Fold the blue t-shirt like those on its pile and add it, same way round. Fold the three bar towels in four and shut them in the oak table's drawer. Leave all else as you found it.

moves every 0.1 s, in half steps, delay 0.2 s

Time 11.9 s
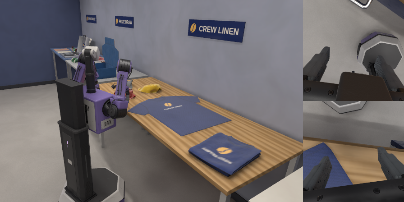C521 R448664678499600500423499563094e461574603 L376678733500600500577500436094e381575665

hold
E491499
E469497
E437493
E403490
E374486
E357485
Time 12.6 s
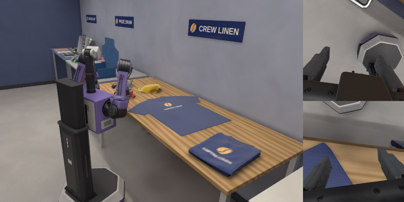C521 R448664678499600500423499563094e461574603 L376678733500600500577500436094e381575665

E353484
E362485
E384488
E417491
hold
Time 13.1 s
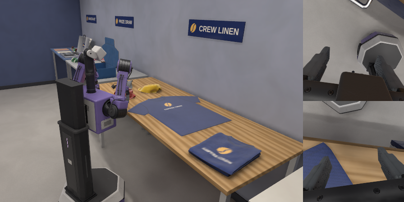C521 R448664678499600500423499563094e461574603 L376678733500600500577500436094e381575665

hold
hold
hold
hold
hold
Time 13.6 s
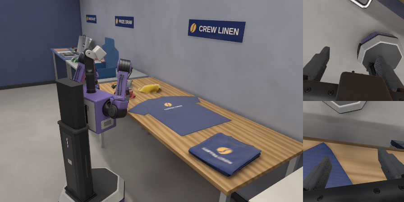C521 R448664678499600500423499563094e461574603 L376678733500600500577500436094e381575665

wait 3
Re500492504 Le501492507
R500502500e499486508 L500502500e502484512
Re500478511 Le503478519
Re499476513 Le504474521
Re500470515 Le503470525
Re499466519 Le503466529
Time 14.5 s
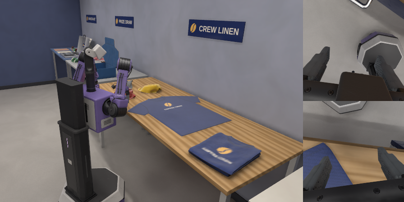C521 R448665678499600500423499563094e461572604 L376678733500600500577500436094e381573666

Re498464521 Le504462534
Re499462523 Le505460536
Re498460525 Le503460540
Re498460527 Le503460542
Re498460527 Le502460544
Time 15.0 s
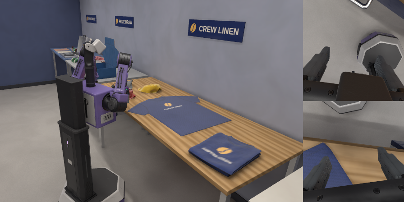C521 R448665678499600500423499563094e460565608 L376678733500600500577500436094e382566673

Re497460529 Le501462546
Re497462529 Le501462546
Re496462531 Le498464547
Re496464531 Le498466547
Re494464530 Le497468546
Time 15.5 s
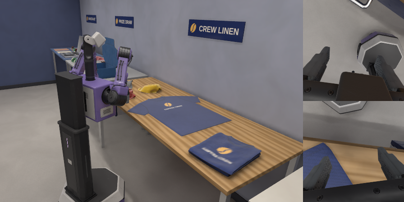C521 R448665678499600500423499563094e460556615 L376678733500600500577500436094e383557683

Re494466530 Le497470546
Re496470526 Le496474542
R500498500e497474523 L500498500e497478535
Re497480518 Le495482528
Re498482514 Le497486525
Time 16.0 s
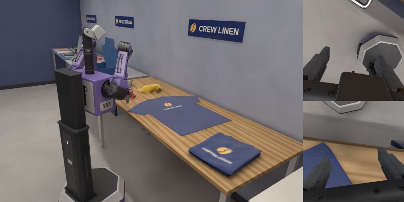C521 R448665678499600500423499563094e459549621 L376678733500600500577500436094e382550693

hold
R500498500e499490508 L500498500e497492512
hold
hold
hold
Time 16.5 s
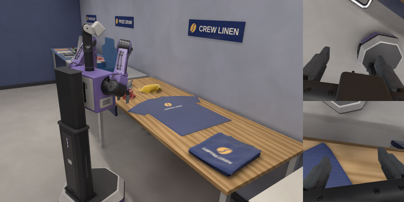C521 R448665678499600500423499563094e459546625 L376678733500600500577500436094e382548698

hold
R501496498 L501496498
R501488498e500488500 L501488498e500488500
R500476500e500474500 L500476500e500476500
R500460500e500460500 L500460500e500460500
R500446500e500450496 L500446500e500450494
R500438500e500444494 L500438500e502444490
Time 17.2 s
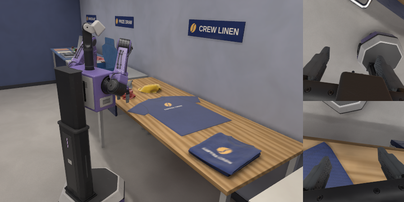C521 R448663678499600500423499563094e458544625 L376676733500600500577500436094e382545698

R498440499e500444494 L500438500e501444492
R498446499e501448498 L500444500e501446496
R500448500e500450500 L500448500e500448500
R500450500e500448500 L500450500e499450502
R500450500e500448500 L500450500e499450502
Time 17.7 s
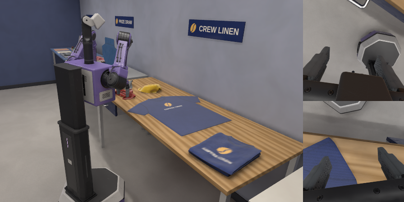C521 R448650678499600500423499563094e458532624 L376664733500600500577500436094e382534697

R501448498e500448500 L500448500e500450500
R501448498e500448500 L500448500e500448500
R500450500e500448500 L500450500e501450503
R500450500e499450502 L500450500e501450503
R500454500e500450504 L500454500e500452504
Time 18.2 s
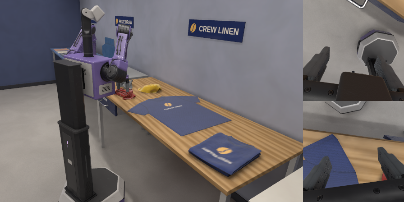C521 R448639678499600500423499563094e458521624 L376653733500600500577500436094e382523697

R500460500e499454508 L500460500e497454512
R500474500e499468508 L501474498e498470510
R500488500
hold
hold
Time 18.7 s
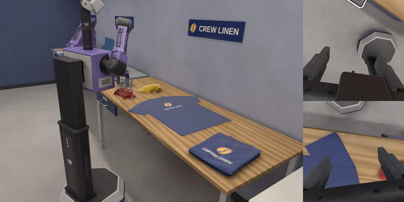C521 R448630678499600500423499563094e458511625 L376643733500600500577500436094e382512698

hold
hold
hold
R498498499499498502500
R493496495499496504500
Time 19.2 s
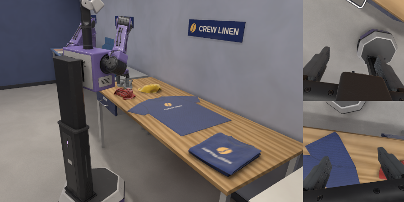C521 R448629678499600500423499563094e458510625 L376643733500600500577500436094e382512698

R489492491496492509500e537502493 L500500500
R486488486495490513500e556504490
R485482483496488516500e574508487
R489478480495484517500e585512482
R491476479496482520500e596520476
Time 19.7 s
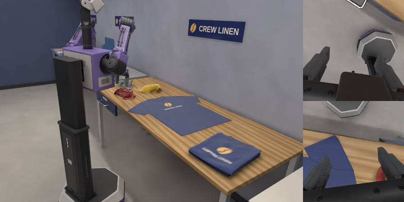C521 R446628677494600498420496560094e463510624 L376643733500600500577500436094e382512698

R497474480497480523500e607530470
R507472481500480522500e616542463
R520470482502480522500e622554454
R535472484505482519500e624566444
R549476485508484518500e619576434
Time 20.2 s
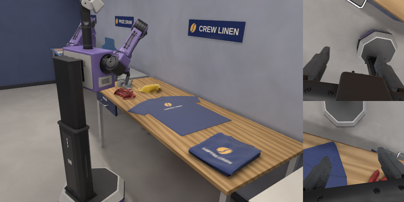C521 R445622672479598495414484548094e484515618 L376643733500600500577500436094e381512699

R567484484510488513500e613588423
R583492482513492510500e602596412
R600502478513498505500e590602400
R613512472513502501500e572600391
R623522461510508496500e554602386
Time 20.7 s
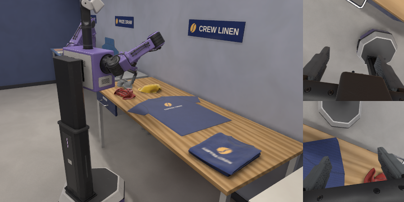C521 R458618669468595499412471537094e510532603 L376643733500600500577500436094e381512699

R632530452508512490500e537598381
R636538440506516485500e520592381
R635542427503518482500e502578382
R631544417497520480500e491570384
R623544407494522478500e479556390
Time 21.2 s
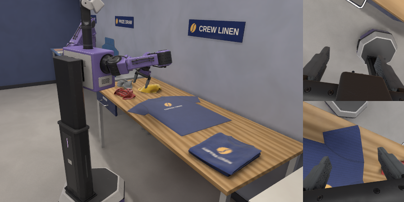C521 R486624659473596509413472541094e522554578 L376643733500600500577500436094e381512699

R612542403491522479500e473548401
R600536402489522478500e469536410
R586530405489518480500e466528424
R569524414488516482500
R553518427488512487500
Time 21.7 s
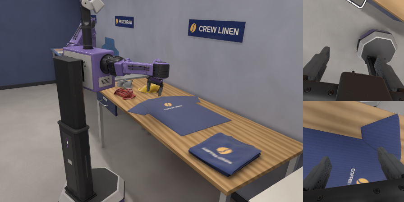C521 R512633639490599507418487556094e518567553 L376643733500600500577500436094e382512698

R538512444489510489500
R526506463492506493500
R512504481
hold
hold
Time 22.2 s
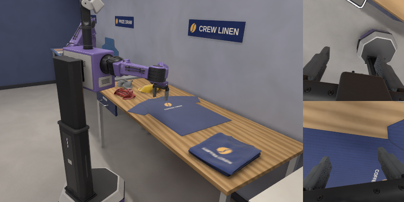C521 R522636625499600501422499563094e512570542 L376643733500600500577500436094e382512698

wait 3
L501502496498500499500
L511508483493504497500
L528518462481510494500e489508522
L546526434468516489500e480514535
L561530408456522487500e470522548
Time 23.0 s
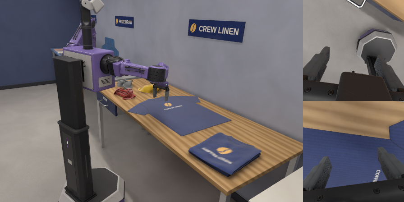C521 R522637624499600500422499563094e512570542 L376643732500600499577499436094e381512699

L572526385446528485500e462532558
L575516366437536485500e452542567
L573498355432540486500e443552572
L565480356432544488500e431562576
L554462371440548489500e421572574
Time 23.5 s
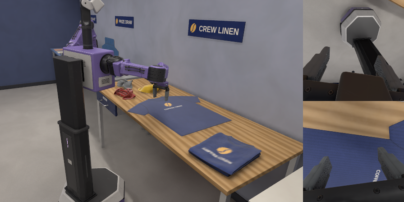C521 R522637624499600500422499563094e512570542 L390649712506594465563470429094e375518709

L542452401452550490500e411582570
L533448444471550491500e402588562
L525454493492544493500e395594553
R500500500 L520466536512532492500e392598538
L514484557524512494500e386604525
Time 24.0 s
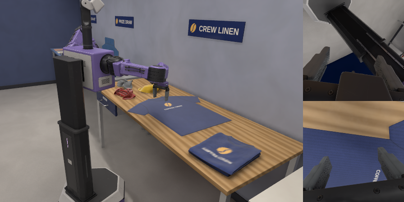C521 R522637624499600500422499563094e512570542 L401642686492572431533436431094e359533724

L505498567532492496500e384606509
L497506578539476499500e384602494
L487508596546464499500e388590479
L475508615551454501500e393574466
L460504626552446504500e403558457
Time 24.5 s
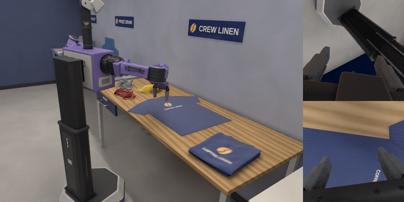C521 R522637625499600500422499563094e512570542 L404638697490582444525448418094e334555729

L446500629552444506500e409546453
L437494624548444509500e421532451
L433490609544450509500e435522452
L437486591537456509500
L446486569529466507500
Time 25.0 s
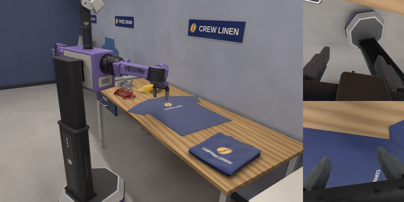C521 R522637625499600500422499563094e512570542 L395638725502598478558481421094e313568719

L462490545519476506500
L480494522512488503500
hold
hold
hold
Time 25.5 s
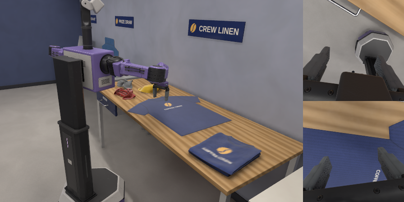C521 R522637625499600500422499563094e512570542 L384636739500600499577499436094e305570712

hold
hold
B500500495
L500500500 B500500481
R501500498500502500500 B500500463
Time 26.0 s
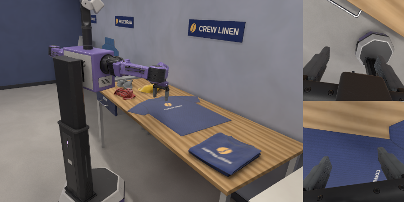C521 R522637624499600500422499563094e512570542 L384636739500600500577500436094e305570712

L503500499 B500500446
R502500494 L505500498 B500500436
R501500496 B500500432
B500500435
B500500444
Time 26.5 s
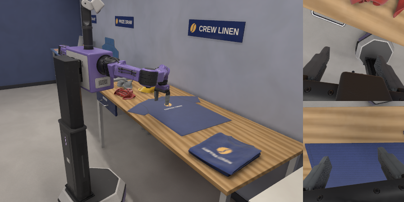C521 R523637603499600500435499576094e501570526 L406636739500600500566500424094e320570724

B500500458
L498500502 B500500477
R500500502
R500500504 L496500502
hold
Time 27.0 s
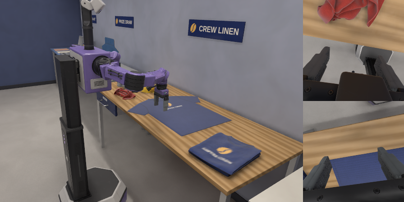C521 R521637582499600501447499585094e484570508 L426636735500600500553500415094e342570735

hold
hold
hold
R520486473500502500500
R540474446500504500500
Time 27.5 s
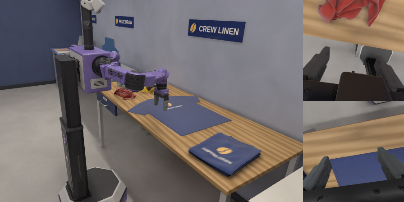C521 R521637583499600500447499585094e485570508 L425636735500600500553500415094e341570734

R555462423500506500500
R558460418500508500500
R558460416500508500500
R556462415500508500500
R554460413498506500500
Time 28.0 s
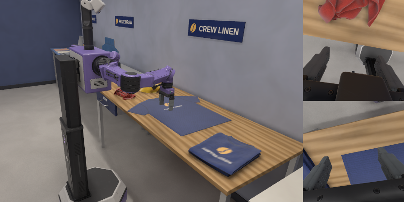C521 R530630570499600501450499587094e480571504 L425636735500600500553500415094e341570734

R554458411498506500500
R556458411498506500500
R560460412500508500500
R558462414500508500500
R554462413
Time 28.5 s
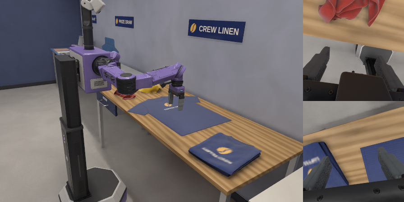C521 R542621551499600501454499589094e475572502 L425636735500600500553500415094e341570734

R554464411498506498500
R556462409498506498500
R558462410498508498500
R560460410498508500500
R562458414498508500500
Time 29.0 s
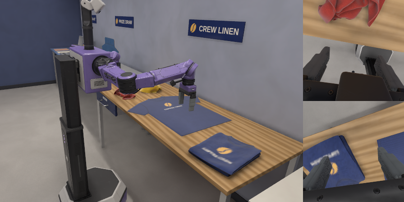C521 R555613532499600501459498591094e477572503 L425636735500600500553500415094e341570734

R562458416498506500500
R560460418498506498500
R553464421498506498500
R536476446
R518488473
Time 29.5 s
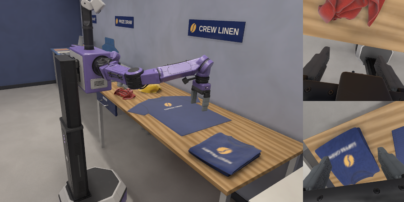C521 R568604513499600502464498593094e485567508 L425636735500600500553500415094e341570734

hold
hold
hold
R492514530498486500500 L508502501500514500500
R482526559500470500500 L514502501500526500500
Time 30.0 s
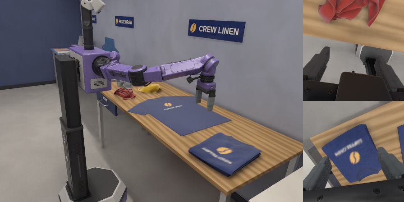C521 R571602508499600501465499594094e489565512 L425636735500600500553500415094e341570734

R473536582500458500500 L520504501500536500500
R468534586500456500500 L522506503500538500500
R466534584500456500500 L524506504500540500500
R467536582502454500500 L524506504500540500500
R467536582502454502500 L524504504500540500500
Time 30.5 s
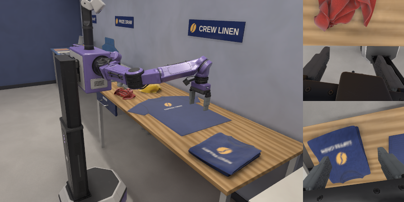C521 R567608521500600500444500583094e486567509 L429637736500600500534500406094e345569736

R469536582502454502500 L524504506500540500500
R468534584500456502500 L524504504500540500500
R469534582500456500500 L524506506500540500500
R468534584502454500500 L524506504500538498500
R470534584502454500500 L524506506500538498500
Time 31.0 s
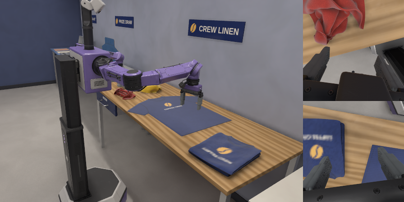C521 R560616539499600499419500559094e483569507 L434638737500600500504500400094e351568738

R470532586502454500500 L524504504500538500500
R472530584500456500500 L524504506500540500500
R474530586500456500500 L524504504500540500500
R474532588502456502500 L524506504500540498500
R472534588502456502500 L524506504500540500500
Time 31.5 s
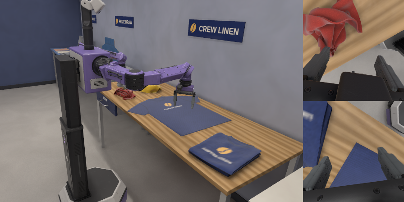C521 R553623557500600499404500528094e485569508 L439639738500600500474500403094e356567740

R470536586502456500500 L526506506502540500500
R468538584500456500500 L524504506502538500500
R466538584500456500500e530502530 L522504503500538498500e522504505
R466536584500456500500 L522504503500538500500e522508503
R466536586502454500500 L522506503500540500500
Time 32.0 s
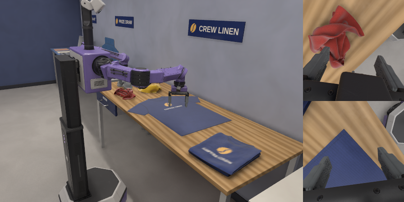C521 R547631576499600499400499494094e491567514 L445640738500600500447500415094e362566741

R468536586502454500500 L524506506500540500500
R468538586502456500500 L524506506500540498500
R468536586500456500500 L524504506500538498500
R471530580500458500500 L520502503500536500500
R480518557502470500500 L514500503500526500500
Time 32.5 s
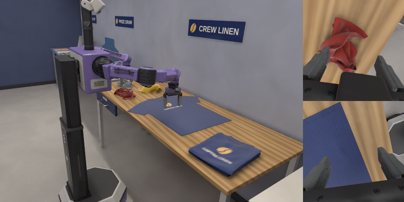C521 R540639595499600499408499461094e499568523 L450642739500600500424500435094e367567742

hold
R496502506
hold
hold
B500500499
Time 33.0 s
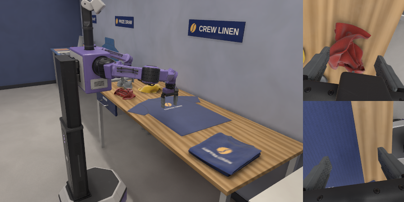C521 R537642604499600499416499446094e503568530 L452642740500600500415500447094e370567742

B500500492
B500500480
B500500464
R502500494 L502498496 B500500451
B500500439
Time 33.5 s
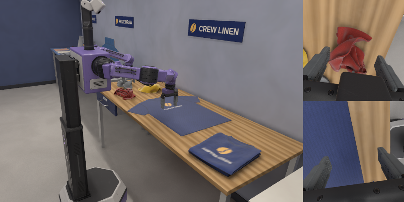C521 R536642599499600499414499449094e502568527 L456642738500600500413500450094e373567743

L504500496 B500500431
R500500498 L502500498 B500500425
R498500498 B500500423
B500500423
B500500427
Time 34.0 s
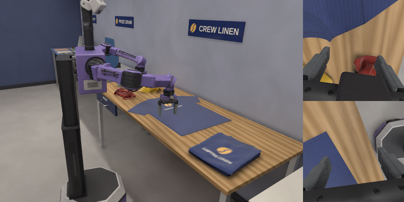C521 R530642565499600500404499471094e481568505 L486642719500600500404500472094e404567743

B500500434
B500500443
B500500455
R502498504 L499500503 B500500469
L497500504 B500500484
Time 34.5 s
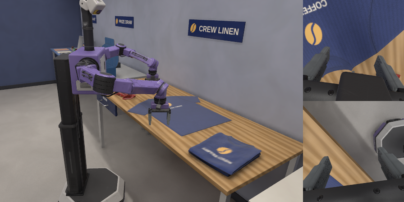C521 R516642533499600500400499495094e452568486 L509642693500600500400500495094e437567736

R503498505 L498500505 B503500495
B512500500
B525500501
R507504501498500501500 B537500501
B548500501
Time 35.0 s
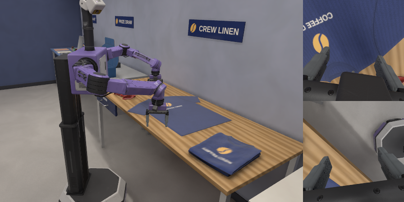C521 R515641529500600500400500499094e447568483 L514641689501600500400501500094e446567734

R506506499 L506504499 B556500500
B563500500
B566500500
B568500500
B567500500
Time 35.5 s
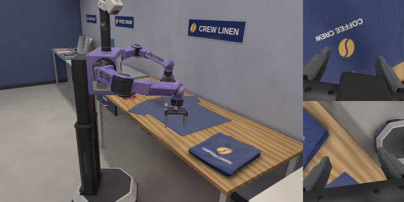C521 R543642529499600499400499499094e473568483 L543642689500600500400500500094e471567734

B563500501
B556500501
B548500500
B538500500
B526500500
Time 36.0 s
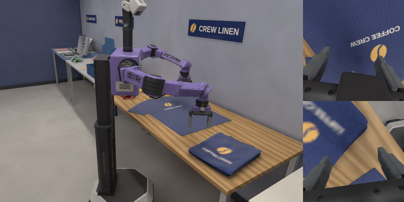C521 R576643529499600499400499499094e506568484 L575642689500600500400500499094e504567734

B513500500
B503500504
B499500515
B499500530
R502498504 B500500545
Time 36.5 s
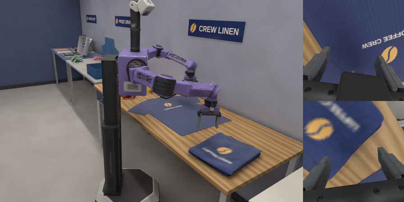C521 R586643530499600499400499498094e518568484 L584642690500600500400500499094e516567735

L503504505 B500500557
R505500507 B500500566
L497500503 B500500572
B500500576
B500500577
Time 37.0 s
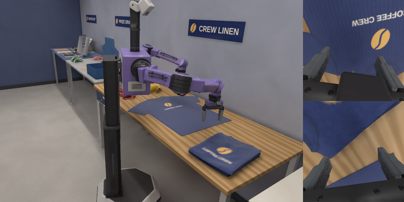C521 R598642555499600499402499480094e538568495 L566642711500600500402500480094e494567741

B500500576
L500500500 B500500571
B500500563
B500500552
L500498498 B500500540
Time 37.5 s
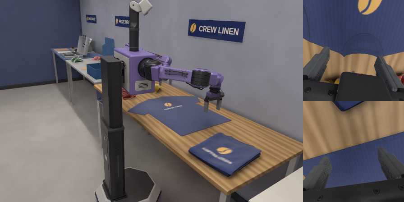C521 R608642593499600499411499454094e566568519 L535642735500600500411500455094e457567744

R500500496 B500500526
L504500498 B500500512
R502502494 L506500496
hold
R500500498
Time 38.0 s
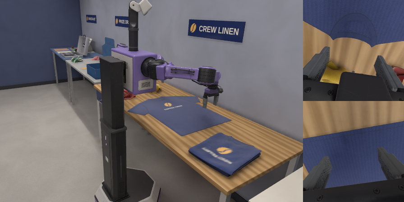C521 R608642608500600499416499445094e577568533 L521642742500600500416500446094e439567742

hold
L498500502
hold
hold
hold
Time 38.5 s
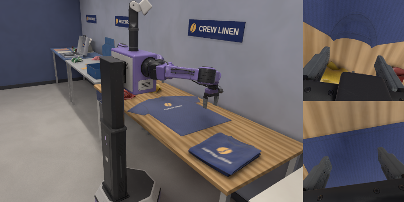C521 R608642607500600499416499445094e577568532 L522642741500600500416500446094e440567742

E506503
E529512
E561525
E589536
E599540
E586535
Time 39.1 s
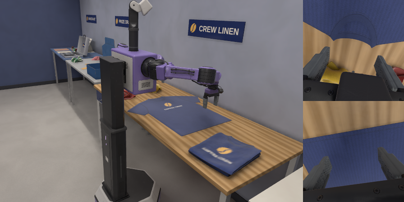C521 R609642607500600499416499445094e577568532 L522642741500600500416500446094e440567742

E556522
hold
hold
hold
hold
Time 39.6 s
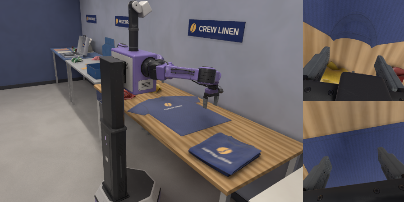C521 R609642607500600499416499445094e577568532 L522642741500600500416500446094e440567742

hold
hold
R521520511500500500460 L525518509500500500460
R542540523500500500460 L549538520500500500460
R559556531500502500461 L570554529500502500471
R566560534 L576556533
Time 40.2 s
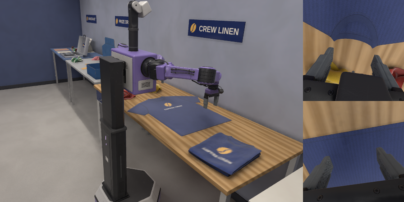C521 R610644608500600499416499445073e577568533 L523643742500600500416500446064e441567742

R565558533 L575556535
R561556530 L573556535
R561556530501502498500e517534566 L573556535e585540479
R561558530e513540568 L571558534e586546475
R555560526 L561562528e575548473
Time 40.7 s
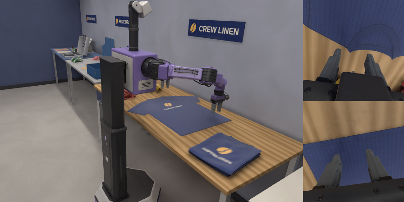C521 R624656615499600499416498446050e582571547 L540655749499600499416499446050e460570741

R546562521 L546566521e563542472
R535562516 L533566515e554546473
R529560514 L527564513503502499500
R520556510 L517560511
R513552506 L507552507
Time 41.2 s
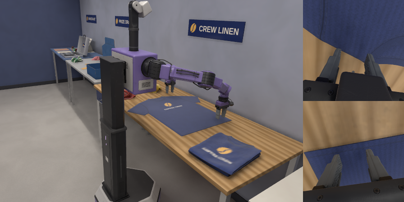C521 R634670620499600499415498447050e584580561 L551669754499600499415499447050e475580735

R506538502 L499538502
R504522501 L498522499
R500512500 L498512499
R501508498 L497508501
R501508498
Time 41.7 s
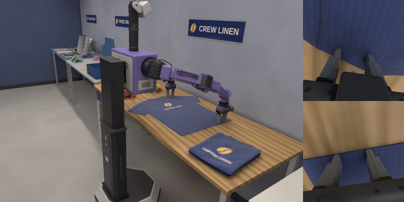C521 R637679621499600499415499447050e583586568 L552678755499600500415500447050e481587731

R501506498
L500506500
hold
L500506500
R501506498500500500490 L500506500500500500490
R501506498500500500490 L500506500500500500490
R501506498500500500490 L500506500500500500490
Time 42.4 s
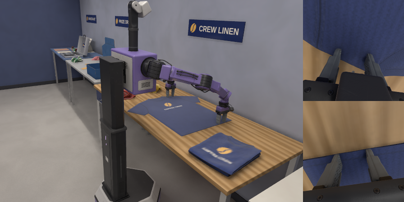C521 R636679621500600499415499447050e583587568 L552679755500600500415500447050e481587731

L500506500500500500490
L502506501500500500490
R500506500499500502490 L502506501500500500490
R500506500499500502490 L502506501500500500490
R500506500500500500490 L500506500500500500490
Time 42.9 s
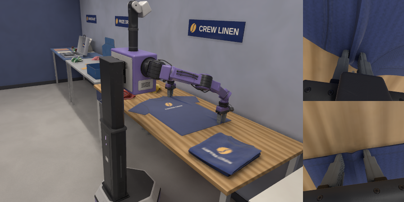C521 R636679621500600500416500446040e583587568 L552679755500600500415500447022e481587731

L499506502500500500494
L501506503500500500494
R501506498499500502490
R501506498499500502490
R503506499499500502490
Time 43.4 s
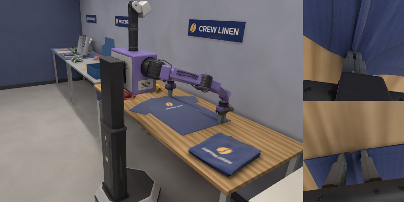C521 R636679621500600500416500446030e583586568 L552679755500600500415500447004e481587731

R502506501500500500490
R502506501500500500490
R500506500500500500494
R500506500500500500495
hold
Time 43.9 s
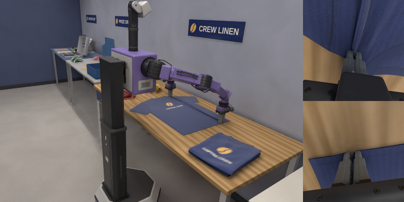C521 R636679621500600499416499446009e583587568 L552679755501600500415500447004e481587731

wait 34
R501496498 L500496500
R503486499 L500486500
R502478501 L500478500
R499472502500502500490 L499472502
R497468501 L499470502
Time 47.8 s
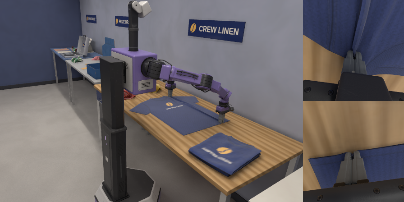C521 R637678621500600499416500446005e584586568 L552678755500600500415500447004e480586731

R500464500500500500500 L498466503
R502448501502500497500e502478475 L498452503502498497500e478476519
R503430502503500495500 L498432503504498493500e465464525
R501414503505500492500 L497414501505500492500e456454527
R497410501507500490500 L497408498505500492500e459452523
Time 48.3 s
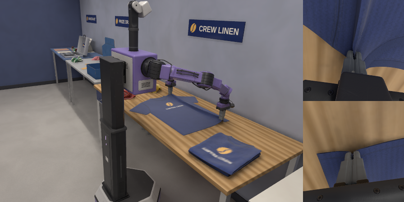C521 R637671621500600500415500447004e584582565 L552671756501600500415501447004e478582734

R498412499507500490500 L498408499505500492500e459458519
R500414500505500492500 L499410502505500492500
R503412499505500492500 L499410504505500492500
R503408499505500492500 L501412503505500492500
R500406500507500490500 L499412502507500490500
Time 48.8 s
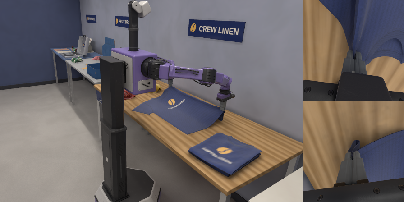C521 R637652621507600504416509447004e584573555 L552652756508600505416509447004e468572739

R500408500507500490500 L500412500507500490500
R498408499507500490500e491474470 L501414498507500490500e472472506
R501414498505500492500e490478472 L504420498505500492500
R501440498e494484484 L506444499
R501470498e497492493 L503472499
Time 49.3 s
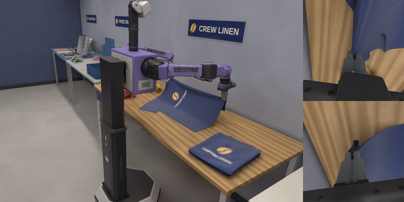C521 R637632621515599509417517447004e582565547 L552632756515598510417518448004e461564741

hold
hold
hold
hold
hold
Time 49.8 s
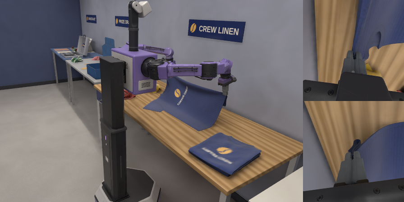C521 R637624621517598510417520448004e582563545 L552625756517598511417521448004e460562741

hold
hold
hold
hold
hold
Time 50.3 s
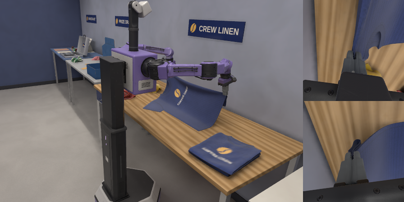C521 R637624621517598510417520448004e582563545 L552625756517598511417520448004e460562741

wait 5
R505464503504500493500 L507466504504500493500
R513430506508500488500 L515432510508500488500
R518402509510500485500 L519404515510500485500
R518398509510500485500 L515398514510500485500
R518402512510500485500e496480495 L514396511510500485500e488474497
R521406511510500485500 L515396510510500485500e488474497
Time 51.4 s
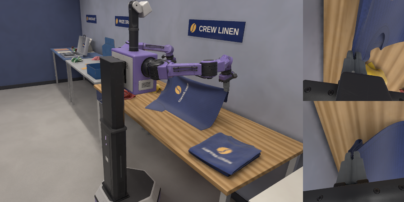C521 R639615622522597514418526448004e581560544 L554616757522596514418527449004e458559741

R521408511509500482500 L517396511510500485500e493474496
R522406510509500482500 L516398513510500485500e496474495
R518404509511500483500 L516398513510500485500e494476494
R518400512510500485500 L518402512511500483500
R525408514510500485500 L525410516510500485500
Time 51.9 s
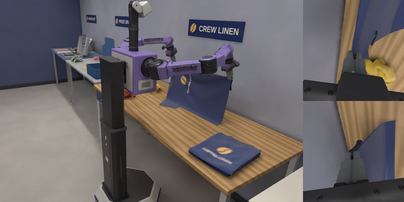C521 R643594625533592520422539451004e580555543 L558594760533592521422539451004e456553740

R532418516508500484500 L532420521510500485500
R539426521510502485500 L536426526510500485500
R541430522510502485500 L536426528510500485500
R540428523511500483500 L537426527510500485500e527486489
R535426523509500482500 L537426524510500485500e532488487
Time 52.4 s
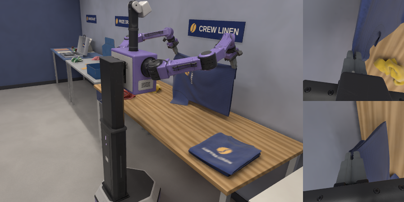C521 R649575628543586527427550454004e580550546 L563574764543586528427551454004e459548738

R535424523509500482500 L539426521510500485500
R535428523510500485500 L540426519510500485500
R531442518508500488500e503488533 L532436516509498487500
R524456511505500492500e503494525 L523452513
R516464508504500493500 L515464510504500493500
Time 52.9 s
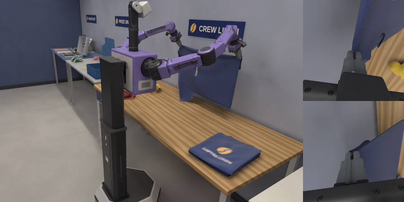C521 R658559633552579533434562458004e580545554 L572558769552579533433562458004e466544735

R512466508504502493500 L512470508504500493500
R510466507504502493500 L511470509504500493500
R509470508 L509472508
R507480504501500496500 L507480504504500498500
R503490502 L503490502
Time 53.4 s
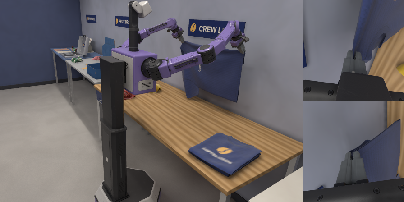C521 R662550636556575535437566460004e580544559 L576550771557574536437567460004e470541732

hold
hold
hold
hold
hold
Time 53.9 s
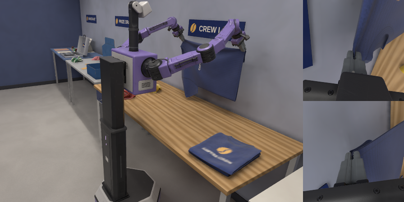C521 R663548636557574535438567460004e580543560 L577547772557573537438568462004e471540731

hold
hold
L497498501
hold
hold
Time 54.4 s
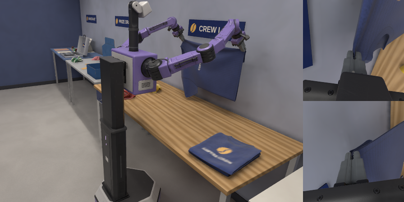C521 R663548636557574535438567460004e580543560 L577547772557573537438568462004e471540731

hold
hold
hold
hold
hold
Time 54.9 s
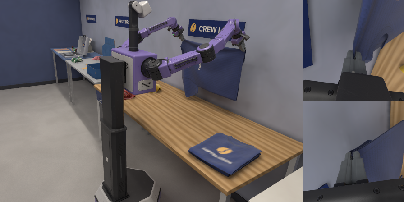C521 R663548636557574535438567460004e580543560 L577547772557573537438568462004e471540731

hold
hold
hold
hold
hold
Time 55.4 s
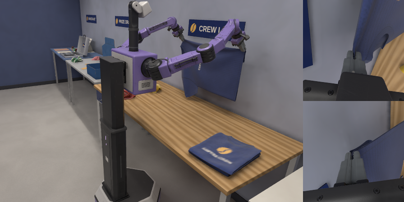C521 R663548636557574535438567460004e580543560 L577547772557573537438568462004e471540731

hold
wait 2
R479510481499500502500 L478510486499500502500
R458522466498500503500 L456520469497500505500
R440530454498500506500 L436526459496500507500e434512528
R432532451496500509500 L431526455494500506500
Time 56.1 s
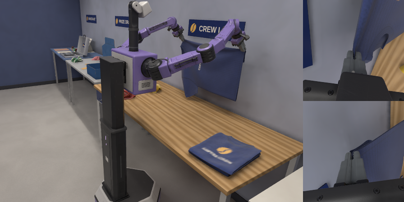C521 R662548636557574535438567460004e580543559 L576547772557573537438568461004e470540731

R431544455495500511500e490522434 L432538458495500508500
R434558462492500512500e490526441 L434552462492500512500
R437568464491500513500e488528445 L437564464491500513500
R437568461491500513500e486528445 L437566464491500513500
R436564459491500513500 L434568462491500513500
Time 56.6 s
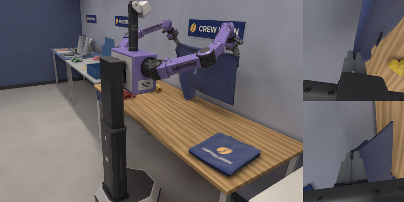C521 R648557627553578533434563459004e577547543 L563555763553577534434563459004e456543737

R432562458491500513500 L429568459491500513500
R434562459491500513500 L429570456491500513500
R435564460491500513500 L433570456491500513500
R437570461491500513500 L436574459491500513500
R439576462491500513500 L439578458491500513500
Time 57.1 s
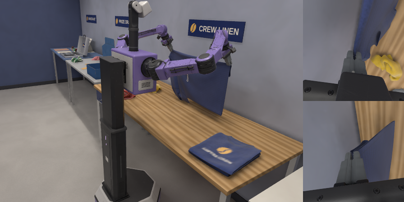C521 R634571618546584528429554455004e574552531 L548570754546584530429555456004e443548739

R440582463491500513500 L441582459491500513500
R442586465491500513500 L441584459491500513500
R442586465491500513500 L439584462491500513500
R442586465493500515500 L437582461491500513500
R441584462493500515500 L437582464491500513500
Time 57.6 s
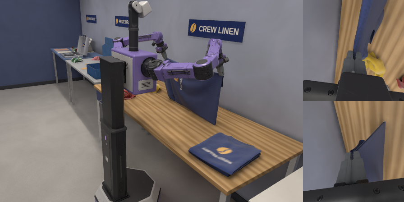C521 R621587610538590523424544452004e569558522 L535587746538589525424545453004e432554740

R441584459491500513500 L438582467491500513500
R440582461491500513500 L438582467491500513500
R439582462491500513500 L438580467491500513500
R442580465491500513500 L439578465491500513500
R445578464491500513500 L442578465491500513500
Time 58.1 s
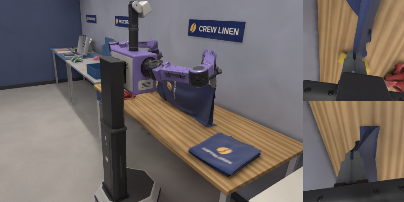C521 R608606602529594518421534450004e563565514 L522605738529594519420535450004e423562739

R443578463491500513500 L442580465491500513500
R440582461492500512500 L441586462492500512500
R438588460492500512500 L440588461494500513500
R438594460492500512500 L439590458494500513500
R437594461492500512500 L441590459492500512500
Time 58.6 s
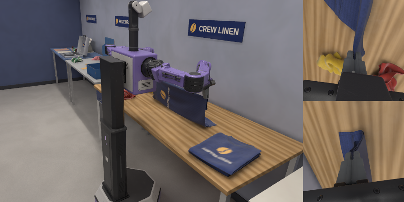C521 R595624594520597512418523448004e556571508 L509623730520597513418524449004e415568736

R436590463492500512500 L440592461492500512500
R436588463492500512500e475502486 L439592462492500512500
R439590462492500512500e482496491 L436594463494500513500
R442590460492500512500e488498497 L436592463492500512500
R448584459492500512500e486506496 L439590462492500512500
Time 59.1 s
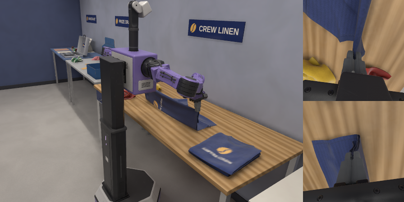C521 R582644586511599507416513447004e548575503 L496643721512599508416514448004e408573732

R449574462493500510500e487504494 L445574464493500510500
R448562466495500508500e486502493 L451560466496500507500e496498499
R446554470 L452550467497500505500e493498493
R446548470497500505500 L451550468497500505500
R447550468497500505500 L450550470497500505500
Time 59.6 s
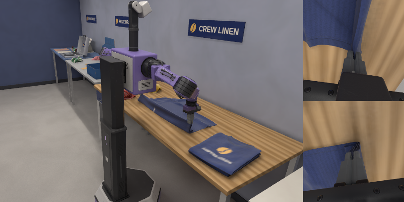C521 R570662577503600502416504446004e545575502 L483662713504600503415505447004e405575731

R450552467496500507500 L448548471497498505500
R456546469496500507500 L453540474496500507500
R463534473495500508500 L459530475495500508500
R465526477495500508500 L465526480493500510500
R467520481493500510500 L469522482495500511500
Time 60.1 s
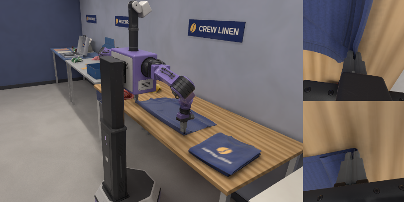C521 R558673571499600499416499446004e542575501 L472672707500600500415500447004e403575729

R477514487 L479516489
hold
hold
hold
hold
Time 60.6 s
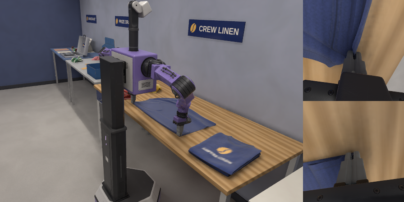C521 R552677567494600496416493447004e543575501 L467676703494600497415494447004e404575730

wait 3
R488500492497500505500 L490500493497500505500
R477502485493500510500 L482500488493500510500
R469502482491500513500 L475500484492500512500
R467502481491500513500 L473500483491500513500
R467500481491500513500 L470500483491500513500
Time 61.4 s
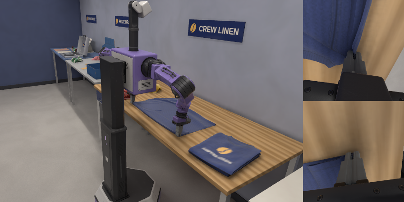C521 R550678565491599494416489447004e543575501 L465676702491599495416490447004e404575730

R468498479492500512500 L474500485491500513500
R478498486495500508500 L480500490
R489500491497500505500
hold
hold
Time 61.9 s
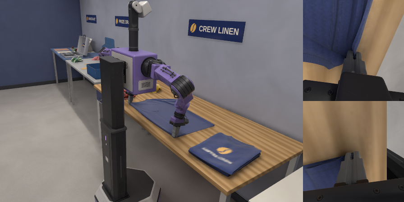C521 R544677562483598489417480448004e542574500 L460676699483598489417480448004e404575730

R500500500
R500500500500500500531 L500502500500500500531
R497498498 L497500498
R492496497 L493498496
R491496496 L492496495
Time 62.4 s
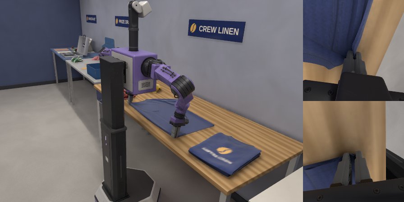C521 R544677561482598489418479448027e542574500 L459676699483598489417480448019e404575730

R491496496 L492496495
R494496494 L492494497
R497494491 L491492499
R498490489 L490490501
R499486490499500502500 L489486502499500502500
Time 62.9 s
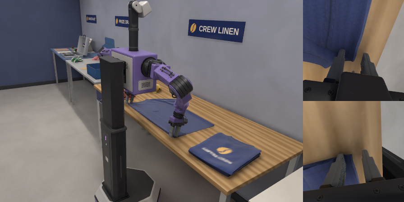C521 R542676561482598489417479448035e540574499 L458676698483598489417480448035e402575728

R509472487496500507500 L490472512496500507500
R521456483491500513500 L492456523493500515500
R527446477488500518500 L495446530490500520500
R532442480488502518500 L501446532488498518500
R550444497493510507500 L523448541495490508500
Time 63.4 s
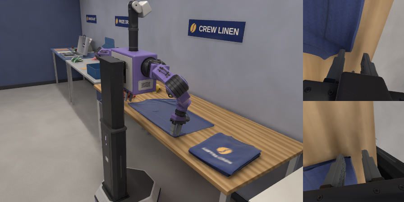C521 R544671557478596486419473448035e535573498 L455670700478597487418474449035e397574724

R569444519499520494500 L552452553504482498500
R584446536503526485500 L568450561511474490500
R589446543505528482500 L576448564515472488500
R590450544505528482500 L577448562515472488500
R589452543506528483500 L578448560515472488500
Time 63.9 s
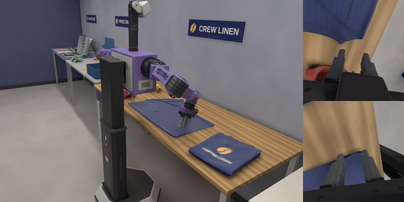C521 R557658559476596486413472459035e535573498 L464658711478596484425473440035e398574725

R587452542506528483500 L578450560513472487500
R587450542508528481500 L578450563514472485500
R589448543506528480500 L577450565514472485500
R590446542506528480500 L575448565514472485500
R590446542505528482500 L573448564514472485500
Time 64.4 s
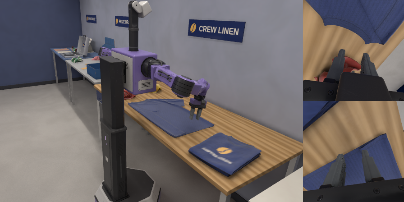C521 R576647569487599495404486478035e542573500 L481647724490599491438487423035e403574729

R585450541506526483500 L568452561513474487500
R560466532503518488500 L547466542510482492500
R530484517503510492500 L523484520505490496500
hold
hold
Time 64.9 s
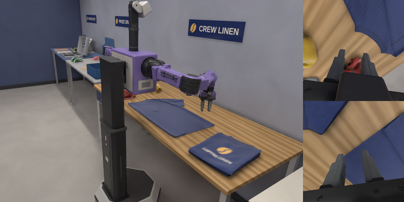C521 R593637578498600499400498496035e551572505 L495637737499600499453499412035e411571734

L498498499
R502502501500498500507 L506502499500502500509
R512516515500490500500 L540516493500508500500
R520530528500484500500 L579530485500516500500
R527540539500478500500 L606538481500522500500
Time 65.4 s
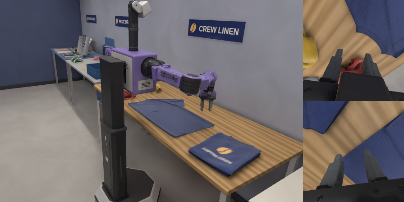C521 R594637578500600500400500496042e552572506 L495637737500600500453500412044e412571734

R528544542500476500500 L616538480500524500500
R527542544500474500500 L617536481501526498500
R524540540500476500500 L617536481501526498500e629502515
R525538542500476500500 L617536481501524498500
R527538544501476498500 L618538479499524497500
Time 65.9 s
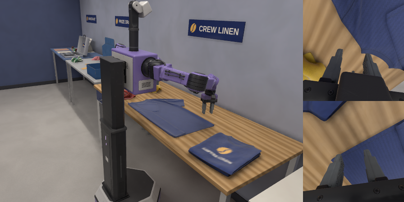C521 R599646586499600499402499479042e561571513 L518645733499600500439499421044e435567742

R527540546501476498500 L619540482499524497500
R525540545501476498500 L619540482499524497500
R525540542500476500500e524504530 L618538484501524498500e614532467
R525536542500474500500 L615536484501526498500e611536458
R527538544500476500500 L614540483501526498500e608542448
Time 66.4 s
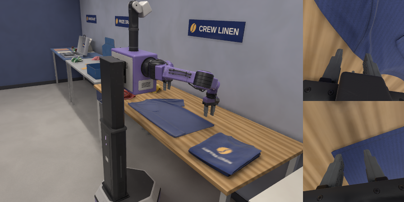C521 R605655596499600499408499461042e571571523 L544653729499600500425499433044e463570740

R528542542501476498500 L611544484501524498500e601544440
R525546531501484498500 L588550490501516498500
R521544519 L563548498
R517544511 L543548504
R513544509 L537548505
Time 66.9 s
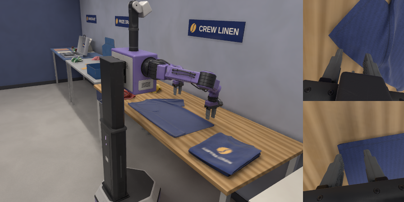C521 R611664604499600499415499447042e577575534 L567663726499600500415499447044e487579729

R514546511 L539548506
R515546510 L539548506
R511542505 L526546505
R504536501 L512540503
R501526498 L501528503
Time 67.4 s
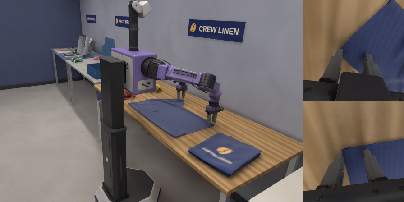C521 R614674606499600499415499447042e580578541 L575673727499600500415499447044e497587718

R497518501 L498518503
R500512500 L499510502
R500510500 L502510501
hold
hold
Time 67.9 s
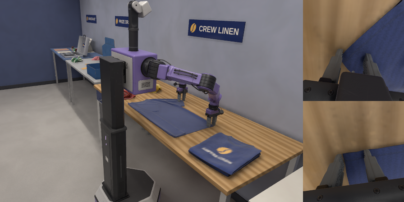C521 R615679606500600499415499447042e581580543 L576678727500600500415500447044e500591713

hold
R502506501500500500490 L500506500498500499490
R500506500500500500490 L500506500498500499490
R501504498500500500490 L502506501500500500490
R503504499500500500490 L502506501500500500490
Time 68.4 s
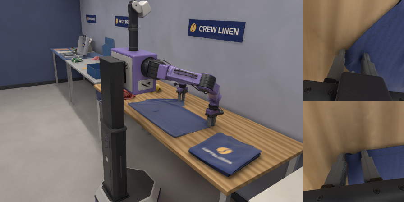C521 R614679606500600499415499447032e581580544 L576678727500600500415500447034e500591712

R503506499500500500490 L500506500500500500490
R502506501500500500490 L500506500500500500490
R502504501500500500490 L502506501500500500490
R502504501500500500494 L502506501500500500493
R502504501500500500494 L502506501500500500493
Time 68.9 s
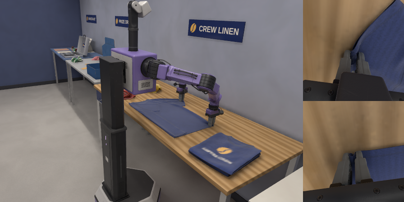C521 R614679606500600499415499447011e581580544 L576678727500600500415500447013e500591712

hold
hold
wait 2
L499506502500500500490
hold
hold
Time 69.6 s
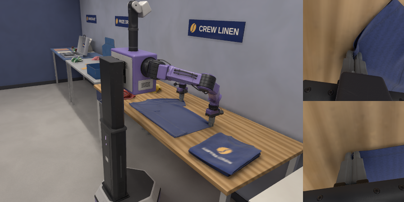C521 R614679606500600499415499447004e581580544 L576678727500600501415500447006e500591712

hold
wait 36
Re507480512
Re512458525
R502506501e516448537
Re514446538
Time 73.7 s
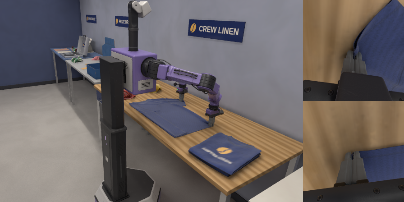C521 R614679606500600499415499447004e581580544 L576678727500600501415500447005e500591713

Re512448544 Le500500500
Re510450547
Re508448553 Le498508499
R500506500e505448558
Re503454562
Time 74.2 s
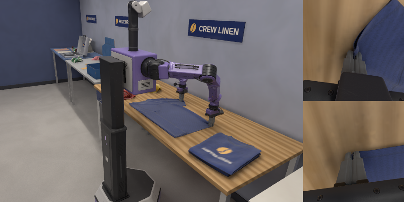C521 R614679606500600499415499447004e584568552 L576678727500600501415500447005e500591713

Re499456564
Re497462567
Re495468566
Re492472567
R500504500e491476558 L499504502
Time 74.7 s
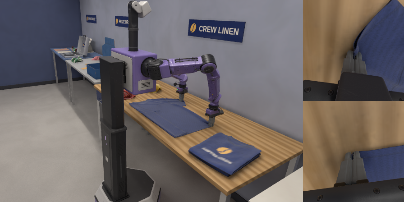C521 R614679606500600499415500447004e584558565 L576678727500600501415500447005e500592713

R500498500e492480542 L496486499
R499488497e494480517 L488464497
R499480497e494480501 L484442492
R496474495e494478494 L480430490
R494474494e494478494 L480428490
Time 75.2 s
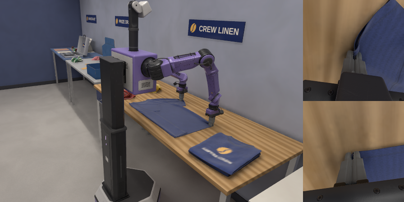C521 R615679606500600499415499447004e583552576 L575676727500600501415500447005e498590716

R494476494 L480430490
R493480496501500498500 L474436485
R487482494502500497500 L464440479
R484482492503500495500 L454442475
R483480489503500495500 L448440473
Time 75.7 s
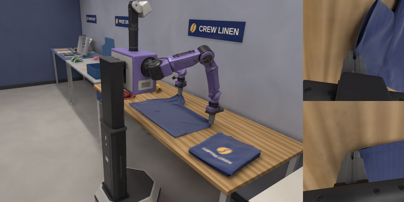C521 R614673605500600499415500447004e581547574 L571662725500600501415501447005e491580725

R483480489503500495500 L448440473e452466533
R483480489503500495500 L451440473
R483482489504500493500 L453442474
R484482487504500493500 L452444471
R483486486505500492500 L447458468
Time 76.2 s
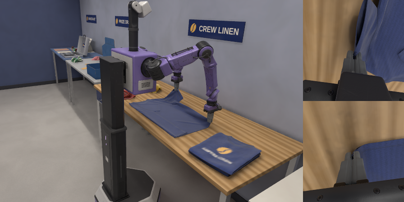C521 R610669603504600502415504447004e579541574 L561649719500600501415501447005e481571733

R483492486505500492500 L441472462
R481496485507500490500 L435486460e455490518
R480496487508498488500 L432490461
R480496487508500488500 L432492461
R480496487508500488500 L432488461
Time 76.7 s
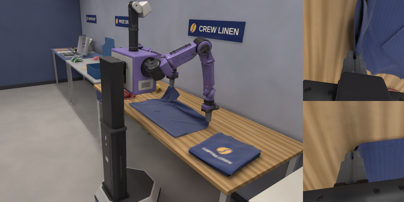C521 R607667600510599506416512447004e576535575 L549640711500600501415501447005e472564737

R482494488508500488500 L434488459
R481496485508500488500 L434490459
R480500487507500486500 L434508462e463504509
R480506487508500484500 L436528466e466516509
R479510489508500484500e481520573 L436542466e468522508
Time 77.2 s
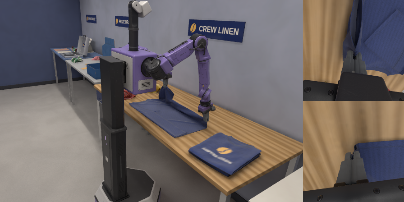C521 R602666598519597512418523448004e571530584 L535638703500600501415501447005e462562740

R482512488510500485500e486528562 L435544465e472520506
R482514488510500485500e492532557 L437540461e473518504
R482514488511500483500e496536547 L438542460
R483514489511500483500e499538538 L441540459
R483514489511500483500 L442542460
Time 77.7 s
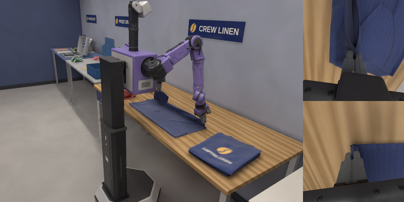C521 R598668595530594519421535450004e568534598 L520646695500600501415500447005e455566742

R487514491510500485500 L450544467502500497500
R488512492507500485500 L456550476504500493500
R490514493507500485500 L463552483506500487500
R490514493509500487500 L465552487507500485500
R490514493509500487500 L465550487509500487500
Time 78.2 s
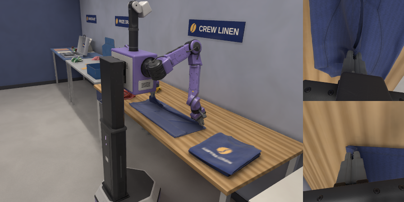C521 R595671593541588526426548453004e568542605 L509656687501600502415502447005e453571742

R491512492508500488500 L464550486509500487500
R492514495508500488500 L468550484509500487500e491540496
R493516496508500488500 L472548484510500485500
R492518497507500490500 L477546485511500483500
R493518496507500490500 L478542486511500483500
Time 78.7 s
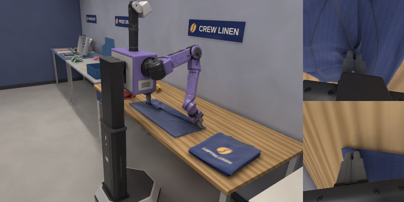C521 R593674592549582531431558456004e570551607 L501667684511599508416514447005e450578742

L483530489506500487500
hold
R500502500 L497504498
hold
hold
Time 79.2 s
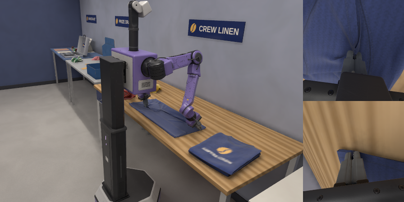C521 R592676591554577534435564459004e572558607 L497675682522597514418526449005e450585741

hold
hold
hold
L501500498
hold
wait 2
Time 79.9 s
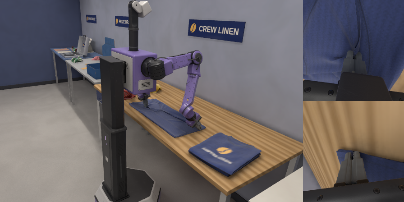C521 R592677591554577534435564459004e572559607 L497675681522597514418525449005e450585741

R498494499500500500531 L500498500501500498530
R497488498 L498496499
R492490495 L497492498
R496496495 L499490494
R494490494 L500488493
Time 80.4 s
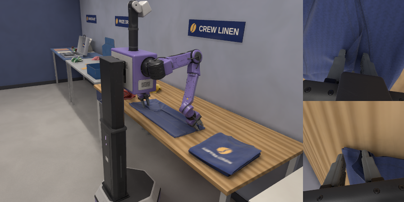C521 R591675591554577534435564459034e572557607 L496675681522596514418526449035e450585741

R491486492 L499490494
R488484492
R487486491 L498496499
R492490495
hold
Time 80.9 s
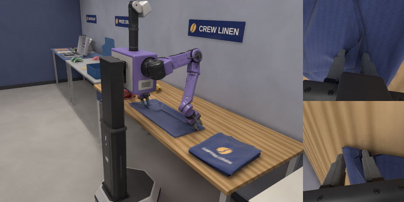C521 R589672589554577534435564459035e571555607 L496673680522597514418526449035e450585741

hold
hold
R499500502
L499500502501500503500
R494496498497500505500 L496494499494500513500
R490494493495500508500 L492490497487500523500
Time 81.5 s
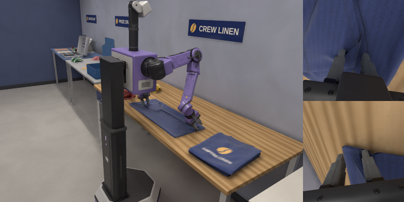C521 R589672589554577534435564459035e571555607 L496673680522596514418526449035e450584741

R486490489492500512500 L491484496481500528500
R483490489490500515500 L489482495480500530500e499474504
R483484489487500520500 L491478499481500528500e497474505
R483480489484500525500 L493474503483500527500e495476504
R485476486481500528500 L497470508485500523500e496474502
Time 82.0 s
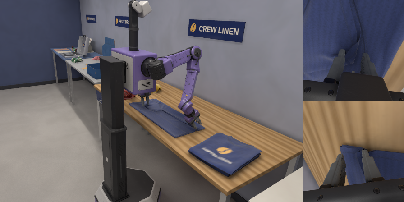C521 R586670587549582531431558456035e570550607 L495670680507600505416509447035e451580742

R487476484480500530500 L499468509486500525500e495480504
R487476484479500532500 L497466508487500523500e499480502
R487476484480502530500 L497466512487500523500
R498470482484504525500 L498466539492500512500
R508466481488506518500 L504468572499500502500
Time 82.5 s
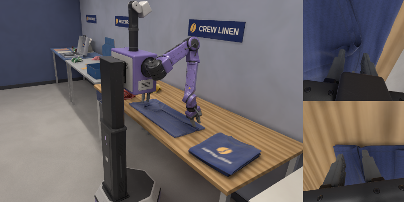C521 R583666585531593519421536450035e565536604 L494664681488599494416487447035e450575742

R516460479492508516500 L503466598504500493500
R519460479494510513500 L502466606505500492500
R520460477494510513500 L501462605507500490500
R521462475494510513500 L501460601507500490500
R522462476494510513500 L499460600508500491500
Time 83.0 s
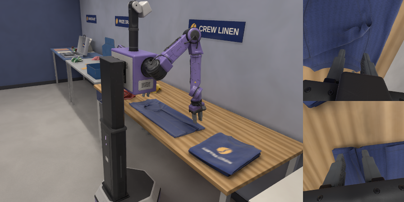C521 R584658581517598509415519451035e563522588 L494656696486599492416484448035e436570742

R521460478492508512500e482496326 L497460603508500491500
R517460478491508513500e476504368 L497462603508500491500
R517460478491508513500 L498462606508500491500
R518460480493510515500 L500464607507500493500
R519462481494510513500 L503466602505500492500
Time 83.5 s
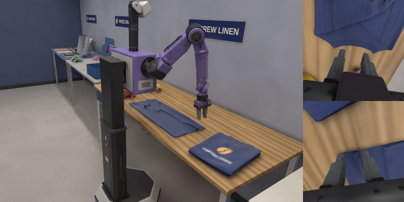C521 R589649575508600504410509457035e560517551 L494647718494600496415493447035e418570737

R514474485496506509500 L504476572504500493500
hold
R501496498
hold
hold
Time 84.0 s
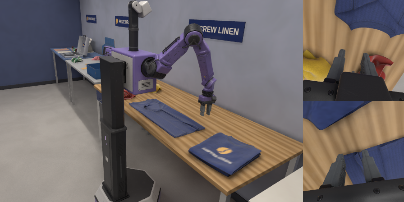C521 R592642572500600500408500462035e556518540 L494641737500600500415500447035e412571734

R500500500 L500500500
hold
Re499506490
Re499518468
Re498528448
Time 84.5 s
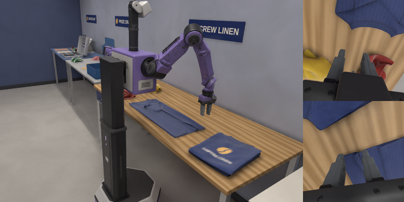C521 R592642572500600500408500462035e556518541 L494641737500600500415500447035e412571734

Re497538438
Re498534451
hold
hold
hold
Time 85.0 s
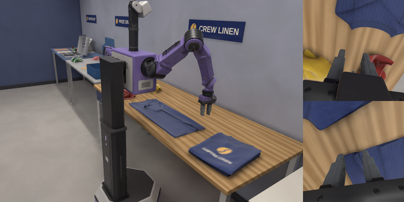C521 R592642572500600500408500462035e555523531 L494641737500600500415500447035e412571734

hold
R499500502499500502500
R498502506497500501500e508504505
R496506514494500501500e515508510
R494510524493502503500e523512515
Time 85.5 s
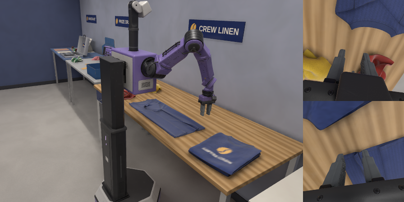C521 R592642572499600499408499462035e556524530 L494641737500600500415500447035e412571734

R489512536492502505500e532516523
R485514545490502505500e538520530
R480518553488502504500e545526534
R477520561488504504500e548534536
R473520571489508502500e551542536
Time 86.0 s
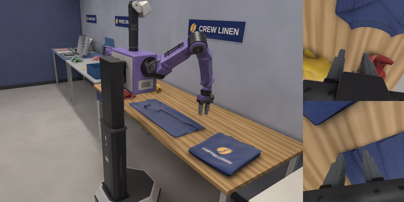C521 R590645579497600493407494463035e561526534 L494641737500600500415500447035e412571734

R469522577490510501500e553552537
R464522584493512500500e551560535
R459520588496514499500e549566534
R460516591499518497500e544572531
R459512593502522494500e541580525
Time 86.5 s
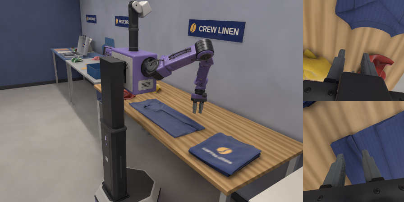C521 R583649595495599485405490470035e572536543 L494641737500600500415500447035e412571734

R463508590504526493500e535582523
R467502588507530493500e530584517
R474498581510534495500e522582514
R478494574512538493500e516582508
R487490563512540493500e511576502
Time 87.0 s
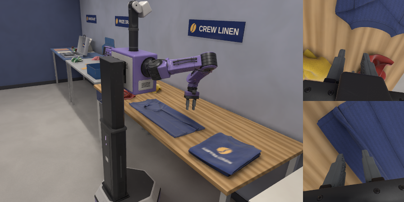C521 R575651615496599486401495487035e581552550 L494641737500600500415500447035e412571734

R493488555512540493500e507574497
R499488545512540496500e502566494 Le500498500
R505488537509538497500e499560494
R509490527509536497500e497550491
R510490521507530497500e497540491
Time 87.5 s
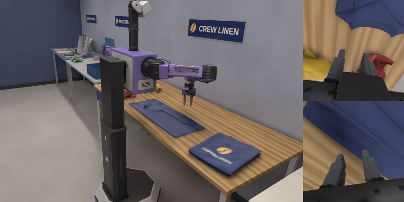C521 R572649628498600495402499517035e584569551 L494641737500600500415500447035e412571734

R508494513507524497500e496528495
R506494509504516498500e497524498
R504498505e498516496
R502498501500504500500e499504497
hold
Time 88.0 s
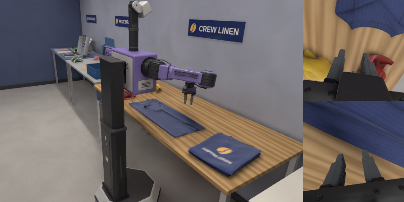C521 R574647632499600500407499536035e583577550 L494641737500600500415500447035e412571734

R500500500
hold
hold
B500500498
B500500490
B500500476
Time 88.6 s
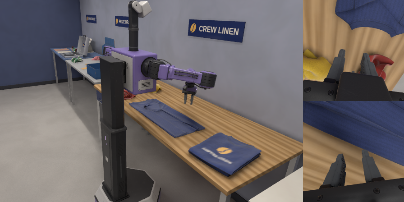C521 R575647632499600500407499537035e583578550 L494641737500600500415500447035e412571734

R501500498 B500500461
L504498498 B500500448
R502500497 B500500438
R500500496 B500500430
L501500498 B500500425
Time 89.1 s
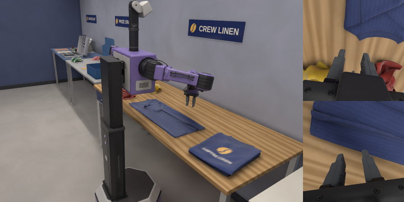C521 R577647618499600500412499548035e576578538 L510641732500600500409500458035e424571739

B500500422
B500500423
B500500427
L500500500 B500500434
B500500443
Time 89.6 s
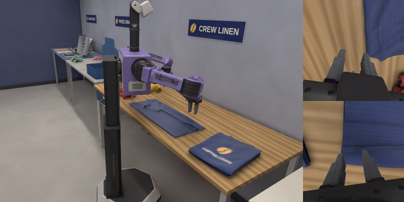C521 R575647587499600500429499570035e553578511 L541641715500600500401500484035e461571745

B500500455
R500500502 L498500502 B500500468
B500500482
L498500504 B496500494
R500500504 L498500504 B484500500
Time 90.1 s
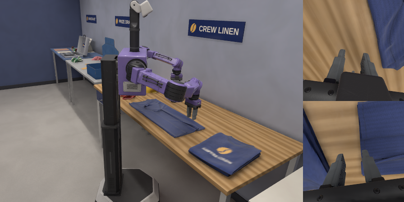C521 R570647569499600500442499581035e533578495 L558641700500600501400500501035e487571743

B470500502
B463500501
B469500501
B483500500
hold
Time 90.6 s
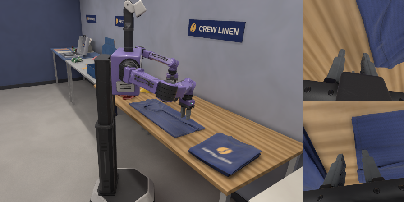C521 R557647569499600500442499581035e522578495 L546641701500600500400500501035e478571743

R518508500
hold
hold
hold
hold
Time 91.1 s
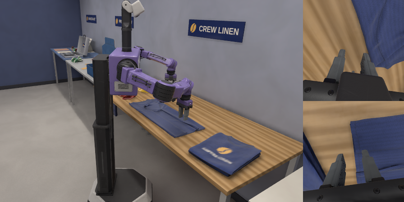C521 R556648569499600500442499581035e518578495 L545642700499600501400499501035e473571743

hold
hold
hold
hold
hold
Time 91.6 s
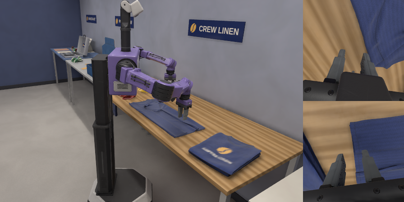C521 R556648569499600500442499581035e518578495 L544641700500600501400500501035e473571743

R498502498 L512500462500508500500
R498508498500502500500 L527504426500518500500
R496510498 L539506396500524500500
R496512498500504500500 L541508390500526500500
R494510498 L541506388500526500500
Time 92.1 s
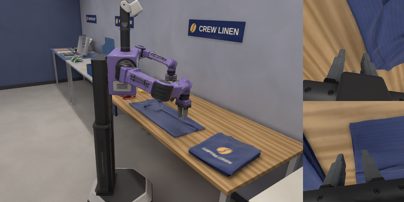C521 R555648569499600500442500582035e518578495 L547642693500600501400500507035e479570742

R492508500500504500500 L541504390498526500500
R492508500 L543504392498526500500e606482441
R494510498 L545506392498526498500e599492437
R496510498500502500500 L541508388498526498500e595496429
R498510498500504500500 L539506384498526498500e589500425
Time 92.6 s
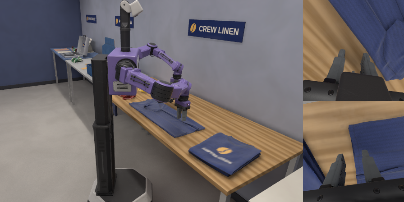C521 R554650568499600500444500583035e518578495 L556643669499600501404499527035e504563733

R496510500 L539504384498526498500
R496508500500504500500 L541504388498526500500
R498508500 L547510394498528500500
R500508498 L551514398498528498500e561516409
R502510496 L553520400498528498500e553530410
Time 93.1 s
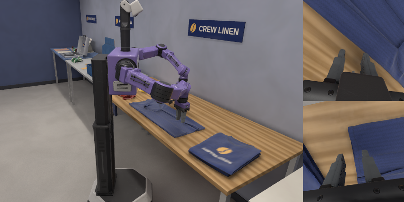C521 R553652568499600500446500584035e517579495 L565644645499600501411499545035e523562716

R502510496 L553520398498528498500
R500508496 L551522398498528498500
R498508496 L551524398500530498500
R498508496 L549526400500530498500e525536394
R498508496 L549524400500528498500e517542392
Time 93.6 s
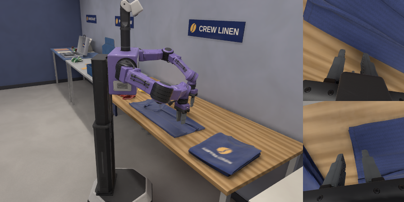C521 R553654567499600500446500584035e517579495 L576649623499600500422499563035e535567694

R498510496 L551522402498528498500e509548390
R498510496 L555522402498528498500
R498508498 L557522404498528498500
R498508498 L555522408498526498500
L537516436500520498500
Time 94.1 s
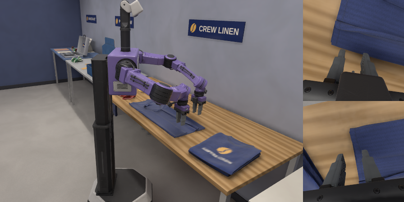C521 R553656567499600500446500584035e516581494 L587654601499600500438499578035e539576669

L518508466
hold
hold
hold
hold
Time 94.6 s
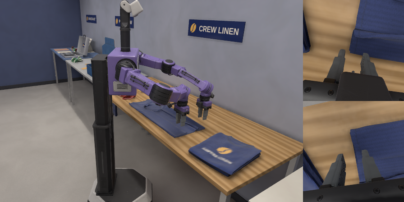C521 R553657566499600500446500584035e516581494 L593656591500600501447499585035e535582648

hold
hold
R500500500 L502500500
R500500500
hold
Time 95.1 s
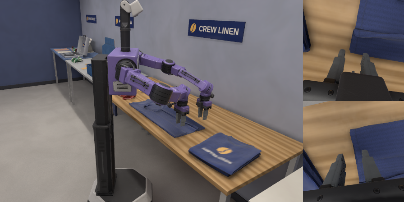C521 R553657566499600500446500584035e516581494 L593656591500600500447500585035e535582648

hold
hold
hold
R500520502 L498520502
R498540504 L496542502
R498558506e502530508 L494560502
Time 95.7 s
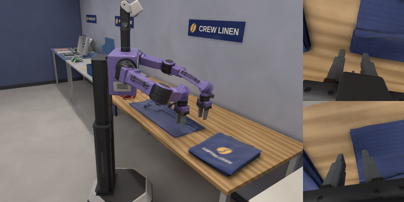C521 R553657566499600500446500584035e516581494 L593657591500600500447500585035e535582648

R498562506 L496562504
R498562508 L498562502
R498560510 L500560502
R498554508502500498500 L498552500
R496548506 L498534502
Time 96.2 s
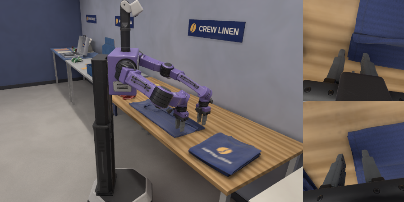C521 R552669567499600500446500584035e517586496 L593668591500600501447499585035e532588644

R498530502
L500504500
hold
hold
hold
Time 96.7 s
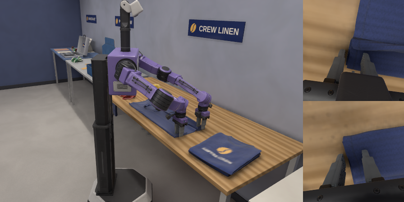C521 R552678568500600501446499584035e518590499 L592675592500600500447500585035e527593637

hold
hold
hold
R502498502
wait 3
Re498506500
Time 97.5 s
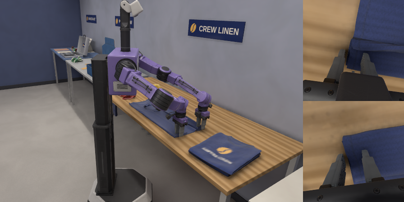C521 R552677569500600501446499584035e518590499 L592675592500600500447500585035e527593637

L500498500
R498498500e496512496 Le522504534
Re498516494 Le528508544
Re498522492 L500498502e530512548
Re498522494 Le524514538
R500500500e500524494 Le518516530
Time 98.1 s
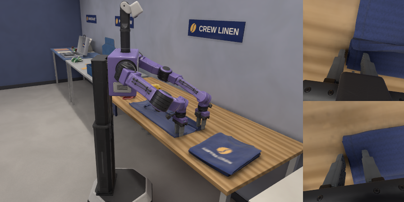C521 R552677568500600501447499584035e518592498 L592675592500600501447500585035e530593641

Re500524494 L500500500e514516524
R500500500 Le512516518
R500502500 L500502500
hold
hold
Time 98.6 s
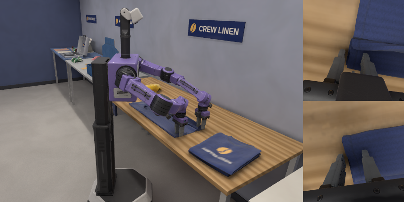C521 R552677569500600501446499584035e517597496 L592675592501600500447500585035e534597647

hold
hold
L500500500
hold
hold
R500502500 L500506502498500500500
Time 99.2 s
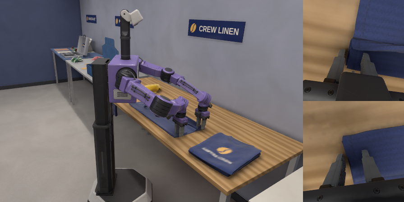C521 R552677569500600501446499584035e517598496 L592675592500600500447500585035e534597648

R500506500 L498514502
R502508500 L498518502
R502510502 L500516500
R500510502 L500512500
R498510500 L500512500
hold
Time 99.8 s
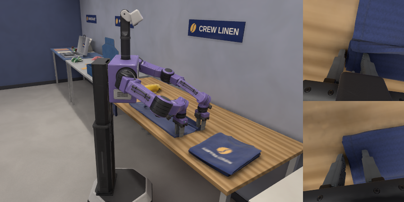C521 R552679569500600501446499584035e518598496 L592677592500600500447500585035e534599648

R500508500498500502500 L500508500
hold
hold
hold
R500508500500500500465 L500506500498500500466
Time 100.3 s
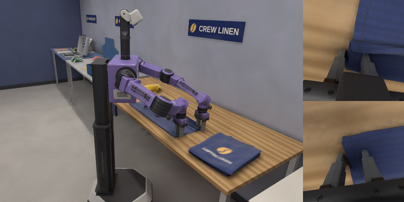C521 R552679569499600501446499584035e518598497 L592678592500600500447500585034e534599647

hold
hold
hold
hold
R500508498
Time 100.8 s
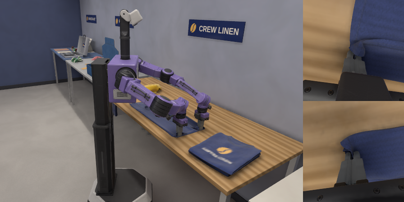C521 R552679569499600501446499584003e518598497 L592678592501600499447501585003e534599648

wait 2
R500492498 L502494502
R500478498 L502480504
R500466500 L500466504
R500460502 L498456506
R498454502e498484496 L496448506e514476524
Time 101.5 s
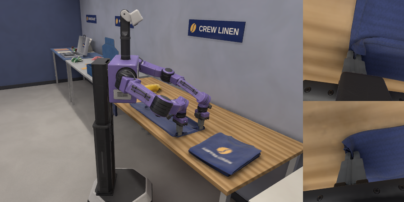C521 R552677569499600501446499584003e518597496 L592676592500600499447501585003e535598649

R498450502e498484496 L496444506e512474526
R498446504e500482496 L494444506e510472528
R498446506e504478498 L494444508e510468526
R496444508e504476498 L492444506e508472524
R496448506 L494446506e508472516
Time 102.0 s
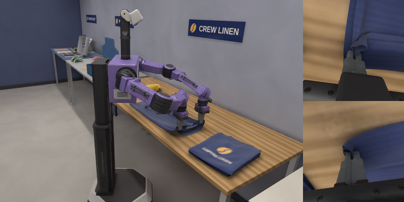C521 R552666569499600501446499584003e517593495 L591665593501600499447501585003e537592655

R496464504 L496464502
L498482500
hold
hold
hold
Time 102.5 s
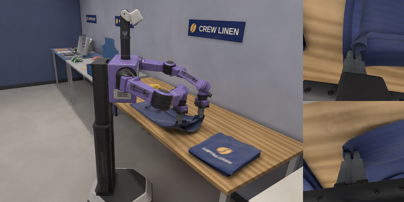C521 R551658570499600501446499584003e518589495 L590656594500600499447501585003e539587659

hold
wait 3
R500468502 L500470502
R500434504 L498438504
R500408506e502458498 L496412508
R498404506e504460500 L492408508
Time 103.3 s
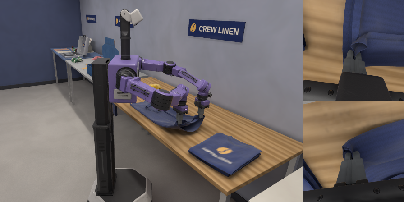C521 R551657570499600501446499584003e518589495 L590656594500600499447501585003e539586659

R498406506e504458504 L494408506e500458512
R498408508e504454506 L496408502
R496410508e504454508 L498408504
R496408508e502456506 L498406506502500500500
R494410506 L498410510502500498500
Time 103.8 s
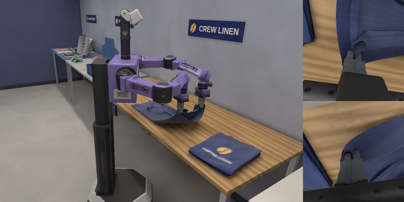C521 R551637572500600501446499584003e518579494 L589636595501600499447501585003e539576663

R494416506 L496416510504500496500
R494420506 L496422508504500496500
R496422504 L496424502504500496500
R498422504e498462510 L496424500504500496500e488464492
R498424504e500464512 L498422502504500494500e488466492
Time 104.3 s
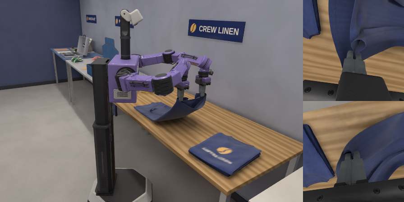C521 R550618573499600501446499584003e518569496 L589617597502600501447501585003e537566664

R498422506e500464514 L500418506504500494500
R498420506 L502416508504500494500
R496420506 L502418510504500494500
R496424506 L502424508504500494500
R496448504 L502448506
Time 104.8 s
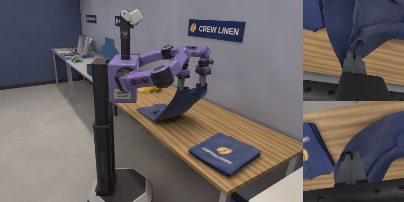C521 R550601574499600501446499584003e517560498 L589599598506600503447501585003e535557662

R498474502
L500494502
hold
L500500500
hold
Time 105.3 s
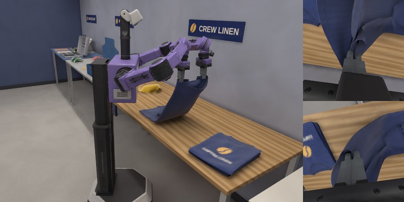C521 R549590575499600501446499584003e516554500 L589589599509599505447501585003e532552660

hold
hold
hold
hold
hold
hold
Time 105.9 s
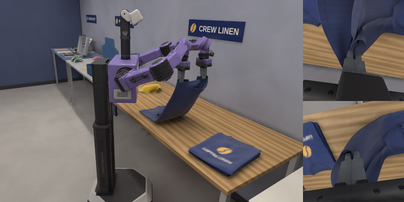C521 R549590575499600501446499584003e516554500 L589589599509599505447501585003e532552660

hold
R488510520 L486510522498500502500
R476520542e520502520 L474520542498500504500
R466530558e526502528 L463528560496500508500
R461530564e526500530 L461530566496500508500
R463530562e526498532 L459530564494500510500
R464530558e528498536 L456530558496500508500e497516586
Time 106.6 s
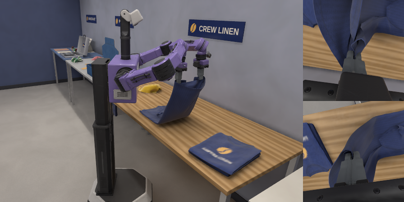C521 R545594582499600500446499584003e518554503 L585593605507600503447501585003e533552669

R464532556e528500538 L456530556496500510500
R462534556e526500540 L457530560496500508500
R462534556e526500542 L461528560
R464532554e524500540 L466528558
R464530552e524500544 L466530554
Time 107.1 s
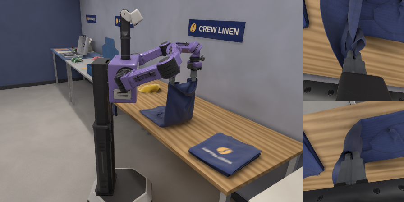C521 R537601594499600500446499584003e524554511 L576599618501600500447501585003e532555688

R464532550e522500544 L468536552
R466532550e522502548 L466536550
R468532548e522504546 L468534550
R478522534 L476522536
L488512518
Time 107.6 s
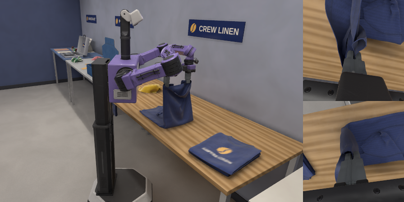C521 R529608606499600500446499584003e529553521 L568607630501600499447501585003e528559703

hold
hold
hold
hold
hold
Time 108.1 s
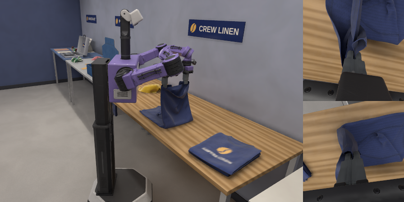C521 R527610609499600501446499584003e531554525 L566609633501600499447501585003e526561708

hold
R500500498 L500498496 B500500502
R500500496500502500500 L502500494 B500500506
R500500494 L502500492500502500500 B500500509
R500500494 L502500492 B500500512
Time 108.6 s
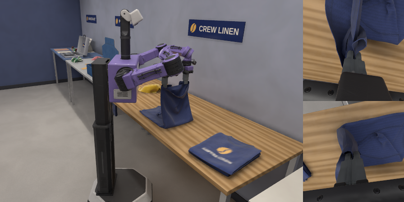C521 R527610609499600501446499584003e531554525 L566609634501600499447501585003e526561708

R500500492498504500500 L502500488500504500500 B500500515
R500500488 L503498482500504500500 B500500518
R499500484500506500500 L505500476500506500500 B500500519
R499500480500506500500 L506500470500506500500 B500500520
R500500478500508500500 L508500466500508500500 B500500522
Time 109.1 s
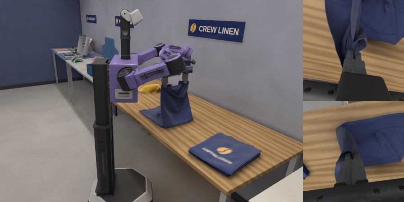C521 R527610611499600500444500583003e535554527 L565609637500600499444501583003e522560709

R500498476500510500500 L509498463500510500500 B500500524
R500498476500510500500 L508498463500510500500 B500500524
R499500474500510500500e491504471 L509500461500510500500 B500500524
R500500472500510500500e492506471 L510500457500510500500 B500500524
R501500470500512500500e490506470 L511500455500510500500 B500500523
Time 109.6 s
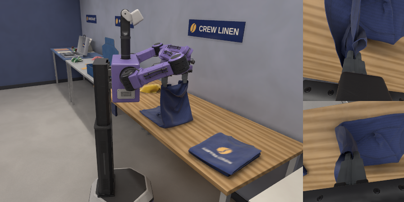C521 R527610612499600500443499582003e539553529 L565609639500600500443500582003e518560708

R501498470500512500500 L512498455500510500500 B500500522
R502500470498510500500 L510500457500510498500 B500500520
R500500471498510500500 L508500459500510498500 B500500519
R500500473498510500500 L509500461498510498500e519508469 B500500516
R499500477500508500500 L506500464498510500500e519512472 B500500514
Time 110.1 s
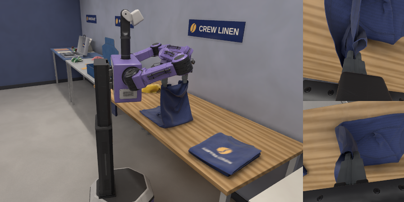C521 R527610612499600500443499582003e543554530 L565609638500600500443500582003e514560705

R501500480500508500500 L508500469500508500500 B500500511
R501500482500506500500 L505500472500506500500 B500500508
R500500484500506500500 L504498476500506500500 B500500505
R499498487500504500500 L503498480
R501498490500504500500 L502500484500504500500
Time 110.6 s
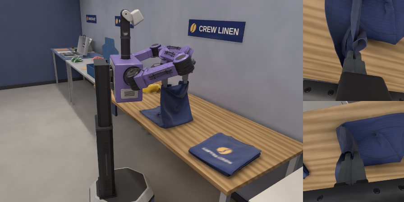C521 R527611611499600500444500583003e545554529 L566609636500600500445500583003e514561702

R500500494 L503500488
R499500496500502500500 L502500492500502500500
R499500498
hold
R500500500
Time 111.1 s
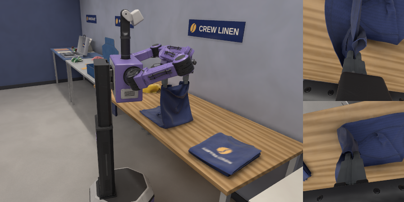C521 R527610609499600500446499584003e544554527 L566609633500600500447500585003e514561700

hold
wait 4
R487512517 L489514518
R475526537 L477528537
R467536551 L469538552
R464538556e523502568 L466538557
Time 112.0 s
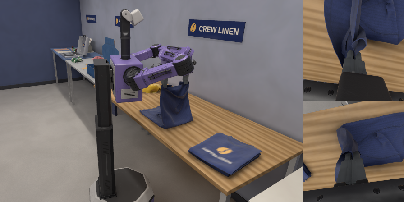C521 R526612610499600500446499584003e545554527 L565610634500600500447500585003e514561700

R465536553e521506568 L464538555
R464536548e519508567 L463540550
R467540545e515510566 L467544545
R469548545e512514570 L469550545
R470552548e512520570 L473552546
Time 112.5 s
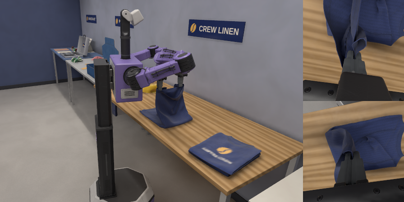C521 R519620621499600500446500584003e549553543 L558619646501600499447501585003e508565713

R470554550e510522571 L472554548
R470556550e507526572 L472554548
R472558550e505530572 L472556550
R470556550e501530573 L472556550502500501500
R468556549e497530572 L472556548
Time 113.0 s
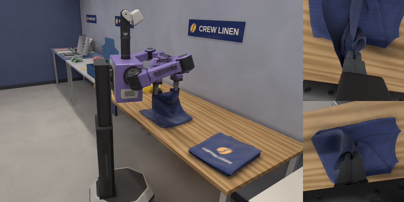C521 R512632632499600500446500584003e551557559 L552630656500600499447501585003e502572723

R466556549e493530571 L469556545
R466556547e490532568 L467556545
R471558544e489534561 L470558542
R474558541e489538555 L475558537
R477560537e488540551 L478562533
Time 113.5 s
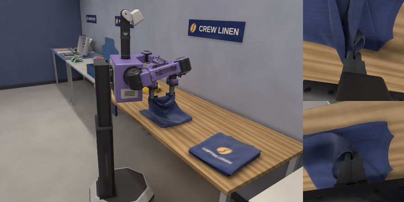C521 R505644643499600500446500584003e550564575 L545643667500600500447500585003e493579731

R480560536e487540546 L477564531
R481560532e486540544 L476562533
R481558530e485542541 L478558535
R481560530 L480558536
R481560532 L480558534e467530514
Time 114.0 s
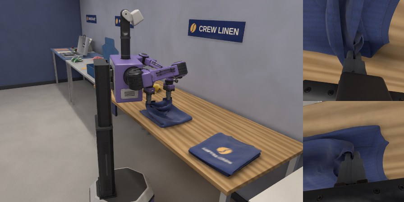C521 R500657651499600500446500584003e548572586 L540657674500600500447500585003e486586736

R486552527 L482552528
R490544522 L485542523
R491538516 L488536520
R490536514 L489534516
R490534514e487526517 L491534512
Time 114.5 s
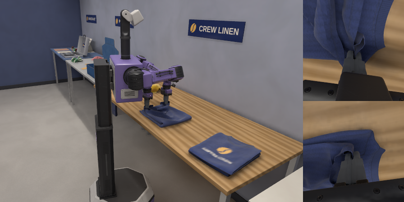C521 R497669657499600500446500584003e544580594 L536668681500600500447500585003e480591739

R490530514e491524512 L492532512
R493522511e494520507 L495524509
hold
hold
hold
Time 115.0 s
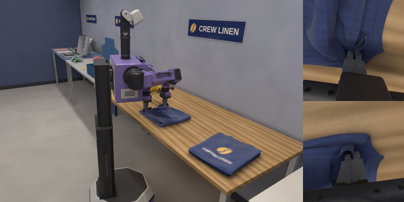C521 R495676659499600500446500584003e541586598 L535674684500600500447500585003e478593739

hold
hold
R490498497 L508498508
R481496493 L517498515
R472494490 L523496523
R472494490 L523496523
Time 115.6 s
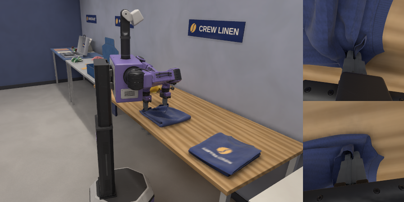C521 R494675659500600500446499584003e541586598 L535674684500600500447500585003e477593739

R472496490e497506503 L522496525
R472496488e498516501 L521496520
R479498492 L517496515e500502500
Le498508499
hold
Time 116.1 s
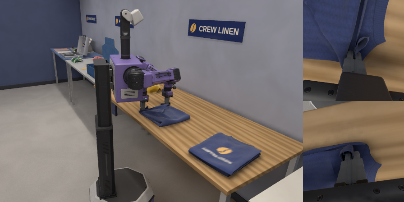C521 R489674657500600501446499584003e540586599 L540674689499600500447500585003e478592739

R495500496
hold
R495500496499500502525 L503500503501500498525
R496500501501500502500 L502500507502500499500
R496500507503500503500 L498500508504500501500
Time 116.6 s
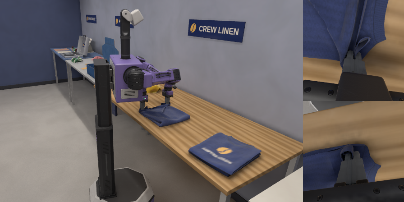C521 R488674657500600501446499584003e540586599 L540674689499600500447500585006e478593739

R497500512505500504500 L493498509506500502500
R497498512507500506500 L492498508505500504500
R495498511507500506500 L492498508505500504500
R495498511507500504500 L492498508505500504500
R494496515509500505500 L491494510507500504500
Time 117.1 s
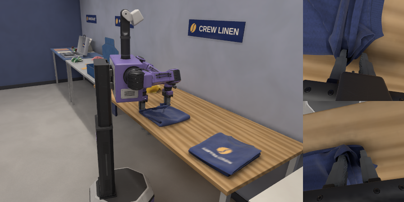C521 R487674659497600504446495584028e540587599 L539673691499600503447497585028e478593739

R493490517512500508500 L490490514509500507500
R491486518514500508500 L489488516512500508500
R489486518514500508500 L489488516512500508500
R492490512 L493492511
R495496505505500504500
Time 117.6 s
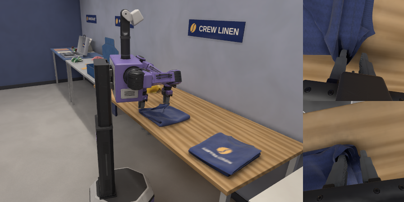C521 R486672662492599512447486583028e542588597 L537672694495599509447490584028e478592739

R498498501
hold
hold
hold
hold
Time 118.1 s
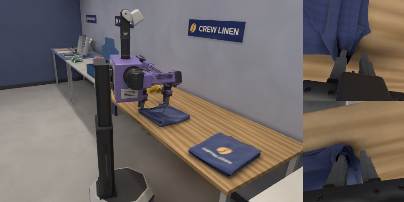C521 R485671663490598515447482583028e542589596 L537671695493599511447486584028e479591739

R500496500 L498496499
R500484500e501490498 L498484499e500484500
R500466500e501472498 L500466500e500466500
R498450499e501456498 L500450500e500450500
R498444499e500446500 L500444500e500446500
R500448500e500448500 L498448499e500448500
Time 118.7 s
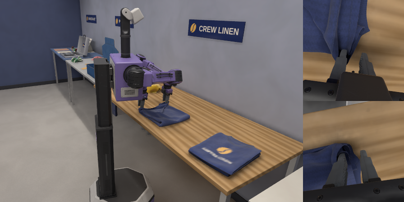C521 R485668663490598515447482583028e542587596 L537667695493599512447486584028e479588739

R500462500e500460500 L500460500e502458499
hold
hold
hold
R500498500
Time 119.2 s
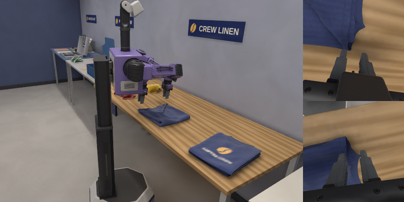C521 R485659663490598515447482583028e542577596 L537659695493599511447486584028e479578739

hold
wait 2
R527498468495500496500 L504490507497500497500
R553498434489500493500e531474455 L510482515493500494500
R575494409484502491500e540468436 L515474521489498493500
R577494401484502491500e537464433 L516472519488500492500
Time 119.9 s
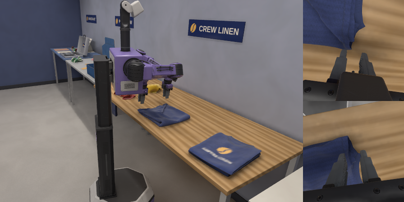C521 R487659661491599514447484583028e543577595 L537658696494599510447488584028e478578739

R579494401482502491500e536464431 L514470518488500492500
R580494404484500491500e530464427 L513470520488500492500e479488507
R572494404488500492500e529468417 L510478524491496493500e475498508
R565492400e526472404 L509486527495494496500e479500507
R558490394e522474388 L509492527498494499500
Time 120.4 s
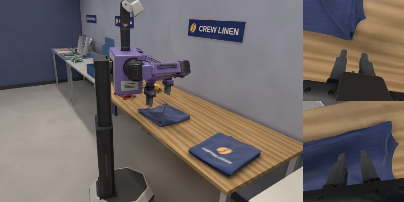C521 R504658640498600503447497585028e551569580 L540652700499600502447498585028e472576742

R557490391e515480378 L509492527500494500500
R555490391e507480369 L510492525500492500500
R554488393e495480368 L508492525500492500500
R554486393e483478365 L507492527500492500500
R554486393e470482361 L507494527500494500500
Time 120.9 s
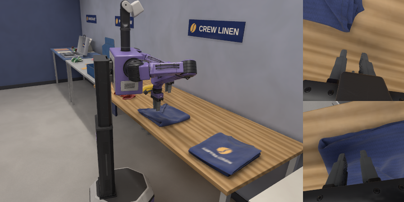C521 R517656617499600501447498585028e556564555 L542650706500600500442500582028e469575743

R550486391e456488359 L507494527500494500500
R548490393e443496360 L507494527500492500500
R550490393e428504362 L507492527500492500500
R554490394e414510367 L508492525502492501500
R556490393e400518373 L510494525502494501500
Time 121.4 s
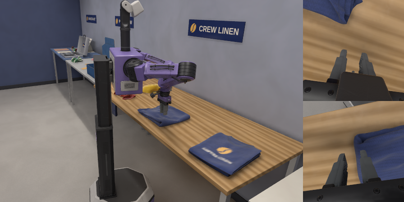C521 R528653594499600502447498585028e549560524 L544648712500600500438500578028e468575743

R558492396e394526388 L510494525500494500500
R556490393e384534400 L509492527500492500500
R553490398e386540417 L508492525
R535492427 L505496518
R517496461 L502498509500498500500
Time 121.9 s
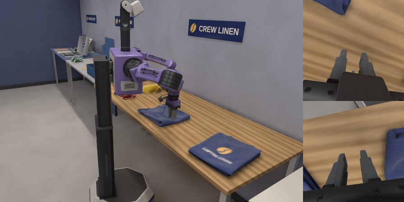C521 R541650571499600502447498585028e527565496 L546647718500600500434500575028e468574743

L501500502
hold
hold
R497504510500500500522 L513506460502504501522
R494506521501500502500 L529510419502506501500
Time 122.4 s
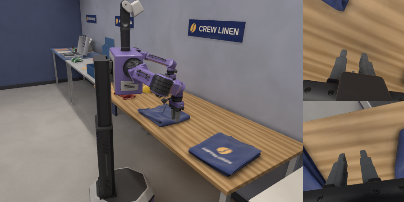C521 R544650565499600501447499585028e516569489 L546646720500600500433500574028e468574743

R491508533 L539514388504508501500e576512473
R492510535503500503500 L542516385504510501500
R490510537 L541516383503510503500
R488508536504500501500 L542512383501510502500
R486508536504500501500 L540510384502510501500e588508445
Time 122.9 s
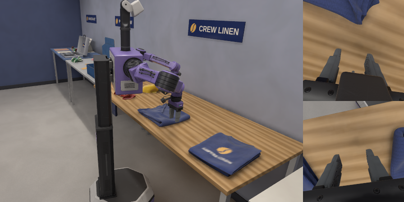C521 R543651570498600502447498585050e523566493 L553649701499600502437498577050e479575739

R489508534506500502500 L538512386502510501500e580512441
R490510535505500504500 L535516387504510501500e578516434
R490508535 L538514386503508503500e576516426
R490510535503500503500 L538514386503508503500
R488510536504500501500 L537510388502508501500
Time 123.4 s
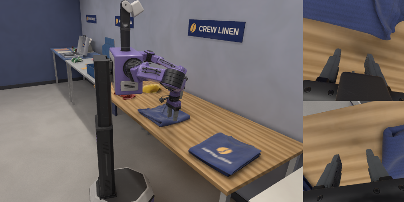C521 R540653578497600505447494585050e530564499 L562652676497600505442494582050e498577727

R482518551506500502500 L533518389504508501500
R474528565507500504500e554510560 L528526390504504501500e556520403
R471534575507500504500e557516572 L526534389505502504500e551526391
R473536577507500504500e552522574 L526538389505500504500e542532383
R473536577507500504500e547524577 L526538391506500502500e535526379
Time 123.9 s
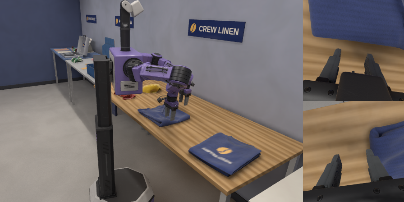C521 R536657588495600507447491584050e540563508 L569656651495600508447490584050e514580707

R472534573507500504500 L520536396506500502500e522530382
R478522550 L512524427e513518416
R489510526504500501500
L502504494
hold
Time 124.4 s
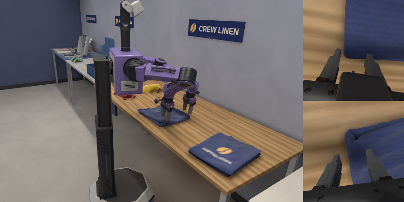C521 R531664603492599511447486584050e550568525 L573663630492599512447485584050e521586682

hold
R500500500
hold
R500508500 L497508497
R498520499 L491522493
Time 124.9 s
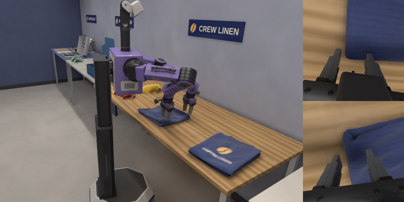C521 R531664603492599512448486584050e550568525 L574664630493599512447486584050e521586681

R497532497 L488536491
R497540495 L484542489
R497540495 L488540491
R497536497 L491534495
R498530499 L496530499
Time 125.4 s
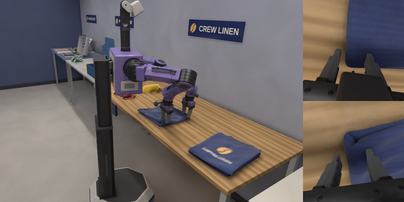C521 R530670603492599512448486584050e551571526 L571670628493599512447486584050e520588680

R500528500 L498528501
R500526500 L498524501e495518495
R501520498 L498518499e495516496
R498516499 L498514499
R500512500 L498512499
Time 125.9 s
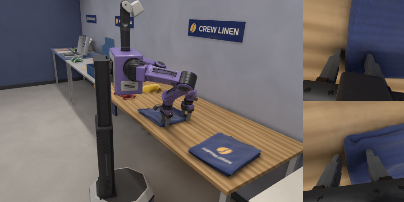C521 R530677603492599512447486584050e551575528 L570676628493599512447486584050e520592678

R499510502e499512498 L498510499
hold
hold
hold
hold
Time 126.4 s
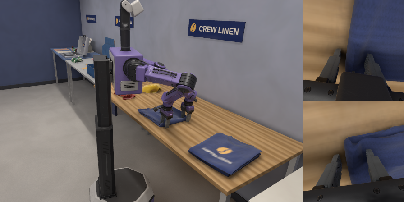C521 R530679603492599512447485584050e551577529 L570678628493599512447486584050e519593677

R500502500500500500460 L499502502500500500460
R500502500500500500460 L499502502500500500460
R500502500500500500460 L500502500500500500460
R501504498498500499492 L500506500500500500490
R501508498498500499495 L499510502499500502495
L499510502499500502494
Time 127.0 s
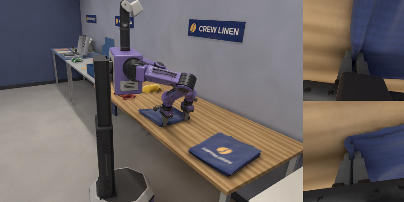C521 R530678603492599513447485584008e551577528 L570677628493599512447486584011e519593677

L499510502500500500495
L499510502500500500500
hold
hold
R501498498 L501502502
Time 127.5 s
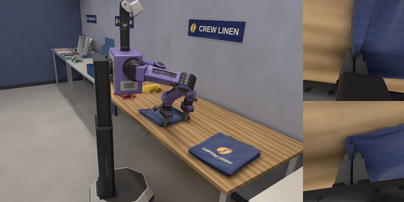C521 R530678603493599513447485584007e551577528 L570677628493599513447486584008e519593677

R501488496 L501492502
R501478498 L501484504
R500472500 L499476504
R498470501 L499470504
R498466501 L497466503
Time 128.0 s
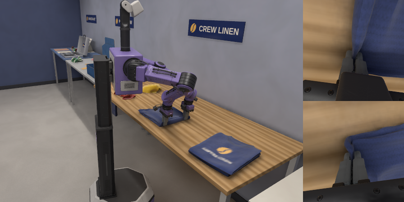C521 R530676603492599512447485584007e551575528 L570676628493599512447486584008e519592678

R495452503498500499500 L496452505498500499500e503480526
R496436507 L496436507e503470534
R493428511496500499500 L495424511496500499500e503464542
R492426512496500499500 L495422511496500499500e502458540
R493424511494500498500 L493422511496500499500e501460535
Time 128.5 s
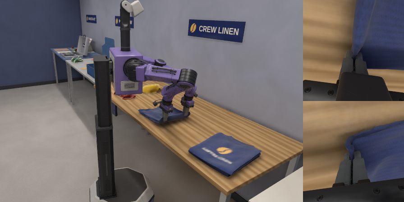C521 R529667603493599512447486584007e551570527 L570667629493599511447487584008e520587683

R495422509495500496500 L493422509496500499500
R493422509e495452505 L492424508496500499500
R492426512496500499500e495454505 L492424508497500497500
R490426514496500499500e493456509 L491424510497500497500
R492428514494500498500e494450513 L491424512
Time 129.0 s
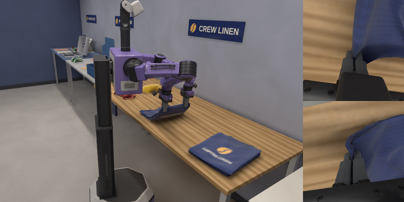C521 R528650606495599509447490584007e550559528 L569650631495600508447490584008e520578691

R490430514495500496500e494452515 L492428514496500499500
R490432514e491454516 L492432514496500499500
R489432516496498499500e491458518 L492434514496500499500
R491432516496500499500e488452515 L491436516496500499500
R492434514494500498500e488456515 L492436514497500497500
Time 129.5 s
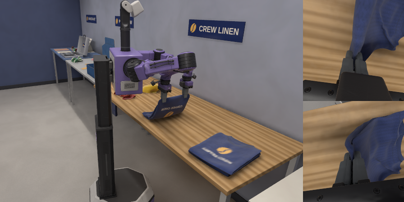C521 R526634608496600506447493585007e548548530 L567633634497600505447494584008e519569698

R491434512495500496500e486456513 L490436514497500497500
R491432512e484460512 L491434512496500499500
R492430512497500497500e483458510 L493430511496500499500
R495432511496500499500e481460509 L493428509496500499500
R493434511496500499500e479462509 L493432509497500497500
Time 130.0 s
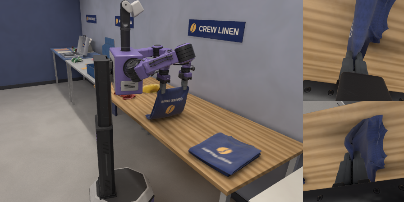C521 R524619612498600503447497585007e546539533 L565619637499600503447497584008e516562704

R493438509496500499500e480468505 L495436509
R493444509e482472503 L495444509
R494450507e485478502 L494446507
R496452505e485480500 L496448507
R497454503 L496448505
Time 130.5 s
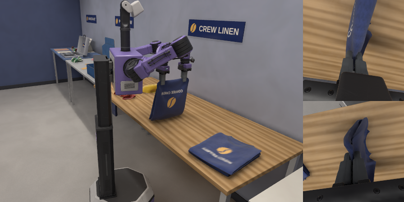C521 R523605614499600501447499585007e541531534 L563605639501600500447500585008e513554706

R495452503 L496448505
R495452505 L496446505
R493452509 L496448505
R496456507 L496452505
R499462504e492490500 L498460501
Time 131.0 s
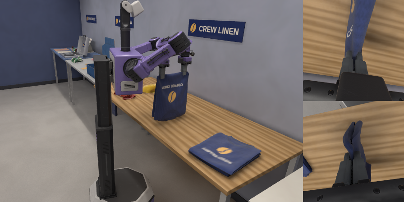C521 R522594615499600501447499585007e538526533 L563593640501600500446500584008e511548706

R500464500 L498466499
R501464498 L499468498e500490494
R501466498 L498466499e500490494
R501468498 L499466502e498486493
R500478500 L499476502
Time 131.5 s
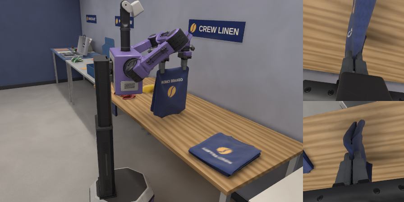C521 R522586616499600500447499585007e535523533 L562584641500600500446500584008e509542705

hold
hold
hold
hold
hold
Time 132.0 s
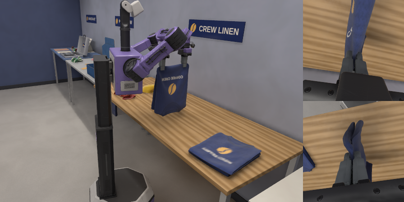C521 R522581615499600500447499585007e534522532 L562580641500600500447500585008e509541704

hold
hold
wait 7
R512500495498486499500 L501500513498486499500
R525500490497474497500 L504500524496474499500
R537500487497464497500 L503500534497464497500
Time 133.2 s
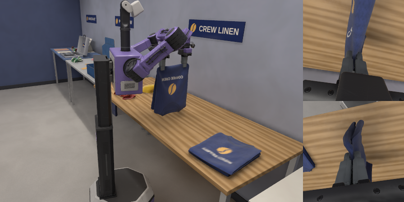C521 R522581615499600500447499585007e534522532 L562580641500600500446500584008e509541704

R543500487495462496500 L501500535497462497500
R545500487495462495500e519526491 L499500535497462497500
R543500487495462495500 L497500532497462497500
R542498489497462495500 L496498530497462495500e478498529
R544496491497462495500 L495498528497462495500
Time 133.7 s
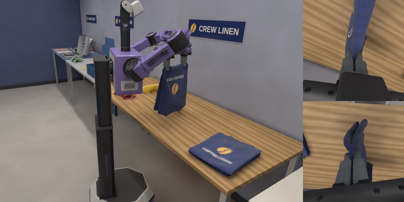C521 R530582613502600498426503568007e536526531 L562580648503600498426503567008e505539710

R545496494497462495500 L494500529497462495500
R547496494497462495500 L493500527497462497500
R549498497497462495500 L491500526497462495500
R550498499497462495500e519528499 L490500522499462496500
R551498502498462493500 L490500522499462496500
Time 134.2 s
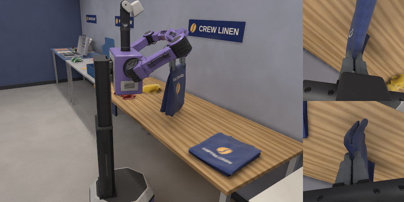C521 R540581611506600497410507544007e540531529 L561580654507600497410508543007e500538715

R551498504498462493500 L490498520499462496500
R552500506500462494500 L491498518499462496500e480492513
R552500508500462494500 L489498518499462496500
R552500508500462494500 L488500515499462496500
R551500510500462494500 L488498515499462496500
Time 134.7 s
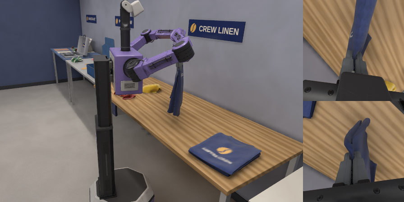C521 R552581612511599498402511516007e543537530 L559580659512599498402512516007e495535719

R551500512500462494500e518532509 L489498511501462496500
R550500514500462494500e520534512 L489498509502462494500
R552498516502462494500e519536514 L490500508502462494500
R550498516502464494500 L490500506502464494500
R534498511501474496500 L491500504501474498500
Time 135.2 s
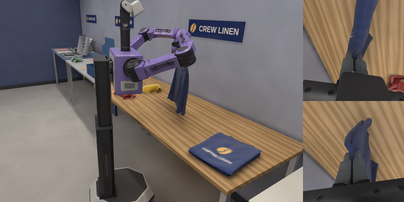C521 R563581614515599501402515488007e547543531 L557580662515599502402516487007e490532721

hold
L498500501500496500500
hold
hold
hold
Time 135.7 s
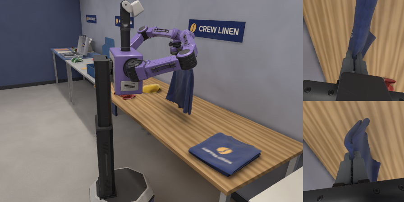C521 R569581616516599504405517474007e549547533 L556580662517598505405517474007e488530720

R500500500
B498500500
B490500500
B476500500
B461500501
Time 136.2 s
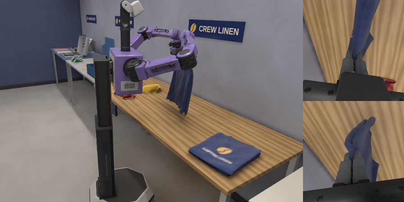C521 R569581616516599504405517474007e549547533 L556580662516599505405517474007e488530720

B449500501
B441500501
B439500501
B443500501
B451500501
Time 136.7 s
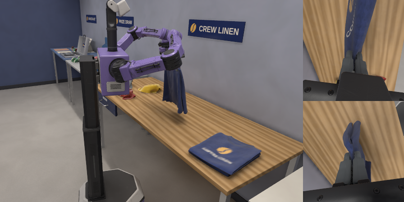C521 R545581610516599504405517474007e529547528 L532580656517598505405517474007e468530715

L508502502 B462500501
B477500500
hold
B499500494
B501500486
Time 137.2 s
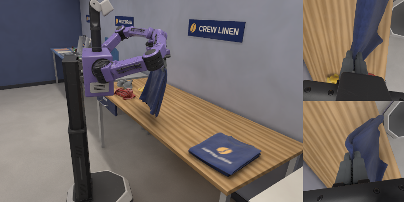C521 R525580604517599504405517474007e507547522 L512580651517598505405518474007e446530709

B500500477
B500500469
R493496494 L493496494 B500500461
L497498495 B500500453
B500500446
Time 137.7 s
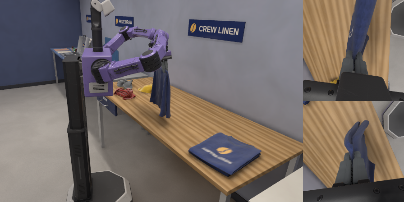C521 R527581596516599503403517481007e503547516 L517580643517598504403517480007e452530706

R502502498 B500500440
B501500435
B500500429
B500500424
R498498498 L498498498 B500500420
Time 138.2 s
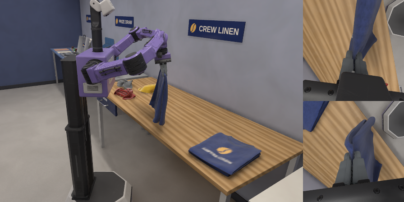C521 R524581571517599500401517501007e485547499 L524580619517599500401517501007e473530695

B500500418
B500500415
R500498500500502500500 B500500414
R498498499 L498498499 B500500413
B500500413
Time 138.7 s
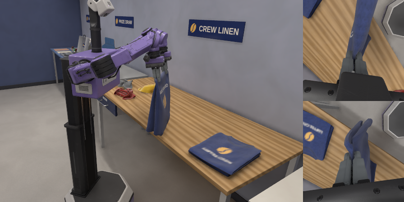C521 R511581538516599495406517530007e454547481 L526580584517599495406517529007e498530672

L498498501500502500500 B500500413
B500500415
B500500418
B500500421
B500500425
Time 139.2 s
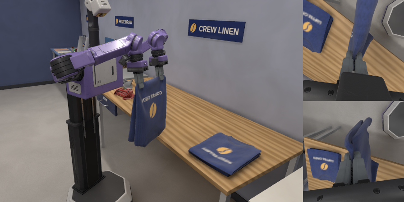C521 R488581509513599490420517557007e415547472 L516580548514599490420517557007e517530641

B500500431
R500500503 B500500437
B500500442
B500500449
R502498501 L500500503 B500500456
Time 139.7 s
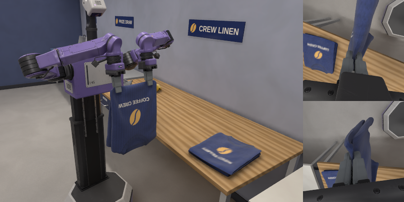C521 R463581492511599487437517576007e383547474 L500580523511599487437517575007e525530611

B500500464
R502498501 B500500471
B500500480
L503500502 B500500489
R503500502 B501500496
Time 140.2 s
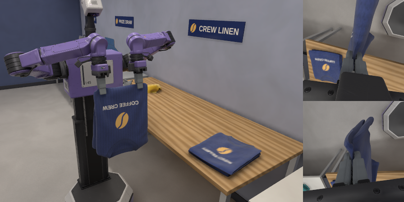C521 R449581485509599486448517584007e365547480 L489580511509599486448517583007e526530593

B504500500
L502500501500500500500 B510500500
R501500498500500500500 B516500500
B523500500
B528500500
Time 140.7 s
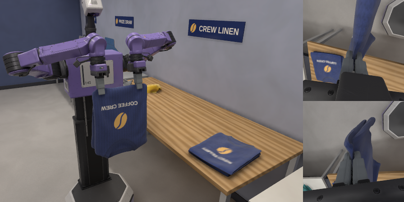C521 R449580483508599485449517584007e363547479 L490580509509598485449518584007e527530589

L502500497 B534500499
B539500499
B545500499
B550500499
B555500499
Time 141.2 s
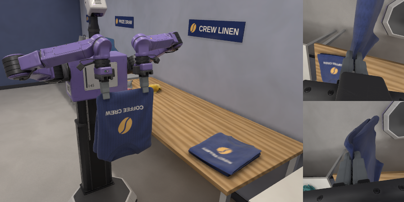C521 R457581469508599485449517584007e371547466 L498580494509598485449517584007e535530576

B559500499
B562500499
B566500498
B569500498
B572500498
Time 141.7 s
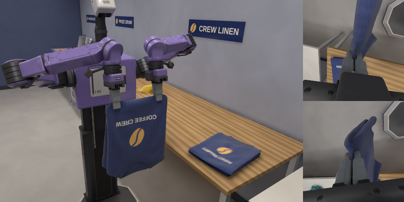C521 R473581443508599486449517584007e386547442 L514580467509598485449517584007e549530551

B574500498
B575500498
B576500498
B577500498
B578500498
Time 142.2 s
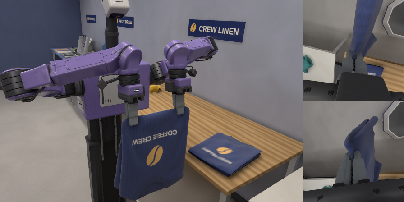C521 R492581410508599486450517585007e404547410 L533580434509599485450517585007e569530518

B578500499
B577500499
B575500498
B573500498
B571500498
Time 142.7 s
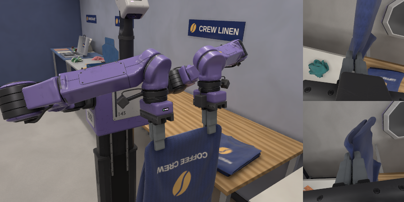C521 R512581375508599486450517585007e424547375 L553580399509599485450517585007e589530483

B569500498
B566500498
B562500499
B557500499
B553500499
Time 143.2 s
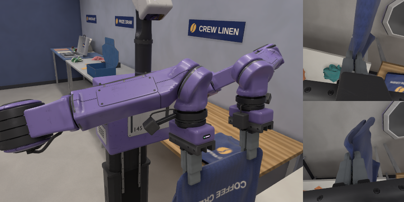C521 R529581343508599485451517585007e442547344 L571580368509599485450517585007e608530451

B549500499
B544500499
B538500499
B533500499
B527500499
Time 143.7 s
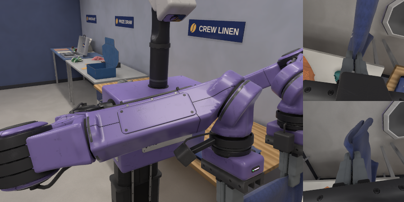C521 R542581321508599485451517586007e455547321 L583580345509599485451517585007e621530427

B521500500
B515500500
B510500500
B504500501
B500500505
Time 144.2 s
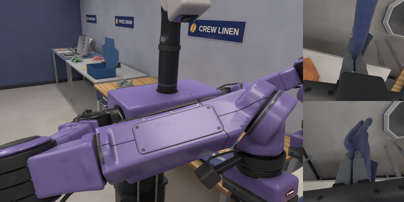C521 R547581311508599485451517586007e462547310 L589580335509599485451517585007e628530415

B499500511
B500500518
B500500525
L504500500 B500500531
R503500499 B500500537
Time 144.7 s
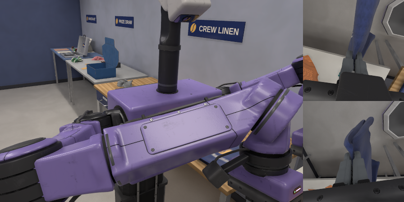C521 R551581312509599486448517584007e465547308 L591580338510598485448517584007e628530417

L501500503500500500500 B500500543
R500498503 B500500549
L500500503 B500500555
B500500560
B500500564
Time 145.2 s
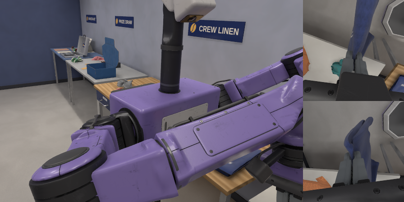C521 R567581319511599487436517575007e482547302 L604580351511599487436517575007e628530434

R501500501 B500500569
R500498503500498500500 L500498503 B500500573
R500498503 B500500577
L500498503500498500500 B500500580
B500500583
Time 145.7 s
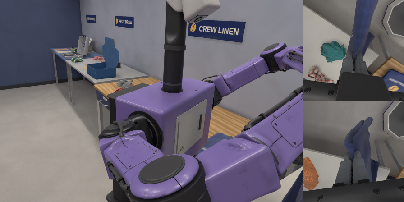C521 R591581336513599490420517557007e511547299 L619580376514599490420517557007e623530462

B500500585
B500500587
B500500588
B500500589
B499500590
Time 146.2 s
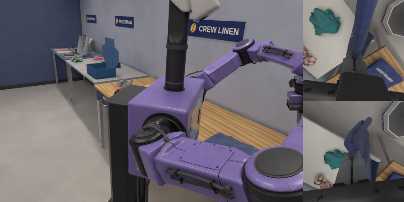C521 R614581365516599495406516530007e548547305 L629580411516599495406517530007e606530493

B499500590
B500500589
B501500587
R500500500 B500500585
B500500583
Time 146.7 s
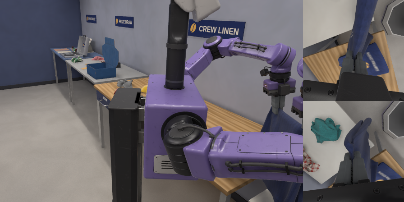C521 R627581401517599500401517499007e584547323 L627580449517599501401517499007e579530520

B500500580
B500500577
B500500573
B500500569
B500500565
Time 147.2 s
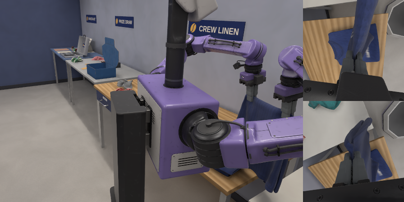C521 R629581435516599505406517471007e610547349 L615580481516599505406517470007e548530536

B500500560
R499498497 B500500554
B500500548
B500500543
B500500537
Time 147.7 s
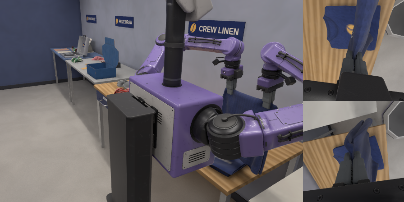C521 R624581461514599508414517451007e625547374 L600580502515599509415517451007e522530541

B500500531
R501500498 L501500498 B500500524
B500500517
R501500496 L502500497 B500500510
hold
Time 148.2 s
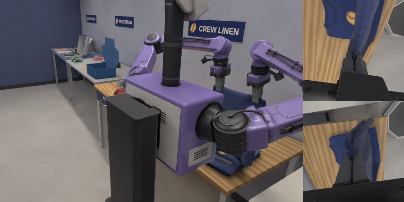C521 R619581474514599510421517441007e630547388 L590580512514599510421517441007e507530542

hold
hold
hold
hold
hold
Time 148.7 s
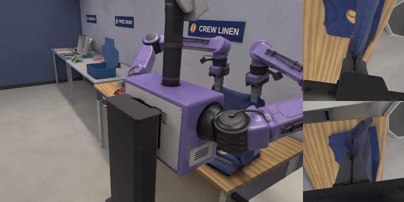C521 R618581474513599510421517440007e631547390 L589580513513599511422517440007e505530542

hold
hold
hold
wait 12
R517500528504498495500 L516500525504498495500
R536500555507498490500 L535500549508498489500
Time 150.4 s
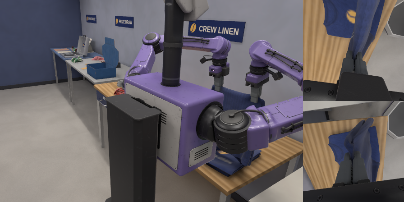C521 R618581474513599510421517440007e631547390 L589580513513599511422517440007e505530542

R549500577511498486500e499518552 L549502575511498486500
R553502583512498484500e499524554 L552502584512498484500
R554502581513496482500e497526553 L552500584512498484500
R557500578513496482500e495524549 L549496577512498484500
R558498576515496484500e494524548 L549496572512498484500
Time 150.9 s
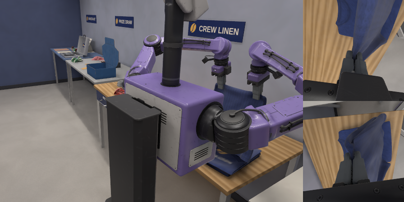C521 R627581487521597515424526441007e631549398 L597581525521596517424527441007e506532543

R559494577515496484500e491522548 L550494573512498484500
R557496581515498484500e487522553 L551494576515498484500
R556498582513498482500e485520554 L552494577513498482500
R553498580513498482500e483518550 L552494577513496482500
R553496575513496482500e481516548 L552492574512498484500
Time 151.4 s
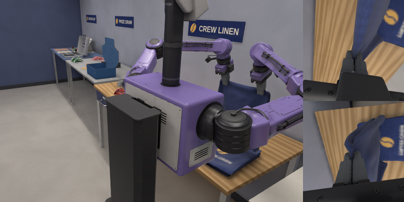C521 R639581504531592525428539442007e629554409 L608580541531591526429540443007e509536545

R555498567513498482500e482514537 L552496564514498485500
R558500556514498485500e485514536 L555500554514500485500
R557502548514500485500e488510526 L557502548512500484500
R555504547514500485500e488512523 L558504546512500484500
R555502547513500482500e486510529 L558504546512500484500
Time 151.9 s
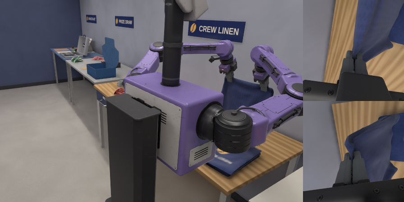C521 R651581519540586533434552445006e624557420 L620579556540585534434553446007e513540545

R555500547512500484500e481510531 L555504547514500485500
R555500547512500484500 L553502545514500485500
R553500545514500485500 L553502545512500484500
R555502547514500485500 L553502545511500486500
R552500544512500484500 L550502543511500486500e533524490
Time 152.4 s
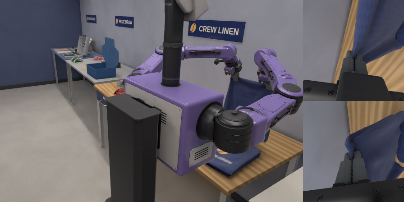C521 R663581530548578539440562450006e620559427 L632580567549577541440564451007e521544543

R541502536510500487500 L540504533510500487500
R529504524507500490500 L530506523507500490500
R521506516506500492500 L522508514506500492500
R516506512505500494500 L518506509505500494500
R516506509505500494500 L515506506505500494500
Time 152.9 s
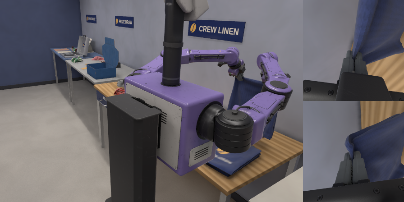C521 R672582538554571545445570455006e614559435 L641582575555570546446571455007e527549541

R514506511504500495500 L514504508
R508504509504500495500 L510502507504500498500
R504502505
L500498500501500498500
hold
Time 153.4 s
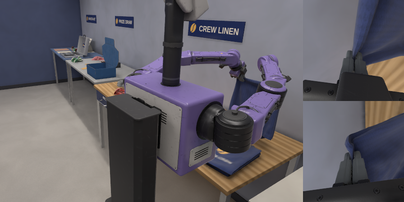C521 R675584540557568546448573457006e612560437 L644583576557567547448574457007e530550539

hold
hold
hold
hold
R499498502 L497498500
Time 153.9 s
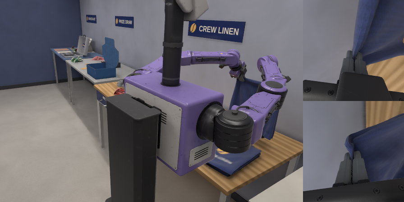C521 R675584540557568547448574457006e612560437 L644583576557567548448574457007e530550540

hold
hold
hold
hold
hold
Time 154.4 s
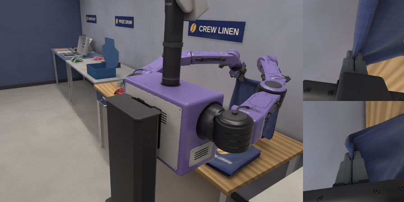C521 R675584540557568547448574457006e611560438 L644583577557567548448574457007e529550540

hold
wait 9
R501526498 L500524500
R501552498e516530489 L500552500
R504574498e517540490 L503576500
R504578498e516540489 L504578501
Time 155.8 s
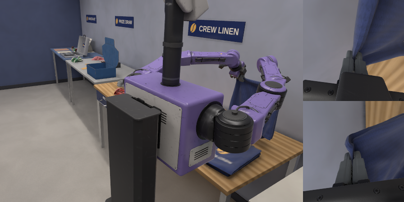C521 R675586540557567547448574457006e612561437 L644585576557567548448574457007e529550540

R496564495e520532480 L496566495
R486548489 L487548488
R478536483 L477536480
R471532478 L472532477e474504518
R466530469499500502500 L464526468e466502522
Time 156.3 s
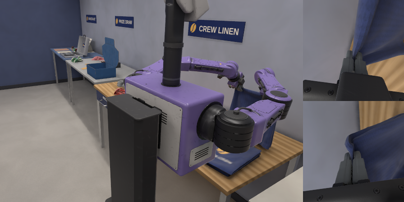C521 R674600539557567547448574457006e616568434 L643599575557567548448574457007e529555542

R457526460498500503500 L455522461499500502500
R449520454496500505500 L447516455498500503500
R442518451496500505500e531510449 L443514452496500505500
R443516452496500505500 L443516452496500505500
R445518456 L448522456496500505500e464494515
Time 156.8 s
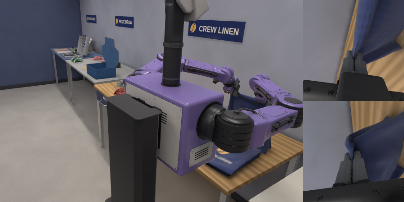C521 R666606532556569546447573456006e624571424 L634605568556568547448573457007e521555546

R447520457498500503500 L449526459e466500515
R446524459498500503500 L450526460498500503500e468500513
R445522456496500505500 L449524459498500503500e465502513
R445524453 L446524459498500503500
R446534452 L444534458498500503500
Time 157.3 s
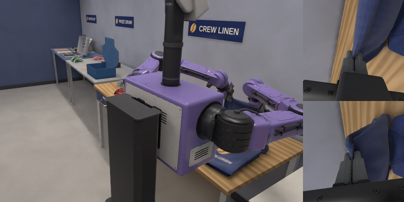C521 R654611522554571545445571455006e629572414 L623610558555570545446571455007e513553549

R445546453e510518467 L445548456
R448556456e507526470 L444556455
R450558457e506524472 L444556455
R450558457e505524474 L444554455
R448554456e504524475 L445554453
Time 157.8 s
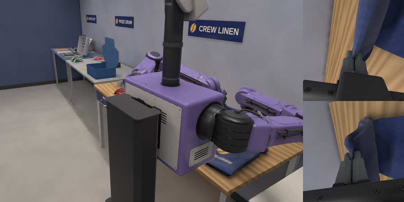C521 R642620512553572544444569454006e631575406 L611619549554572545445570454007e506554552

R448556456e502526477 L445554453
R447556457e500524483 L445554453
R449556459e498528486 L447556455
R447556460 L447560457501500498500
R446558459501500498500 L449560459
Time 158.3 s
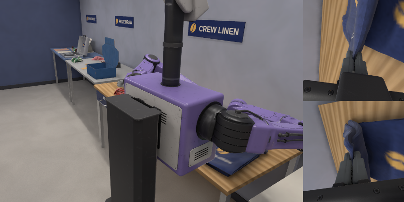C521 R630632502553572544444569454006e632581401 L599631539554572545445570454007e503559554

R443558459 L449558459501500498500
R447558457502500497500e493536490 L450556460e502538501
R450554457e493534490 L450560460501500498500
R453556457e491538488 L453560459502500497500
R453556459500500497500e490536493 L455558461
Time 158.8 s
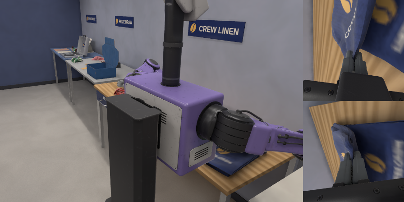C521 R619645493554571545445570455006e631587398 L587644530554571545445571455007e502565555

R458552466502500497500e489536494 L461550465504500495500
R466544472504500495500e490530497 L466542472504500495500
R469536474505500494500e488532496 L469536474505500494500
R471532476505500494500 L469532474505500494500
R468534476505500494500 L471532476506500495500
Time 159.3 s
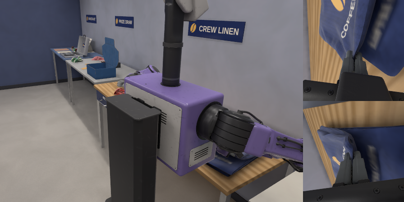C521 R610656486556569546447572456006e629595397 L579655522556568547448573456007e504574554

R471532478505500494500 L472532477506500495500
R474526481 L476526482
R479520484 L479520484
R481516486 L481514486
R484514485 L484512485
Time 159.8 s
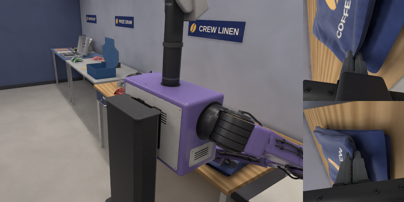C521 R604663481559565548450576458006e627601396 L573662517559564549450577459007e506582553

R488510489 L488508489
R495504494
L498502499
hold
hold
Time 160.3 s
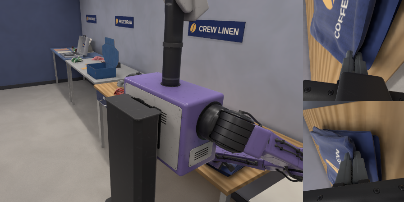C521 R601665479559565548450576458006e626603396 L570664515559564549450577459007e506585552

hold
hold
R501500498
hold
R500502497
R500500497
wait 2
R500500500
hold
R497500498 L497500498
R490502493 L492502494
R486502489 L486504489
R482504487 L482506487
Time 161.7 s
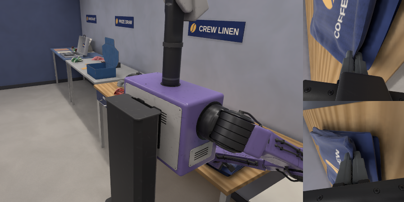C521 R601665478559565548450576458006e626603396 L570664515559564549450577459007e506585552

R484502485 L481506486
R482502484 L481504486
R487502488 L484502488
hold
hold
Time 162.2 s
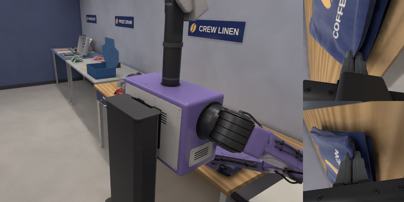C521 R598666476559565548450576458007e625605395 L567665513559564549450577460007e505587552

R498500499
hold
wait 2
R498498499500500500521 L498500499499500502521
R498496499 L498498499
R498494499499500502500 L500496497
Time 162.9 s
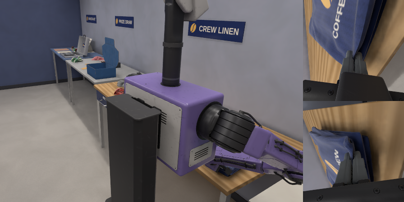C521 R597666475559565548450576458007e624605395 L566665512559564549450577460007e505588552

R498494499 L500494497
R498494499e500502493 L498496496499500502500
R498496496499500502500 L495496496498500503500
R495496494495500506500 L493496492494500505500
R490498490492500511500 L488496489490500510500
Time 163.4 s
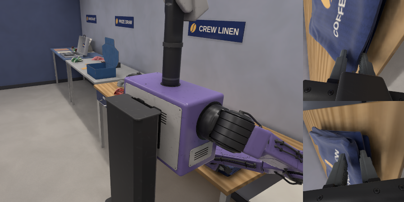C521 R597665474558566548449575458028e625605395 L565665511558565549450576459028e505587552

R486498489489500514500 L485498486488500513500
R481500486486500515500 L482498484488500516500
R480498483484500518500 L481496486486500519500e489484504
R480496483482500521500 L480496483483500522500e484478511
R480494483481500526500 L480494483479500524500
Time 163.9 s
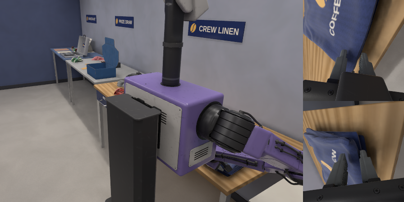C521 R594665472553573544444569454028e625604393 L563664509553572544444569454028e504585553

R479494484480500527500 L480496483479500524500
R480496483478500526500e506490495 L480494483479500524500
R483496480479500524500 L478494489479500524500
R508490463483504522500 L476488512482498521500
R538482443487506518500 L474482538484496518500
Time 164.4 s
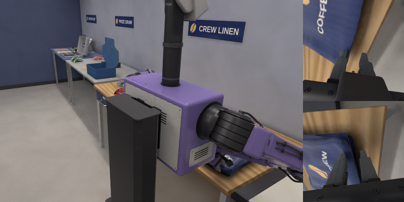C521 R590664468538587532433550445028e627602392 L559663505539586533434551445028e501579554

R560476430488508516500e518454400 L473478555486494515500
R567472425489508514500 L473476560488494513500
R569474425491510516500 L473474560488494513500e407476500
R569476425491510516500 L471472561488496513500e408484493
R571476426489510514500 L471474561488496513500
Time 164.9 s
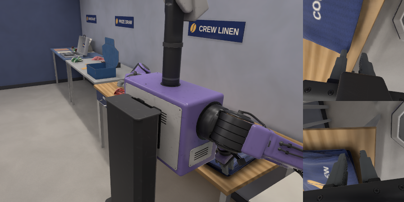C521 R597660457526594521425534443028e630594377 L553659512526594522429535438028e487571556

R570474427489508514500 L472476564489494514500
R573474427489508514500e473454410 L473476562489494514500
R573472427489510514500e468460416 L473472562489494514500
R573472427489510514500e465464423 L471470561488494513500
R570472427489510514500e464468435 L469472561488494513500
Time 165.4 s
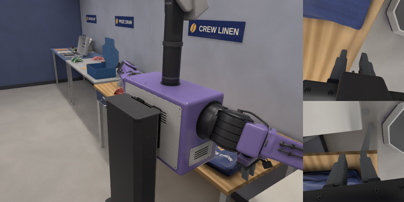C521 R612654440516598512418521446028e627582355 L547654526516598514429521433028e469568554

R567474431489508514500 L470474563488494513500
R567474431489508514500 L473476562489496514500
R569474432489508514500 L474476561489496514500
R568474436490508513500 L474478558490496513500
R547482455493506510500 L480484540491496508500
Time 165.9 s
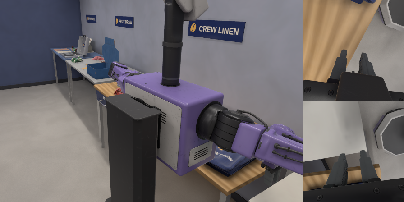C521 R628648425506600504413507451028e619575341 L540648540506600505430508429028e458569550

R522492477496504505500
R505498494 L496498505
L500500503502500501500
hold
L500500500
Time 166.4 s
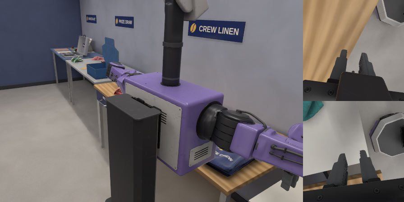C521 R637645416499600500411499455028e616573336 L537645547500600499432500427028e455569548

hold
R507504518502504501480 L512504507500494497480
R521508546504514501500 L538510519498484496500
R533514575506522502500 L561516531498476493500
R538518592507526500500 L572518537498470493500
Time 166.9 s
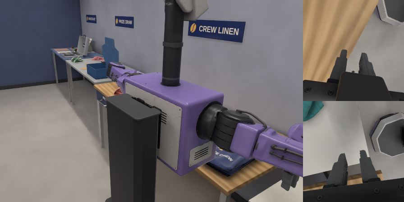C521 R637645416499600500411499455023e616573337 L537645548500600500432500427026e456569549

R538520599509526502500e547524578 L575518537496470492500
R535522599509526502500e541528579 L573518535496468492500
R535522599509526502500 L573518533497470490500
R536522598510526500500 L575520534497470490500e563500513
R539520597510526500500 L575520534497470490500
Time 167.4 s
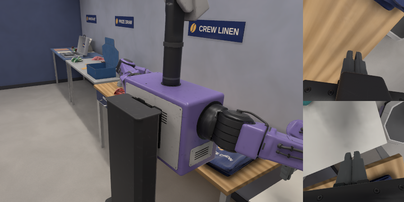C521 R645649435498600505404500472005e626577352 L552648555505600498449501414005e470565554

R539520597510526500500 L573520535496468492500
R538520599510526500500 L572520537496468492500
R538518599510526500500e512524587 L569522537497468490500
R539518597510528500500 L569520537497470490500
R542518594510528500500 L569520537497470490500
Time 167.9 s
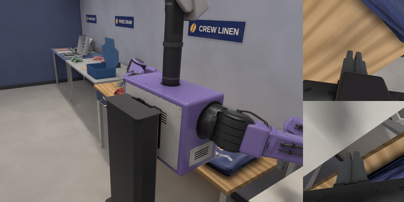C521 R653654457499599511400500491005e632582371 L568653563511599497470501405005e485565556

R537516583511530498500 L565516534498468489500
R526516565512532497500 L549518525502466487500
R517516548513534492500 L538516516504464485500e518512499
R511516538514536491500e495516514 L531516509505464484500e508510499
R509518537516536489500 L531514509506462482500e508506499
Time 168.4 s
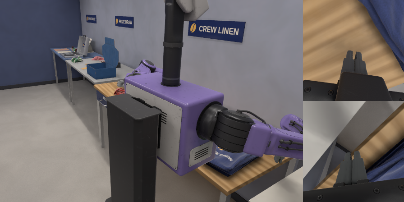C521 R661658476501598518401499513005e633585388 L582657570518598499494500400005e497567555

R511520538517536490500 L533516510506464482500e514502498
R513520540517536490500 L533518510505464484500e520504497
R514520538516536492500 L534516511505464484500e522506497
R509518537516536492500 L533516510505464484500
R508514536516536492500 L534512508505464484500
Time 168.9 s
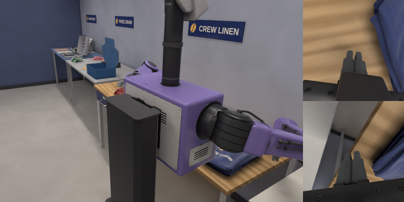C521 R663662485514595527408503539005e632589392 L589661573529595510521503402005e500568555

R509514534514536491500 L532514507505464484500
R510514533514536491500 L534514508505464484500
R510514533514536491500 L534516511506464482500
R510514533516536492500 L532516511506464485500
R507512528513530492500 L526514509505470486500
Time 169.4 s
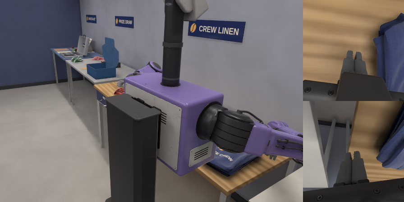C521 R666665493528591532422502563005e630591398 L596664575536591522548502412005e507569554

hold
R501502506 L505502504501492496500
hold
hold
hold
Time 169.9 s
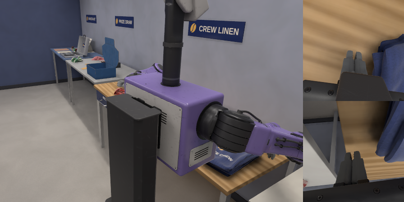C521 R667668498538587532436499577005e629592403 L601667577538587532564500423005e512571552

R497516508 L498514493
R494530515e487520520 L497526488e504518498
R490542520e481526528 L497538480e508524499
R490540520 L500538480e511526496
R487526520 L507524478
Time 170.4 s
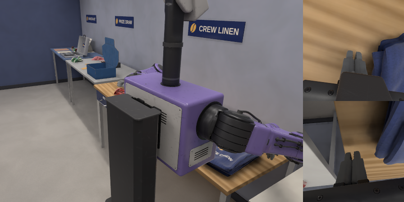C521 R667670499538587532436499576005e628594404 L601669575538587532564500423005e512572552

R484512521 L512510477
R484500521 L519498474
R480498523 L522498471
R480498523 L522498474
R481498526 L521498476
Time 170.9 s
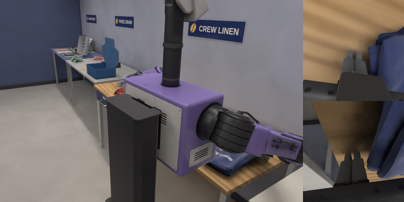C521 R664675504538587532436499576005e625597410 L603673571539587532564500423005e515575551

R482498524 L521498476
R483500522 L518498476
R486500515 L514498481
hold
R488500513
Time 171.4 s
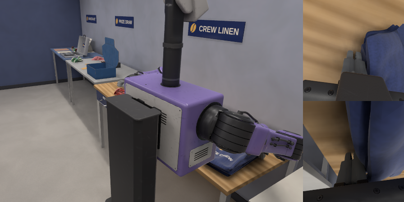C521 R660675508538587532436500577003e623597414 L607673566538587532564501423004e519575549

hold
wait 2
R497494498 L498494499
R505490484 L487490510
R516486469e516494462 L475484524
R527484458e518494456 L465484533e460492517
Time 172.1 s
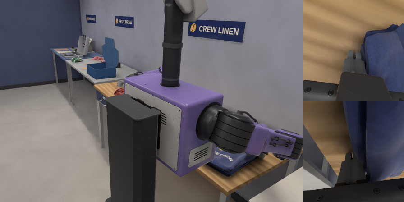C521 R661675508539587531436501577003e623597414 L607673566538587533564502423003e519575549

R529484454e518494456 L462482537
R527484455e519490454 L463482532500502500500
R510476450498490503500e522486441 L459476521499512504500
R495466444494478505500 L448468509497522508500
R485458436492468507500 L444462495496530509500
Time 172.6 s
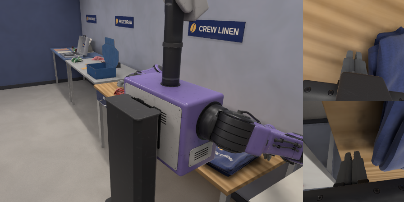C521 R665671500538587532436500576005e627595405 L600669572539587532563500423005e511573552

R483458437490466507500 L442460491494534511500
R481460436490466507500 L442460491494534511500
R480460437490466507500 L442460494494534511500
R479458434490464507500 L440460493494534511500
R476458432490464507500e503474432 L442458491496536512500
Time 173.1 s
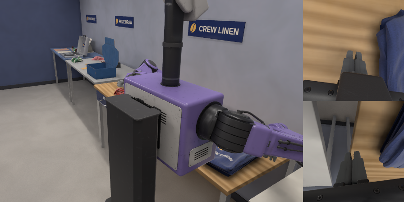C521 R663663487528590534421501562005e632589390 L589662572539590521546501411005e498566555

R476456432490464507500e499478434 L442458491496536512500
R475458436491468508500 L448462493494534511500
R483470457492478507500 L464474495494522508500
R493484480 L482488497496512505500
R498496496
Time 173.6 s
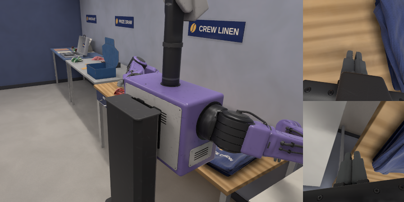C521 R658654473514593533408500539005e632583374 L576653571535593509522501402005e483563556

R503500500499498502500
R500502500
hold
R496498495500500500540 L494498498500500500540
R484490465494502501540 L473490490500500507540
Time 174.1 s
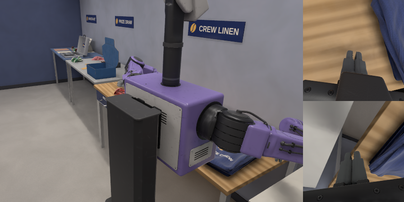C521 R657652470511594532406499534005e632582372 L574651570534594506516500401005e481562555

R472480431488502503540 L446482479498500513540e456502495
R463474407484502505519 L427476470497502518500
R459472399482502507500e482476431 L417474467498502519500
R458474396481502508500e477482430 L420474467498504519500
R460474397481502508500 L423474467497502520500
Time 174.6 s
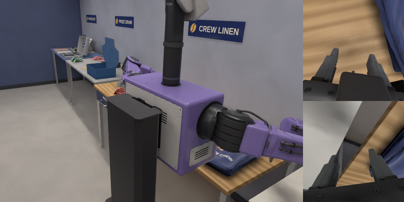C521 R653650461510596527406500535060e631579365 L567649567528596505516500401060e475562555

R463474397481502508500 L424474468497502520500
R463474397481504508500 L421472468497502520500
R462470394481504508500 L420472467497504520500
R459470391480502510500 L420474467496504522500
R460468394480502510500 L421476465496504522500
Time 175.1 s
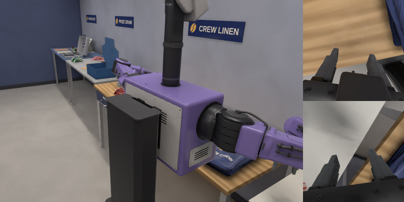C521 R645644438505599514407500537060e625575349 L550643560515599503514501401060e461565551

R461470403481502508500 L427478467496502519500
R472480434 L450484477498502513500
R485490466492500504500
L492498497499500504500
hold
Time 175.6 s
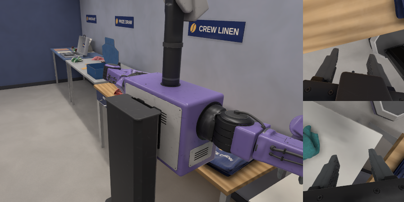C521 R637637417500600502408500539060e615571336 L534638554502600500512500401060e450571546

hold
hold
hold
R497498498 L500498497
L500500497
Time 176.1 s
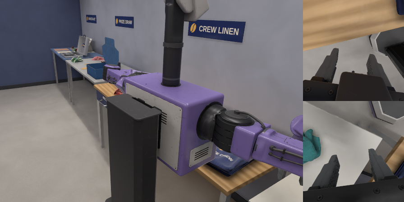C521 R636637416499600500408499539060e615571336 L533637553500600500512500401060e450571546

hold
hold
hold
B500500502
B500500507
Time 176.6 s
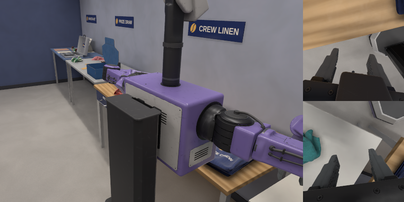C521 R636637416499600500408499539060e615571335 L533637553500600500512500401060e449571545

B500500514
B500500522
L497500500 B500500529
B500500536
R499500502 B500500543
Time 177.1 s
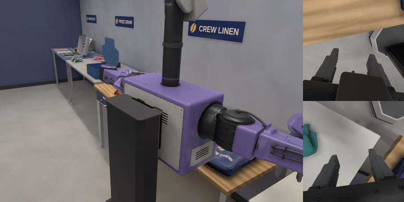C521 R636637421499600500406499534060e618571339 L527637554500600500517500401060e445571543

R500500503 B500500550
B500500556
L499500501 B500500561
B500500566
L497500500 B500500571
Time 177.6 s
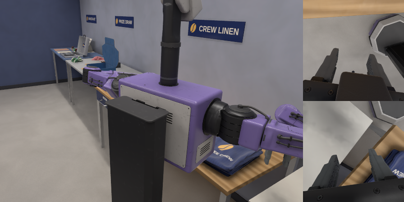C521 R635637443499600500402499518060e630571358 L504637554500600500533500406060e427571531

B500500576
R498498501 B500500579
B500500582
B500500585
B500500587
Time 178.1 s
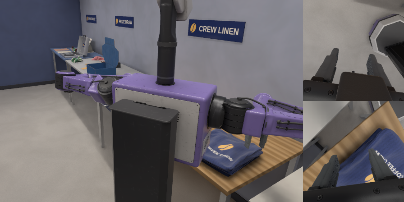C521 R625637476499600499400499491060e643571391 L469637548500600500557500418060e402572505

B500500588
B500500588
B500500589
B500500588
B500500587
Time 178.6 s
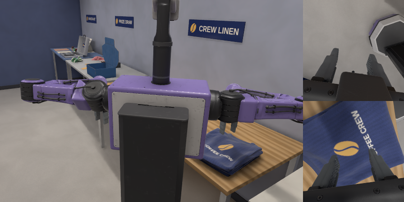C521 R603637509499600499408499461060e647571433 L433637529500600500580500440060e382572468

B500500584
B500500581
B500500578
B500500575
B500500570
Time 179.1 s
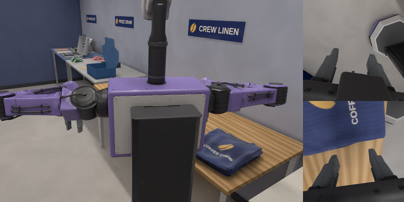C521 R573637533500600499424499435060e638571474 L405637500500600500594500466060e375572426

B500500565
B500500559
R503500499 B500500554
B500500547
B500500541
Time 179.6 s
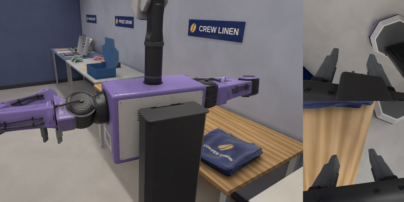C521 R546637544500600499442499419060e621571504 L390637473500600500599500490060e378572393

B500500534
L501500503 B500500527
B500500519
R502500501 B500500512
L502498501
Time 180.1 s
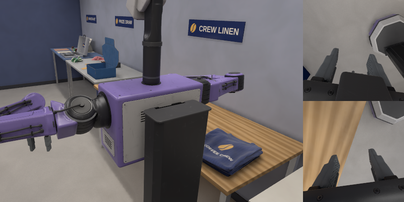C521 R530637548500600499453499412060e609571519 L384637457500600500600500503060e384572374

R503500499 L502498501 B503500501
B508500499
B513500499
B518500499
R498502503 B523500500
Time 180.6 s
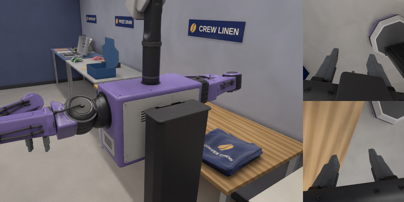C521 R528636549500600499454499411060e606571522 L383637457500600500600500504060e384571373

B529500500
B534500500
B538500500
B543500500
B547500501
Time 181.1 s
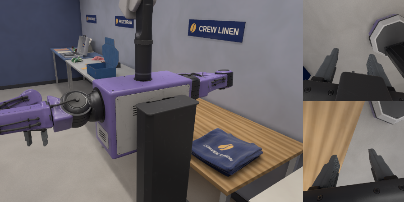C521 R520637561500600499454499411060e600571532 L375637469500600500600500504060e377571384

B551500501
B555500501
B559500500
B563500500
B566500500
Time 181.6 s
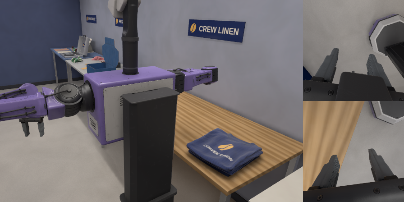C521 R506637583500600499454499411060e586571553 L361637491500600500600500504060e364571405

B569500501
B571500501
B573500500
B574500500
B576500500
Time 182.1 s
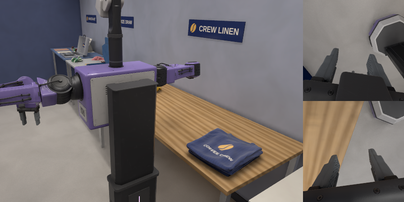C521 R487637613500600499454499411060e567571583 L342637520500600500600500504060e345571434

B577500501
B578500501
B579500501
B579500500
B578500500
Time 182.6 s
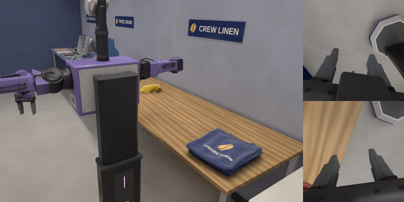C521 R465637647500600499454499411060e546571616 L320637554500600500600500505060e324571467

B577500501
B576500501
B575500501
B573500500
B571500500
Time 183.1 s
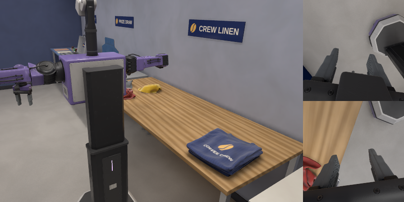C521 R443637681500600499455499411060e523571650 L298637588500600500600500505060e302571501

B569500500
B566500501
B563500501
B559500501
B556500500
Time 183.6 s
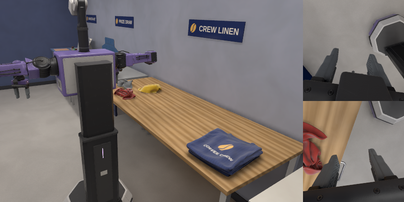C521 R423637711500600499455499411060e503571681 L279637618500600500600500505060e282571531

B552500500
B548500500
B543500500
B539500500
B534500500
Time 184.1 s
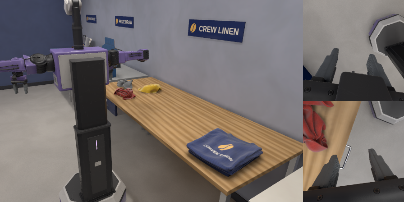C521 R408637734500600499455499411060e488571705 L264637641500600500600500505060e266571555

B529500500
B524500500
B519500501
B514500501
B508500500
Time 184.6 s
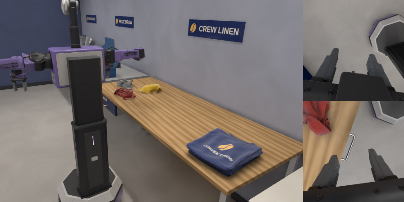C521 R399637747500600499455499411060e478571719 L255637654500600500600500505060e257571569

hold
B500500496
B500500489
B500500481
B500500474
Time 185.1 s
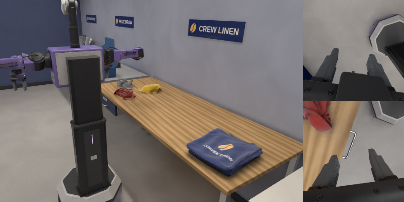C521 R398637749500600499454499411060e476571723 L254637656500600500600500505060e255571573

L501500503 B500500467
R503500499 L501500503 B500500460
B500500454
R503500499 B500500448
R502500501500502500500 B500500442
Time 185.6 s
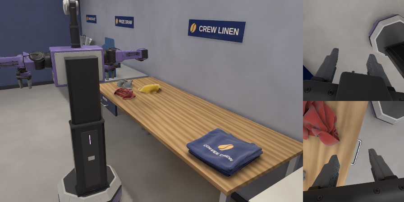C521 R412637747500600499445499417060e486571713 L258637671500600500600500493060e250571586

B500500436
L502500501 B500500431
B500500427
B500500423
B500500420
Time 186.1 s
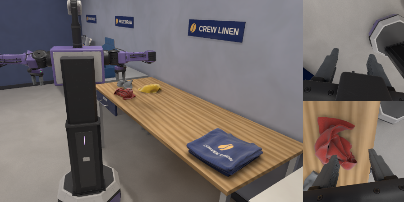C521 R439637737500600499427499432060e502571688 L271637697500600500596500471060e245571615

R500500498 B500500417
B500500415
B500500412
L502498500 B500500411
B500500411
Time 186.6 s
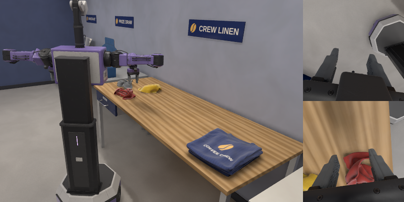C521 R469637715499600499410499456060e515571650 L297637726500600500583500444060e248571654

B500500412
L500500500 B500500412
B500500413
B500500415
B500500419
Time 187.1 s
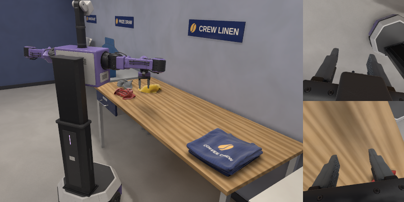C521 R492637682499600499401499487060e516571607 L334637747500600500561500421060e264571695

B500500422
B500500426
L497500499 B500500430
B500500435
B500500440
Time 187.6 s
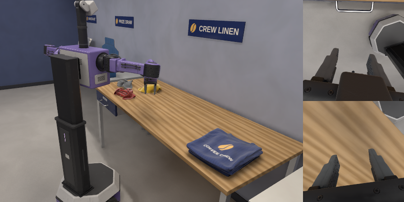C521 R504637648499600500401499515060e505571568 L370637756500600500537500407060e289571726

B500500446
B500500452
B500500459
R500500503 B500500465
L497500500 B500500472
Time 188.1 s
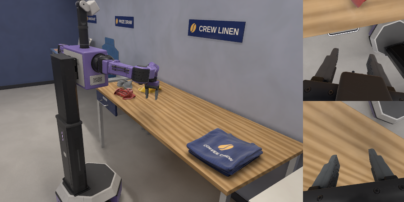C521 R506637623499600500406499535060e490571544 L396637755500600500517500402060e311571743

B500500479
B500500487
R499498502500498500500 L499500502
hold
L499500502
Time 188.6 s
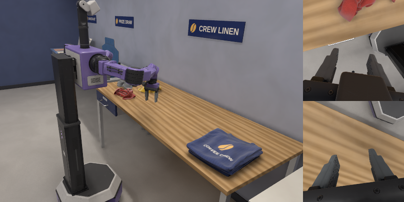C521 R506637613499600500409499542060e482571534 L406637753500600500509500400060e323571748

hold
hold
hold
E507500
E529500
E560500
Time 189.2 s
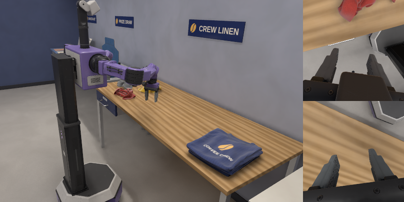C521 R506637614499600500409499541060e482571534 L406637754500600500509500400060e323571748

E585500
E592500
E575500
hold
hold
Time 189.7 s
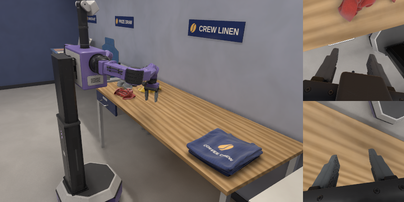C521 R506637614499600500409499541060e482571534 L406637754500600500510500400060e323571748

hold
hold
hold
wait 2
L524520482500490500495
L549538464500480500500
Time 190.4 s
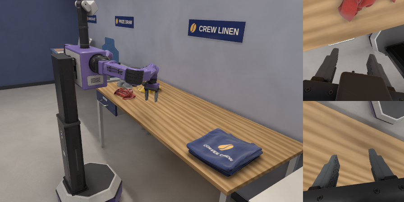C521 R506637614499600500409499541060e482571534 L406637754500600500509500400060e323571748

L568552449500472500500
L575554445500470500500
L575554445500468500500
L571554447500468500500
L571556450501468497500e619486513
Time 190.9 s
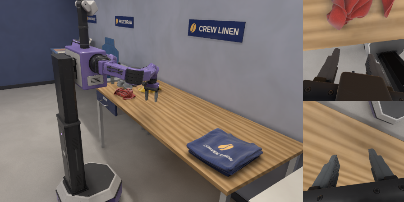C521 R506637614499600500409499541060e482571534 L417646745499600500526501403055e337563754

L573556451501470497500e613500507
L577556449499470498500
L575552450499470498500
L553536464
hold
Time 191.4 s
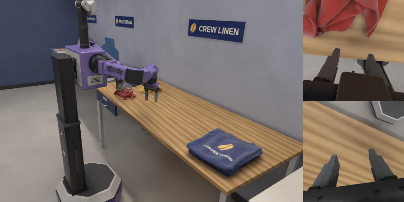C521 R506637614499600500409499541060e482571534 L433658735498600500547501412055e364559757

L506504494
hold
L500500500499498498500
hold
hold
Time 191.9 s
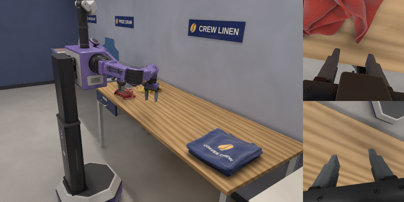C521 R505637614499600500409499541060e482571534 L438662731499600500553501415055e374560756

L500498500
hold
L505512502
L520536503
L534560504e548538492
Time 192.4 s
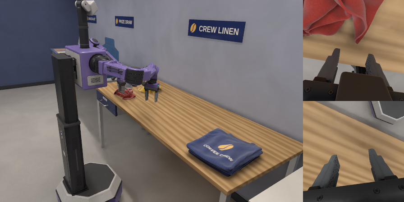C521 R506637614499600500409499541060e482571534 L438662731500600500554500416055e373560756

L539570504e555546488
L532566501e546544488
L518554499e532536492
L506538499
L500526500
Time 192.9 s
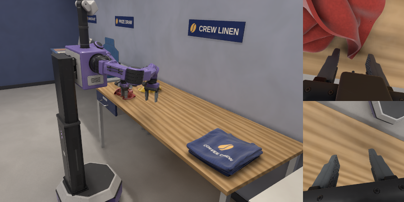C521 R506637614499600500409499541060e482571534 L445674732499600500554500416055e382567754

L500518500
hold
hold
hold
hold
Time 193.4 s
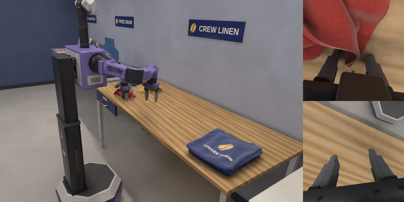C521 R506637614499600500409499541060e482571534 L445679732500600500554500416055e385570753

hold
hold
L503500501
hold
hold
hold
L500500500500500500460
L500500500500500500460
L500500500500500500460
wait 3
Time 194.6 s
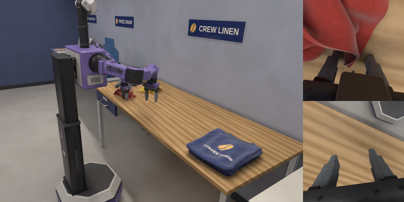C521 R506637614499600500409499541060e482571534 L446679732500600500554500416055e385570753

L500500500500500500463
hold
hold
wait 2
L501482502
L505462504
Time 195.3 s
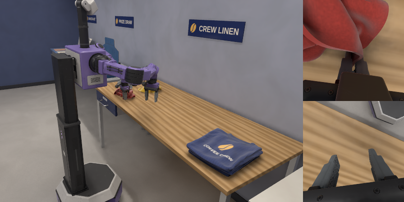C521 R506637614499600500409499541060e482571534 L446679732500600500554500416011e385570753

L506446506
L506442503500502500500e482472505
L505428502500514500500e478468505
L507410501500526500500e475462505
L511394499500534500500e476454502
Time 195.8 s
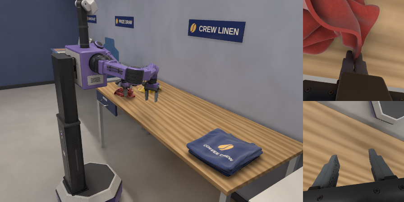C521 R506637614499600500409499541060e482571534 L446670732500600500553500415007e383566754

L512390498501538502500e475452500
L511390496501538502500e478456498
L510388497501538502500e476456497
L508390498499540503500e477458496
L506394499498540501500e479462495
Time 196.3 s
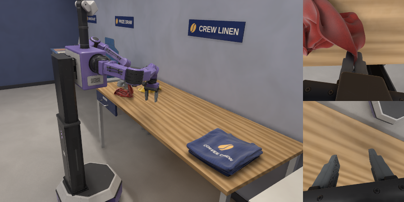C521 R506637614499600500409499541060e482571534 L449647732500600501530500405007e377557755

L506396499500540500500e483464493
L507394496500538500500e485466493
L509390495501538502500e488466491
L511386494501538502500e493464488
L517388486501538502500e503462485
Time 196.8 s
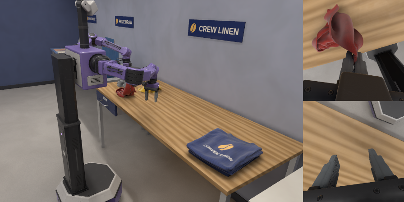C521 R506637614499600500409499541060e482571534 L450624732500600500501500400007e372548754

L523392476500538500500
L529396470500540500500
L534396470500538500500
L535398472500538500500e534464475
L532400471500538500500e534468475
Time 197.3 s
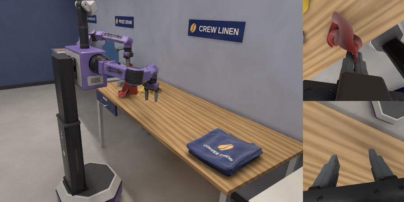C521 R506637614499600500409499541060e482571534 L455600728500600501472501404007e373540750

L531402469500538500500e535468472
L529400466500538500500e535466465
L531396465500538500500e537464459
L533394464500538500500e540464456
L531394465500538500500e539464454
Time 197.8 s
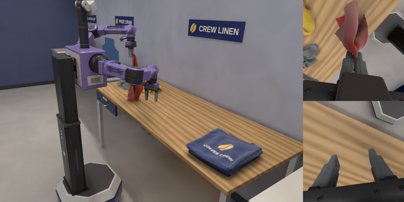C521 R506637614499600500409499541060e482571534 L462578721500600501446500416007e380532744

L527398467499538498500
L525410466494530494500
L524422464488522491500
L525434463484516488500
L527440462483516486500
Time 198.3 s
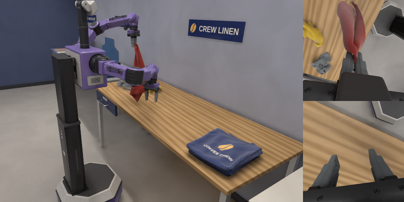C521 R506637614499600500409499541060e482571534 L468556713502600499426500433007e388524734

L526444461483516486500
L527442458483514486500e523498483
L527442458483514486500e523500480
L525446459482514487500
L517462473
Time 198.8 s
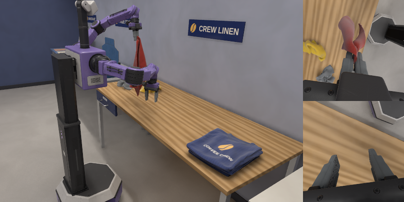C521 R506637614499600500409499541060e482571534 L474542704510598486419500442007e392522729

hold
hold
hold
hold
hold
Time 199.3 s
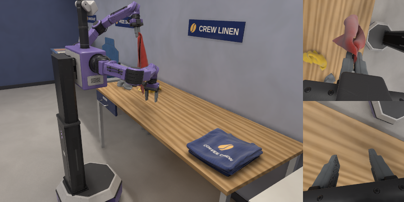C521 R506637614499600500409499541060e482571534 L477536700514597479416500446007e396522725

hold
hold
E495497
E474486
E444469
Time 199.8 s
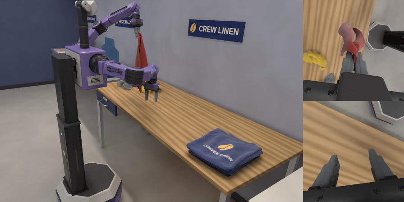C521 R506637614499600500409499541060e482571534 L477536700514597479416500446007e396522726

E417454
E408449
E422457
hold
hold
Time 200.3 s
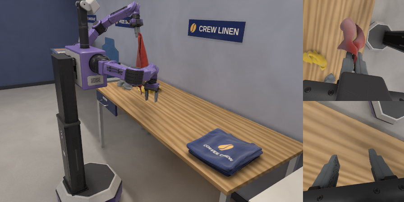C521 R506637614499600500409499541060e482571534 L477536700514597479416500446007e396522726

hold
hold
hold
hold
hold
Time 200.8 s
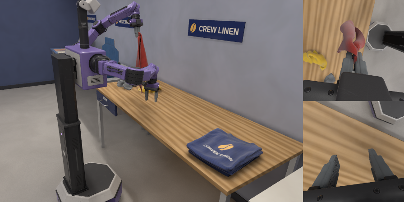C521 R506637614499600500409499541060e482571534 L477536700514597479416500446007e396522726

hold
hold
hold
hold
hold
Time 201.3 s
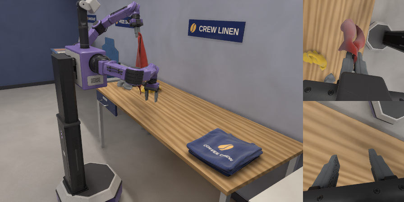C521 R506637614499600500409499541060e482571534 L477536700514597479416500446007e396522726

hold
hold
hold
hold
hold
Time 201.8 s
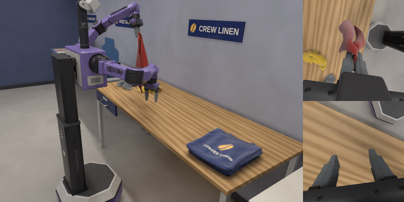C521 R506637614499600500409499541060e482571534 L477536700514597479416500446007e396522726

R505494511512490501534
R508488523523480502500
R512484531533472502500
R512482535536472501500
R512482535536472501500
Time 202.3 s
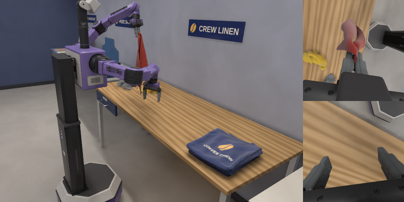C521 R506636616498600508406495534094e481571533 L477536700514597479416500446007e396522726

R512480535533472502500
R512480535533470502500
R510480537535470503500
R509480536535470503500
R508478533535472503500
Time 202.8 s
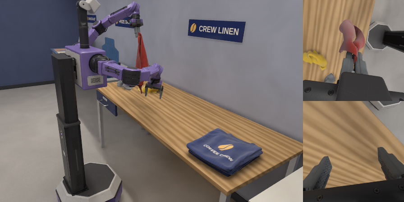C521 R509632624492594532401488510094e479571531 L477536700514597479416500446007e396522726

R511478533536472501500
R511478533536472501500
R511478533536472501500
R508478533536470501500
R508478533536470501500
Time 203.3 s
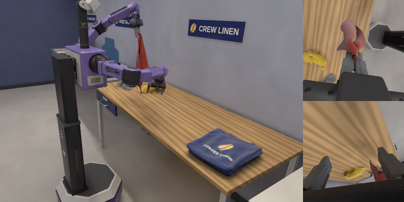C521 R511627632480583553402487485094e479571531 L477536700514597479416500446007e396522726

R507478532535470503500
R509480531533472502500
R511480530533472502500
R511480530536472501500
R510478527533472502500
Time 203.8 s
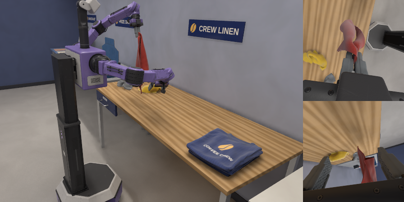C521 R513622639465566566409492460094e483571534 L477536700514597479416500446007e396522726

R507484517523482502500
R503492510512490501500
hold
hold
hold
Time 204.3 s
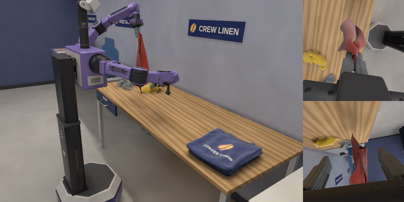C521 R515619643454553571416500446094e487572540 L477536700514597479416500446007e396522726

hold
hold
hold
R501502498
hold
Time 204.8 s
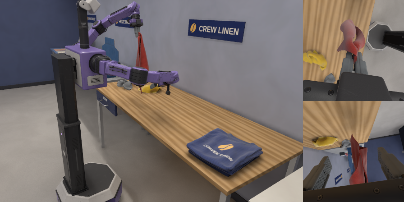C521 R515619643454553571416500446094e488572540 L477536700514597479416500446007e396522726

hold
hold
hold
hold
hold
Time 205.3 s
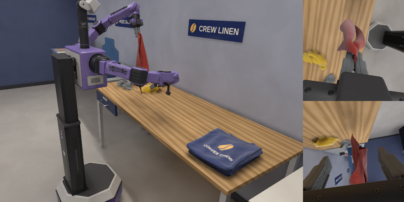C521 R515619643454553571416500446094e488572540 L477536700514597479416500446007e396522726

hold
hold
hold
hold
hold
hold
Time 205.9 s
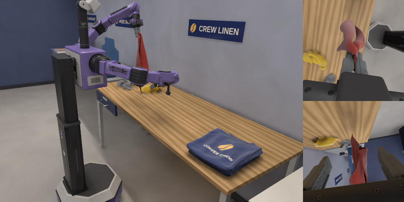C521 R515619643454553571416500446094e488572540 L477536700514597479416500446007e396522726

hold
hold
hold
hold
hold
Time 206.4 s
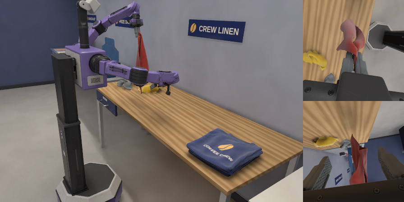C521 R515619643454553571416500446094e488572540 L477536700514597479416500446007e396522726

hold
hold
hold
hold
hold
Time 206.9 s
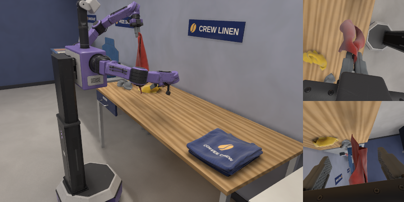C521 R515619643454553571416500446094e488572540 L477536700514597479416500446007e396522726

hold
hold
hold
hold
hold
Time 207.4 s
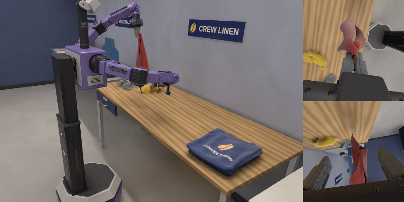C521 R515619643454553571416500446094e488572540 L477536700514597479416500446007e396522726

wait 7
R488502523504490505460
R478504548507480507460
R464506570510474510468
R460506577512472511500e540520568
R458506576512472511500e538526574
R459506574512472511500
R459508571512472511500
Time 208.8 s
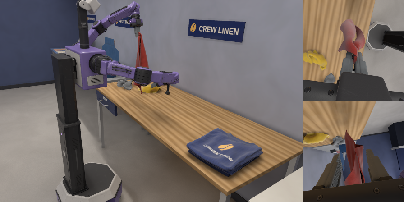C521 R510620653442547567424499435050e494574549 L477536700514597479416500446007e396522725

R459510571512472511500
R460510572512472511500
R464508570510474510500
R477504550507482507500
hold
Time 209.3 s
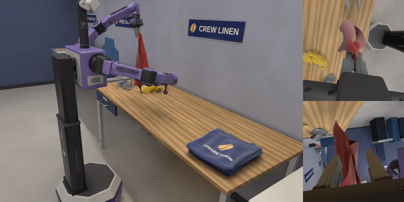C521 R501622668425536556440499420050e501580568 L477536700514597479416500446007e396521726

R496500505
hold
hold
hold
hold
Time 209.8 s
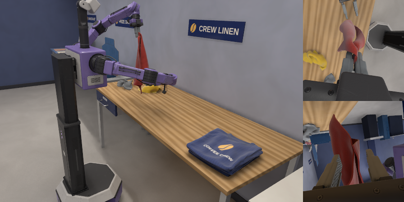C521 R498623675420531550447500415050e502582577 L477536700514597479416500446007e396521726

hold
hold
hold
hold
hold
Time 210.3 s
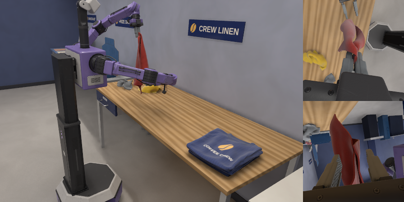C521 R498623675420531551447500415050e502582577 L477536700514597479416500446007e396521726

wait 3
R510494483498510496520 L503502502504514495500
R518488464496520495500 L506504502506526492500
R526482450493528493500 L508506503510534490500
R524480446493528493500 L507506500510536490500
R525478444493528490500 L506508502511536488500
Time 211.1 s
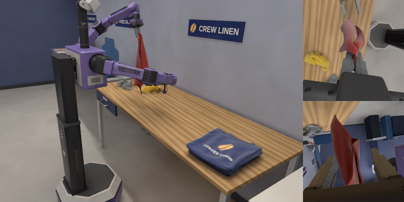C521 R500622673423533554442500418070e501581572 L478537701514597479412503452007e396522726

R522480445491528491500 L506508505510536490500
R522484449493524493500 L508506506510536490500e511518508
R517490456494518495500 L506504505510536490500
R518494461494514495500 L509504501511536491500
R516494464494514495500 L507506500511536491500
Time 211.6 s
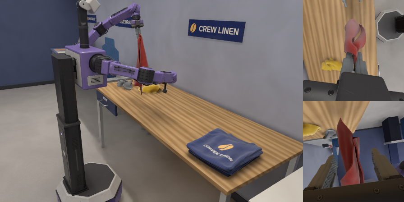C521 R505618661438541567426500433070e496575554 L479538701516597482403512478007e398525727

R516494464494514495500 L507506500510538493500
R515492466495514496500 L506506502510538493500
R510492475497510498500 L506504502510538493500
R505490489 L507506500512536494500
R501488498 L508506499512536494500
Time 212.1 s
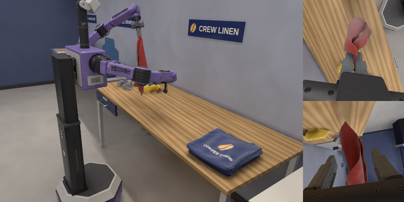C521 R509616653448546572419500441070e491573545 L481539701518597485402519507007e400528728

R500488503 L510508500512536494500e516518499
R500488503 L510506500512536494500e517522500
R499488502 L508506499512536494500e514518501
R499486502 L507506497512538494500
R498488499 L505506496511538495500
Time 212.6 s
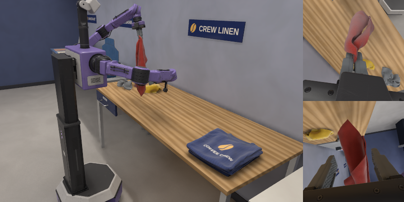C521 R510614651450547573418500443070e490572543 L483541701519597489409522535007e403531728

R498488499 L505506496512538497500
R498488499 L505506496512536497500
R499488502 L507508497512536497500
R499488502 L505508496511536498500
R499488502 L505506496511538498500
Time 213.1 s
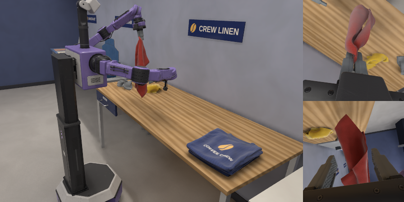C521 R509611651450547572418500443070e490572543 L484542701520598492423520561007e405533728

R500488500 L504506495511538498500
R498488499 L503506492511538498500
R498490499 L503506492511536498500
R500490500 L502506494511536498500e504498495
R500488500 L502506494511536498500
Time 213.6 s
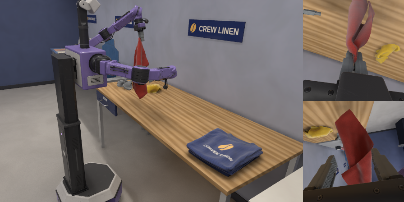C521 R509609651450547572418500443070e490571543 L485544700520598495444515581007e408535727

R500486500 L502506494510538500500
R499486502 L502506494510538500500
R499488502 L502504494510538503500e503496492
R499490502 L500504493512536501500
R500488500 L501506491512536501500e499492494
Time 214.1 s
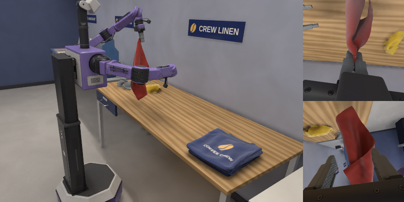C521 R509606651450547572418500443070e489571542 L486545698519598498469508595007e409536726

R498488499 L501506491510534500500e501498496
L501504496506526502500e499496494
L500502497
L498500499500504500500
L500500500
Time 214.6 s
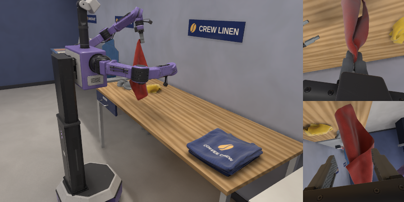C521 R509604651450547572418500443070e489570542 L486547697518598500494501600007e409535724

hold
hold
hold
hold
hold
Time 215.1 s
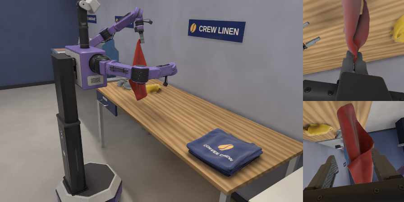C521 R509604651450547572418500443070e489570542 L486547697518598500496501600007e409535725

hold
hold
hold
hold
hold
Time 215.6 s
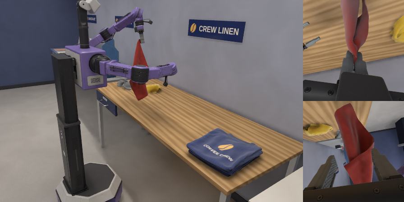C521 R509604651450547572418500443070e489570542 L486547697518598500496501600007e409535725

hold
hold
hold
hold
hold
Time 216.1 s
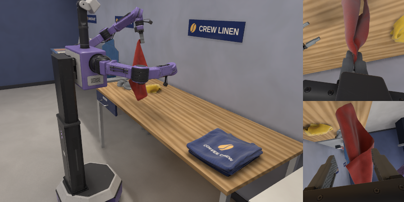C521 R509604651450547572418500443070e489570542 L486547697518598500496501600007e409535725

hold
hold
hold
hold
hold
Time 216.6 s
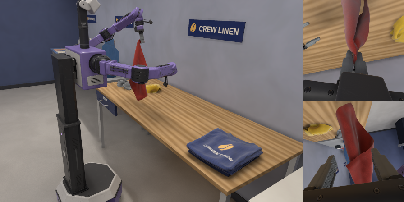C521 R509604651450547572418500443070e489570542 L486547697518598500496501600007e409535725

hold
hold
hold
hold
hold
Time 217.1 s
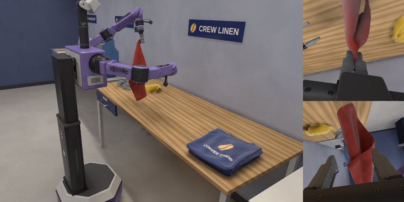C521 R509604651450547572418500443070e489570542 L486547697518598500496501600007e409535725

hold
hold
hold
hold
hold
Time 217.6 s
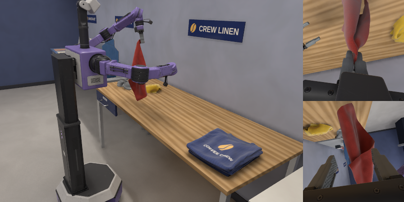C521 R509604651450547572418500443070e489570542 L486547697518598500496501600007e409535725

hold
hold
hold
hold
hold
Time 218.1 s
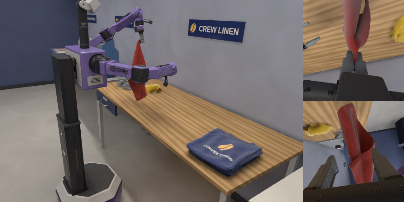C521 R509604651450547572418500443070e489570542 L486547697518598500496501600007e409535725

hold
hold
hold
hold
L500500497502510501500
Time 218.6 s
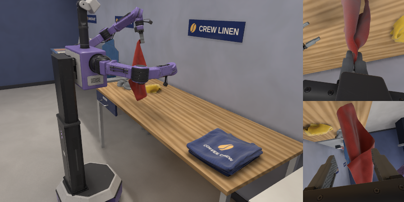C521 R509604651450547572418500443070e489570542 L486547697518598500496501600007e409535725

L498500496504518501500
L497500493504526501500
L497500493504528501500e500496497
L499498492504530501500
L499498494504528501500
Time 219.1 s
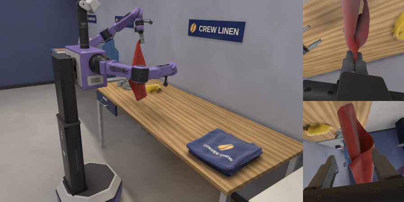C521 R509604651450547572418500443070e489570542 L486547696518598500504499600007e410535724

R500498500 L499498494504528501500
L498500496504528501500
L497498493506528499500e497494500
L496498495506528499500
L496496495506528499500
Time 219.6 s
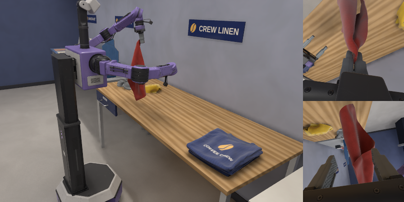C521 R509604651450547572418500443070e489570542 L486547695517599500526496596007e410535724

L496498495504528501500e498496499
L496500495504530501500
L496500495504528501500
L495500496504528501500
L495500496504528501500
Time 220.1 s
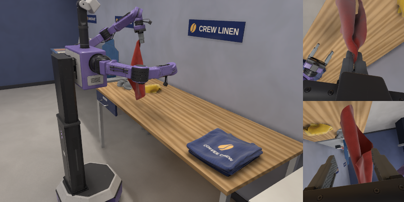C521 R509604651450547572418500443070e489570542 L485547694518598500546492588007e410534724

L495500496504528501500
L496500495506528499500
L497498498504520501500
hold
hold
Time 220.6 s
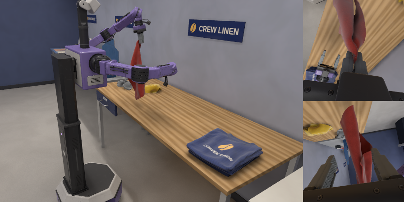C521 R509604651450547572418500443070e489570542 L485547693517598500564489576007e410536724

hold
hold
hold
hold
hold
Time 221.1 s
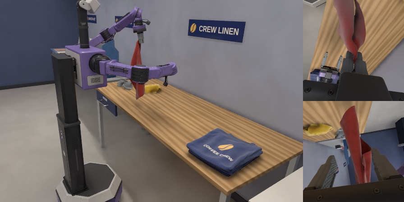C521 R509604651450547572418500443070e489570542 L484547693517599500567488573007e410536724

hold
hold
hold
hold
hold
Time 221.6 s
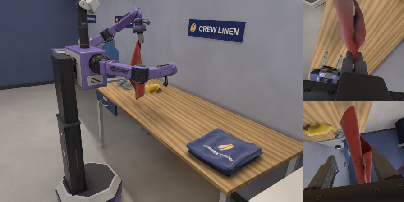C521 R509604651450547572418500443070e489570542 L484547693517599500567488573007e410536724

hold
hold
hold
hold
hold
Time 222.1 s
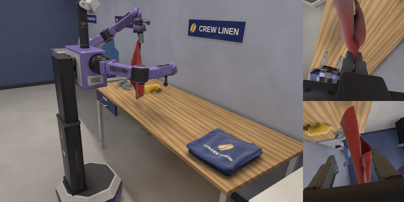C521 R509604651450547572418500443070e489570542 L484547693517599500567488573007e410536724

hold
hold
hold
hold
hold
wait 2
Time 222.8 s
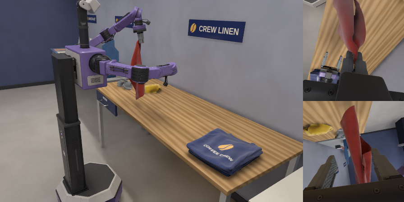C521 R509604651450547572418500443070e489570542 L484547693517599500567488573007e410536724

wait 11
R483484520502498501470
R467470543503496502500e514500515
R454460558503494502500e518500523
R450462560503494502500e519500526 L499500502
R447460560505494504500e519496526
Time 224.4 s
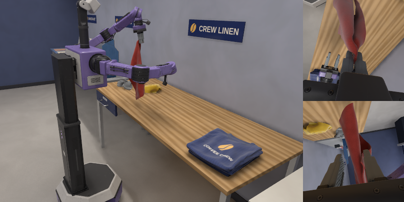C521 R507602654449546572418499442040e490570543 L484547692517599500567488573007e410536724

R445462559505494504500e519496528
R445460559505494504500
R449466557505496504500
R458480551
R466498544
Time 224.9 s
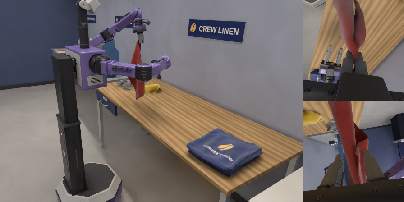C521 R495593667444543571421499439040e494569550 L484547693517599500567488573007e410536724

R470512538
R470518535
R471522533
R472522536
R472522536
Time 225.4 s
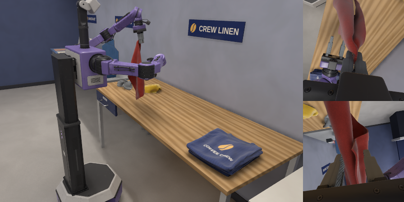C521 R487592677443541571422499438040e498569557 L484547693517599500567488573007e410536724

R473520535
R482514522
R492506511
hold
hold
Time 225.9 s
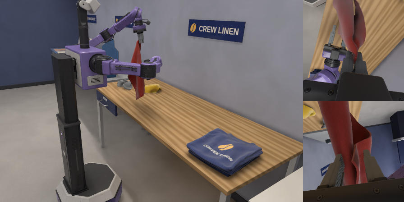C521 R482597685443541571422499438040e500570562 L484547693517599500567488573007e410536724

hold
hold
R500500500500500500460
hold
hold
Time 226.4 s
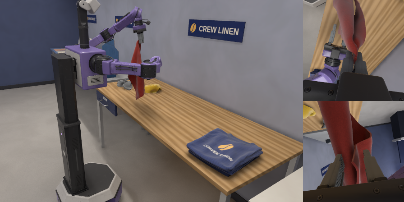C521 R482597685443541571422500438040e500570563 L484547693517599500567488573007e410536724

R498500499
hold
hold
hold
hold
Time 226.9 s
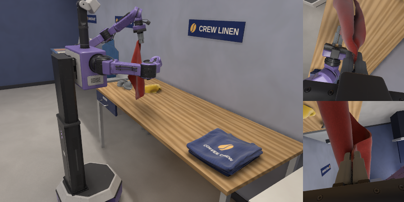C521 R481597685443541571422500438007e500570563 L484547693517599500567488573007e410536724

hold
hold
hold
R503496492497500498500 L498502503498486499500
R507490483495500494500 L495504504496474499500
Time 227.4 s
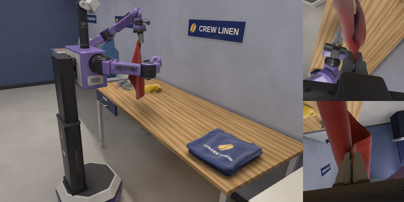C521 R481597685443541571422500438007e500570563 L484547693517599500567488573007e410536724

R512486479491500491500 L494506505493464500500
R514484478490502490500 L494506505493462500500
R514482481489502492500 L494506505493460500500
R514482481489502492500 L494508508493460500500
R516484482489500492500 L494508508493460500500
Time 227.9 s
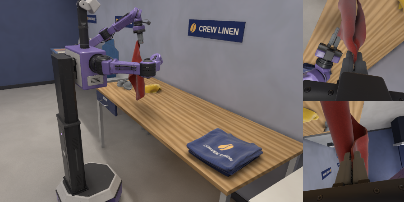C521 R484595681446547569421500438007e499567561 L484548693518598500550491586007e409535725

R516484482489500492500 L494508508493462500500
R514484483489502492500 L494506505494462501500
R513482482489502492500 L494506505494462501500
R513482482490502493500 L495506504493460500500
R514484481490500493500 L496506505493460500500
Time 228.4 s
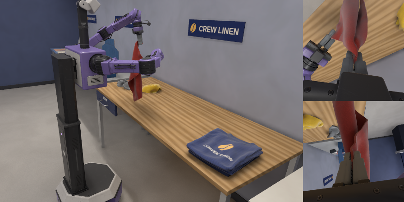C521 R487591677450556566420500439007e498563559 L482550695517598500523496597007e405533727

R513486482489500492500 L495506506493462500500
R512484484489500492500 L494504508493462500500
R513484485489502492500 L493504507493462500500e487496508
R513482482489502492500 L493506507493462500500
R513482482489502492500 L494506505493462500500
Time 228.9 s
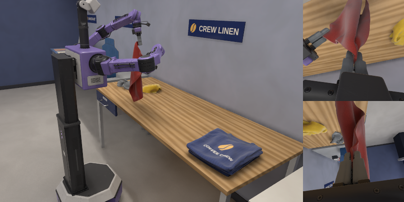C521 R490588673454564561420500440007e497560558 L482551696518598500493501600007e402530728

R512484484489502492500e498492499 L495506506493462500500
R511486485490502493500 L495506506493460500500
R511486485490500493500 L494506508494460501500
R511486485489500492500 L495506506494460501500
R509484487489500492500 L494504505493462500500
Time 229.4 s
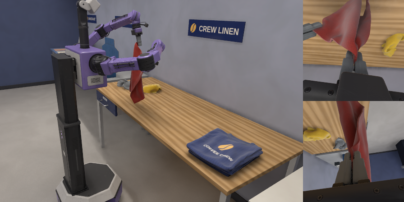C521 R493584670459572556419499441007e497557558 L480552697518598500464506593007e400529730

R508484486489502492500 L495506506493462500500
R509484484489502492500 L494506508493462500500
R511484485489502492500 L495508506493462500500e490496503
R509484487489502492500 L495508506493462500500e491496506
R510482490489502492500 L495508506493460500500e490496503
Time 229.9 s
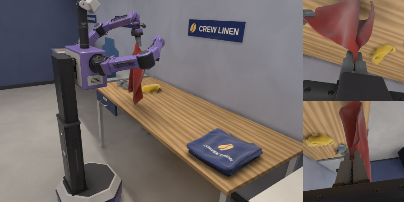C521 R495581666464579550419500442007e496554558 L479554699518598501439511578007e397526730

R510482490489502492500 L494506508493460500500e489492502
R508482489489500492500 L494506505493462500500
R508482489490500493500 L494504505493462500500
R508482489490502493500 L494506505493462500500
R507482490489502492500 L494506508493460500500
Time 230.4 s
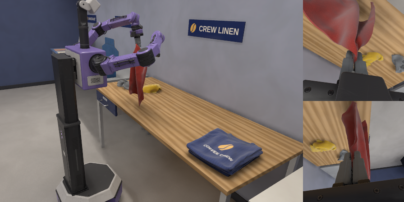C521 R497577664469585544418500443007e496550560 L479556700518598500419514557007e394525731

R506482492489502492500 L494506508494462501500
R505484494489502492500 L495506506494462501500
R506484495489502492500 L495506506493462500500
R506482495489500492500 L496506505493460500500
R506482495489502492500 L495506506493460500500e489494502
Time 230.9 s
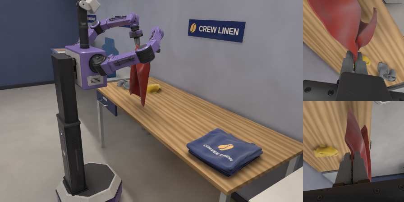C521 R499573662475589537417500444007e495546562 L478557702518598501406516530007e391522730

R504484495489502495500 L494506505493462500500
R504484495487502493500 L494506505493462500500
R505484496487500493500 L494506505493462500500
R505482496489502492500 L493506507493462500500
R504482495490502493500 L493506507493462500500
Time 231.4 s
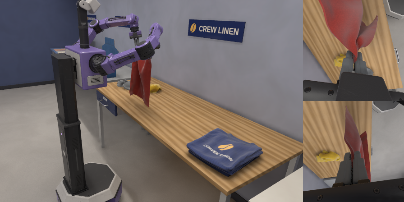C521 R500570661480594529417499445007e495542565 L477559703518598501402518500007e389521730

R502484497490502493500 L492506504492464504500
R501484496490500493500 L492504501490468507500
R501486498492500494500 L493504503487470508500
R502484497492502494500e498490513 L493506503486472509500
R504486498492502494500 L495506504486472509500
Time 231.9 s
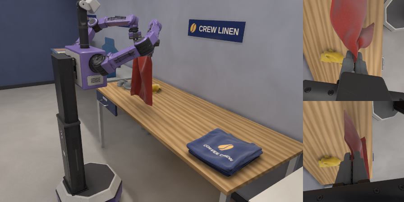C521 R501566660485596522416499445007e494537568 L475560704515599499405514473007e387518729

R502486497492502494500 L493506503486472509500
R502486497491502496500 L495506504486472509500e505504504
R502486497491500496500 L493506503487472511500
L495504504
L498502503495490504500
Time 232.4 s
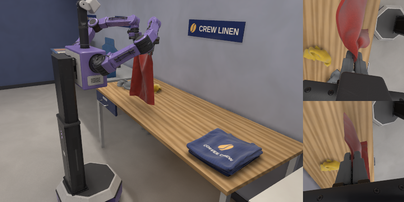C521 R502563659489598516416499446007e493534571 L474561705509599491412504452007e387518728

hold
hold
hold
hold
hold
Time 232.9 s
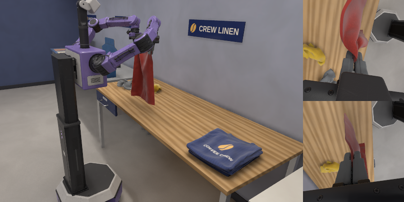C521 R502562659490599514416499446007e492533573 L474562705508599488416500446007e388519729

hold
hold
hold
hold
hold
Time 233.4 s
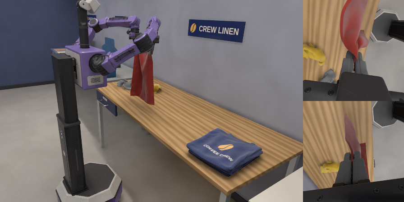C521 R502562659490599514416499446007e492533573 L474562706508599488416500446007e388519729

hold
hold
hold
hold
hold
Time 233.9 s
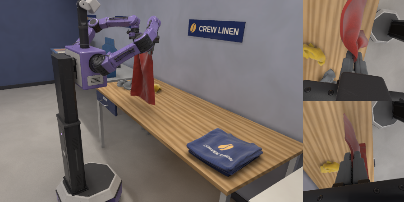C521 R502562659490599514416499446007e492533573 L474562705508599488416500446007e388519729

hold
hold
hold
hold
hold
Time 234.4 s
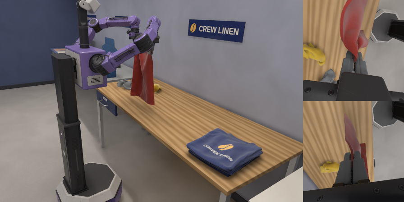C521 R502562659490599514416499446007e492533573 L474562705508599488416500446007e388519729

hold
hold
hold
hold
hold
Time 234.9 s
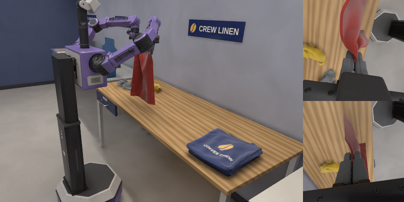C521 R502562659490599514416499446007e492533573 L474562705508599488416500446007e388519729

hold
hold
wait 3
R504502501502502497500 L501504506514500505500
R507506500503502492500 L502508511526502509500
R510508500504502491500 L501512516536502511500
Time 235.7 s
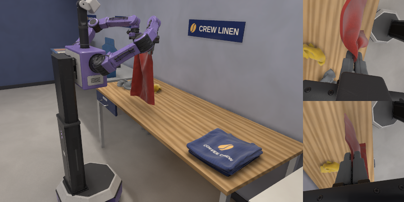C521 R502562659490599514416499446007e492533573 L474562705508599488416500446007e388519729

R511510498504502491500 L501510516539502511500
R512510501504502491500 L500510517541502512500
R509510504504502491500 L500510517539502514500
R511510505504502491500 L502510518538502512500e526494460
R512510504504502491500 L502510518538502512500
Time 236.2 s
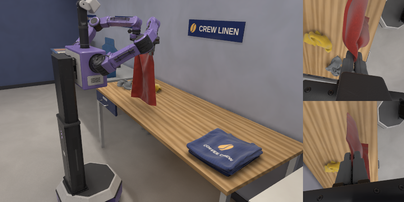C521 R504564659496599517415505447007e493534571 L474564708500599512414506449007e392515721

R513510502504502491500 L502508518538504512500
R512508501504502491500 L501508516539502514500
R510508500504502491500 L499506514541502512500
R510508500504502491500 L499506514539502511500
R510508500504500491500 L500504517539504511500
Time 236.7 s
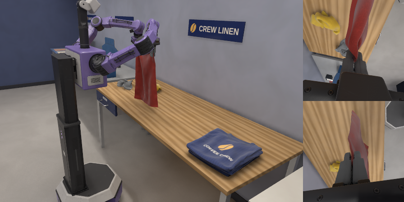C521 R507567660503598519415513449007e493536569 L474566712491591540412511453007e398514711

R510508500504500491500 L502506518536504511500
L502504514526502509500
hold
hold
hold
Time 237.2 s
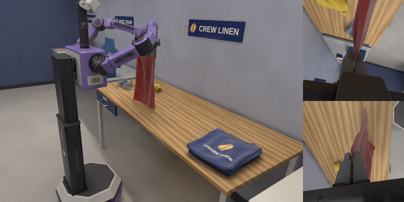C521 R509568660510597522416520450007e493537567 L474568716484576563410516459007e402514702

hold
hold
hold
hold
hold
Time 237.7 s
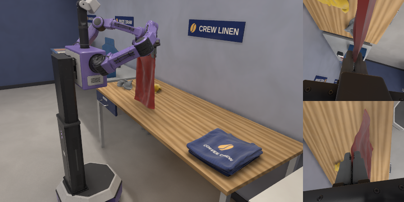C521 R509568660510597522416520450007e493537567 L474568716484575564410516459007e403514702

hold
hold
hold
hold
hold
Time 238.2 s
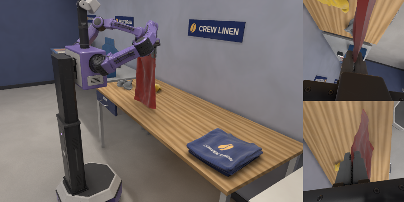C521 R509568660510597522416520450007e493537567 L475568716484575564410516459007e403514702

hold
hold
hold
hold
hold
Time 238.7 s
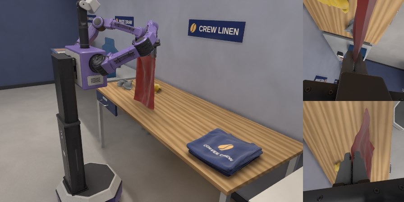C521 R509568660510597522416520450007e493537567 L475568716484575564410516459007e403514702

hold
hold
hold
hold
hold
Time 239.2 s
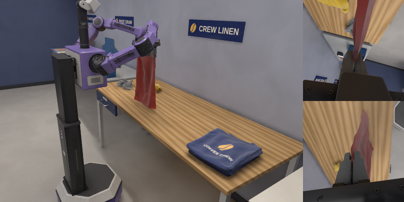C521 R509568660510597522416520450007e493537567 L475568716484575564410516459007e403514702

hold
hold
hold
hold
hold
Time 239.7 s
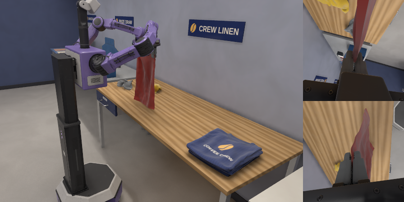C521 R509568660510597522416520450007e493537567 L475568716484575564410516459007e403514702

hold
hold
hold
hold
hold
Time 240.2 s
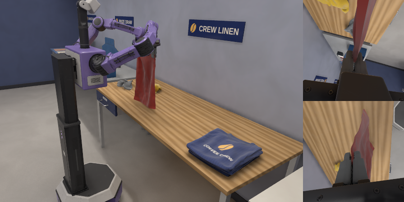C521 R509568660510597522416520450007e493537567 L475568716484575564410516459007e403514702

hold
hold
hold
R478502489 L478500486e484490508
R455504477 L457502474498502499500e467478508
R438506466 L439502461497502498500e454470506
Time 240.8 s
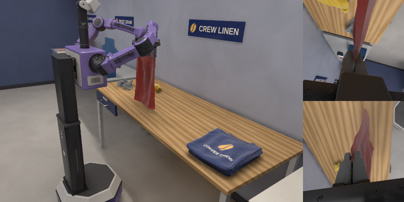C521 R509568660510597522416520450007e493537567 L474568716484575564410516459007e403514702

R432506461 L433502459497500498500e451470499
R432508458 L431506455497498498500e454472496
R438510460 L436510459496498499500
R450510467 L448512465
R463508473 L458508472
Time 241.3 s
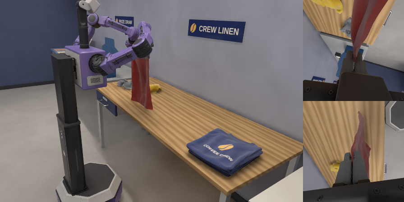C521 R496570652510597523416521450007e491538560 L462569708486576563410517459007e394509703

R469506478 L466506478
R474504479 L470506481
R472504480 L471506482
R476508482 L476508485
R492516494 L494514495
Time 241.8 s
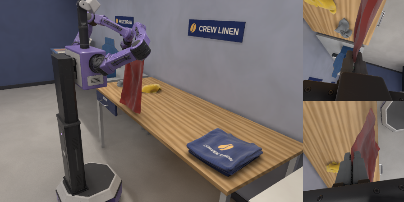C521 R488572647510597523416520450007e489539554 L453571702486577562410517459007e388505701

R510526507 L514522505
R524532518 L528532515
R531534522e516514516 L536536521e537522517
R537536527e518516520 L541538525498500499500e538526522
R541538529 L542538528e539528525
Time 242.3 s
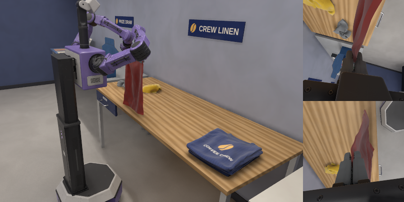C521 R488576647510597522416520450007e489541553 L454575702485577562411516458007e389505701

R544540532 L546542528498500496500
R545542530 L549544528498502496500
R548542529 L549544528497502498500
R551540529 L549542531497502498500
R552544530501502498500 L549546531
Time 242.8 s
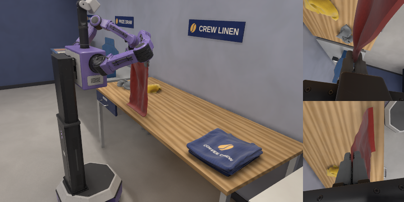C521 R497585653509597522416520450007e493544558 L464584708486578561411517458007e398512705

R552552530 L551552532496502495500
R551558532502500497500 L551558532e541548522
R553558533502500497500 L551560532497502493500e540550524
R552556535e518526530 L553562533499502494500
R550556533502502497500e518530530 L552562535499502494500
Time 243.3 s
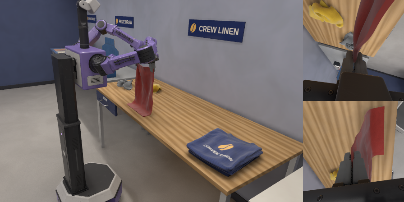C521 R508596660510597522416520450007e496547563 L475595715488580559411517458007e407520709

R550558533504500495500e515526531 L552562537499502494500
R553560533504500495500e514524532 L549560538497502493500
R554560534e513524534 L550560536
R554562534502502497500e513528537 L551562532496504495500
R554562534 L553564529498504496500
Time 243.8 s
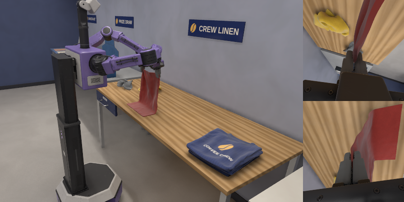C521 R520609667512596523416523450007e500552570 L486609723491581558411520459007e415532712

R552560530502500497500 L551560525499504494500
R536540521502500497500 L536542516
R517520510
hold
hold
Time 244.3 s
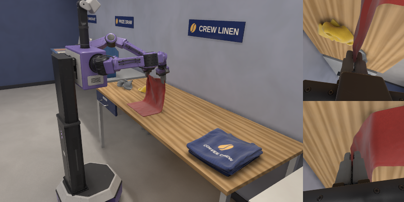C521 R530621674514596524416524451007e502558579 L496621728494582558411522460007e422545712

hold
hold
L502500501
R502500501
R502498501
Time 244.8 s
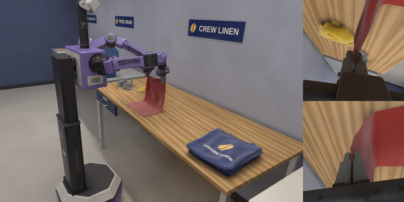C521 R530621674514596525416525451007e502558579 L496621728495582558411522460007e422546712

hold
hold
hold
hold
hold
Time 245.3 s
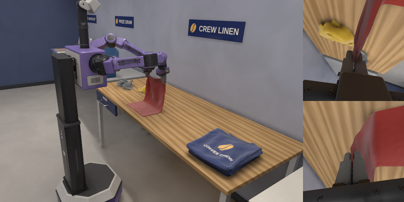C521 R531621674514596525416525451007e502558579 L496621728495582558411522460007e422546712

B504500498
B516500494
B532500489
B545499486
B549499484
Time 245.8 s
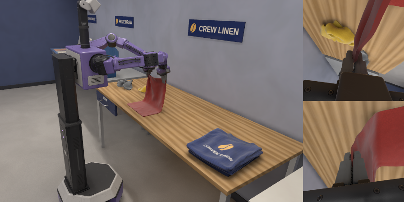C521 R533620674515596525416526452007e504558580 L499620729496581558411523462007e425546713

B545499486
B533500490
B516500495
hold
hold
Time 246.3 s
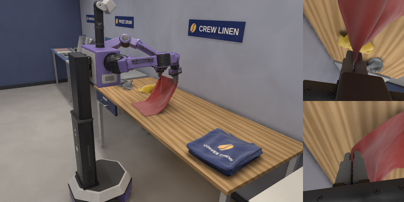C521 R556622680515596523413524456007e520558586 L525622736497582558409521465007e447546723

hold
hold
hold
hold
hold
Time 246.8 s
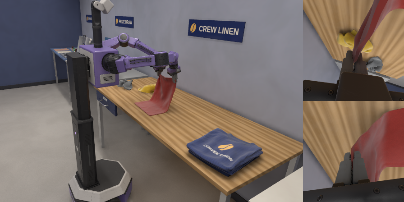C521 R554621679516596524414525456007e520558586 L522620735499581558409523466007e448546724

hold
hold
hold
hold
hold
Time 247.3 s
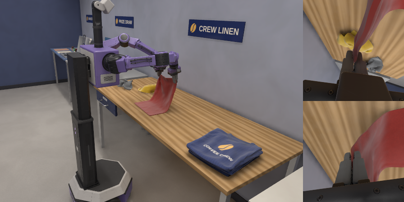C521 R554621679516596524414525456007e520558586 L522620735498581558409523466007e448546724

hold
hold
hold
E499501
E499514
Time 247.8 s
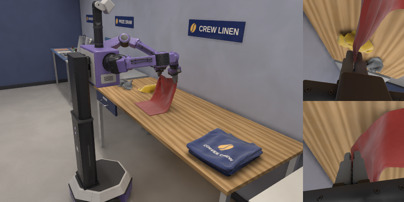C521 R554621679516596524414525456007e520558586 L523621735498581558409522466007e448546724

E500536
E500556
E500557
hold
hold
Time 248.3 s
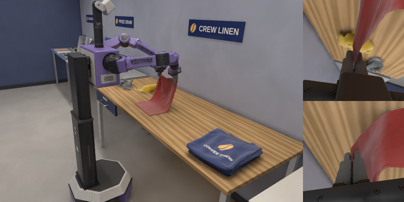C521 R554621679516596524414525456007e520558586 L523621735498582558409522466007e448546724

hold
hold
hold
hold
hold
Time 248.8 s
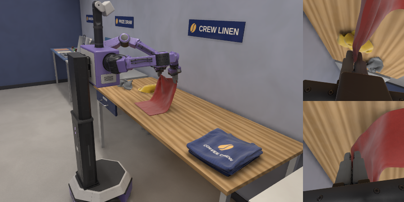C521 R554621679516596524414525456007e520558586 L523621735498582558409522466007e448546724

hold
hold
hold
hold
hold
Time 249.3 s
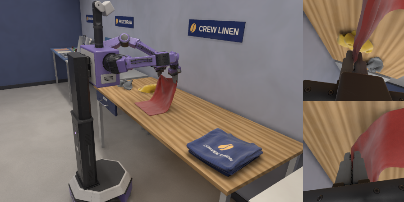C521 R554621679516596524414525456007e520558586 L523621735498582558409522466007e448546724

hold
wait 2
R494522487 L493524493502500501500
R488546474500502500500 L485546486505502503500
R483562463 L483564482507502504500
R480560461 L484560480507502504500
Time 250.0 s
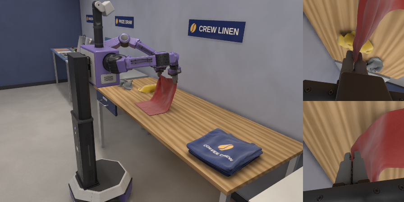C521 R554623678516596524414525456007e520558586 L522623735498581558409522466007e448546724

R470552465500502500500 L473552478
R458546469e494518465 L458544476501502503500e497498505
R450538474 L448538474e494490510
R449534472 L446536473
R448534474 L446534473
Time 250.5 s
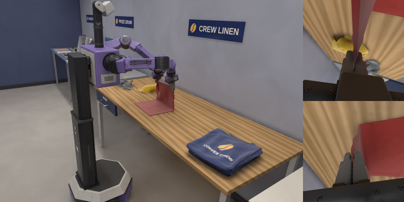C521 R548635670516596523413525458007e519562579 L517635730497579561408521468007e450549721

R449538472 L449532472500500500500
R449544472502500497500 L452538472502502497500
R449550472504502493500 L452546472503504495500
R449556472506502490500 L449554472504506493500e504502490
R452560472506502490500e489532472 L449556475504508490500e506506490
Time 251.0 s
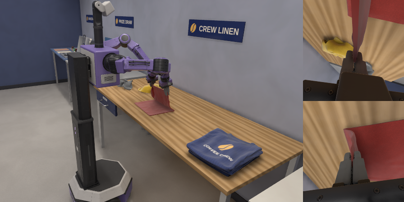C521 R536644665517596524413526458007e518565573 L505643724498579561408522469007e449546721

R452560472506502490500 L451558476504508490500e509518494
R453558473507502488500 L453560477504508490500e510532504
R454554476506502487500 L456556477505508492500e508540514
R456552477505502489500 L458550481505506492500e508542514
R457550478505502489500 L461546483505506492500e509536501
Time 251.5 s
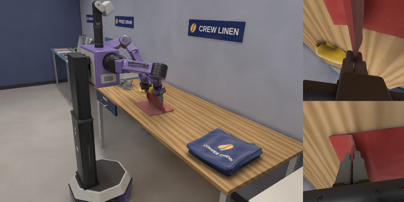C521 R526656659525593528415535461007e516571567 L495655718507576564408530475007e450548719

R457550478506502490500 L464546482504506490500e508538503
R458548476506502490500 L462546481505508492500e508544503
R461546475505502492500 L462546478505508492500e505550510
R468536480504500493500 L464538482e504544509
R474528486503500495500 L472528485502504494500e502532504
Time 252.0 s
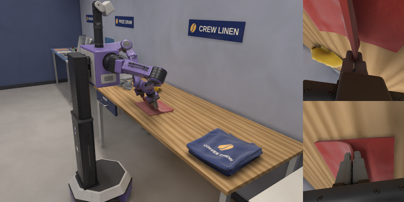C521 R516667654533589531418544464007e514577565 L486666714515573566409536481007e452557721

R479520489503500495500 L479520489e500528507
R478520491 L481518488502502497500e501524503
R480518490500500496500 L480518490e501526503
R482516491 L483518489501502498500e501526503
R490510494 L487512494501502498500e500518504
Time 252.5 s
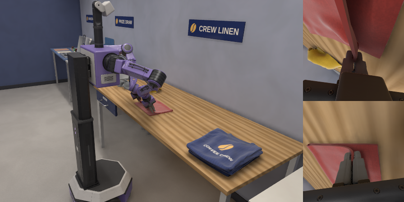C521 R511673651536587533419547465007e513582564 L481672710519572567410540483007e453565722

R495504497501500498500 Le500512504
hold
L500500500
hold
R500500500
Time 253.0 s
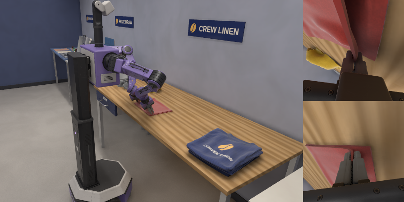C521 R509675650538586534420549465007e513583564 L479674709521571567410541484007e453569723

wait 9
R498498499500500500523 L497498501500500500523
R497496498 L494496501
R494496494 L493494500
R494496494 L492494497
R494496494 L493494496
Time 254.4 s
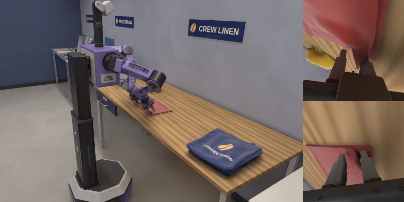C521 R508675650538586534420549465030e513583564 L478673709521571567410541484030e452569723

R493494496 L493494496
R490488494497500505500 L490490494494498501500
R485482490494498510500 L485486493489496503500
R483480489491498514500 L482482491485494502500
R481480488490498515500 L482480491483492501500
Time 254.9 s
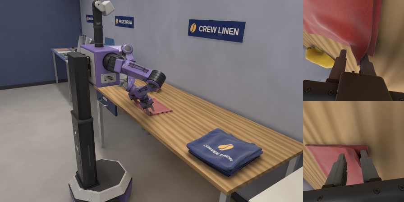C521 R507673648537587533419547464030e512583563 L476672708520572566410540483030e452567723

R484476488489498517500 L481478493477492502500
R490470486486496519500 L483474497472492504500
R491466487484496521500 L484470499466492505500e455474578
R491466487482496522500 L487468499465492504500e450476580
R491466487482498522500 L485468498465492504500e446480575
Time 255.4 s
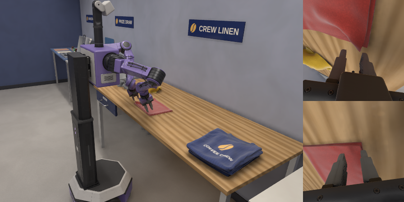C521 R503668645525593526415534459030e511578560 L472667707515583554411535472030e449561731

R496466483483498520500 L481466500467492503500e441480574
R518468471485496516500 L459466519471492505500e423480584
R544468459486496510500 L435466544473492505500
R563468452487494509500 L415470564475492506500
R568466448489496507500 L405472572477494507500e353482594
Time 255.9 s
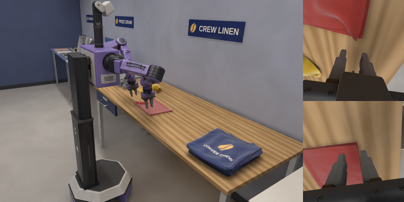C521 R504660641510598515413516454030e510573558 L467659708510594533412524459030e436556749

R570468449489496507500 L404472574477494507500e335490583
R570470449489496507500 L405472572477494507500e315500568
R571472450489494507500 L408470572479492508500e301514550
R571472450489494507500 L406470573477492509500
R574468450489494507500 L406470573477492509500
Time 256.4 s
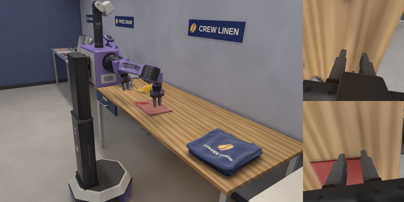C521 R519653630504600507414507450030e504570549 L447653724505599515413512452030e403552768

R570468449489496507500 L412474568479492508500
R548476464 L439484544484496507500
hold
L491500506
hold
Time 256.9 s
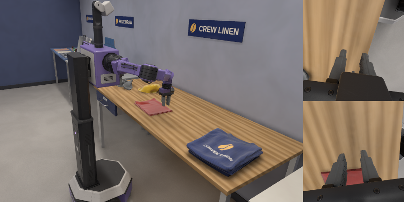C521 R532647620499600500415499447030e501569546 L430647737501600499415501447030e356567768

hold
R498500499
hold
L499500502500500500506
L500500500
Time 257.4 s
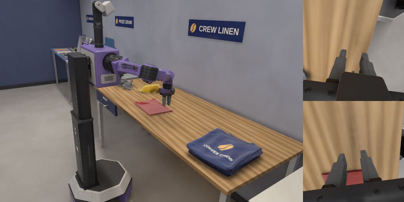C521 R533647620499600500415499447030e501569546 L429647738500600499415499447030e354568767

hold
hold
hold
hold
hold
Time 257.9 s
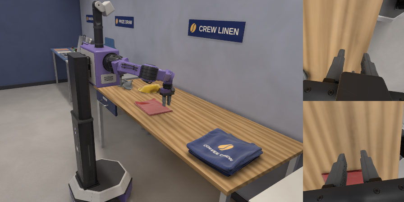C521 R533647620499600500415499447030e501569546 L429647738499600499415499447036e354569767

hold
Le506488499
Le511470502
Le518454505
Le528434504
Le539416501
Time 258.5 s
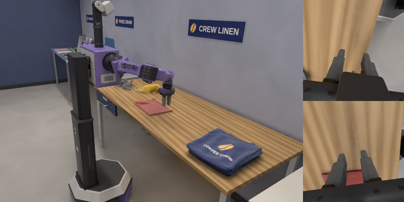C521 R533647620499600499415499447030e501569546 L429647738500600499415499447036e355567768

Le550400496
Le559396490
Le567394481
Le571398474
Le575402464
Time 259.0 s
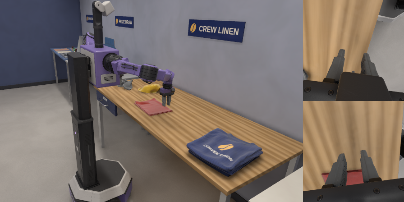C521 R533647620499600499415499447030e501569546 L429647738499600500415499447036e364549767

Le577408456
Le581414450
Le583422443
Le582432438
Le579442434
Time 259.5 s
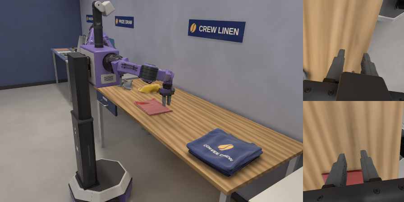C521 R533647620499600499415499447030e501569546 L429647738499600500415499447036e381527760

Le575452434
Le571460436
Le563470441
Le554478449
L490504515e531490470
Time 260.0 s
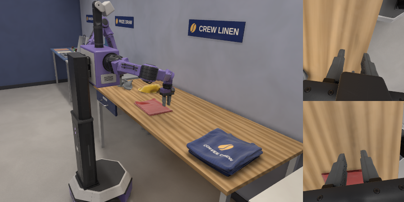C521 R533647620499600499415499447030e501569546 L429647738499600500415499447036e398515745

L474512538e501502503
L457518560e474512531
L447518573e452518546
L445520576e444520548
L446522575e442524546
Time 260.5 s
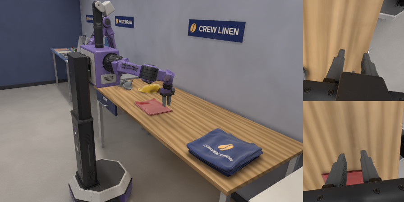C521 R533647620499600500415499447030e501569546 L425649744500600499415499447036e403513741

L445524572503500499500e443528545
L447524573e439528540
L447522573e441528534
L444522574e439530530
L440524561505500496500
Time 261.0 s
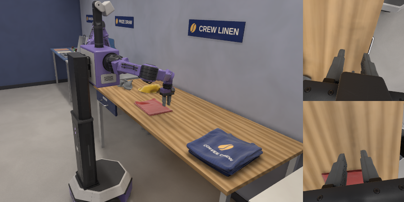C521 R533647620499600500415499447030e501569546 L413654761501600500415500447036e390518752

L433530538509500489500
L426536517514500481500
L424536504515500476500
L422534503517500473500
L416532509518500471500
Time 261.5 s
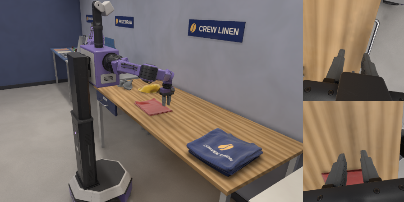C521 R533647620499600500415499447030e501569546 L398661771508600505416510447036e384523756

L403534515521500471500
L397538513519500470500
L400540508519500470500
L427544496519500470500
L457548489521500471500
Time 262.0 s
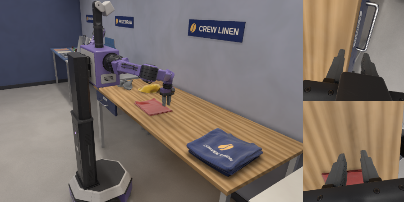C521 R533647620499600500415499447030e501569546 L379668773529594518420534450036e388535764

L482550484521498471500
L491550485519498470500
L491548485519498470500
L488548485519500470500
L487548483519500470500
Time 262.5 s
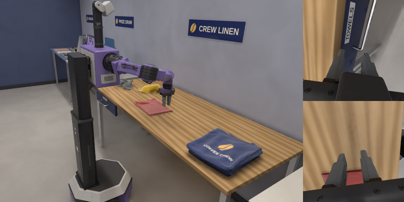C521 R533647620499600500415499447030e501569546 L371679770550581531431559457036e364553769

L487548480518500471500
L494548480517500473500
L501548484517500477500
L509550486513498480500
L512548489511498483500
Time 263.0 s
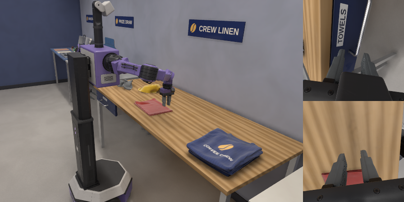C521 R533647620499600500415499447030e501569546 L368690766566563541447578467036e346573763

L510534492507500488500
hold
L501504498501500498500
hold
hold
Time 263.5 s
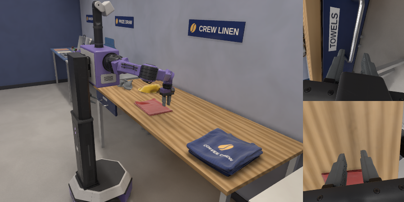C521 R533647620499600500415499447030e501569546 L370697764572553545455585472036e338586755

L517508499
L535516496
L550522496
L550522496
L543522503
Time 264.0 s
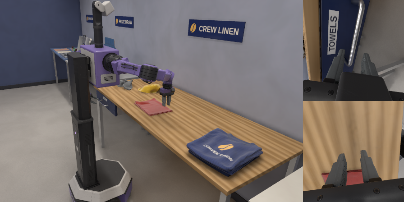C521 R533647620499600500415499447030e501569546 L374699764572553545455585472036e338587755

L537522509
L533522516
L532520517
L520514513
L510508506
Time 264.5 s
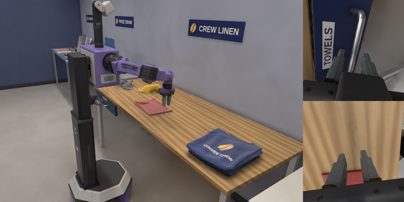C521 R533647620499600500415499447030e501569546 L383704765572553545455585472036e338592753

L502502501
hold
hold
L500500500500500500464
hold
hold
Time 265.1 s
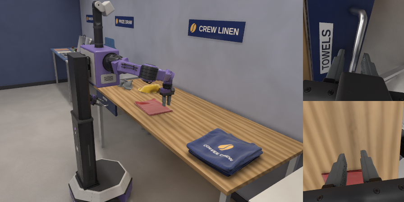C521 R533647620499600500415499447030e501569546 L385706767572553545455585472036e338594752

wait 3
L495500497
L488500493e503500502
L480498490
L475498487
L465498480
L452498472
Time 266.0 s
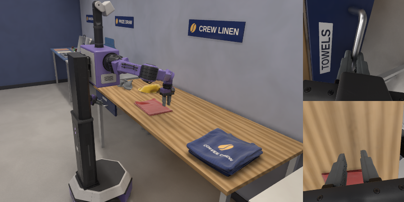C521 R533647620499600499415499447030e501569546 L384706766572553545455585472012e338594752

L442498468
L442498468
L442498468
L440500467
L440500464
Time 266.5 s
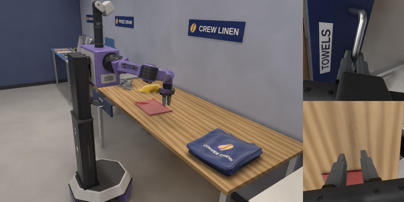C521 R533647620499600499415499447030e501569546 L374706760572553545456585472012e336594750

L442500464
L442500464
L444500465
L442498464
L440498464
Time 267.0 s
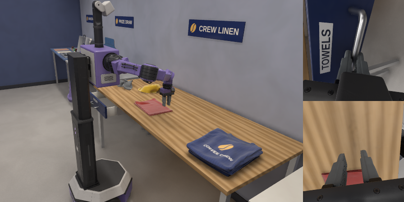C521 R533647620499600499415499447030e501569546 L363706753572552545456585472012e333596747

L440496464
L440496464
L441496465
L441496465
L439496466e490514475
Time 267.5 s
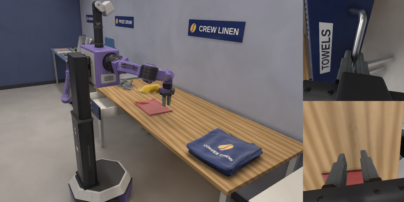C521 R533647620499600499415499447030e501569546 L350706745572553545456585472012e330598742

L440496467
L457496478
L478496491
hold
hold
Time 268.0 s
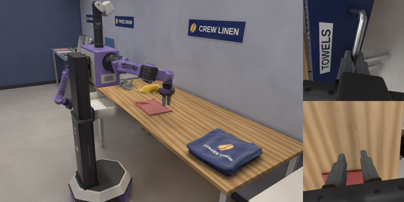C521 R533647620499600499415499447030e501569546 L339706738572553545455585472012e328601736

E502501
E518501
E546501
E581500
E612500
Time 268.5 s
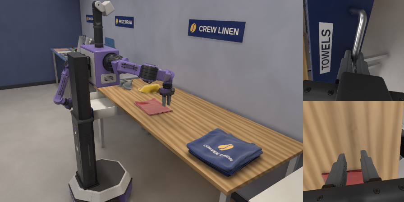C521 R533647620499600499415499447030e501569546 L338706737572553545455585472012e328601735

E631500
E636500
E624500
E597500
E560500
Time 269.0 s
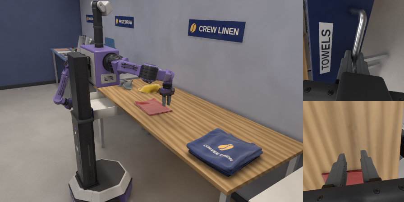C521 R533647620499600499415499447030e501569546 L338706737572553545455585471012e328601735

hold
hold
hold
hold
hold
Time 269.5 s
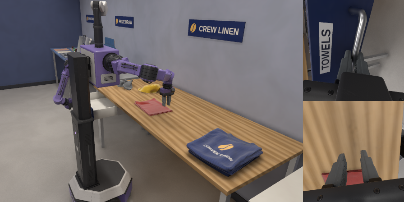C521 R533647620499600499415499447030e501569546 L338706737572553545455585471012e328601735

hold
L492496497502500500504
L485496492
L478496486
L476496484
L474496485
L474496485
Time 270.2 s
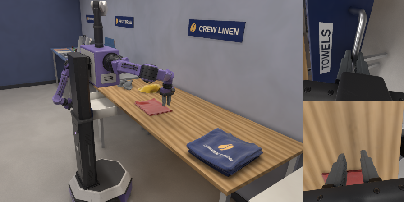C521 R533647620499600499415499447030e501569546 L336706736572553545455585472012e327602734

L474498485
L476498484
L483498488
hold
hold
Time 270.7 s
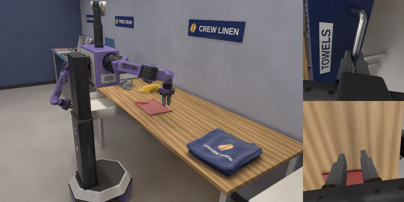C521 R533647620499600499415499447030e501569546 L331706733572553545456585472012e326604730

hold
L489498493
L481500488
L474500483
L474500483
L474500483
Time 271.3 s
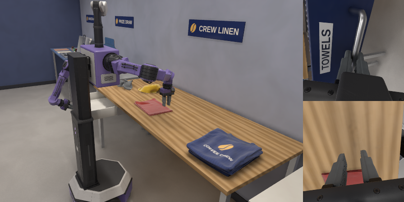C521 R533647620499600499415499447030e501569546 L329706732572553545456585472012e326604728

L476500482
L474500483
L476500484
L483500488
hold
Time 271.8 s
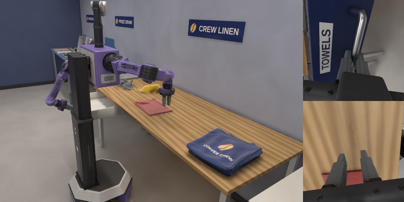C521 R533647620499600499415499447030e501569546 L324706728573552545456585472012e325607723

L496500496
hold
hold
L496498498500498502538
hold
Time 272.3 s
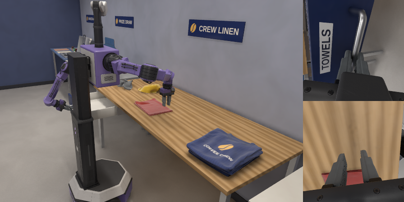C521 R533647620499600499415499447030e501569546 L322706727573552545456585472012e325607721

L496498498
L496496498
L487488491
L476482484
L470478481
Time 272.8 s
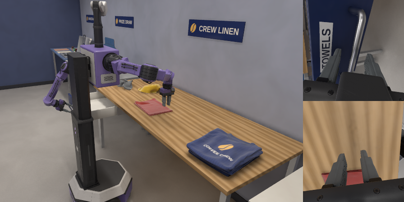C521 R533647620499600500415499447030e501569546 L321705727572553545455585472050e324607721

L468472481
L471454493497500506500
L475432507493500513500
L476412519490500517500
L480406524488502519500
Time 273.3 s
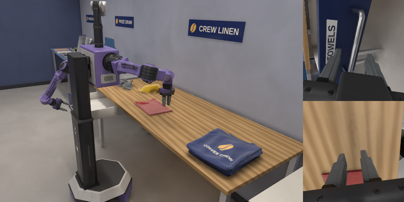C521 R533647620499600500415499447030e501569546 L315700723571554545455584471050e322604721

L497412543486502520500
L515422563486502522500
L527430580484500522500
L529432585484500524500
L526434588484500522500
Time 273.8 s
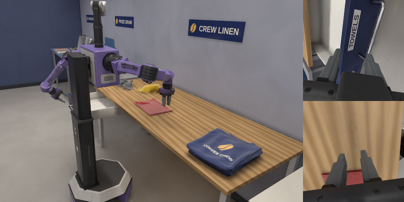C521 R533647620499600500415499447030e501569546 L312681731562568539442573464050e326584744

L524438588486500522500
L524440588486500522500
L523440586486500524500e617444556
L521438586484500524500e620452545
L519436586484500524500e620454533
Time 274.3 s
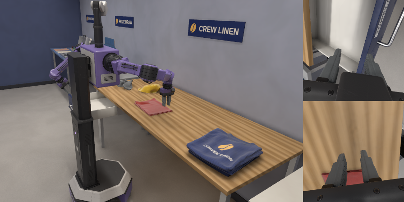C521 R533647620499600499415499447030e501569546 L318667749548582531430557456050e349570765

L521440582485500526500e625470525
L529446579483500526500e634478516
L534448577483500528500e637486505
L538448576481500528500
L540446576481500530500
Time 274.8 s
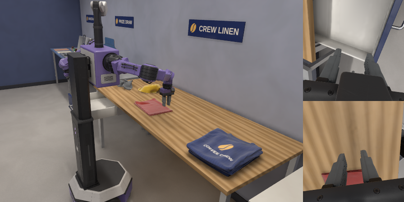C521 R533647620499600499415499447030e501569546 L323653768531593520421537450050e377561773

L540446572481500530500
L538442570481502530500
L533444565483502528500
L523458546488500519500
hold
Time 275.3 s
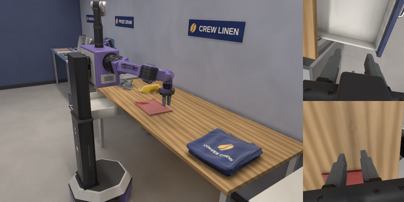C521 R533647620499600499415499447030e501569546 L331642784509599506416510447050e405562770

hold
hold
hold
hold
L502500500
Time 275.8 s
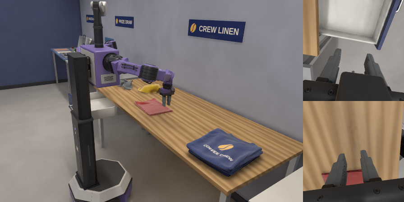C521 R533647620499600500415499447030e501569546 L334636790500600500415500447050e413564767

L506504497498502498500
L515510494495506494500
L531518489491512491500
L546524483487516487500e506480495
L564528475482522484500e511468491
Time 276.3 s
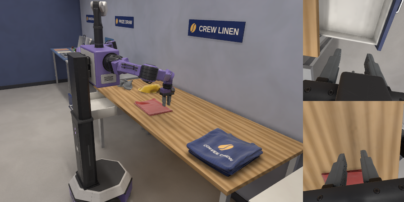C521 R533647620499600500415499447030e501569546 L335637789501600499415500448050e413564767

L579530469480530480500e511458489
L595530464477538476500e511456487
L608528460475546471500e510450485
L622522457472554467500e508442481
L638518457472558465500e508436477
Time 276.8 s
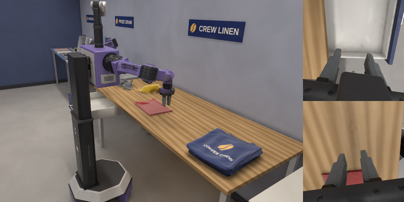C521 R533647620499600500415499447030e501569546 L349643784512598485407506464050e415557765

L655518465476544468500e511438473
L667524478479518476500e513452474
L672530488480492486500e512466479
L678528491479478492500e508474483
L686522486477470496500e512476481
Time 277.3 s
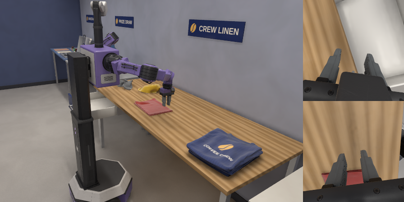C521 R533647620499600499415499447030e501569546 L380648776525589461403524494050e417545760

L697512477475468497500e514476478
L706502466474464499500e516478478
L710496455470462501500e516480478
L711488445468458503500e518484478
L714480433464454506500e518488478
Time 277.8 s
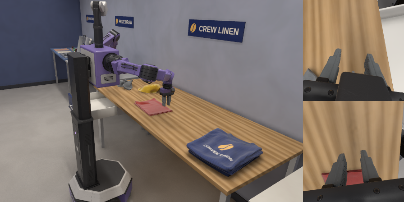C521 R533647620499600499415499447030e501569546 L421653772536580453408525471050e421540755

L715468419460452506500e518488478
L715454402453452509500e518488478
L711436389449452512500e518486476
L710422373445454514500e519488474
L702436362449454514500e524500477
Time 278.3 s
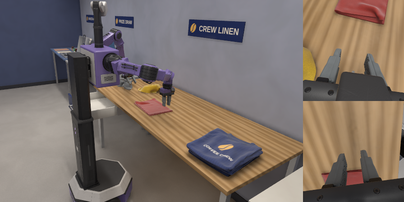C521 R533647620499600499415499447030e501569546 L467648757549568446422508438050e425537750

L679480364463454512500e527522489
L648524376479454514500e530544501
L617550387488454519500e529554505
L595552393491454525500e527558505
L573546394487452532500e525560505
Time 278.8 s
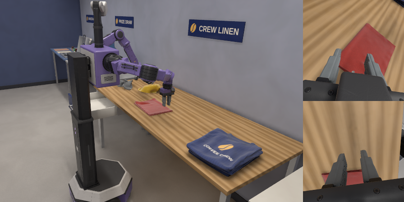C521 R533647620499600500415499447030e501569546 L509640729562556445447478418050e431539746

L555538392484454538500e521560506
L532530390481456544500e520558502
L514520390479460549500e516558502
L498508392477464553500e514554500
L482498389476470555500e514554499
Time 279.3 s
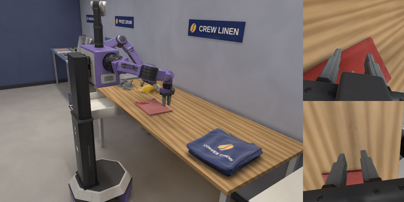C521 R533647620499600500415499447030e501569546 L525650705562567460484461409050e437551746

L468486391474476557500e510550499
L457476398476482555500e506550501
L447472415482490554500e506546499
L439480442495496549500e506538497
L439492474511500543500e507526493
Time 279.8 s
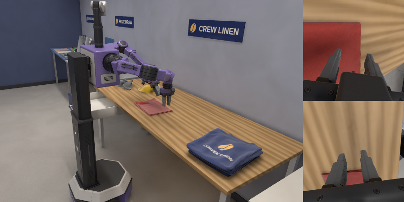C521 R533647620499600500415499447030e501569546 L521649681540582459524447418050e440562746

L442500500522502536500e507520493
Re500502500 L447500516529502529500e505514493
L454498523531500525500e504512496
L463496526530498519500e506512495
L471492527530498517500e505508493
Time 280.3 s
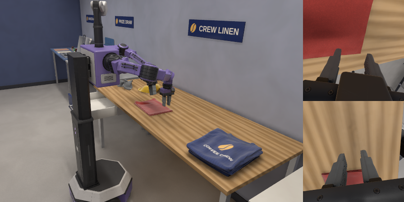C521 R533647620499600500415499447030e501569546 L509646675514593465540463416050e441568745

L477492529528498513500e505508491
L481490528527498509500e505506491
L487490528523498506500e505506493
L491490525521498504500e505506493
L492490521517498504500e505506493
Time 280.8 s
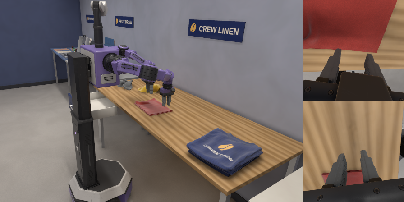C521 R533647620499600500415499447030e501569546 L502644680502599486545486412050e442570744

L494492517514498502500e504502496
L497492512510498501500e504502496
L499494508e500502500
L498496504504500500500e502502498
L498500502
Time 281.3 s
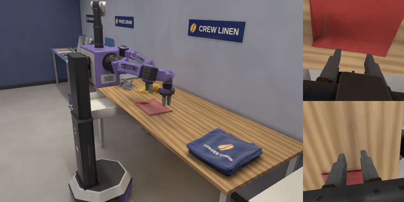C521 R533647620499600500415499447030e501570546 L501642685500600498547498412050e442571743

hold
hold
hold
L507528505
L515558508
L521580510e508550483
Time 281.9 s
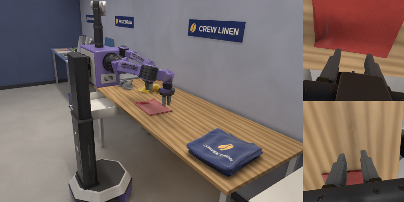C521 R533647620499600500415499447030e501569546 L501642685500600500547500412050e442571743

L525582507e506554481
L527582507e509554475
L525584505e509552471
L525588505e507554469
L521588506e505552469
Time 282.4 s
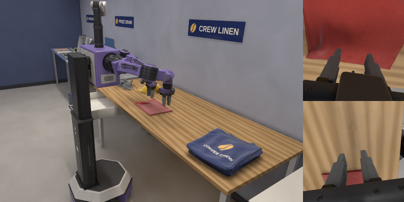C521 R533647620499600500415499447030e501569546 L505657687500600500546500411050e444580740

L517572506e503542474
L508550503e502528482
L504532502e501518488
L500526500e501514492
L500520500500500500500e499512494
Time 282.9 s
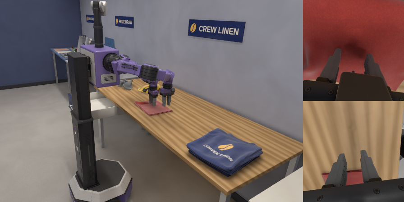C521 R533647620499600500415499447030e501569546 L509673688500600500546500411050e445590734

L500516502
L500512502
L500512502
hold
hold
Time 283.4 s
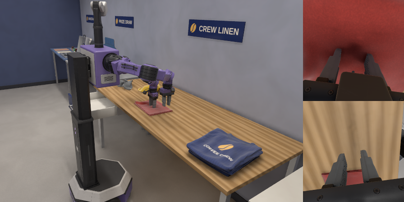C521 R533647620499600500415499447030e501569546 L509677688500600500546500411050e445593732

hold
L500510502500500500490
L500510502500500500490
L500510502500500500490
L500510502500498500490
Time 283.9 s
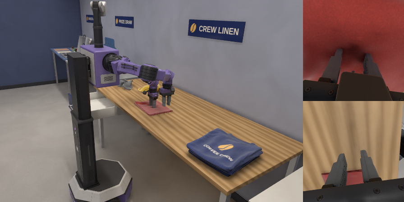C521 R533647620499600500415499447030e501569546 L509678688500600500546500411041e445593732

L500510502500498500490
L500510502500500500490
L500510502500500502490
L500510502500500502490
L500510502500500502490
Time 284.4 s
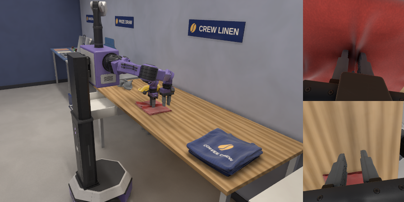C521 R533647620499600500415499447030e501569546 L510678688500600500547500412023e445593732

L498510502500500500492
L498510502500500500492
L498512502500500500495
L498512502500500502495
L498512502500500502495
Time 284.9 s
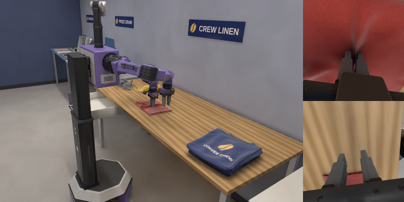C521 R533647620499600500415499447030e501569546 L510677688500600500547500411010e445592732

L498512502500500502495
L498512502500500502495
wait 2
L498502502
L496494504
L496486504
L496478504
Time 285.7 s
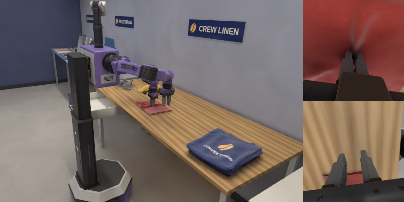C521 R533647620499600500415499447030e501569546 L510677688500600500546500411009e445592732

L498472504e497490510
L498468502
L498456498
L498444498
L496434500e496466521
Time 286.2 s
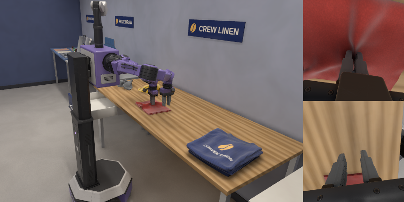C521 R533647620499600500415499447030e501569546 L509672689500600500546500411008e445590734

L494432503
L494432503
L494432505
L496430502e499462512
L496430498e499464510
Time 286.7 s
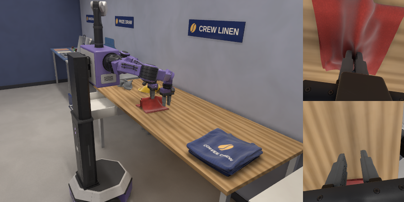C521 R533647620499600500415499447030e501569546 L508658689500600500546500411008e444582738

L498430498e499466508
L498432500e497464508
L498432502e499462506
L496430502e493462509
L494432503
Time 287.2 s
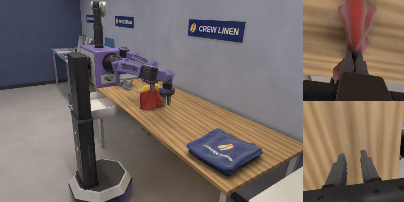C521 R533647620499600500415499447030e501570546 L508642689500600500546500411008e444574741

L494434501
L496454500
hold
hold
hold
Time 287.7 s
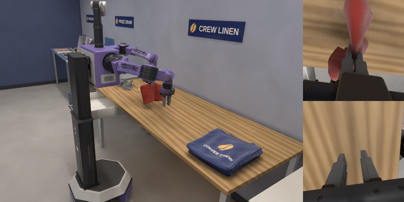C521 R533647620499600500415499447030e501569546 L507629689500600500546500411008e443566743

hold
hold
hold
hold
hold
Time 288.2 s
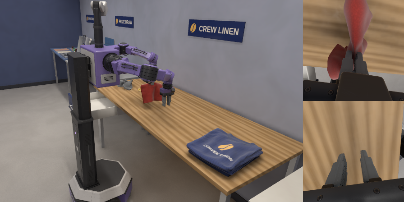C521 R533647620499600500415499447030e501569546 L507629689499600500546500411008e443565742

hold
hold
hold
hold
hold
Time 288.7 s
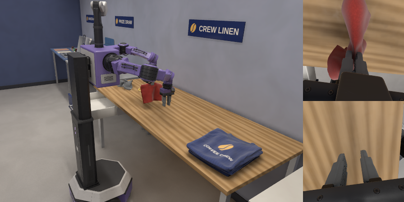C521 R533647620499600500415499447030e501569546 L507629689499600500546500411008e443565742

hold
hold
hold
hold
hold
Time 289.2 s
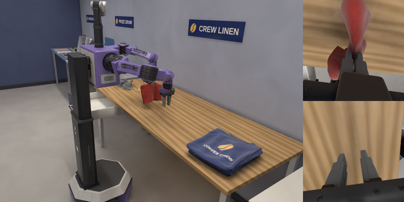C521 R533647620499600500415499447030e501569546 L507629689499600500546500411008e443565742

hold
hold
L480500522
L462502542502500500500e468500542
L448502560502498502500e452498557
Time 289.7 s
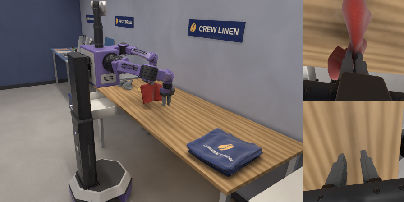C521 R533647620499600500415499447030e501569546 L507629689499600500546500411008e443565742

L445504564504500504500e451498553
L441506567e445496554
L441506565504500504500e443498552
L440506563504498504500e443500548
L440504563504500504500
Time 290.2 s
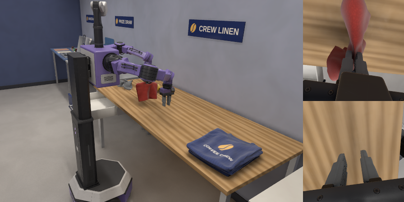C521 R533647620499600500415499447030e501569546 L495630702499600502546502411008e433565753

L441506567504500504500
L441506571504500504500e432496542
L439504569504500504500e432502538
L439504567504500504500e427504536
L437504567504500504500e425500532
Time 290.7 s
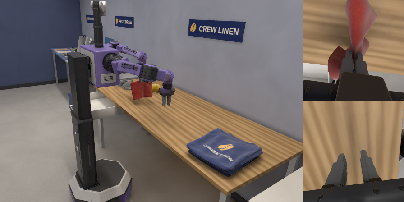C521 R533647620499600500415499447030e501569546 L483631717498600505547505412008e419564763

L439508565504500504500e427506528
L452512555506500503500
L466516542506500503500
L477520533507500505500
L481520528506500503500
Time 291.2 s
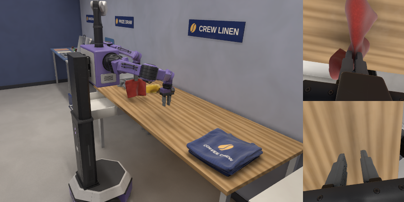C521 R533647620499600499415499447030e501569546 L470633730496600508546509412008e403566770

L481520528506500503500
L481520526506500503500
L490522515506500503500
L500526502506500503500
L507526491508500503500
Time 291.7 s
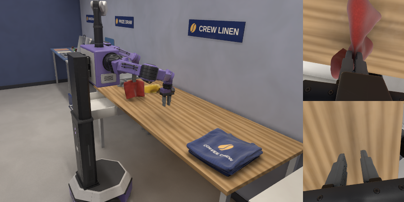C521 R533647620499600500415499447030e501569546 L466638736493599512546513412008e399567772

L508526485508500503500e531514493
L508526485508500503500
L508528481506500503500
L512530477509500505500
L517530470511500507500
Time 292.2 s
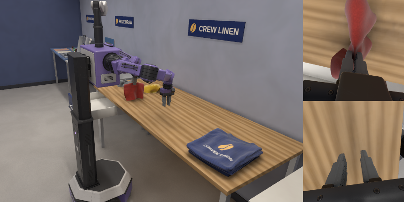C521 R533647620499600500415499447030e501569546 L467643734491598517546519413008e404569770

L523530467515500506500
L526530465515500506500
L525532467515500506500
L523532469513500507500e564516461
L521536470515500506500e560522459
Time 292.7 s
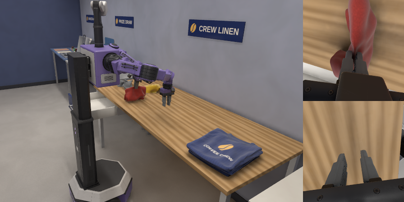C521 R533647620499600499415499447030e501569546 L472650728486596526544529415008e417570765

L520538466515500506500
L522542463515500508500
L522542461515500508500
L522544461515500508500
L522544463517500506500e553532436
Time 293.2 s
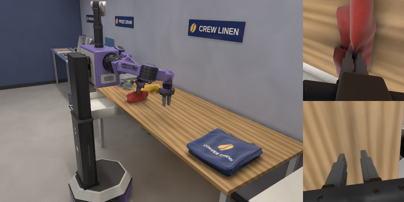C521 R533647620499600499415499447030e501569546 L477659720480591536543541419008e431574756

L524542463517500506500
L524540461515500506500
L526536457517502508500
L525534455519502510500
L527532453519500510500e536540404
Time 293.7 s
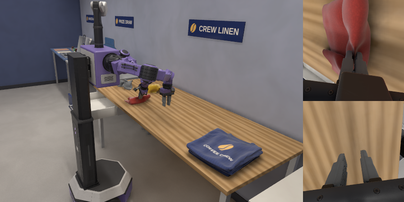C521 R533647620499600499415499447030e501570546 L482668712475585546540552425008e443581741

L528528457519500508500
L522522465
L515514474506502501500
L512508481
L510504483
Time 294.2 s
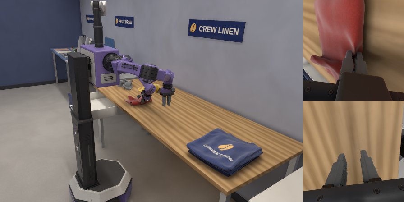C521 R533647620499600500415499447030e501569546 L487675703470577556536564432008e451588721

L507502487500500500500
hold
hold
hold
L500500500500500500522
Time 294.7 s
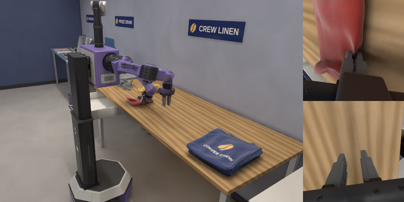C521 R533647620499600500415499447030e501569546 L489675700470577557536564432008e451590716

L502498498
hold
L504498496
L502496496
L502496496
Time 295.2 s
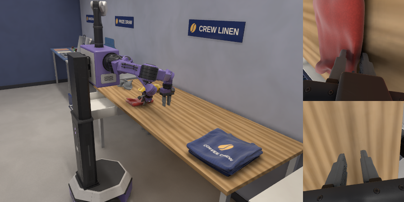C521 R533647620499600500415499447030e501569546 L489675700470576557536564432030e451590716

L502494498
L502496496
L503492494496500498500
L507490489494500497500
L509488487491498495500e498494514
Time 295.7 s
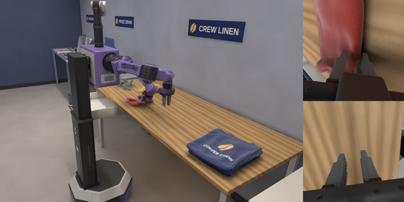C521 R533647620499600500415499447030e501569546 L490674699470577557536564432030e452589715

L510486485489498493500
L509482487483498492500
L509478487479498488500
L507474489474496487500
L505472491474496485500e486480558
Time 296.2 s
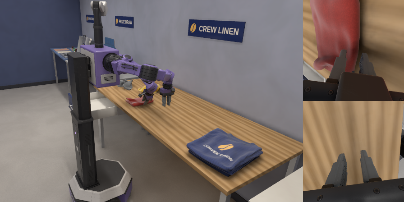C521 R533647620499600500415499447030e501569546 L492671696473583549539556427030e452587718

L505472491472496485500e480486560
L499470492474496485500e475488563
L470470503474496487500
L437470517474496487500
L414472525474496487500e424482615
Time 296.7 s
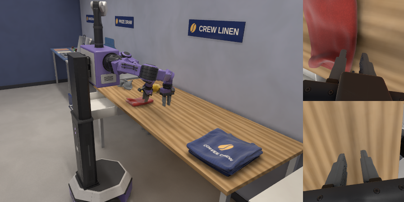C521 R533647620499600500415499447030e501569546 L492665694482593531547536419030e448583731

L406470528474496487500
L404472526476498486500
L404474526476498486500e393490594
L402474529476498486500e379496587
L402474529477496488500e371498576
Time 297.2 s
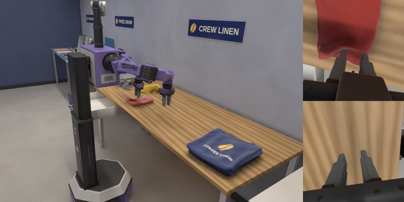C521 R533647620499600500415499447030e501569546 L474658699493599513551514415030e432579754

L430482522483498492500e401502551
L463492512
L490498503
hold
hold
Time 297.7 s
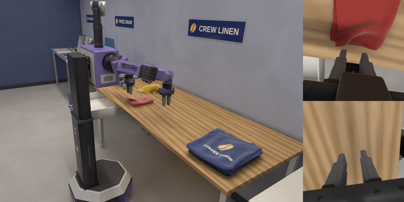C521 R533647620499600499415499447030e501569546 L459654704501600500553499415030e410579768

R495502529500486500525 L504504498502500502525
R490502557500472500500 L505504493504500504500
R488504578500460500500 L511506491504500504500
R491504581500458500500e549490565 L513506493506500503500
R488504580500458500500e545494568 L513506493506500503500
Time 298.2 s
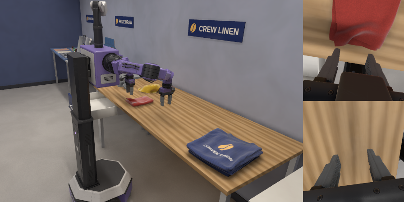C521 R532648626499600499421499439055e504568549 L460654702499600501553502415055e411579767

R484504580500460500500e541496568 L511504493506500503500
R484502578502460498500 L511506491504500504500
R486502578502460498500 L511508491504500504500
R488500578502460500500 L511508489504500504500
R488500578500458500500 L511506489506500503500
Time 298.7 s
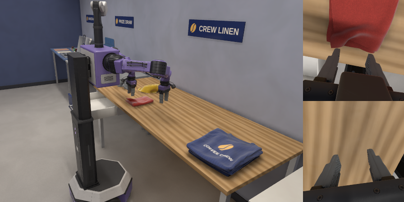C521 R529649643500600499444499417055e514567564 L463656701496600506553507415055e418578764

R488502578500458500500 L511506489506500503500
R488506576502460500500e520510570 L511504491506500503500
R488506578502460500500e516512573 L509504491504500504500
R486506580502460500500e514516571 L509504491504500504500
R479510583506460499500 L509506491504500504500e520508484
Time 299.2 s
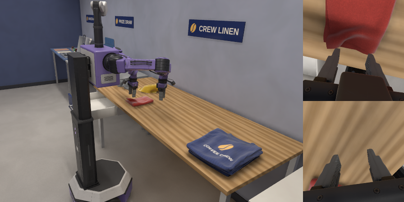C521 R527649660500600499472499404055e520566580 L465657698494599510553512416055e424578760

R467516586510462501500 L509506491506500503500
R461522587514462502500 L507508491506500503500
R461520589516462502500 L509504491506500503500
R459524589516462502500 L509506491
R457526587516462502500 L509506491504500504500
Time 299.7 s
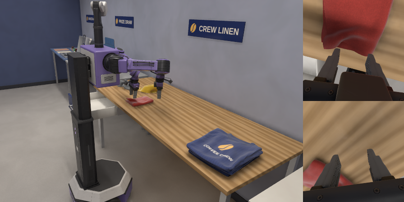C521 R521653679499600504502504400055e522571595 L467659697491599514552517416055e429579756

R455526587516462502500 L507506491506500503500
R457522587517464504500e488538558 L507506491506500503500
R459524587517464504500e484542560 L509506491506500503500
R459526585516464502500e480546560 L509506491504500504500
R461526583516462502500 L507506491504500504500
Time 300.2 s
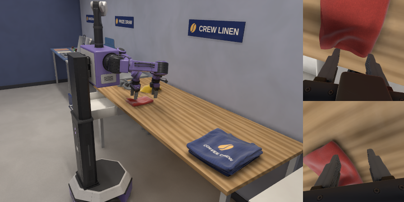C521 R512658698493599514530515406055e521577609 L469660695488598518552522417055e434578752

R462522578514464502500 L505504493504500502500
R476516553510476501500 L504502496504500502500
R487506528506488501500
hold
R502500498502500500500
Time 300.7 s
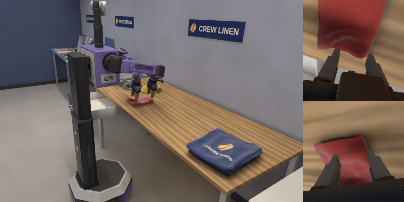C521 R504663714487597521552524418055e516585622 L471661693486597522551526418055e437578748

R502500498
hold
hold
hold
R502516498 L506518497
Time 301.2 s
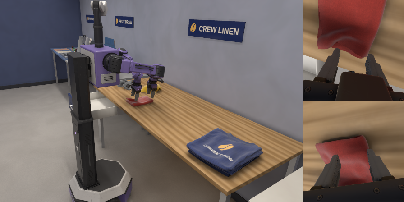C521 R504663714487597522552525418055e516585622 L471661693486597522551526418055e438578748

R504532496 L512536497e503532490
R504546496 L514550497
R504544498 L514548497
R502538498e492524501 L508542497
R500532496 L504534498
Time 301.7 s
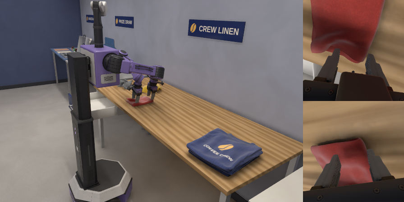C521 R505668714487597521552525418055e515587622 L472667693486597522551526418055e438582747

R498528496 L502528498
R500526498 L500524496
R500522500 L500520498
R500516500 L500516500
R500512500 L500512502
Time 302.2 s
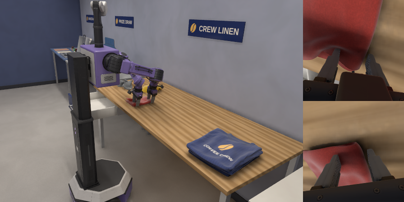C521 R505675713487597522552525418055e513591623 L473674692486597522551526418055e439587744

R500510500 L500508500e496512500
L500506500
hold
hold
hold
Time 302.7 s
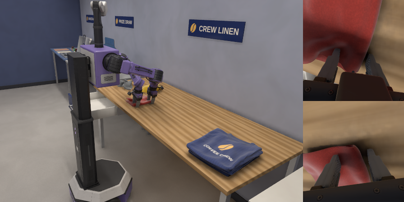C521 R505677713487597522552525418055e513593623 L473676692486597522551526418055e439589744

R500502500500500500460 L500500500500500500460
R500502500500500500460 L500500500500500500460
R500502500500500500490 L500500500500500500460
R500502500500500500492 L500500500500500500492
R500504500500500500492 L500502500500500500494
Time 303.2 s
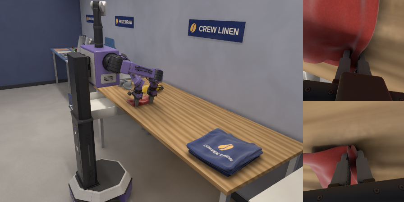C521 R505677713487597522552526419017e513593623 L473676692486597522551526418017e439589744

R500504500498500500492 L500504502500500500494
L500504502500500500494
R498504500498500500493
R498504500500500500493
R500504498500500500494
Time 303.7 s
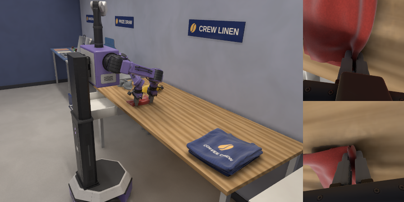C521 R505677713487597522552525418012e513593623 L473676692486596522551526418011e439589744

R500506498500500500494
R500506500500500500494 L500504500
hold
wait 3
R500492500498498500500 L500492500500498500500
R500478502498496500500 L498478500500496500500
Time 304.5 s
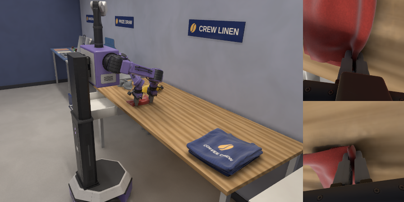C521 R505677714487597522552525419011e513592623 L473676692486596522551526418011e439589744

R500468502498494500500 L496468500498494500500
R498462502e506488495 L494462501
R495452507 L493452507498496498500e490472521
R493442511498500498500 L491444513498500498500e481472530
R492436515496502496500 L492436519496502496500
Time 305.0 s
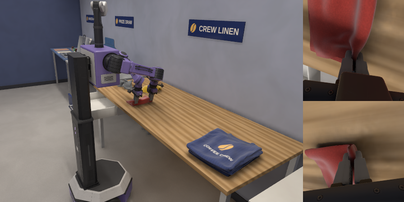C521 R504672714487597521554525420011e514590623 L473670692486597521553525419010e439585745

R488434515494502497500 L490432519496502498500
R488434515494502497500 L488432519494502497500
R486432516494502497500 L486432518e471462533
R486432518494502497500 L486434518494502497500e465466534
R488434517494502497500e494464523 L486434518e465466530
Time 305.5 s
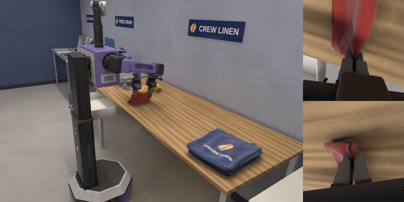C521 R502658717489598517554520418011e515583626 L470656696489598517553521418010e434577752

R492436515494502497500e494468519 L488438515496502496500
R491440507 L489442511496502498500
R490438503496500498500 L491442507496500498500
R488442501 L492444505
R490442503496500498500 L490444503498500498500
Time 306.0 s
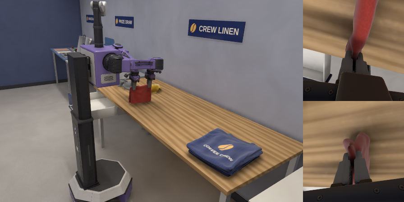C521 R500643720492599514553516417011e514574630 L468642700491599514552516416010e427569759

R492446505 L490448505498500498500e481472510
R494462505498500498500 L492464503
L496482502498500500500
L500496500
hold
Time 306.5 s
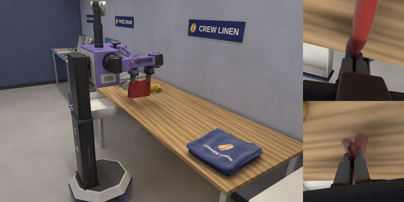C521 R498632721493599512553513417011e513567631 L466632700493599512553514416010e423562761

hold
hold
R500498500
hold
hold
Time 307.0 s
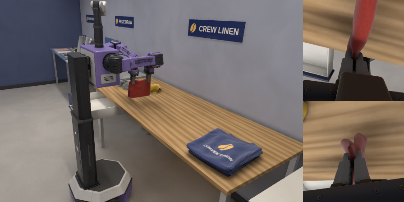C521 R498632721493599512554513417011e513567631 L466631700492599512553514416010e423562761

hold
hold
hold
hold
hold
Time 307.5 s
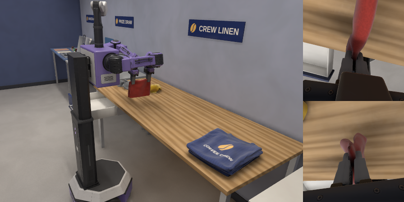C521 R498632721493599512554513417011e513566631 L466631700492599512553514416010e423562761

hold
hold
hold
hold
hold
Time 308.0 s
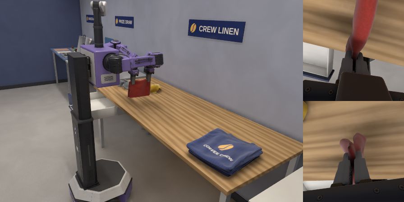C521 R498632721493599512553513417011e513566631 L466631700492599512553514416010e423562761

hold
hold
hold
hold
hold
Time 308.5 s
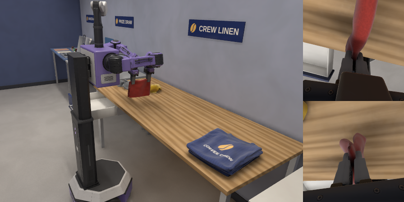C521 R498632721493599512553513417011e513566631 L466631700492599512553514416010e423562761

hold
hold
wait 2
R508500485500516500500 L500500502500516500500
R519500472500532500500e515494470 L500502504500530500500
R526498457500544500500 L503502508500542500500
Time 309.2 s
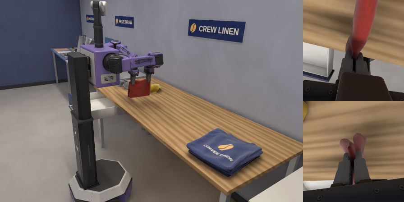C521 R498632721493599512554513417011e513566631 L466631700492599512553514416010e423562761

R525498451500544500500 L505500508500546500500
R525498451500546500500 L507498509500548500500e492516505
R523500453500546502500 L509498509502548500500e493520507
R521502453500546502500 L511500511502546500500e493522507
R519502450500546502500 L513500511502546500500e494518505
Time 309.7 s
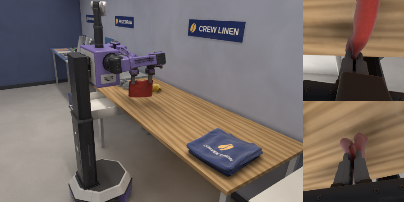C521 R503632712497599514528514405011e517563623 L467632702496599514527514405010e421564762

R519502448500546500500 L517500510502546500500e493518507
R517500450500546500500 L517500510502546500500e494520505
R513498450500544500500 L521498512502546500500e494522503
R511498451500544500500 L521498512502546500500
R511498449500546500500e503482457 L523498512502546500500
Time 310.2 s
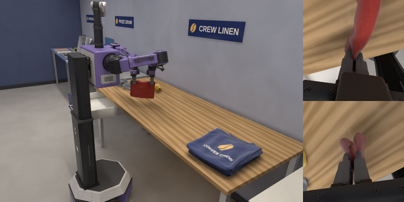C521 R507632701501599515493515401011e519560612 L470632704501599515493515401010e420569763

R511498451502546500500e502484460 L525500509502546500500
R509498451502546500500e501486458 L529500507502548500500
R507502451500546500500e500484462 L531500507502548500500
R503502453500546500500e499484468 L533500507502546500500
R499502456500546500500e497482472 L535498506500546500500
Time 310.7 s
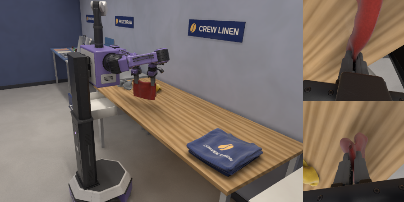C521 R510632691507599515460516410010e520555603 L475631706506599515460516410009e419573764

R496500458500546498500e497482472 L535498504500546498500
R496500458500542498500e495482476 L533498505500544498500
R497500472500530500500 L520500502502532498500
R499500486 L510500501
hold
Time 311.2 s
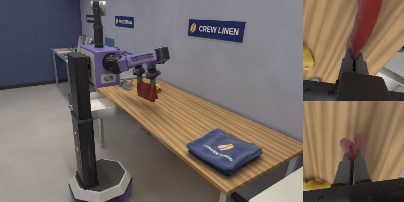C521 R510632681512599512432517428010e520552596 L483631707512599512432517429009e420577763

R500500500
hold
hold
hold
B500500502
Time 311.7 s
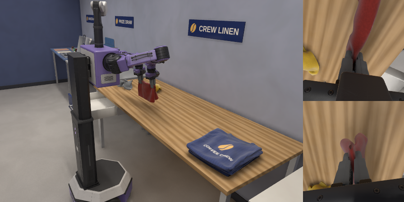C521 R510632679512599511428517433010e519551595 L484631708513598512427518434009e420578763

B500500507
B500500515
B500500523
B500500531
R498500502 L498498502 B500500539
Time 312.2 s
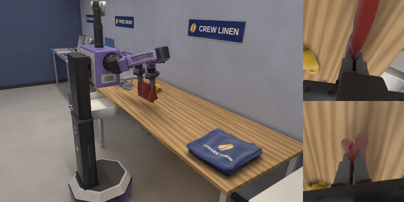C521 R509632681512599512429517432010e520551597 L483631709513598512428518432009e418578763

B500500547
L498500502 B500500553
R498498502 L498500502 B500500559
L498500502500498500500 B500500565
B500500570
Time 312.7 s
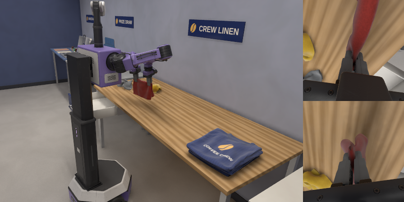C521 R502633696510599513439517422010e525551615 L472631720511598514439518423009e399578764

B500500575
B500500579
B500500582
R498500499501498498500 L498500499500498500500 B500500584
B500500587
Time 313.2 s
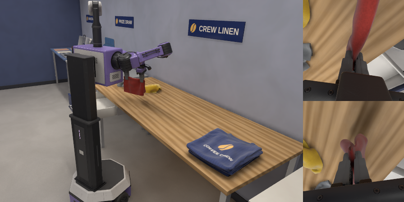C521 R484632720507599515461517409010e527551648 L449631736507598516460518410009e367578760

B500500588
B500500588
B499500587
B499500587
L500498497500498500500 B500500585
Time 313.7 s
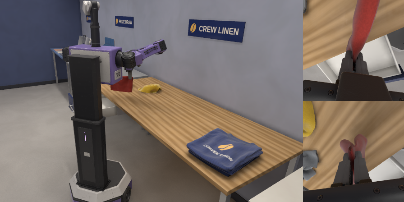C521 R455632741502599517491517402010e518551686 L416631746501598518490518402009e332578743

B500500582
B500500577
B500500573
B500500569
B500500564
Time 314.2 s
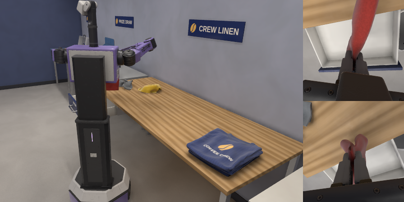C521 R422632752497599517521517404011e499551718 L384631745496598517520517404009e304578718

B500500557
L501500502 B500500550
R503500501 B500500544
L503500501 B500500537
B500500529
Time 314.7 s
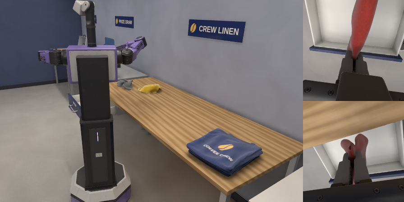C521 R396632754493599516542517411011e479551738 L361631739492598516541518410009e289578695

B500500521
B500500513
R504500501 L503498501
hold
hold
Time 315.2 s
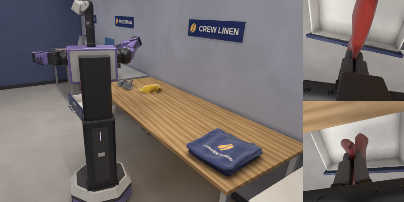C521 R385632753492599515550517415011e469551745 L352631734491598515550518415009e284578683

R500498500 L502500499
hold
hold
R499500498
hold
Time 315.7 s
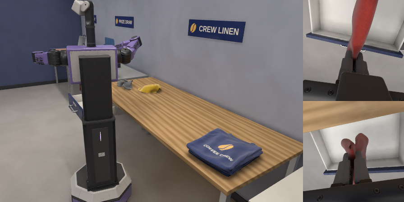C521 R386632753492599515550517415011e470551745 L352631735491598515550518415009e285578684

hold
hold
hold
hold
hold
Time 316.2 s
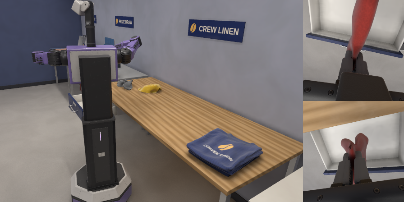C521 R386632753492599515550517415011e470551745 L352631734491598515550518415009e285578684

E497500
E480503
E451508
E416514
E386519
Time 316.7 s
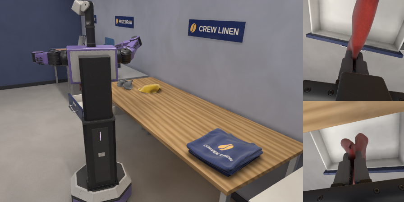C521 R386632753492599515550517415011e470551745 L352631734491598515550518415009e285578684

E367522
E365523
E378520
E407516
E443509
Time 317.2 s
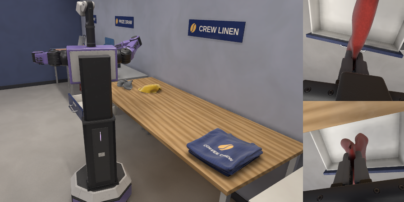C521 R386632753492599515550517415011e470551745 L352631735491598515550518415009e285578684

hold
hold
hold
hold
hold
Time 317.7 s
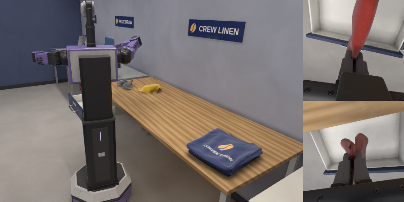C521 R386632753492599515550517415011e470551745 L352631734491598515550518415009e285578684

hold
R483512524504498499500 L483512524504498501500
R464524546508498501500 L466526547507498505500
R448534566512498502500 L450538567509496505500e500530494
R444534571512498502500e446528514 L445540574511498506500e500534494
R445536576515496501500e447534512 L446540572511498504500e502532494
R449538577514496503500e445536510 L447536570512498507500e502526494
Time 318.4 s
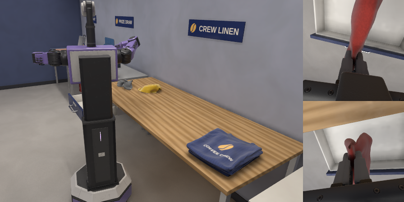C521 R381636759492598518551520416011e464552747 L348635741489598517550521416009e285580683

R447538574514496503500e444536507 L448536568512496507500e505524498
R448536573514498503500e443536505 L447536570512498507500e508522501
R446534572514498503500e442538502 L446540567512498507500e507524498
R445534574516498504500e441540500 L444538567512498507500e507522498
R445534574516498504500e439542497 L444538567512498507500e511520504
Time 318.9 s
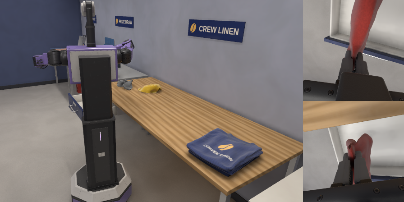C521 R369644776491596527552528419011e451560749 L336643756484596524550528418009e286586683

R448534573516496504500e439544493 L448538566512498507500e514518507
R458540562514496503500e450542492 L460542558512498507500e516520508
R471548549513498505500e462542493 L471548545512498507500e516524504
R480556537512498507500 L478552537512500507500
R481558534512498507500 L479552535512500507500
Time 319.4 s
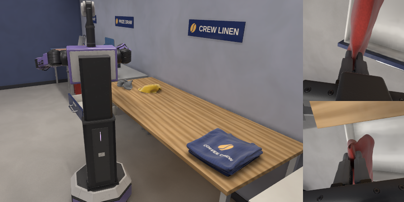C521 R358652791489593536553536423011e438569748 L325652770480593531550536421009e289590684

R479558533512498507500 L477552534512500507500
R477556534511500506500 L476552532512500507500
R477554534510498508500 L476552532512500507500
R479554533510498508500 L478550530512500507500e523526506
R487550523 L485548522509500505500e522526504
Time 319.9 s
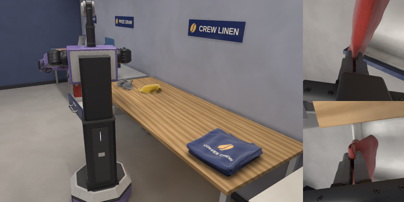C521 R353664799485589543553544427011e431579745 L320664778476590538548545424009e293595686

R494548511506500502500 L495550509e519526501
R499546502 L498550499
R502546494 L502548494
R507540486 L507540488
R515534478500500500500 L515532478500500500500
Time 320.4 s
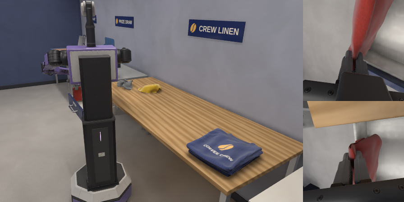C521 R350676803482587546552548429011e424588741 L317675782474587542547549427009e298600687

R518530473498500499500e519508505 L521530471
R522528470e521506508 L522530470498500499500
R523530466496502499500e521508506 L521534467496500499500
R525536460495502496500 L520538463
R528540457493502495500 L524540458495500496500e497522484
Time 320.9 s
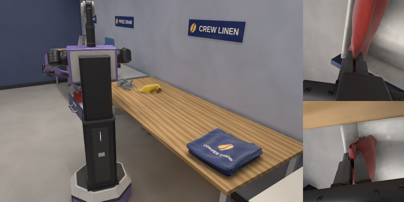C521 R353683799482587546552548429011e426591741 L320683778474587541547549426009e299603686

R529540455493500495500 L525536456495500496500e497522484
R528542457495500496500 L527534455495500496500e497520484
R528544457495500496500 L527536455494500498500e500518487
R528542457495502496500 L527540455492500497500e502518488
R527536461493502495500 L526538458e504518489
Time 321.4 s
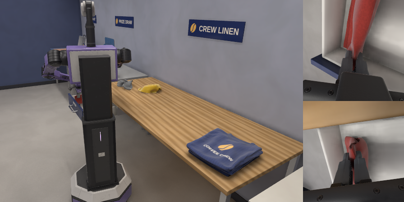C521 R359692790485589542552544427011e430592742 L325691769476589538548545424009e298607683

R518524473 L519526471497500497500
hold
hold
hold
R500500500
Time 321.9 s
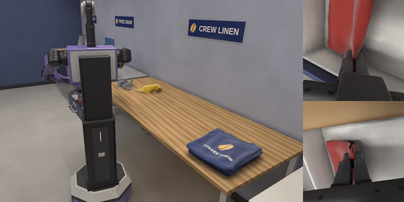C521 R363699783487591539553540425011e432595742 L330698761478591535548542423009e299610681

hold
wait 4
R507504488 L504504489498500499500
R512508479498500499500 L509508480496500499500
R517512472496500499500 L514514473
R519512471 L515514471496500499500
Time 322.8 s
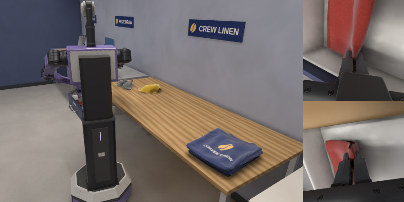C521 R364699782487591539553540425011e432594742 L330698761478591535549541423009e299610681

R519514471497500497500 L515514471496500499500
R517512470497500497500 L514512473494500498500
R511508481 L511510481
R508504490
hold
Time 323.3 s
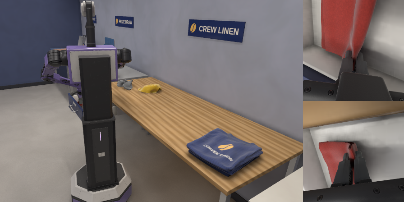C521 R367702775488592537553537424011e434594743 L334701755479592533549539422009e298611679

hold
hold
hold
R501500498500500500524 L501498498500498500526
L503498497
R502498494 L506496494
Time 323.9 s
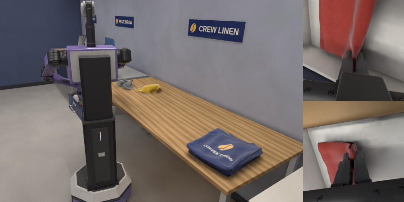C521 R368702775488592537553537424017e435594743 L334702754480593532549538421011e298611679

R504496495 L507496492e498504493
R505496493 L507496492
R505494493 L506496494498502499500
R506488489498500499500e511496506 L507490492499502497500
R509482486497502497500e514490507 L509482486497500497500
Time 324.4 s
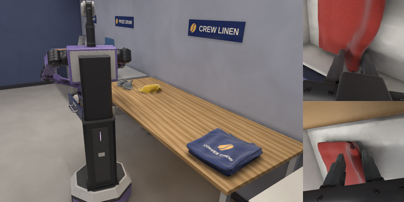C521 R368702774488592537553537424035e435593743 L335701753479593532550538422035e298612679

R510478484495502496500 L511478483497500497500
R511474483495502496500 L513474481494500498500
R512460483493500495500 L512464483493500495500
R512446483493500495500 L511450487493500495500
R512436485491500495500 L509436488491500495500e478478496
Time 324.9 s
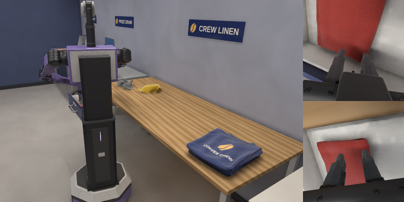C521 R370698770491593534553534423035e438591745 L338697750481594529550535421035e296611678

R507434486491502495500e523458513 L507432488491500495500e478478496
R506434489491502495500 L507430486491500495500e478476496
R510436489491502495500 L504434484491500495500e479474499
R535430487489506496500 L501434479489498494500e476472496
R564424483486514497500 L496438471488496493500e474472490
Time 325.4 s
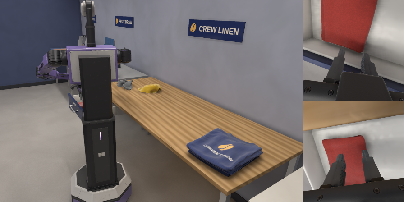C521 R373684767494596529554527420035e443581748 L339683747486596524551528419035e291606677

R584420480484518498500 L494438464488496493500e471472487
R593422478483520500500 L493436461488496493500e469470485
R597422480483520500500 L493436461488496493500e471468485
R596420482484520498500 L493436461488494493500e473468486
R596420482484520498500 L494436464488494491500e475466487
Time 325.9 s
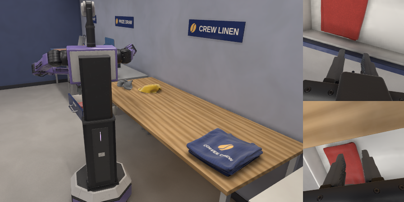C521 R387667763497598519545518413035e457569749 L339669740490598516554519418035e285600675

R596420482484520498500 L494434464486494491500e476466485
R595418479484520498500 L492432463486494491500e476462485
R595418479484520498500 L490434462486496493500e476464483
R596418477484520498500 L490434462488496493500e475464480
R593424478484520498500 L491438465488496493500e479468482
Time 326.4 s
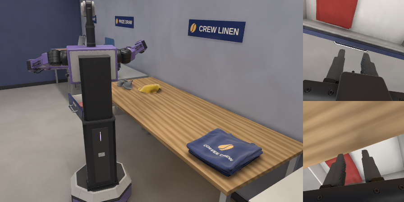C521 R408649759499600508532508406035e481559743 L337654732496600507558508419035e279592671

R565446485488514498500 L494456475491496495500
R534474493
hold
hold
R500502500498500499500
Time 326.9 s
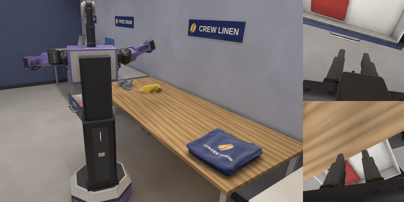C521 R423637756500600500522500402035e499556732 L336644726500600501560501420035e275586668

R501500498
hold
R502500501500502500540
R512500509500516500540 L500500500
R524502515500532500540
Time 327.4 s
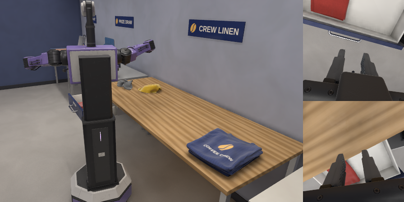C521 R423637756500600499522499402035e499556732 L336645726500600500560500420035e275586668

R535500521500544500519
R539498523500546500500
R537498522500546500500
R535498521501546498500
R533500521501548498500
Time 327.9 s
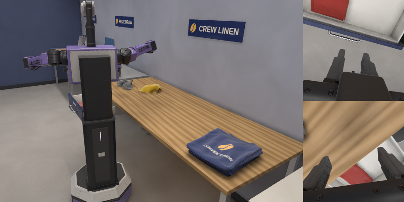C521 R429637760500600499496499400094e502557729 L336645726500600500560500420035e275586668

R533502521500548500500
R535502521500546500500
R535502521500546500500
R534500523500546500500
R534500523500546500500e516514485
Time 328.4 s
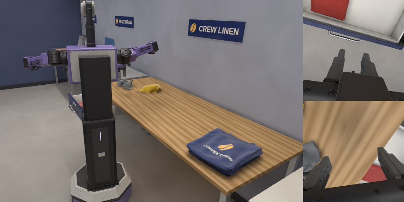C521 R436637764500600499461499408094e506558725 L336645726500600500560500420035e275586668

R537500522500546500500
R537500520501546498500
R536500519501548498500
R533500521500548500500
R533500521500546500500
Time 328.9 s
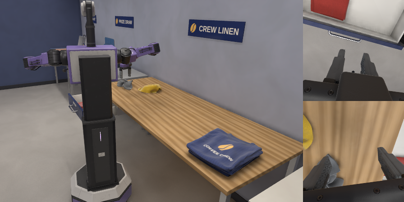C521 R444637769499600499431499427094e510560722 L336645726500600500560500420035e275586668

R532500518500546500500
R534500519500546500500
R532500518500546500500
R536498519500546500500
R536500519500548500500
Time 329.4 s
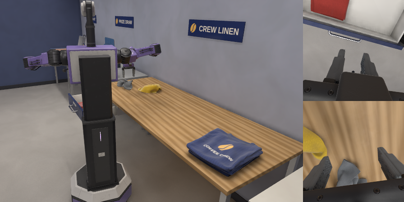C521 R451637773499600499410499456094e512562719 L336645726500600500560500420035e275586668

R536500519500548500500
R536500519501546498500
R536498519501546498500
R537500520500546500500
R536500519500546500500
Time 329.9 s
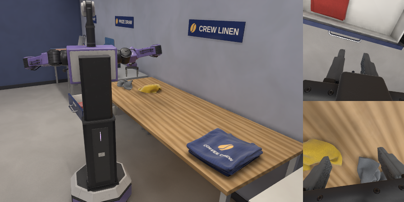C521 R459637778499600500400499491094e514563717 L336645726500600500560500420035e275586668

R535500521500546500500
R531500520500546500500
R530500522500546500500
R531500520500546500500
R533498521500546500500
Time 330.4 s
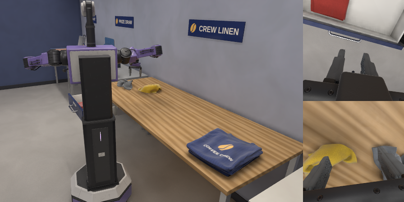C521 R466637782499600500404499526094e514564716 L336645726500600500560500420035e275586668

R534500519500548500500
R534500519500544500500
R522500515501532498500
hold
hold
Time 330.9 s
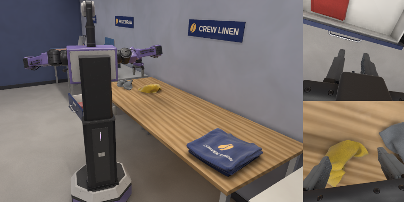C521 R473637787499600500418499558094e515564716 L336645726500600500560500420035e275586668

hold
hold
R500526513500508500460e489502517
R496554528500518500460e474492535
R498574542500526500470
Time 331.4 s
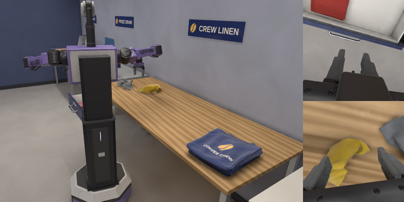C521 R474637787499600500421499561091e514563716 L336645726500600500560500420035e275586668

R497576548500528500500
R496576545502530501500
R496574539502528501500
R498568535502524501500
R502558535502520501500
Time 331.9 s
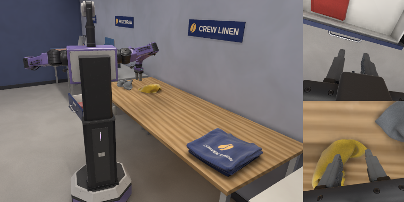C521 R473653796500600500434500575046e506561726 L336645726500600500560500420035e275586668

R504552531502516501500
R505546527502514501500
R504532518
hold
hold
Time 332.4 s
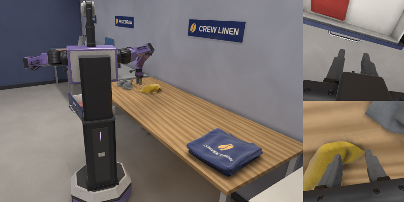C521 R474665803499600500445500584046e497564735 L336645726500600500560500420035e275586668

hold
R505524515500508500505
R509548529500514500500
R509556527500514500497
R503546514e478534513
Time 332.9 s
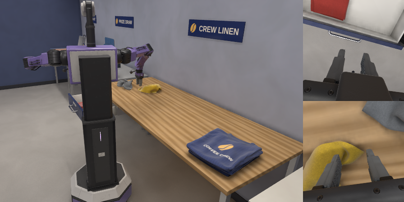C521 R475668805499600500448499585051e495566737 L336645726500600500560500420035e275586668

R501534503e492528505
R501528498
R501522498
R500516500
R500514500
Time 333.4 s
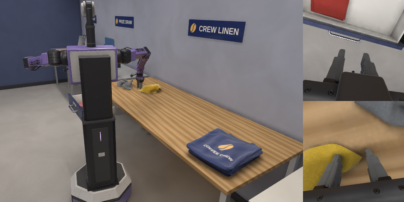C521 R475677807499600500452499588048e489573740 L336645726500600500560500420035e275586668

R500512500
hold
hold
hold
R500508500500500500460
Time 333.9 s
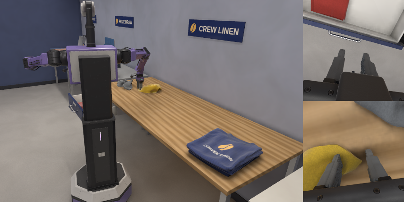C521 R475679808500600501452499588048e488575741 L336645726500600500560500420035e275586668

R500508500500500500460
R500508500500500500490
R500508500500500500495
R501508498500500500490
R500508500502500501492
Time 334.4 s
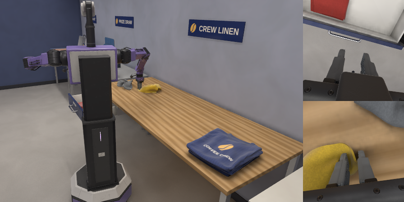C521 R475679808500600500452500588021e488575741 L336645726500600500560500420035e275586668

R499508502501500503495
hold
R500508500500500500500
hold
hold
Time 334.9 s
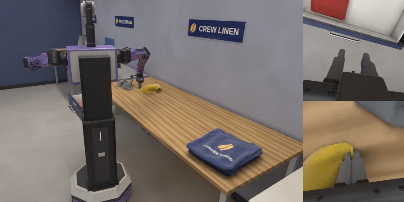C521 R475679807499600501452499588004e488575741 L336645726500600500560500420035e275586668

hold
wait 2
R501494498 L490496498501502496540
R501480498 L480492497504502495540
R503468497 L472490494505504493540
R505462493 L473490492505504493519
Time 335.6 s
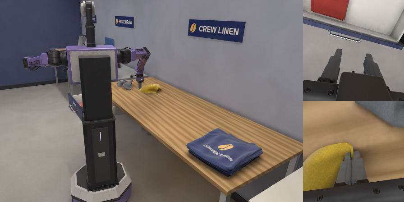C521 R475679807500600501452499588004e488574741 L335644726501600501560500420062e275586667

R507460492 L473490492505504491500
R507458492500498500500 L475490493505504491500
R505438491499488502500 L477486492509506488500
R503416486498476499500e545466465 L479482492510508484500
R501396479498466499500e552462455 L480480491511508481500
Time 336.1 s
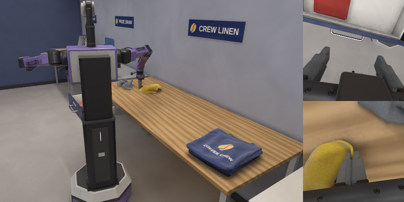C521 R476670806500600501452499588004e492569738 L329642724507600505558500418094e271585659

R505388474498462499500 L480478491512508479500
R505390474500462500500 L477478492512508479500
R504392476498462499500 L475478493512510479500
R504392476498462499500 L476478496512510479500
R504390476498462499500 L477480494512510479500
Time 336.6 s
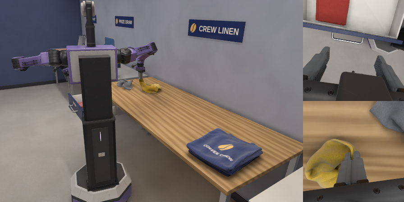C521 R477648801499600501432498573004e503561729 L324637723522597512552499415094e267583646

R503390475498462499500 L479480494512508479500
R503390475498462499500 L479480494512508479500
R501388479498462499500e517498476 L479478494512508479500
R499390480498462499500 L479478494511510481500
R477402477500458500500 L482480496511508483500
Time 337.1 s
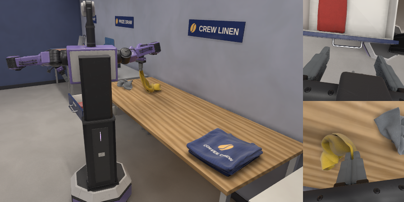C521 R478624796499600501414499551004e511559720 L319633721538591519546499411094e265579635

R451416471502456501500 L489482496508506484500
R432428471504454501500 L492484497507504486500
R425430473503454503500 L493484495505502487500
R424430475503454503500 L491484497505502487500
R425428473505454504500 L491484497505502487500
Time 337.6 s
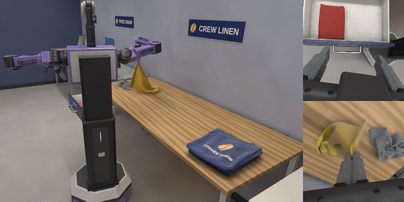C521 R470604791498600503402498522004e513557717 L316629720550584523541500409094e266577628

R424426468505454504500 L492484499505504487500
R422424468505454504500 L492484497505504487500
R423426466503454503500e479466511 L492484497507504488500
R421428465505456504500e476466513 L493484495507504488500
R421428465505456504500e474464512 L493484495505504487500
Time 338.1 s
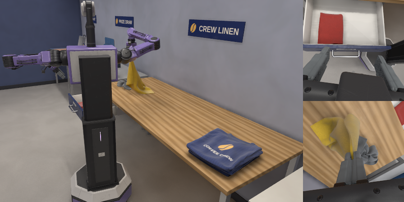C521 R453588784495600505401495487004e510550718 L315625720558577524539500408094e266575625

R423426466505456504500e472460511 L493482495505504487500
R425426466505454504500 L493482495505504485500
R429430468506454502500 L492482497507504486500
R431432468506454502500 L492484497505504487500
R431436468505456504500 L492484497505502487500
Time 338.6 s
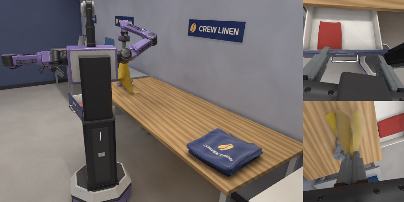C521 R437572777491599506411494455004e504542721 L313621719567570526536500407094e266574622

R429446461506456502500 L494484500504502489500
R427458456506458500500 L497484501503500491500
R423466453507458498500e461472513 L501486503503500492500
R418470455504460499500 L501486503503500492500
R417472459504460499500 L501486503503500492500
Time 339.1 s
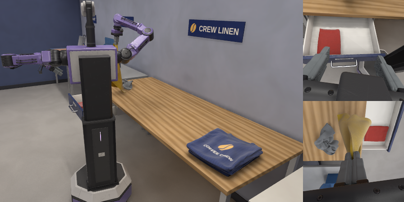C521 R421560769488599507431497428004e496533722 L312618719573563527535500406094e266573621

R419472460504460499500 L499486504503500492500
R419472460507458498500 L501486504503500492500
R420472458507458498500e446478514 L501486504503500491500
R421472459506460500500 L502486505503500491500
R423472459506460500500 L501486504503500492500
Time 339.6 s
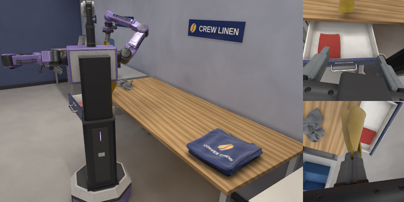C521 R403554759487599507456501410004e485526725 L312615719576558528535500406094e266573620

R425472460506460500500 L501486504503500492500
R424472457506460500500 L501484504503500492500
R422472457506460500500e433484508 L501486503503500492500
R421474461507462498500 L501488503503500492500
R444484473504472499500 L501492503
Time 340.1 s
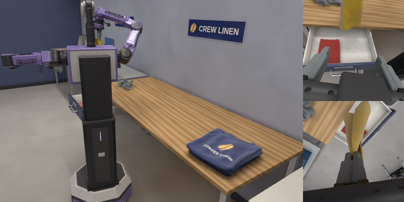C521 R386548750486599508485506401004e473521727 L312612721580553529535500406094e266573621

R471492487
hold
hold
hold
hold
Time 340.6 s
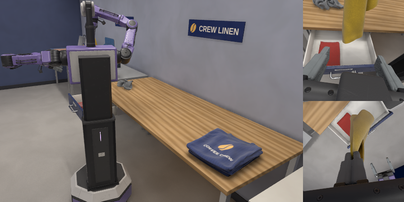C521 R377545746485599508500508400004e463519728 L312610721581550530535500406094e266573621

hold
R498500499
R498500499 L498500499
hold
hold
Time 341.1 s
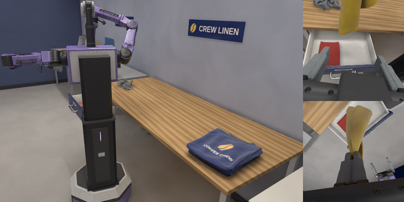C521 R377545746485599508500508400004e463519728 L312610721581550530535500406094e266573621

hold
hold
hold
B500500497
B500500490
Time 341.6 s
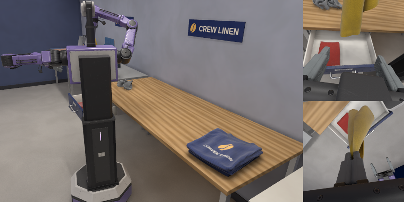C521 R377545746485599508500508400004e463519728 L312610721581550530535500406094e266573621

B500500482
B500500474
B500500466
R504500501 B500500458
L502500501 B500500452
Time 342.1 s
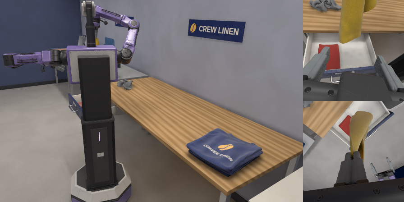C521 R383545747486599509494508400004e467519725 L316610726583550525529500404094e266573627

B500500446
R502498500 L502500500 B500500439
L502500500 B500500433
B500500429
L504500500500502500500 B500500425
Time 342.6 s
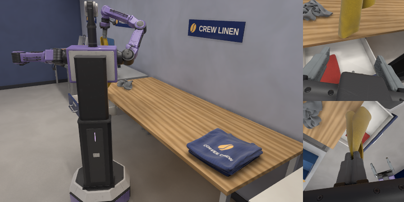C521 R404545749487599511476508403004e481519712 L335611740586550509511500401094e266573652

R502500498 B500500421
R502500498500502500500 B500500417
B500500415
B500500413
B500500413
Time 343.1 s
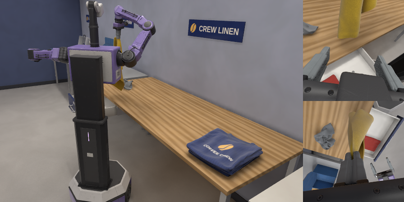C521 R435545744491599514449508414004e498519687 L366611755585550484481500402094e274574689

B500500412
B500500413
B500500413
B500500416
B500500418
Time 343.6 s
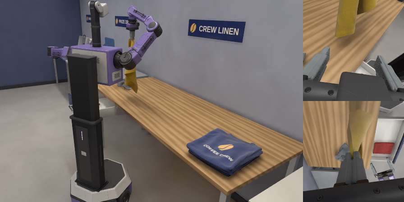C521 R466545728496599516425508434004e508519655 L404611760576550458452500412094e296574726

B500500422
B500500426
B500500431
B500500436
B500500442
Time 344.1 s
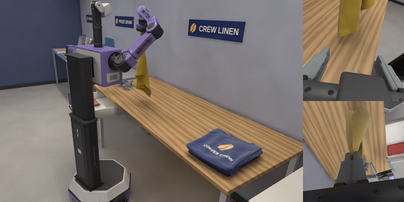C521 R488545706501599517410508458004e508519623 L438611755561550439429500429094e325574752

B500500448
L497500500 B500500455
R499498502 B500500462
B500500470
B500500477
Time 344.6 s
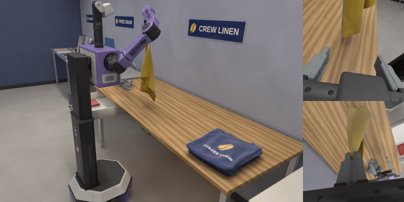C521 R499545688504599516403508476004e503519602 L459611746548550428417500444094e350574765

B500500485
R498500503500500500500 L496498502500498500500 B500500493
hold
hold
L500500500
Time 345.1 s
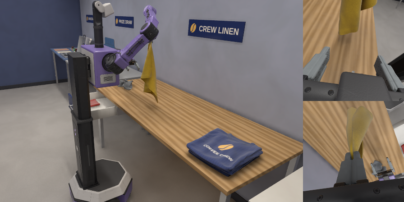C521 R502545683505599516402508482004e500519595 L465611742544550426414500449094e359573769

hold
hold
hold
hold
hold
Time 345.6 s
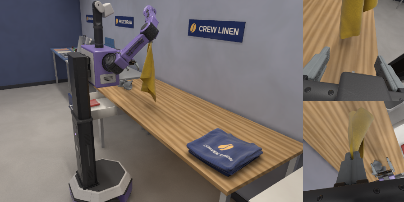C521 R502545683505599516402508482004e500519595 L465611742544550426414500449094e359573769

hold
hold
E500492
E500469
E500441
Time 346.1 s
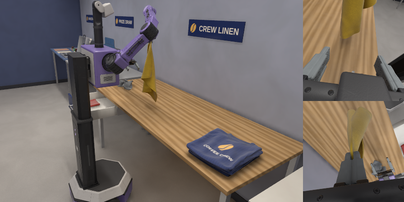C521 R502545683505599516402508482004e500519595 L465611742544550426414500449094e359573769

E500423
E500428
hold
hold
hold
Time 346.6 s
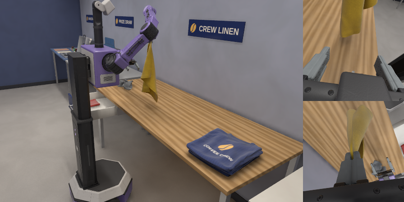C521 R502545683505599516402508482004e500519595 L465611742544550426414500449094e359573769

hold
hold
hold
hold
hold
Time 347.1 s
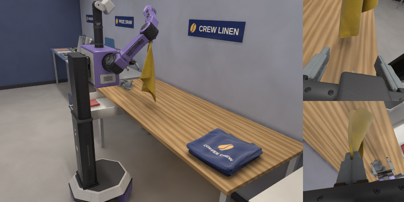C521 R502545683505599516402508482004e500519595 L465611742544550426414500449094e359573769

hold
hold
hold
hold
hold
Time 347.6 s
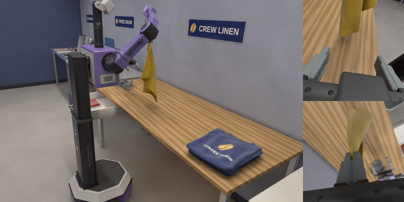C521 R502545683505599516402508482004e500519595 L465611742544550426414500449094e359573769

hold
hold
hold
hold
hold
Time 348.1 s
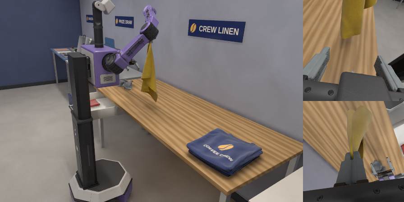C521 R502545683505599516402508482004e500519595 L465611742544550426414500449094e359573769

hold
hold
hold
hold
hold
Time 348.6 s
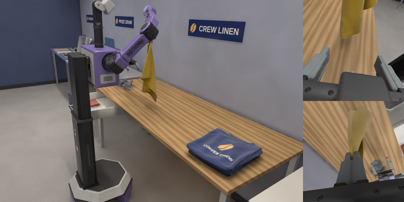C521 R502545683505599516402508482004e500519595 L465611742544550426414500449094e359573769

hold
hold
hold
hold
hold
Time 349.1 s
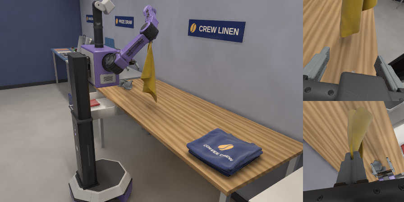C521 R502545683505599516402508482004e500519595 L465611742544550426414500449094e359573769

hold
hold
hold
hold
hold
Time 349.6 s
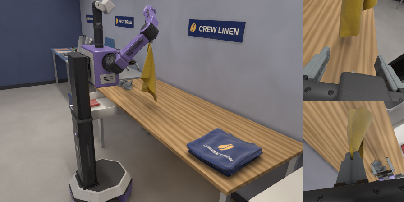C521 R502545683505599516402508482004e500519595 L465611742544550426414500449094e359573769

hold
hold
hold
hold
hold
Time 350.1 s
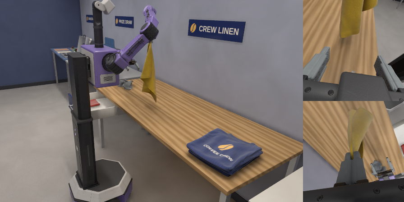C521 R502545683505599516402508482004e500519595 L465611742544550426414500449094e359573769

hold
hold
hold
hold
hold
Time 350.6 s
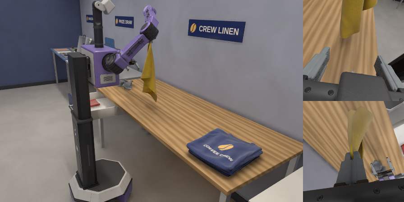C521 R502545683505599516402508482004e500519595 L465611742544550426414500449094e359573769

hold
hold
hold
hold
hold
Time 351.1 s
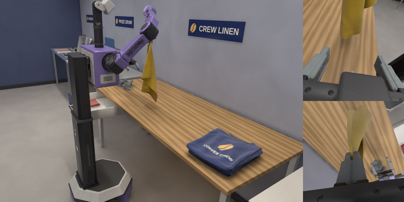C521 R502545683505599516402508482004e500519595 L465611742544550426414500449094e359573769

hold
hold
hold
hold
hold
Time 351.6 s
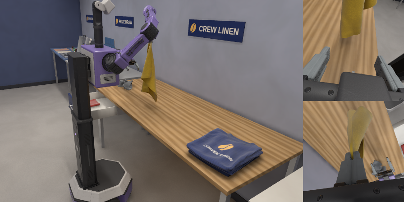C521 R502545683505599516402508482004e500519595 L465611742544550426414500449094e359573769

hold
hold
hold
hold
hold
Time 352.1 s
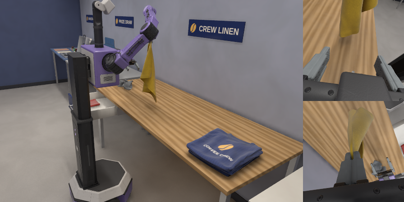C521 R502545683505599516402508482004e500519595 L465611742544550426414500449094e359573769

hold
hold
hold
hold
hold
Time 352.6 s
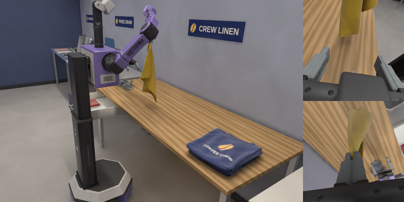C521 R502545683505599516402508482004e500519595 L465611742544550426414500449094e359573769

hold
hold
hold
hold
hold
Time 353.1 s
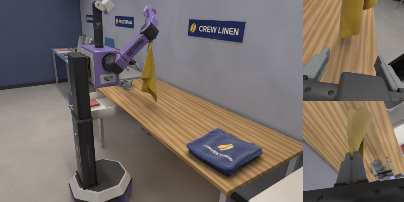C521 R502545683505599516402508482004e500519595 L465611742544550426414500449094e359573769

hold
hold
hold
hold
hold
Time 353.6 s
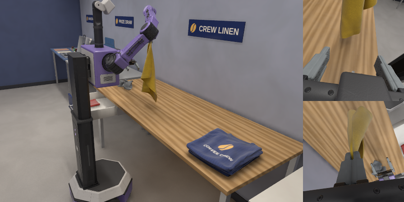C521 R502545683505599516402508482004e500519595 L465611742544550426414500449094e359573769

hold
hold
hold
hold
R498492499499490497500
R498486499499478497500
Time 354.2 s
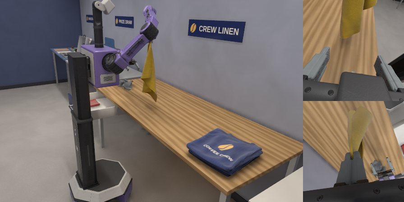C521 R502545683505599516402508482004e500519595 L465611742544550426414500449094e359573769

R498482499499470495500
R498482499499468495500
R498482499499468495500
R498480499499466495500
R499486497499466495500
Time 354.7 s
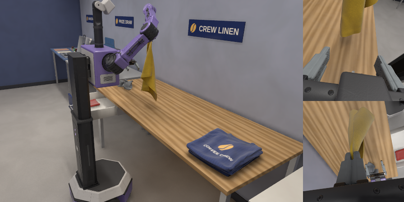C521 R502542683505599516407511465004e500519596 L465611742544550426414500449094e359573769

R501492498499466495500e511512509
R500498500499466495500
R502500501499466495500
R502500501497464494500
R500498500497464494500
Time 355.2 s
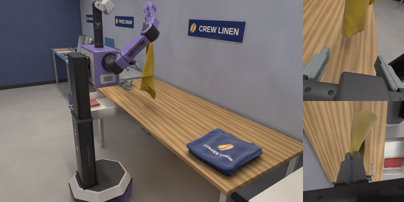C521 R502540683505599516419514442004e501520597 L465611742544550426414500449094e359573769

R498500499497466494500
R497500501499466495500
R498500499499466495500
R500498500499466495500e512514507
R503500499499466495500
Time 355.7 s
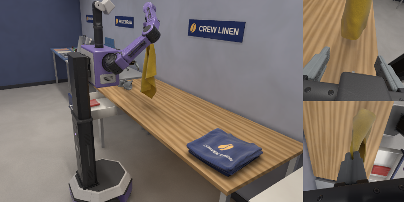C521 R502540683505599516438516423004e503522599 L465610742544550426414500449094e359573769

R502500501499466495500
R502500501499466495500
R500498500499466495500
R498498499497466494500
R498500499497466494500
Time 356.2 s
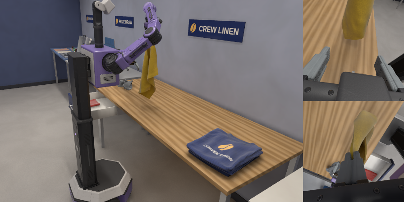C521 R502540683505599516461517410004e505525600 L465611742544550426414500449094e359573769

R500498500499466495500e510514511
R500500500499466495500
R500500500499466495500
R500500500499466495500
R500500500499464495500
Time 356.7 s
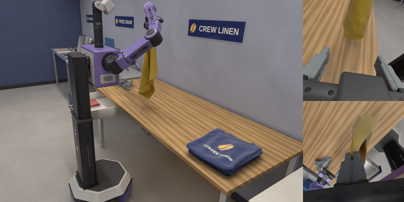C521 R502540683505599516486516402004e507527602 L465610742544550426414500449094e359573769

R500500500499464495500
R500500500497466494500e499502502
R500500500497466494500
R500500500499466495500e497496498
R498498499499466495500
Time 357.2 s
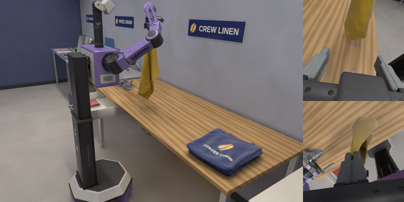C521 R502540683506599516512515402004e508529603 L465611742544550426414500449094e359573769

R499500497499466495500
R499500497499466495500
R501500498499466495500e501502498
R500500500499466495500
R500500500499466495500e498496499
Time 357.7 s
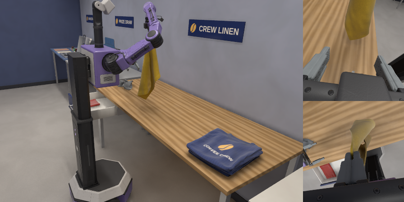C521 R502540683506599516538513408004e508530603 L465610742544550426414500449094e359573769

R500500500499466495500
R502500501497466494500e497494498
R502500501499466495500
R500500500499466495500
R498500499499466495500
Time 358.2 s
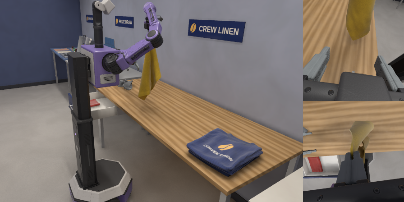C521 R502540683506599516560509421004e508530603 L465610742544550426414500449094e359573769

hold
R498498499499488497500e498496499
hold
hold
hold
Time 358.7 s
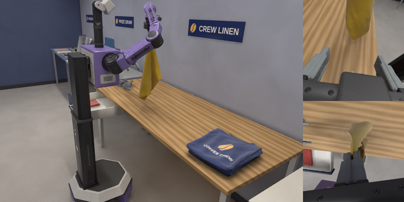C521 R502540684506598516574507433004e508530604 L465611742544550426414500449094e359573769

hold
hold
R501500498
hold
R501500498
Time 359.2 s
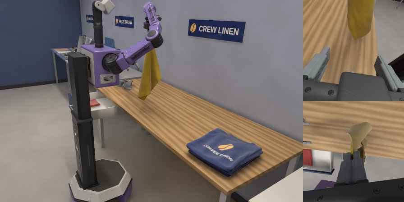C521 R502540683506598516574507433004e508530603 L465611742544550426414500449094e359573769

hold
hold
hold
hold
hold
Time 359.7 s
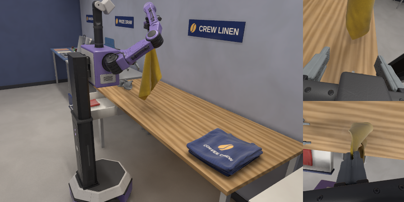C521 R502540683506598516574507433004e508530603 L465611742544550426414500449094e359573769

hold
hold
hold
hold
hold
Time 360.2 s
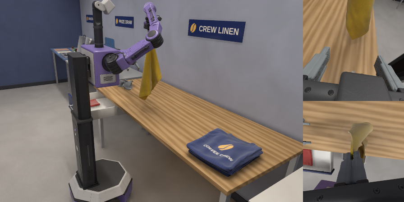C521 R502540683506598516574507433004e508530603 L465611742544550426414500449094e359573769

hold
hold
hold
hold
hold
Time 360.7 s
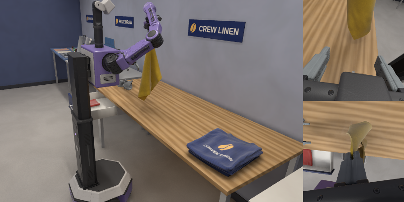C521 R502540683506598516574507433004e508530603 L465611742544550426414500449094e359573769

hold
hold
hold
hold
hold
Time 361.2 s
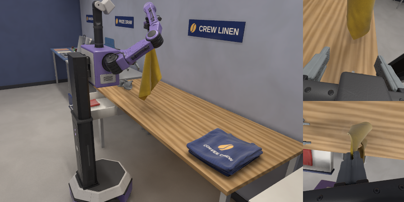C521 R502540683506598516574507433004e508530603 L465611742544550426414500449094e359573769

hold
hold
hold
hold
hold
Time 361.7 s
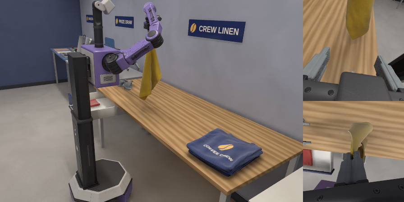C521 R502540683506598516574507433004e508530603 L465611742544550426414500449094e359573769

hold
hold
hold
hold
hold
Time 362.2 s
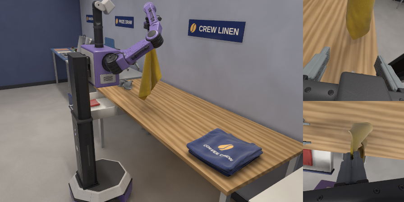C521 R502540683506598516574507433004e508530603 L465611742544550426414500449094e359573769

hold
hold
hold
hold
hold
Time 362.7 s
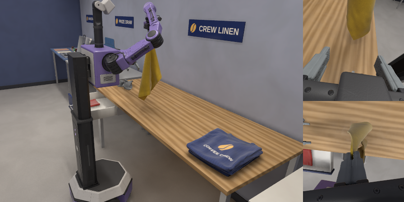C521 R502540683506598516574507433004e508530603 L465611742544550426414500449094e359573769

hold
hold
hold
hold
hold
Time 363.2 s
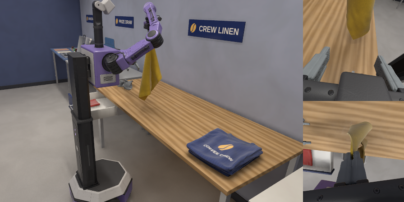C521 R502540683506598516574507433004e508530603 L465611742544550426414500449094e359573769

hold
hold
hold
hold
hold
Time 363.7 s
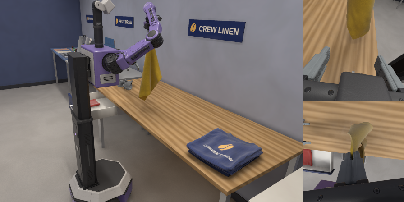C521 R502540683506598516574507433004e508530603 L465611742544550426414500449094e359573769

hold
hold
hold
hold
hold
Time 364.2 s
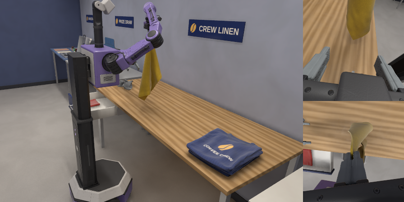C521 R502540683506598516574507433004e508530603 L465611742544550426414500449094e359573769

hold
hold
hold
hold
hold
hold
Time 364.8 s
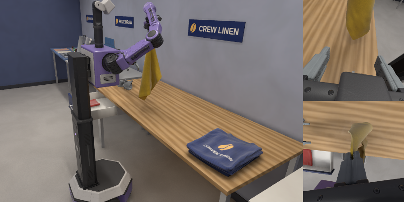C521 R502540683506598516574507433004e508530603 L465611742544550426414500449094e359573769

hold
hold
hold
hold
hold
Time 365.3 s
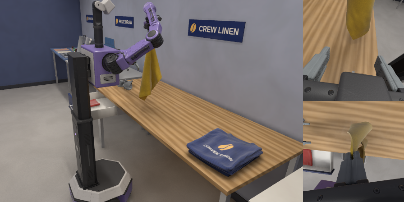C521 R502540683506598516574507433004e508530603 L465611742544550426414500449094e359573769

hold
hold
hold
R500498500501508503500 L504486489498490499460
R500498500501520503500 L510474478495482497460
R499498497501534505500 L517462468494476494460
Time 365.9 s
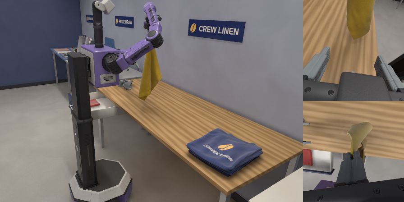C521 R502540683506598516574507433004e508530603 L465611742544550426414500449094e359573769

R498498496503542506500 L520460463494474494481
R499498497504552509500 L526458460494474494500
R500500500504558509500 L530456457494474494500
R502500501503562511500 L533456452492474493500
R500500500503562511500e487484490 L532458447494474494500
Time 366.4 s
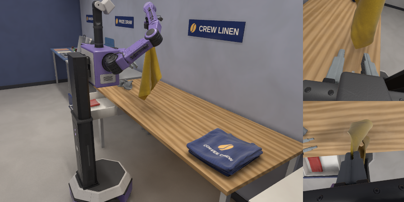C521 R502540683506598516555510417004e506527601 L469604736557546432424500435036e354570767

R501500498504558509500 L534460439494474494500
R499498497504554509500 L538460432495476492500
R501498498502546508500 L542458425495476492500
R500498500503540506500 L545458420495476492500
R500500500501530505500 L547458416495476492500
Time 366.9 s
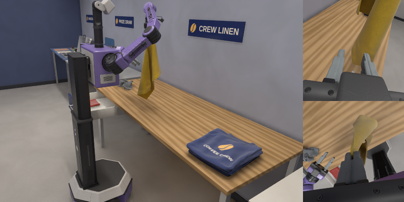C521 R502540683506599516512515402004e504523599 L476595724571541443438500422036e354570767

R500500500502524504500 L551460418495476492500e582528526
R501500498501516503500 L538470439497482494500
L524482468
hold
hold
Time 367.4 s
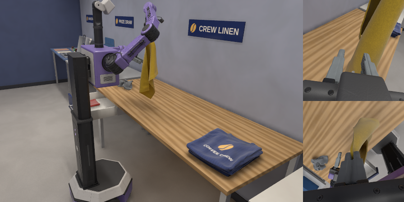C521 R502540683506599516488517402004e501521598 L486586707582535455452500413036e368575772

hold
hold
hold
L501500498
L501500498
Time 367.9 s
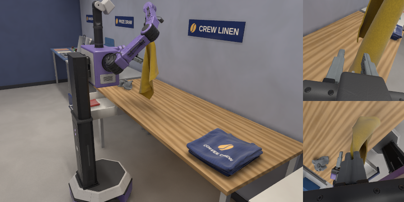C521 R502540683506599516487516402004e501520598 L487585706583534456453500412036e370575772

hold
hold
hold
L501500498
hold
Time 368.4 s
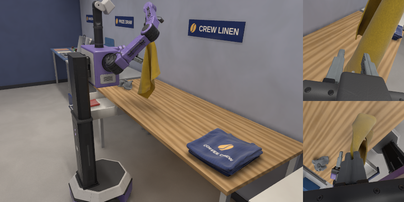C521 R502540683506599516487517402004e501520597 L487585706583535456453500412036e370575772

hold
hold
hold
hold
hold
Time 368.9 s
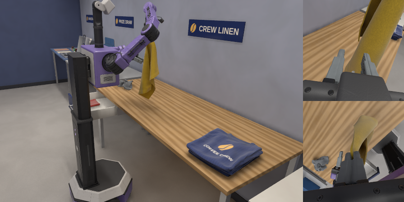C521 R502540683506599516487517402004e501520597 L487585705583535456453500412036e370575772

hold
hold
hold
hold
hold
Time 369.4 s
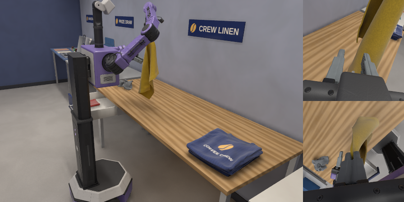C521 R502540683506599516487517402004e501520597 L487585705583535456453500412036e370575772

hold
hold
hold
hold
hold
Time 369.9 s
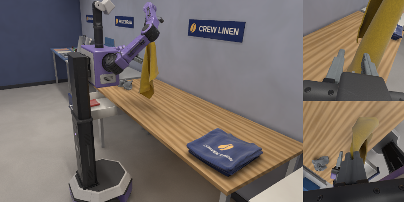C521 R502540683506599516487517402004e501520597 L487585705583535456453500412036e370575772

hold
hold
hold
hold
hold
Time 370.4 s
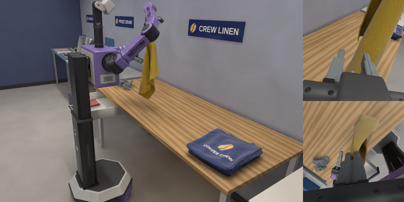C521 R502540683506599516487517402004e501520597 L487585705583535456453500412036e370575772

hold
hold
hold
hold
hold
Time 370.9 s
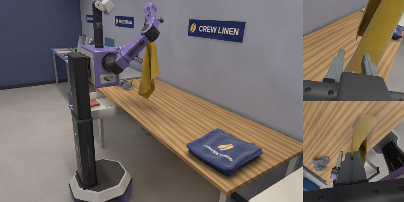C521 R502540683506599516487517402004e501520597 L487585705583535456453500412036e370575772

hold
hold
hold
hold
hold
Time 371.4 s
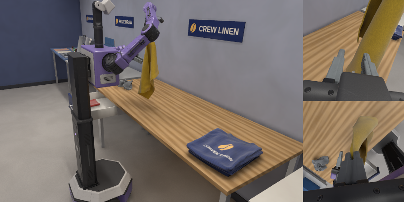C521 R502540683506599516487517402004e501520597 L487585705583535456453500412036e370575772

hold
hold
hold
hold
hold
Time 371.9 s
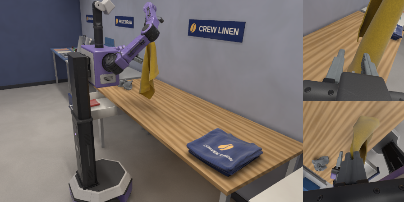C521 R502540683506599516487517402004e501520597 L487585705583535456453500412036e370575772

hold
hold
hold
hold
hold
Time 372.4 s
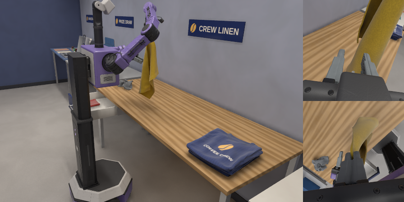C521 R502540683506599516487517402004e501520597 L487585705583535456453500412036e370575772

hold
hold
hold
hold
hold
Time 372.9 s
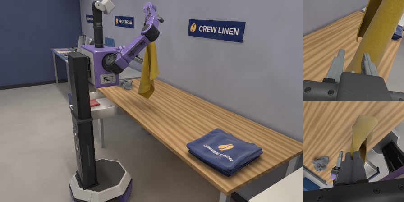C521 R502540683506599516487517402004e501520597 L487585705583535456453500412036e370575772

hold
hold
hold
hold
hold
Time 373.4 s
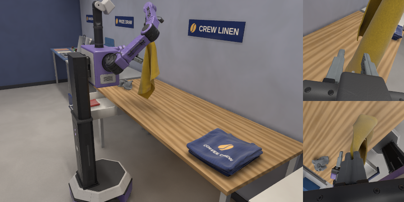C521 R502540683506599516487517402004e501520597 L487585705583535456453500412036e370575772

hold
hold
hold
hold
hold
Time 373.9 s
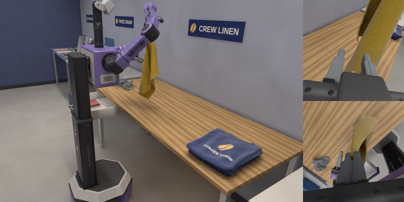C521 R502540683506599516487517402004e501520597 L487585705583535456453500412036e370575772

hold
hold
hold
hold
hold
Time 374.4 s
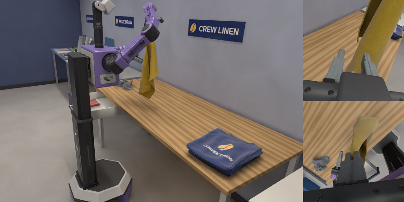C521 R502540683506599516487517402004e501520597 L487585705583535456453500412036e370575772

hold
hold
hold
R501500498498502496500 L504502505500506500500
R503500499495502492500 L508502510500512500500
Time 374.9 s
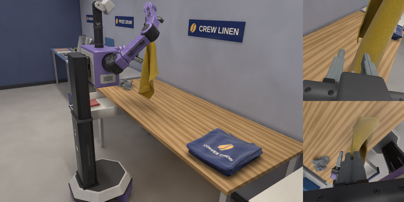C521 R502540683506599516487517402004e501520597 L487585705583535456453500412036e370575772

R503500499493502489500 L513502513500516500500
R503500499492502486500 L515500514500516500500
R503498499492502486500 L515500514500516500500
R502498497494502487500 L514498511500516500500
R502498497494502487500 L514498511500518500500
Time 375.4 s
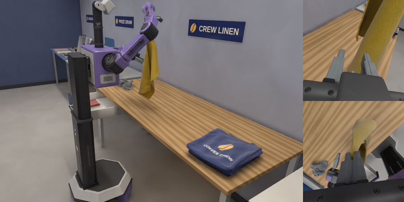C521 R503540683513599512488513402004e500519599 L490586708579535449445500416036e371576772

R502500497494502487500 L514498511500518500500
R503498499492502486500 L516500512500518500500
R503498499492502486500 L513502513498516499500
R503498499492502486500 L515502514500516500500
R502498497494502487500 L513500513500516500500
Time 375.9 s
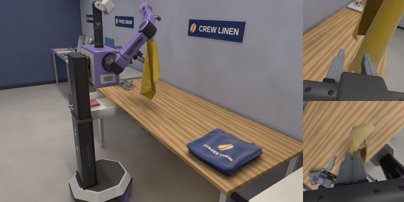C521 R504540682523597507488510401004e497516600 L493586710571535439435500424036e376578773

L512498507500512500500
R502500497498500496500
R501500498
hold
hold
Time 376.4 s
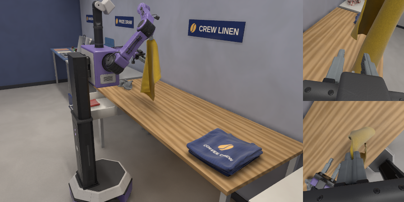C521 R504540682529596503487507401004e495515601 L496586712565534433428500430036e380580773

hold
hold
hold
hold
hold
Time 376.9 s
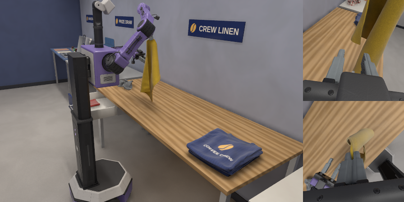C521 R504540682529596503488507401004e495515601 L495586712565534433428500430036e380580773

hold
hold
hold
hold
hold
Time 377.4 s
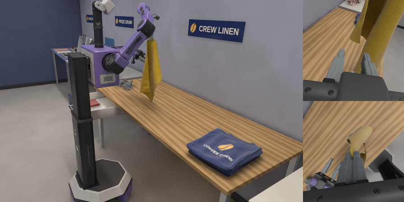C521 R504540682529596503488507401004e495515601 L495586712565534433428500430036e380580773

hold
hold
hold
hold
hold
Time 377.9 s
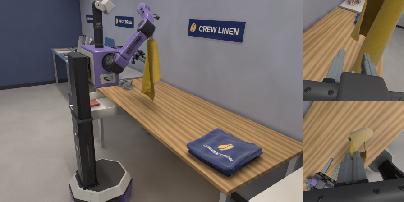C521 R504540682529596503488507401004e495515601 L495586712565534433428500430036e380580773

hold
hold
hold
hold
hold
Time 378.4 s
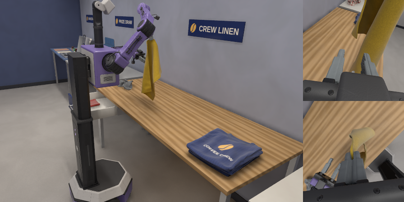C521 R504540682529596503488507401004e495515601 L495586712565534433428500430036e380580773

hold
hold
hold
hold
hold
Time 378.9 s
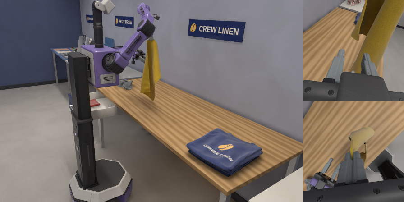C521 R504540682529596503488507401004e495515601 L495586712565534433428500430036e380580773

hold
hold
hold
hold
hold
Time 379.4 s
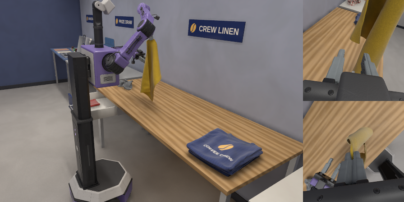C521 R504540682529596503488507401004e495515601 L495586712565534433428500430036e380580773

hold
hold
hold
hold
hold
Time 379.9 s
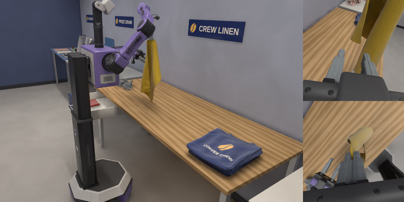C521 R504540682529596503488507401004e495515601 L495586712565534433428500430036e380580773

hold
hold
hold
hold
hold
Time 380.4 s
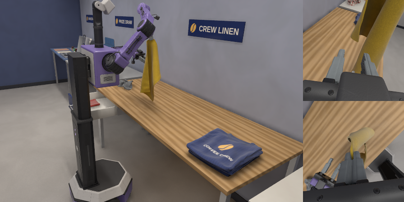C521 R504540682529596503488507401004e495515601 L495586712565534433428500430036e380580773

hold
hold
hold
hold
hold
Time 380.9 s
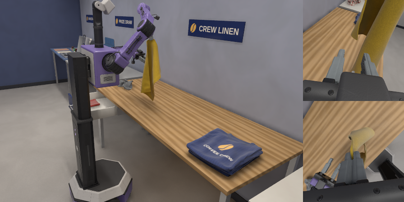C521 R504540682529596503488507401004e495515601 L495586712565534433428500430036e380580773

hold
hold
hold
hold
hold
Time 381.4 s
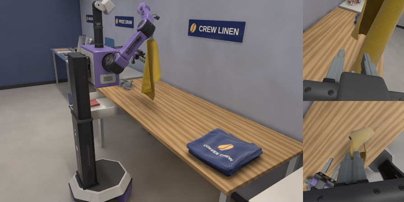C521 R504540682529596503488507401004e495515601 L495586712565534433428500430036e380580773

hold
hold
hold
hold
hold
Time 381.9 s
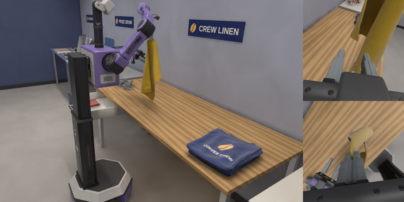C521 R504540682529596503488507401004e495515601 L495586712565534433428500430036e380580773

hold
hold
hold
hold
hold
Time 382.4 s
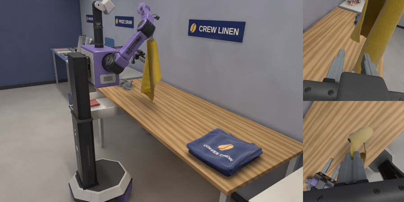C521 R504540682529596503488507401004e495515601 L495586712565534433428500430036e380580773

hold
hold
hold
hold
hold
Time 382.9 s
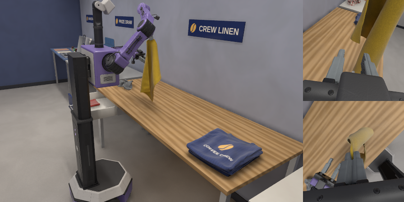C521 R504540682529596503488507401004e495515601 L495586712565534433428500430036e380580773

hold
hold
hold
hold
hold
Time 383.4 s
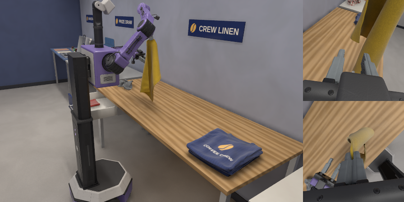C521 R504540682529596503488507401004e495515601 L495586712565534433428500430036e380580773

hold
hold
hold
hold
hold
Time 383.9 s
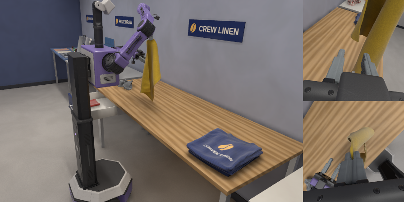C521 R504540682529596503488507401004e495515601 L495586712565534433428500430036e380580773

hold
hold
hold
hold
hold
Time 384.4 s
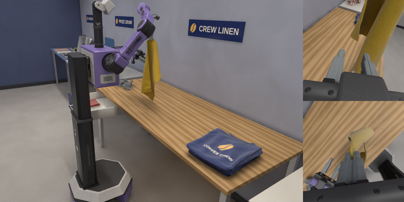C521 R504540682529596503488507401004e495515601 L495586712565534433428500430036e380580773

hold
hold
hold
L510506487498500499504
L522512474498498499500
L533518464
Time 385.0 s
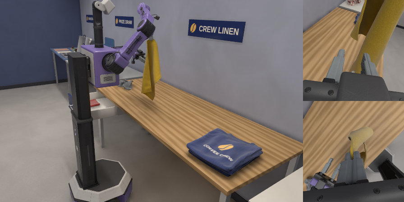C521 R504540682529596503488507401004e495515601 L496586712565534433428500430036e380580773

L537518464499496497500
L536520463
L533518464498496496500
L532518461e544516493
L531516463497496498500
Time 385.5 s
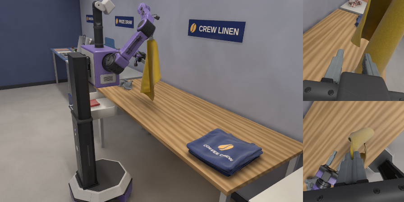C521 R504540682529596503488507401004e495515601 L503590705567533433430500429040e388582773

L522512474
hold
hold
hold
hold
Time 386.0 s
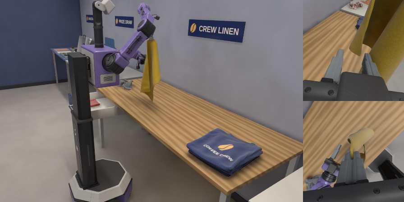C521 R504540682529596503488507401004e495514601 L508593699569531434431500428040e395585772

hold
hold
L500498500
hold
hold
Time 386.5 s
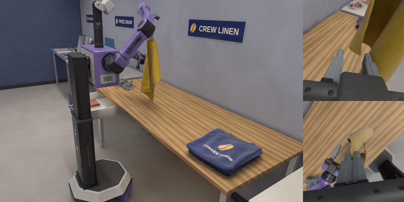C521 R504540682529596503488507401004e495514601 L508592699569531434431500428040e395584772

hold
hold
hold
hold
hold
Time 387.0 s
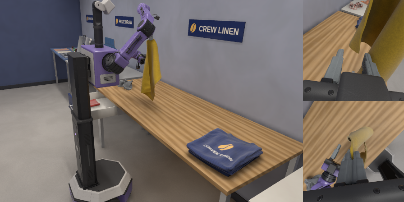C521 R504540682529596503488507401004e495514601 L508592699569531434431500428040e395584772

hold
hold
hold
hold
hold
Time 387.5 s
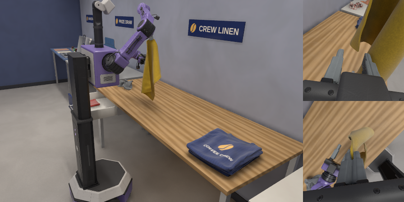C521 R504540682529596503488507401004e495514601 L508592699569531434431500428040e395584772

hold
L512504488
L525508478500498500500
L534514469500496500500
L535514468500494500500
L533514471e541502489
L531512472501496498500e539504488
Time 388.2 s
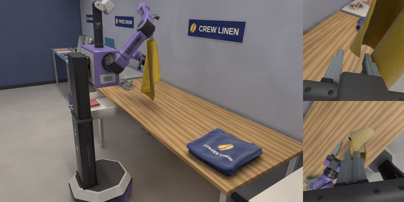C521 R504540682529596503488507401004e495514601 L512594695570531435432500427040e399584771

L529514471500496500500e540504487
L530512469500496500500e538502487
L521510476500496500500e529500490
Le515500495
hold
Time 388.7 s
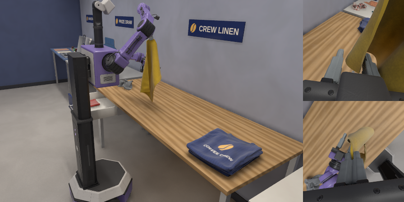C521 R504539682529596503488507401004e495515601 L519597689571531437434500425040e408585768

hold
hold
hold
hold
hold
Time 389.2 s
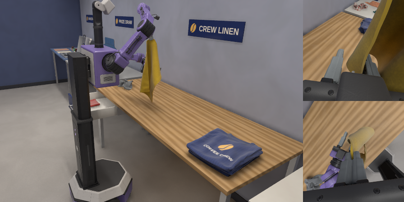C521 R504540682529596503488507401004e495515601 L519597688572531438435500424040e410585768

hold
hold
hold
hold
hold
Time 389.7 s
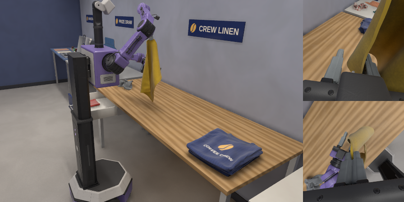C521 R504540682529596503488507401004e495515601 L519597688572531438435500424040e410585768

L500500500500500500460
hold
hold
hold
hold
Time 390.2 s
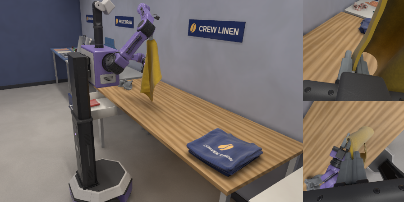C521 R504540682529596503488507401004e495515601 L520597688572531438435500424007e410585768

hold
hold
hold
hold
hold
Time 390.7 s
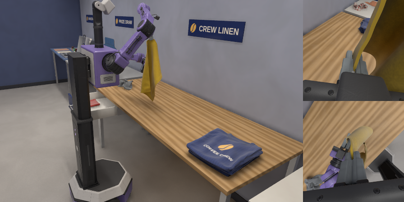C521 R504540682529596503488507401004e495515601 L520597688572531438435500424007e410585768

hold
hold
hold
hold
hold
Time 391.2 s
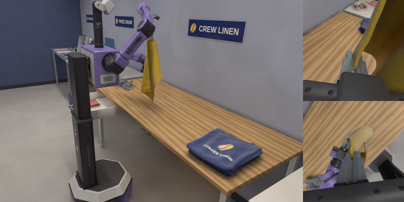C521 R504540682529596503488507401004e495515601 L520597688572531438435500424007e410585768

hold
hold
hold
hold
hold
R499500497499490502500e513510498 L492500509504500505500
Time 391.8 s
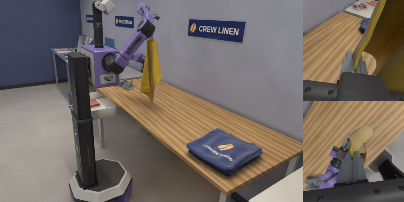C521 R504540682529596503488507401004e495515601 L520597688572531438435500424007e410585768

R500500496498478503500 L483498520508500510500
R500502493498468503500 L474498531515502514500
R501502491500462504500 L470498536516502516500
R501502491500464504500 L472496532514504515500
R501502491500466504500 L475494527513502513500
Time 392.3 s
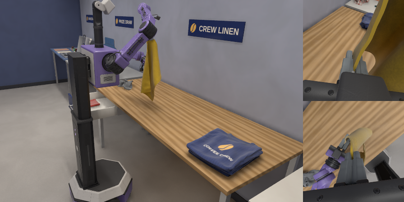C521 R504540681527596506500506400004e497517600 L517597692570538439434501425007e408582769

R501502491499470502500 L479494524512502512500
R500504493501472503500 L478494522512502512500e488486505
R500504493501472503500 L479494524512502512500
R500504493501470503500 L477494523513502513500
R501504494502468501500e523528493 L477492523513502513500
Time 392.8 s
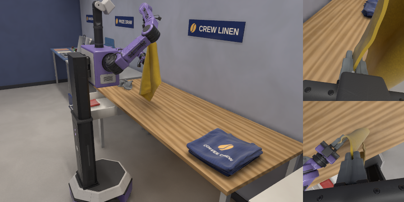C521 R504540679522597512524507403004e502521597 L511596698565550443433501426007e404577771

R501504494502468501500 L476492521513502513500
R501504494502466501500 L473490521513502513500
R500506493502466501500 L473490521516502512500
R497506494503466499500 L472490523516504512500
R497506494503466499500 L472490523515504514500
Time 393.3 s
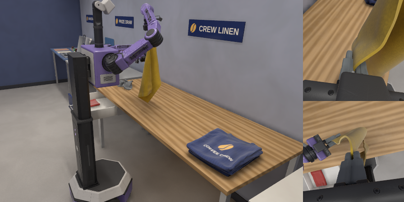C521 R505542678518597518547508412004e507527595 L506594703559562448432502427007e401572772

R500506493504464500500 L473488526515502514500
R501510491504462500500e523540493 L473488526517502515500
R501510491505462499500e523542493 L473486526518502513500
R499510490504464498500e520540493 L473486526518504513500
R501510491505464496500 L472484523518504513500
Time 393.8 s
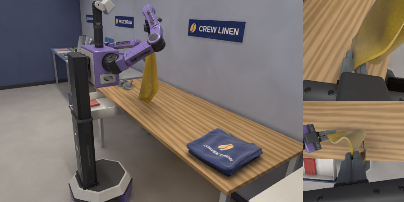C521 R504543677512596525569510428004e511534593 L500592708551573455430505428007e399567772

R498512492505464496500 L473484521518504513500
R500512493506462497500 L474484520518504513500
R498512492506462497500 L475482518518502513500
R501512491508462495500 L474482517518502513500e505480496
R501514491509464493500 L474482517518502513500
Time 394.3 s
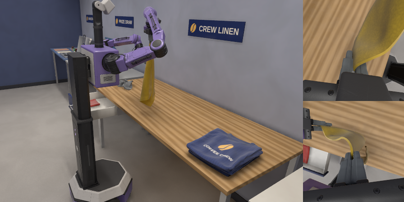C521 R504546675507595532586510450004e515542591 L494588713543583464428507431007e398561772

R501516491509462493500e508532482 L474482517518504513500
R501516494509462493500e507528481 L475480518518504513500
R502516492509464493500e504524477 L475482515518504513500
R501516491509464493500e505530475 L473480514519504511500
R502518489510466492500e501522470 L472480511519504511500
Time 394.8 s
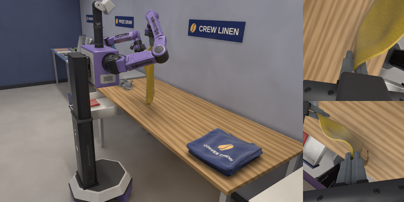C521 R504549673501592539597508477004e518550588 L488584717534591475426509434007e399556771

R501516491510466492500e500522468 L473478510519504511500
R501518491510466492500e499520467 L476480509519504511500
R498518492510466492500e499524469 L479478508519504511500
R500520493511466493500e499526474 L480478507517504510500
R500518493512468491500e501532479 L480478507517504510500
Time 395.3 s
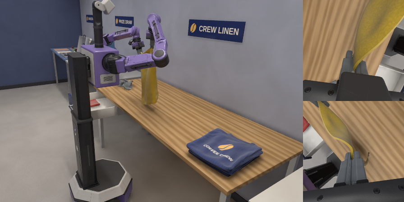C521 R505553671496589545600503503004e518555582 L483580719526596487423512437007e399550770

R502520492511470490500 L478480506517504510500
R501520491511470490500 L479480504517504510500
R502520492511472490500 L478480501515504509500
R500518493511472490500 L480480502515502509500
R501516494511474490500 L481482500515502509500
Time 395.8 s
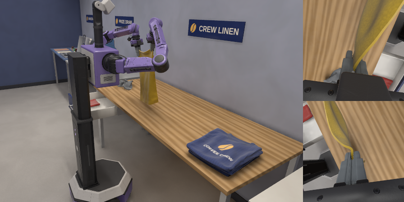C521 R505557670491586551596495527004e518562577 L478575721518598499420514441007e401544767

R499516495511474490500 L485482498515502509500
R499516495510476492500 L487482499514504508500
R500518493510478492500 L487482499515504506500
R501522491509484496500 L485478498517504507500
R499524490511490502500 L482476494520506509500
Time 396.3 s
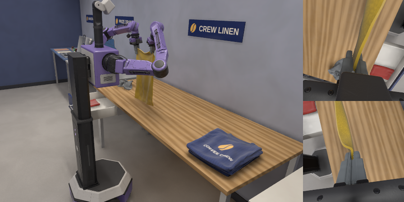C521 R505561669486582556589485544004e518569574 L475571721512599510418515445007e402537764

R499526490509496505500e486524464 L482474494520506509500e510466476
R498524492508498507500e485514466 L486480496518504508500
R500516496 L492488498
L496494500505502503500
hold
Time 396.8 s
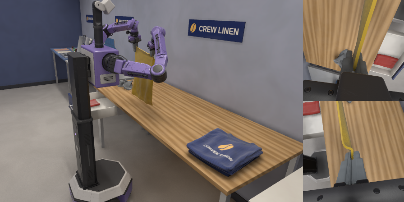C521 R505566667482578560586483548004e515575568 L471567720506597523415517449007e403530759

hold
L499500502
L500500500
hold
hold
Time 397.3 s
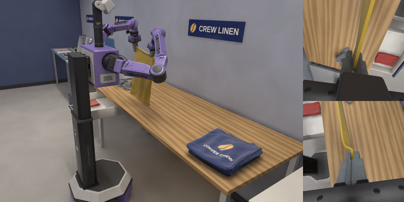C521 R505567667481577561586484548004e515575567 L471566720506597524415517450007e404529759

hold
hold
hold
hold
hold
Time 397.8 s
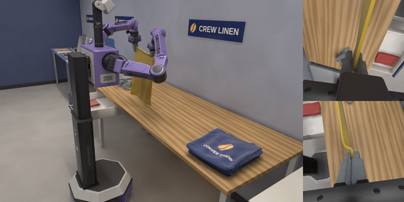C521 R505567667481577561586484548004e515575567 L471566720506597524415517450007e404529759

hold
hold
hold
hold
hold
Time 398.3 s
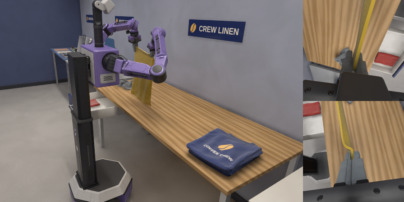C521 R505567667481577561586484548004e515575567 L471566720506597524415517450007e404529759

hold
hold
hold
hold
hold
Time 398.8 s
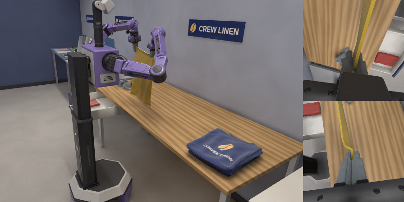C521 R505567667481577561586484548004e515575567 L471566720506597524415517450007e404529759

hold
hold
hold
hold
hold
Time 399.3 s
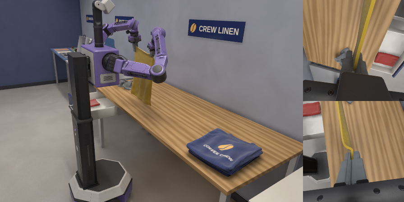C521 R505567667481577561586484548004e515575567 L471566720506597524415517450007e404529759

hold
hold
hold
hold
hold
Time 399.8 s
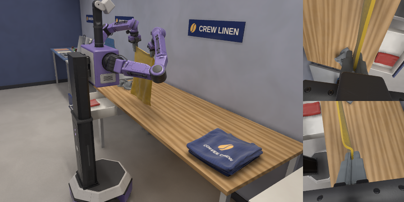C521 R505567667481577561586484548004e515575567 L471566720506597524415517450007e404529759

hold
R481500512502506501500 L493504519497506501500
R460500525502514501500 L486508536494514499500
R441502537501520503500e508476514 L481510552491520499500
R432502541501522503500e509472517 L478510557489520498500
R432502541501522503500 L478510557491520499500
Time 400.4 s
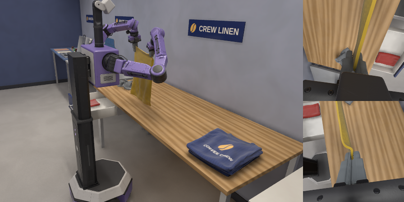C521 R502567668483577562588484544004e515575568 L471567722506597522413516453007e401531761

R435500536501522503500 L480508553492520498500
R438498533502524504500 L485508554492522498500
R440498534502524504500 L485508554491522499500e461550523
R438498538502524504500 L483510557491520499500
R436500537501522503500 L480512558491520499500
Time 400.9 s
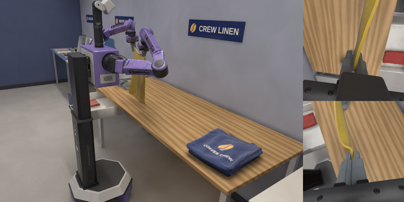C521 R488567677492577564595486529004e518568574 L466569734511598514407515466007e391541768

R436502537501522503500 L480512558491520499500
R438504533501520503500 L477510551491520499500
R448508521501514503500e503474550 L474512531
R458514508501506503500e501490533 L472516511496506502500
R467518497500500504500 L473520498
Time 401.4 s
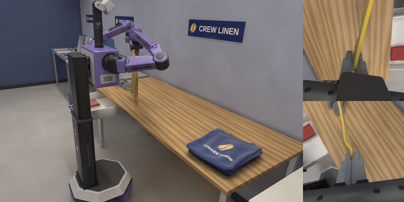C521 R475568685501576565599488512004e519559587 L462572746513599505403514480007e383551771

R472522493 L475524492500500504500
R475524492500498504500 L472524493500500504500
R476524493 L471524494
R481516496 L478516498498500503500
hold
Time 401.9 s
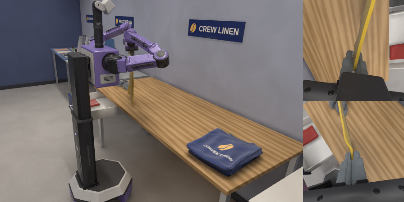C521 R467571686501576565599490510004e520558592 L456576747511599503402512482007e376554772

hold
hold
hold
R501500498
hold
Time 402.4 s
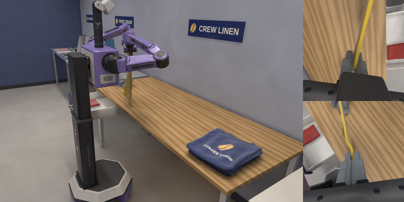C521 R464574685500576565599491511004e520559592 L453578747510599502402510482007e374555772

hold
hold
hold
hold
hold
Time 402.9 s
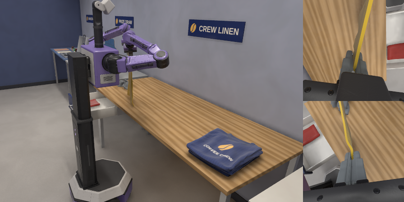C521 R464574685500576565599491511004e520559592 L453578747510599502402510482007e374555772

hold
hold
hold
hold
hold
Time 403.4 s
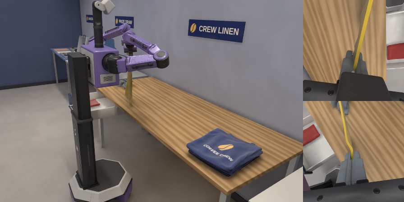C521 R464574685500576565599491511004e520559592 L453578747510599502402510482007e374555772

hold
hold
hold
hold
hold
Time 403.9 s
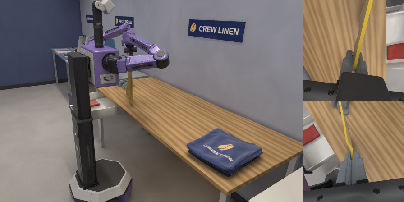C521 R464574685500576565599491511004e520559592 L453578747510599502402510482007e374555772

hold
hold
hold
hold
hold
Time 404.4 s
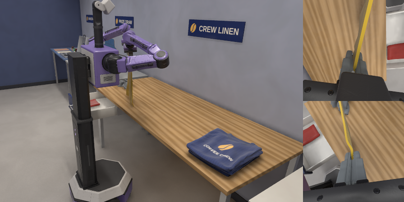C521 R464574685500576565599491511004e520559592 L453578747510599502402510482007e374555772

hold
hold
hold
hold
hold
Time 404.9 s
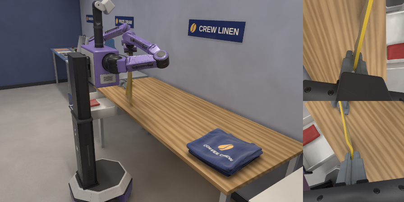C521 R464574685500576565599491511004e520559592 L453578747510599502402510482007e374555772

hold
hold
R509512501499498502500 L509512501
R518524501 L518524501501500503500
R524534503 L526536504
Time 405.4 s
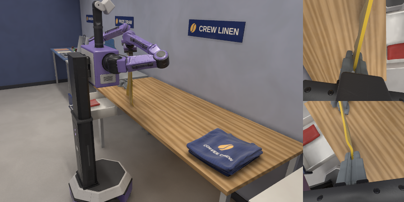C521 R464574685500576565599491511004e520559592 L453578747510599502402510482007e374555772

R528538503499500502500 L530540504
R536540503 L537542508499502502500
R546542504e498550468 L546540513e534516506
R557542506e497554466 L553538513
R563542507 L557538513501500498500
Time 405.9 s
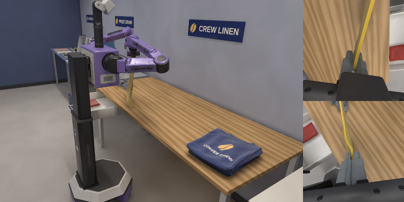C521 R470581686498576565599492512004e520565588 L459586748508600502402508482007e378557772

R563540507 L558538511
R560540508 L557538510
R559546510 L555544509
R561552511501502498500 L555552509500500496500
R562558509e489542472 L559560510
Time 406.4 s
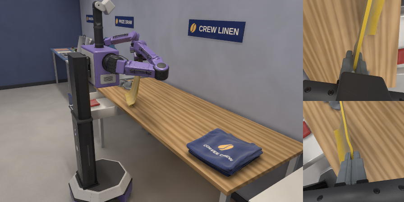C521 R483590688498576565599492512004e519575582 L472595750508600502402508482007e388559773

R565560508499504497500e489542475 L563562512500500496500
R565560508499504497500 L565560513503500495500e544530496
R566560511 L564558514e545536494
R562560509499502497500 L563560512501500494500e546536492
R560560508500502496500 L566562511
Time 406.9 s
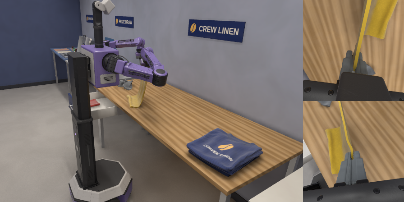C521 R497603691500576565599491511004e517584577 L485608753510599502402510483007e398564772

R560560508500504496500 L564562510501500494500
R559560510e492528493 L563560512
R562556509502504497500e492528498 L561552511501500494500
R562550509502504497500e493526500 L561546511501500494500
R562544509500504496500 L562540509502500492500
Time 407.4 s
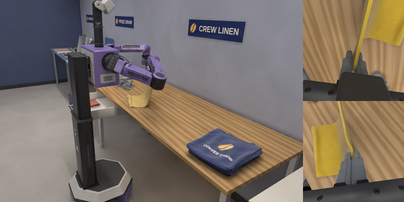C521 R510616693502576565599489509004e515589575 L499621755512599503402513483007e409571770

R561540511500506496500 L560540508502500492500
R559540510501506494500 L557540510502500492500
R559542510 L555540514502500492500
R558544509501504494500 L556540515502500492500
R553540508500504496500e496520511 L557536513501500494500
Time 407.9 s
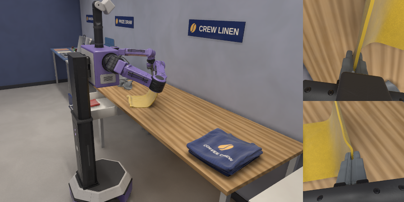C521 R523626695506575566599486507004e514594576 L512631757516599503403517483007e419576765

R536528505500504496500 L541524510501500494500
hold
L505500503
hold
hold
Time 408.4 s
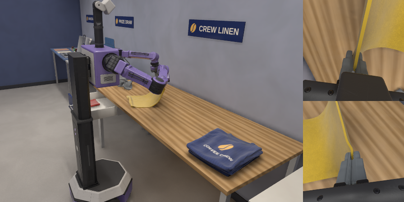C521 R532633697509575566599484505004e513597578 L521637759520598504404520483007e426579761

hold
hold
hold
R511496502499508502500 L510496506499500497500
R521494503501514503500 L523496509501500494500
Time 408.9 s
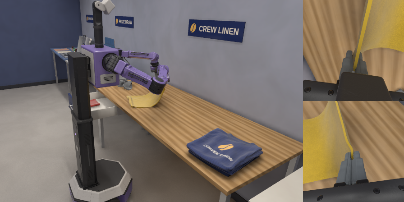C521 R532633697510575566598483505004e513597578 L521637759520598504404521483007e426579761

R532494505501518503500 L532496509502500492500e517508487
R536494505502518504500 L536496510502498492500
R536492505501520503500 L535496507501500491500
R537492504500520504500 L535494507502500489500
R536492503500520504500 L535492507502500489500
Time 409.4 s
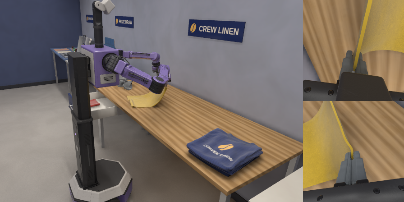C521 R537633698514574565599486495004e514597579 L526637760524597505405524483007e429580758

R536492503501518503500 L532492509503498490500
R525494501502514501500 L524494507
L512496507502500497500
hold
hold
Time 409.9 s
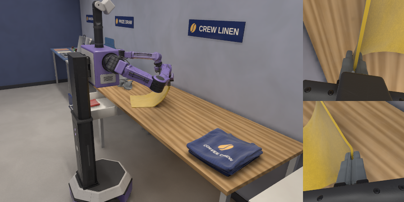C521 R543631699520574564598488483004e515596581 L533636761530595506406530483007e432580755

hold
hold
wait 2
R479500497e497508498 L478498501
R456500495498502499500e495510492 L456500500500502500500
R439502494498502496500e494508487 L438500498500504500500
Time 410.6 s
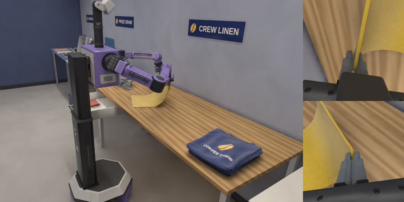C521 R544631699521574564598488482004e515596581 L533636761530595506406531484007e433580755

R434500494e495504488 L437500497
R432502493498500496500e494506490 L438498496498504499500
R435504492498500496500 L439500494499504502500
R436504490498500496500 L438500496499506502500e438506531
R435506487 L437504497
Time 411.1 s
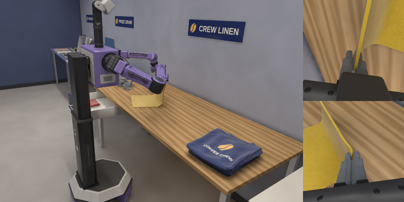C521 R532632698522574563597486482004e513597579 L522636760531595505406531486007e422580763

R435512487498500496500 L437512497
R436524490498498496500 L439518497
R440532492498498496500e489522498 L442528496
R444536492498496496500e487526499 L445534495
R444538492498496496500e486528501 L445536495
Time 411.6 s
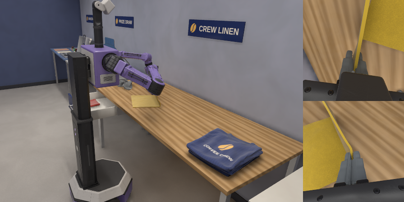C521 R518634696524574563597483483004e512599577 L509638758531595504406531488007e409581769

R445536491498496496500 L444536497500500500500
R445540491497498494500 L444542497499500497500
R448548490498500492500 L446546496500500496500
R450554491499500490500e478538506 L446550496501500494500
R450556494499500490500e475542506 L446550496502500492500
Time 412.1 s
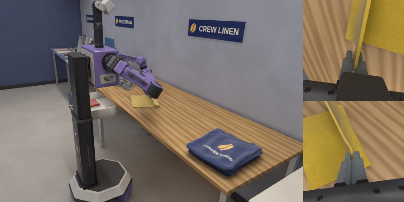C521 R505642694524574562597480486004e509604577 L497646757531595504406531488007e399583771

R449556493497502489500e473544510 L448550497501500491500
R449554493497502489500e473540510 L450548498501500491500
R454548491499502490500 L454546499500500493500
R462542494499502490500 L461540500502500492500
R466536494499504490500 L466536499502500492500
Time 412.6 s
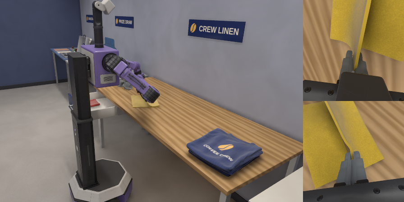C521 R494654693529573562595473486004e504613579 L486657756536593505408536488007e387585772

R468536495498504492500 L469532498501500491500
R468534495498504492500 L469532498501500491500
R469534493499504490500e473530507 L470532499501500491500e466510494
R469534493499504490500e476528509 L470532499501500491500
R472534493499504490500e495510520 L470530499501500491500
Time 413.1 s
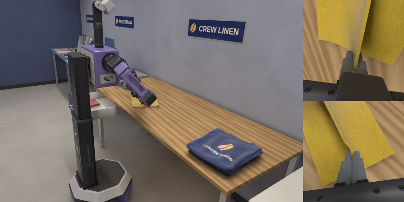C521 R486662692535571561593468484004e500619581 L479665755542591505410542489007e380586772

R475528495e517490534 L473526498502500492500
R478522494499504495500e529478541 L477522500
R480520495e528478540 L479518499500500496500
R481520493498504496500e522482538 L479514499500500496500
R480518495e515486537 L479514499
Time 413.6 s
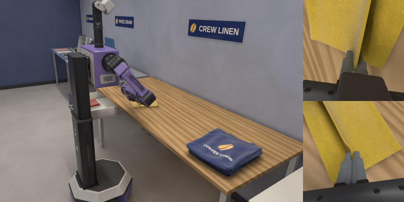C521 R480669691540569560591462482004e500620586 L473672754547588506412547490007e374588771

R481516496499502497500e510490534 L479516499502498497500
R488512497499502497500e505496524 L486512501
hold
hold
hold
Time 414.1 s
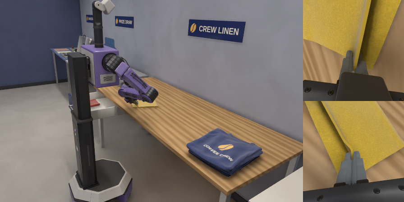C521 R476672690543568560590461480004e503617593 L469676753549587506414549489007e371588770

R499498497498502499526 L496496502498500499523
R495496497e506494510 L495494501
R492494498e508490514 L491494499500500500500
R491492499500500500500e511486516 L493496500
R494494499e511488513 L493494500
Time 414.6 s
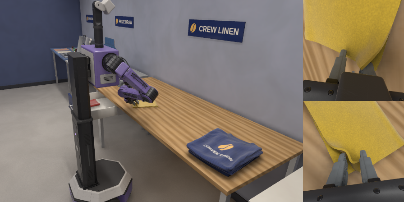C521 R476672690544568559589460480030e503617594 L468675753549587506414550489030e370587770

R494494499e510488515 L491492499
R491490499e508490514 L489488498
R487484499e507490516 L487482499
R485480498e507492516 L484478500
R483476497e506490517 L484474500
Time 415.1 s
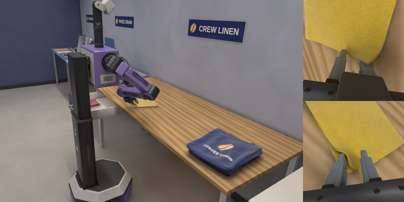C521 R474671690544568559589460480030e505614597 L466674753549587507414550489030e368586770

R484466500e508486521 L488466497
R481456500 L490456497
R484450500 L490448497
R487452499 L488450497
R491466499 L489466498
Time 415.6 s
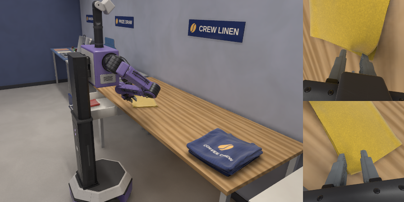C521 R470665689544568559589460480030e507612601 L463667753549587507414550489030e364582770

hold
L500496500
hold
hold
R525490505496510507520e501500494 L500492493497486505520
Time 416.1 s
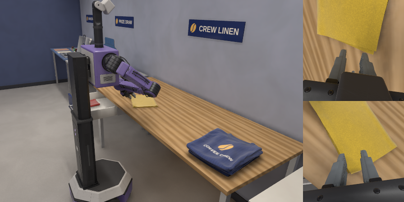C521 R468658689544568559589460480030e507611602 L461661752549587507414550489030e360579769

R550480509489522514500e503496495 L499484483494472510500
R572474512485532521500e506490497 L501476475492460514500
R576476513484534523500e508486502 L504476474491458515500
R576476513484534523500e510484506 L504478474491458515500
R576474513482532522500e510482511 L503478476491458515500
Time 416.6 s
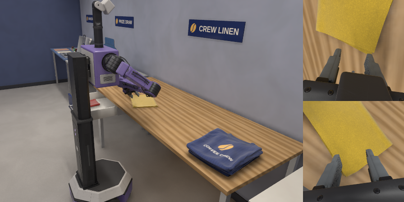C521 R475656691544574551590465472050e508611601 L461658750544589510414545477050e363580770

R574472516482532522500e509480519 L501476475493458517500
R573470518482534522500e510478527 L502476473493456517500
R571472517484534523500e510476529 L503476472493456517500
R572472515484534523500e510474529 L503478472491458515500
R573474513484532523500e510472529 L501478470491458515500
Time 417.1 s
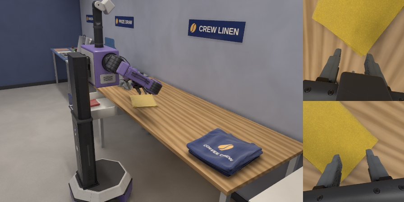C521 R492650694541586530585476454050e510607604 L462653745529594516422533447050e372582772

R571476514485534521500e508470533 L502482469491458515500
R552488526491536520500e501478542 L506490466491458511500
R534502541496538519500e492488553 L510500467489458507500
R516514551499540518500e483496560 L510508464488458505500
R510518554501540517500e478502561 L510512464488458505500
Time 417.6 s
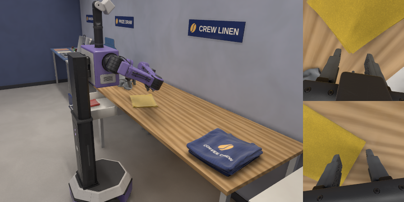C521 R507645697530595510574483435050e512601611 L463649738513598516441521422050e384584772

R507520555501540517500 L512512463489458503500
R508520553501540517500 L514510464489458503500
R509518552503542515500 L516510465489456503500
R509518552503542515500 L515508467489456503500e532510493
R508520553503542515500 L513510466489458503500e530512492
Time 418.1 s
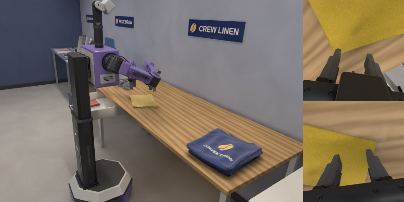C521 R510649709518598501553491416050e507600624 L465651731506599511468512406050e393586771

R508524553504540516500 L511510465489458503500e526514492
R507522555504540516500 L514510464487458502500
R506520552503538515500 L513508466489460503500
R504512537501528510500 L510506476492472502500
hold
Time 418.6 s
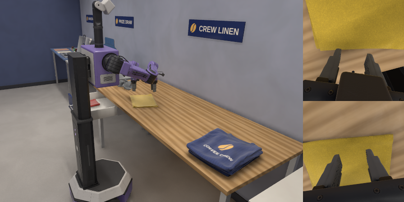C521 R512654720505600499525498403050e500598637 L468653723501600504500504400050e400589770

hold
hold
hold
R496524500501498498500e494516499 L497522501500498500500
R488548500500496500500e485524498 L496546500500496500500
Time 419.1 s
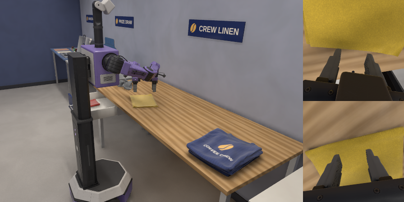C521 R512655725500600499513499401050e496595643 L470654720500600500513500401050e402589769

R483566501500494500500e479528504 L497564498500496500500
R482568503500494500500e477522507 L500568496500496500500
R485568503500494500500e474520508 L503568495501494498500
R486566501500494500500 L505566496501494498500
R492554502 L503552495
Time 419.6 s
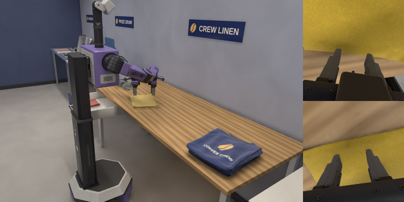C521 R510665725500600499516499401050e493599644 L469663720499600500515500401050e402593768

R496540502 L501538498
R499528502 L499528497
R500522500 L499526497e497516494
R501518498 L499520497
R501514498 L498514499
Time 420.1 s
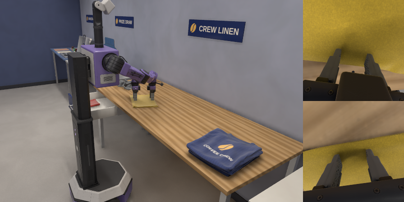C521 R508676726500600499518499402050e489602647 L470674719500600500518500402050e403598766

R501512498 L502510501
R501514498 L500510500
hold
R503512499500500500500
hold
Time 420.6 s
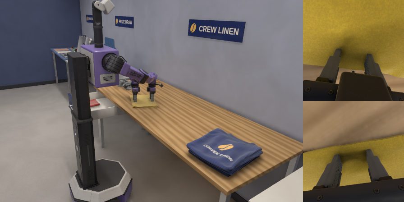C521 R508678726500600499518499402050e487602647 L470677719500600500518500402050e403600765

hold
hold
R501510498500500500490 L499506502499500502490
R501510498500500500490 L499506502499500502490
R501512498500500500490 L501506503499500502490
R501512498499500502490 L501506503499500502490
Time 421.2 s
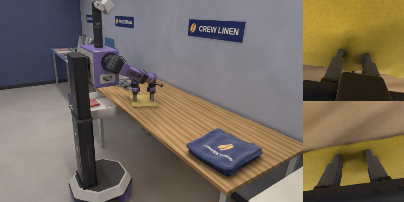C521 R508678726501600500518500402040e487602647 L470677719500600500518500402040e403600765

R501510498499500502490 L501506503500500500490
R503510499499500502490 L501506503500500500490
R503512499500500500490 L499506502500500500490
R503512499500500500490 L499506502499500502490
R502512497498500499490 L500506500499500502491
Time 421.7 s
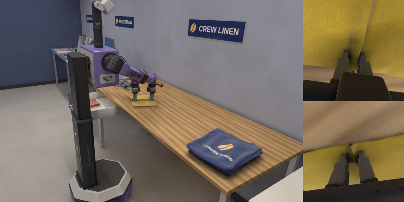C521 R508678726500600500519500402022e487602647 L470677719500600500518500402017e403600765

R502512497497500501492 L500506500499500502493
R502512497499500502492 L500506500500500500494
R502512497499500502494 L500506500500500500494
R502512497500502500494 L500506500499500502494
R502512497498502499495
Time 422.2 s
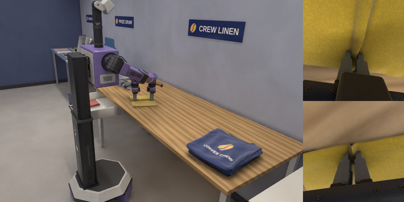C521 R508678726501600500519500402011e487602647 L470677719501600500518500402012e403600765

L500506500499500502500
R501512498497500501500
hold
R501512498499500502500
hold
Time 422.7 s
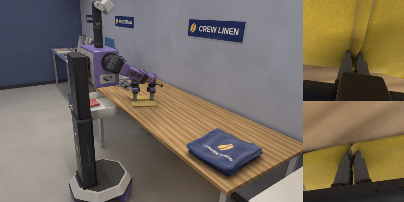C521 R508678726501600500518500402010e488602647 L470677719500600500518500402012e403600765

hold
hold
R501506498 L500500500
R501500498 L500496500
R501494498 L500490500
R501490498 L501488498
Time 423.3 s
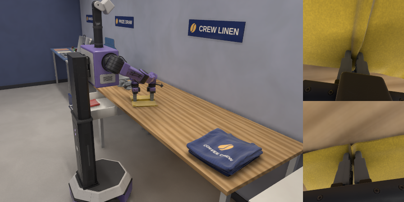C521 R508678726501600500518500402010e488602647 L470677719500600500518500402012e403600765

R499486497 L501484498
R498482499e506502494 L498482499
R497470501e509500489 L497472498502500501500
R497460501502500501500e516500484 L498462496
R498452499e521496480 L497456498504500500500
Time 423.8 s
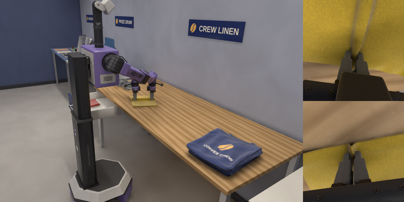C521 R508676725501600500518499402009e490602646 L470675719500600500518500402011e403598766

R497452498504500500500 L497454498504500500500
R496454495 L496452500504500500500e501484505
R496454495503500502500 L497450498503500502500
R496448495503500502500 L495446497505498503500
R496440495506498501500 L493442496506498501500
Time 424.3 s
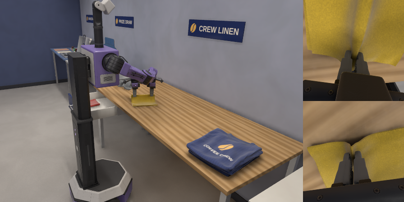C521 R507666725501600502518502402009e494602642 L469665719500600502518502402011e403594767

R492432498506498501500e523488481 L491438495508498502500e509470505
R492430498508498502500e519488483 L490436494508498502500e509470508
R491430499e516486489 L491432495508498502500e511468504
R491430499506498501500e519482488 L493432496506498501500
R489432498506498501500e518482490 L495434497506498501500
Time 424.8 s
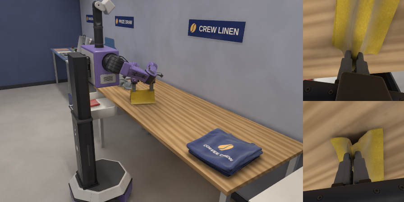C521 R506653725500600506519506402009e499599637 L467652718499600507519507402011e405588769

R490432497508496502500e518482490 L496434495507498504500
R492432498e514480492 L496434495508498502500
R494436499505496503500 L493434496508498502500
R496456500 L494454499
hold
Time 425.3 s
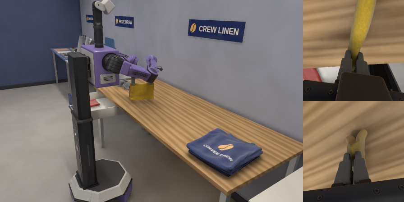C521 R504638724498599511521511403009e503595635 L466638717498599512521512403011e408580769

R497494501502500501500
L500500500
hold
hold
hold
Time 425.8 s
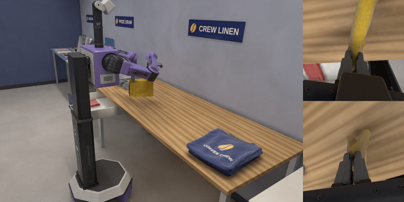C521 R503632724497599513522513403009e505593635 L465632717497599514521514403011e409576770

R500500500
hold
hold
hold
hold
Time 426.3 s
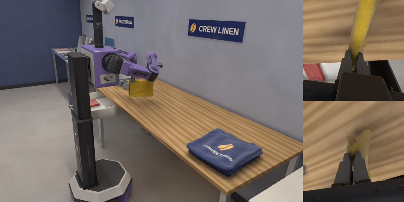C521 R503632724497599513522513403009e505593634 L465632717497599514521514403011e409576770

hold
hold
hold
hold
R505502480501512498500 L504498498500512500500
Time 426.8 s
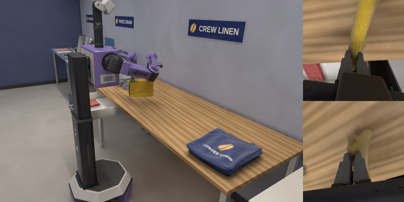C521 R503632724497599513522513403009e505593634 L465632717497599514521514403011e409576770

R510504459503524499500 L507498492502524501500
R512504444502532501500e529512443 L511498490502532501500
R512502440501534503500e526512444 L512498488502534501500
R514500441499536502500e523508446 L513500489500536500500
R513500443500536500500e523504446 L515500490501536498500
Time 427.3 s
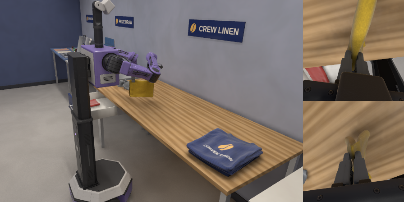C521 R504632719499599514511514402009e508594629 L466632716498599514510514402011e410576769

R509500445500536500500e520500447 L517502491501536498500
R509502442500536500500e520498447 L518500490503534499500e514518492
R510500441499536502500e518496446 L521500489502534501500
R512502440499536502500e516496445 L519500488502536501500
R510500443502536501500e515492446 L521500489501536498500
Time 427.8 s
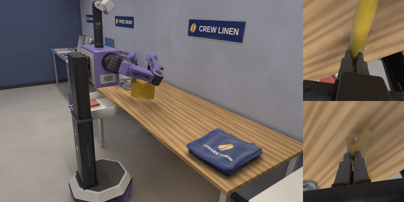C521 R507633707503599515485515402009e513595616 L470632714502599515484515402011e412579768

R507502446500536500500e512494449 L521500489501536498500
R504500446500536500500e511492451 L523498488501534498500
R504500446500536500500e509492454 L524498486501534498500
R505498447500536500500e508490456 L524500486501534498500
R505498447500536500500 L524502486501536498500
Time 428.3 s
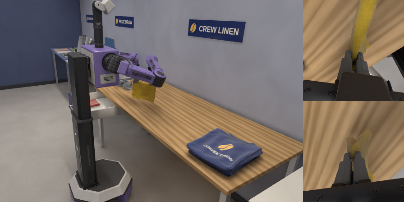C521 R509633694507599514459516410009e516594604 L474632711506599515458516410011e415582766

R503498448500536500500 L525500485500536500500
R498500448500536500500 L528498484501536498500
R498500448500534500500 L530496485501534498500
R499502451500532500500e500492461 L527498486501532498500e515516486
R500502465500524500500 L518500490501522498500
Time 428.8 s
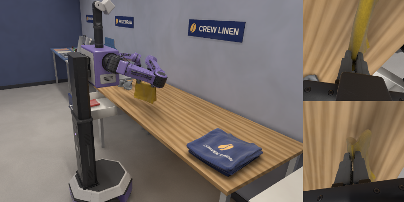C521 R509633683511599513436517425009e517592594 L480632708511599513436517425011e419585764

hold
L501500498500504500500
L499500502
hold
hold
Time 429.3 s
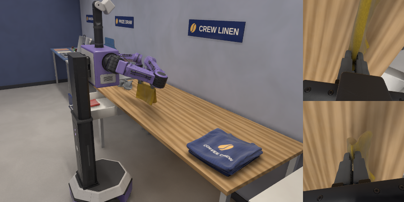C521 R509633676513599511426517435008e517591588 L484631706513598511426518436011e421587762

hold
hold
B500500501
B500500506
B500500513
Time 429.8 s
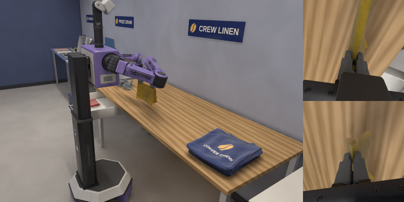C521 R509633676513599511426517435008e517591588 L484632706513599511425517436011e421587762

B500500521
B500500529
R499498502 B500500536
B500500543
R499500502 L497498500 B500500549
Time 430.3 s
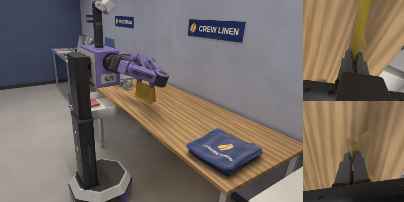C521 R507633682512599512429517431008e520591595 L480632710512599512429517432011e414587763

R499500502 B500500556
B500500562
L497500503 B500500567
B500500571
L499500501500498500500 B500500575
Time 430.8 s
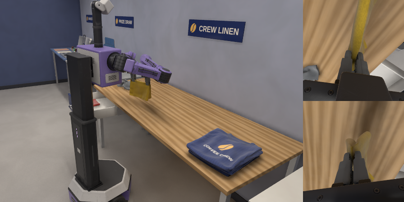C521 R497633701510599514443517420008e526590617 L466631723510599514442517420011e391587763

R499500498500498500500 B500500579
B500500583
B500500585
R498498501 B500500587
B500500588
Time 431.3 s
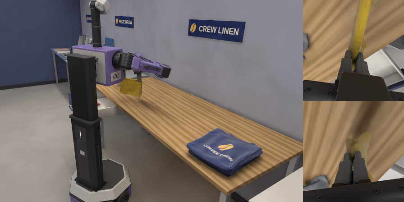C521 R477633725505599516467517407008e527590652 L440631738506599516467517407011e358587756

B500500589
B500500588
B500500587
B500500585
B500500584
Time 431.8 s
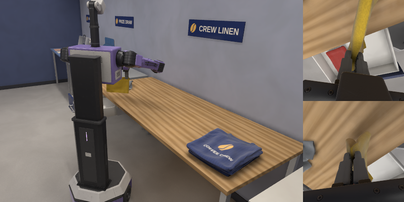C521 R446633744500599517498517401008e517590691 L407631745500599517498517401011e323587736

B500500581
B500500577
B500500572
B500500568
R502500498 B500500563
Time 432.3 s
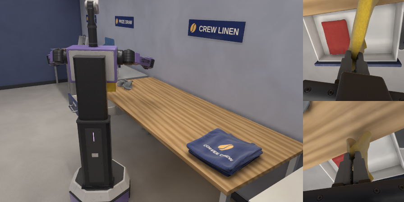C521 R413633753495599516527517405008e496590723 L376631742495599516527517405011e298587709

B500500558
B500500551
R502500501 B500500545
B500500538
B500500531
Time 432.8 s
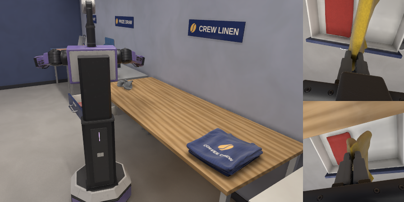C521 R388633752492599515547517413008e476590741 L354631734492599515547517413011e286587684

B500500523
L502500501 B500500515
R504498502 B500500508
hold
L502498501
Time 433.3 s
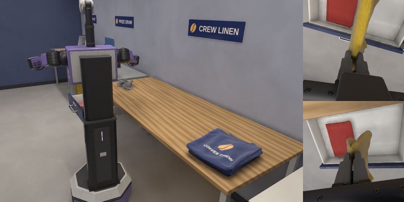C521 R377633750490599514556517419008e465590749 L344631728490599514556517419011e281587672

hold
hold
hold
hold
hold
hold
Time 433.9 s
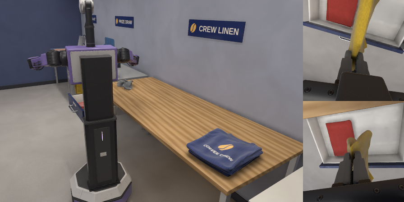C521 R376633750490599514556517419008e465590749 L344631728490599514556517419011e282587672

R502504501502500501500 L502504501
R508524501508500501500 L508524506506502505500
R518548504517502501500 L517548512514504508500
R524566504523502502500e529534480 L525566513518504513500e524548506
R529570504525502503500e530540476 L527572512520504514500e526554505
R530570502527502503500 L528576511520504514500e529554504
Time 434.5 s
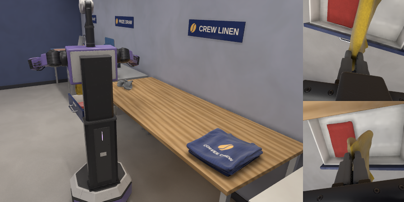C521 R378636751490598518556520419008e467592748 L345635729488598517555521419011e283589673

R527568503525502503500 L525578509520506514500e524550500
R514564513522502505500 L509570513517504510500e519542493
R496558524515500505500 L492562523514504508500
R485554533513500506500 L480554530513502506500
R480554535510498507500 L478556534510502507500
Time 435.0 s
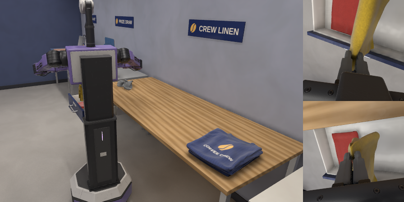C521 R383652752488593535553536424008e473600743 L350651732479593531550537422011e288600673

R480554535510498507500 L477556536510500507500e506522492
R480556535510498507500 L477556536510500507500e508522493
R478554534510498507500 L478552534513500506500
R479552532510498507500 L480552530511500505500
R484550521e487522490 L485550518507500503500
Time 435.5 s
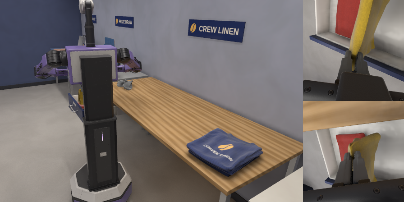C521 R379664760484589543552544427008e471604741 L346664739475589538547545424011e290605672

R492550512505500502500 L493550506
R499550502 L497548497e510518493
R506548496 L500548496e510520493
R510540487500500500500 L506542487
R516534479498500499500 L513538477
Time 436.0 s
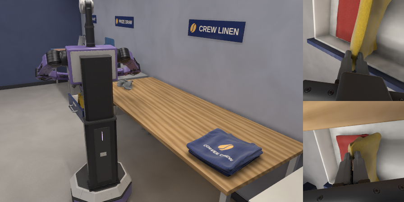C521 R376676764482587547552549430008e468608739 L343675743473587542546550427011e292607671

R519530473 L516532470498500499500
R518530471498502499500 L519528467
R521532468496502498500 L522530462496500498500
R524536462495502496500 L526534457495500498500e510522487
R527538460495500496500 L526538457493500497500
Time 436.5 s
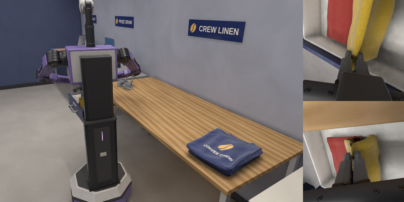C521 R379683759482587546552548429008e470611738 L346683739474587542547549426011e294611670

R527540460495500496500e510516483 L527542455493500497500
R526542457494500495500e510518483 L527542455493500497500
R525540459493502497500e510518483 L529542456493500497500
R528540458493502497500 L528538458495500498500
R529538460495502498500 L525536459495500496500
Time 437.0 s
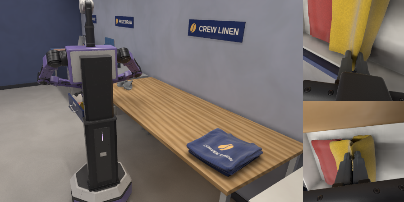C521 R385692751484589542552544427008e472614735 L352691729476589538548545424011e296616668

R521526472497500497500 L518524471
R511514485 L509514484
L502504495498500499500
hold
hold
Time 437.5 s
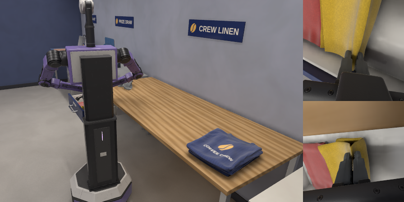C521 R389699743486591539553540425008e473616732 L357698722478591535549541423011e299619666

R507502490498500499500 L507504490
R514504480 L514508480498500499500
R518508471 L519510471e509514489
R518508469497500497500 L521508472496500498500
R518510469 L519508471
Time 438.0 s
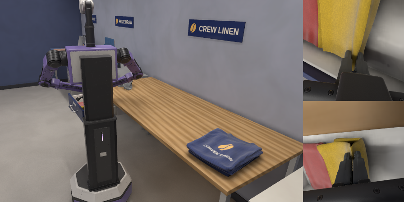C521 R390699742487591539553540425008e474616732 L358699720478591534549541423011e299619666

R517512468 L519510471
R517512468496502498500e511510485 L518510471498500499500
R518510469496502498500 L517510472496500498500
R514506478 L512508479
L507504490
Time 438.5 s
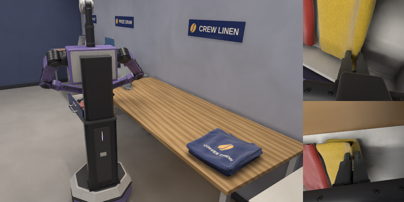C521 R394702735488592537553538424008e476617730 L362701714479592533549539422011e301622664

hold
hold
hold
hold
R501498498500500500527 L499500497502500501524
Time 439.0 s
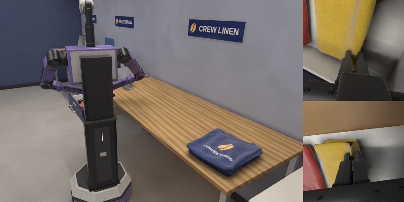C521 R396702732489592537553537424008e477617729 L363702712479593531549538422011e302623664

R502498496 L500498496
R502498495502500501500 L501498492
R503500493 L503498493
R505500494 L503498493502500501500
R504498495 L503498493
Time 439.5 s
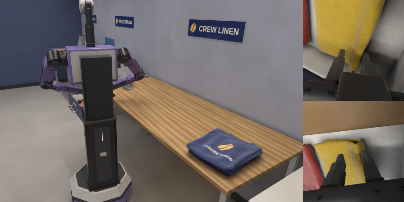C521 R396702732488592537553537424035e477617729 L363702711479592532549538422035e301623664

R505494494 L504494491
R505490489 L508490488498500499500
R508488486498500499500 L508488486e500504491
R509488484496500498500 L508486486496500498500e498504490
R509486484 L508486486496500498500
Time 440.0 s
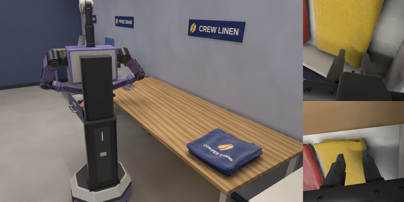C521 R397701730488592537553538424035e478617728 L365700709479592532549538422035e301623663

R509484484496500498500 L508482486496500498500
R510468487495500496500 L508466486495500496500
R509450489492502494500 L509448489492500494500
R509436489490502493500e515484507 L506436492490500493500e485488500
R508434488490502493500 L506434492489500495500e487490501
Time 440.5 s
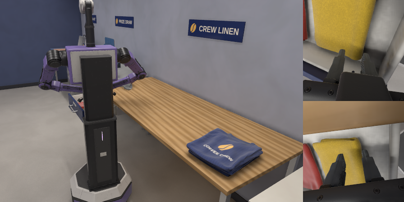C521 R400696727490593534554534423035e481616728 L366696706481594530550535421035e301623662

R506434487490500493500 L507432490491500496500e488490501
R503436488492500494500 L509436489491500496500e491490505
R501454492 L506454492
L502478495496500498500
hold
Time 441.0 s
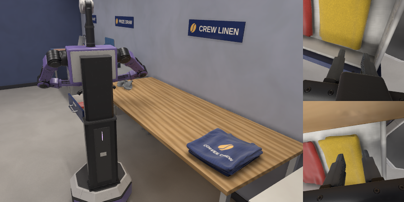C521 R401682724494596527554526420035e483612730 L368681704485596523551527419035e297620662

hold
R500500500
R502496501498500499525 L499496502
R512474517496502500500 L487478509496498498500
R526448536491502500500 L475456517495496496500
R534432551488502501500 L463442523492496494500e469470501
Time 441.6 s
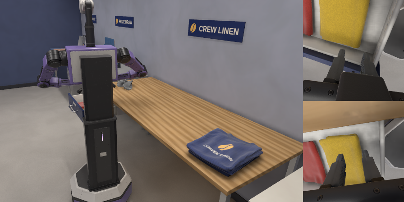C521 R401680724495596527554525420036e483611731 L368679703486597522551526418035e297620662

R538428552486500502500 L461438524492496494500e467470500
R537428550486500502500 L460436526492496494500e471468502
R538426548486500502500 L461436524491496496500e471464507
R538424548488500501500 L460436526491496496500e473460507
R538428552488500501500 L461438524491496496500e473460506
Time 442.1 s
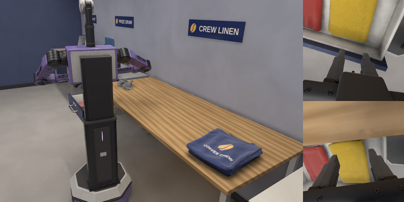C521 R408667733494598519554519418060e493598732 L361668708489598517554520419035e291614663

R543448570488500501500 L463446523492496494500e475466502
R548470588488500501500 L467456520494496495500
R551486600488500501500 L469466519494498495500
R550488604490500502500 L469470519493498497500
R552488603490500502500 L471470520493498497500
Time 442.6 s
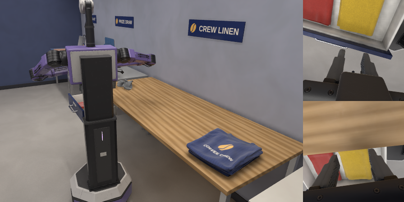C521 R417654747493599510553512416060e503585729 L353655713493599510557513419035e285606664

R554486604490500502500 L472468518495498498500
R555486602490500502500 L469466519495498496500e488480497
R555486602490500502500e493504506 L469466519494498495500e488482497
R557486603490500502500 L469464521494498495500e491480500
R559486603490500502500 L469464519494498495500
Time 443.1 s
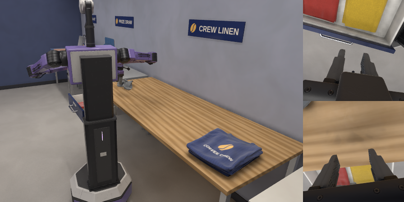C521 R428651769491600501553506416060e505580727 L347648717495600506559507419035e282601664

R558486605490500502500 L469466519494498495500
R551486600490500502500 L473470516
R535492568 L482480511496498498500
R517496534
hold
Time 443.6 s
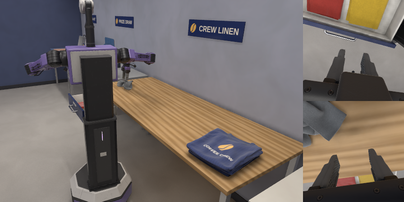C521 R441648792489599493554500416060e500582732 L340641721499600501560501420035e279596663

hold
hold
hold
hold
hold
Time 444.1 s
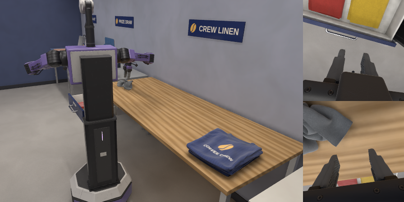C521 R443647796489599492554499416060e499583733 L339639722499600500561501420035e279595664

R498500499
hold
hold
R491504500498486495485
R484508502495472491500
R479512502493462486500
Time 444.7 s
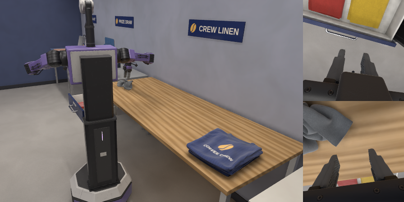C521 R443648796489599492554499416060e499583733 L339639722499600500561501420035e279595664

R480510504494462484500
R481512503494462484500e458520525
R481510503494460484500
R480512504492460483500
R480512506492460483500
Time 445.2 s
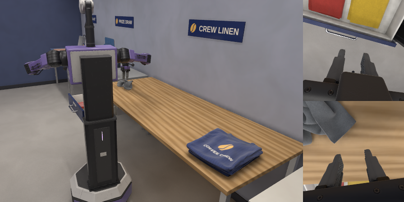C521 R439650797501599487572490431045e491586739 L339639722499600500561501420035e279595664

R480512506494462484500
R483510503494462484500
R483508503494460484500
R485508504494460484500e458512514
R484510506497460483500e460516511
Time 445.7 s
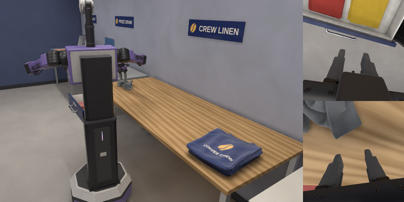C521 R435652798517597484587477456045e481588744 L339639722499600500561501420035e279595664

R484514506501462483500
R481516507503462484500
R483516508506462483500
R482514510506462483500
R484514510506462483500
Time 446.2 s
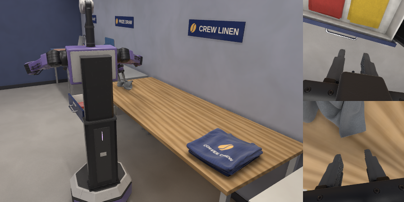C521 R431655799533594489592465484045e472591747 L339639722499600500561501420035e279595664

R482514511506462483500
R482514510506462483500e478516501
R482514510506462483500e478518499
R482514510506462483500e481518498
R482514511506462483500e481514498
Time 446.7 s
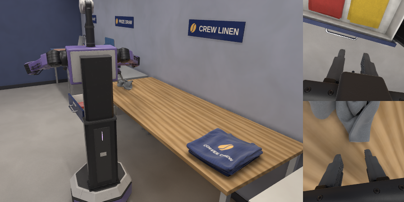C521 R428658802546588505588453509045e466593748 L339639722499600500561501420035e279595664

R482514510505464485500e482512501
R486510507503474488500e489508500
hold
hold
hold
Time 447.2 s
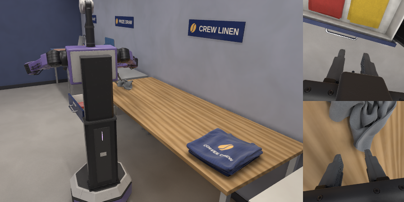C521 R424661804554582521576442530045e463596747 L339639722499600500561500420035e279595664

hold
hold
hold
R503500499
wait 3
R510508502500500500489
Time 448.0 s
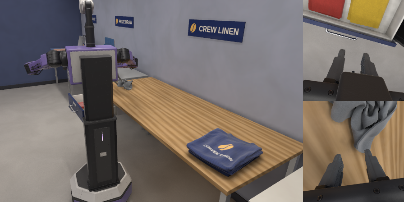C521 R424661804554581522575442531045e463596747 L339639722499600500561501420035e279595664

R519516506
R529522509
R533524510
R534524513
R530526511
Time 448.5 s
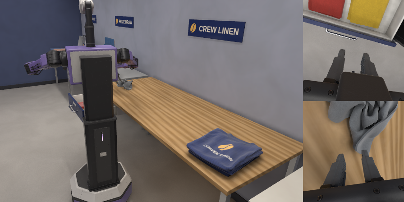C521 R426664805554581522575442531034e464597747 L339639722499600500561500420035e279595664

R525524509
R519524506e505512494
R516524507
R515524507
R515522507
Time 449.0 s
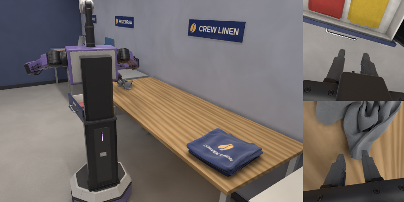C521 R433669807554581522575442531034e466598746 L339639722499600500561501420035e279595664

R514522504
R510514502
hold
R502502501
hold
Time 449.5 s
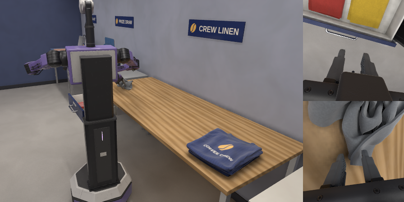C521 R436674808554581522575442531034e466600745 L339639722499600500561501420035e279595664

R500500500
R500500500500500500466
hold
hold
hold
hold
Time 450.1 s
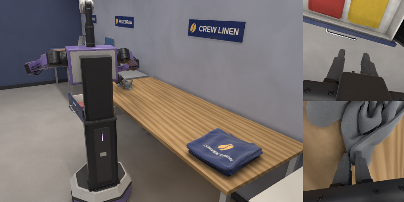C521 R436674809554581522575442531003e466600745 L339639722499600500561501420035e279595664

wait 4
R498488499498500504500 L498498499501500498505
R498478499497500507500 L496496498
R497470501496500509500 L496496498502502496500
R498470499496500509500 L496496498502502496500
R499470502496500509500e516492498 L496496498503502497500
R499470502496500509500 L496496498503500497500
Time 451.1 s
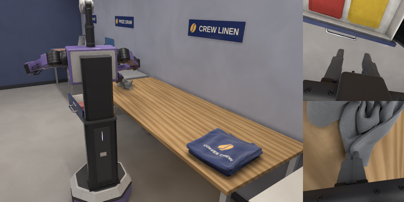C521 R436671808551583521577445532003e468598745 L338639722500600501560500420040e278595663

R499472502496500509500 L496496498503500497500
R499470502496500509500 L496496500502500495500
R501456503495500511500 L489492500506502492500
R502438505494500513500 L485488500507502490500e488508468
R501426507493500515500 L480484495508504486500e486508458
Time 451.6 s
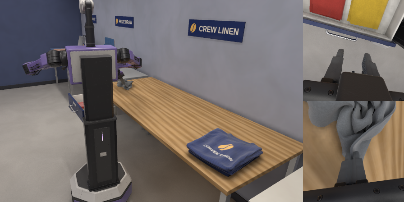C521 R435665809545587519581451534003e472595745 L338638721503600503560500420040e277595660

R497424507493500515500 L481484494508504486500
R497426507494502513500e514476502 L481484494511504485500
R496426509494502513500e513476501 L482484496510502487500
R498430510494500513500e510478502 L482484496510502487500
R499430513493500515500e508478501 L482484496508502486500
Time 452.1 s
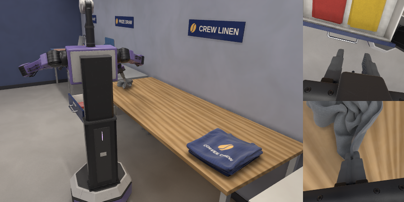C521 R435650810536592515585461535003e477589746 L334635721513599509558500418040e274596652

R501432512493500515500 L480484495508504486500
R503428508493500515500 L477484496511504485500e486484454
R500424500497500512500 L476482496511504485500e484478453
R495418491500500511500 L476482494511502485500e485474451
R490416484502500510500 L477482492508502486500e486472454
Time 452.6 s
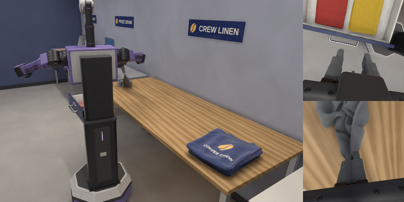C521 R435635813526596511589471537003e479584746 L330632720523596516556500417040e271595642

R489416482502500510500 L479482493508502486500e487472455
R489416482503500508500 L481482494508504486500e488472457
R489416482502498510500 L484482497509504484500e491474461
R488416479502498510500 L482482496509504484500e493474462
R488414479502500510500 L480482495509502484500e496476461
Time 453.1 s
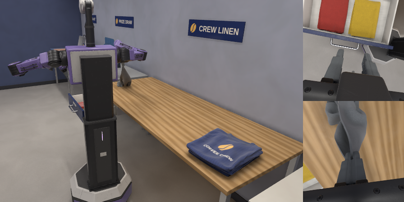C521 R433617810519597512590478536003e482577745 L325628719534591522554500416040e268589632

R491414481502500510500 L481482494509502484500e496474461
R491416485502500510500 L481482494508502486500e497474463
R491416487503498508500 L480482495508504486500e498476466
R490420489503500508500 L479482497508504486500e499476469
R491442491 L486488498507502490500
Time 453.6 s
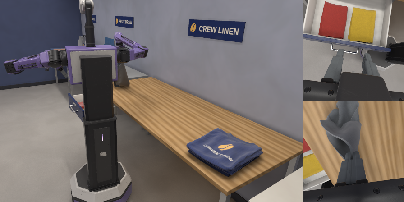C521 R431598806512598515592483537003e484570745 L321624717545585527552500415040e267584624

hold
hold
hold
hold
hold
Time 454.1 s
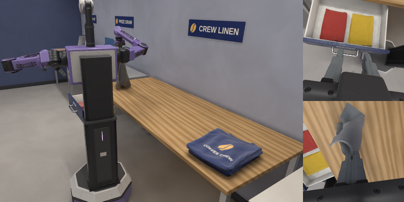C521 R429587804509598516592486537003e484565745 L318621717550581530551500414040e267580620

hold
hold
hold
hold
R500500500499500502500
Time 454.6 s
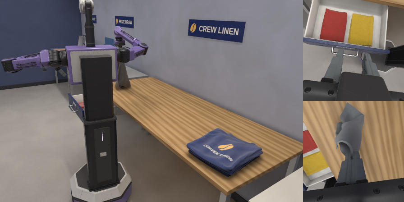C521 R429587804509598516592486537003e484565745 L318621717550581530551500414040e267580620

hold
hold
hold
hold
hold
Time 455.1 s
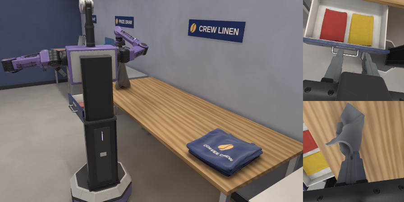C521 R429587804508598516592486537003e484565745 L318621717550581530551500414040e267580620

hold
hold
hold
hold
hold
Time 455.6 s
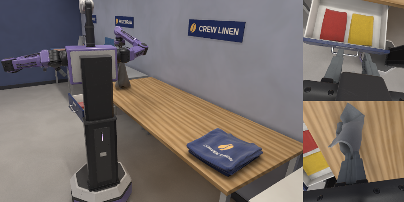C521 R429587804508598516592487537003e484565745 L318621717550581530551500414040e267580620

hold
hold
hold
hold
hold
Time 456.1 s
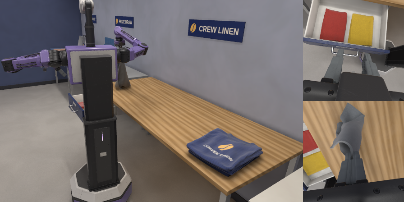C521 R429587804508598516592487537003e484565745 L318621717550581530551500414040e267580620

hold
hold
hold
hold
hold
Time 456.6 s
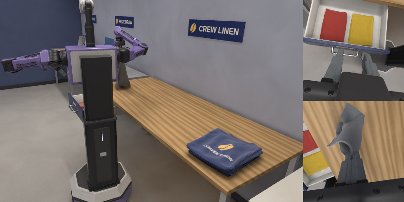C521 R429587804508598516592487537003e484565745 L318621717550581530551500414040e267580620

R499494497 L499500497
R488474483501498503500e504478495 L494496495502502496500
R476452471500498504500 L487492494504502491500
R465434460501500507500 L484488493508502488500
R460428458499500506500e492444494 L483484494508502488500
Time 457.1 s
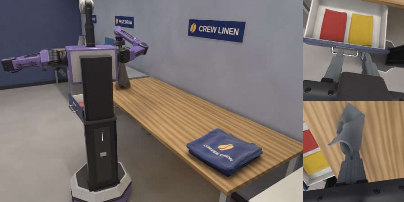C521 R428585803507598516592487537003e484564745 L317621717551580530551500414040e267580619

R460428458499500506500 L482484496508502488500
R464430459499500506500 L483484499506502487500
R465432460501500507500e489446491 L484484497506502487500
R464432459501498507500e487446490 L486484496508502488500
R463430457501498507500 L485484493508502488500
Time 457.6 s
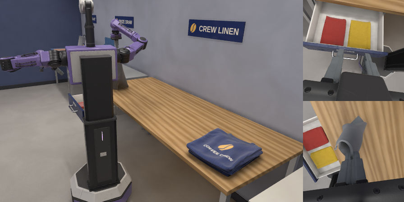C521 R420570794503599517592491537003e482553744 L314618716559574533549500413040e267577615

R462430454499498508500 L484484493508502486500
R463430455499500508500e484444482 L482484492507504485500
R463432455499500506500 L481484494506504487500
R458446452499500506500 L485486495507502490500
R451460449 L488488497506502492500
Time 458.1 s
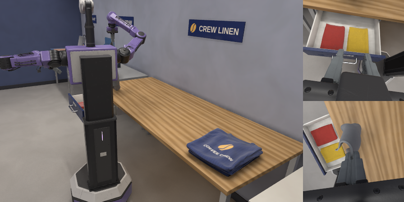C521 R412555784498599517592496538003e479541741 L310614714567565536548500412040e268575611

R447476447498500504500 L490490498503500493500
R447482447498500504500 L492490499502502495500
R446486449498500505500 L492490499502502495500
R445486451 L494490499503502493500
R443486450e467482500 L493492497503502493500
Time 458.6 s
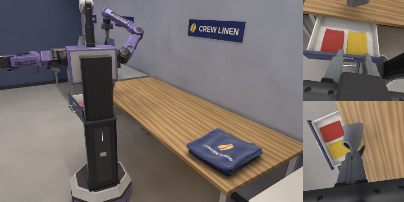C521 R401547773495598517593498538003e474532738 L307612714571560537547500411040e268573609

R442484449498500504500 L493492497503500493500
R439484446 L491492496503500493500
R439482442498500505500 L492492499503500493500
R440482442498498505500 L493492497503502493500
R441482445 L495494498504502495500
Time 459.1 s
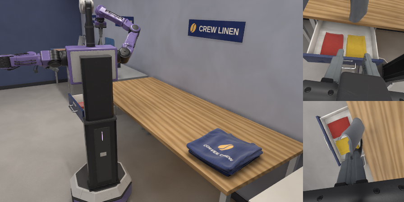C521 R388544762493599516593501538003e467528738 L306610713574555538546500411040e269573609

R442482448498498504500 L492492499504502495500
R445484451498500504500e456482491 L492492499502502495500
R463488466498500504500 L492494499
R481494483
hold
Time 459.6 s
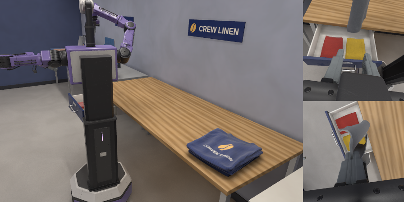C521 R376540750490598514592504538003e458522735 L304608713577551538545500410040e269572608

hold
hold
hold
hold
B500500499
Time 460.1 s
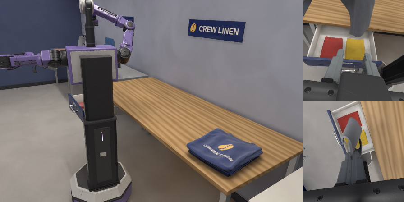C521 R375540749489598514592505538003e456522735 L304608713577551538544500410040e269573608

B500500495
B500500487
B500500478
L504500502 B500500470
B500500463
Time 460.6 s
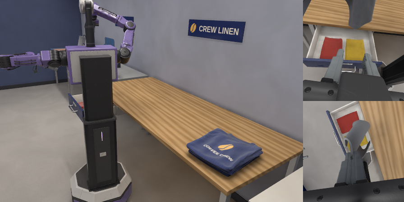C521 R377540750490598514593504536003e457522734 L305608715578551537542500409040e268573610

B500500456
R504498501 B500500450
B500500443
B500500437
R502500499500502500500 B500500432
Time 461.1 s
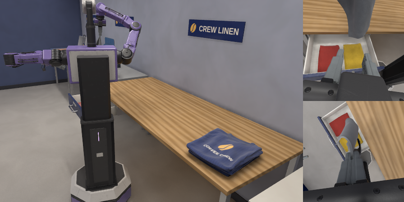C521 R394540752492598515597504522003e470522725 L318608729583551524528500404040e265573629

L502500500 B500500428
L502500500 B500500424
B500500420
L502498500 B500500417
R502498500 B500500414
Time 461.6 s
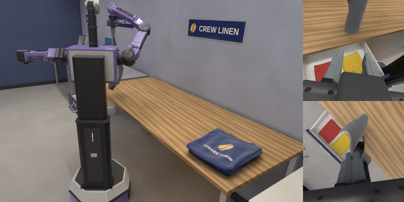C521 R423540750496598517600504496003e489522706 L344608747586551502503500400040e267573663

B500500413
B500500412
B500500412
R499500498 B500500412
B500500414
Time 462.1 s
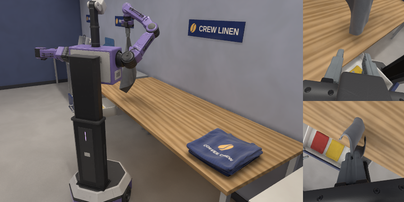C521 R457540738502598517594505465003e505522676 L380608760583551476472500404040e281573703

B500500416
B500500418
B500500421
B500500425
B500500431
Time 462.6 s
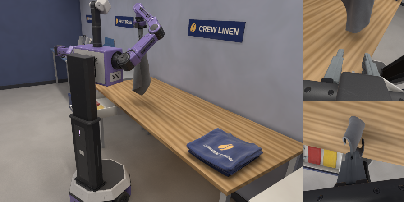C521 R484540717507598516579505439003e512522642 L417608761572551452444500417040e306573737

B500500436
B500500441
B500500447
B500500454
L497500500 B500500461
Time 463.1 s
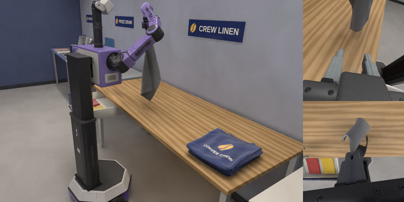C521 R500540695510598514562505422003e509522615 L445608753558551436426500432040e333573757

B500500468
R498498503 B500500475
B500500483
L498500503 B500500491
R499500502
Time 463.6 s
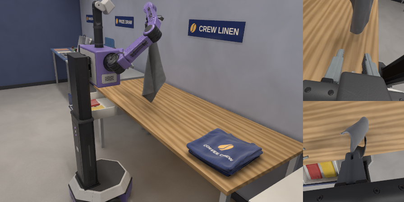C521 R506540683512598513552505415003e505522601 L459608747550551430419500442040e349573765

hold
L498500499
hold
R499500497500500500500
hold
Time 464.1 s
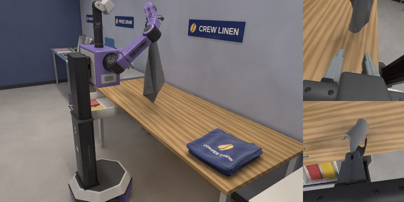C521 R506540683512598512551504414003e504521600 L460608747549551429418500443040e351573766

hold
hold
hold
hold
hold
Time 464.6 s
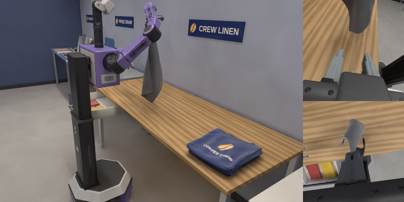C521 R506540682512598512552504414003e504522600 L459608747549551429418500443040e351573766

hold
hold
hold
hold
hold
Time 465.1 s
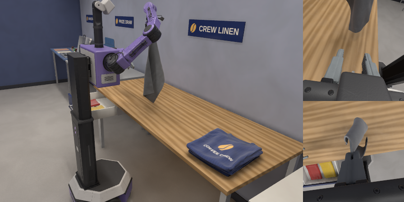C521 R506540682512598512552504414003e504522600 L459608747549551429418500443040e351573766

hold
hold
hold
hold
hold
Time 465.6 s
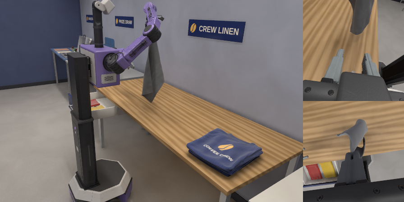C521 R506540682512598512552504414003e504522600 L459608747549551429418500443040e351573766

hold
hold
hold
hold
hold
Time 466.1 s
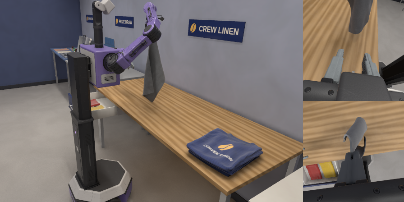C521 R506540682512598512552504414003e504522600 L459608747549551429418500443040e351573766

hold
hold
hold
hold
hold
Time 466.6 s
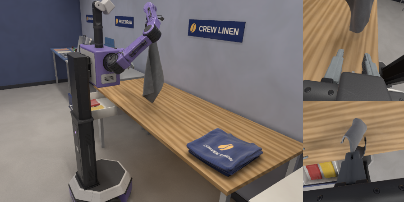C521 R506540682512598512552504414003e504522600 L459608747549551429418500443040e351573766

hold
hold
hold
hold
hold
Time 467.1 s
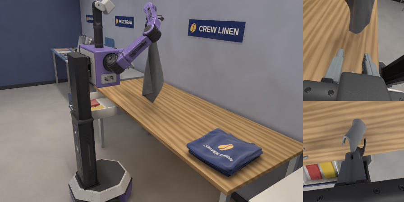C521 R506540682512598512552504414003e504522600 L459608747549551429418500443040e351573766

hold
hold
hold
hold
hold
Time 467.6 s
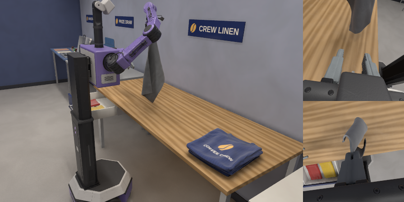C521 R506540682512598512552504414003e504522600 L459608747549551429418500443040e351573766

hold
hold
hold
hold
hold
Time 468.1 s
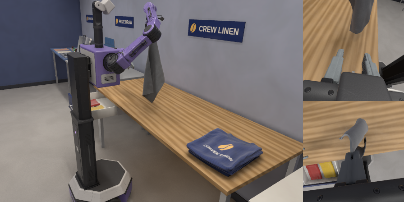C521 R506540682512598512552504414003e504522600 L459608747549551429418500443040e351573766

hold
hold
hold
hold
hold
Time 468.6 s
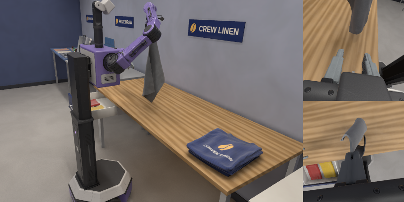C521 R506540682512598512552504414003e504522600 L459608747549551429418500443040e351573766

hold
hold
hold
hold
hold
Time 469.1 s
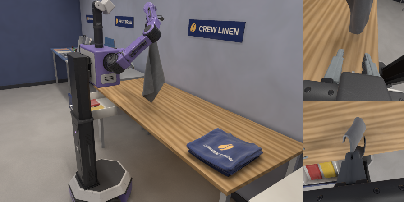C521 R506540682512598512552504414003e504522600 L459608747549551429418500443040e351573766

hold
hold
hold
hold
hold
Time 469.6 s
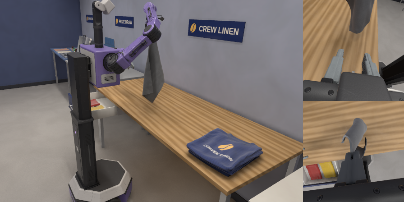C521 R506540682512598512552504414003e504522600 L459608747549551429418500443040e351573766

hold
hold
hold
hold
hold
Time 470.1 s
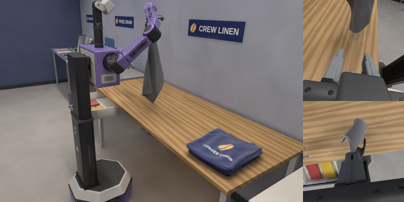C521 R506540682512598512552504414003e504522600 L459608747549551429418500443040e351573766

L518482471500494500500
L536462440498488499500
L550448416498484499500
L552446409498482496500
L552448409498482496500
L552450412498482496500
L553452418497482498500e541510517
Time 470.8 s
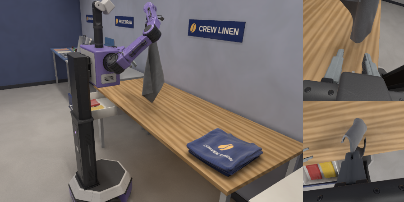C521 R506540682512598512552504414003e504521600 L467601735555550433423500436040e352573767

L554454421497482498500e553510518
L551454418499482497500e560510518
L547458416499482497500
L543478430499482497500
L541500448498482499500
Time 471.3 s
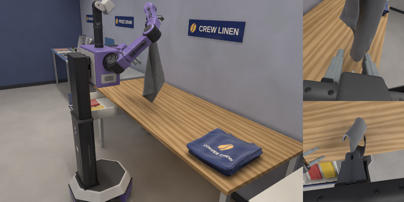C521 R506540682512598512552504414003e504521600 L478591717564548440432500427040e362576770

L539518466498480499500
L539524473498480499500
L541526474500480500500
L539524473500482500500
L536520478500484500500
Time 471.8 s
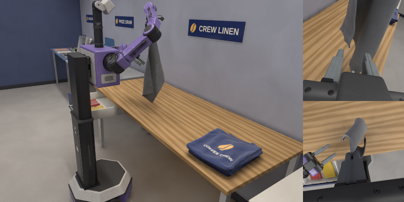C521 R506540682512598512552504414003e504521599 L487591706572547450443500418040e374578772

L534516484501486498500
L531514489501488498500
L528514490500488500500
L528514490500488500500
L528516490500490500500e536524492
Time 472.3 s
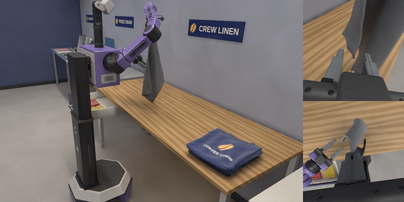C521 R506540682512598512552504414003e504521599 L495595701578547458453500412040e385581772

L529516488500490500500
L528514487500490500500
L520508491
hold
hold
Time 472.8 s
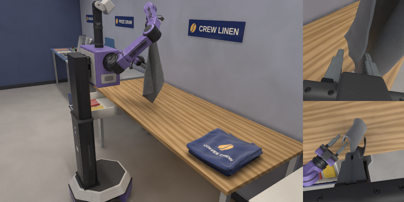C521 R506540682512598512552504414003e504521600 L502598699581547464460500408040e393586771

hold
hold
hold
hold
hold
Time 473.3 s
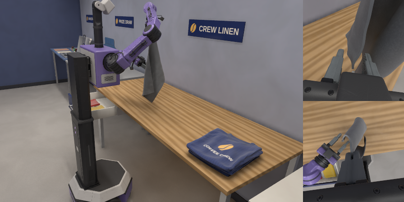C521 R506540682512598512552504414003e504521600 L503599698581547466461500408040e395586770

hold
hold
hold
hold
hold
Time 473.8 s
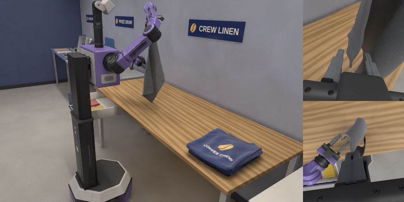C521 R506540682512598512552504414003e504521600 L503599698581547466461500408040e395586770

hold
hold
hold
hold
hold
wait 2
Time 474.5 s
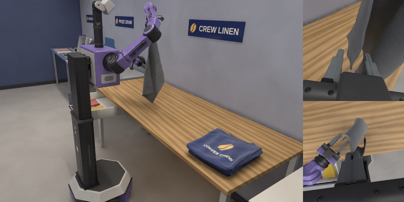C521 R506540682512598512552504414003e504521600 L503599698581547466461500408040e395586770

hold
hold
hold
hold
hold
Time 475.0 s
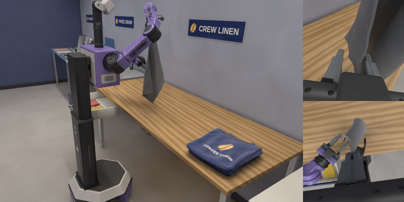C521 R506540682512598512552504414003e504521600 L503599698581547466461500408040e395586770

hold
hold
L500500500500500500460
hold
hold
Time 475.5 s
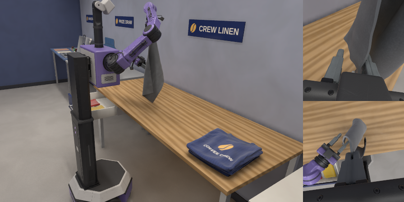C521 R506540682512598512552504414003e504521600 L503599698581547466461500408038e395586770

hold
hold
hold
hold
hold
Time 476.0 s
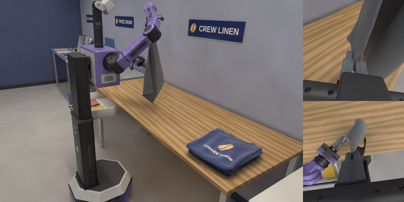C521 R506540682512598512552504414003e504521600 L503599698581547466461500408007e395586770

hold
hold
hold
hold
hold
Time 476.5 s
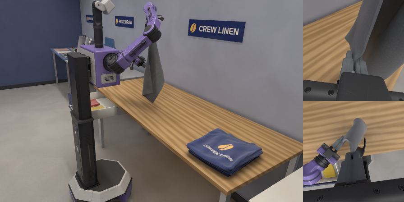C521 R506540682512598512552504414003e504521600 L503599698581547466461500408007e395586770

hold
hold
hold
hold
hold
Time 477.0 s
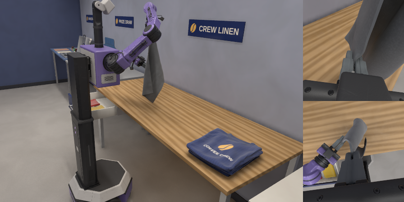C521 R506540682512598512552504414003e504521600 L503599698581547466461500408007e395586770

R494500501501496498500 L492496509503504502500
R489500502505492496500 L482492520508506505500
R484498502506486494500 L474488533512510508500
R480498501509484494500 L471484541515512510500
R476500501509480494500 L468480546518516512500
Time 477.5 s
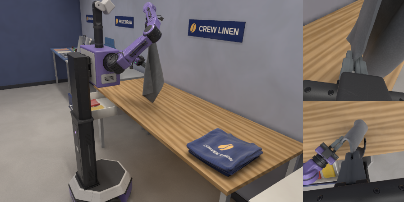C521 R505540683513598514554505416003e504522599 L501598700580550465459502409007e393585771

R474504500510478492500 L465476546520518513500
R474504500510474492500 L461474546522520514500e465470506
R471506500511472490500 L456474550522520514500
R467508500511472490500 L454472553525522516500
R464512500514470490500 L453468558525522516500
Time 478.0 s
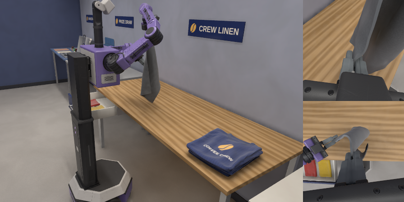C521 R500541683516596523568507427003e507525597 L494593710570561464448510415007e385576773

R461516501514468490500 L454466556527524517500
R463518502514468490500 L455466554527524520500
R463522502514466490500e523538494 L453466551529526521500
R462524504515466488500e524540496 L450466551529526521500
R462526504515466488500e524542496 L450468551530526520500
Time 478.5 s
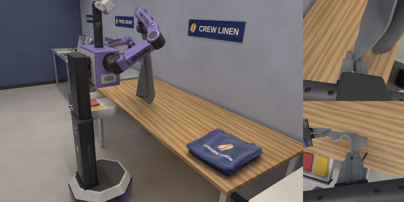C521 R492544683517592536583507445003e510530594 L483586722556576466433518428007e379570773

R461526501515466488500e520540494 L452468552530526520500
R461528501515466488500e519540493 L454468549529524518500
R462530499515468488500e518542495 L457466548529524518500
R464530500512468489500 L458468542529524518500
R465532499512468489500 L461470539529524518500
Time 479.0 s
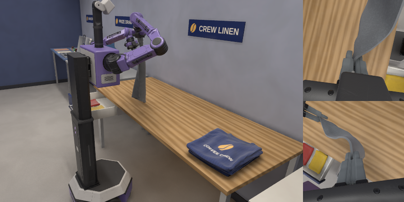C521 R484549684514585550595503468003e515539592 L473579733539589475418521447007e378564773

R464534500511470490500 L465472535527522517500
R464536500513472492500 L468474531527522517500e516480498
R469536499513474492500 L470474528525520516500
R472536499511474490500 L472476525523518515500
R477534499510476492500 L474478521520516513500
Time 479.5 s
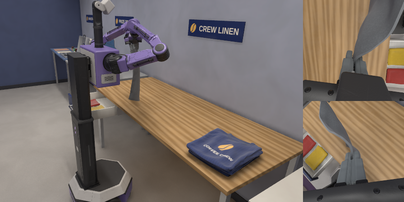C521 R476557684508579561599497490003e519548591 L464573741524596488408518466007e380558772

R476530501509478494500 L476482518518514512500
R478526500509482494500e506536502 L480484516517514511500
R478520500506486494500e507528504 L484488514513512509500
R487512499503490495500 L490492508508508505500
L495496504
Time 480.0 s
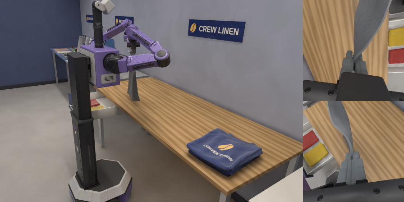C521 R471564684502574567599492506003e521556590 L459569745514599500403513480007e382554771

hold
R500500500
hold
hold
hold
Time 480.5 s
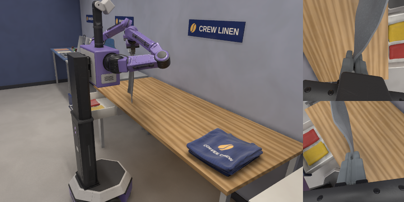C521 R469565684501574568599490509003e521559591 L458568746512599502402512483007e382552771

hold
L501500498
hold
hold
hold
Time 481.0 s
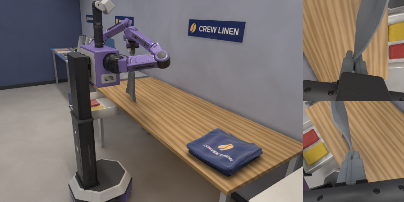C521 R469565684501574568599490509003e521559591 L458568746512599502402512483007e382552771

hold
hold
hold
hold
hold
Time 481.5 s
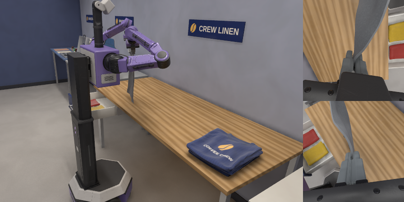C521 R469565684501574568599490509003e521559591 L458568746512599502402512483007e382552771

hold
hold
hold
hold
hold
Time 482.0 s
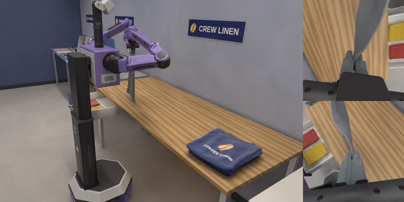C521 R469565684501574568599490509003e521559591 L458568746512599502402512483007e382552771

hold
hold
hold
hold
hold
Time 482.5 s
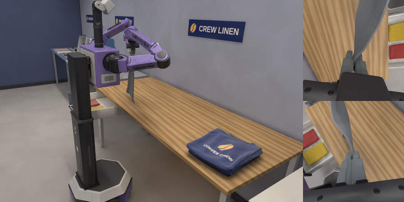C521 R469565684501574568599490509003e521559591 L458568746512599502402512483007e382552771

hold
hold
hold
hold
hold
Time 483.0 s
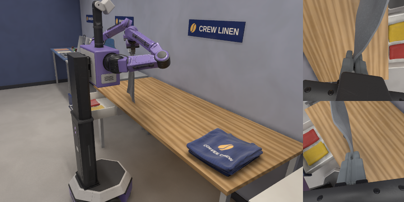C521 R469565684501574568599490509003e521559591 L458568746512599502402512483007e382552771

hold
hold
hold
hold
hold
hold
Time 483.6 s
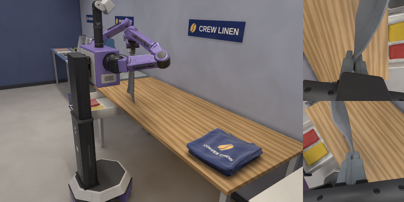C521 R469565684501574568599490509003e521559591 L458568746512599502402512483007e382552771

R499514502 L500512504
R500530504497500501500 L499524509
R497542508 L499536513501500503500
R498542511496498500500 L497538512
R497542508496498500500 L497540512
R497542505494498501500e503526509 L495538511
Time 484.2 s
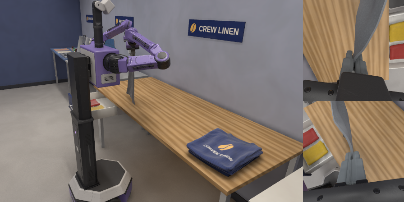C521 R469569685501574567599491509003e522560591 L458571747512599502402512483007e381554771

R499544502 L495538511499500502500
R502542501496498500500 L498538511
R511538502 L508534510
R518532505497498501500 L518532505
R524528504 L527526503499500502500e524518504
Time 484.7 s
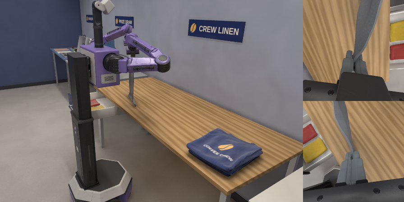C521 R469578686500576565599491511003e522566592 L458580750510599502402511483007e378559772

R528524504 L529524502e529516502
R528522504 L530522505501500503500
R529524507501498503500 L530524505
R536532507501500503500 L538530508
R548540507 L547536509
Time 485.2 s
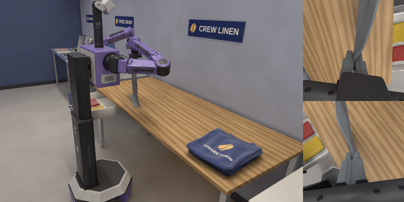C521 R474585687499577564599492512003e522571589 L463586751509600501402509482007e383562773

R559544508499502502500e491540470 L557544511
R564544508499502502500e490540472 L563546510
R564544511501504503500e490538472 L564548511
R561546513e489534476 L564548511
R558552514502506501500e489532481 L562552511500500496500
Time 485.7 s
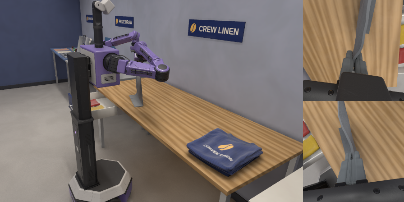C521 R484593689498577563599494511003e521579583 L473594753508600502402508483007e391565772

R558558514500508500500e490532482 L563554510502500494500
R561560513501510498500e490530486 L564560511501500491500
R566558512501510498500e490528486 L566562512501500491500
R569558511501510498500 L568564513501500491500
R570560510501510498500 L568562513503500492500
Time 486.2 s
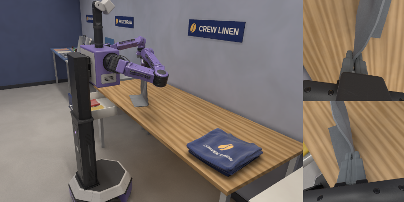C521 R498605692500577564600495506003e518586579 L487606755510599502402510483007e402572770

R569562511501510498500 L570562514504500491500e542538479
R569560511501510498500 L572558514504500491500e544536476
R567552510502512497500 L571550512502500489500e542532475
R567544507502512497500 L569540511503500488500e541530474
R562536507503512495500 L567534510501500487500
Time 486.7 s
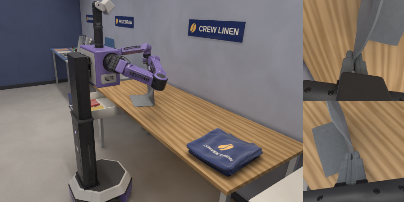C521 R513618695506577564600494499003e516591577 L502620758515599503403515483007e412580766

R561532509503512495500e495518504 L567530510503500485500
R563532510503514495500e495520508 L566528512503500485500
R567534510503514495500 L564528511504500486500
R567534510503514495500 L563530513503498488500
R561534509502512497500 L562530511503498488500
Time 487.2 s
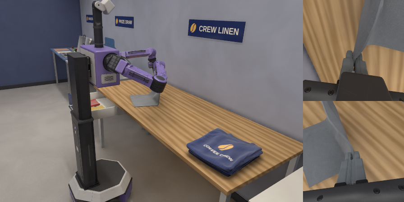C521 R527627697513575564599491490003e515595578 L517628760523597504404524483007e421585760

R540524504502510497500 L542522508
L521510504
hold
hold
hold
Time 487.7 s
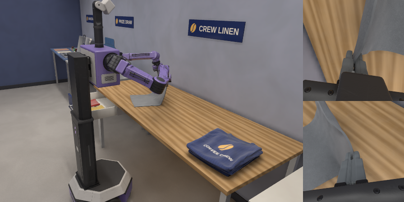C521 R539633698520574564598489482003e515597580 L528634762530595506406530483007e428586755

R502498501
L502500501
hold
hold
hold
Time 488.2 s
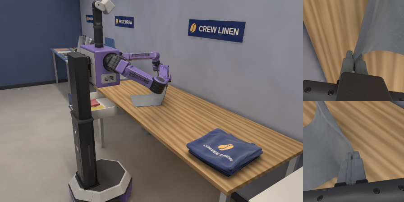C521 R539633699521574564598489482003e515597580 L528634763530595506406531483007e428586755

hold
hold
hold
hold
hold
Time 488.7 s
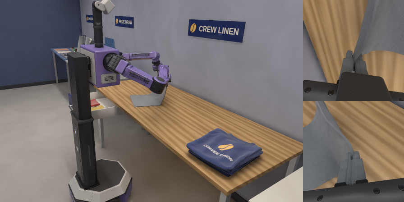C521 R539633699521574564598489482003e515597580 L528634763530595506406531483007e428586755

hold
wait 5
R482502502500498500500 L476500504
R466504504499496497500e496510502 L453504506500498500500e450516532
R452504507498494496500 L434506510e436520540
R449502510498492496500 L430506509500496500500
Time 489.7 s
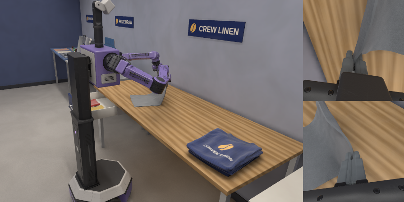C521 R537633699520574565598489482003e515597580 L526634763530595506406531483007e427586755

R449502510498492496500 L432504509
R450502508498492496500 L435506508499496502500
R451504506496492495500 L436508506499496502500
R448506507498492496500 L438510507
R447514501498494496500e493516503 L440516501
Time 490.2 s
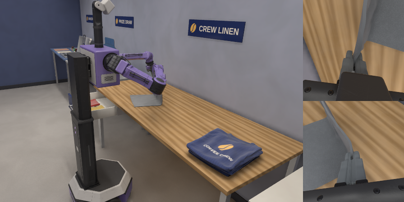C521 R526634701519574565598485488003e514599581 L512635765530595507407531480007e413589764

R442524494e489520495 L443524496
R444532487499496497500e488522490 L447530490e449514510
R444534483499496497500e488518490 L449530486e450514508
R446536484e488520490 L450532485
R445538486498498496500e485522493 L449534486
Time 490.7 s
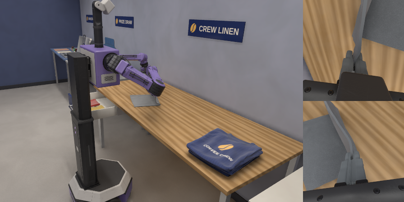C521 R514638700518574564598483493003e513602581 L499640764530595507407531480007e400590768

R445544488499498494500e483526496 L448542488499498497500
R447548490500500493500e481530497 L447548490500498496500
R447552490500500493500e478536498 L447556490502500494500
R447552490500502493500 L447556490502500494500
R449554486501502491500 L450556489500500493500
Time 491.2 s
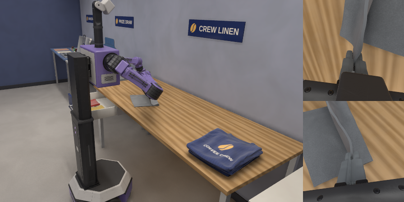C521 R502647697520574564598479494003e510607579 L488648761532595508408533479007e389592769

R454552487501502491500 L453552488501500491500
R460546488501502491500 L459546490501500491500
R465538492501504491500e474530500 L464538493503500492500
R469534492501504491500e473530501 L468534494503500492500
R471532493500504493500e473530501 L468532494503500492500
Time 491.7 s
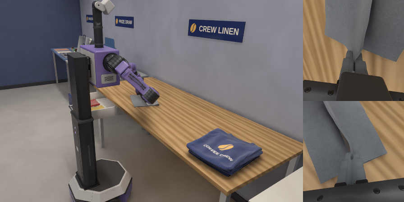C521 R492658695525572564596474492003e505614579 L478660759537592509410538479007e377593769

R471532493500504493500 L469532492501500491500
R468530494501506491500 L470530490501500491500
R470530495 L474530493501500491500
R468526498502504494500e521488530 L477526495
R476524496502502494500e562448555 L479524496502500494500
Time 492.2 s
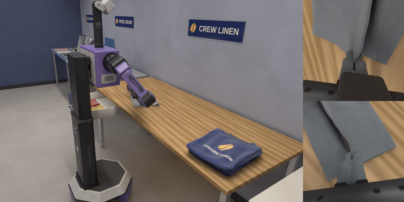C521 R486666693531570564594468489003e499620580 L471667757543590510413544480007e370593768

R482520495500502496500e574432570 L482522495
R488522492499504497500e559440564 L480522494500500496500
R485518493e538458556 L480518494500500496500
R483516494499504497500e524470551 L478516493
R480516494e516480546 L480514494500500496500
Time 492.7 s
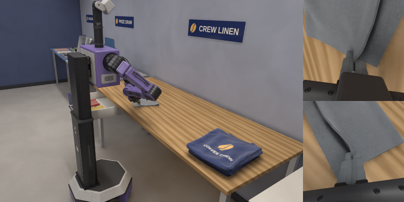C521 R481671693535568564593465486003e508613590 L467672756546588511414548480007e366592767

R483516494499502497500e508488539 L482512495
Re504494524 L488510497501500498500
hold
hold
hold
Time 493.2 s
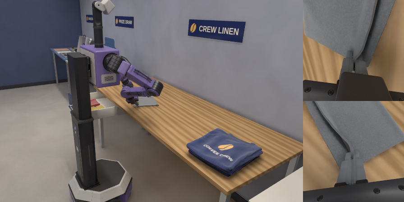C521 R477674691537568563592464485003e512608599 L463675755548587511415550481007e362592767

hold
hold
R497498501501500498527 L497498501500500500523
R494494498 L494496501
R492494497 L493494500
R493492496 L491494499
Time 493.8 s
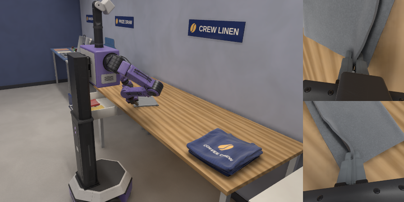C521 R477674691537568563592464485006e512608599 L463675755548587511415550481024e362592767

R495494497 L491494499
R492492497 L491494499
R489488498 L491488496
R487482499 L487482494
R485478497 L484476495
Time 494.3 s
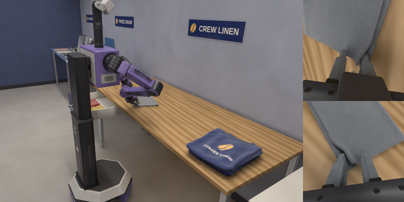C521 R476672691538567564592463485030e511608599 L461674755548587511415550481030e361590767

R483476496 L481474497
R485466497 L483466496
R485456497e499500497 L484456499
R488450497e500498496 L485448497
R489452495e499500497 L488450497
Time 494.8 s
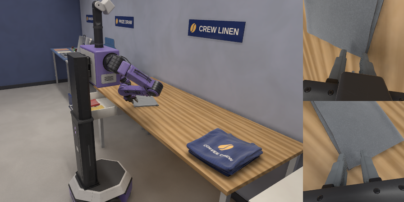C521 R473667690537567564592463485030e511608599 L458669754548587512415550481030e357586767

R492466497 L491466496
R496482500
L500496500
hold
hold
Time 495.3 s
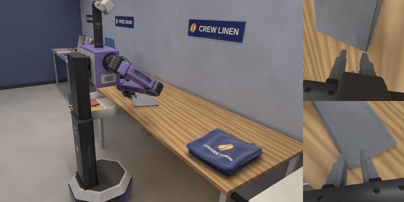C521 R470659690537567564592463485030e512608599 L455660754548587511415550481030e353580766

R524492506493512507520 L503492492497486505520
R549482513486522515500 L504486483495472508500
R570472517481532519500e509484508 L508480477490462512500
R575470517480534520500e508486510 L508480477490458515500
R573470516480534520500 L510480478490458515500e541536507
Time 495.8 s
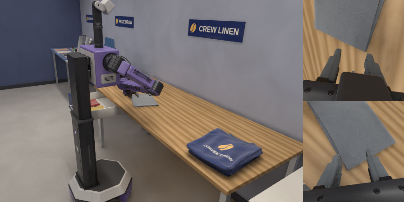C521 R474657691539571559592466481050e512607600 L455659753546588513416548474050e355581767

R572470518480534520500 L509478475490458515500
R570470517480534520500 L508478477490458515500
R571470520482534520500 L506478476490458515500
R571472520481532521500e508474532 L509478475490458515500
R570472521480532520500e506476535 L509476472490458515500
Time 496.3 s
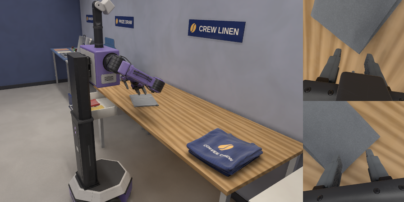C521 R490651694539584537589476462050e514603603 L457654747531593518424536445050e364588768

R566474519480532520500 L510476473490458515500
R559476519482534520500 L510480473491460513500
R541490532488536518500 L513492473489458510500e552520498
R523506546494538517500 L515502469488458507500
R512518555498538518500e479504562 L516510468488458504500
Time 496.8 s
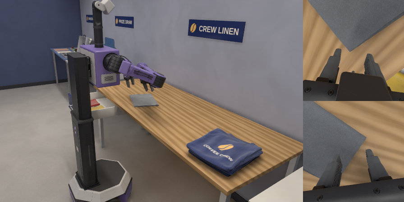C521 R505645699531594515581482444050e516597611 L459649742514597518443523421050e376592769

R509520560501538517500e475506565 L517510466489458502500
R507522562501538517500e471506563 L518512464489458502500
R505522563502540516500e469502566 L520510465489458502500
R505520563502540516500e465500568 L520510465489458502500
R502518563502540516500e461500563 L518510464487458501500
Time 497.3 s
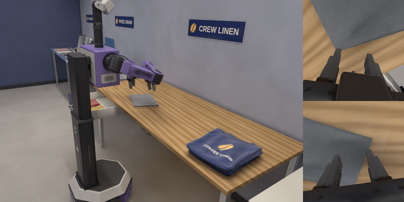C521 R508648710520598504563490423050e512596625 L463651735506599513470514406050e386596768

R500520562501538517500 L519510463487458501500
R500520562502538516500 L518510464487458501500
R502520563502538516500 L520508465489458502500e530512491
R502518559502538516500 L519506467490460501500e525512490
R502512542502526511500 L514504478493472500500
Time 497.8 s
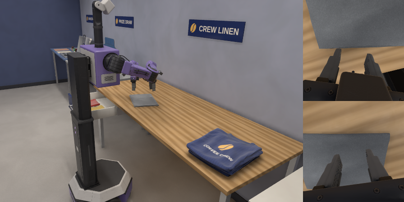C521 R509653724508600499538496408050e503595640 L467653727501600505502505400050e394598766

R500506522 L507502490
hold
R500500500501500498500
L501498498500500500500
hold
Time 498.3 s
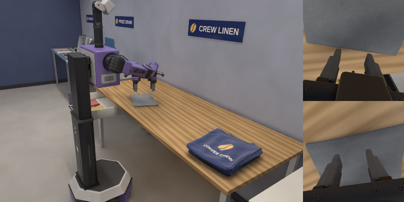C521 R509655732500600499522499402050e495593649 L470654723500600500521500402050e397600765

L500500500
R500504500 L500504500
R500522500 L500526500
R500542500 L502550501
R498560499 L502568501e495532485
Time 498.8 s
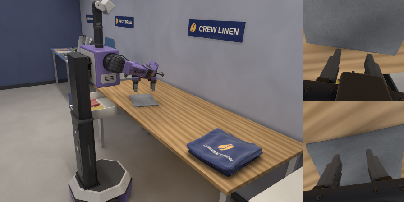C521 R509655732500600499522499402050e495593649 L470654723500600500521500402050e397600765

R497566498 L504570500e495534482
R494566498 L504570500e496534481
R494562498 L504564498e498528484
R496550500 L501552498e499522487
R498538499 L500538500
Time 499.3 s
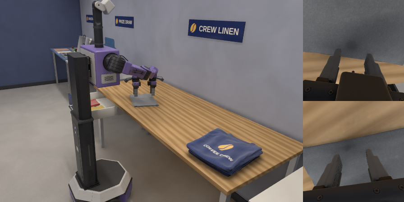C521 R509667731500600499522499402050e491596651 L471667723500600500521500402050e397605762

R501528498 L500526500
R502526497 L498522499
R501520498 L498518499
R501514498 L498514499
R500510500 L500512500
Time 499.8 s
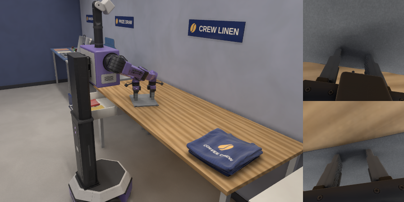C521 R508676731500600499522499402050e486598654 L471676723500600500521500402050e397609760

R501510498 L500512500
hold
hold
hold
R500506500500500500490 L500510500499500502490
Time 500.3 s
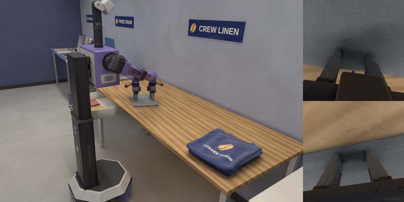C521 R508678731501600500522499402050e484598655 L471678723500600500521500402050e397609760

R500506500500500500490 L500510500499500502490
R500506500499500502490 L500508500500500500490
R501506498499500502490 L500508500500500500490
R500506500499500502490 L499510502500500500490
R501506498500502500490 L499510502499500502490
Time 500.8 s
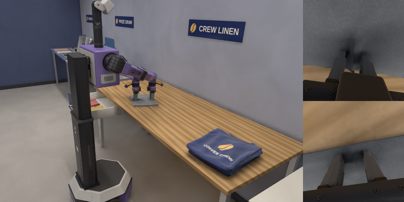C521 R508678731501600500522500402040e485598654 L471678723500600500521500402031e397609760

R500506500500502500490 L499510502499500502490
R503508499500500500490 L499510502499500502490
R503508499499500502490 L501510503500500500493
R503508499499500502493 L501510503500498500493
R502506501498500499493 L501510503500498500495
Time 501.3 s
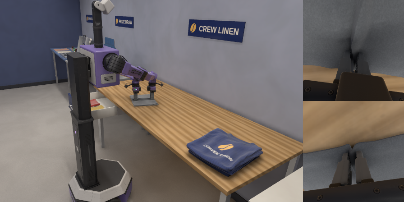C521 R508678731501600500521500402014e485598654 L471677723500600500521500402015e397609760

R502508501498500499495 L501510503501500503495
R502508501500500500495 L501510503501500503495
R503508499500500500495
R503508499500500500495
R503508499500500500495
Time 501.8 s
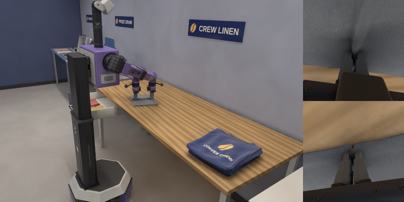C521 R508678731501600499522499402009e484598655 L471677723500600500521500402010e397609760

hold
hold
hold
R503502499 L499504502
R501496498 L499498502e494504498
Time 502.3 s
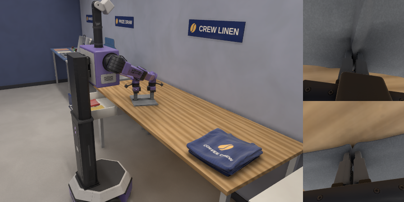C521 R508678731501600500522499402009e485598654 L471677723500600500521500402010e397609760

R501492498 L501492503500500500500
R500488500 L501488503
R500486500 L501484503
R499484502 L499480502
R497474501e513504487 L498472499502500501500
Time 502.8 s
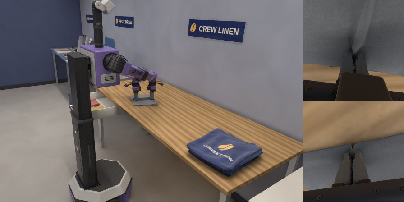C521 R508676731501600499522499402008e487598653 L471676723500600500521500402009e396609760

R496464500502500501500 L498462499
R497456498503500502500 L497454498503500502500
R498454496 L497452498
R496454495503500502500 L495454497504500500500e505484508
R493452496504500500500 L494454498504498500500e503486507
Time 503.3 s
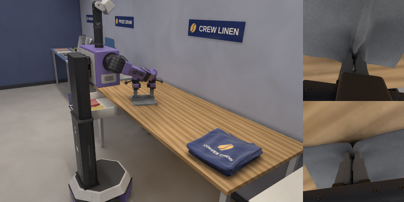C521 R508669731500600501522501402008e491598649 L471668723499600501521501402009e397606762

R492446497504500500500 L492446497504498500500e506480509
R494438498506498502500 L493438496506498502500e512472510
R494432498 L493434496506498502500e517468511
R494430498506498502500 L493432496508498503500e520466510
R491430499506498502500 L493432496508498503500e520464510
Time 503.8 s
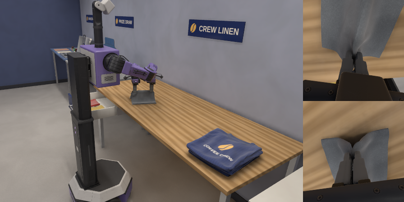C521 R506657730500600505522505403008e498597644 L469656722499600505522505402009e398602764

R493430500508498503500 L494432498508498503500e520460510
R493432500508498503500 L494432498508498503500e520458510
R493434500506498502500 L493430500e518456509
R491434499506498502500 L494432498506496502500e518454509
R491436499506496502500 L494438498506496502500e516454508
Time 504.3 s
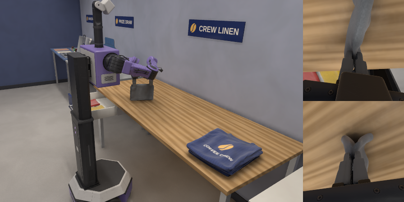C521 R505642730499600510523510403008e503592641 L468641722498599510523510403008e402593766

R494456498 L495458497505498503500e517466504
hold
L501494498
R500498500
R500498500502500501500
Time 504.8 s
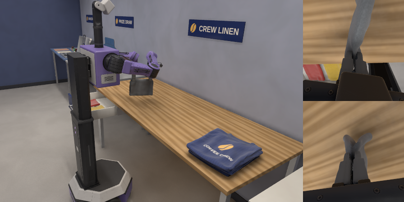C521 R503632730498599513525513404008e506589640 L467631721496599513524514404008e405585768

hold
R500500500
hold
hold
hold
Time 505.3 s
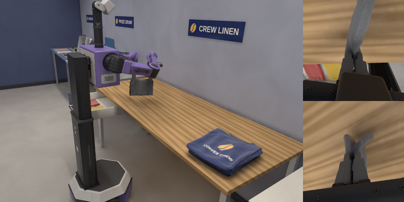C521 R504632730497599513525513404008e506588639 L467631721496599513524514404008e405585768

hold
hold
hold
hold
hold
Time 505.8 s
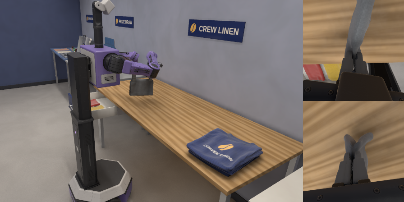C521 R504632730497599513525513404008e506589639 L467631721496599513524514404008e405585768

hold
hold
R506500480500512500500 L500500496503510499500
R512500460502524501500 L504498491503522499500
R517500444502532501500e534510441 L507500485503532499500
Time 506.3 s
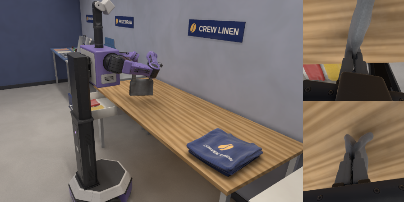C521 R504632730497599513524513404008e506589639 L467631721496599513524514404008e405585768

R518502440502534501500e531510441 L509498482502536501500
R516502439502536501500e529506445 L510500485502536501500
R512504441500536500500e527502444 L510500488502536501500
R511502443499536502500e524500444 L511502490500536500500
R511500443499536502500e521498449 L512500489501536498500
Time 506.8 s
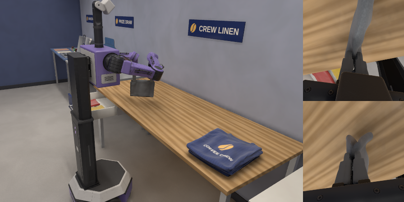C521 R507632718501599515501515401007e512590628 L469631718500599515500515401008e407587767

R509500442499536502500e519496448 L515500488501536498500
R506500439500536500500e519494445 L517500485503536499500
R504500438500536500500e516494446 L517500485502536501500
R503500440500536500500 L519498486502536501500
R505502441500536500500 L519498486501536498500e514518485
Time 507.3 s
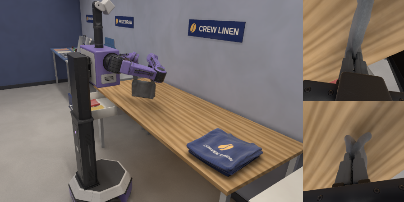C521 R509632706504599515475515404007e517590616 L472631716504599515474516405008e409590765

R504502443500536500500 L521498485501534498500e511526486
R502500442500536500500 L520502484501534498500
R499498442500536500500 L521502483501536498500
R498498444500536500500 L522502481503536499500
R497498446500536500500e503490459 L525500480501536498500
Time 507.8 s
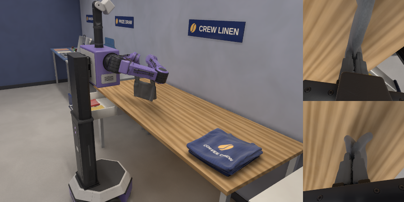C521 R509632693509599514451517414007e520588604 L476631712508599514450516415008e412595762

R497498446500536500500 L525500483501536498500
R495498449500534500500 L524500485500534500500e514522483
R497498465500524500500 L518500490500524500500e509516487
L509498494e505510492
hold
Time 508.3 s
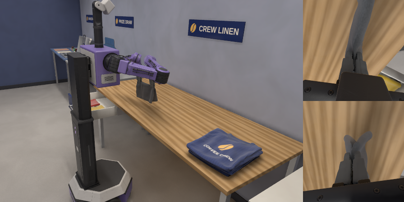C521 R508632681512598512431517430007e521585594 L482632708512599512430517431008e416599758

R500500500499502502500 L499500502
hold
R500500500500502500500
hold
hold
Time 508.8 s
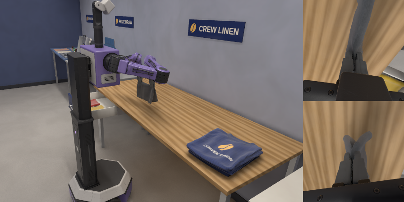C521 R508632680512599511428516432007e521585592 L482632708512599511428517433008e416600757

hold
hold
B500500501
B500500505
B500500513
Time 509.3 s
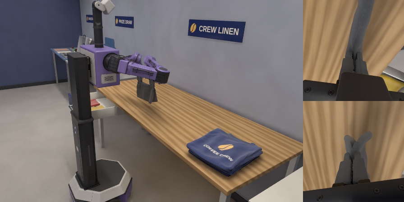C521 R508632680512599511428517433007e521585592 L482632708512599511428517433008e416600757

B500500522
B500500530
B500500537
R499498502 B500500544
L499500502 B500500551
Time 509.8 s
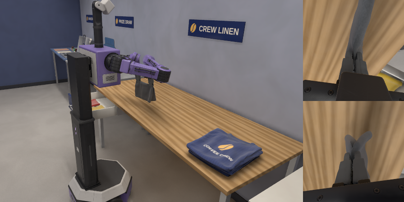C521 R505632687511599512433517428007e523585599 L477632713512599512433517428008e410600758

B500500557
R499500501499498499500 B500500563
L496498501501498499500 B500500569
B500500574
B500500577
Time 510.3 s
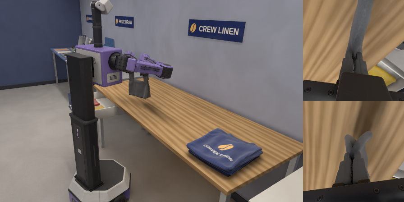C521 R494632707509599514448517416007e529584623 L461632727509599514448517416008e387600757

B500500580
B500500584
B500500586
R497498499500498500500 B500500587
L498500501500498500500 B500500588
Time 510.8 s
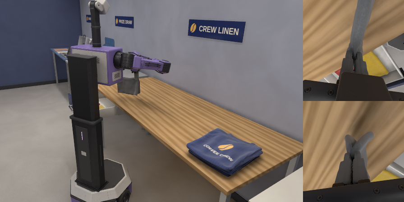C521 R470632731505599516475516405007e528584659 L433631741505598517474518405008e354600749

B500500588
R500500500 B500500587
R500500500 B500500585
B500500583
B500500580
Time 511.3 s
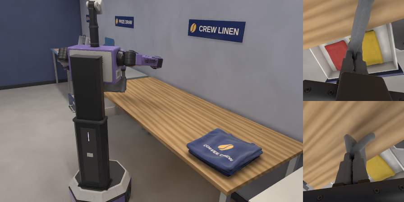C521 R438632748500599516506516402007e515584698 L400632746499598518506518402008e322600729

B500500576
B500500572
L502500498 B500500567
B500500561
B500500554
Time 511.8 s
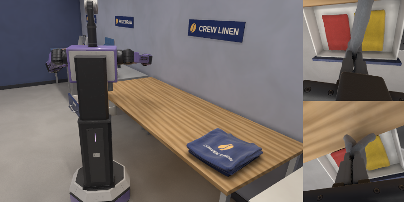C521 R407632754495599516533516407007e494584727 L371632741494598517532518407008e300600703

R502500498 B500500548
L502498501 B500500541
B500500534
R502500501 B500500526
L502500501 B500500518
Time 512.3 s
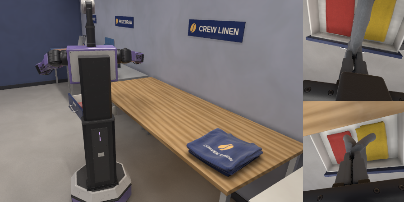C521 R387632753492599515549516414007e476584743 L353631734491598515549518414008e290600683

B500500510
R504498500
L502500501
L502500501500500500500
R500500500500500500500
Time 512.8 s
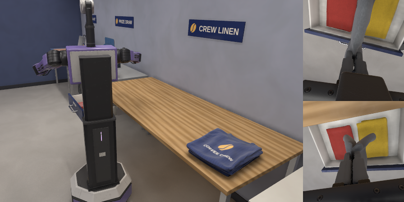C521 R382632752492599514553516417007e470584748 L349631732491598515552518417008e288600676

hold
hold
hold
hold
hold
hold
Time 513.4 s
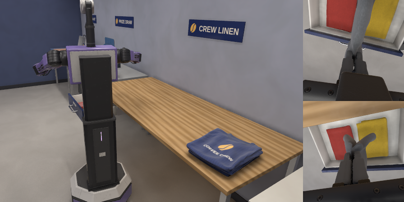C521 R382632752492599514552516416007e470584747 L349632732491598515552518416008e288600676

hold
hold
hold
hold
hold
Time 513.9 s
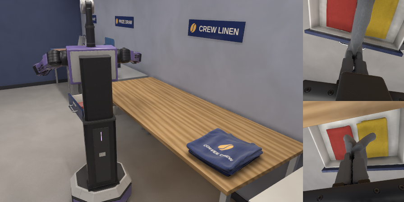C521 R382632752492599514552516416007e470584747 L349632732491598515552518416008e288600676

R492518514508498501500 L491518516507498505500
R484536528516498502500 L482536529514498508500
R478552539525498503500 L475554540517500511500e513550477
R476554544527498502500 L473556541519500512500e515552474
R477556547527498502500 L474556539519500512500
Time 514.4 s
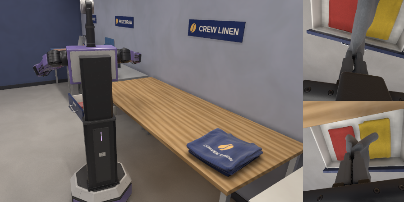C521 R381635754491598518553520417007e470586747 L348634734488598518552521417008e289602676

R479556546526498504500e484536491 L476554538521500513500
R481556542522498504500e491538490 L480554535517500511500
R483556536517498507500 L482554534515500510500
R482556534513498505500 L481556531512500507500
R481554531512498507500 L478556528512500507500e502516484
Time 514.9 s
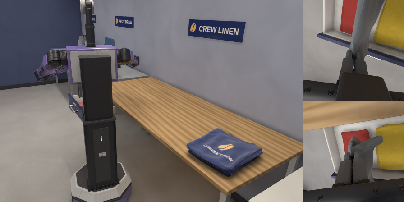C521 R376647763489593535553535423007e466593746 L343646743480593531549536421007e292611671

R479554530512498507500 L478556528512500507500e503514486
R480552529512498507500 L478554528512500507500e504514489
R481552531512500507500 L480552529510500506500e505510493
R484552530510500506500 L482552527510500506500e506510496
R487550521 L491550518e506510496
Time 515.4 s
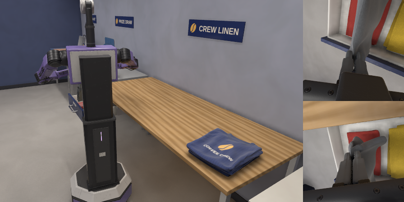C521 R371659770484589542552544427007e463599744 L339659749475589538547545424007e293614669

R494548509 L498548506e507510494
R500544500 L503544497e507510494
R502544494 L506542491e506510491
R509538489 L508536486e504512491
R515530478 L513530479
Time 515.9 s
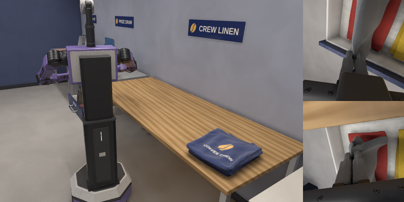C521 R369670774482587546551548429007e461603743 L337670753473587542546550426007e295616668

R520524471502500501500 L518526473
R522522466 L523524468
R526522463e522514487 L525522465
R526522461500500500500e523514486 L526518463500500500500
R527520459498500499500e522512487 L525518460498500499500
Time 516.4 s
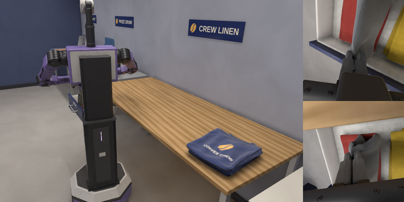C521 R372677769482587546551549429007e463606741 L340677748473587542546550426007e295619666

R525518458496500499500e519508490 L521520459496500499500
R528520457e520510489 L519520458
R528520457496500499500 L521522459497500497500
R528524462497502497500 L523524460496500499500e506514481
R528526464497502497500 L524524462494500498500e509516484
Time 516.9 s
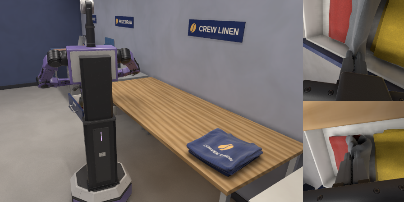C521 R378681760482588545551547428007e468608738 L345681739474588541546548426007e296621663

R524528467497502497500 L524526462494500498500e510516485
R522528466495500496500 L522526466494500498500e507512488
R522528466495500496500 L521526463e508512486
R523528464495500496500 L522526461496500499500e508512486
R524526462495500496500 L523526460495500496500e506512485
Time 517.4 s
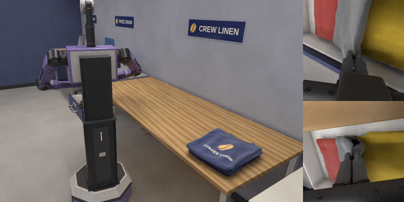C521 R383687752484589542551544426007e471610736 L350686731476590538547544424007e298624659

R521522463 L522524461495500496500
R514516476 L515516474
R507508488498502499500
R501502496
hold
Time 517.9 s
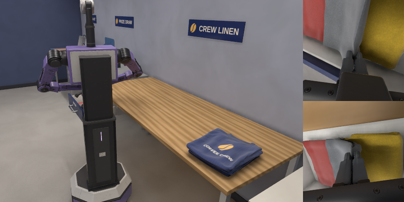C521 R388692744486591540553541425007e473612734 L355692723478591535548541423007e299627657

hold
R500500500
R501500498 L501500498
R508506490 L506506490498500499500
R514514482499500497500 L512514481
R519520473 L517520474
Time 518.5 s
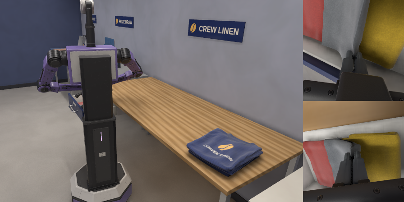C521 R388693744487591539552540425007e473612734 L355692723478591535548541423007e299627656

R520520471 L518520473498500499500
R521520470498500499500e514510486 L518520473
R520520471 L516518472
R519520475 L513518473498500499500e510510487
R515518478 L512518477e508510486
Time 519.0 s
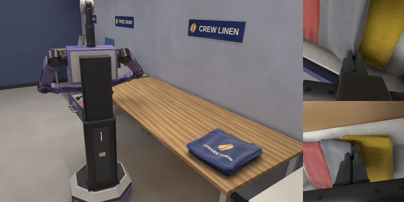C521 R392697738487591539552539424007e474613732 L359696718479592534548540422007e301628655

R515518480 L511518478
R514518482 L511518478
R514516482 L510516480
R513514484 L509514482
R509510489 L505510487
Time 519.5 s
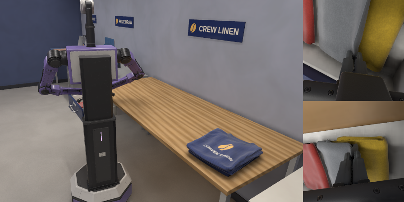C521 R395701733487591538552539424007e476615730 L362700713479592534549540422007e302630653

hold
hold
hold
R502500501499500497529 L501500498498500499529
R503498499 L501498496
R503496497 L504496495
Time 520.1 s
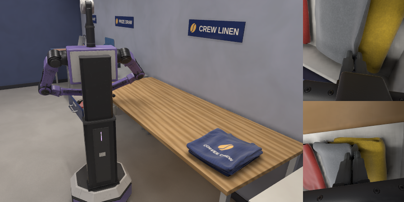C521 R396702731487591538552539424007e477616729 L363702711479592534549540422007e303631652

R500496494 L504494495
R502496494 L504496495
R502496494 L504494495
R504494495498500499500 L505492493
R505490493 L506486491498500499500
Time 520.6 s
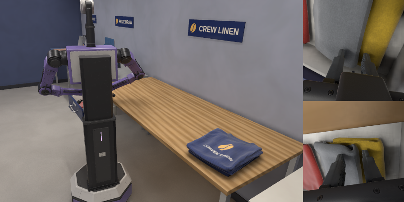C521 R397702731488592538553538424036e477616729 L364701710479592533549539422036e303631652

R506486491496500499500 L504484489496500499500
R506484490 L504484489
R506484490496500499500 L504486489496500499500
R506480490497502497500 L506482491496500499500e502504490
R506462490493502495500e511492500 L507464492493500495500
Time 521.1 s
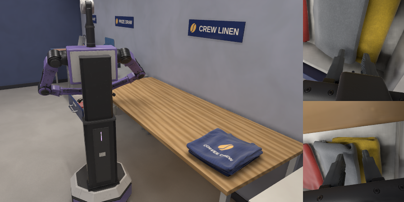C521 R398699729489592536553537423036e478615729 L365698708480593532549538421036e303631651

R508444490490502494500e514484503 L507444492490498494500
R507430492488502493500e515478510 L508428490488500493500
R506426496488502493500e509476514 L507424488488500493500
R504426495489502491500e504476517 L506424490488500493500
R507426494487502490500e505476515 L501428492486498492500
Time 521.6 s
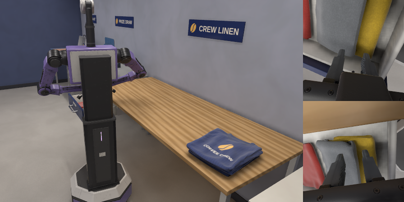C521 R399690727492595531553530421036e481612730 L366689706483595526550531419036e302631650

R511438494488502493500 L489444496487486490500
R516450498490504498500 L473464498486474486500
R520460504491504501500 L461476500487466484500
R519462506491506501500 L459480501487464484500e474488483
R521462506491506501500 L457478500487462484500e475488481
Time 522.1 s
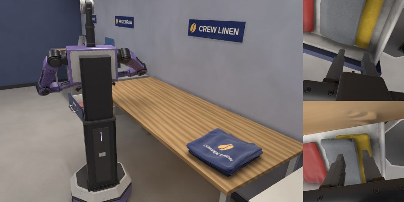C521 R402676726497597523553521418036e483606733 L365675704489598516557519421036e301630649

R521462506491506501500 L457478500487462484500e473486481
R523464503491504501500 L455476499487462484500e471482482
R521464502491504501500 L457478500487462484500e470480484
R521464502491506501500 L457480500487462484500e470480484
R520462504491506501500 L456482502487462484500e471478482
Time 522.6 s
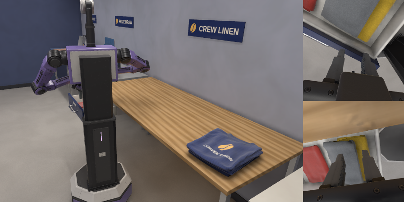C521 R406667727497599516550516415036e490600733 L355671704499600505579504439036e294627645

R520462504493506501500 L456482502486464486500
R520464504493504501500 L461480501488466487500
R514478502 L471486501493476491500e473474493
L485492500
R500498500497500501500
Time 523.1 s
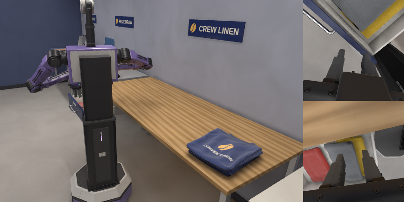C521 R411659727496599510546511412036e496593732 L346666704511599497593489464036e288622641

hold
hold
hold
R512490507498504499500 L486510503500488489500e487488484
R524480514496508499500 L471518508499476480500e472472467
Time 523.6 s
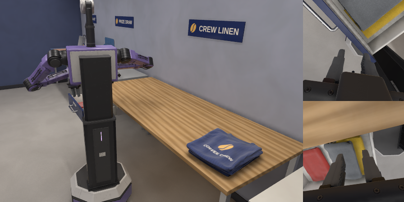C521 R411658728495600509546510412036e497592731 L344665704513599496594486469036e286620641

R531472519495510496500 L456524513500466472500e461460456
R531472519495510496500 L454522514501464470500e461454456
R531472519494508498500 L452522513501464470500e463454457
R531472519494508498500 L452520513501464470500e468452461
R533472520494510498500 L450520512501464470500e471454465
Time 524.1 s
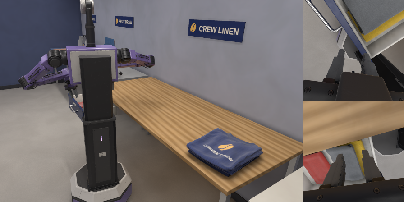C521 R416654730497600506541507409036e501588729 L338669706527596499595473485036e280614634

R533472520494510498500 L449518514501464470500e476456469
R533472520494510498500 L449518514501466470500e480460475
R532472522494510498500 L451518515501466470500e483464478
R535474520494510498500 L452520513500464472500e486470481
R535476520494510498500 L452520513502464473500e490476483
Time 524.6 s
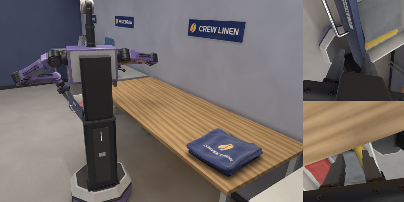C521 R423647735499600502535503406036e507582725 L327673709547588509587452510036e274604627

R532478517496508499500 L459532516505470472500e495488491
R529482514499508497500 L470546520509476473500e504508501
R527486513501506498500 L480558524512482475500e516532509
R526486515500506500500 L483562526514482476500
R524484516500506500500 L485562526514482476500
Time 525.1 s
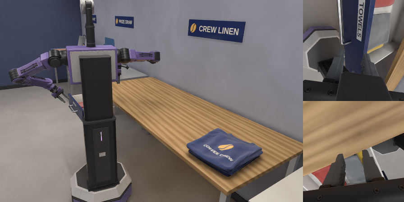C521 R430642739500600499528499404036e511577720 L318679712561576524570435528036e272601625

R524484516500508500500 L484562524512482475500e530552516
R522484515500508500500 L485562522512484475500e532552522
R520486515500508500500 L484558519512484477500e533548526
R513490510 L488542513509488484500e523534518
Le511516509
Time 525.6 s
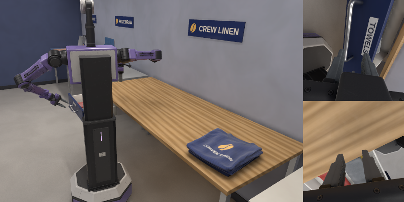C521 R436639742500600499523499403036e514573716 L314693718570560539552420529036e278611628

hold
hold
hold
R500500500 L510508508
L519516516
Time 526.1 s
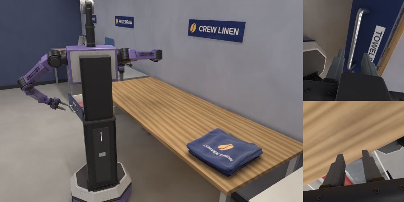C521 R437638743500600500521500402036e515572714 L313698719572553545545415528036e281616630

L529522520
L529524520
L530524521
L530524523
L528524522
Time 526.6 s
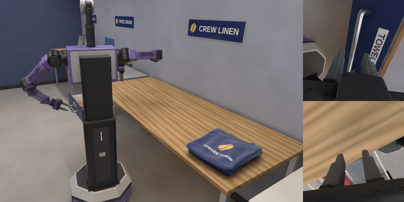C521 R437638743500600500521500402036e515572714 L316702722572553545545415528036e284618633

L525524519
L517516511
hold
hold
L500500500
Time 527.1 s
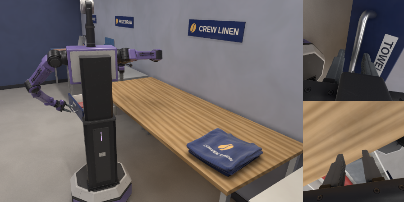C521 R437638743500600500521500402036e515572714 L322707727572553545545415528036e288622639

hold
L500500500500500500494
hold
L500500500500500500494
L500500500
L500500500500500500494
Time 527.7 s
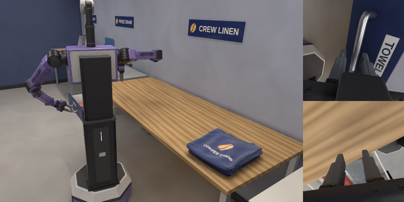C521 R437638743500600500521499402036e515572714 L322707727572553545545415528030e288623639

hold
L500500500500500500494
hold
L498502499500500500496
hold
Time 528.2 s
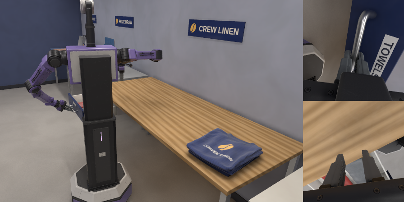C521 R437638743500600500521500402036e515572714 L323707727572553545545415528013e288623639

L498502499500500500496
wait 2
L504502501
L509502504
L514502508
L520500510
L525500512
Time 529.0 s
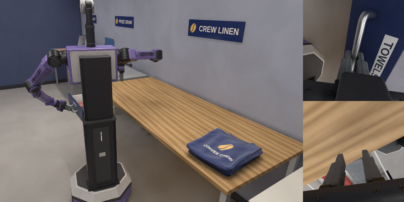C521 R437637743500600500521500402036e515572714 L323707727572553545545415528012e288623639

L533500515
L536500519
L539502522
L548502526e521516517
L556504531
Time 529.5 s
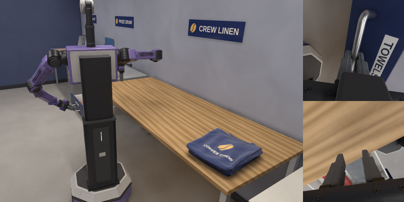C521 R437638743500600500521500402036e515572714 L328707731572553545545415529012e289623641

L563504536
L567504538
L567504538
L565504537
L564504534
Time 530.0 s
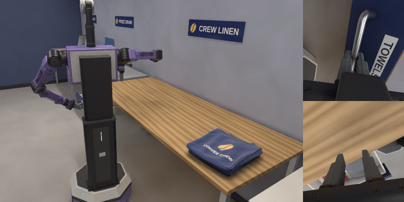C521 R437637743500600500521500402036e515572714 L340707738572553545545415529012e294626647

L562506534
L562506534e539514531
L565506532
L564504534
L565502537
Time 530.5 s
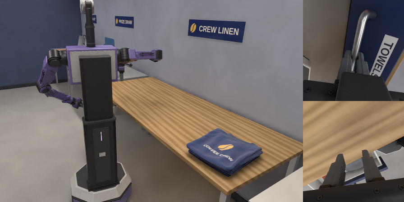C521 R437637743500600500521500402036e515572714 L354707746572553545545415528012e300628655

L565504537
L563506536
L561506535
L560506533
L557504529
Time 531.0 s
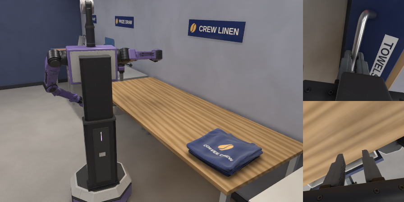C521 R437637743500600500521500402036e515572714 L367707755572553545545415528012e309629663

L552504525
L549504524
L547502521
L540502518
L532502513
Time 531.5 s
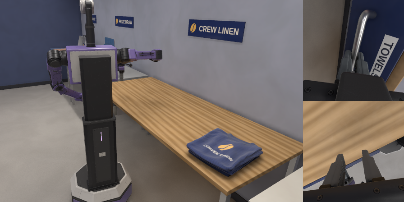C521 R437638743500600500521500402036e515572714 L378707762572553545545415528012e318628671

L525502508
L521502506
hold
hold
hold
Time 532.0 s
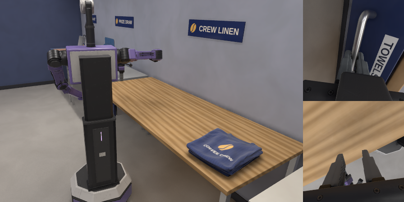C521 R437638743500600500521500402036e515572714 L383707765572553545545415529012e325627675

hold
L509502499
L510502502
L514502503
L514502503
L515502506
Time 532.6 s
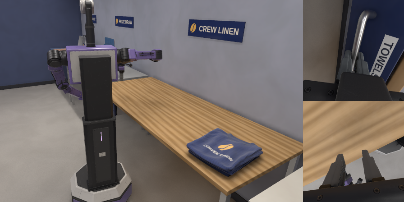C521 R437637743500600500521500402036e515572714 L384707766572553545545415529012e327627676

L513500505
L510500502
hold
hold
L510502502
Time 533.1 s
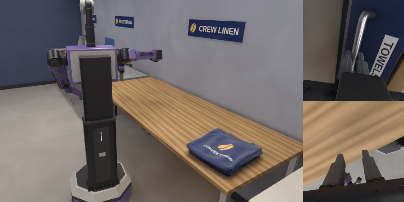C521 R437637743500600500521500402036e515572714 L386707767572553545545415529012e330626678

L512502503
L514502503
hold
hold
hold
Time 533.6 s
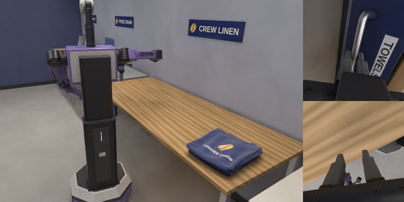C521 R437637743500600500521500402036e515572714 L386707767572553545545415529012e330626678

L507502503
L504502501
L502502501
hold
hold
hold
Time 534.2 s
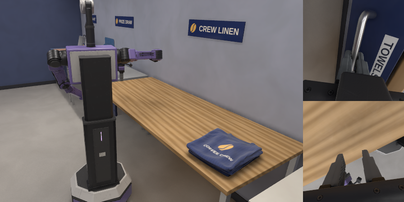C521 R437637743500600500521500402036e515572714 L386707767572553545545415529012e329626678

L502502501500500500524
hold
hold
hold
hold
hold
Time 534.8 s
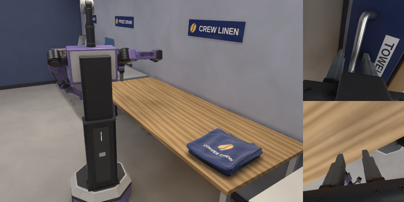C521 R437638743500600499521499402036e515572714 L386707767572553545545415529036e330626678

hold
L493496497e489506489
L488490493
L481486488
L476482484
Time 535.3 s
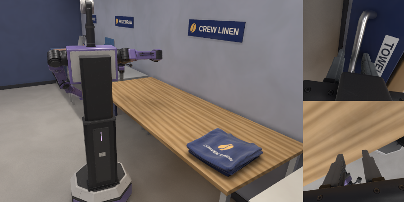C521 R437638743500600500521500402036e515572714 L386707767572553545545415529036e329626677

L466476478
L454468471
L447462466
L448460468501502498500
L464472477
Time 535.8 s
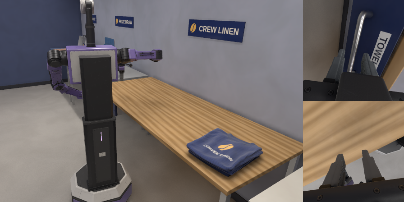C521 R437638743500600499521499402036e515572714 L380702763571553545545416529036e316627672

hold
hold
hold
hold
hold
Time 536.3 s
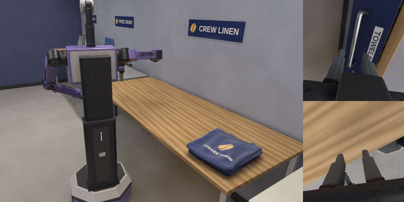C521 R437638743500600500521500402036e515572714 L373697758572553545545415528036e306625667

hold
L497498501
hold
hold
R500500500500500500540 L480478481495506513540e456470502
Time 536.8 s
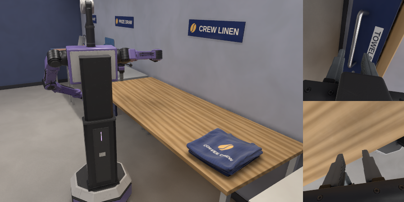C521 R437638743500600500521500402036e515572714 L373697758572553545545415528036e306625667

R500500500500500500540 L460458460488514523540
R500500500500500500540 L444436445485518533540
R498500499500500500520 L441432438482518534518
L441426433482518534500e416386511
L441426431480520533500e431396500
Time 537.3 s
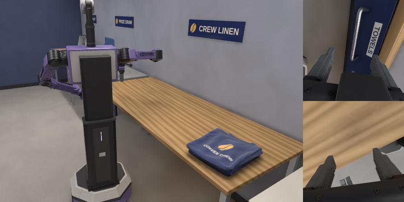C521 R437638743500600499521499402076e515572714 L367691754568563538555422529087e295616668

L446428437484522535500e448410496
L451434446487522533500
L455436452491524533500
L457436452492524531500
L459434451491524533500
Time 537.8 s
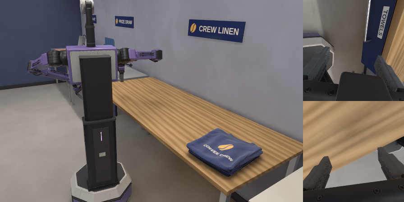C521 R437638743500600499521499402094e515572714 L355675740554582521577442527094e279594669

L461434452491524533500e483442493
L463434453491524533500
L463434453492524531500
L460434454492524531500
L460436456492522531500
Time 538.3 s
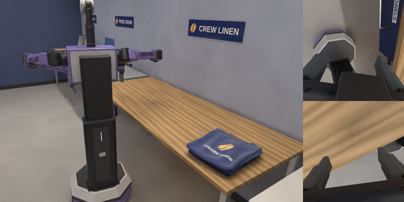C521 R437638743500600499521499402094e515572714 L346661730535593509592464515094e275580667

L471456469493516523500
L485476483
hold
hold
hold
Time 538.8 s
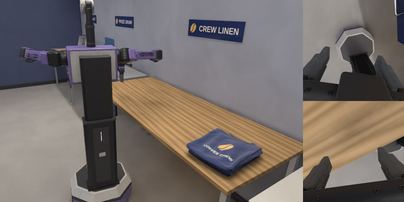C521 R437638743500600499521499402094e515572714 L339649722518598501598482503094e273569665

hold
L500500500
hold
hold
hold
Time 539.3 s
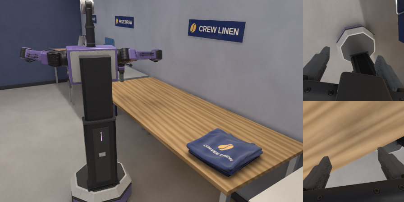C521 R437638743500600499521499402094e515572714 L339649722517599500598483503094e273569666

hold
hold
hold
hold
hold
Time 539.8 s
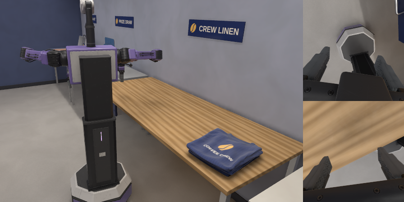C521 R437638743500600499521499402094e515572714 L339649722517599500598483503094e273569666

done
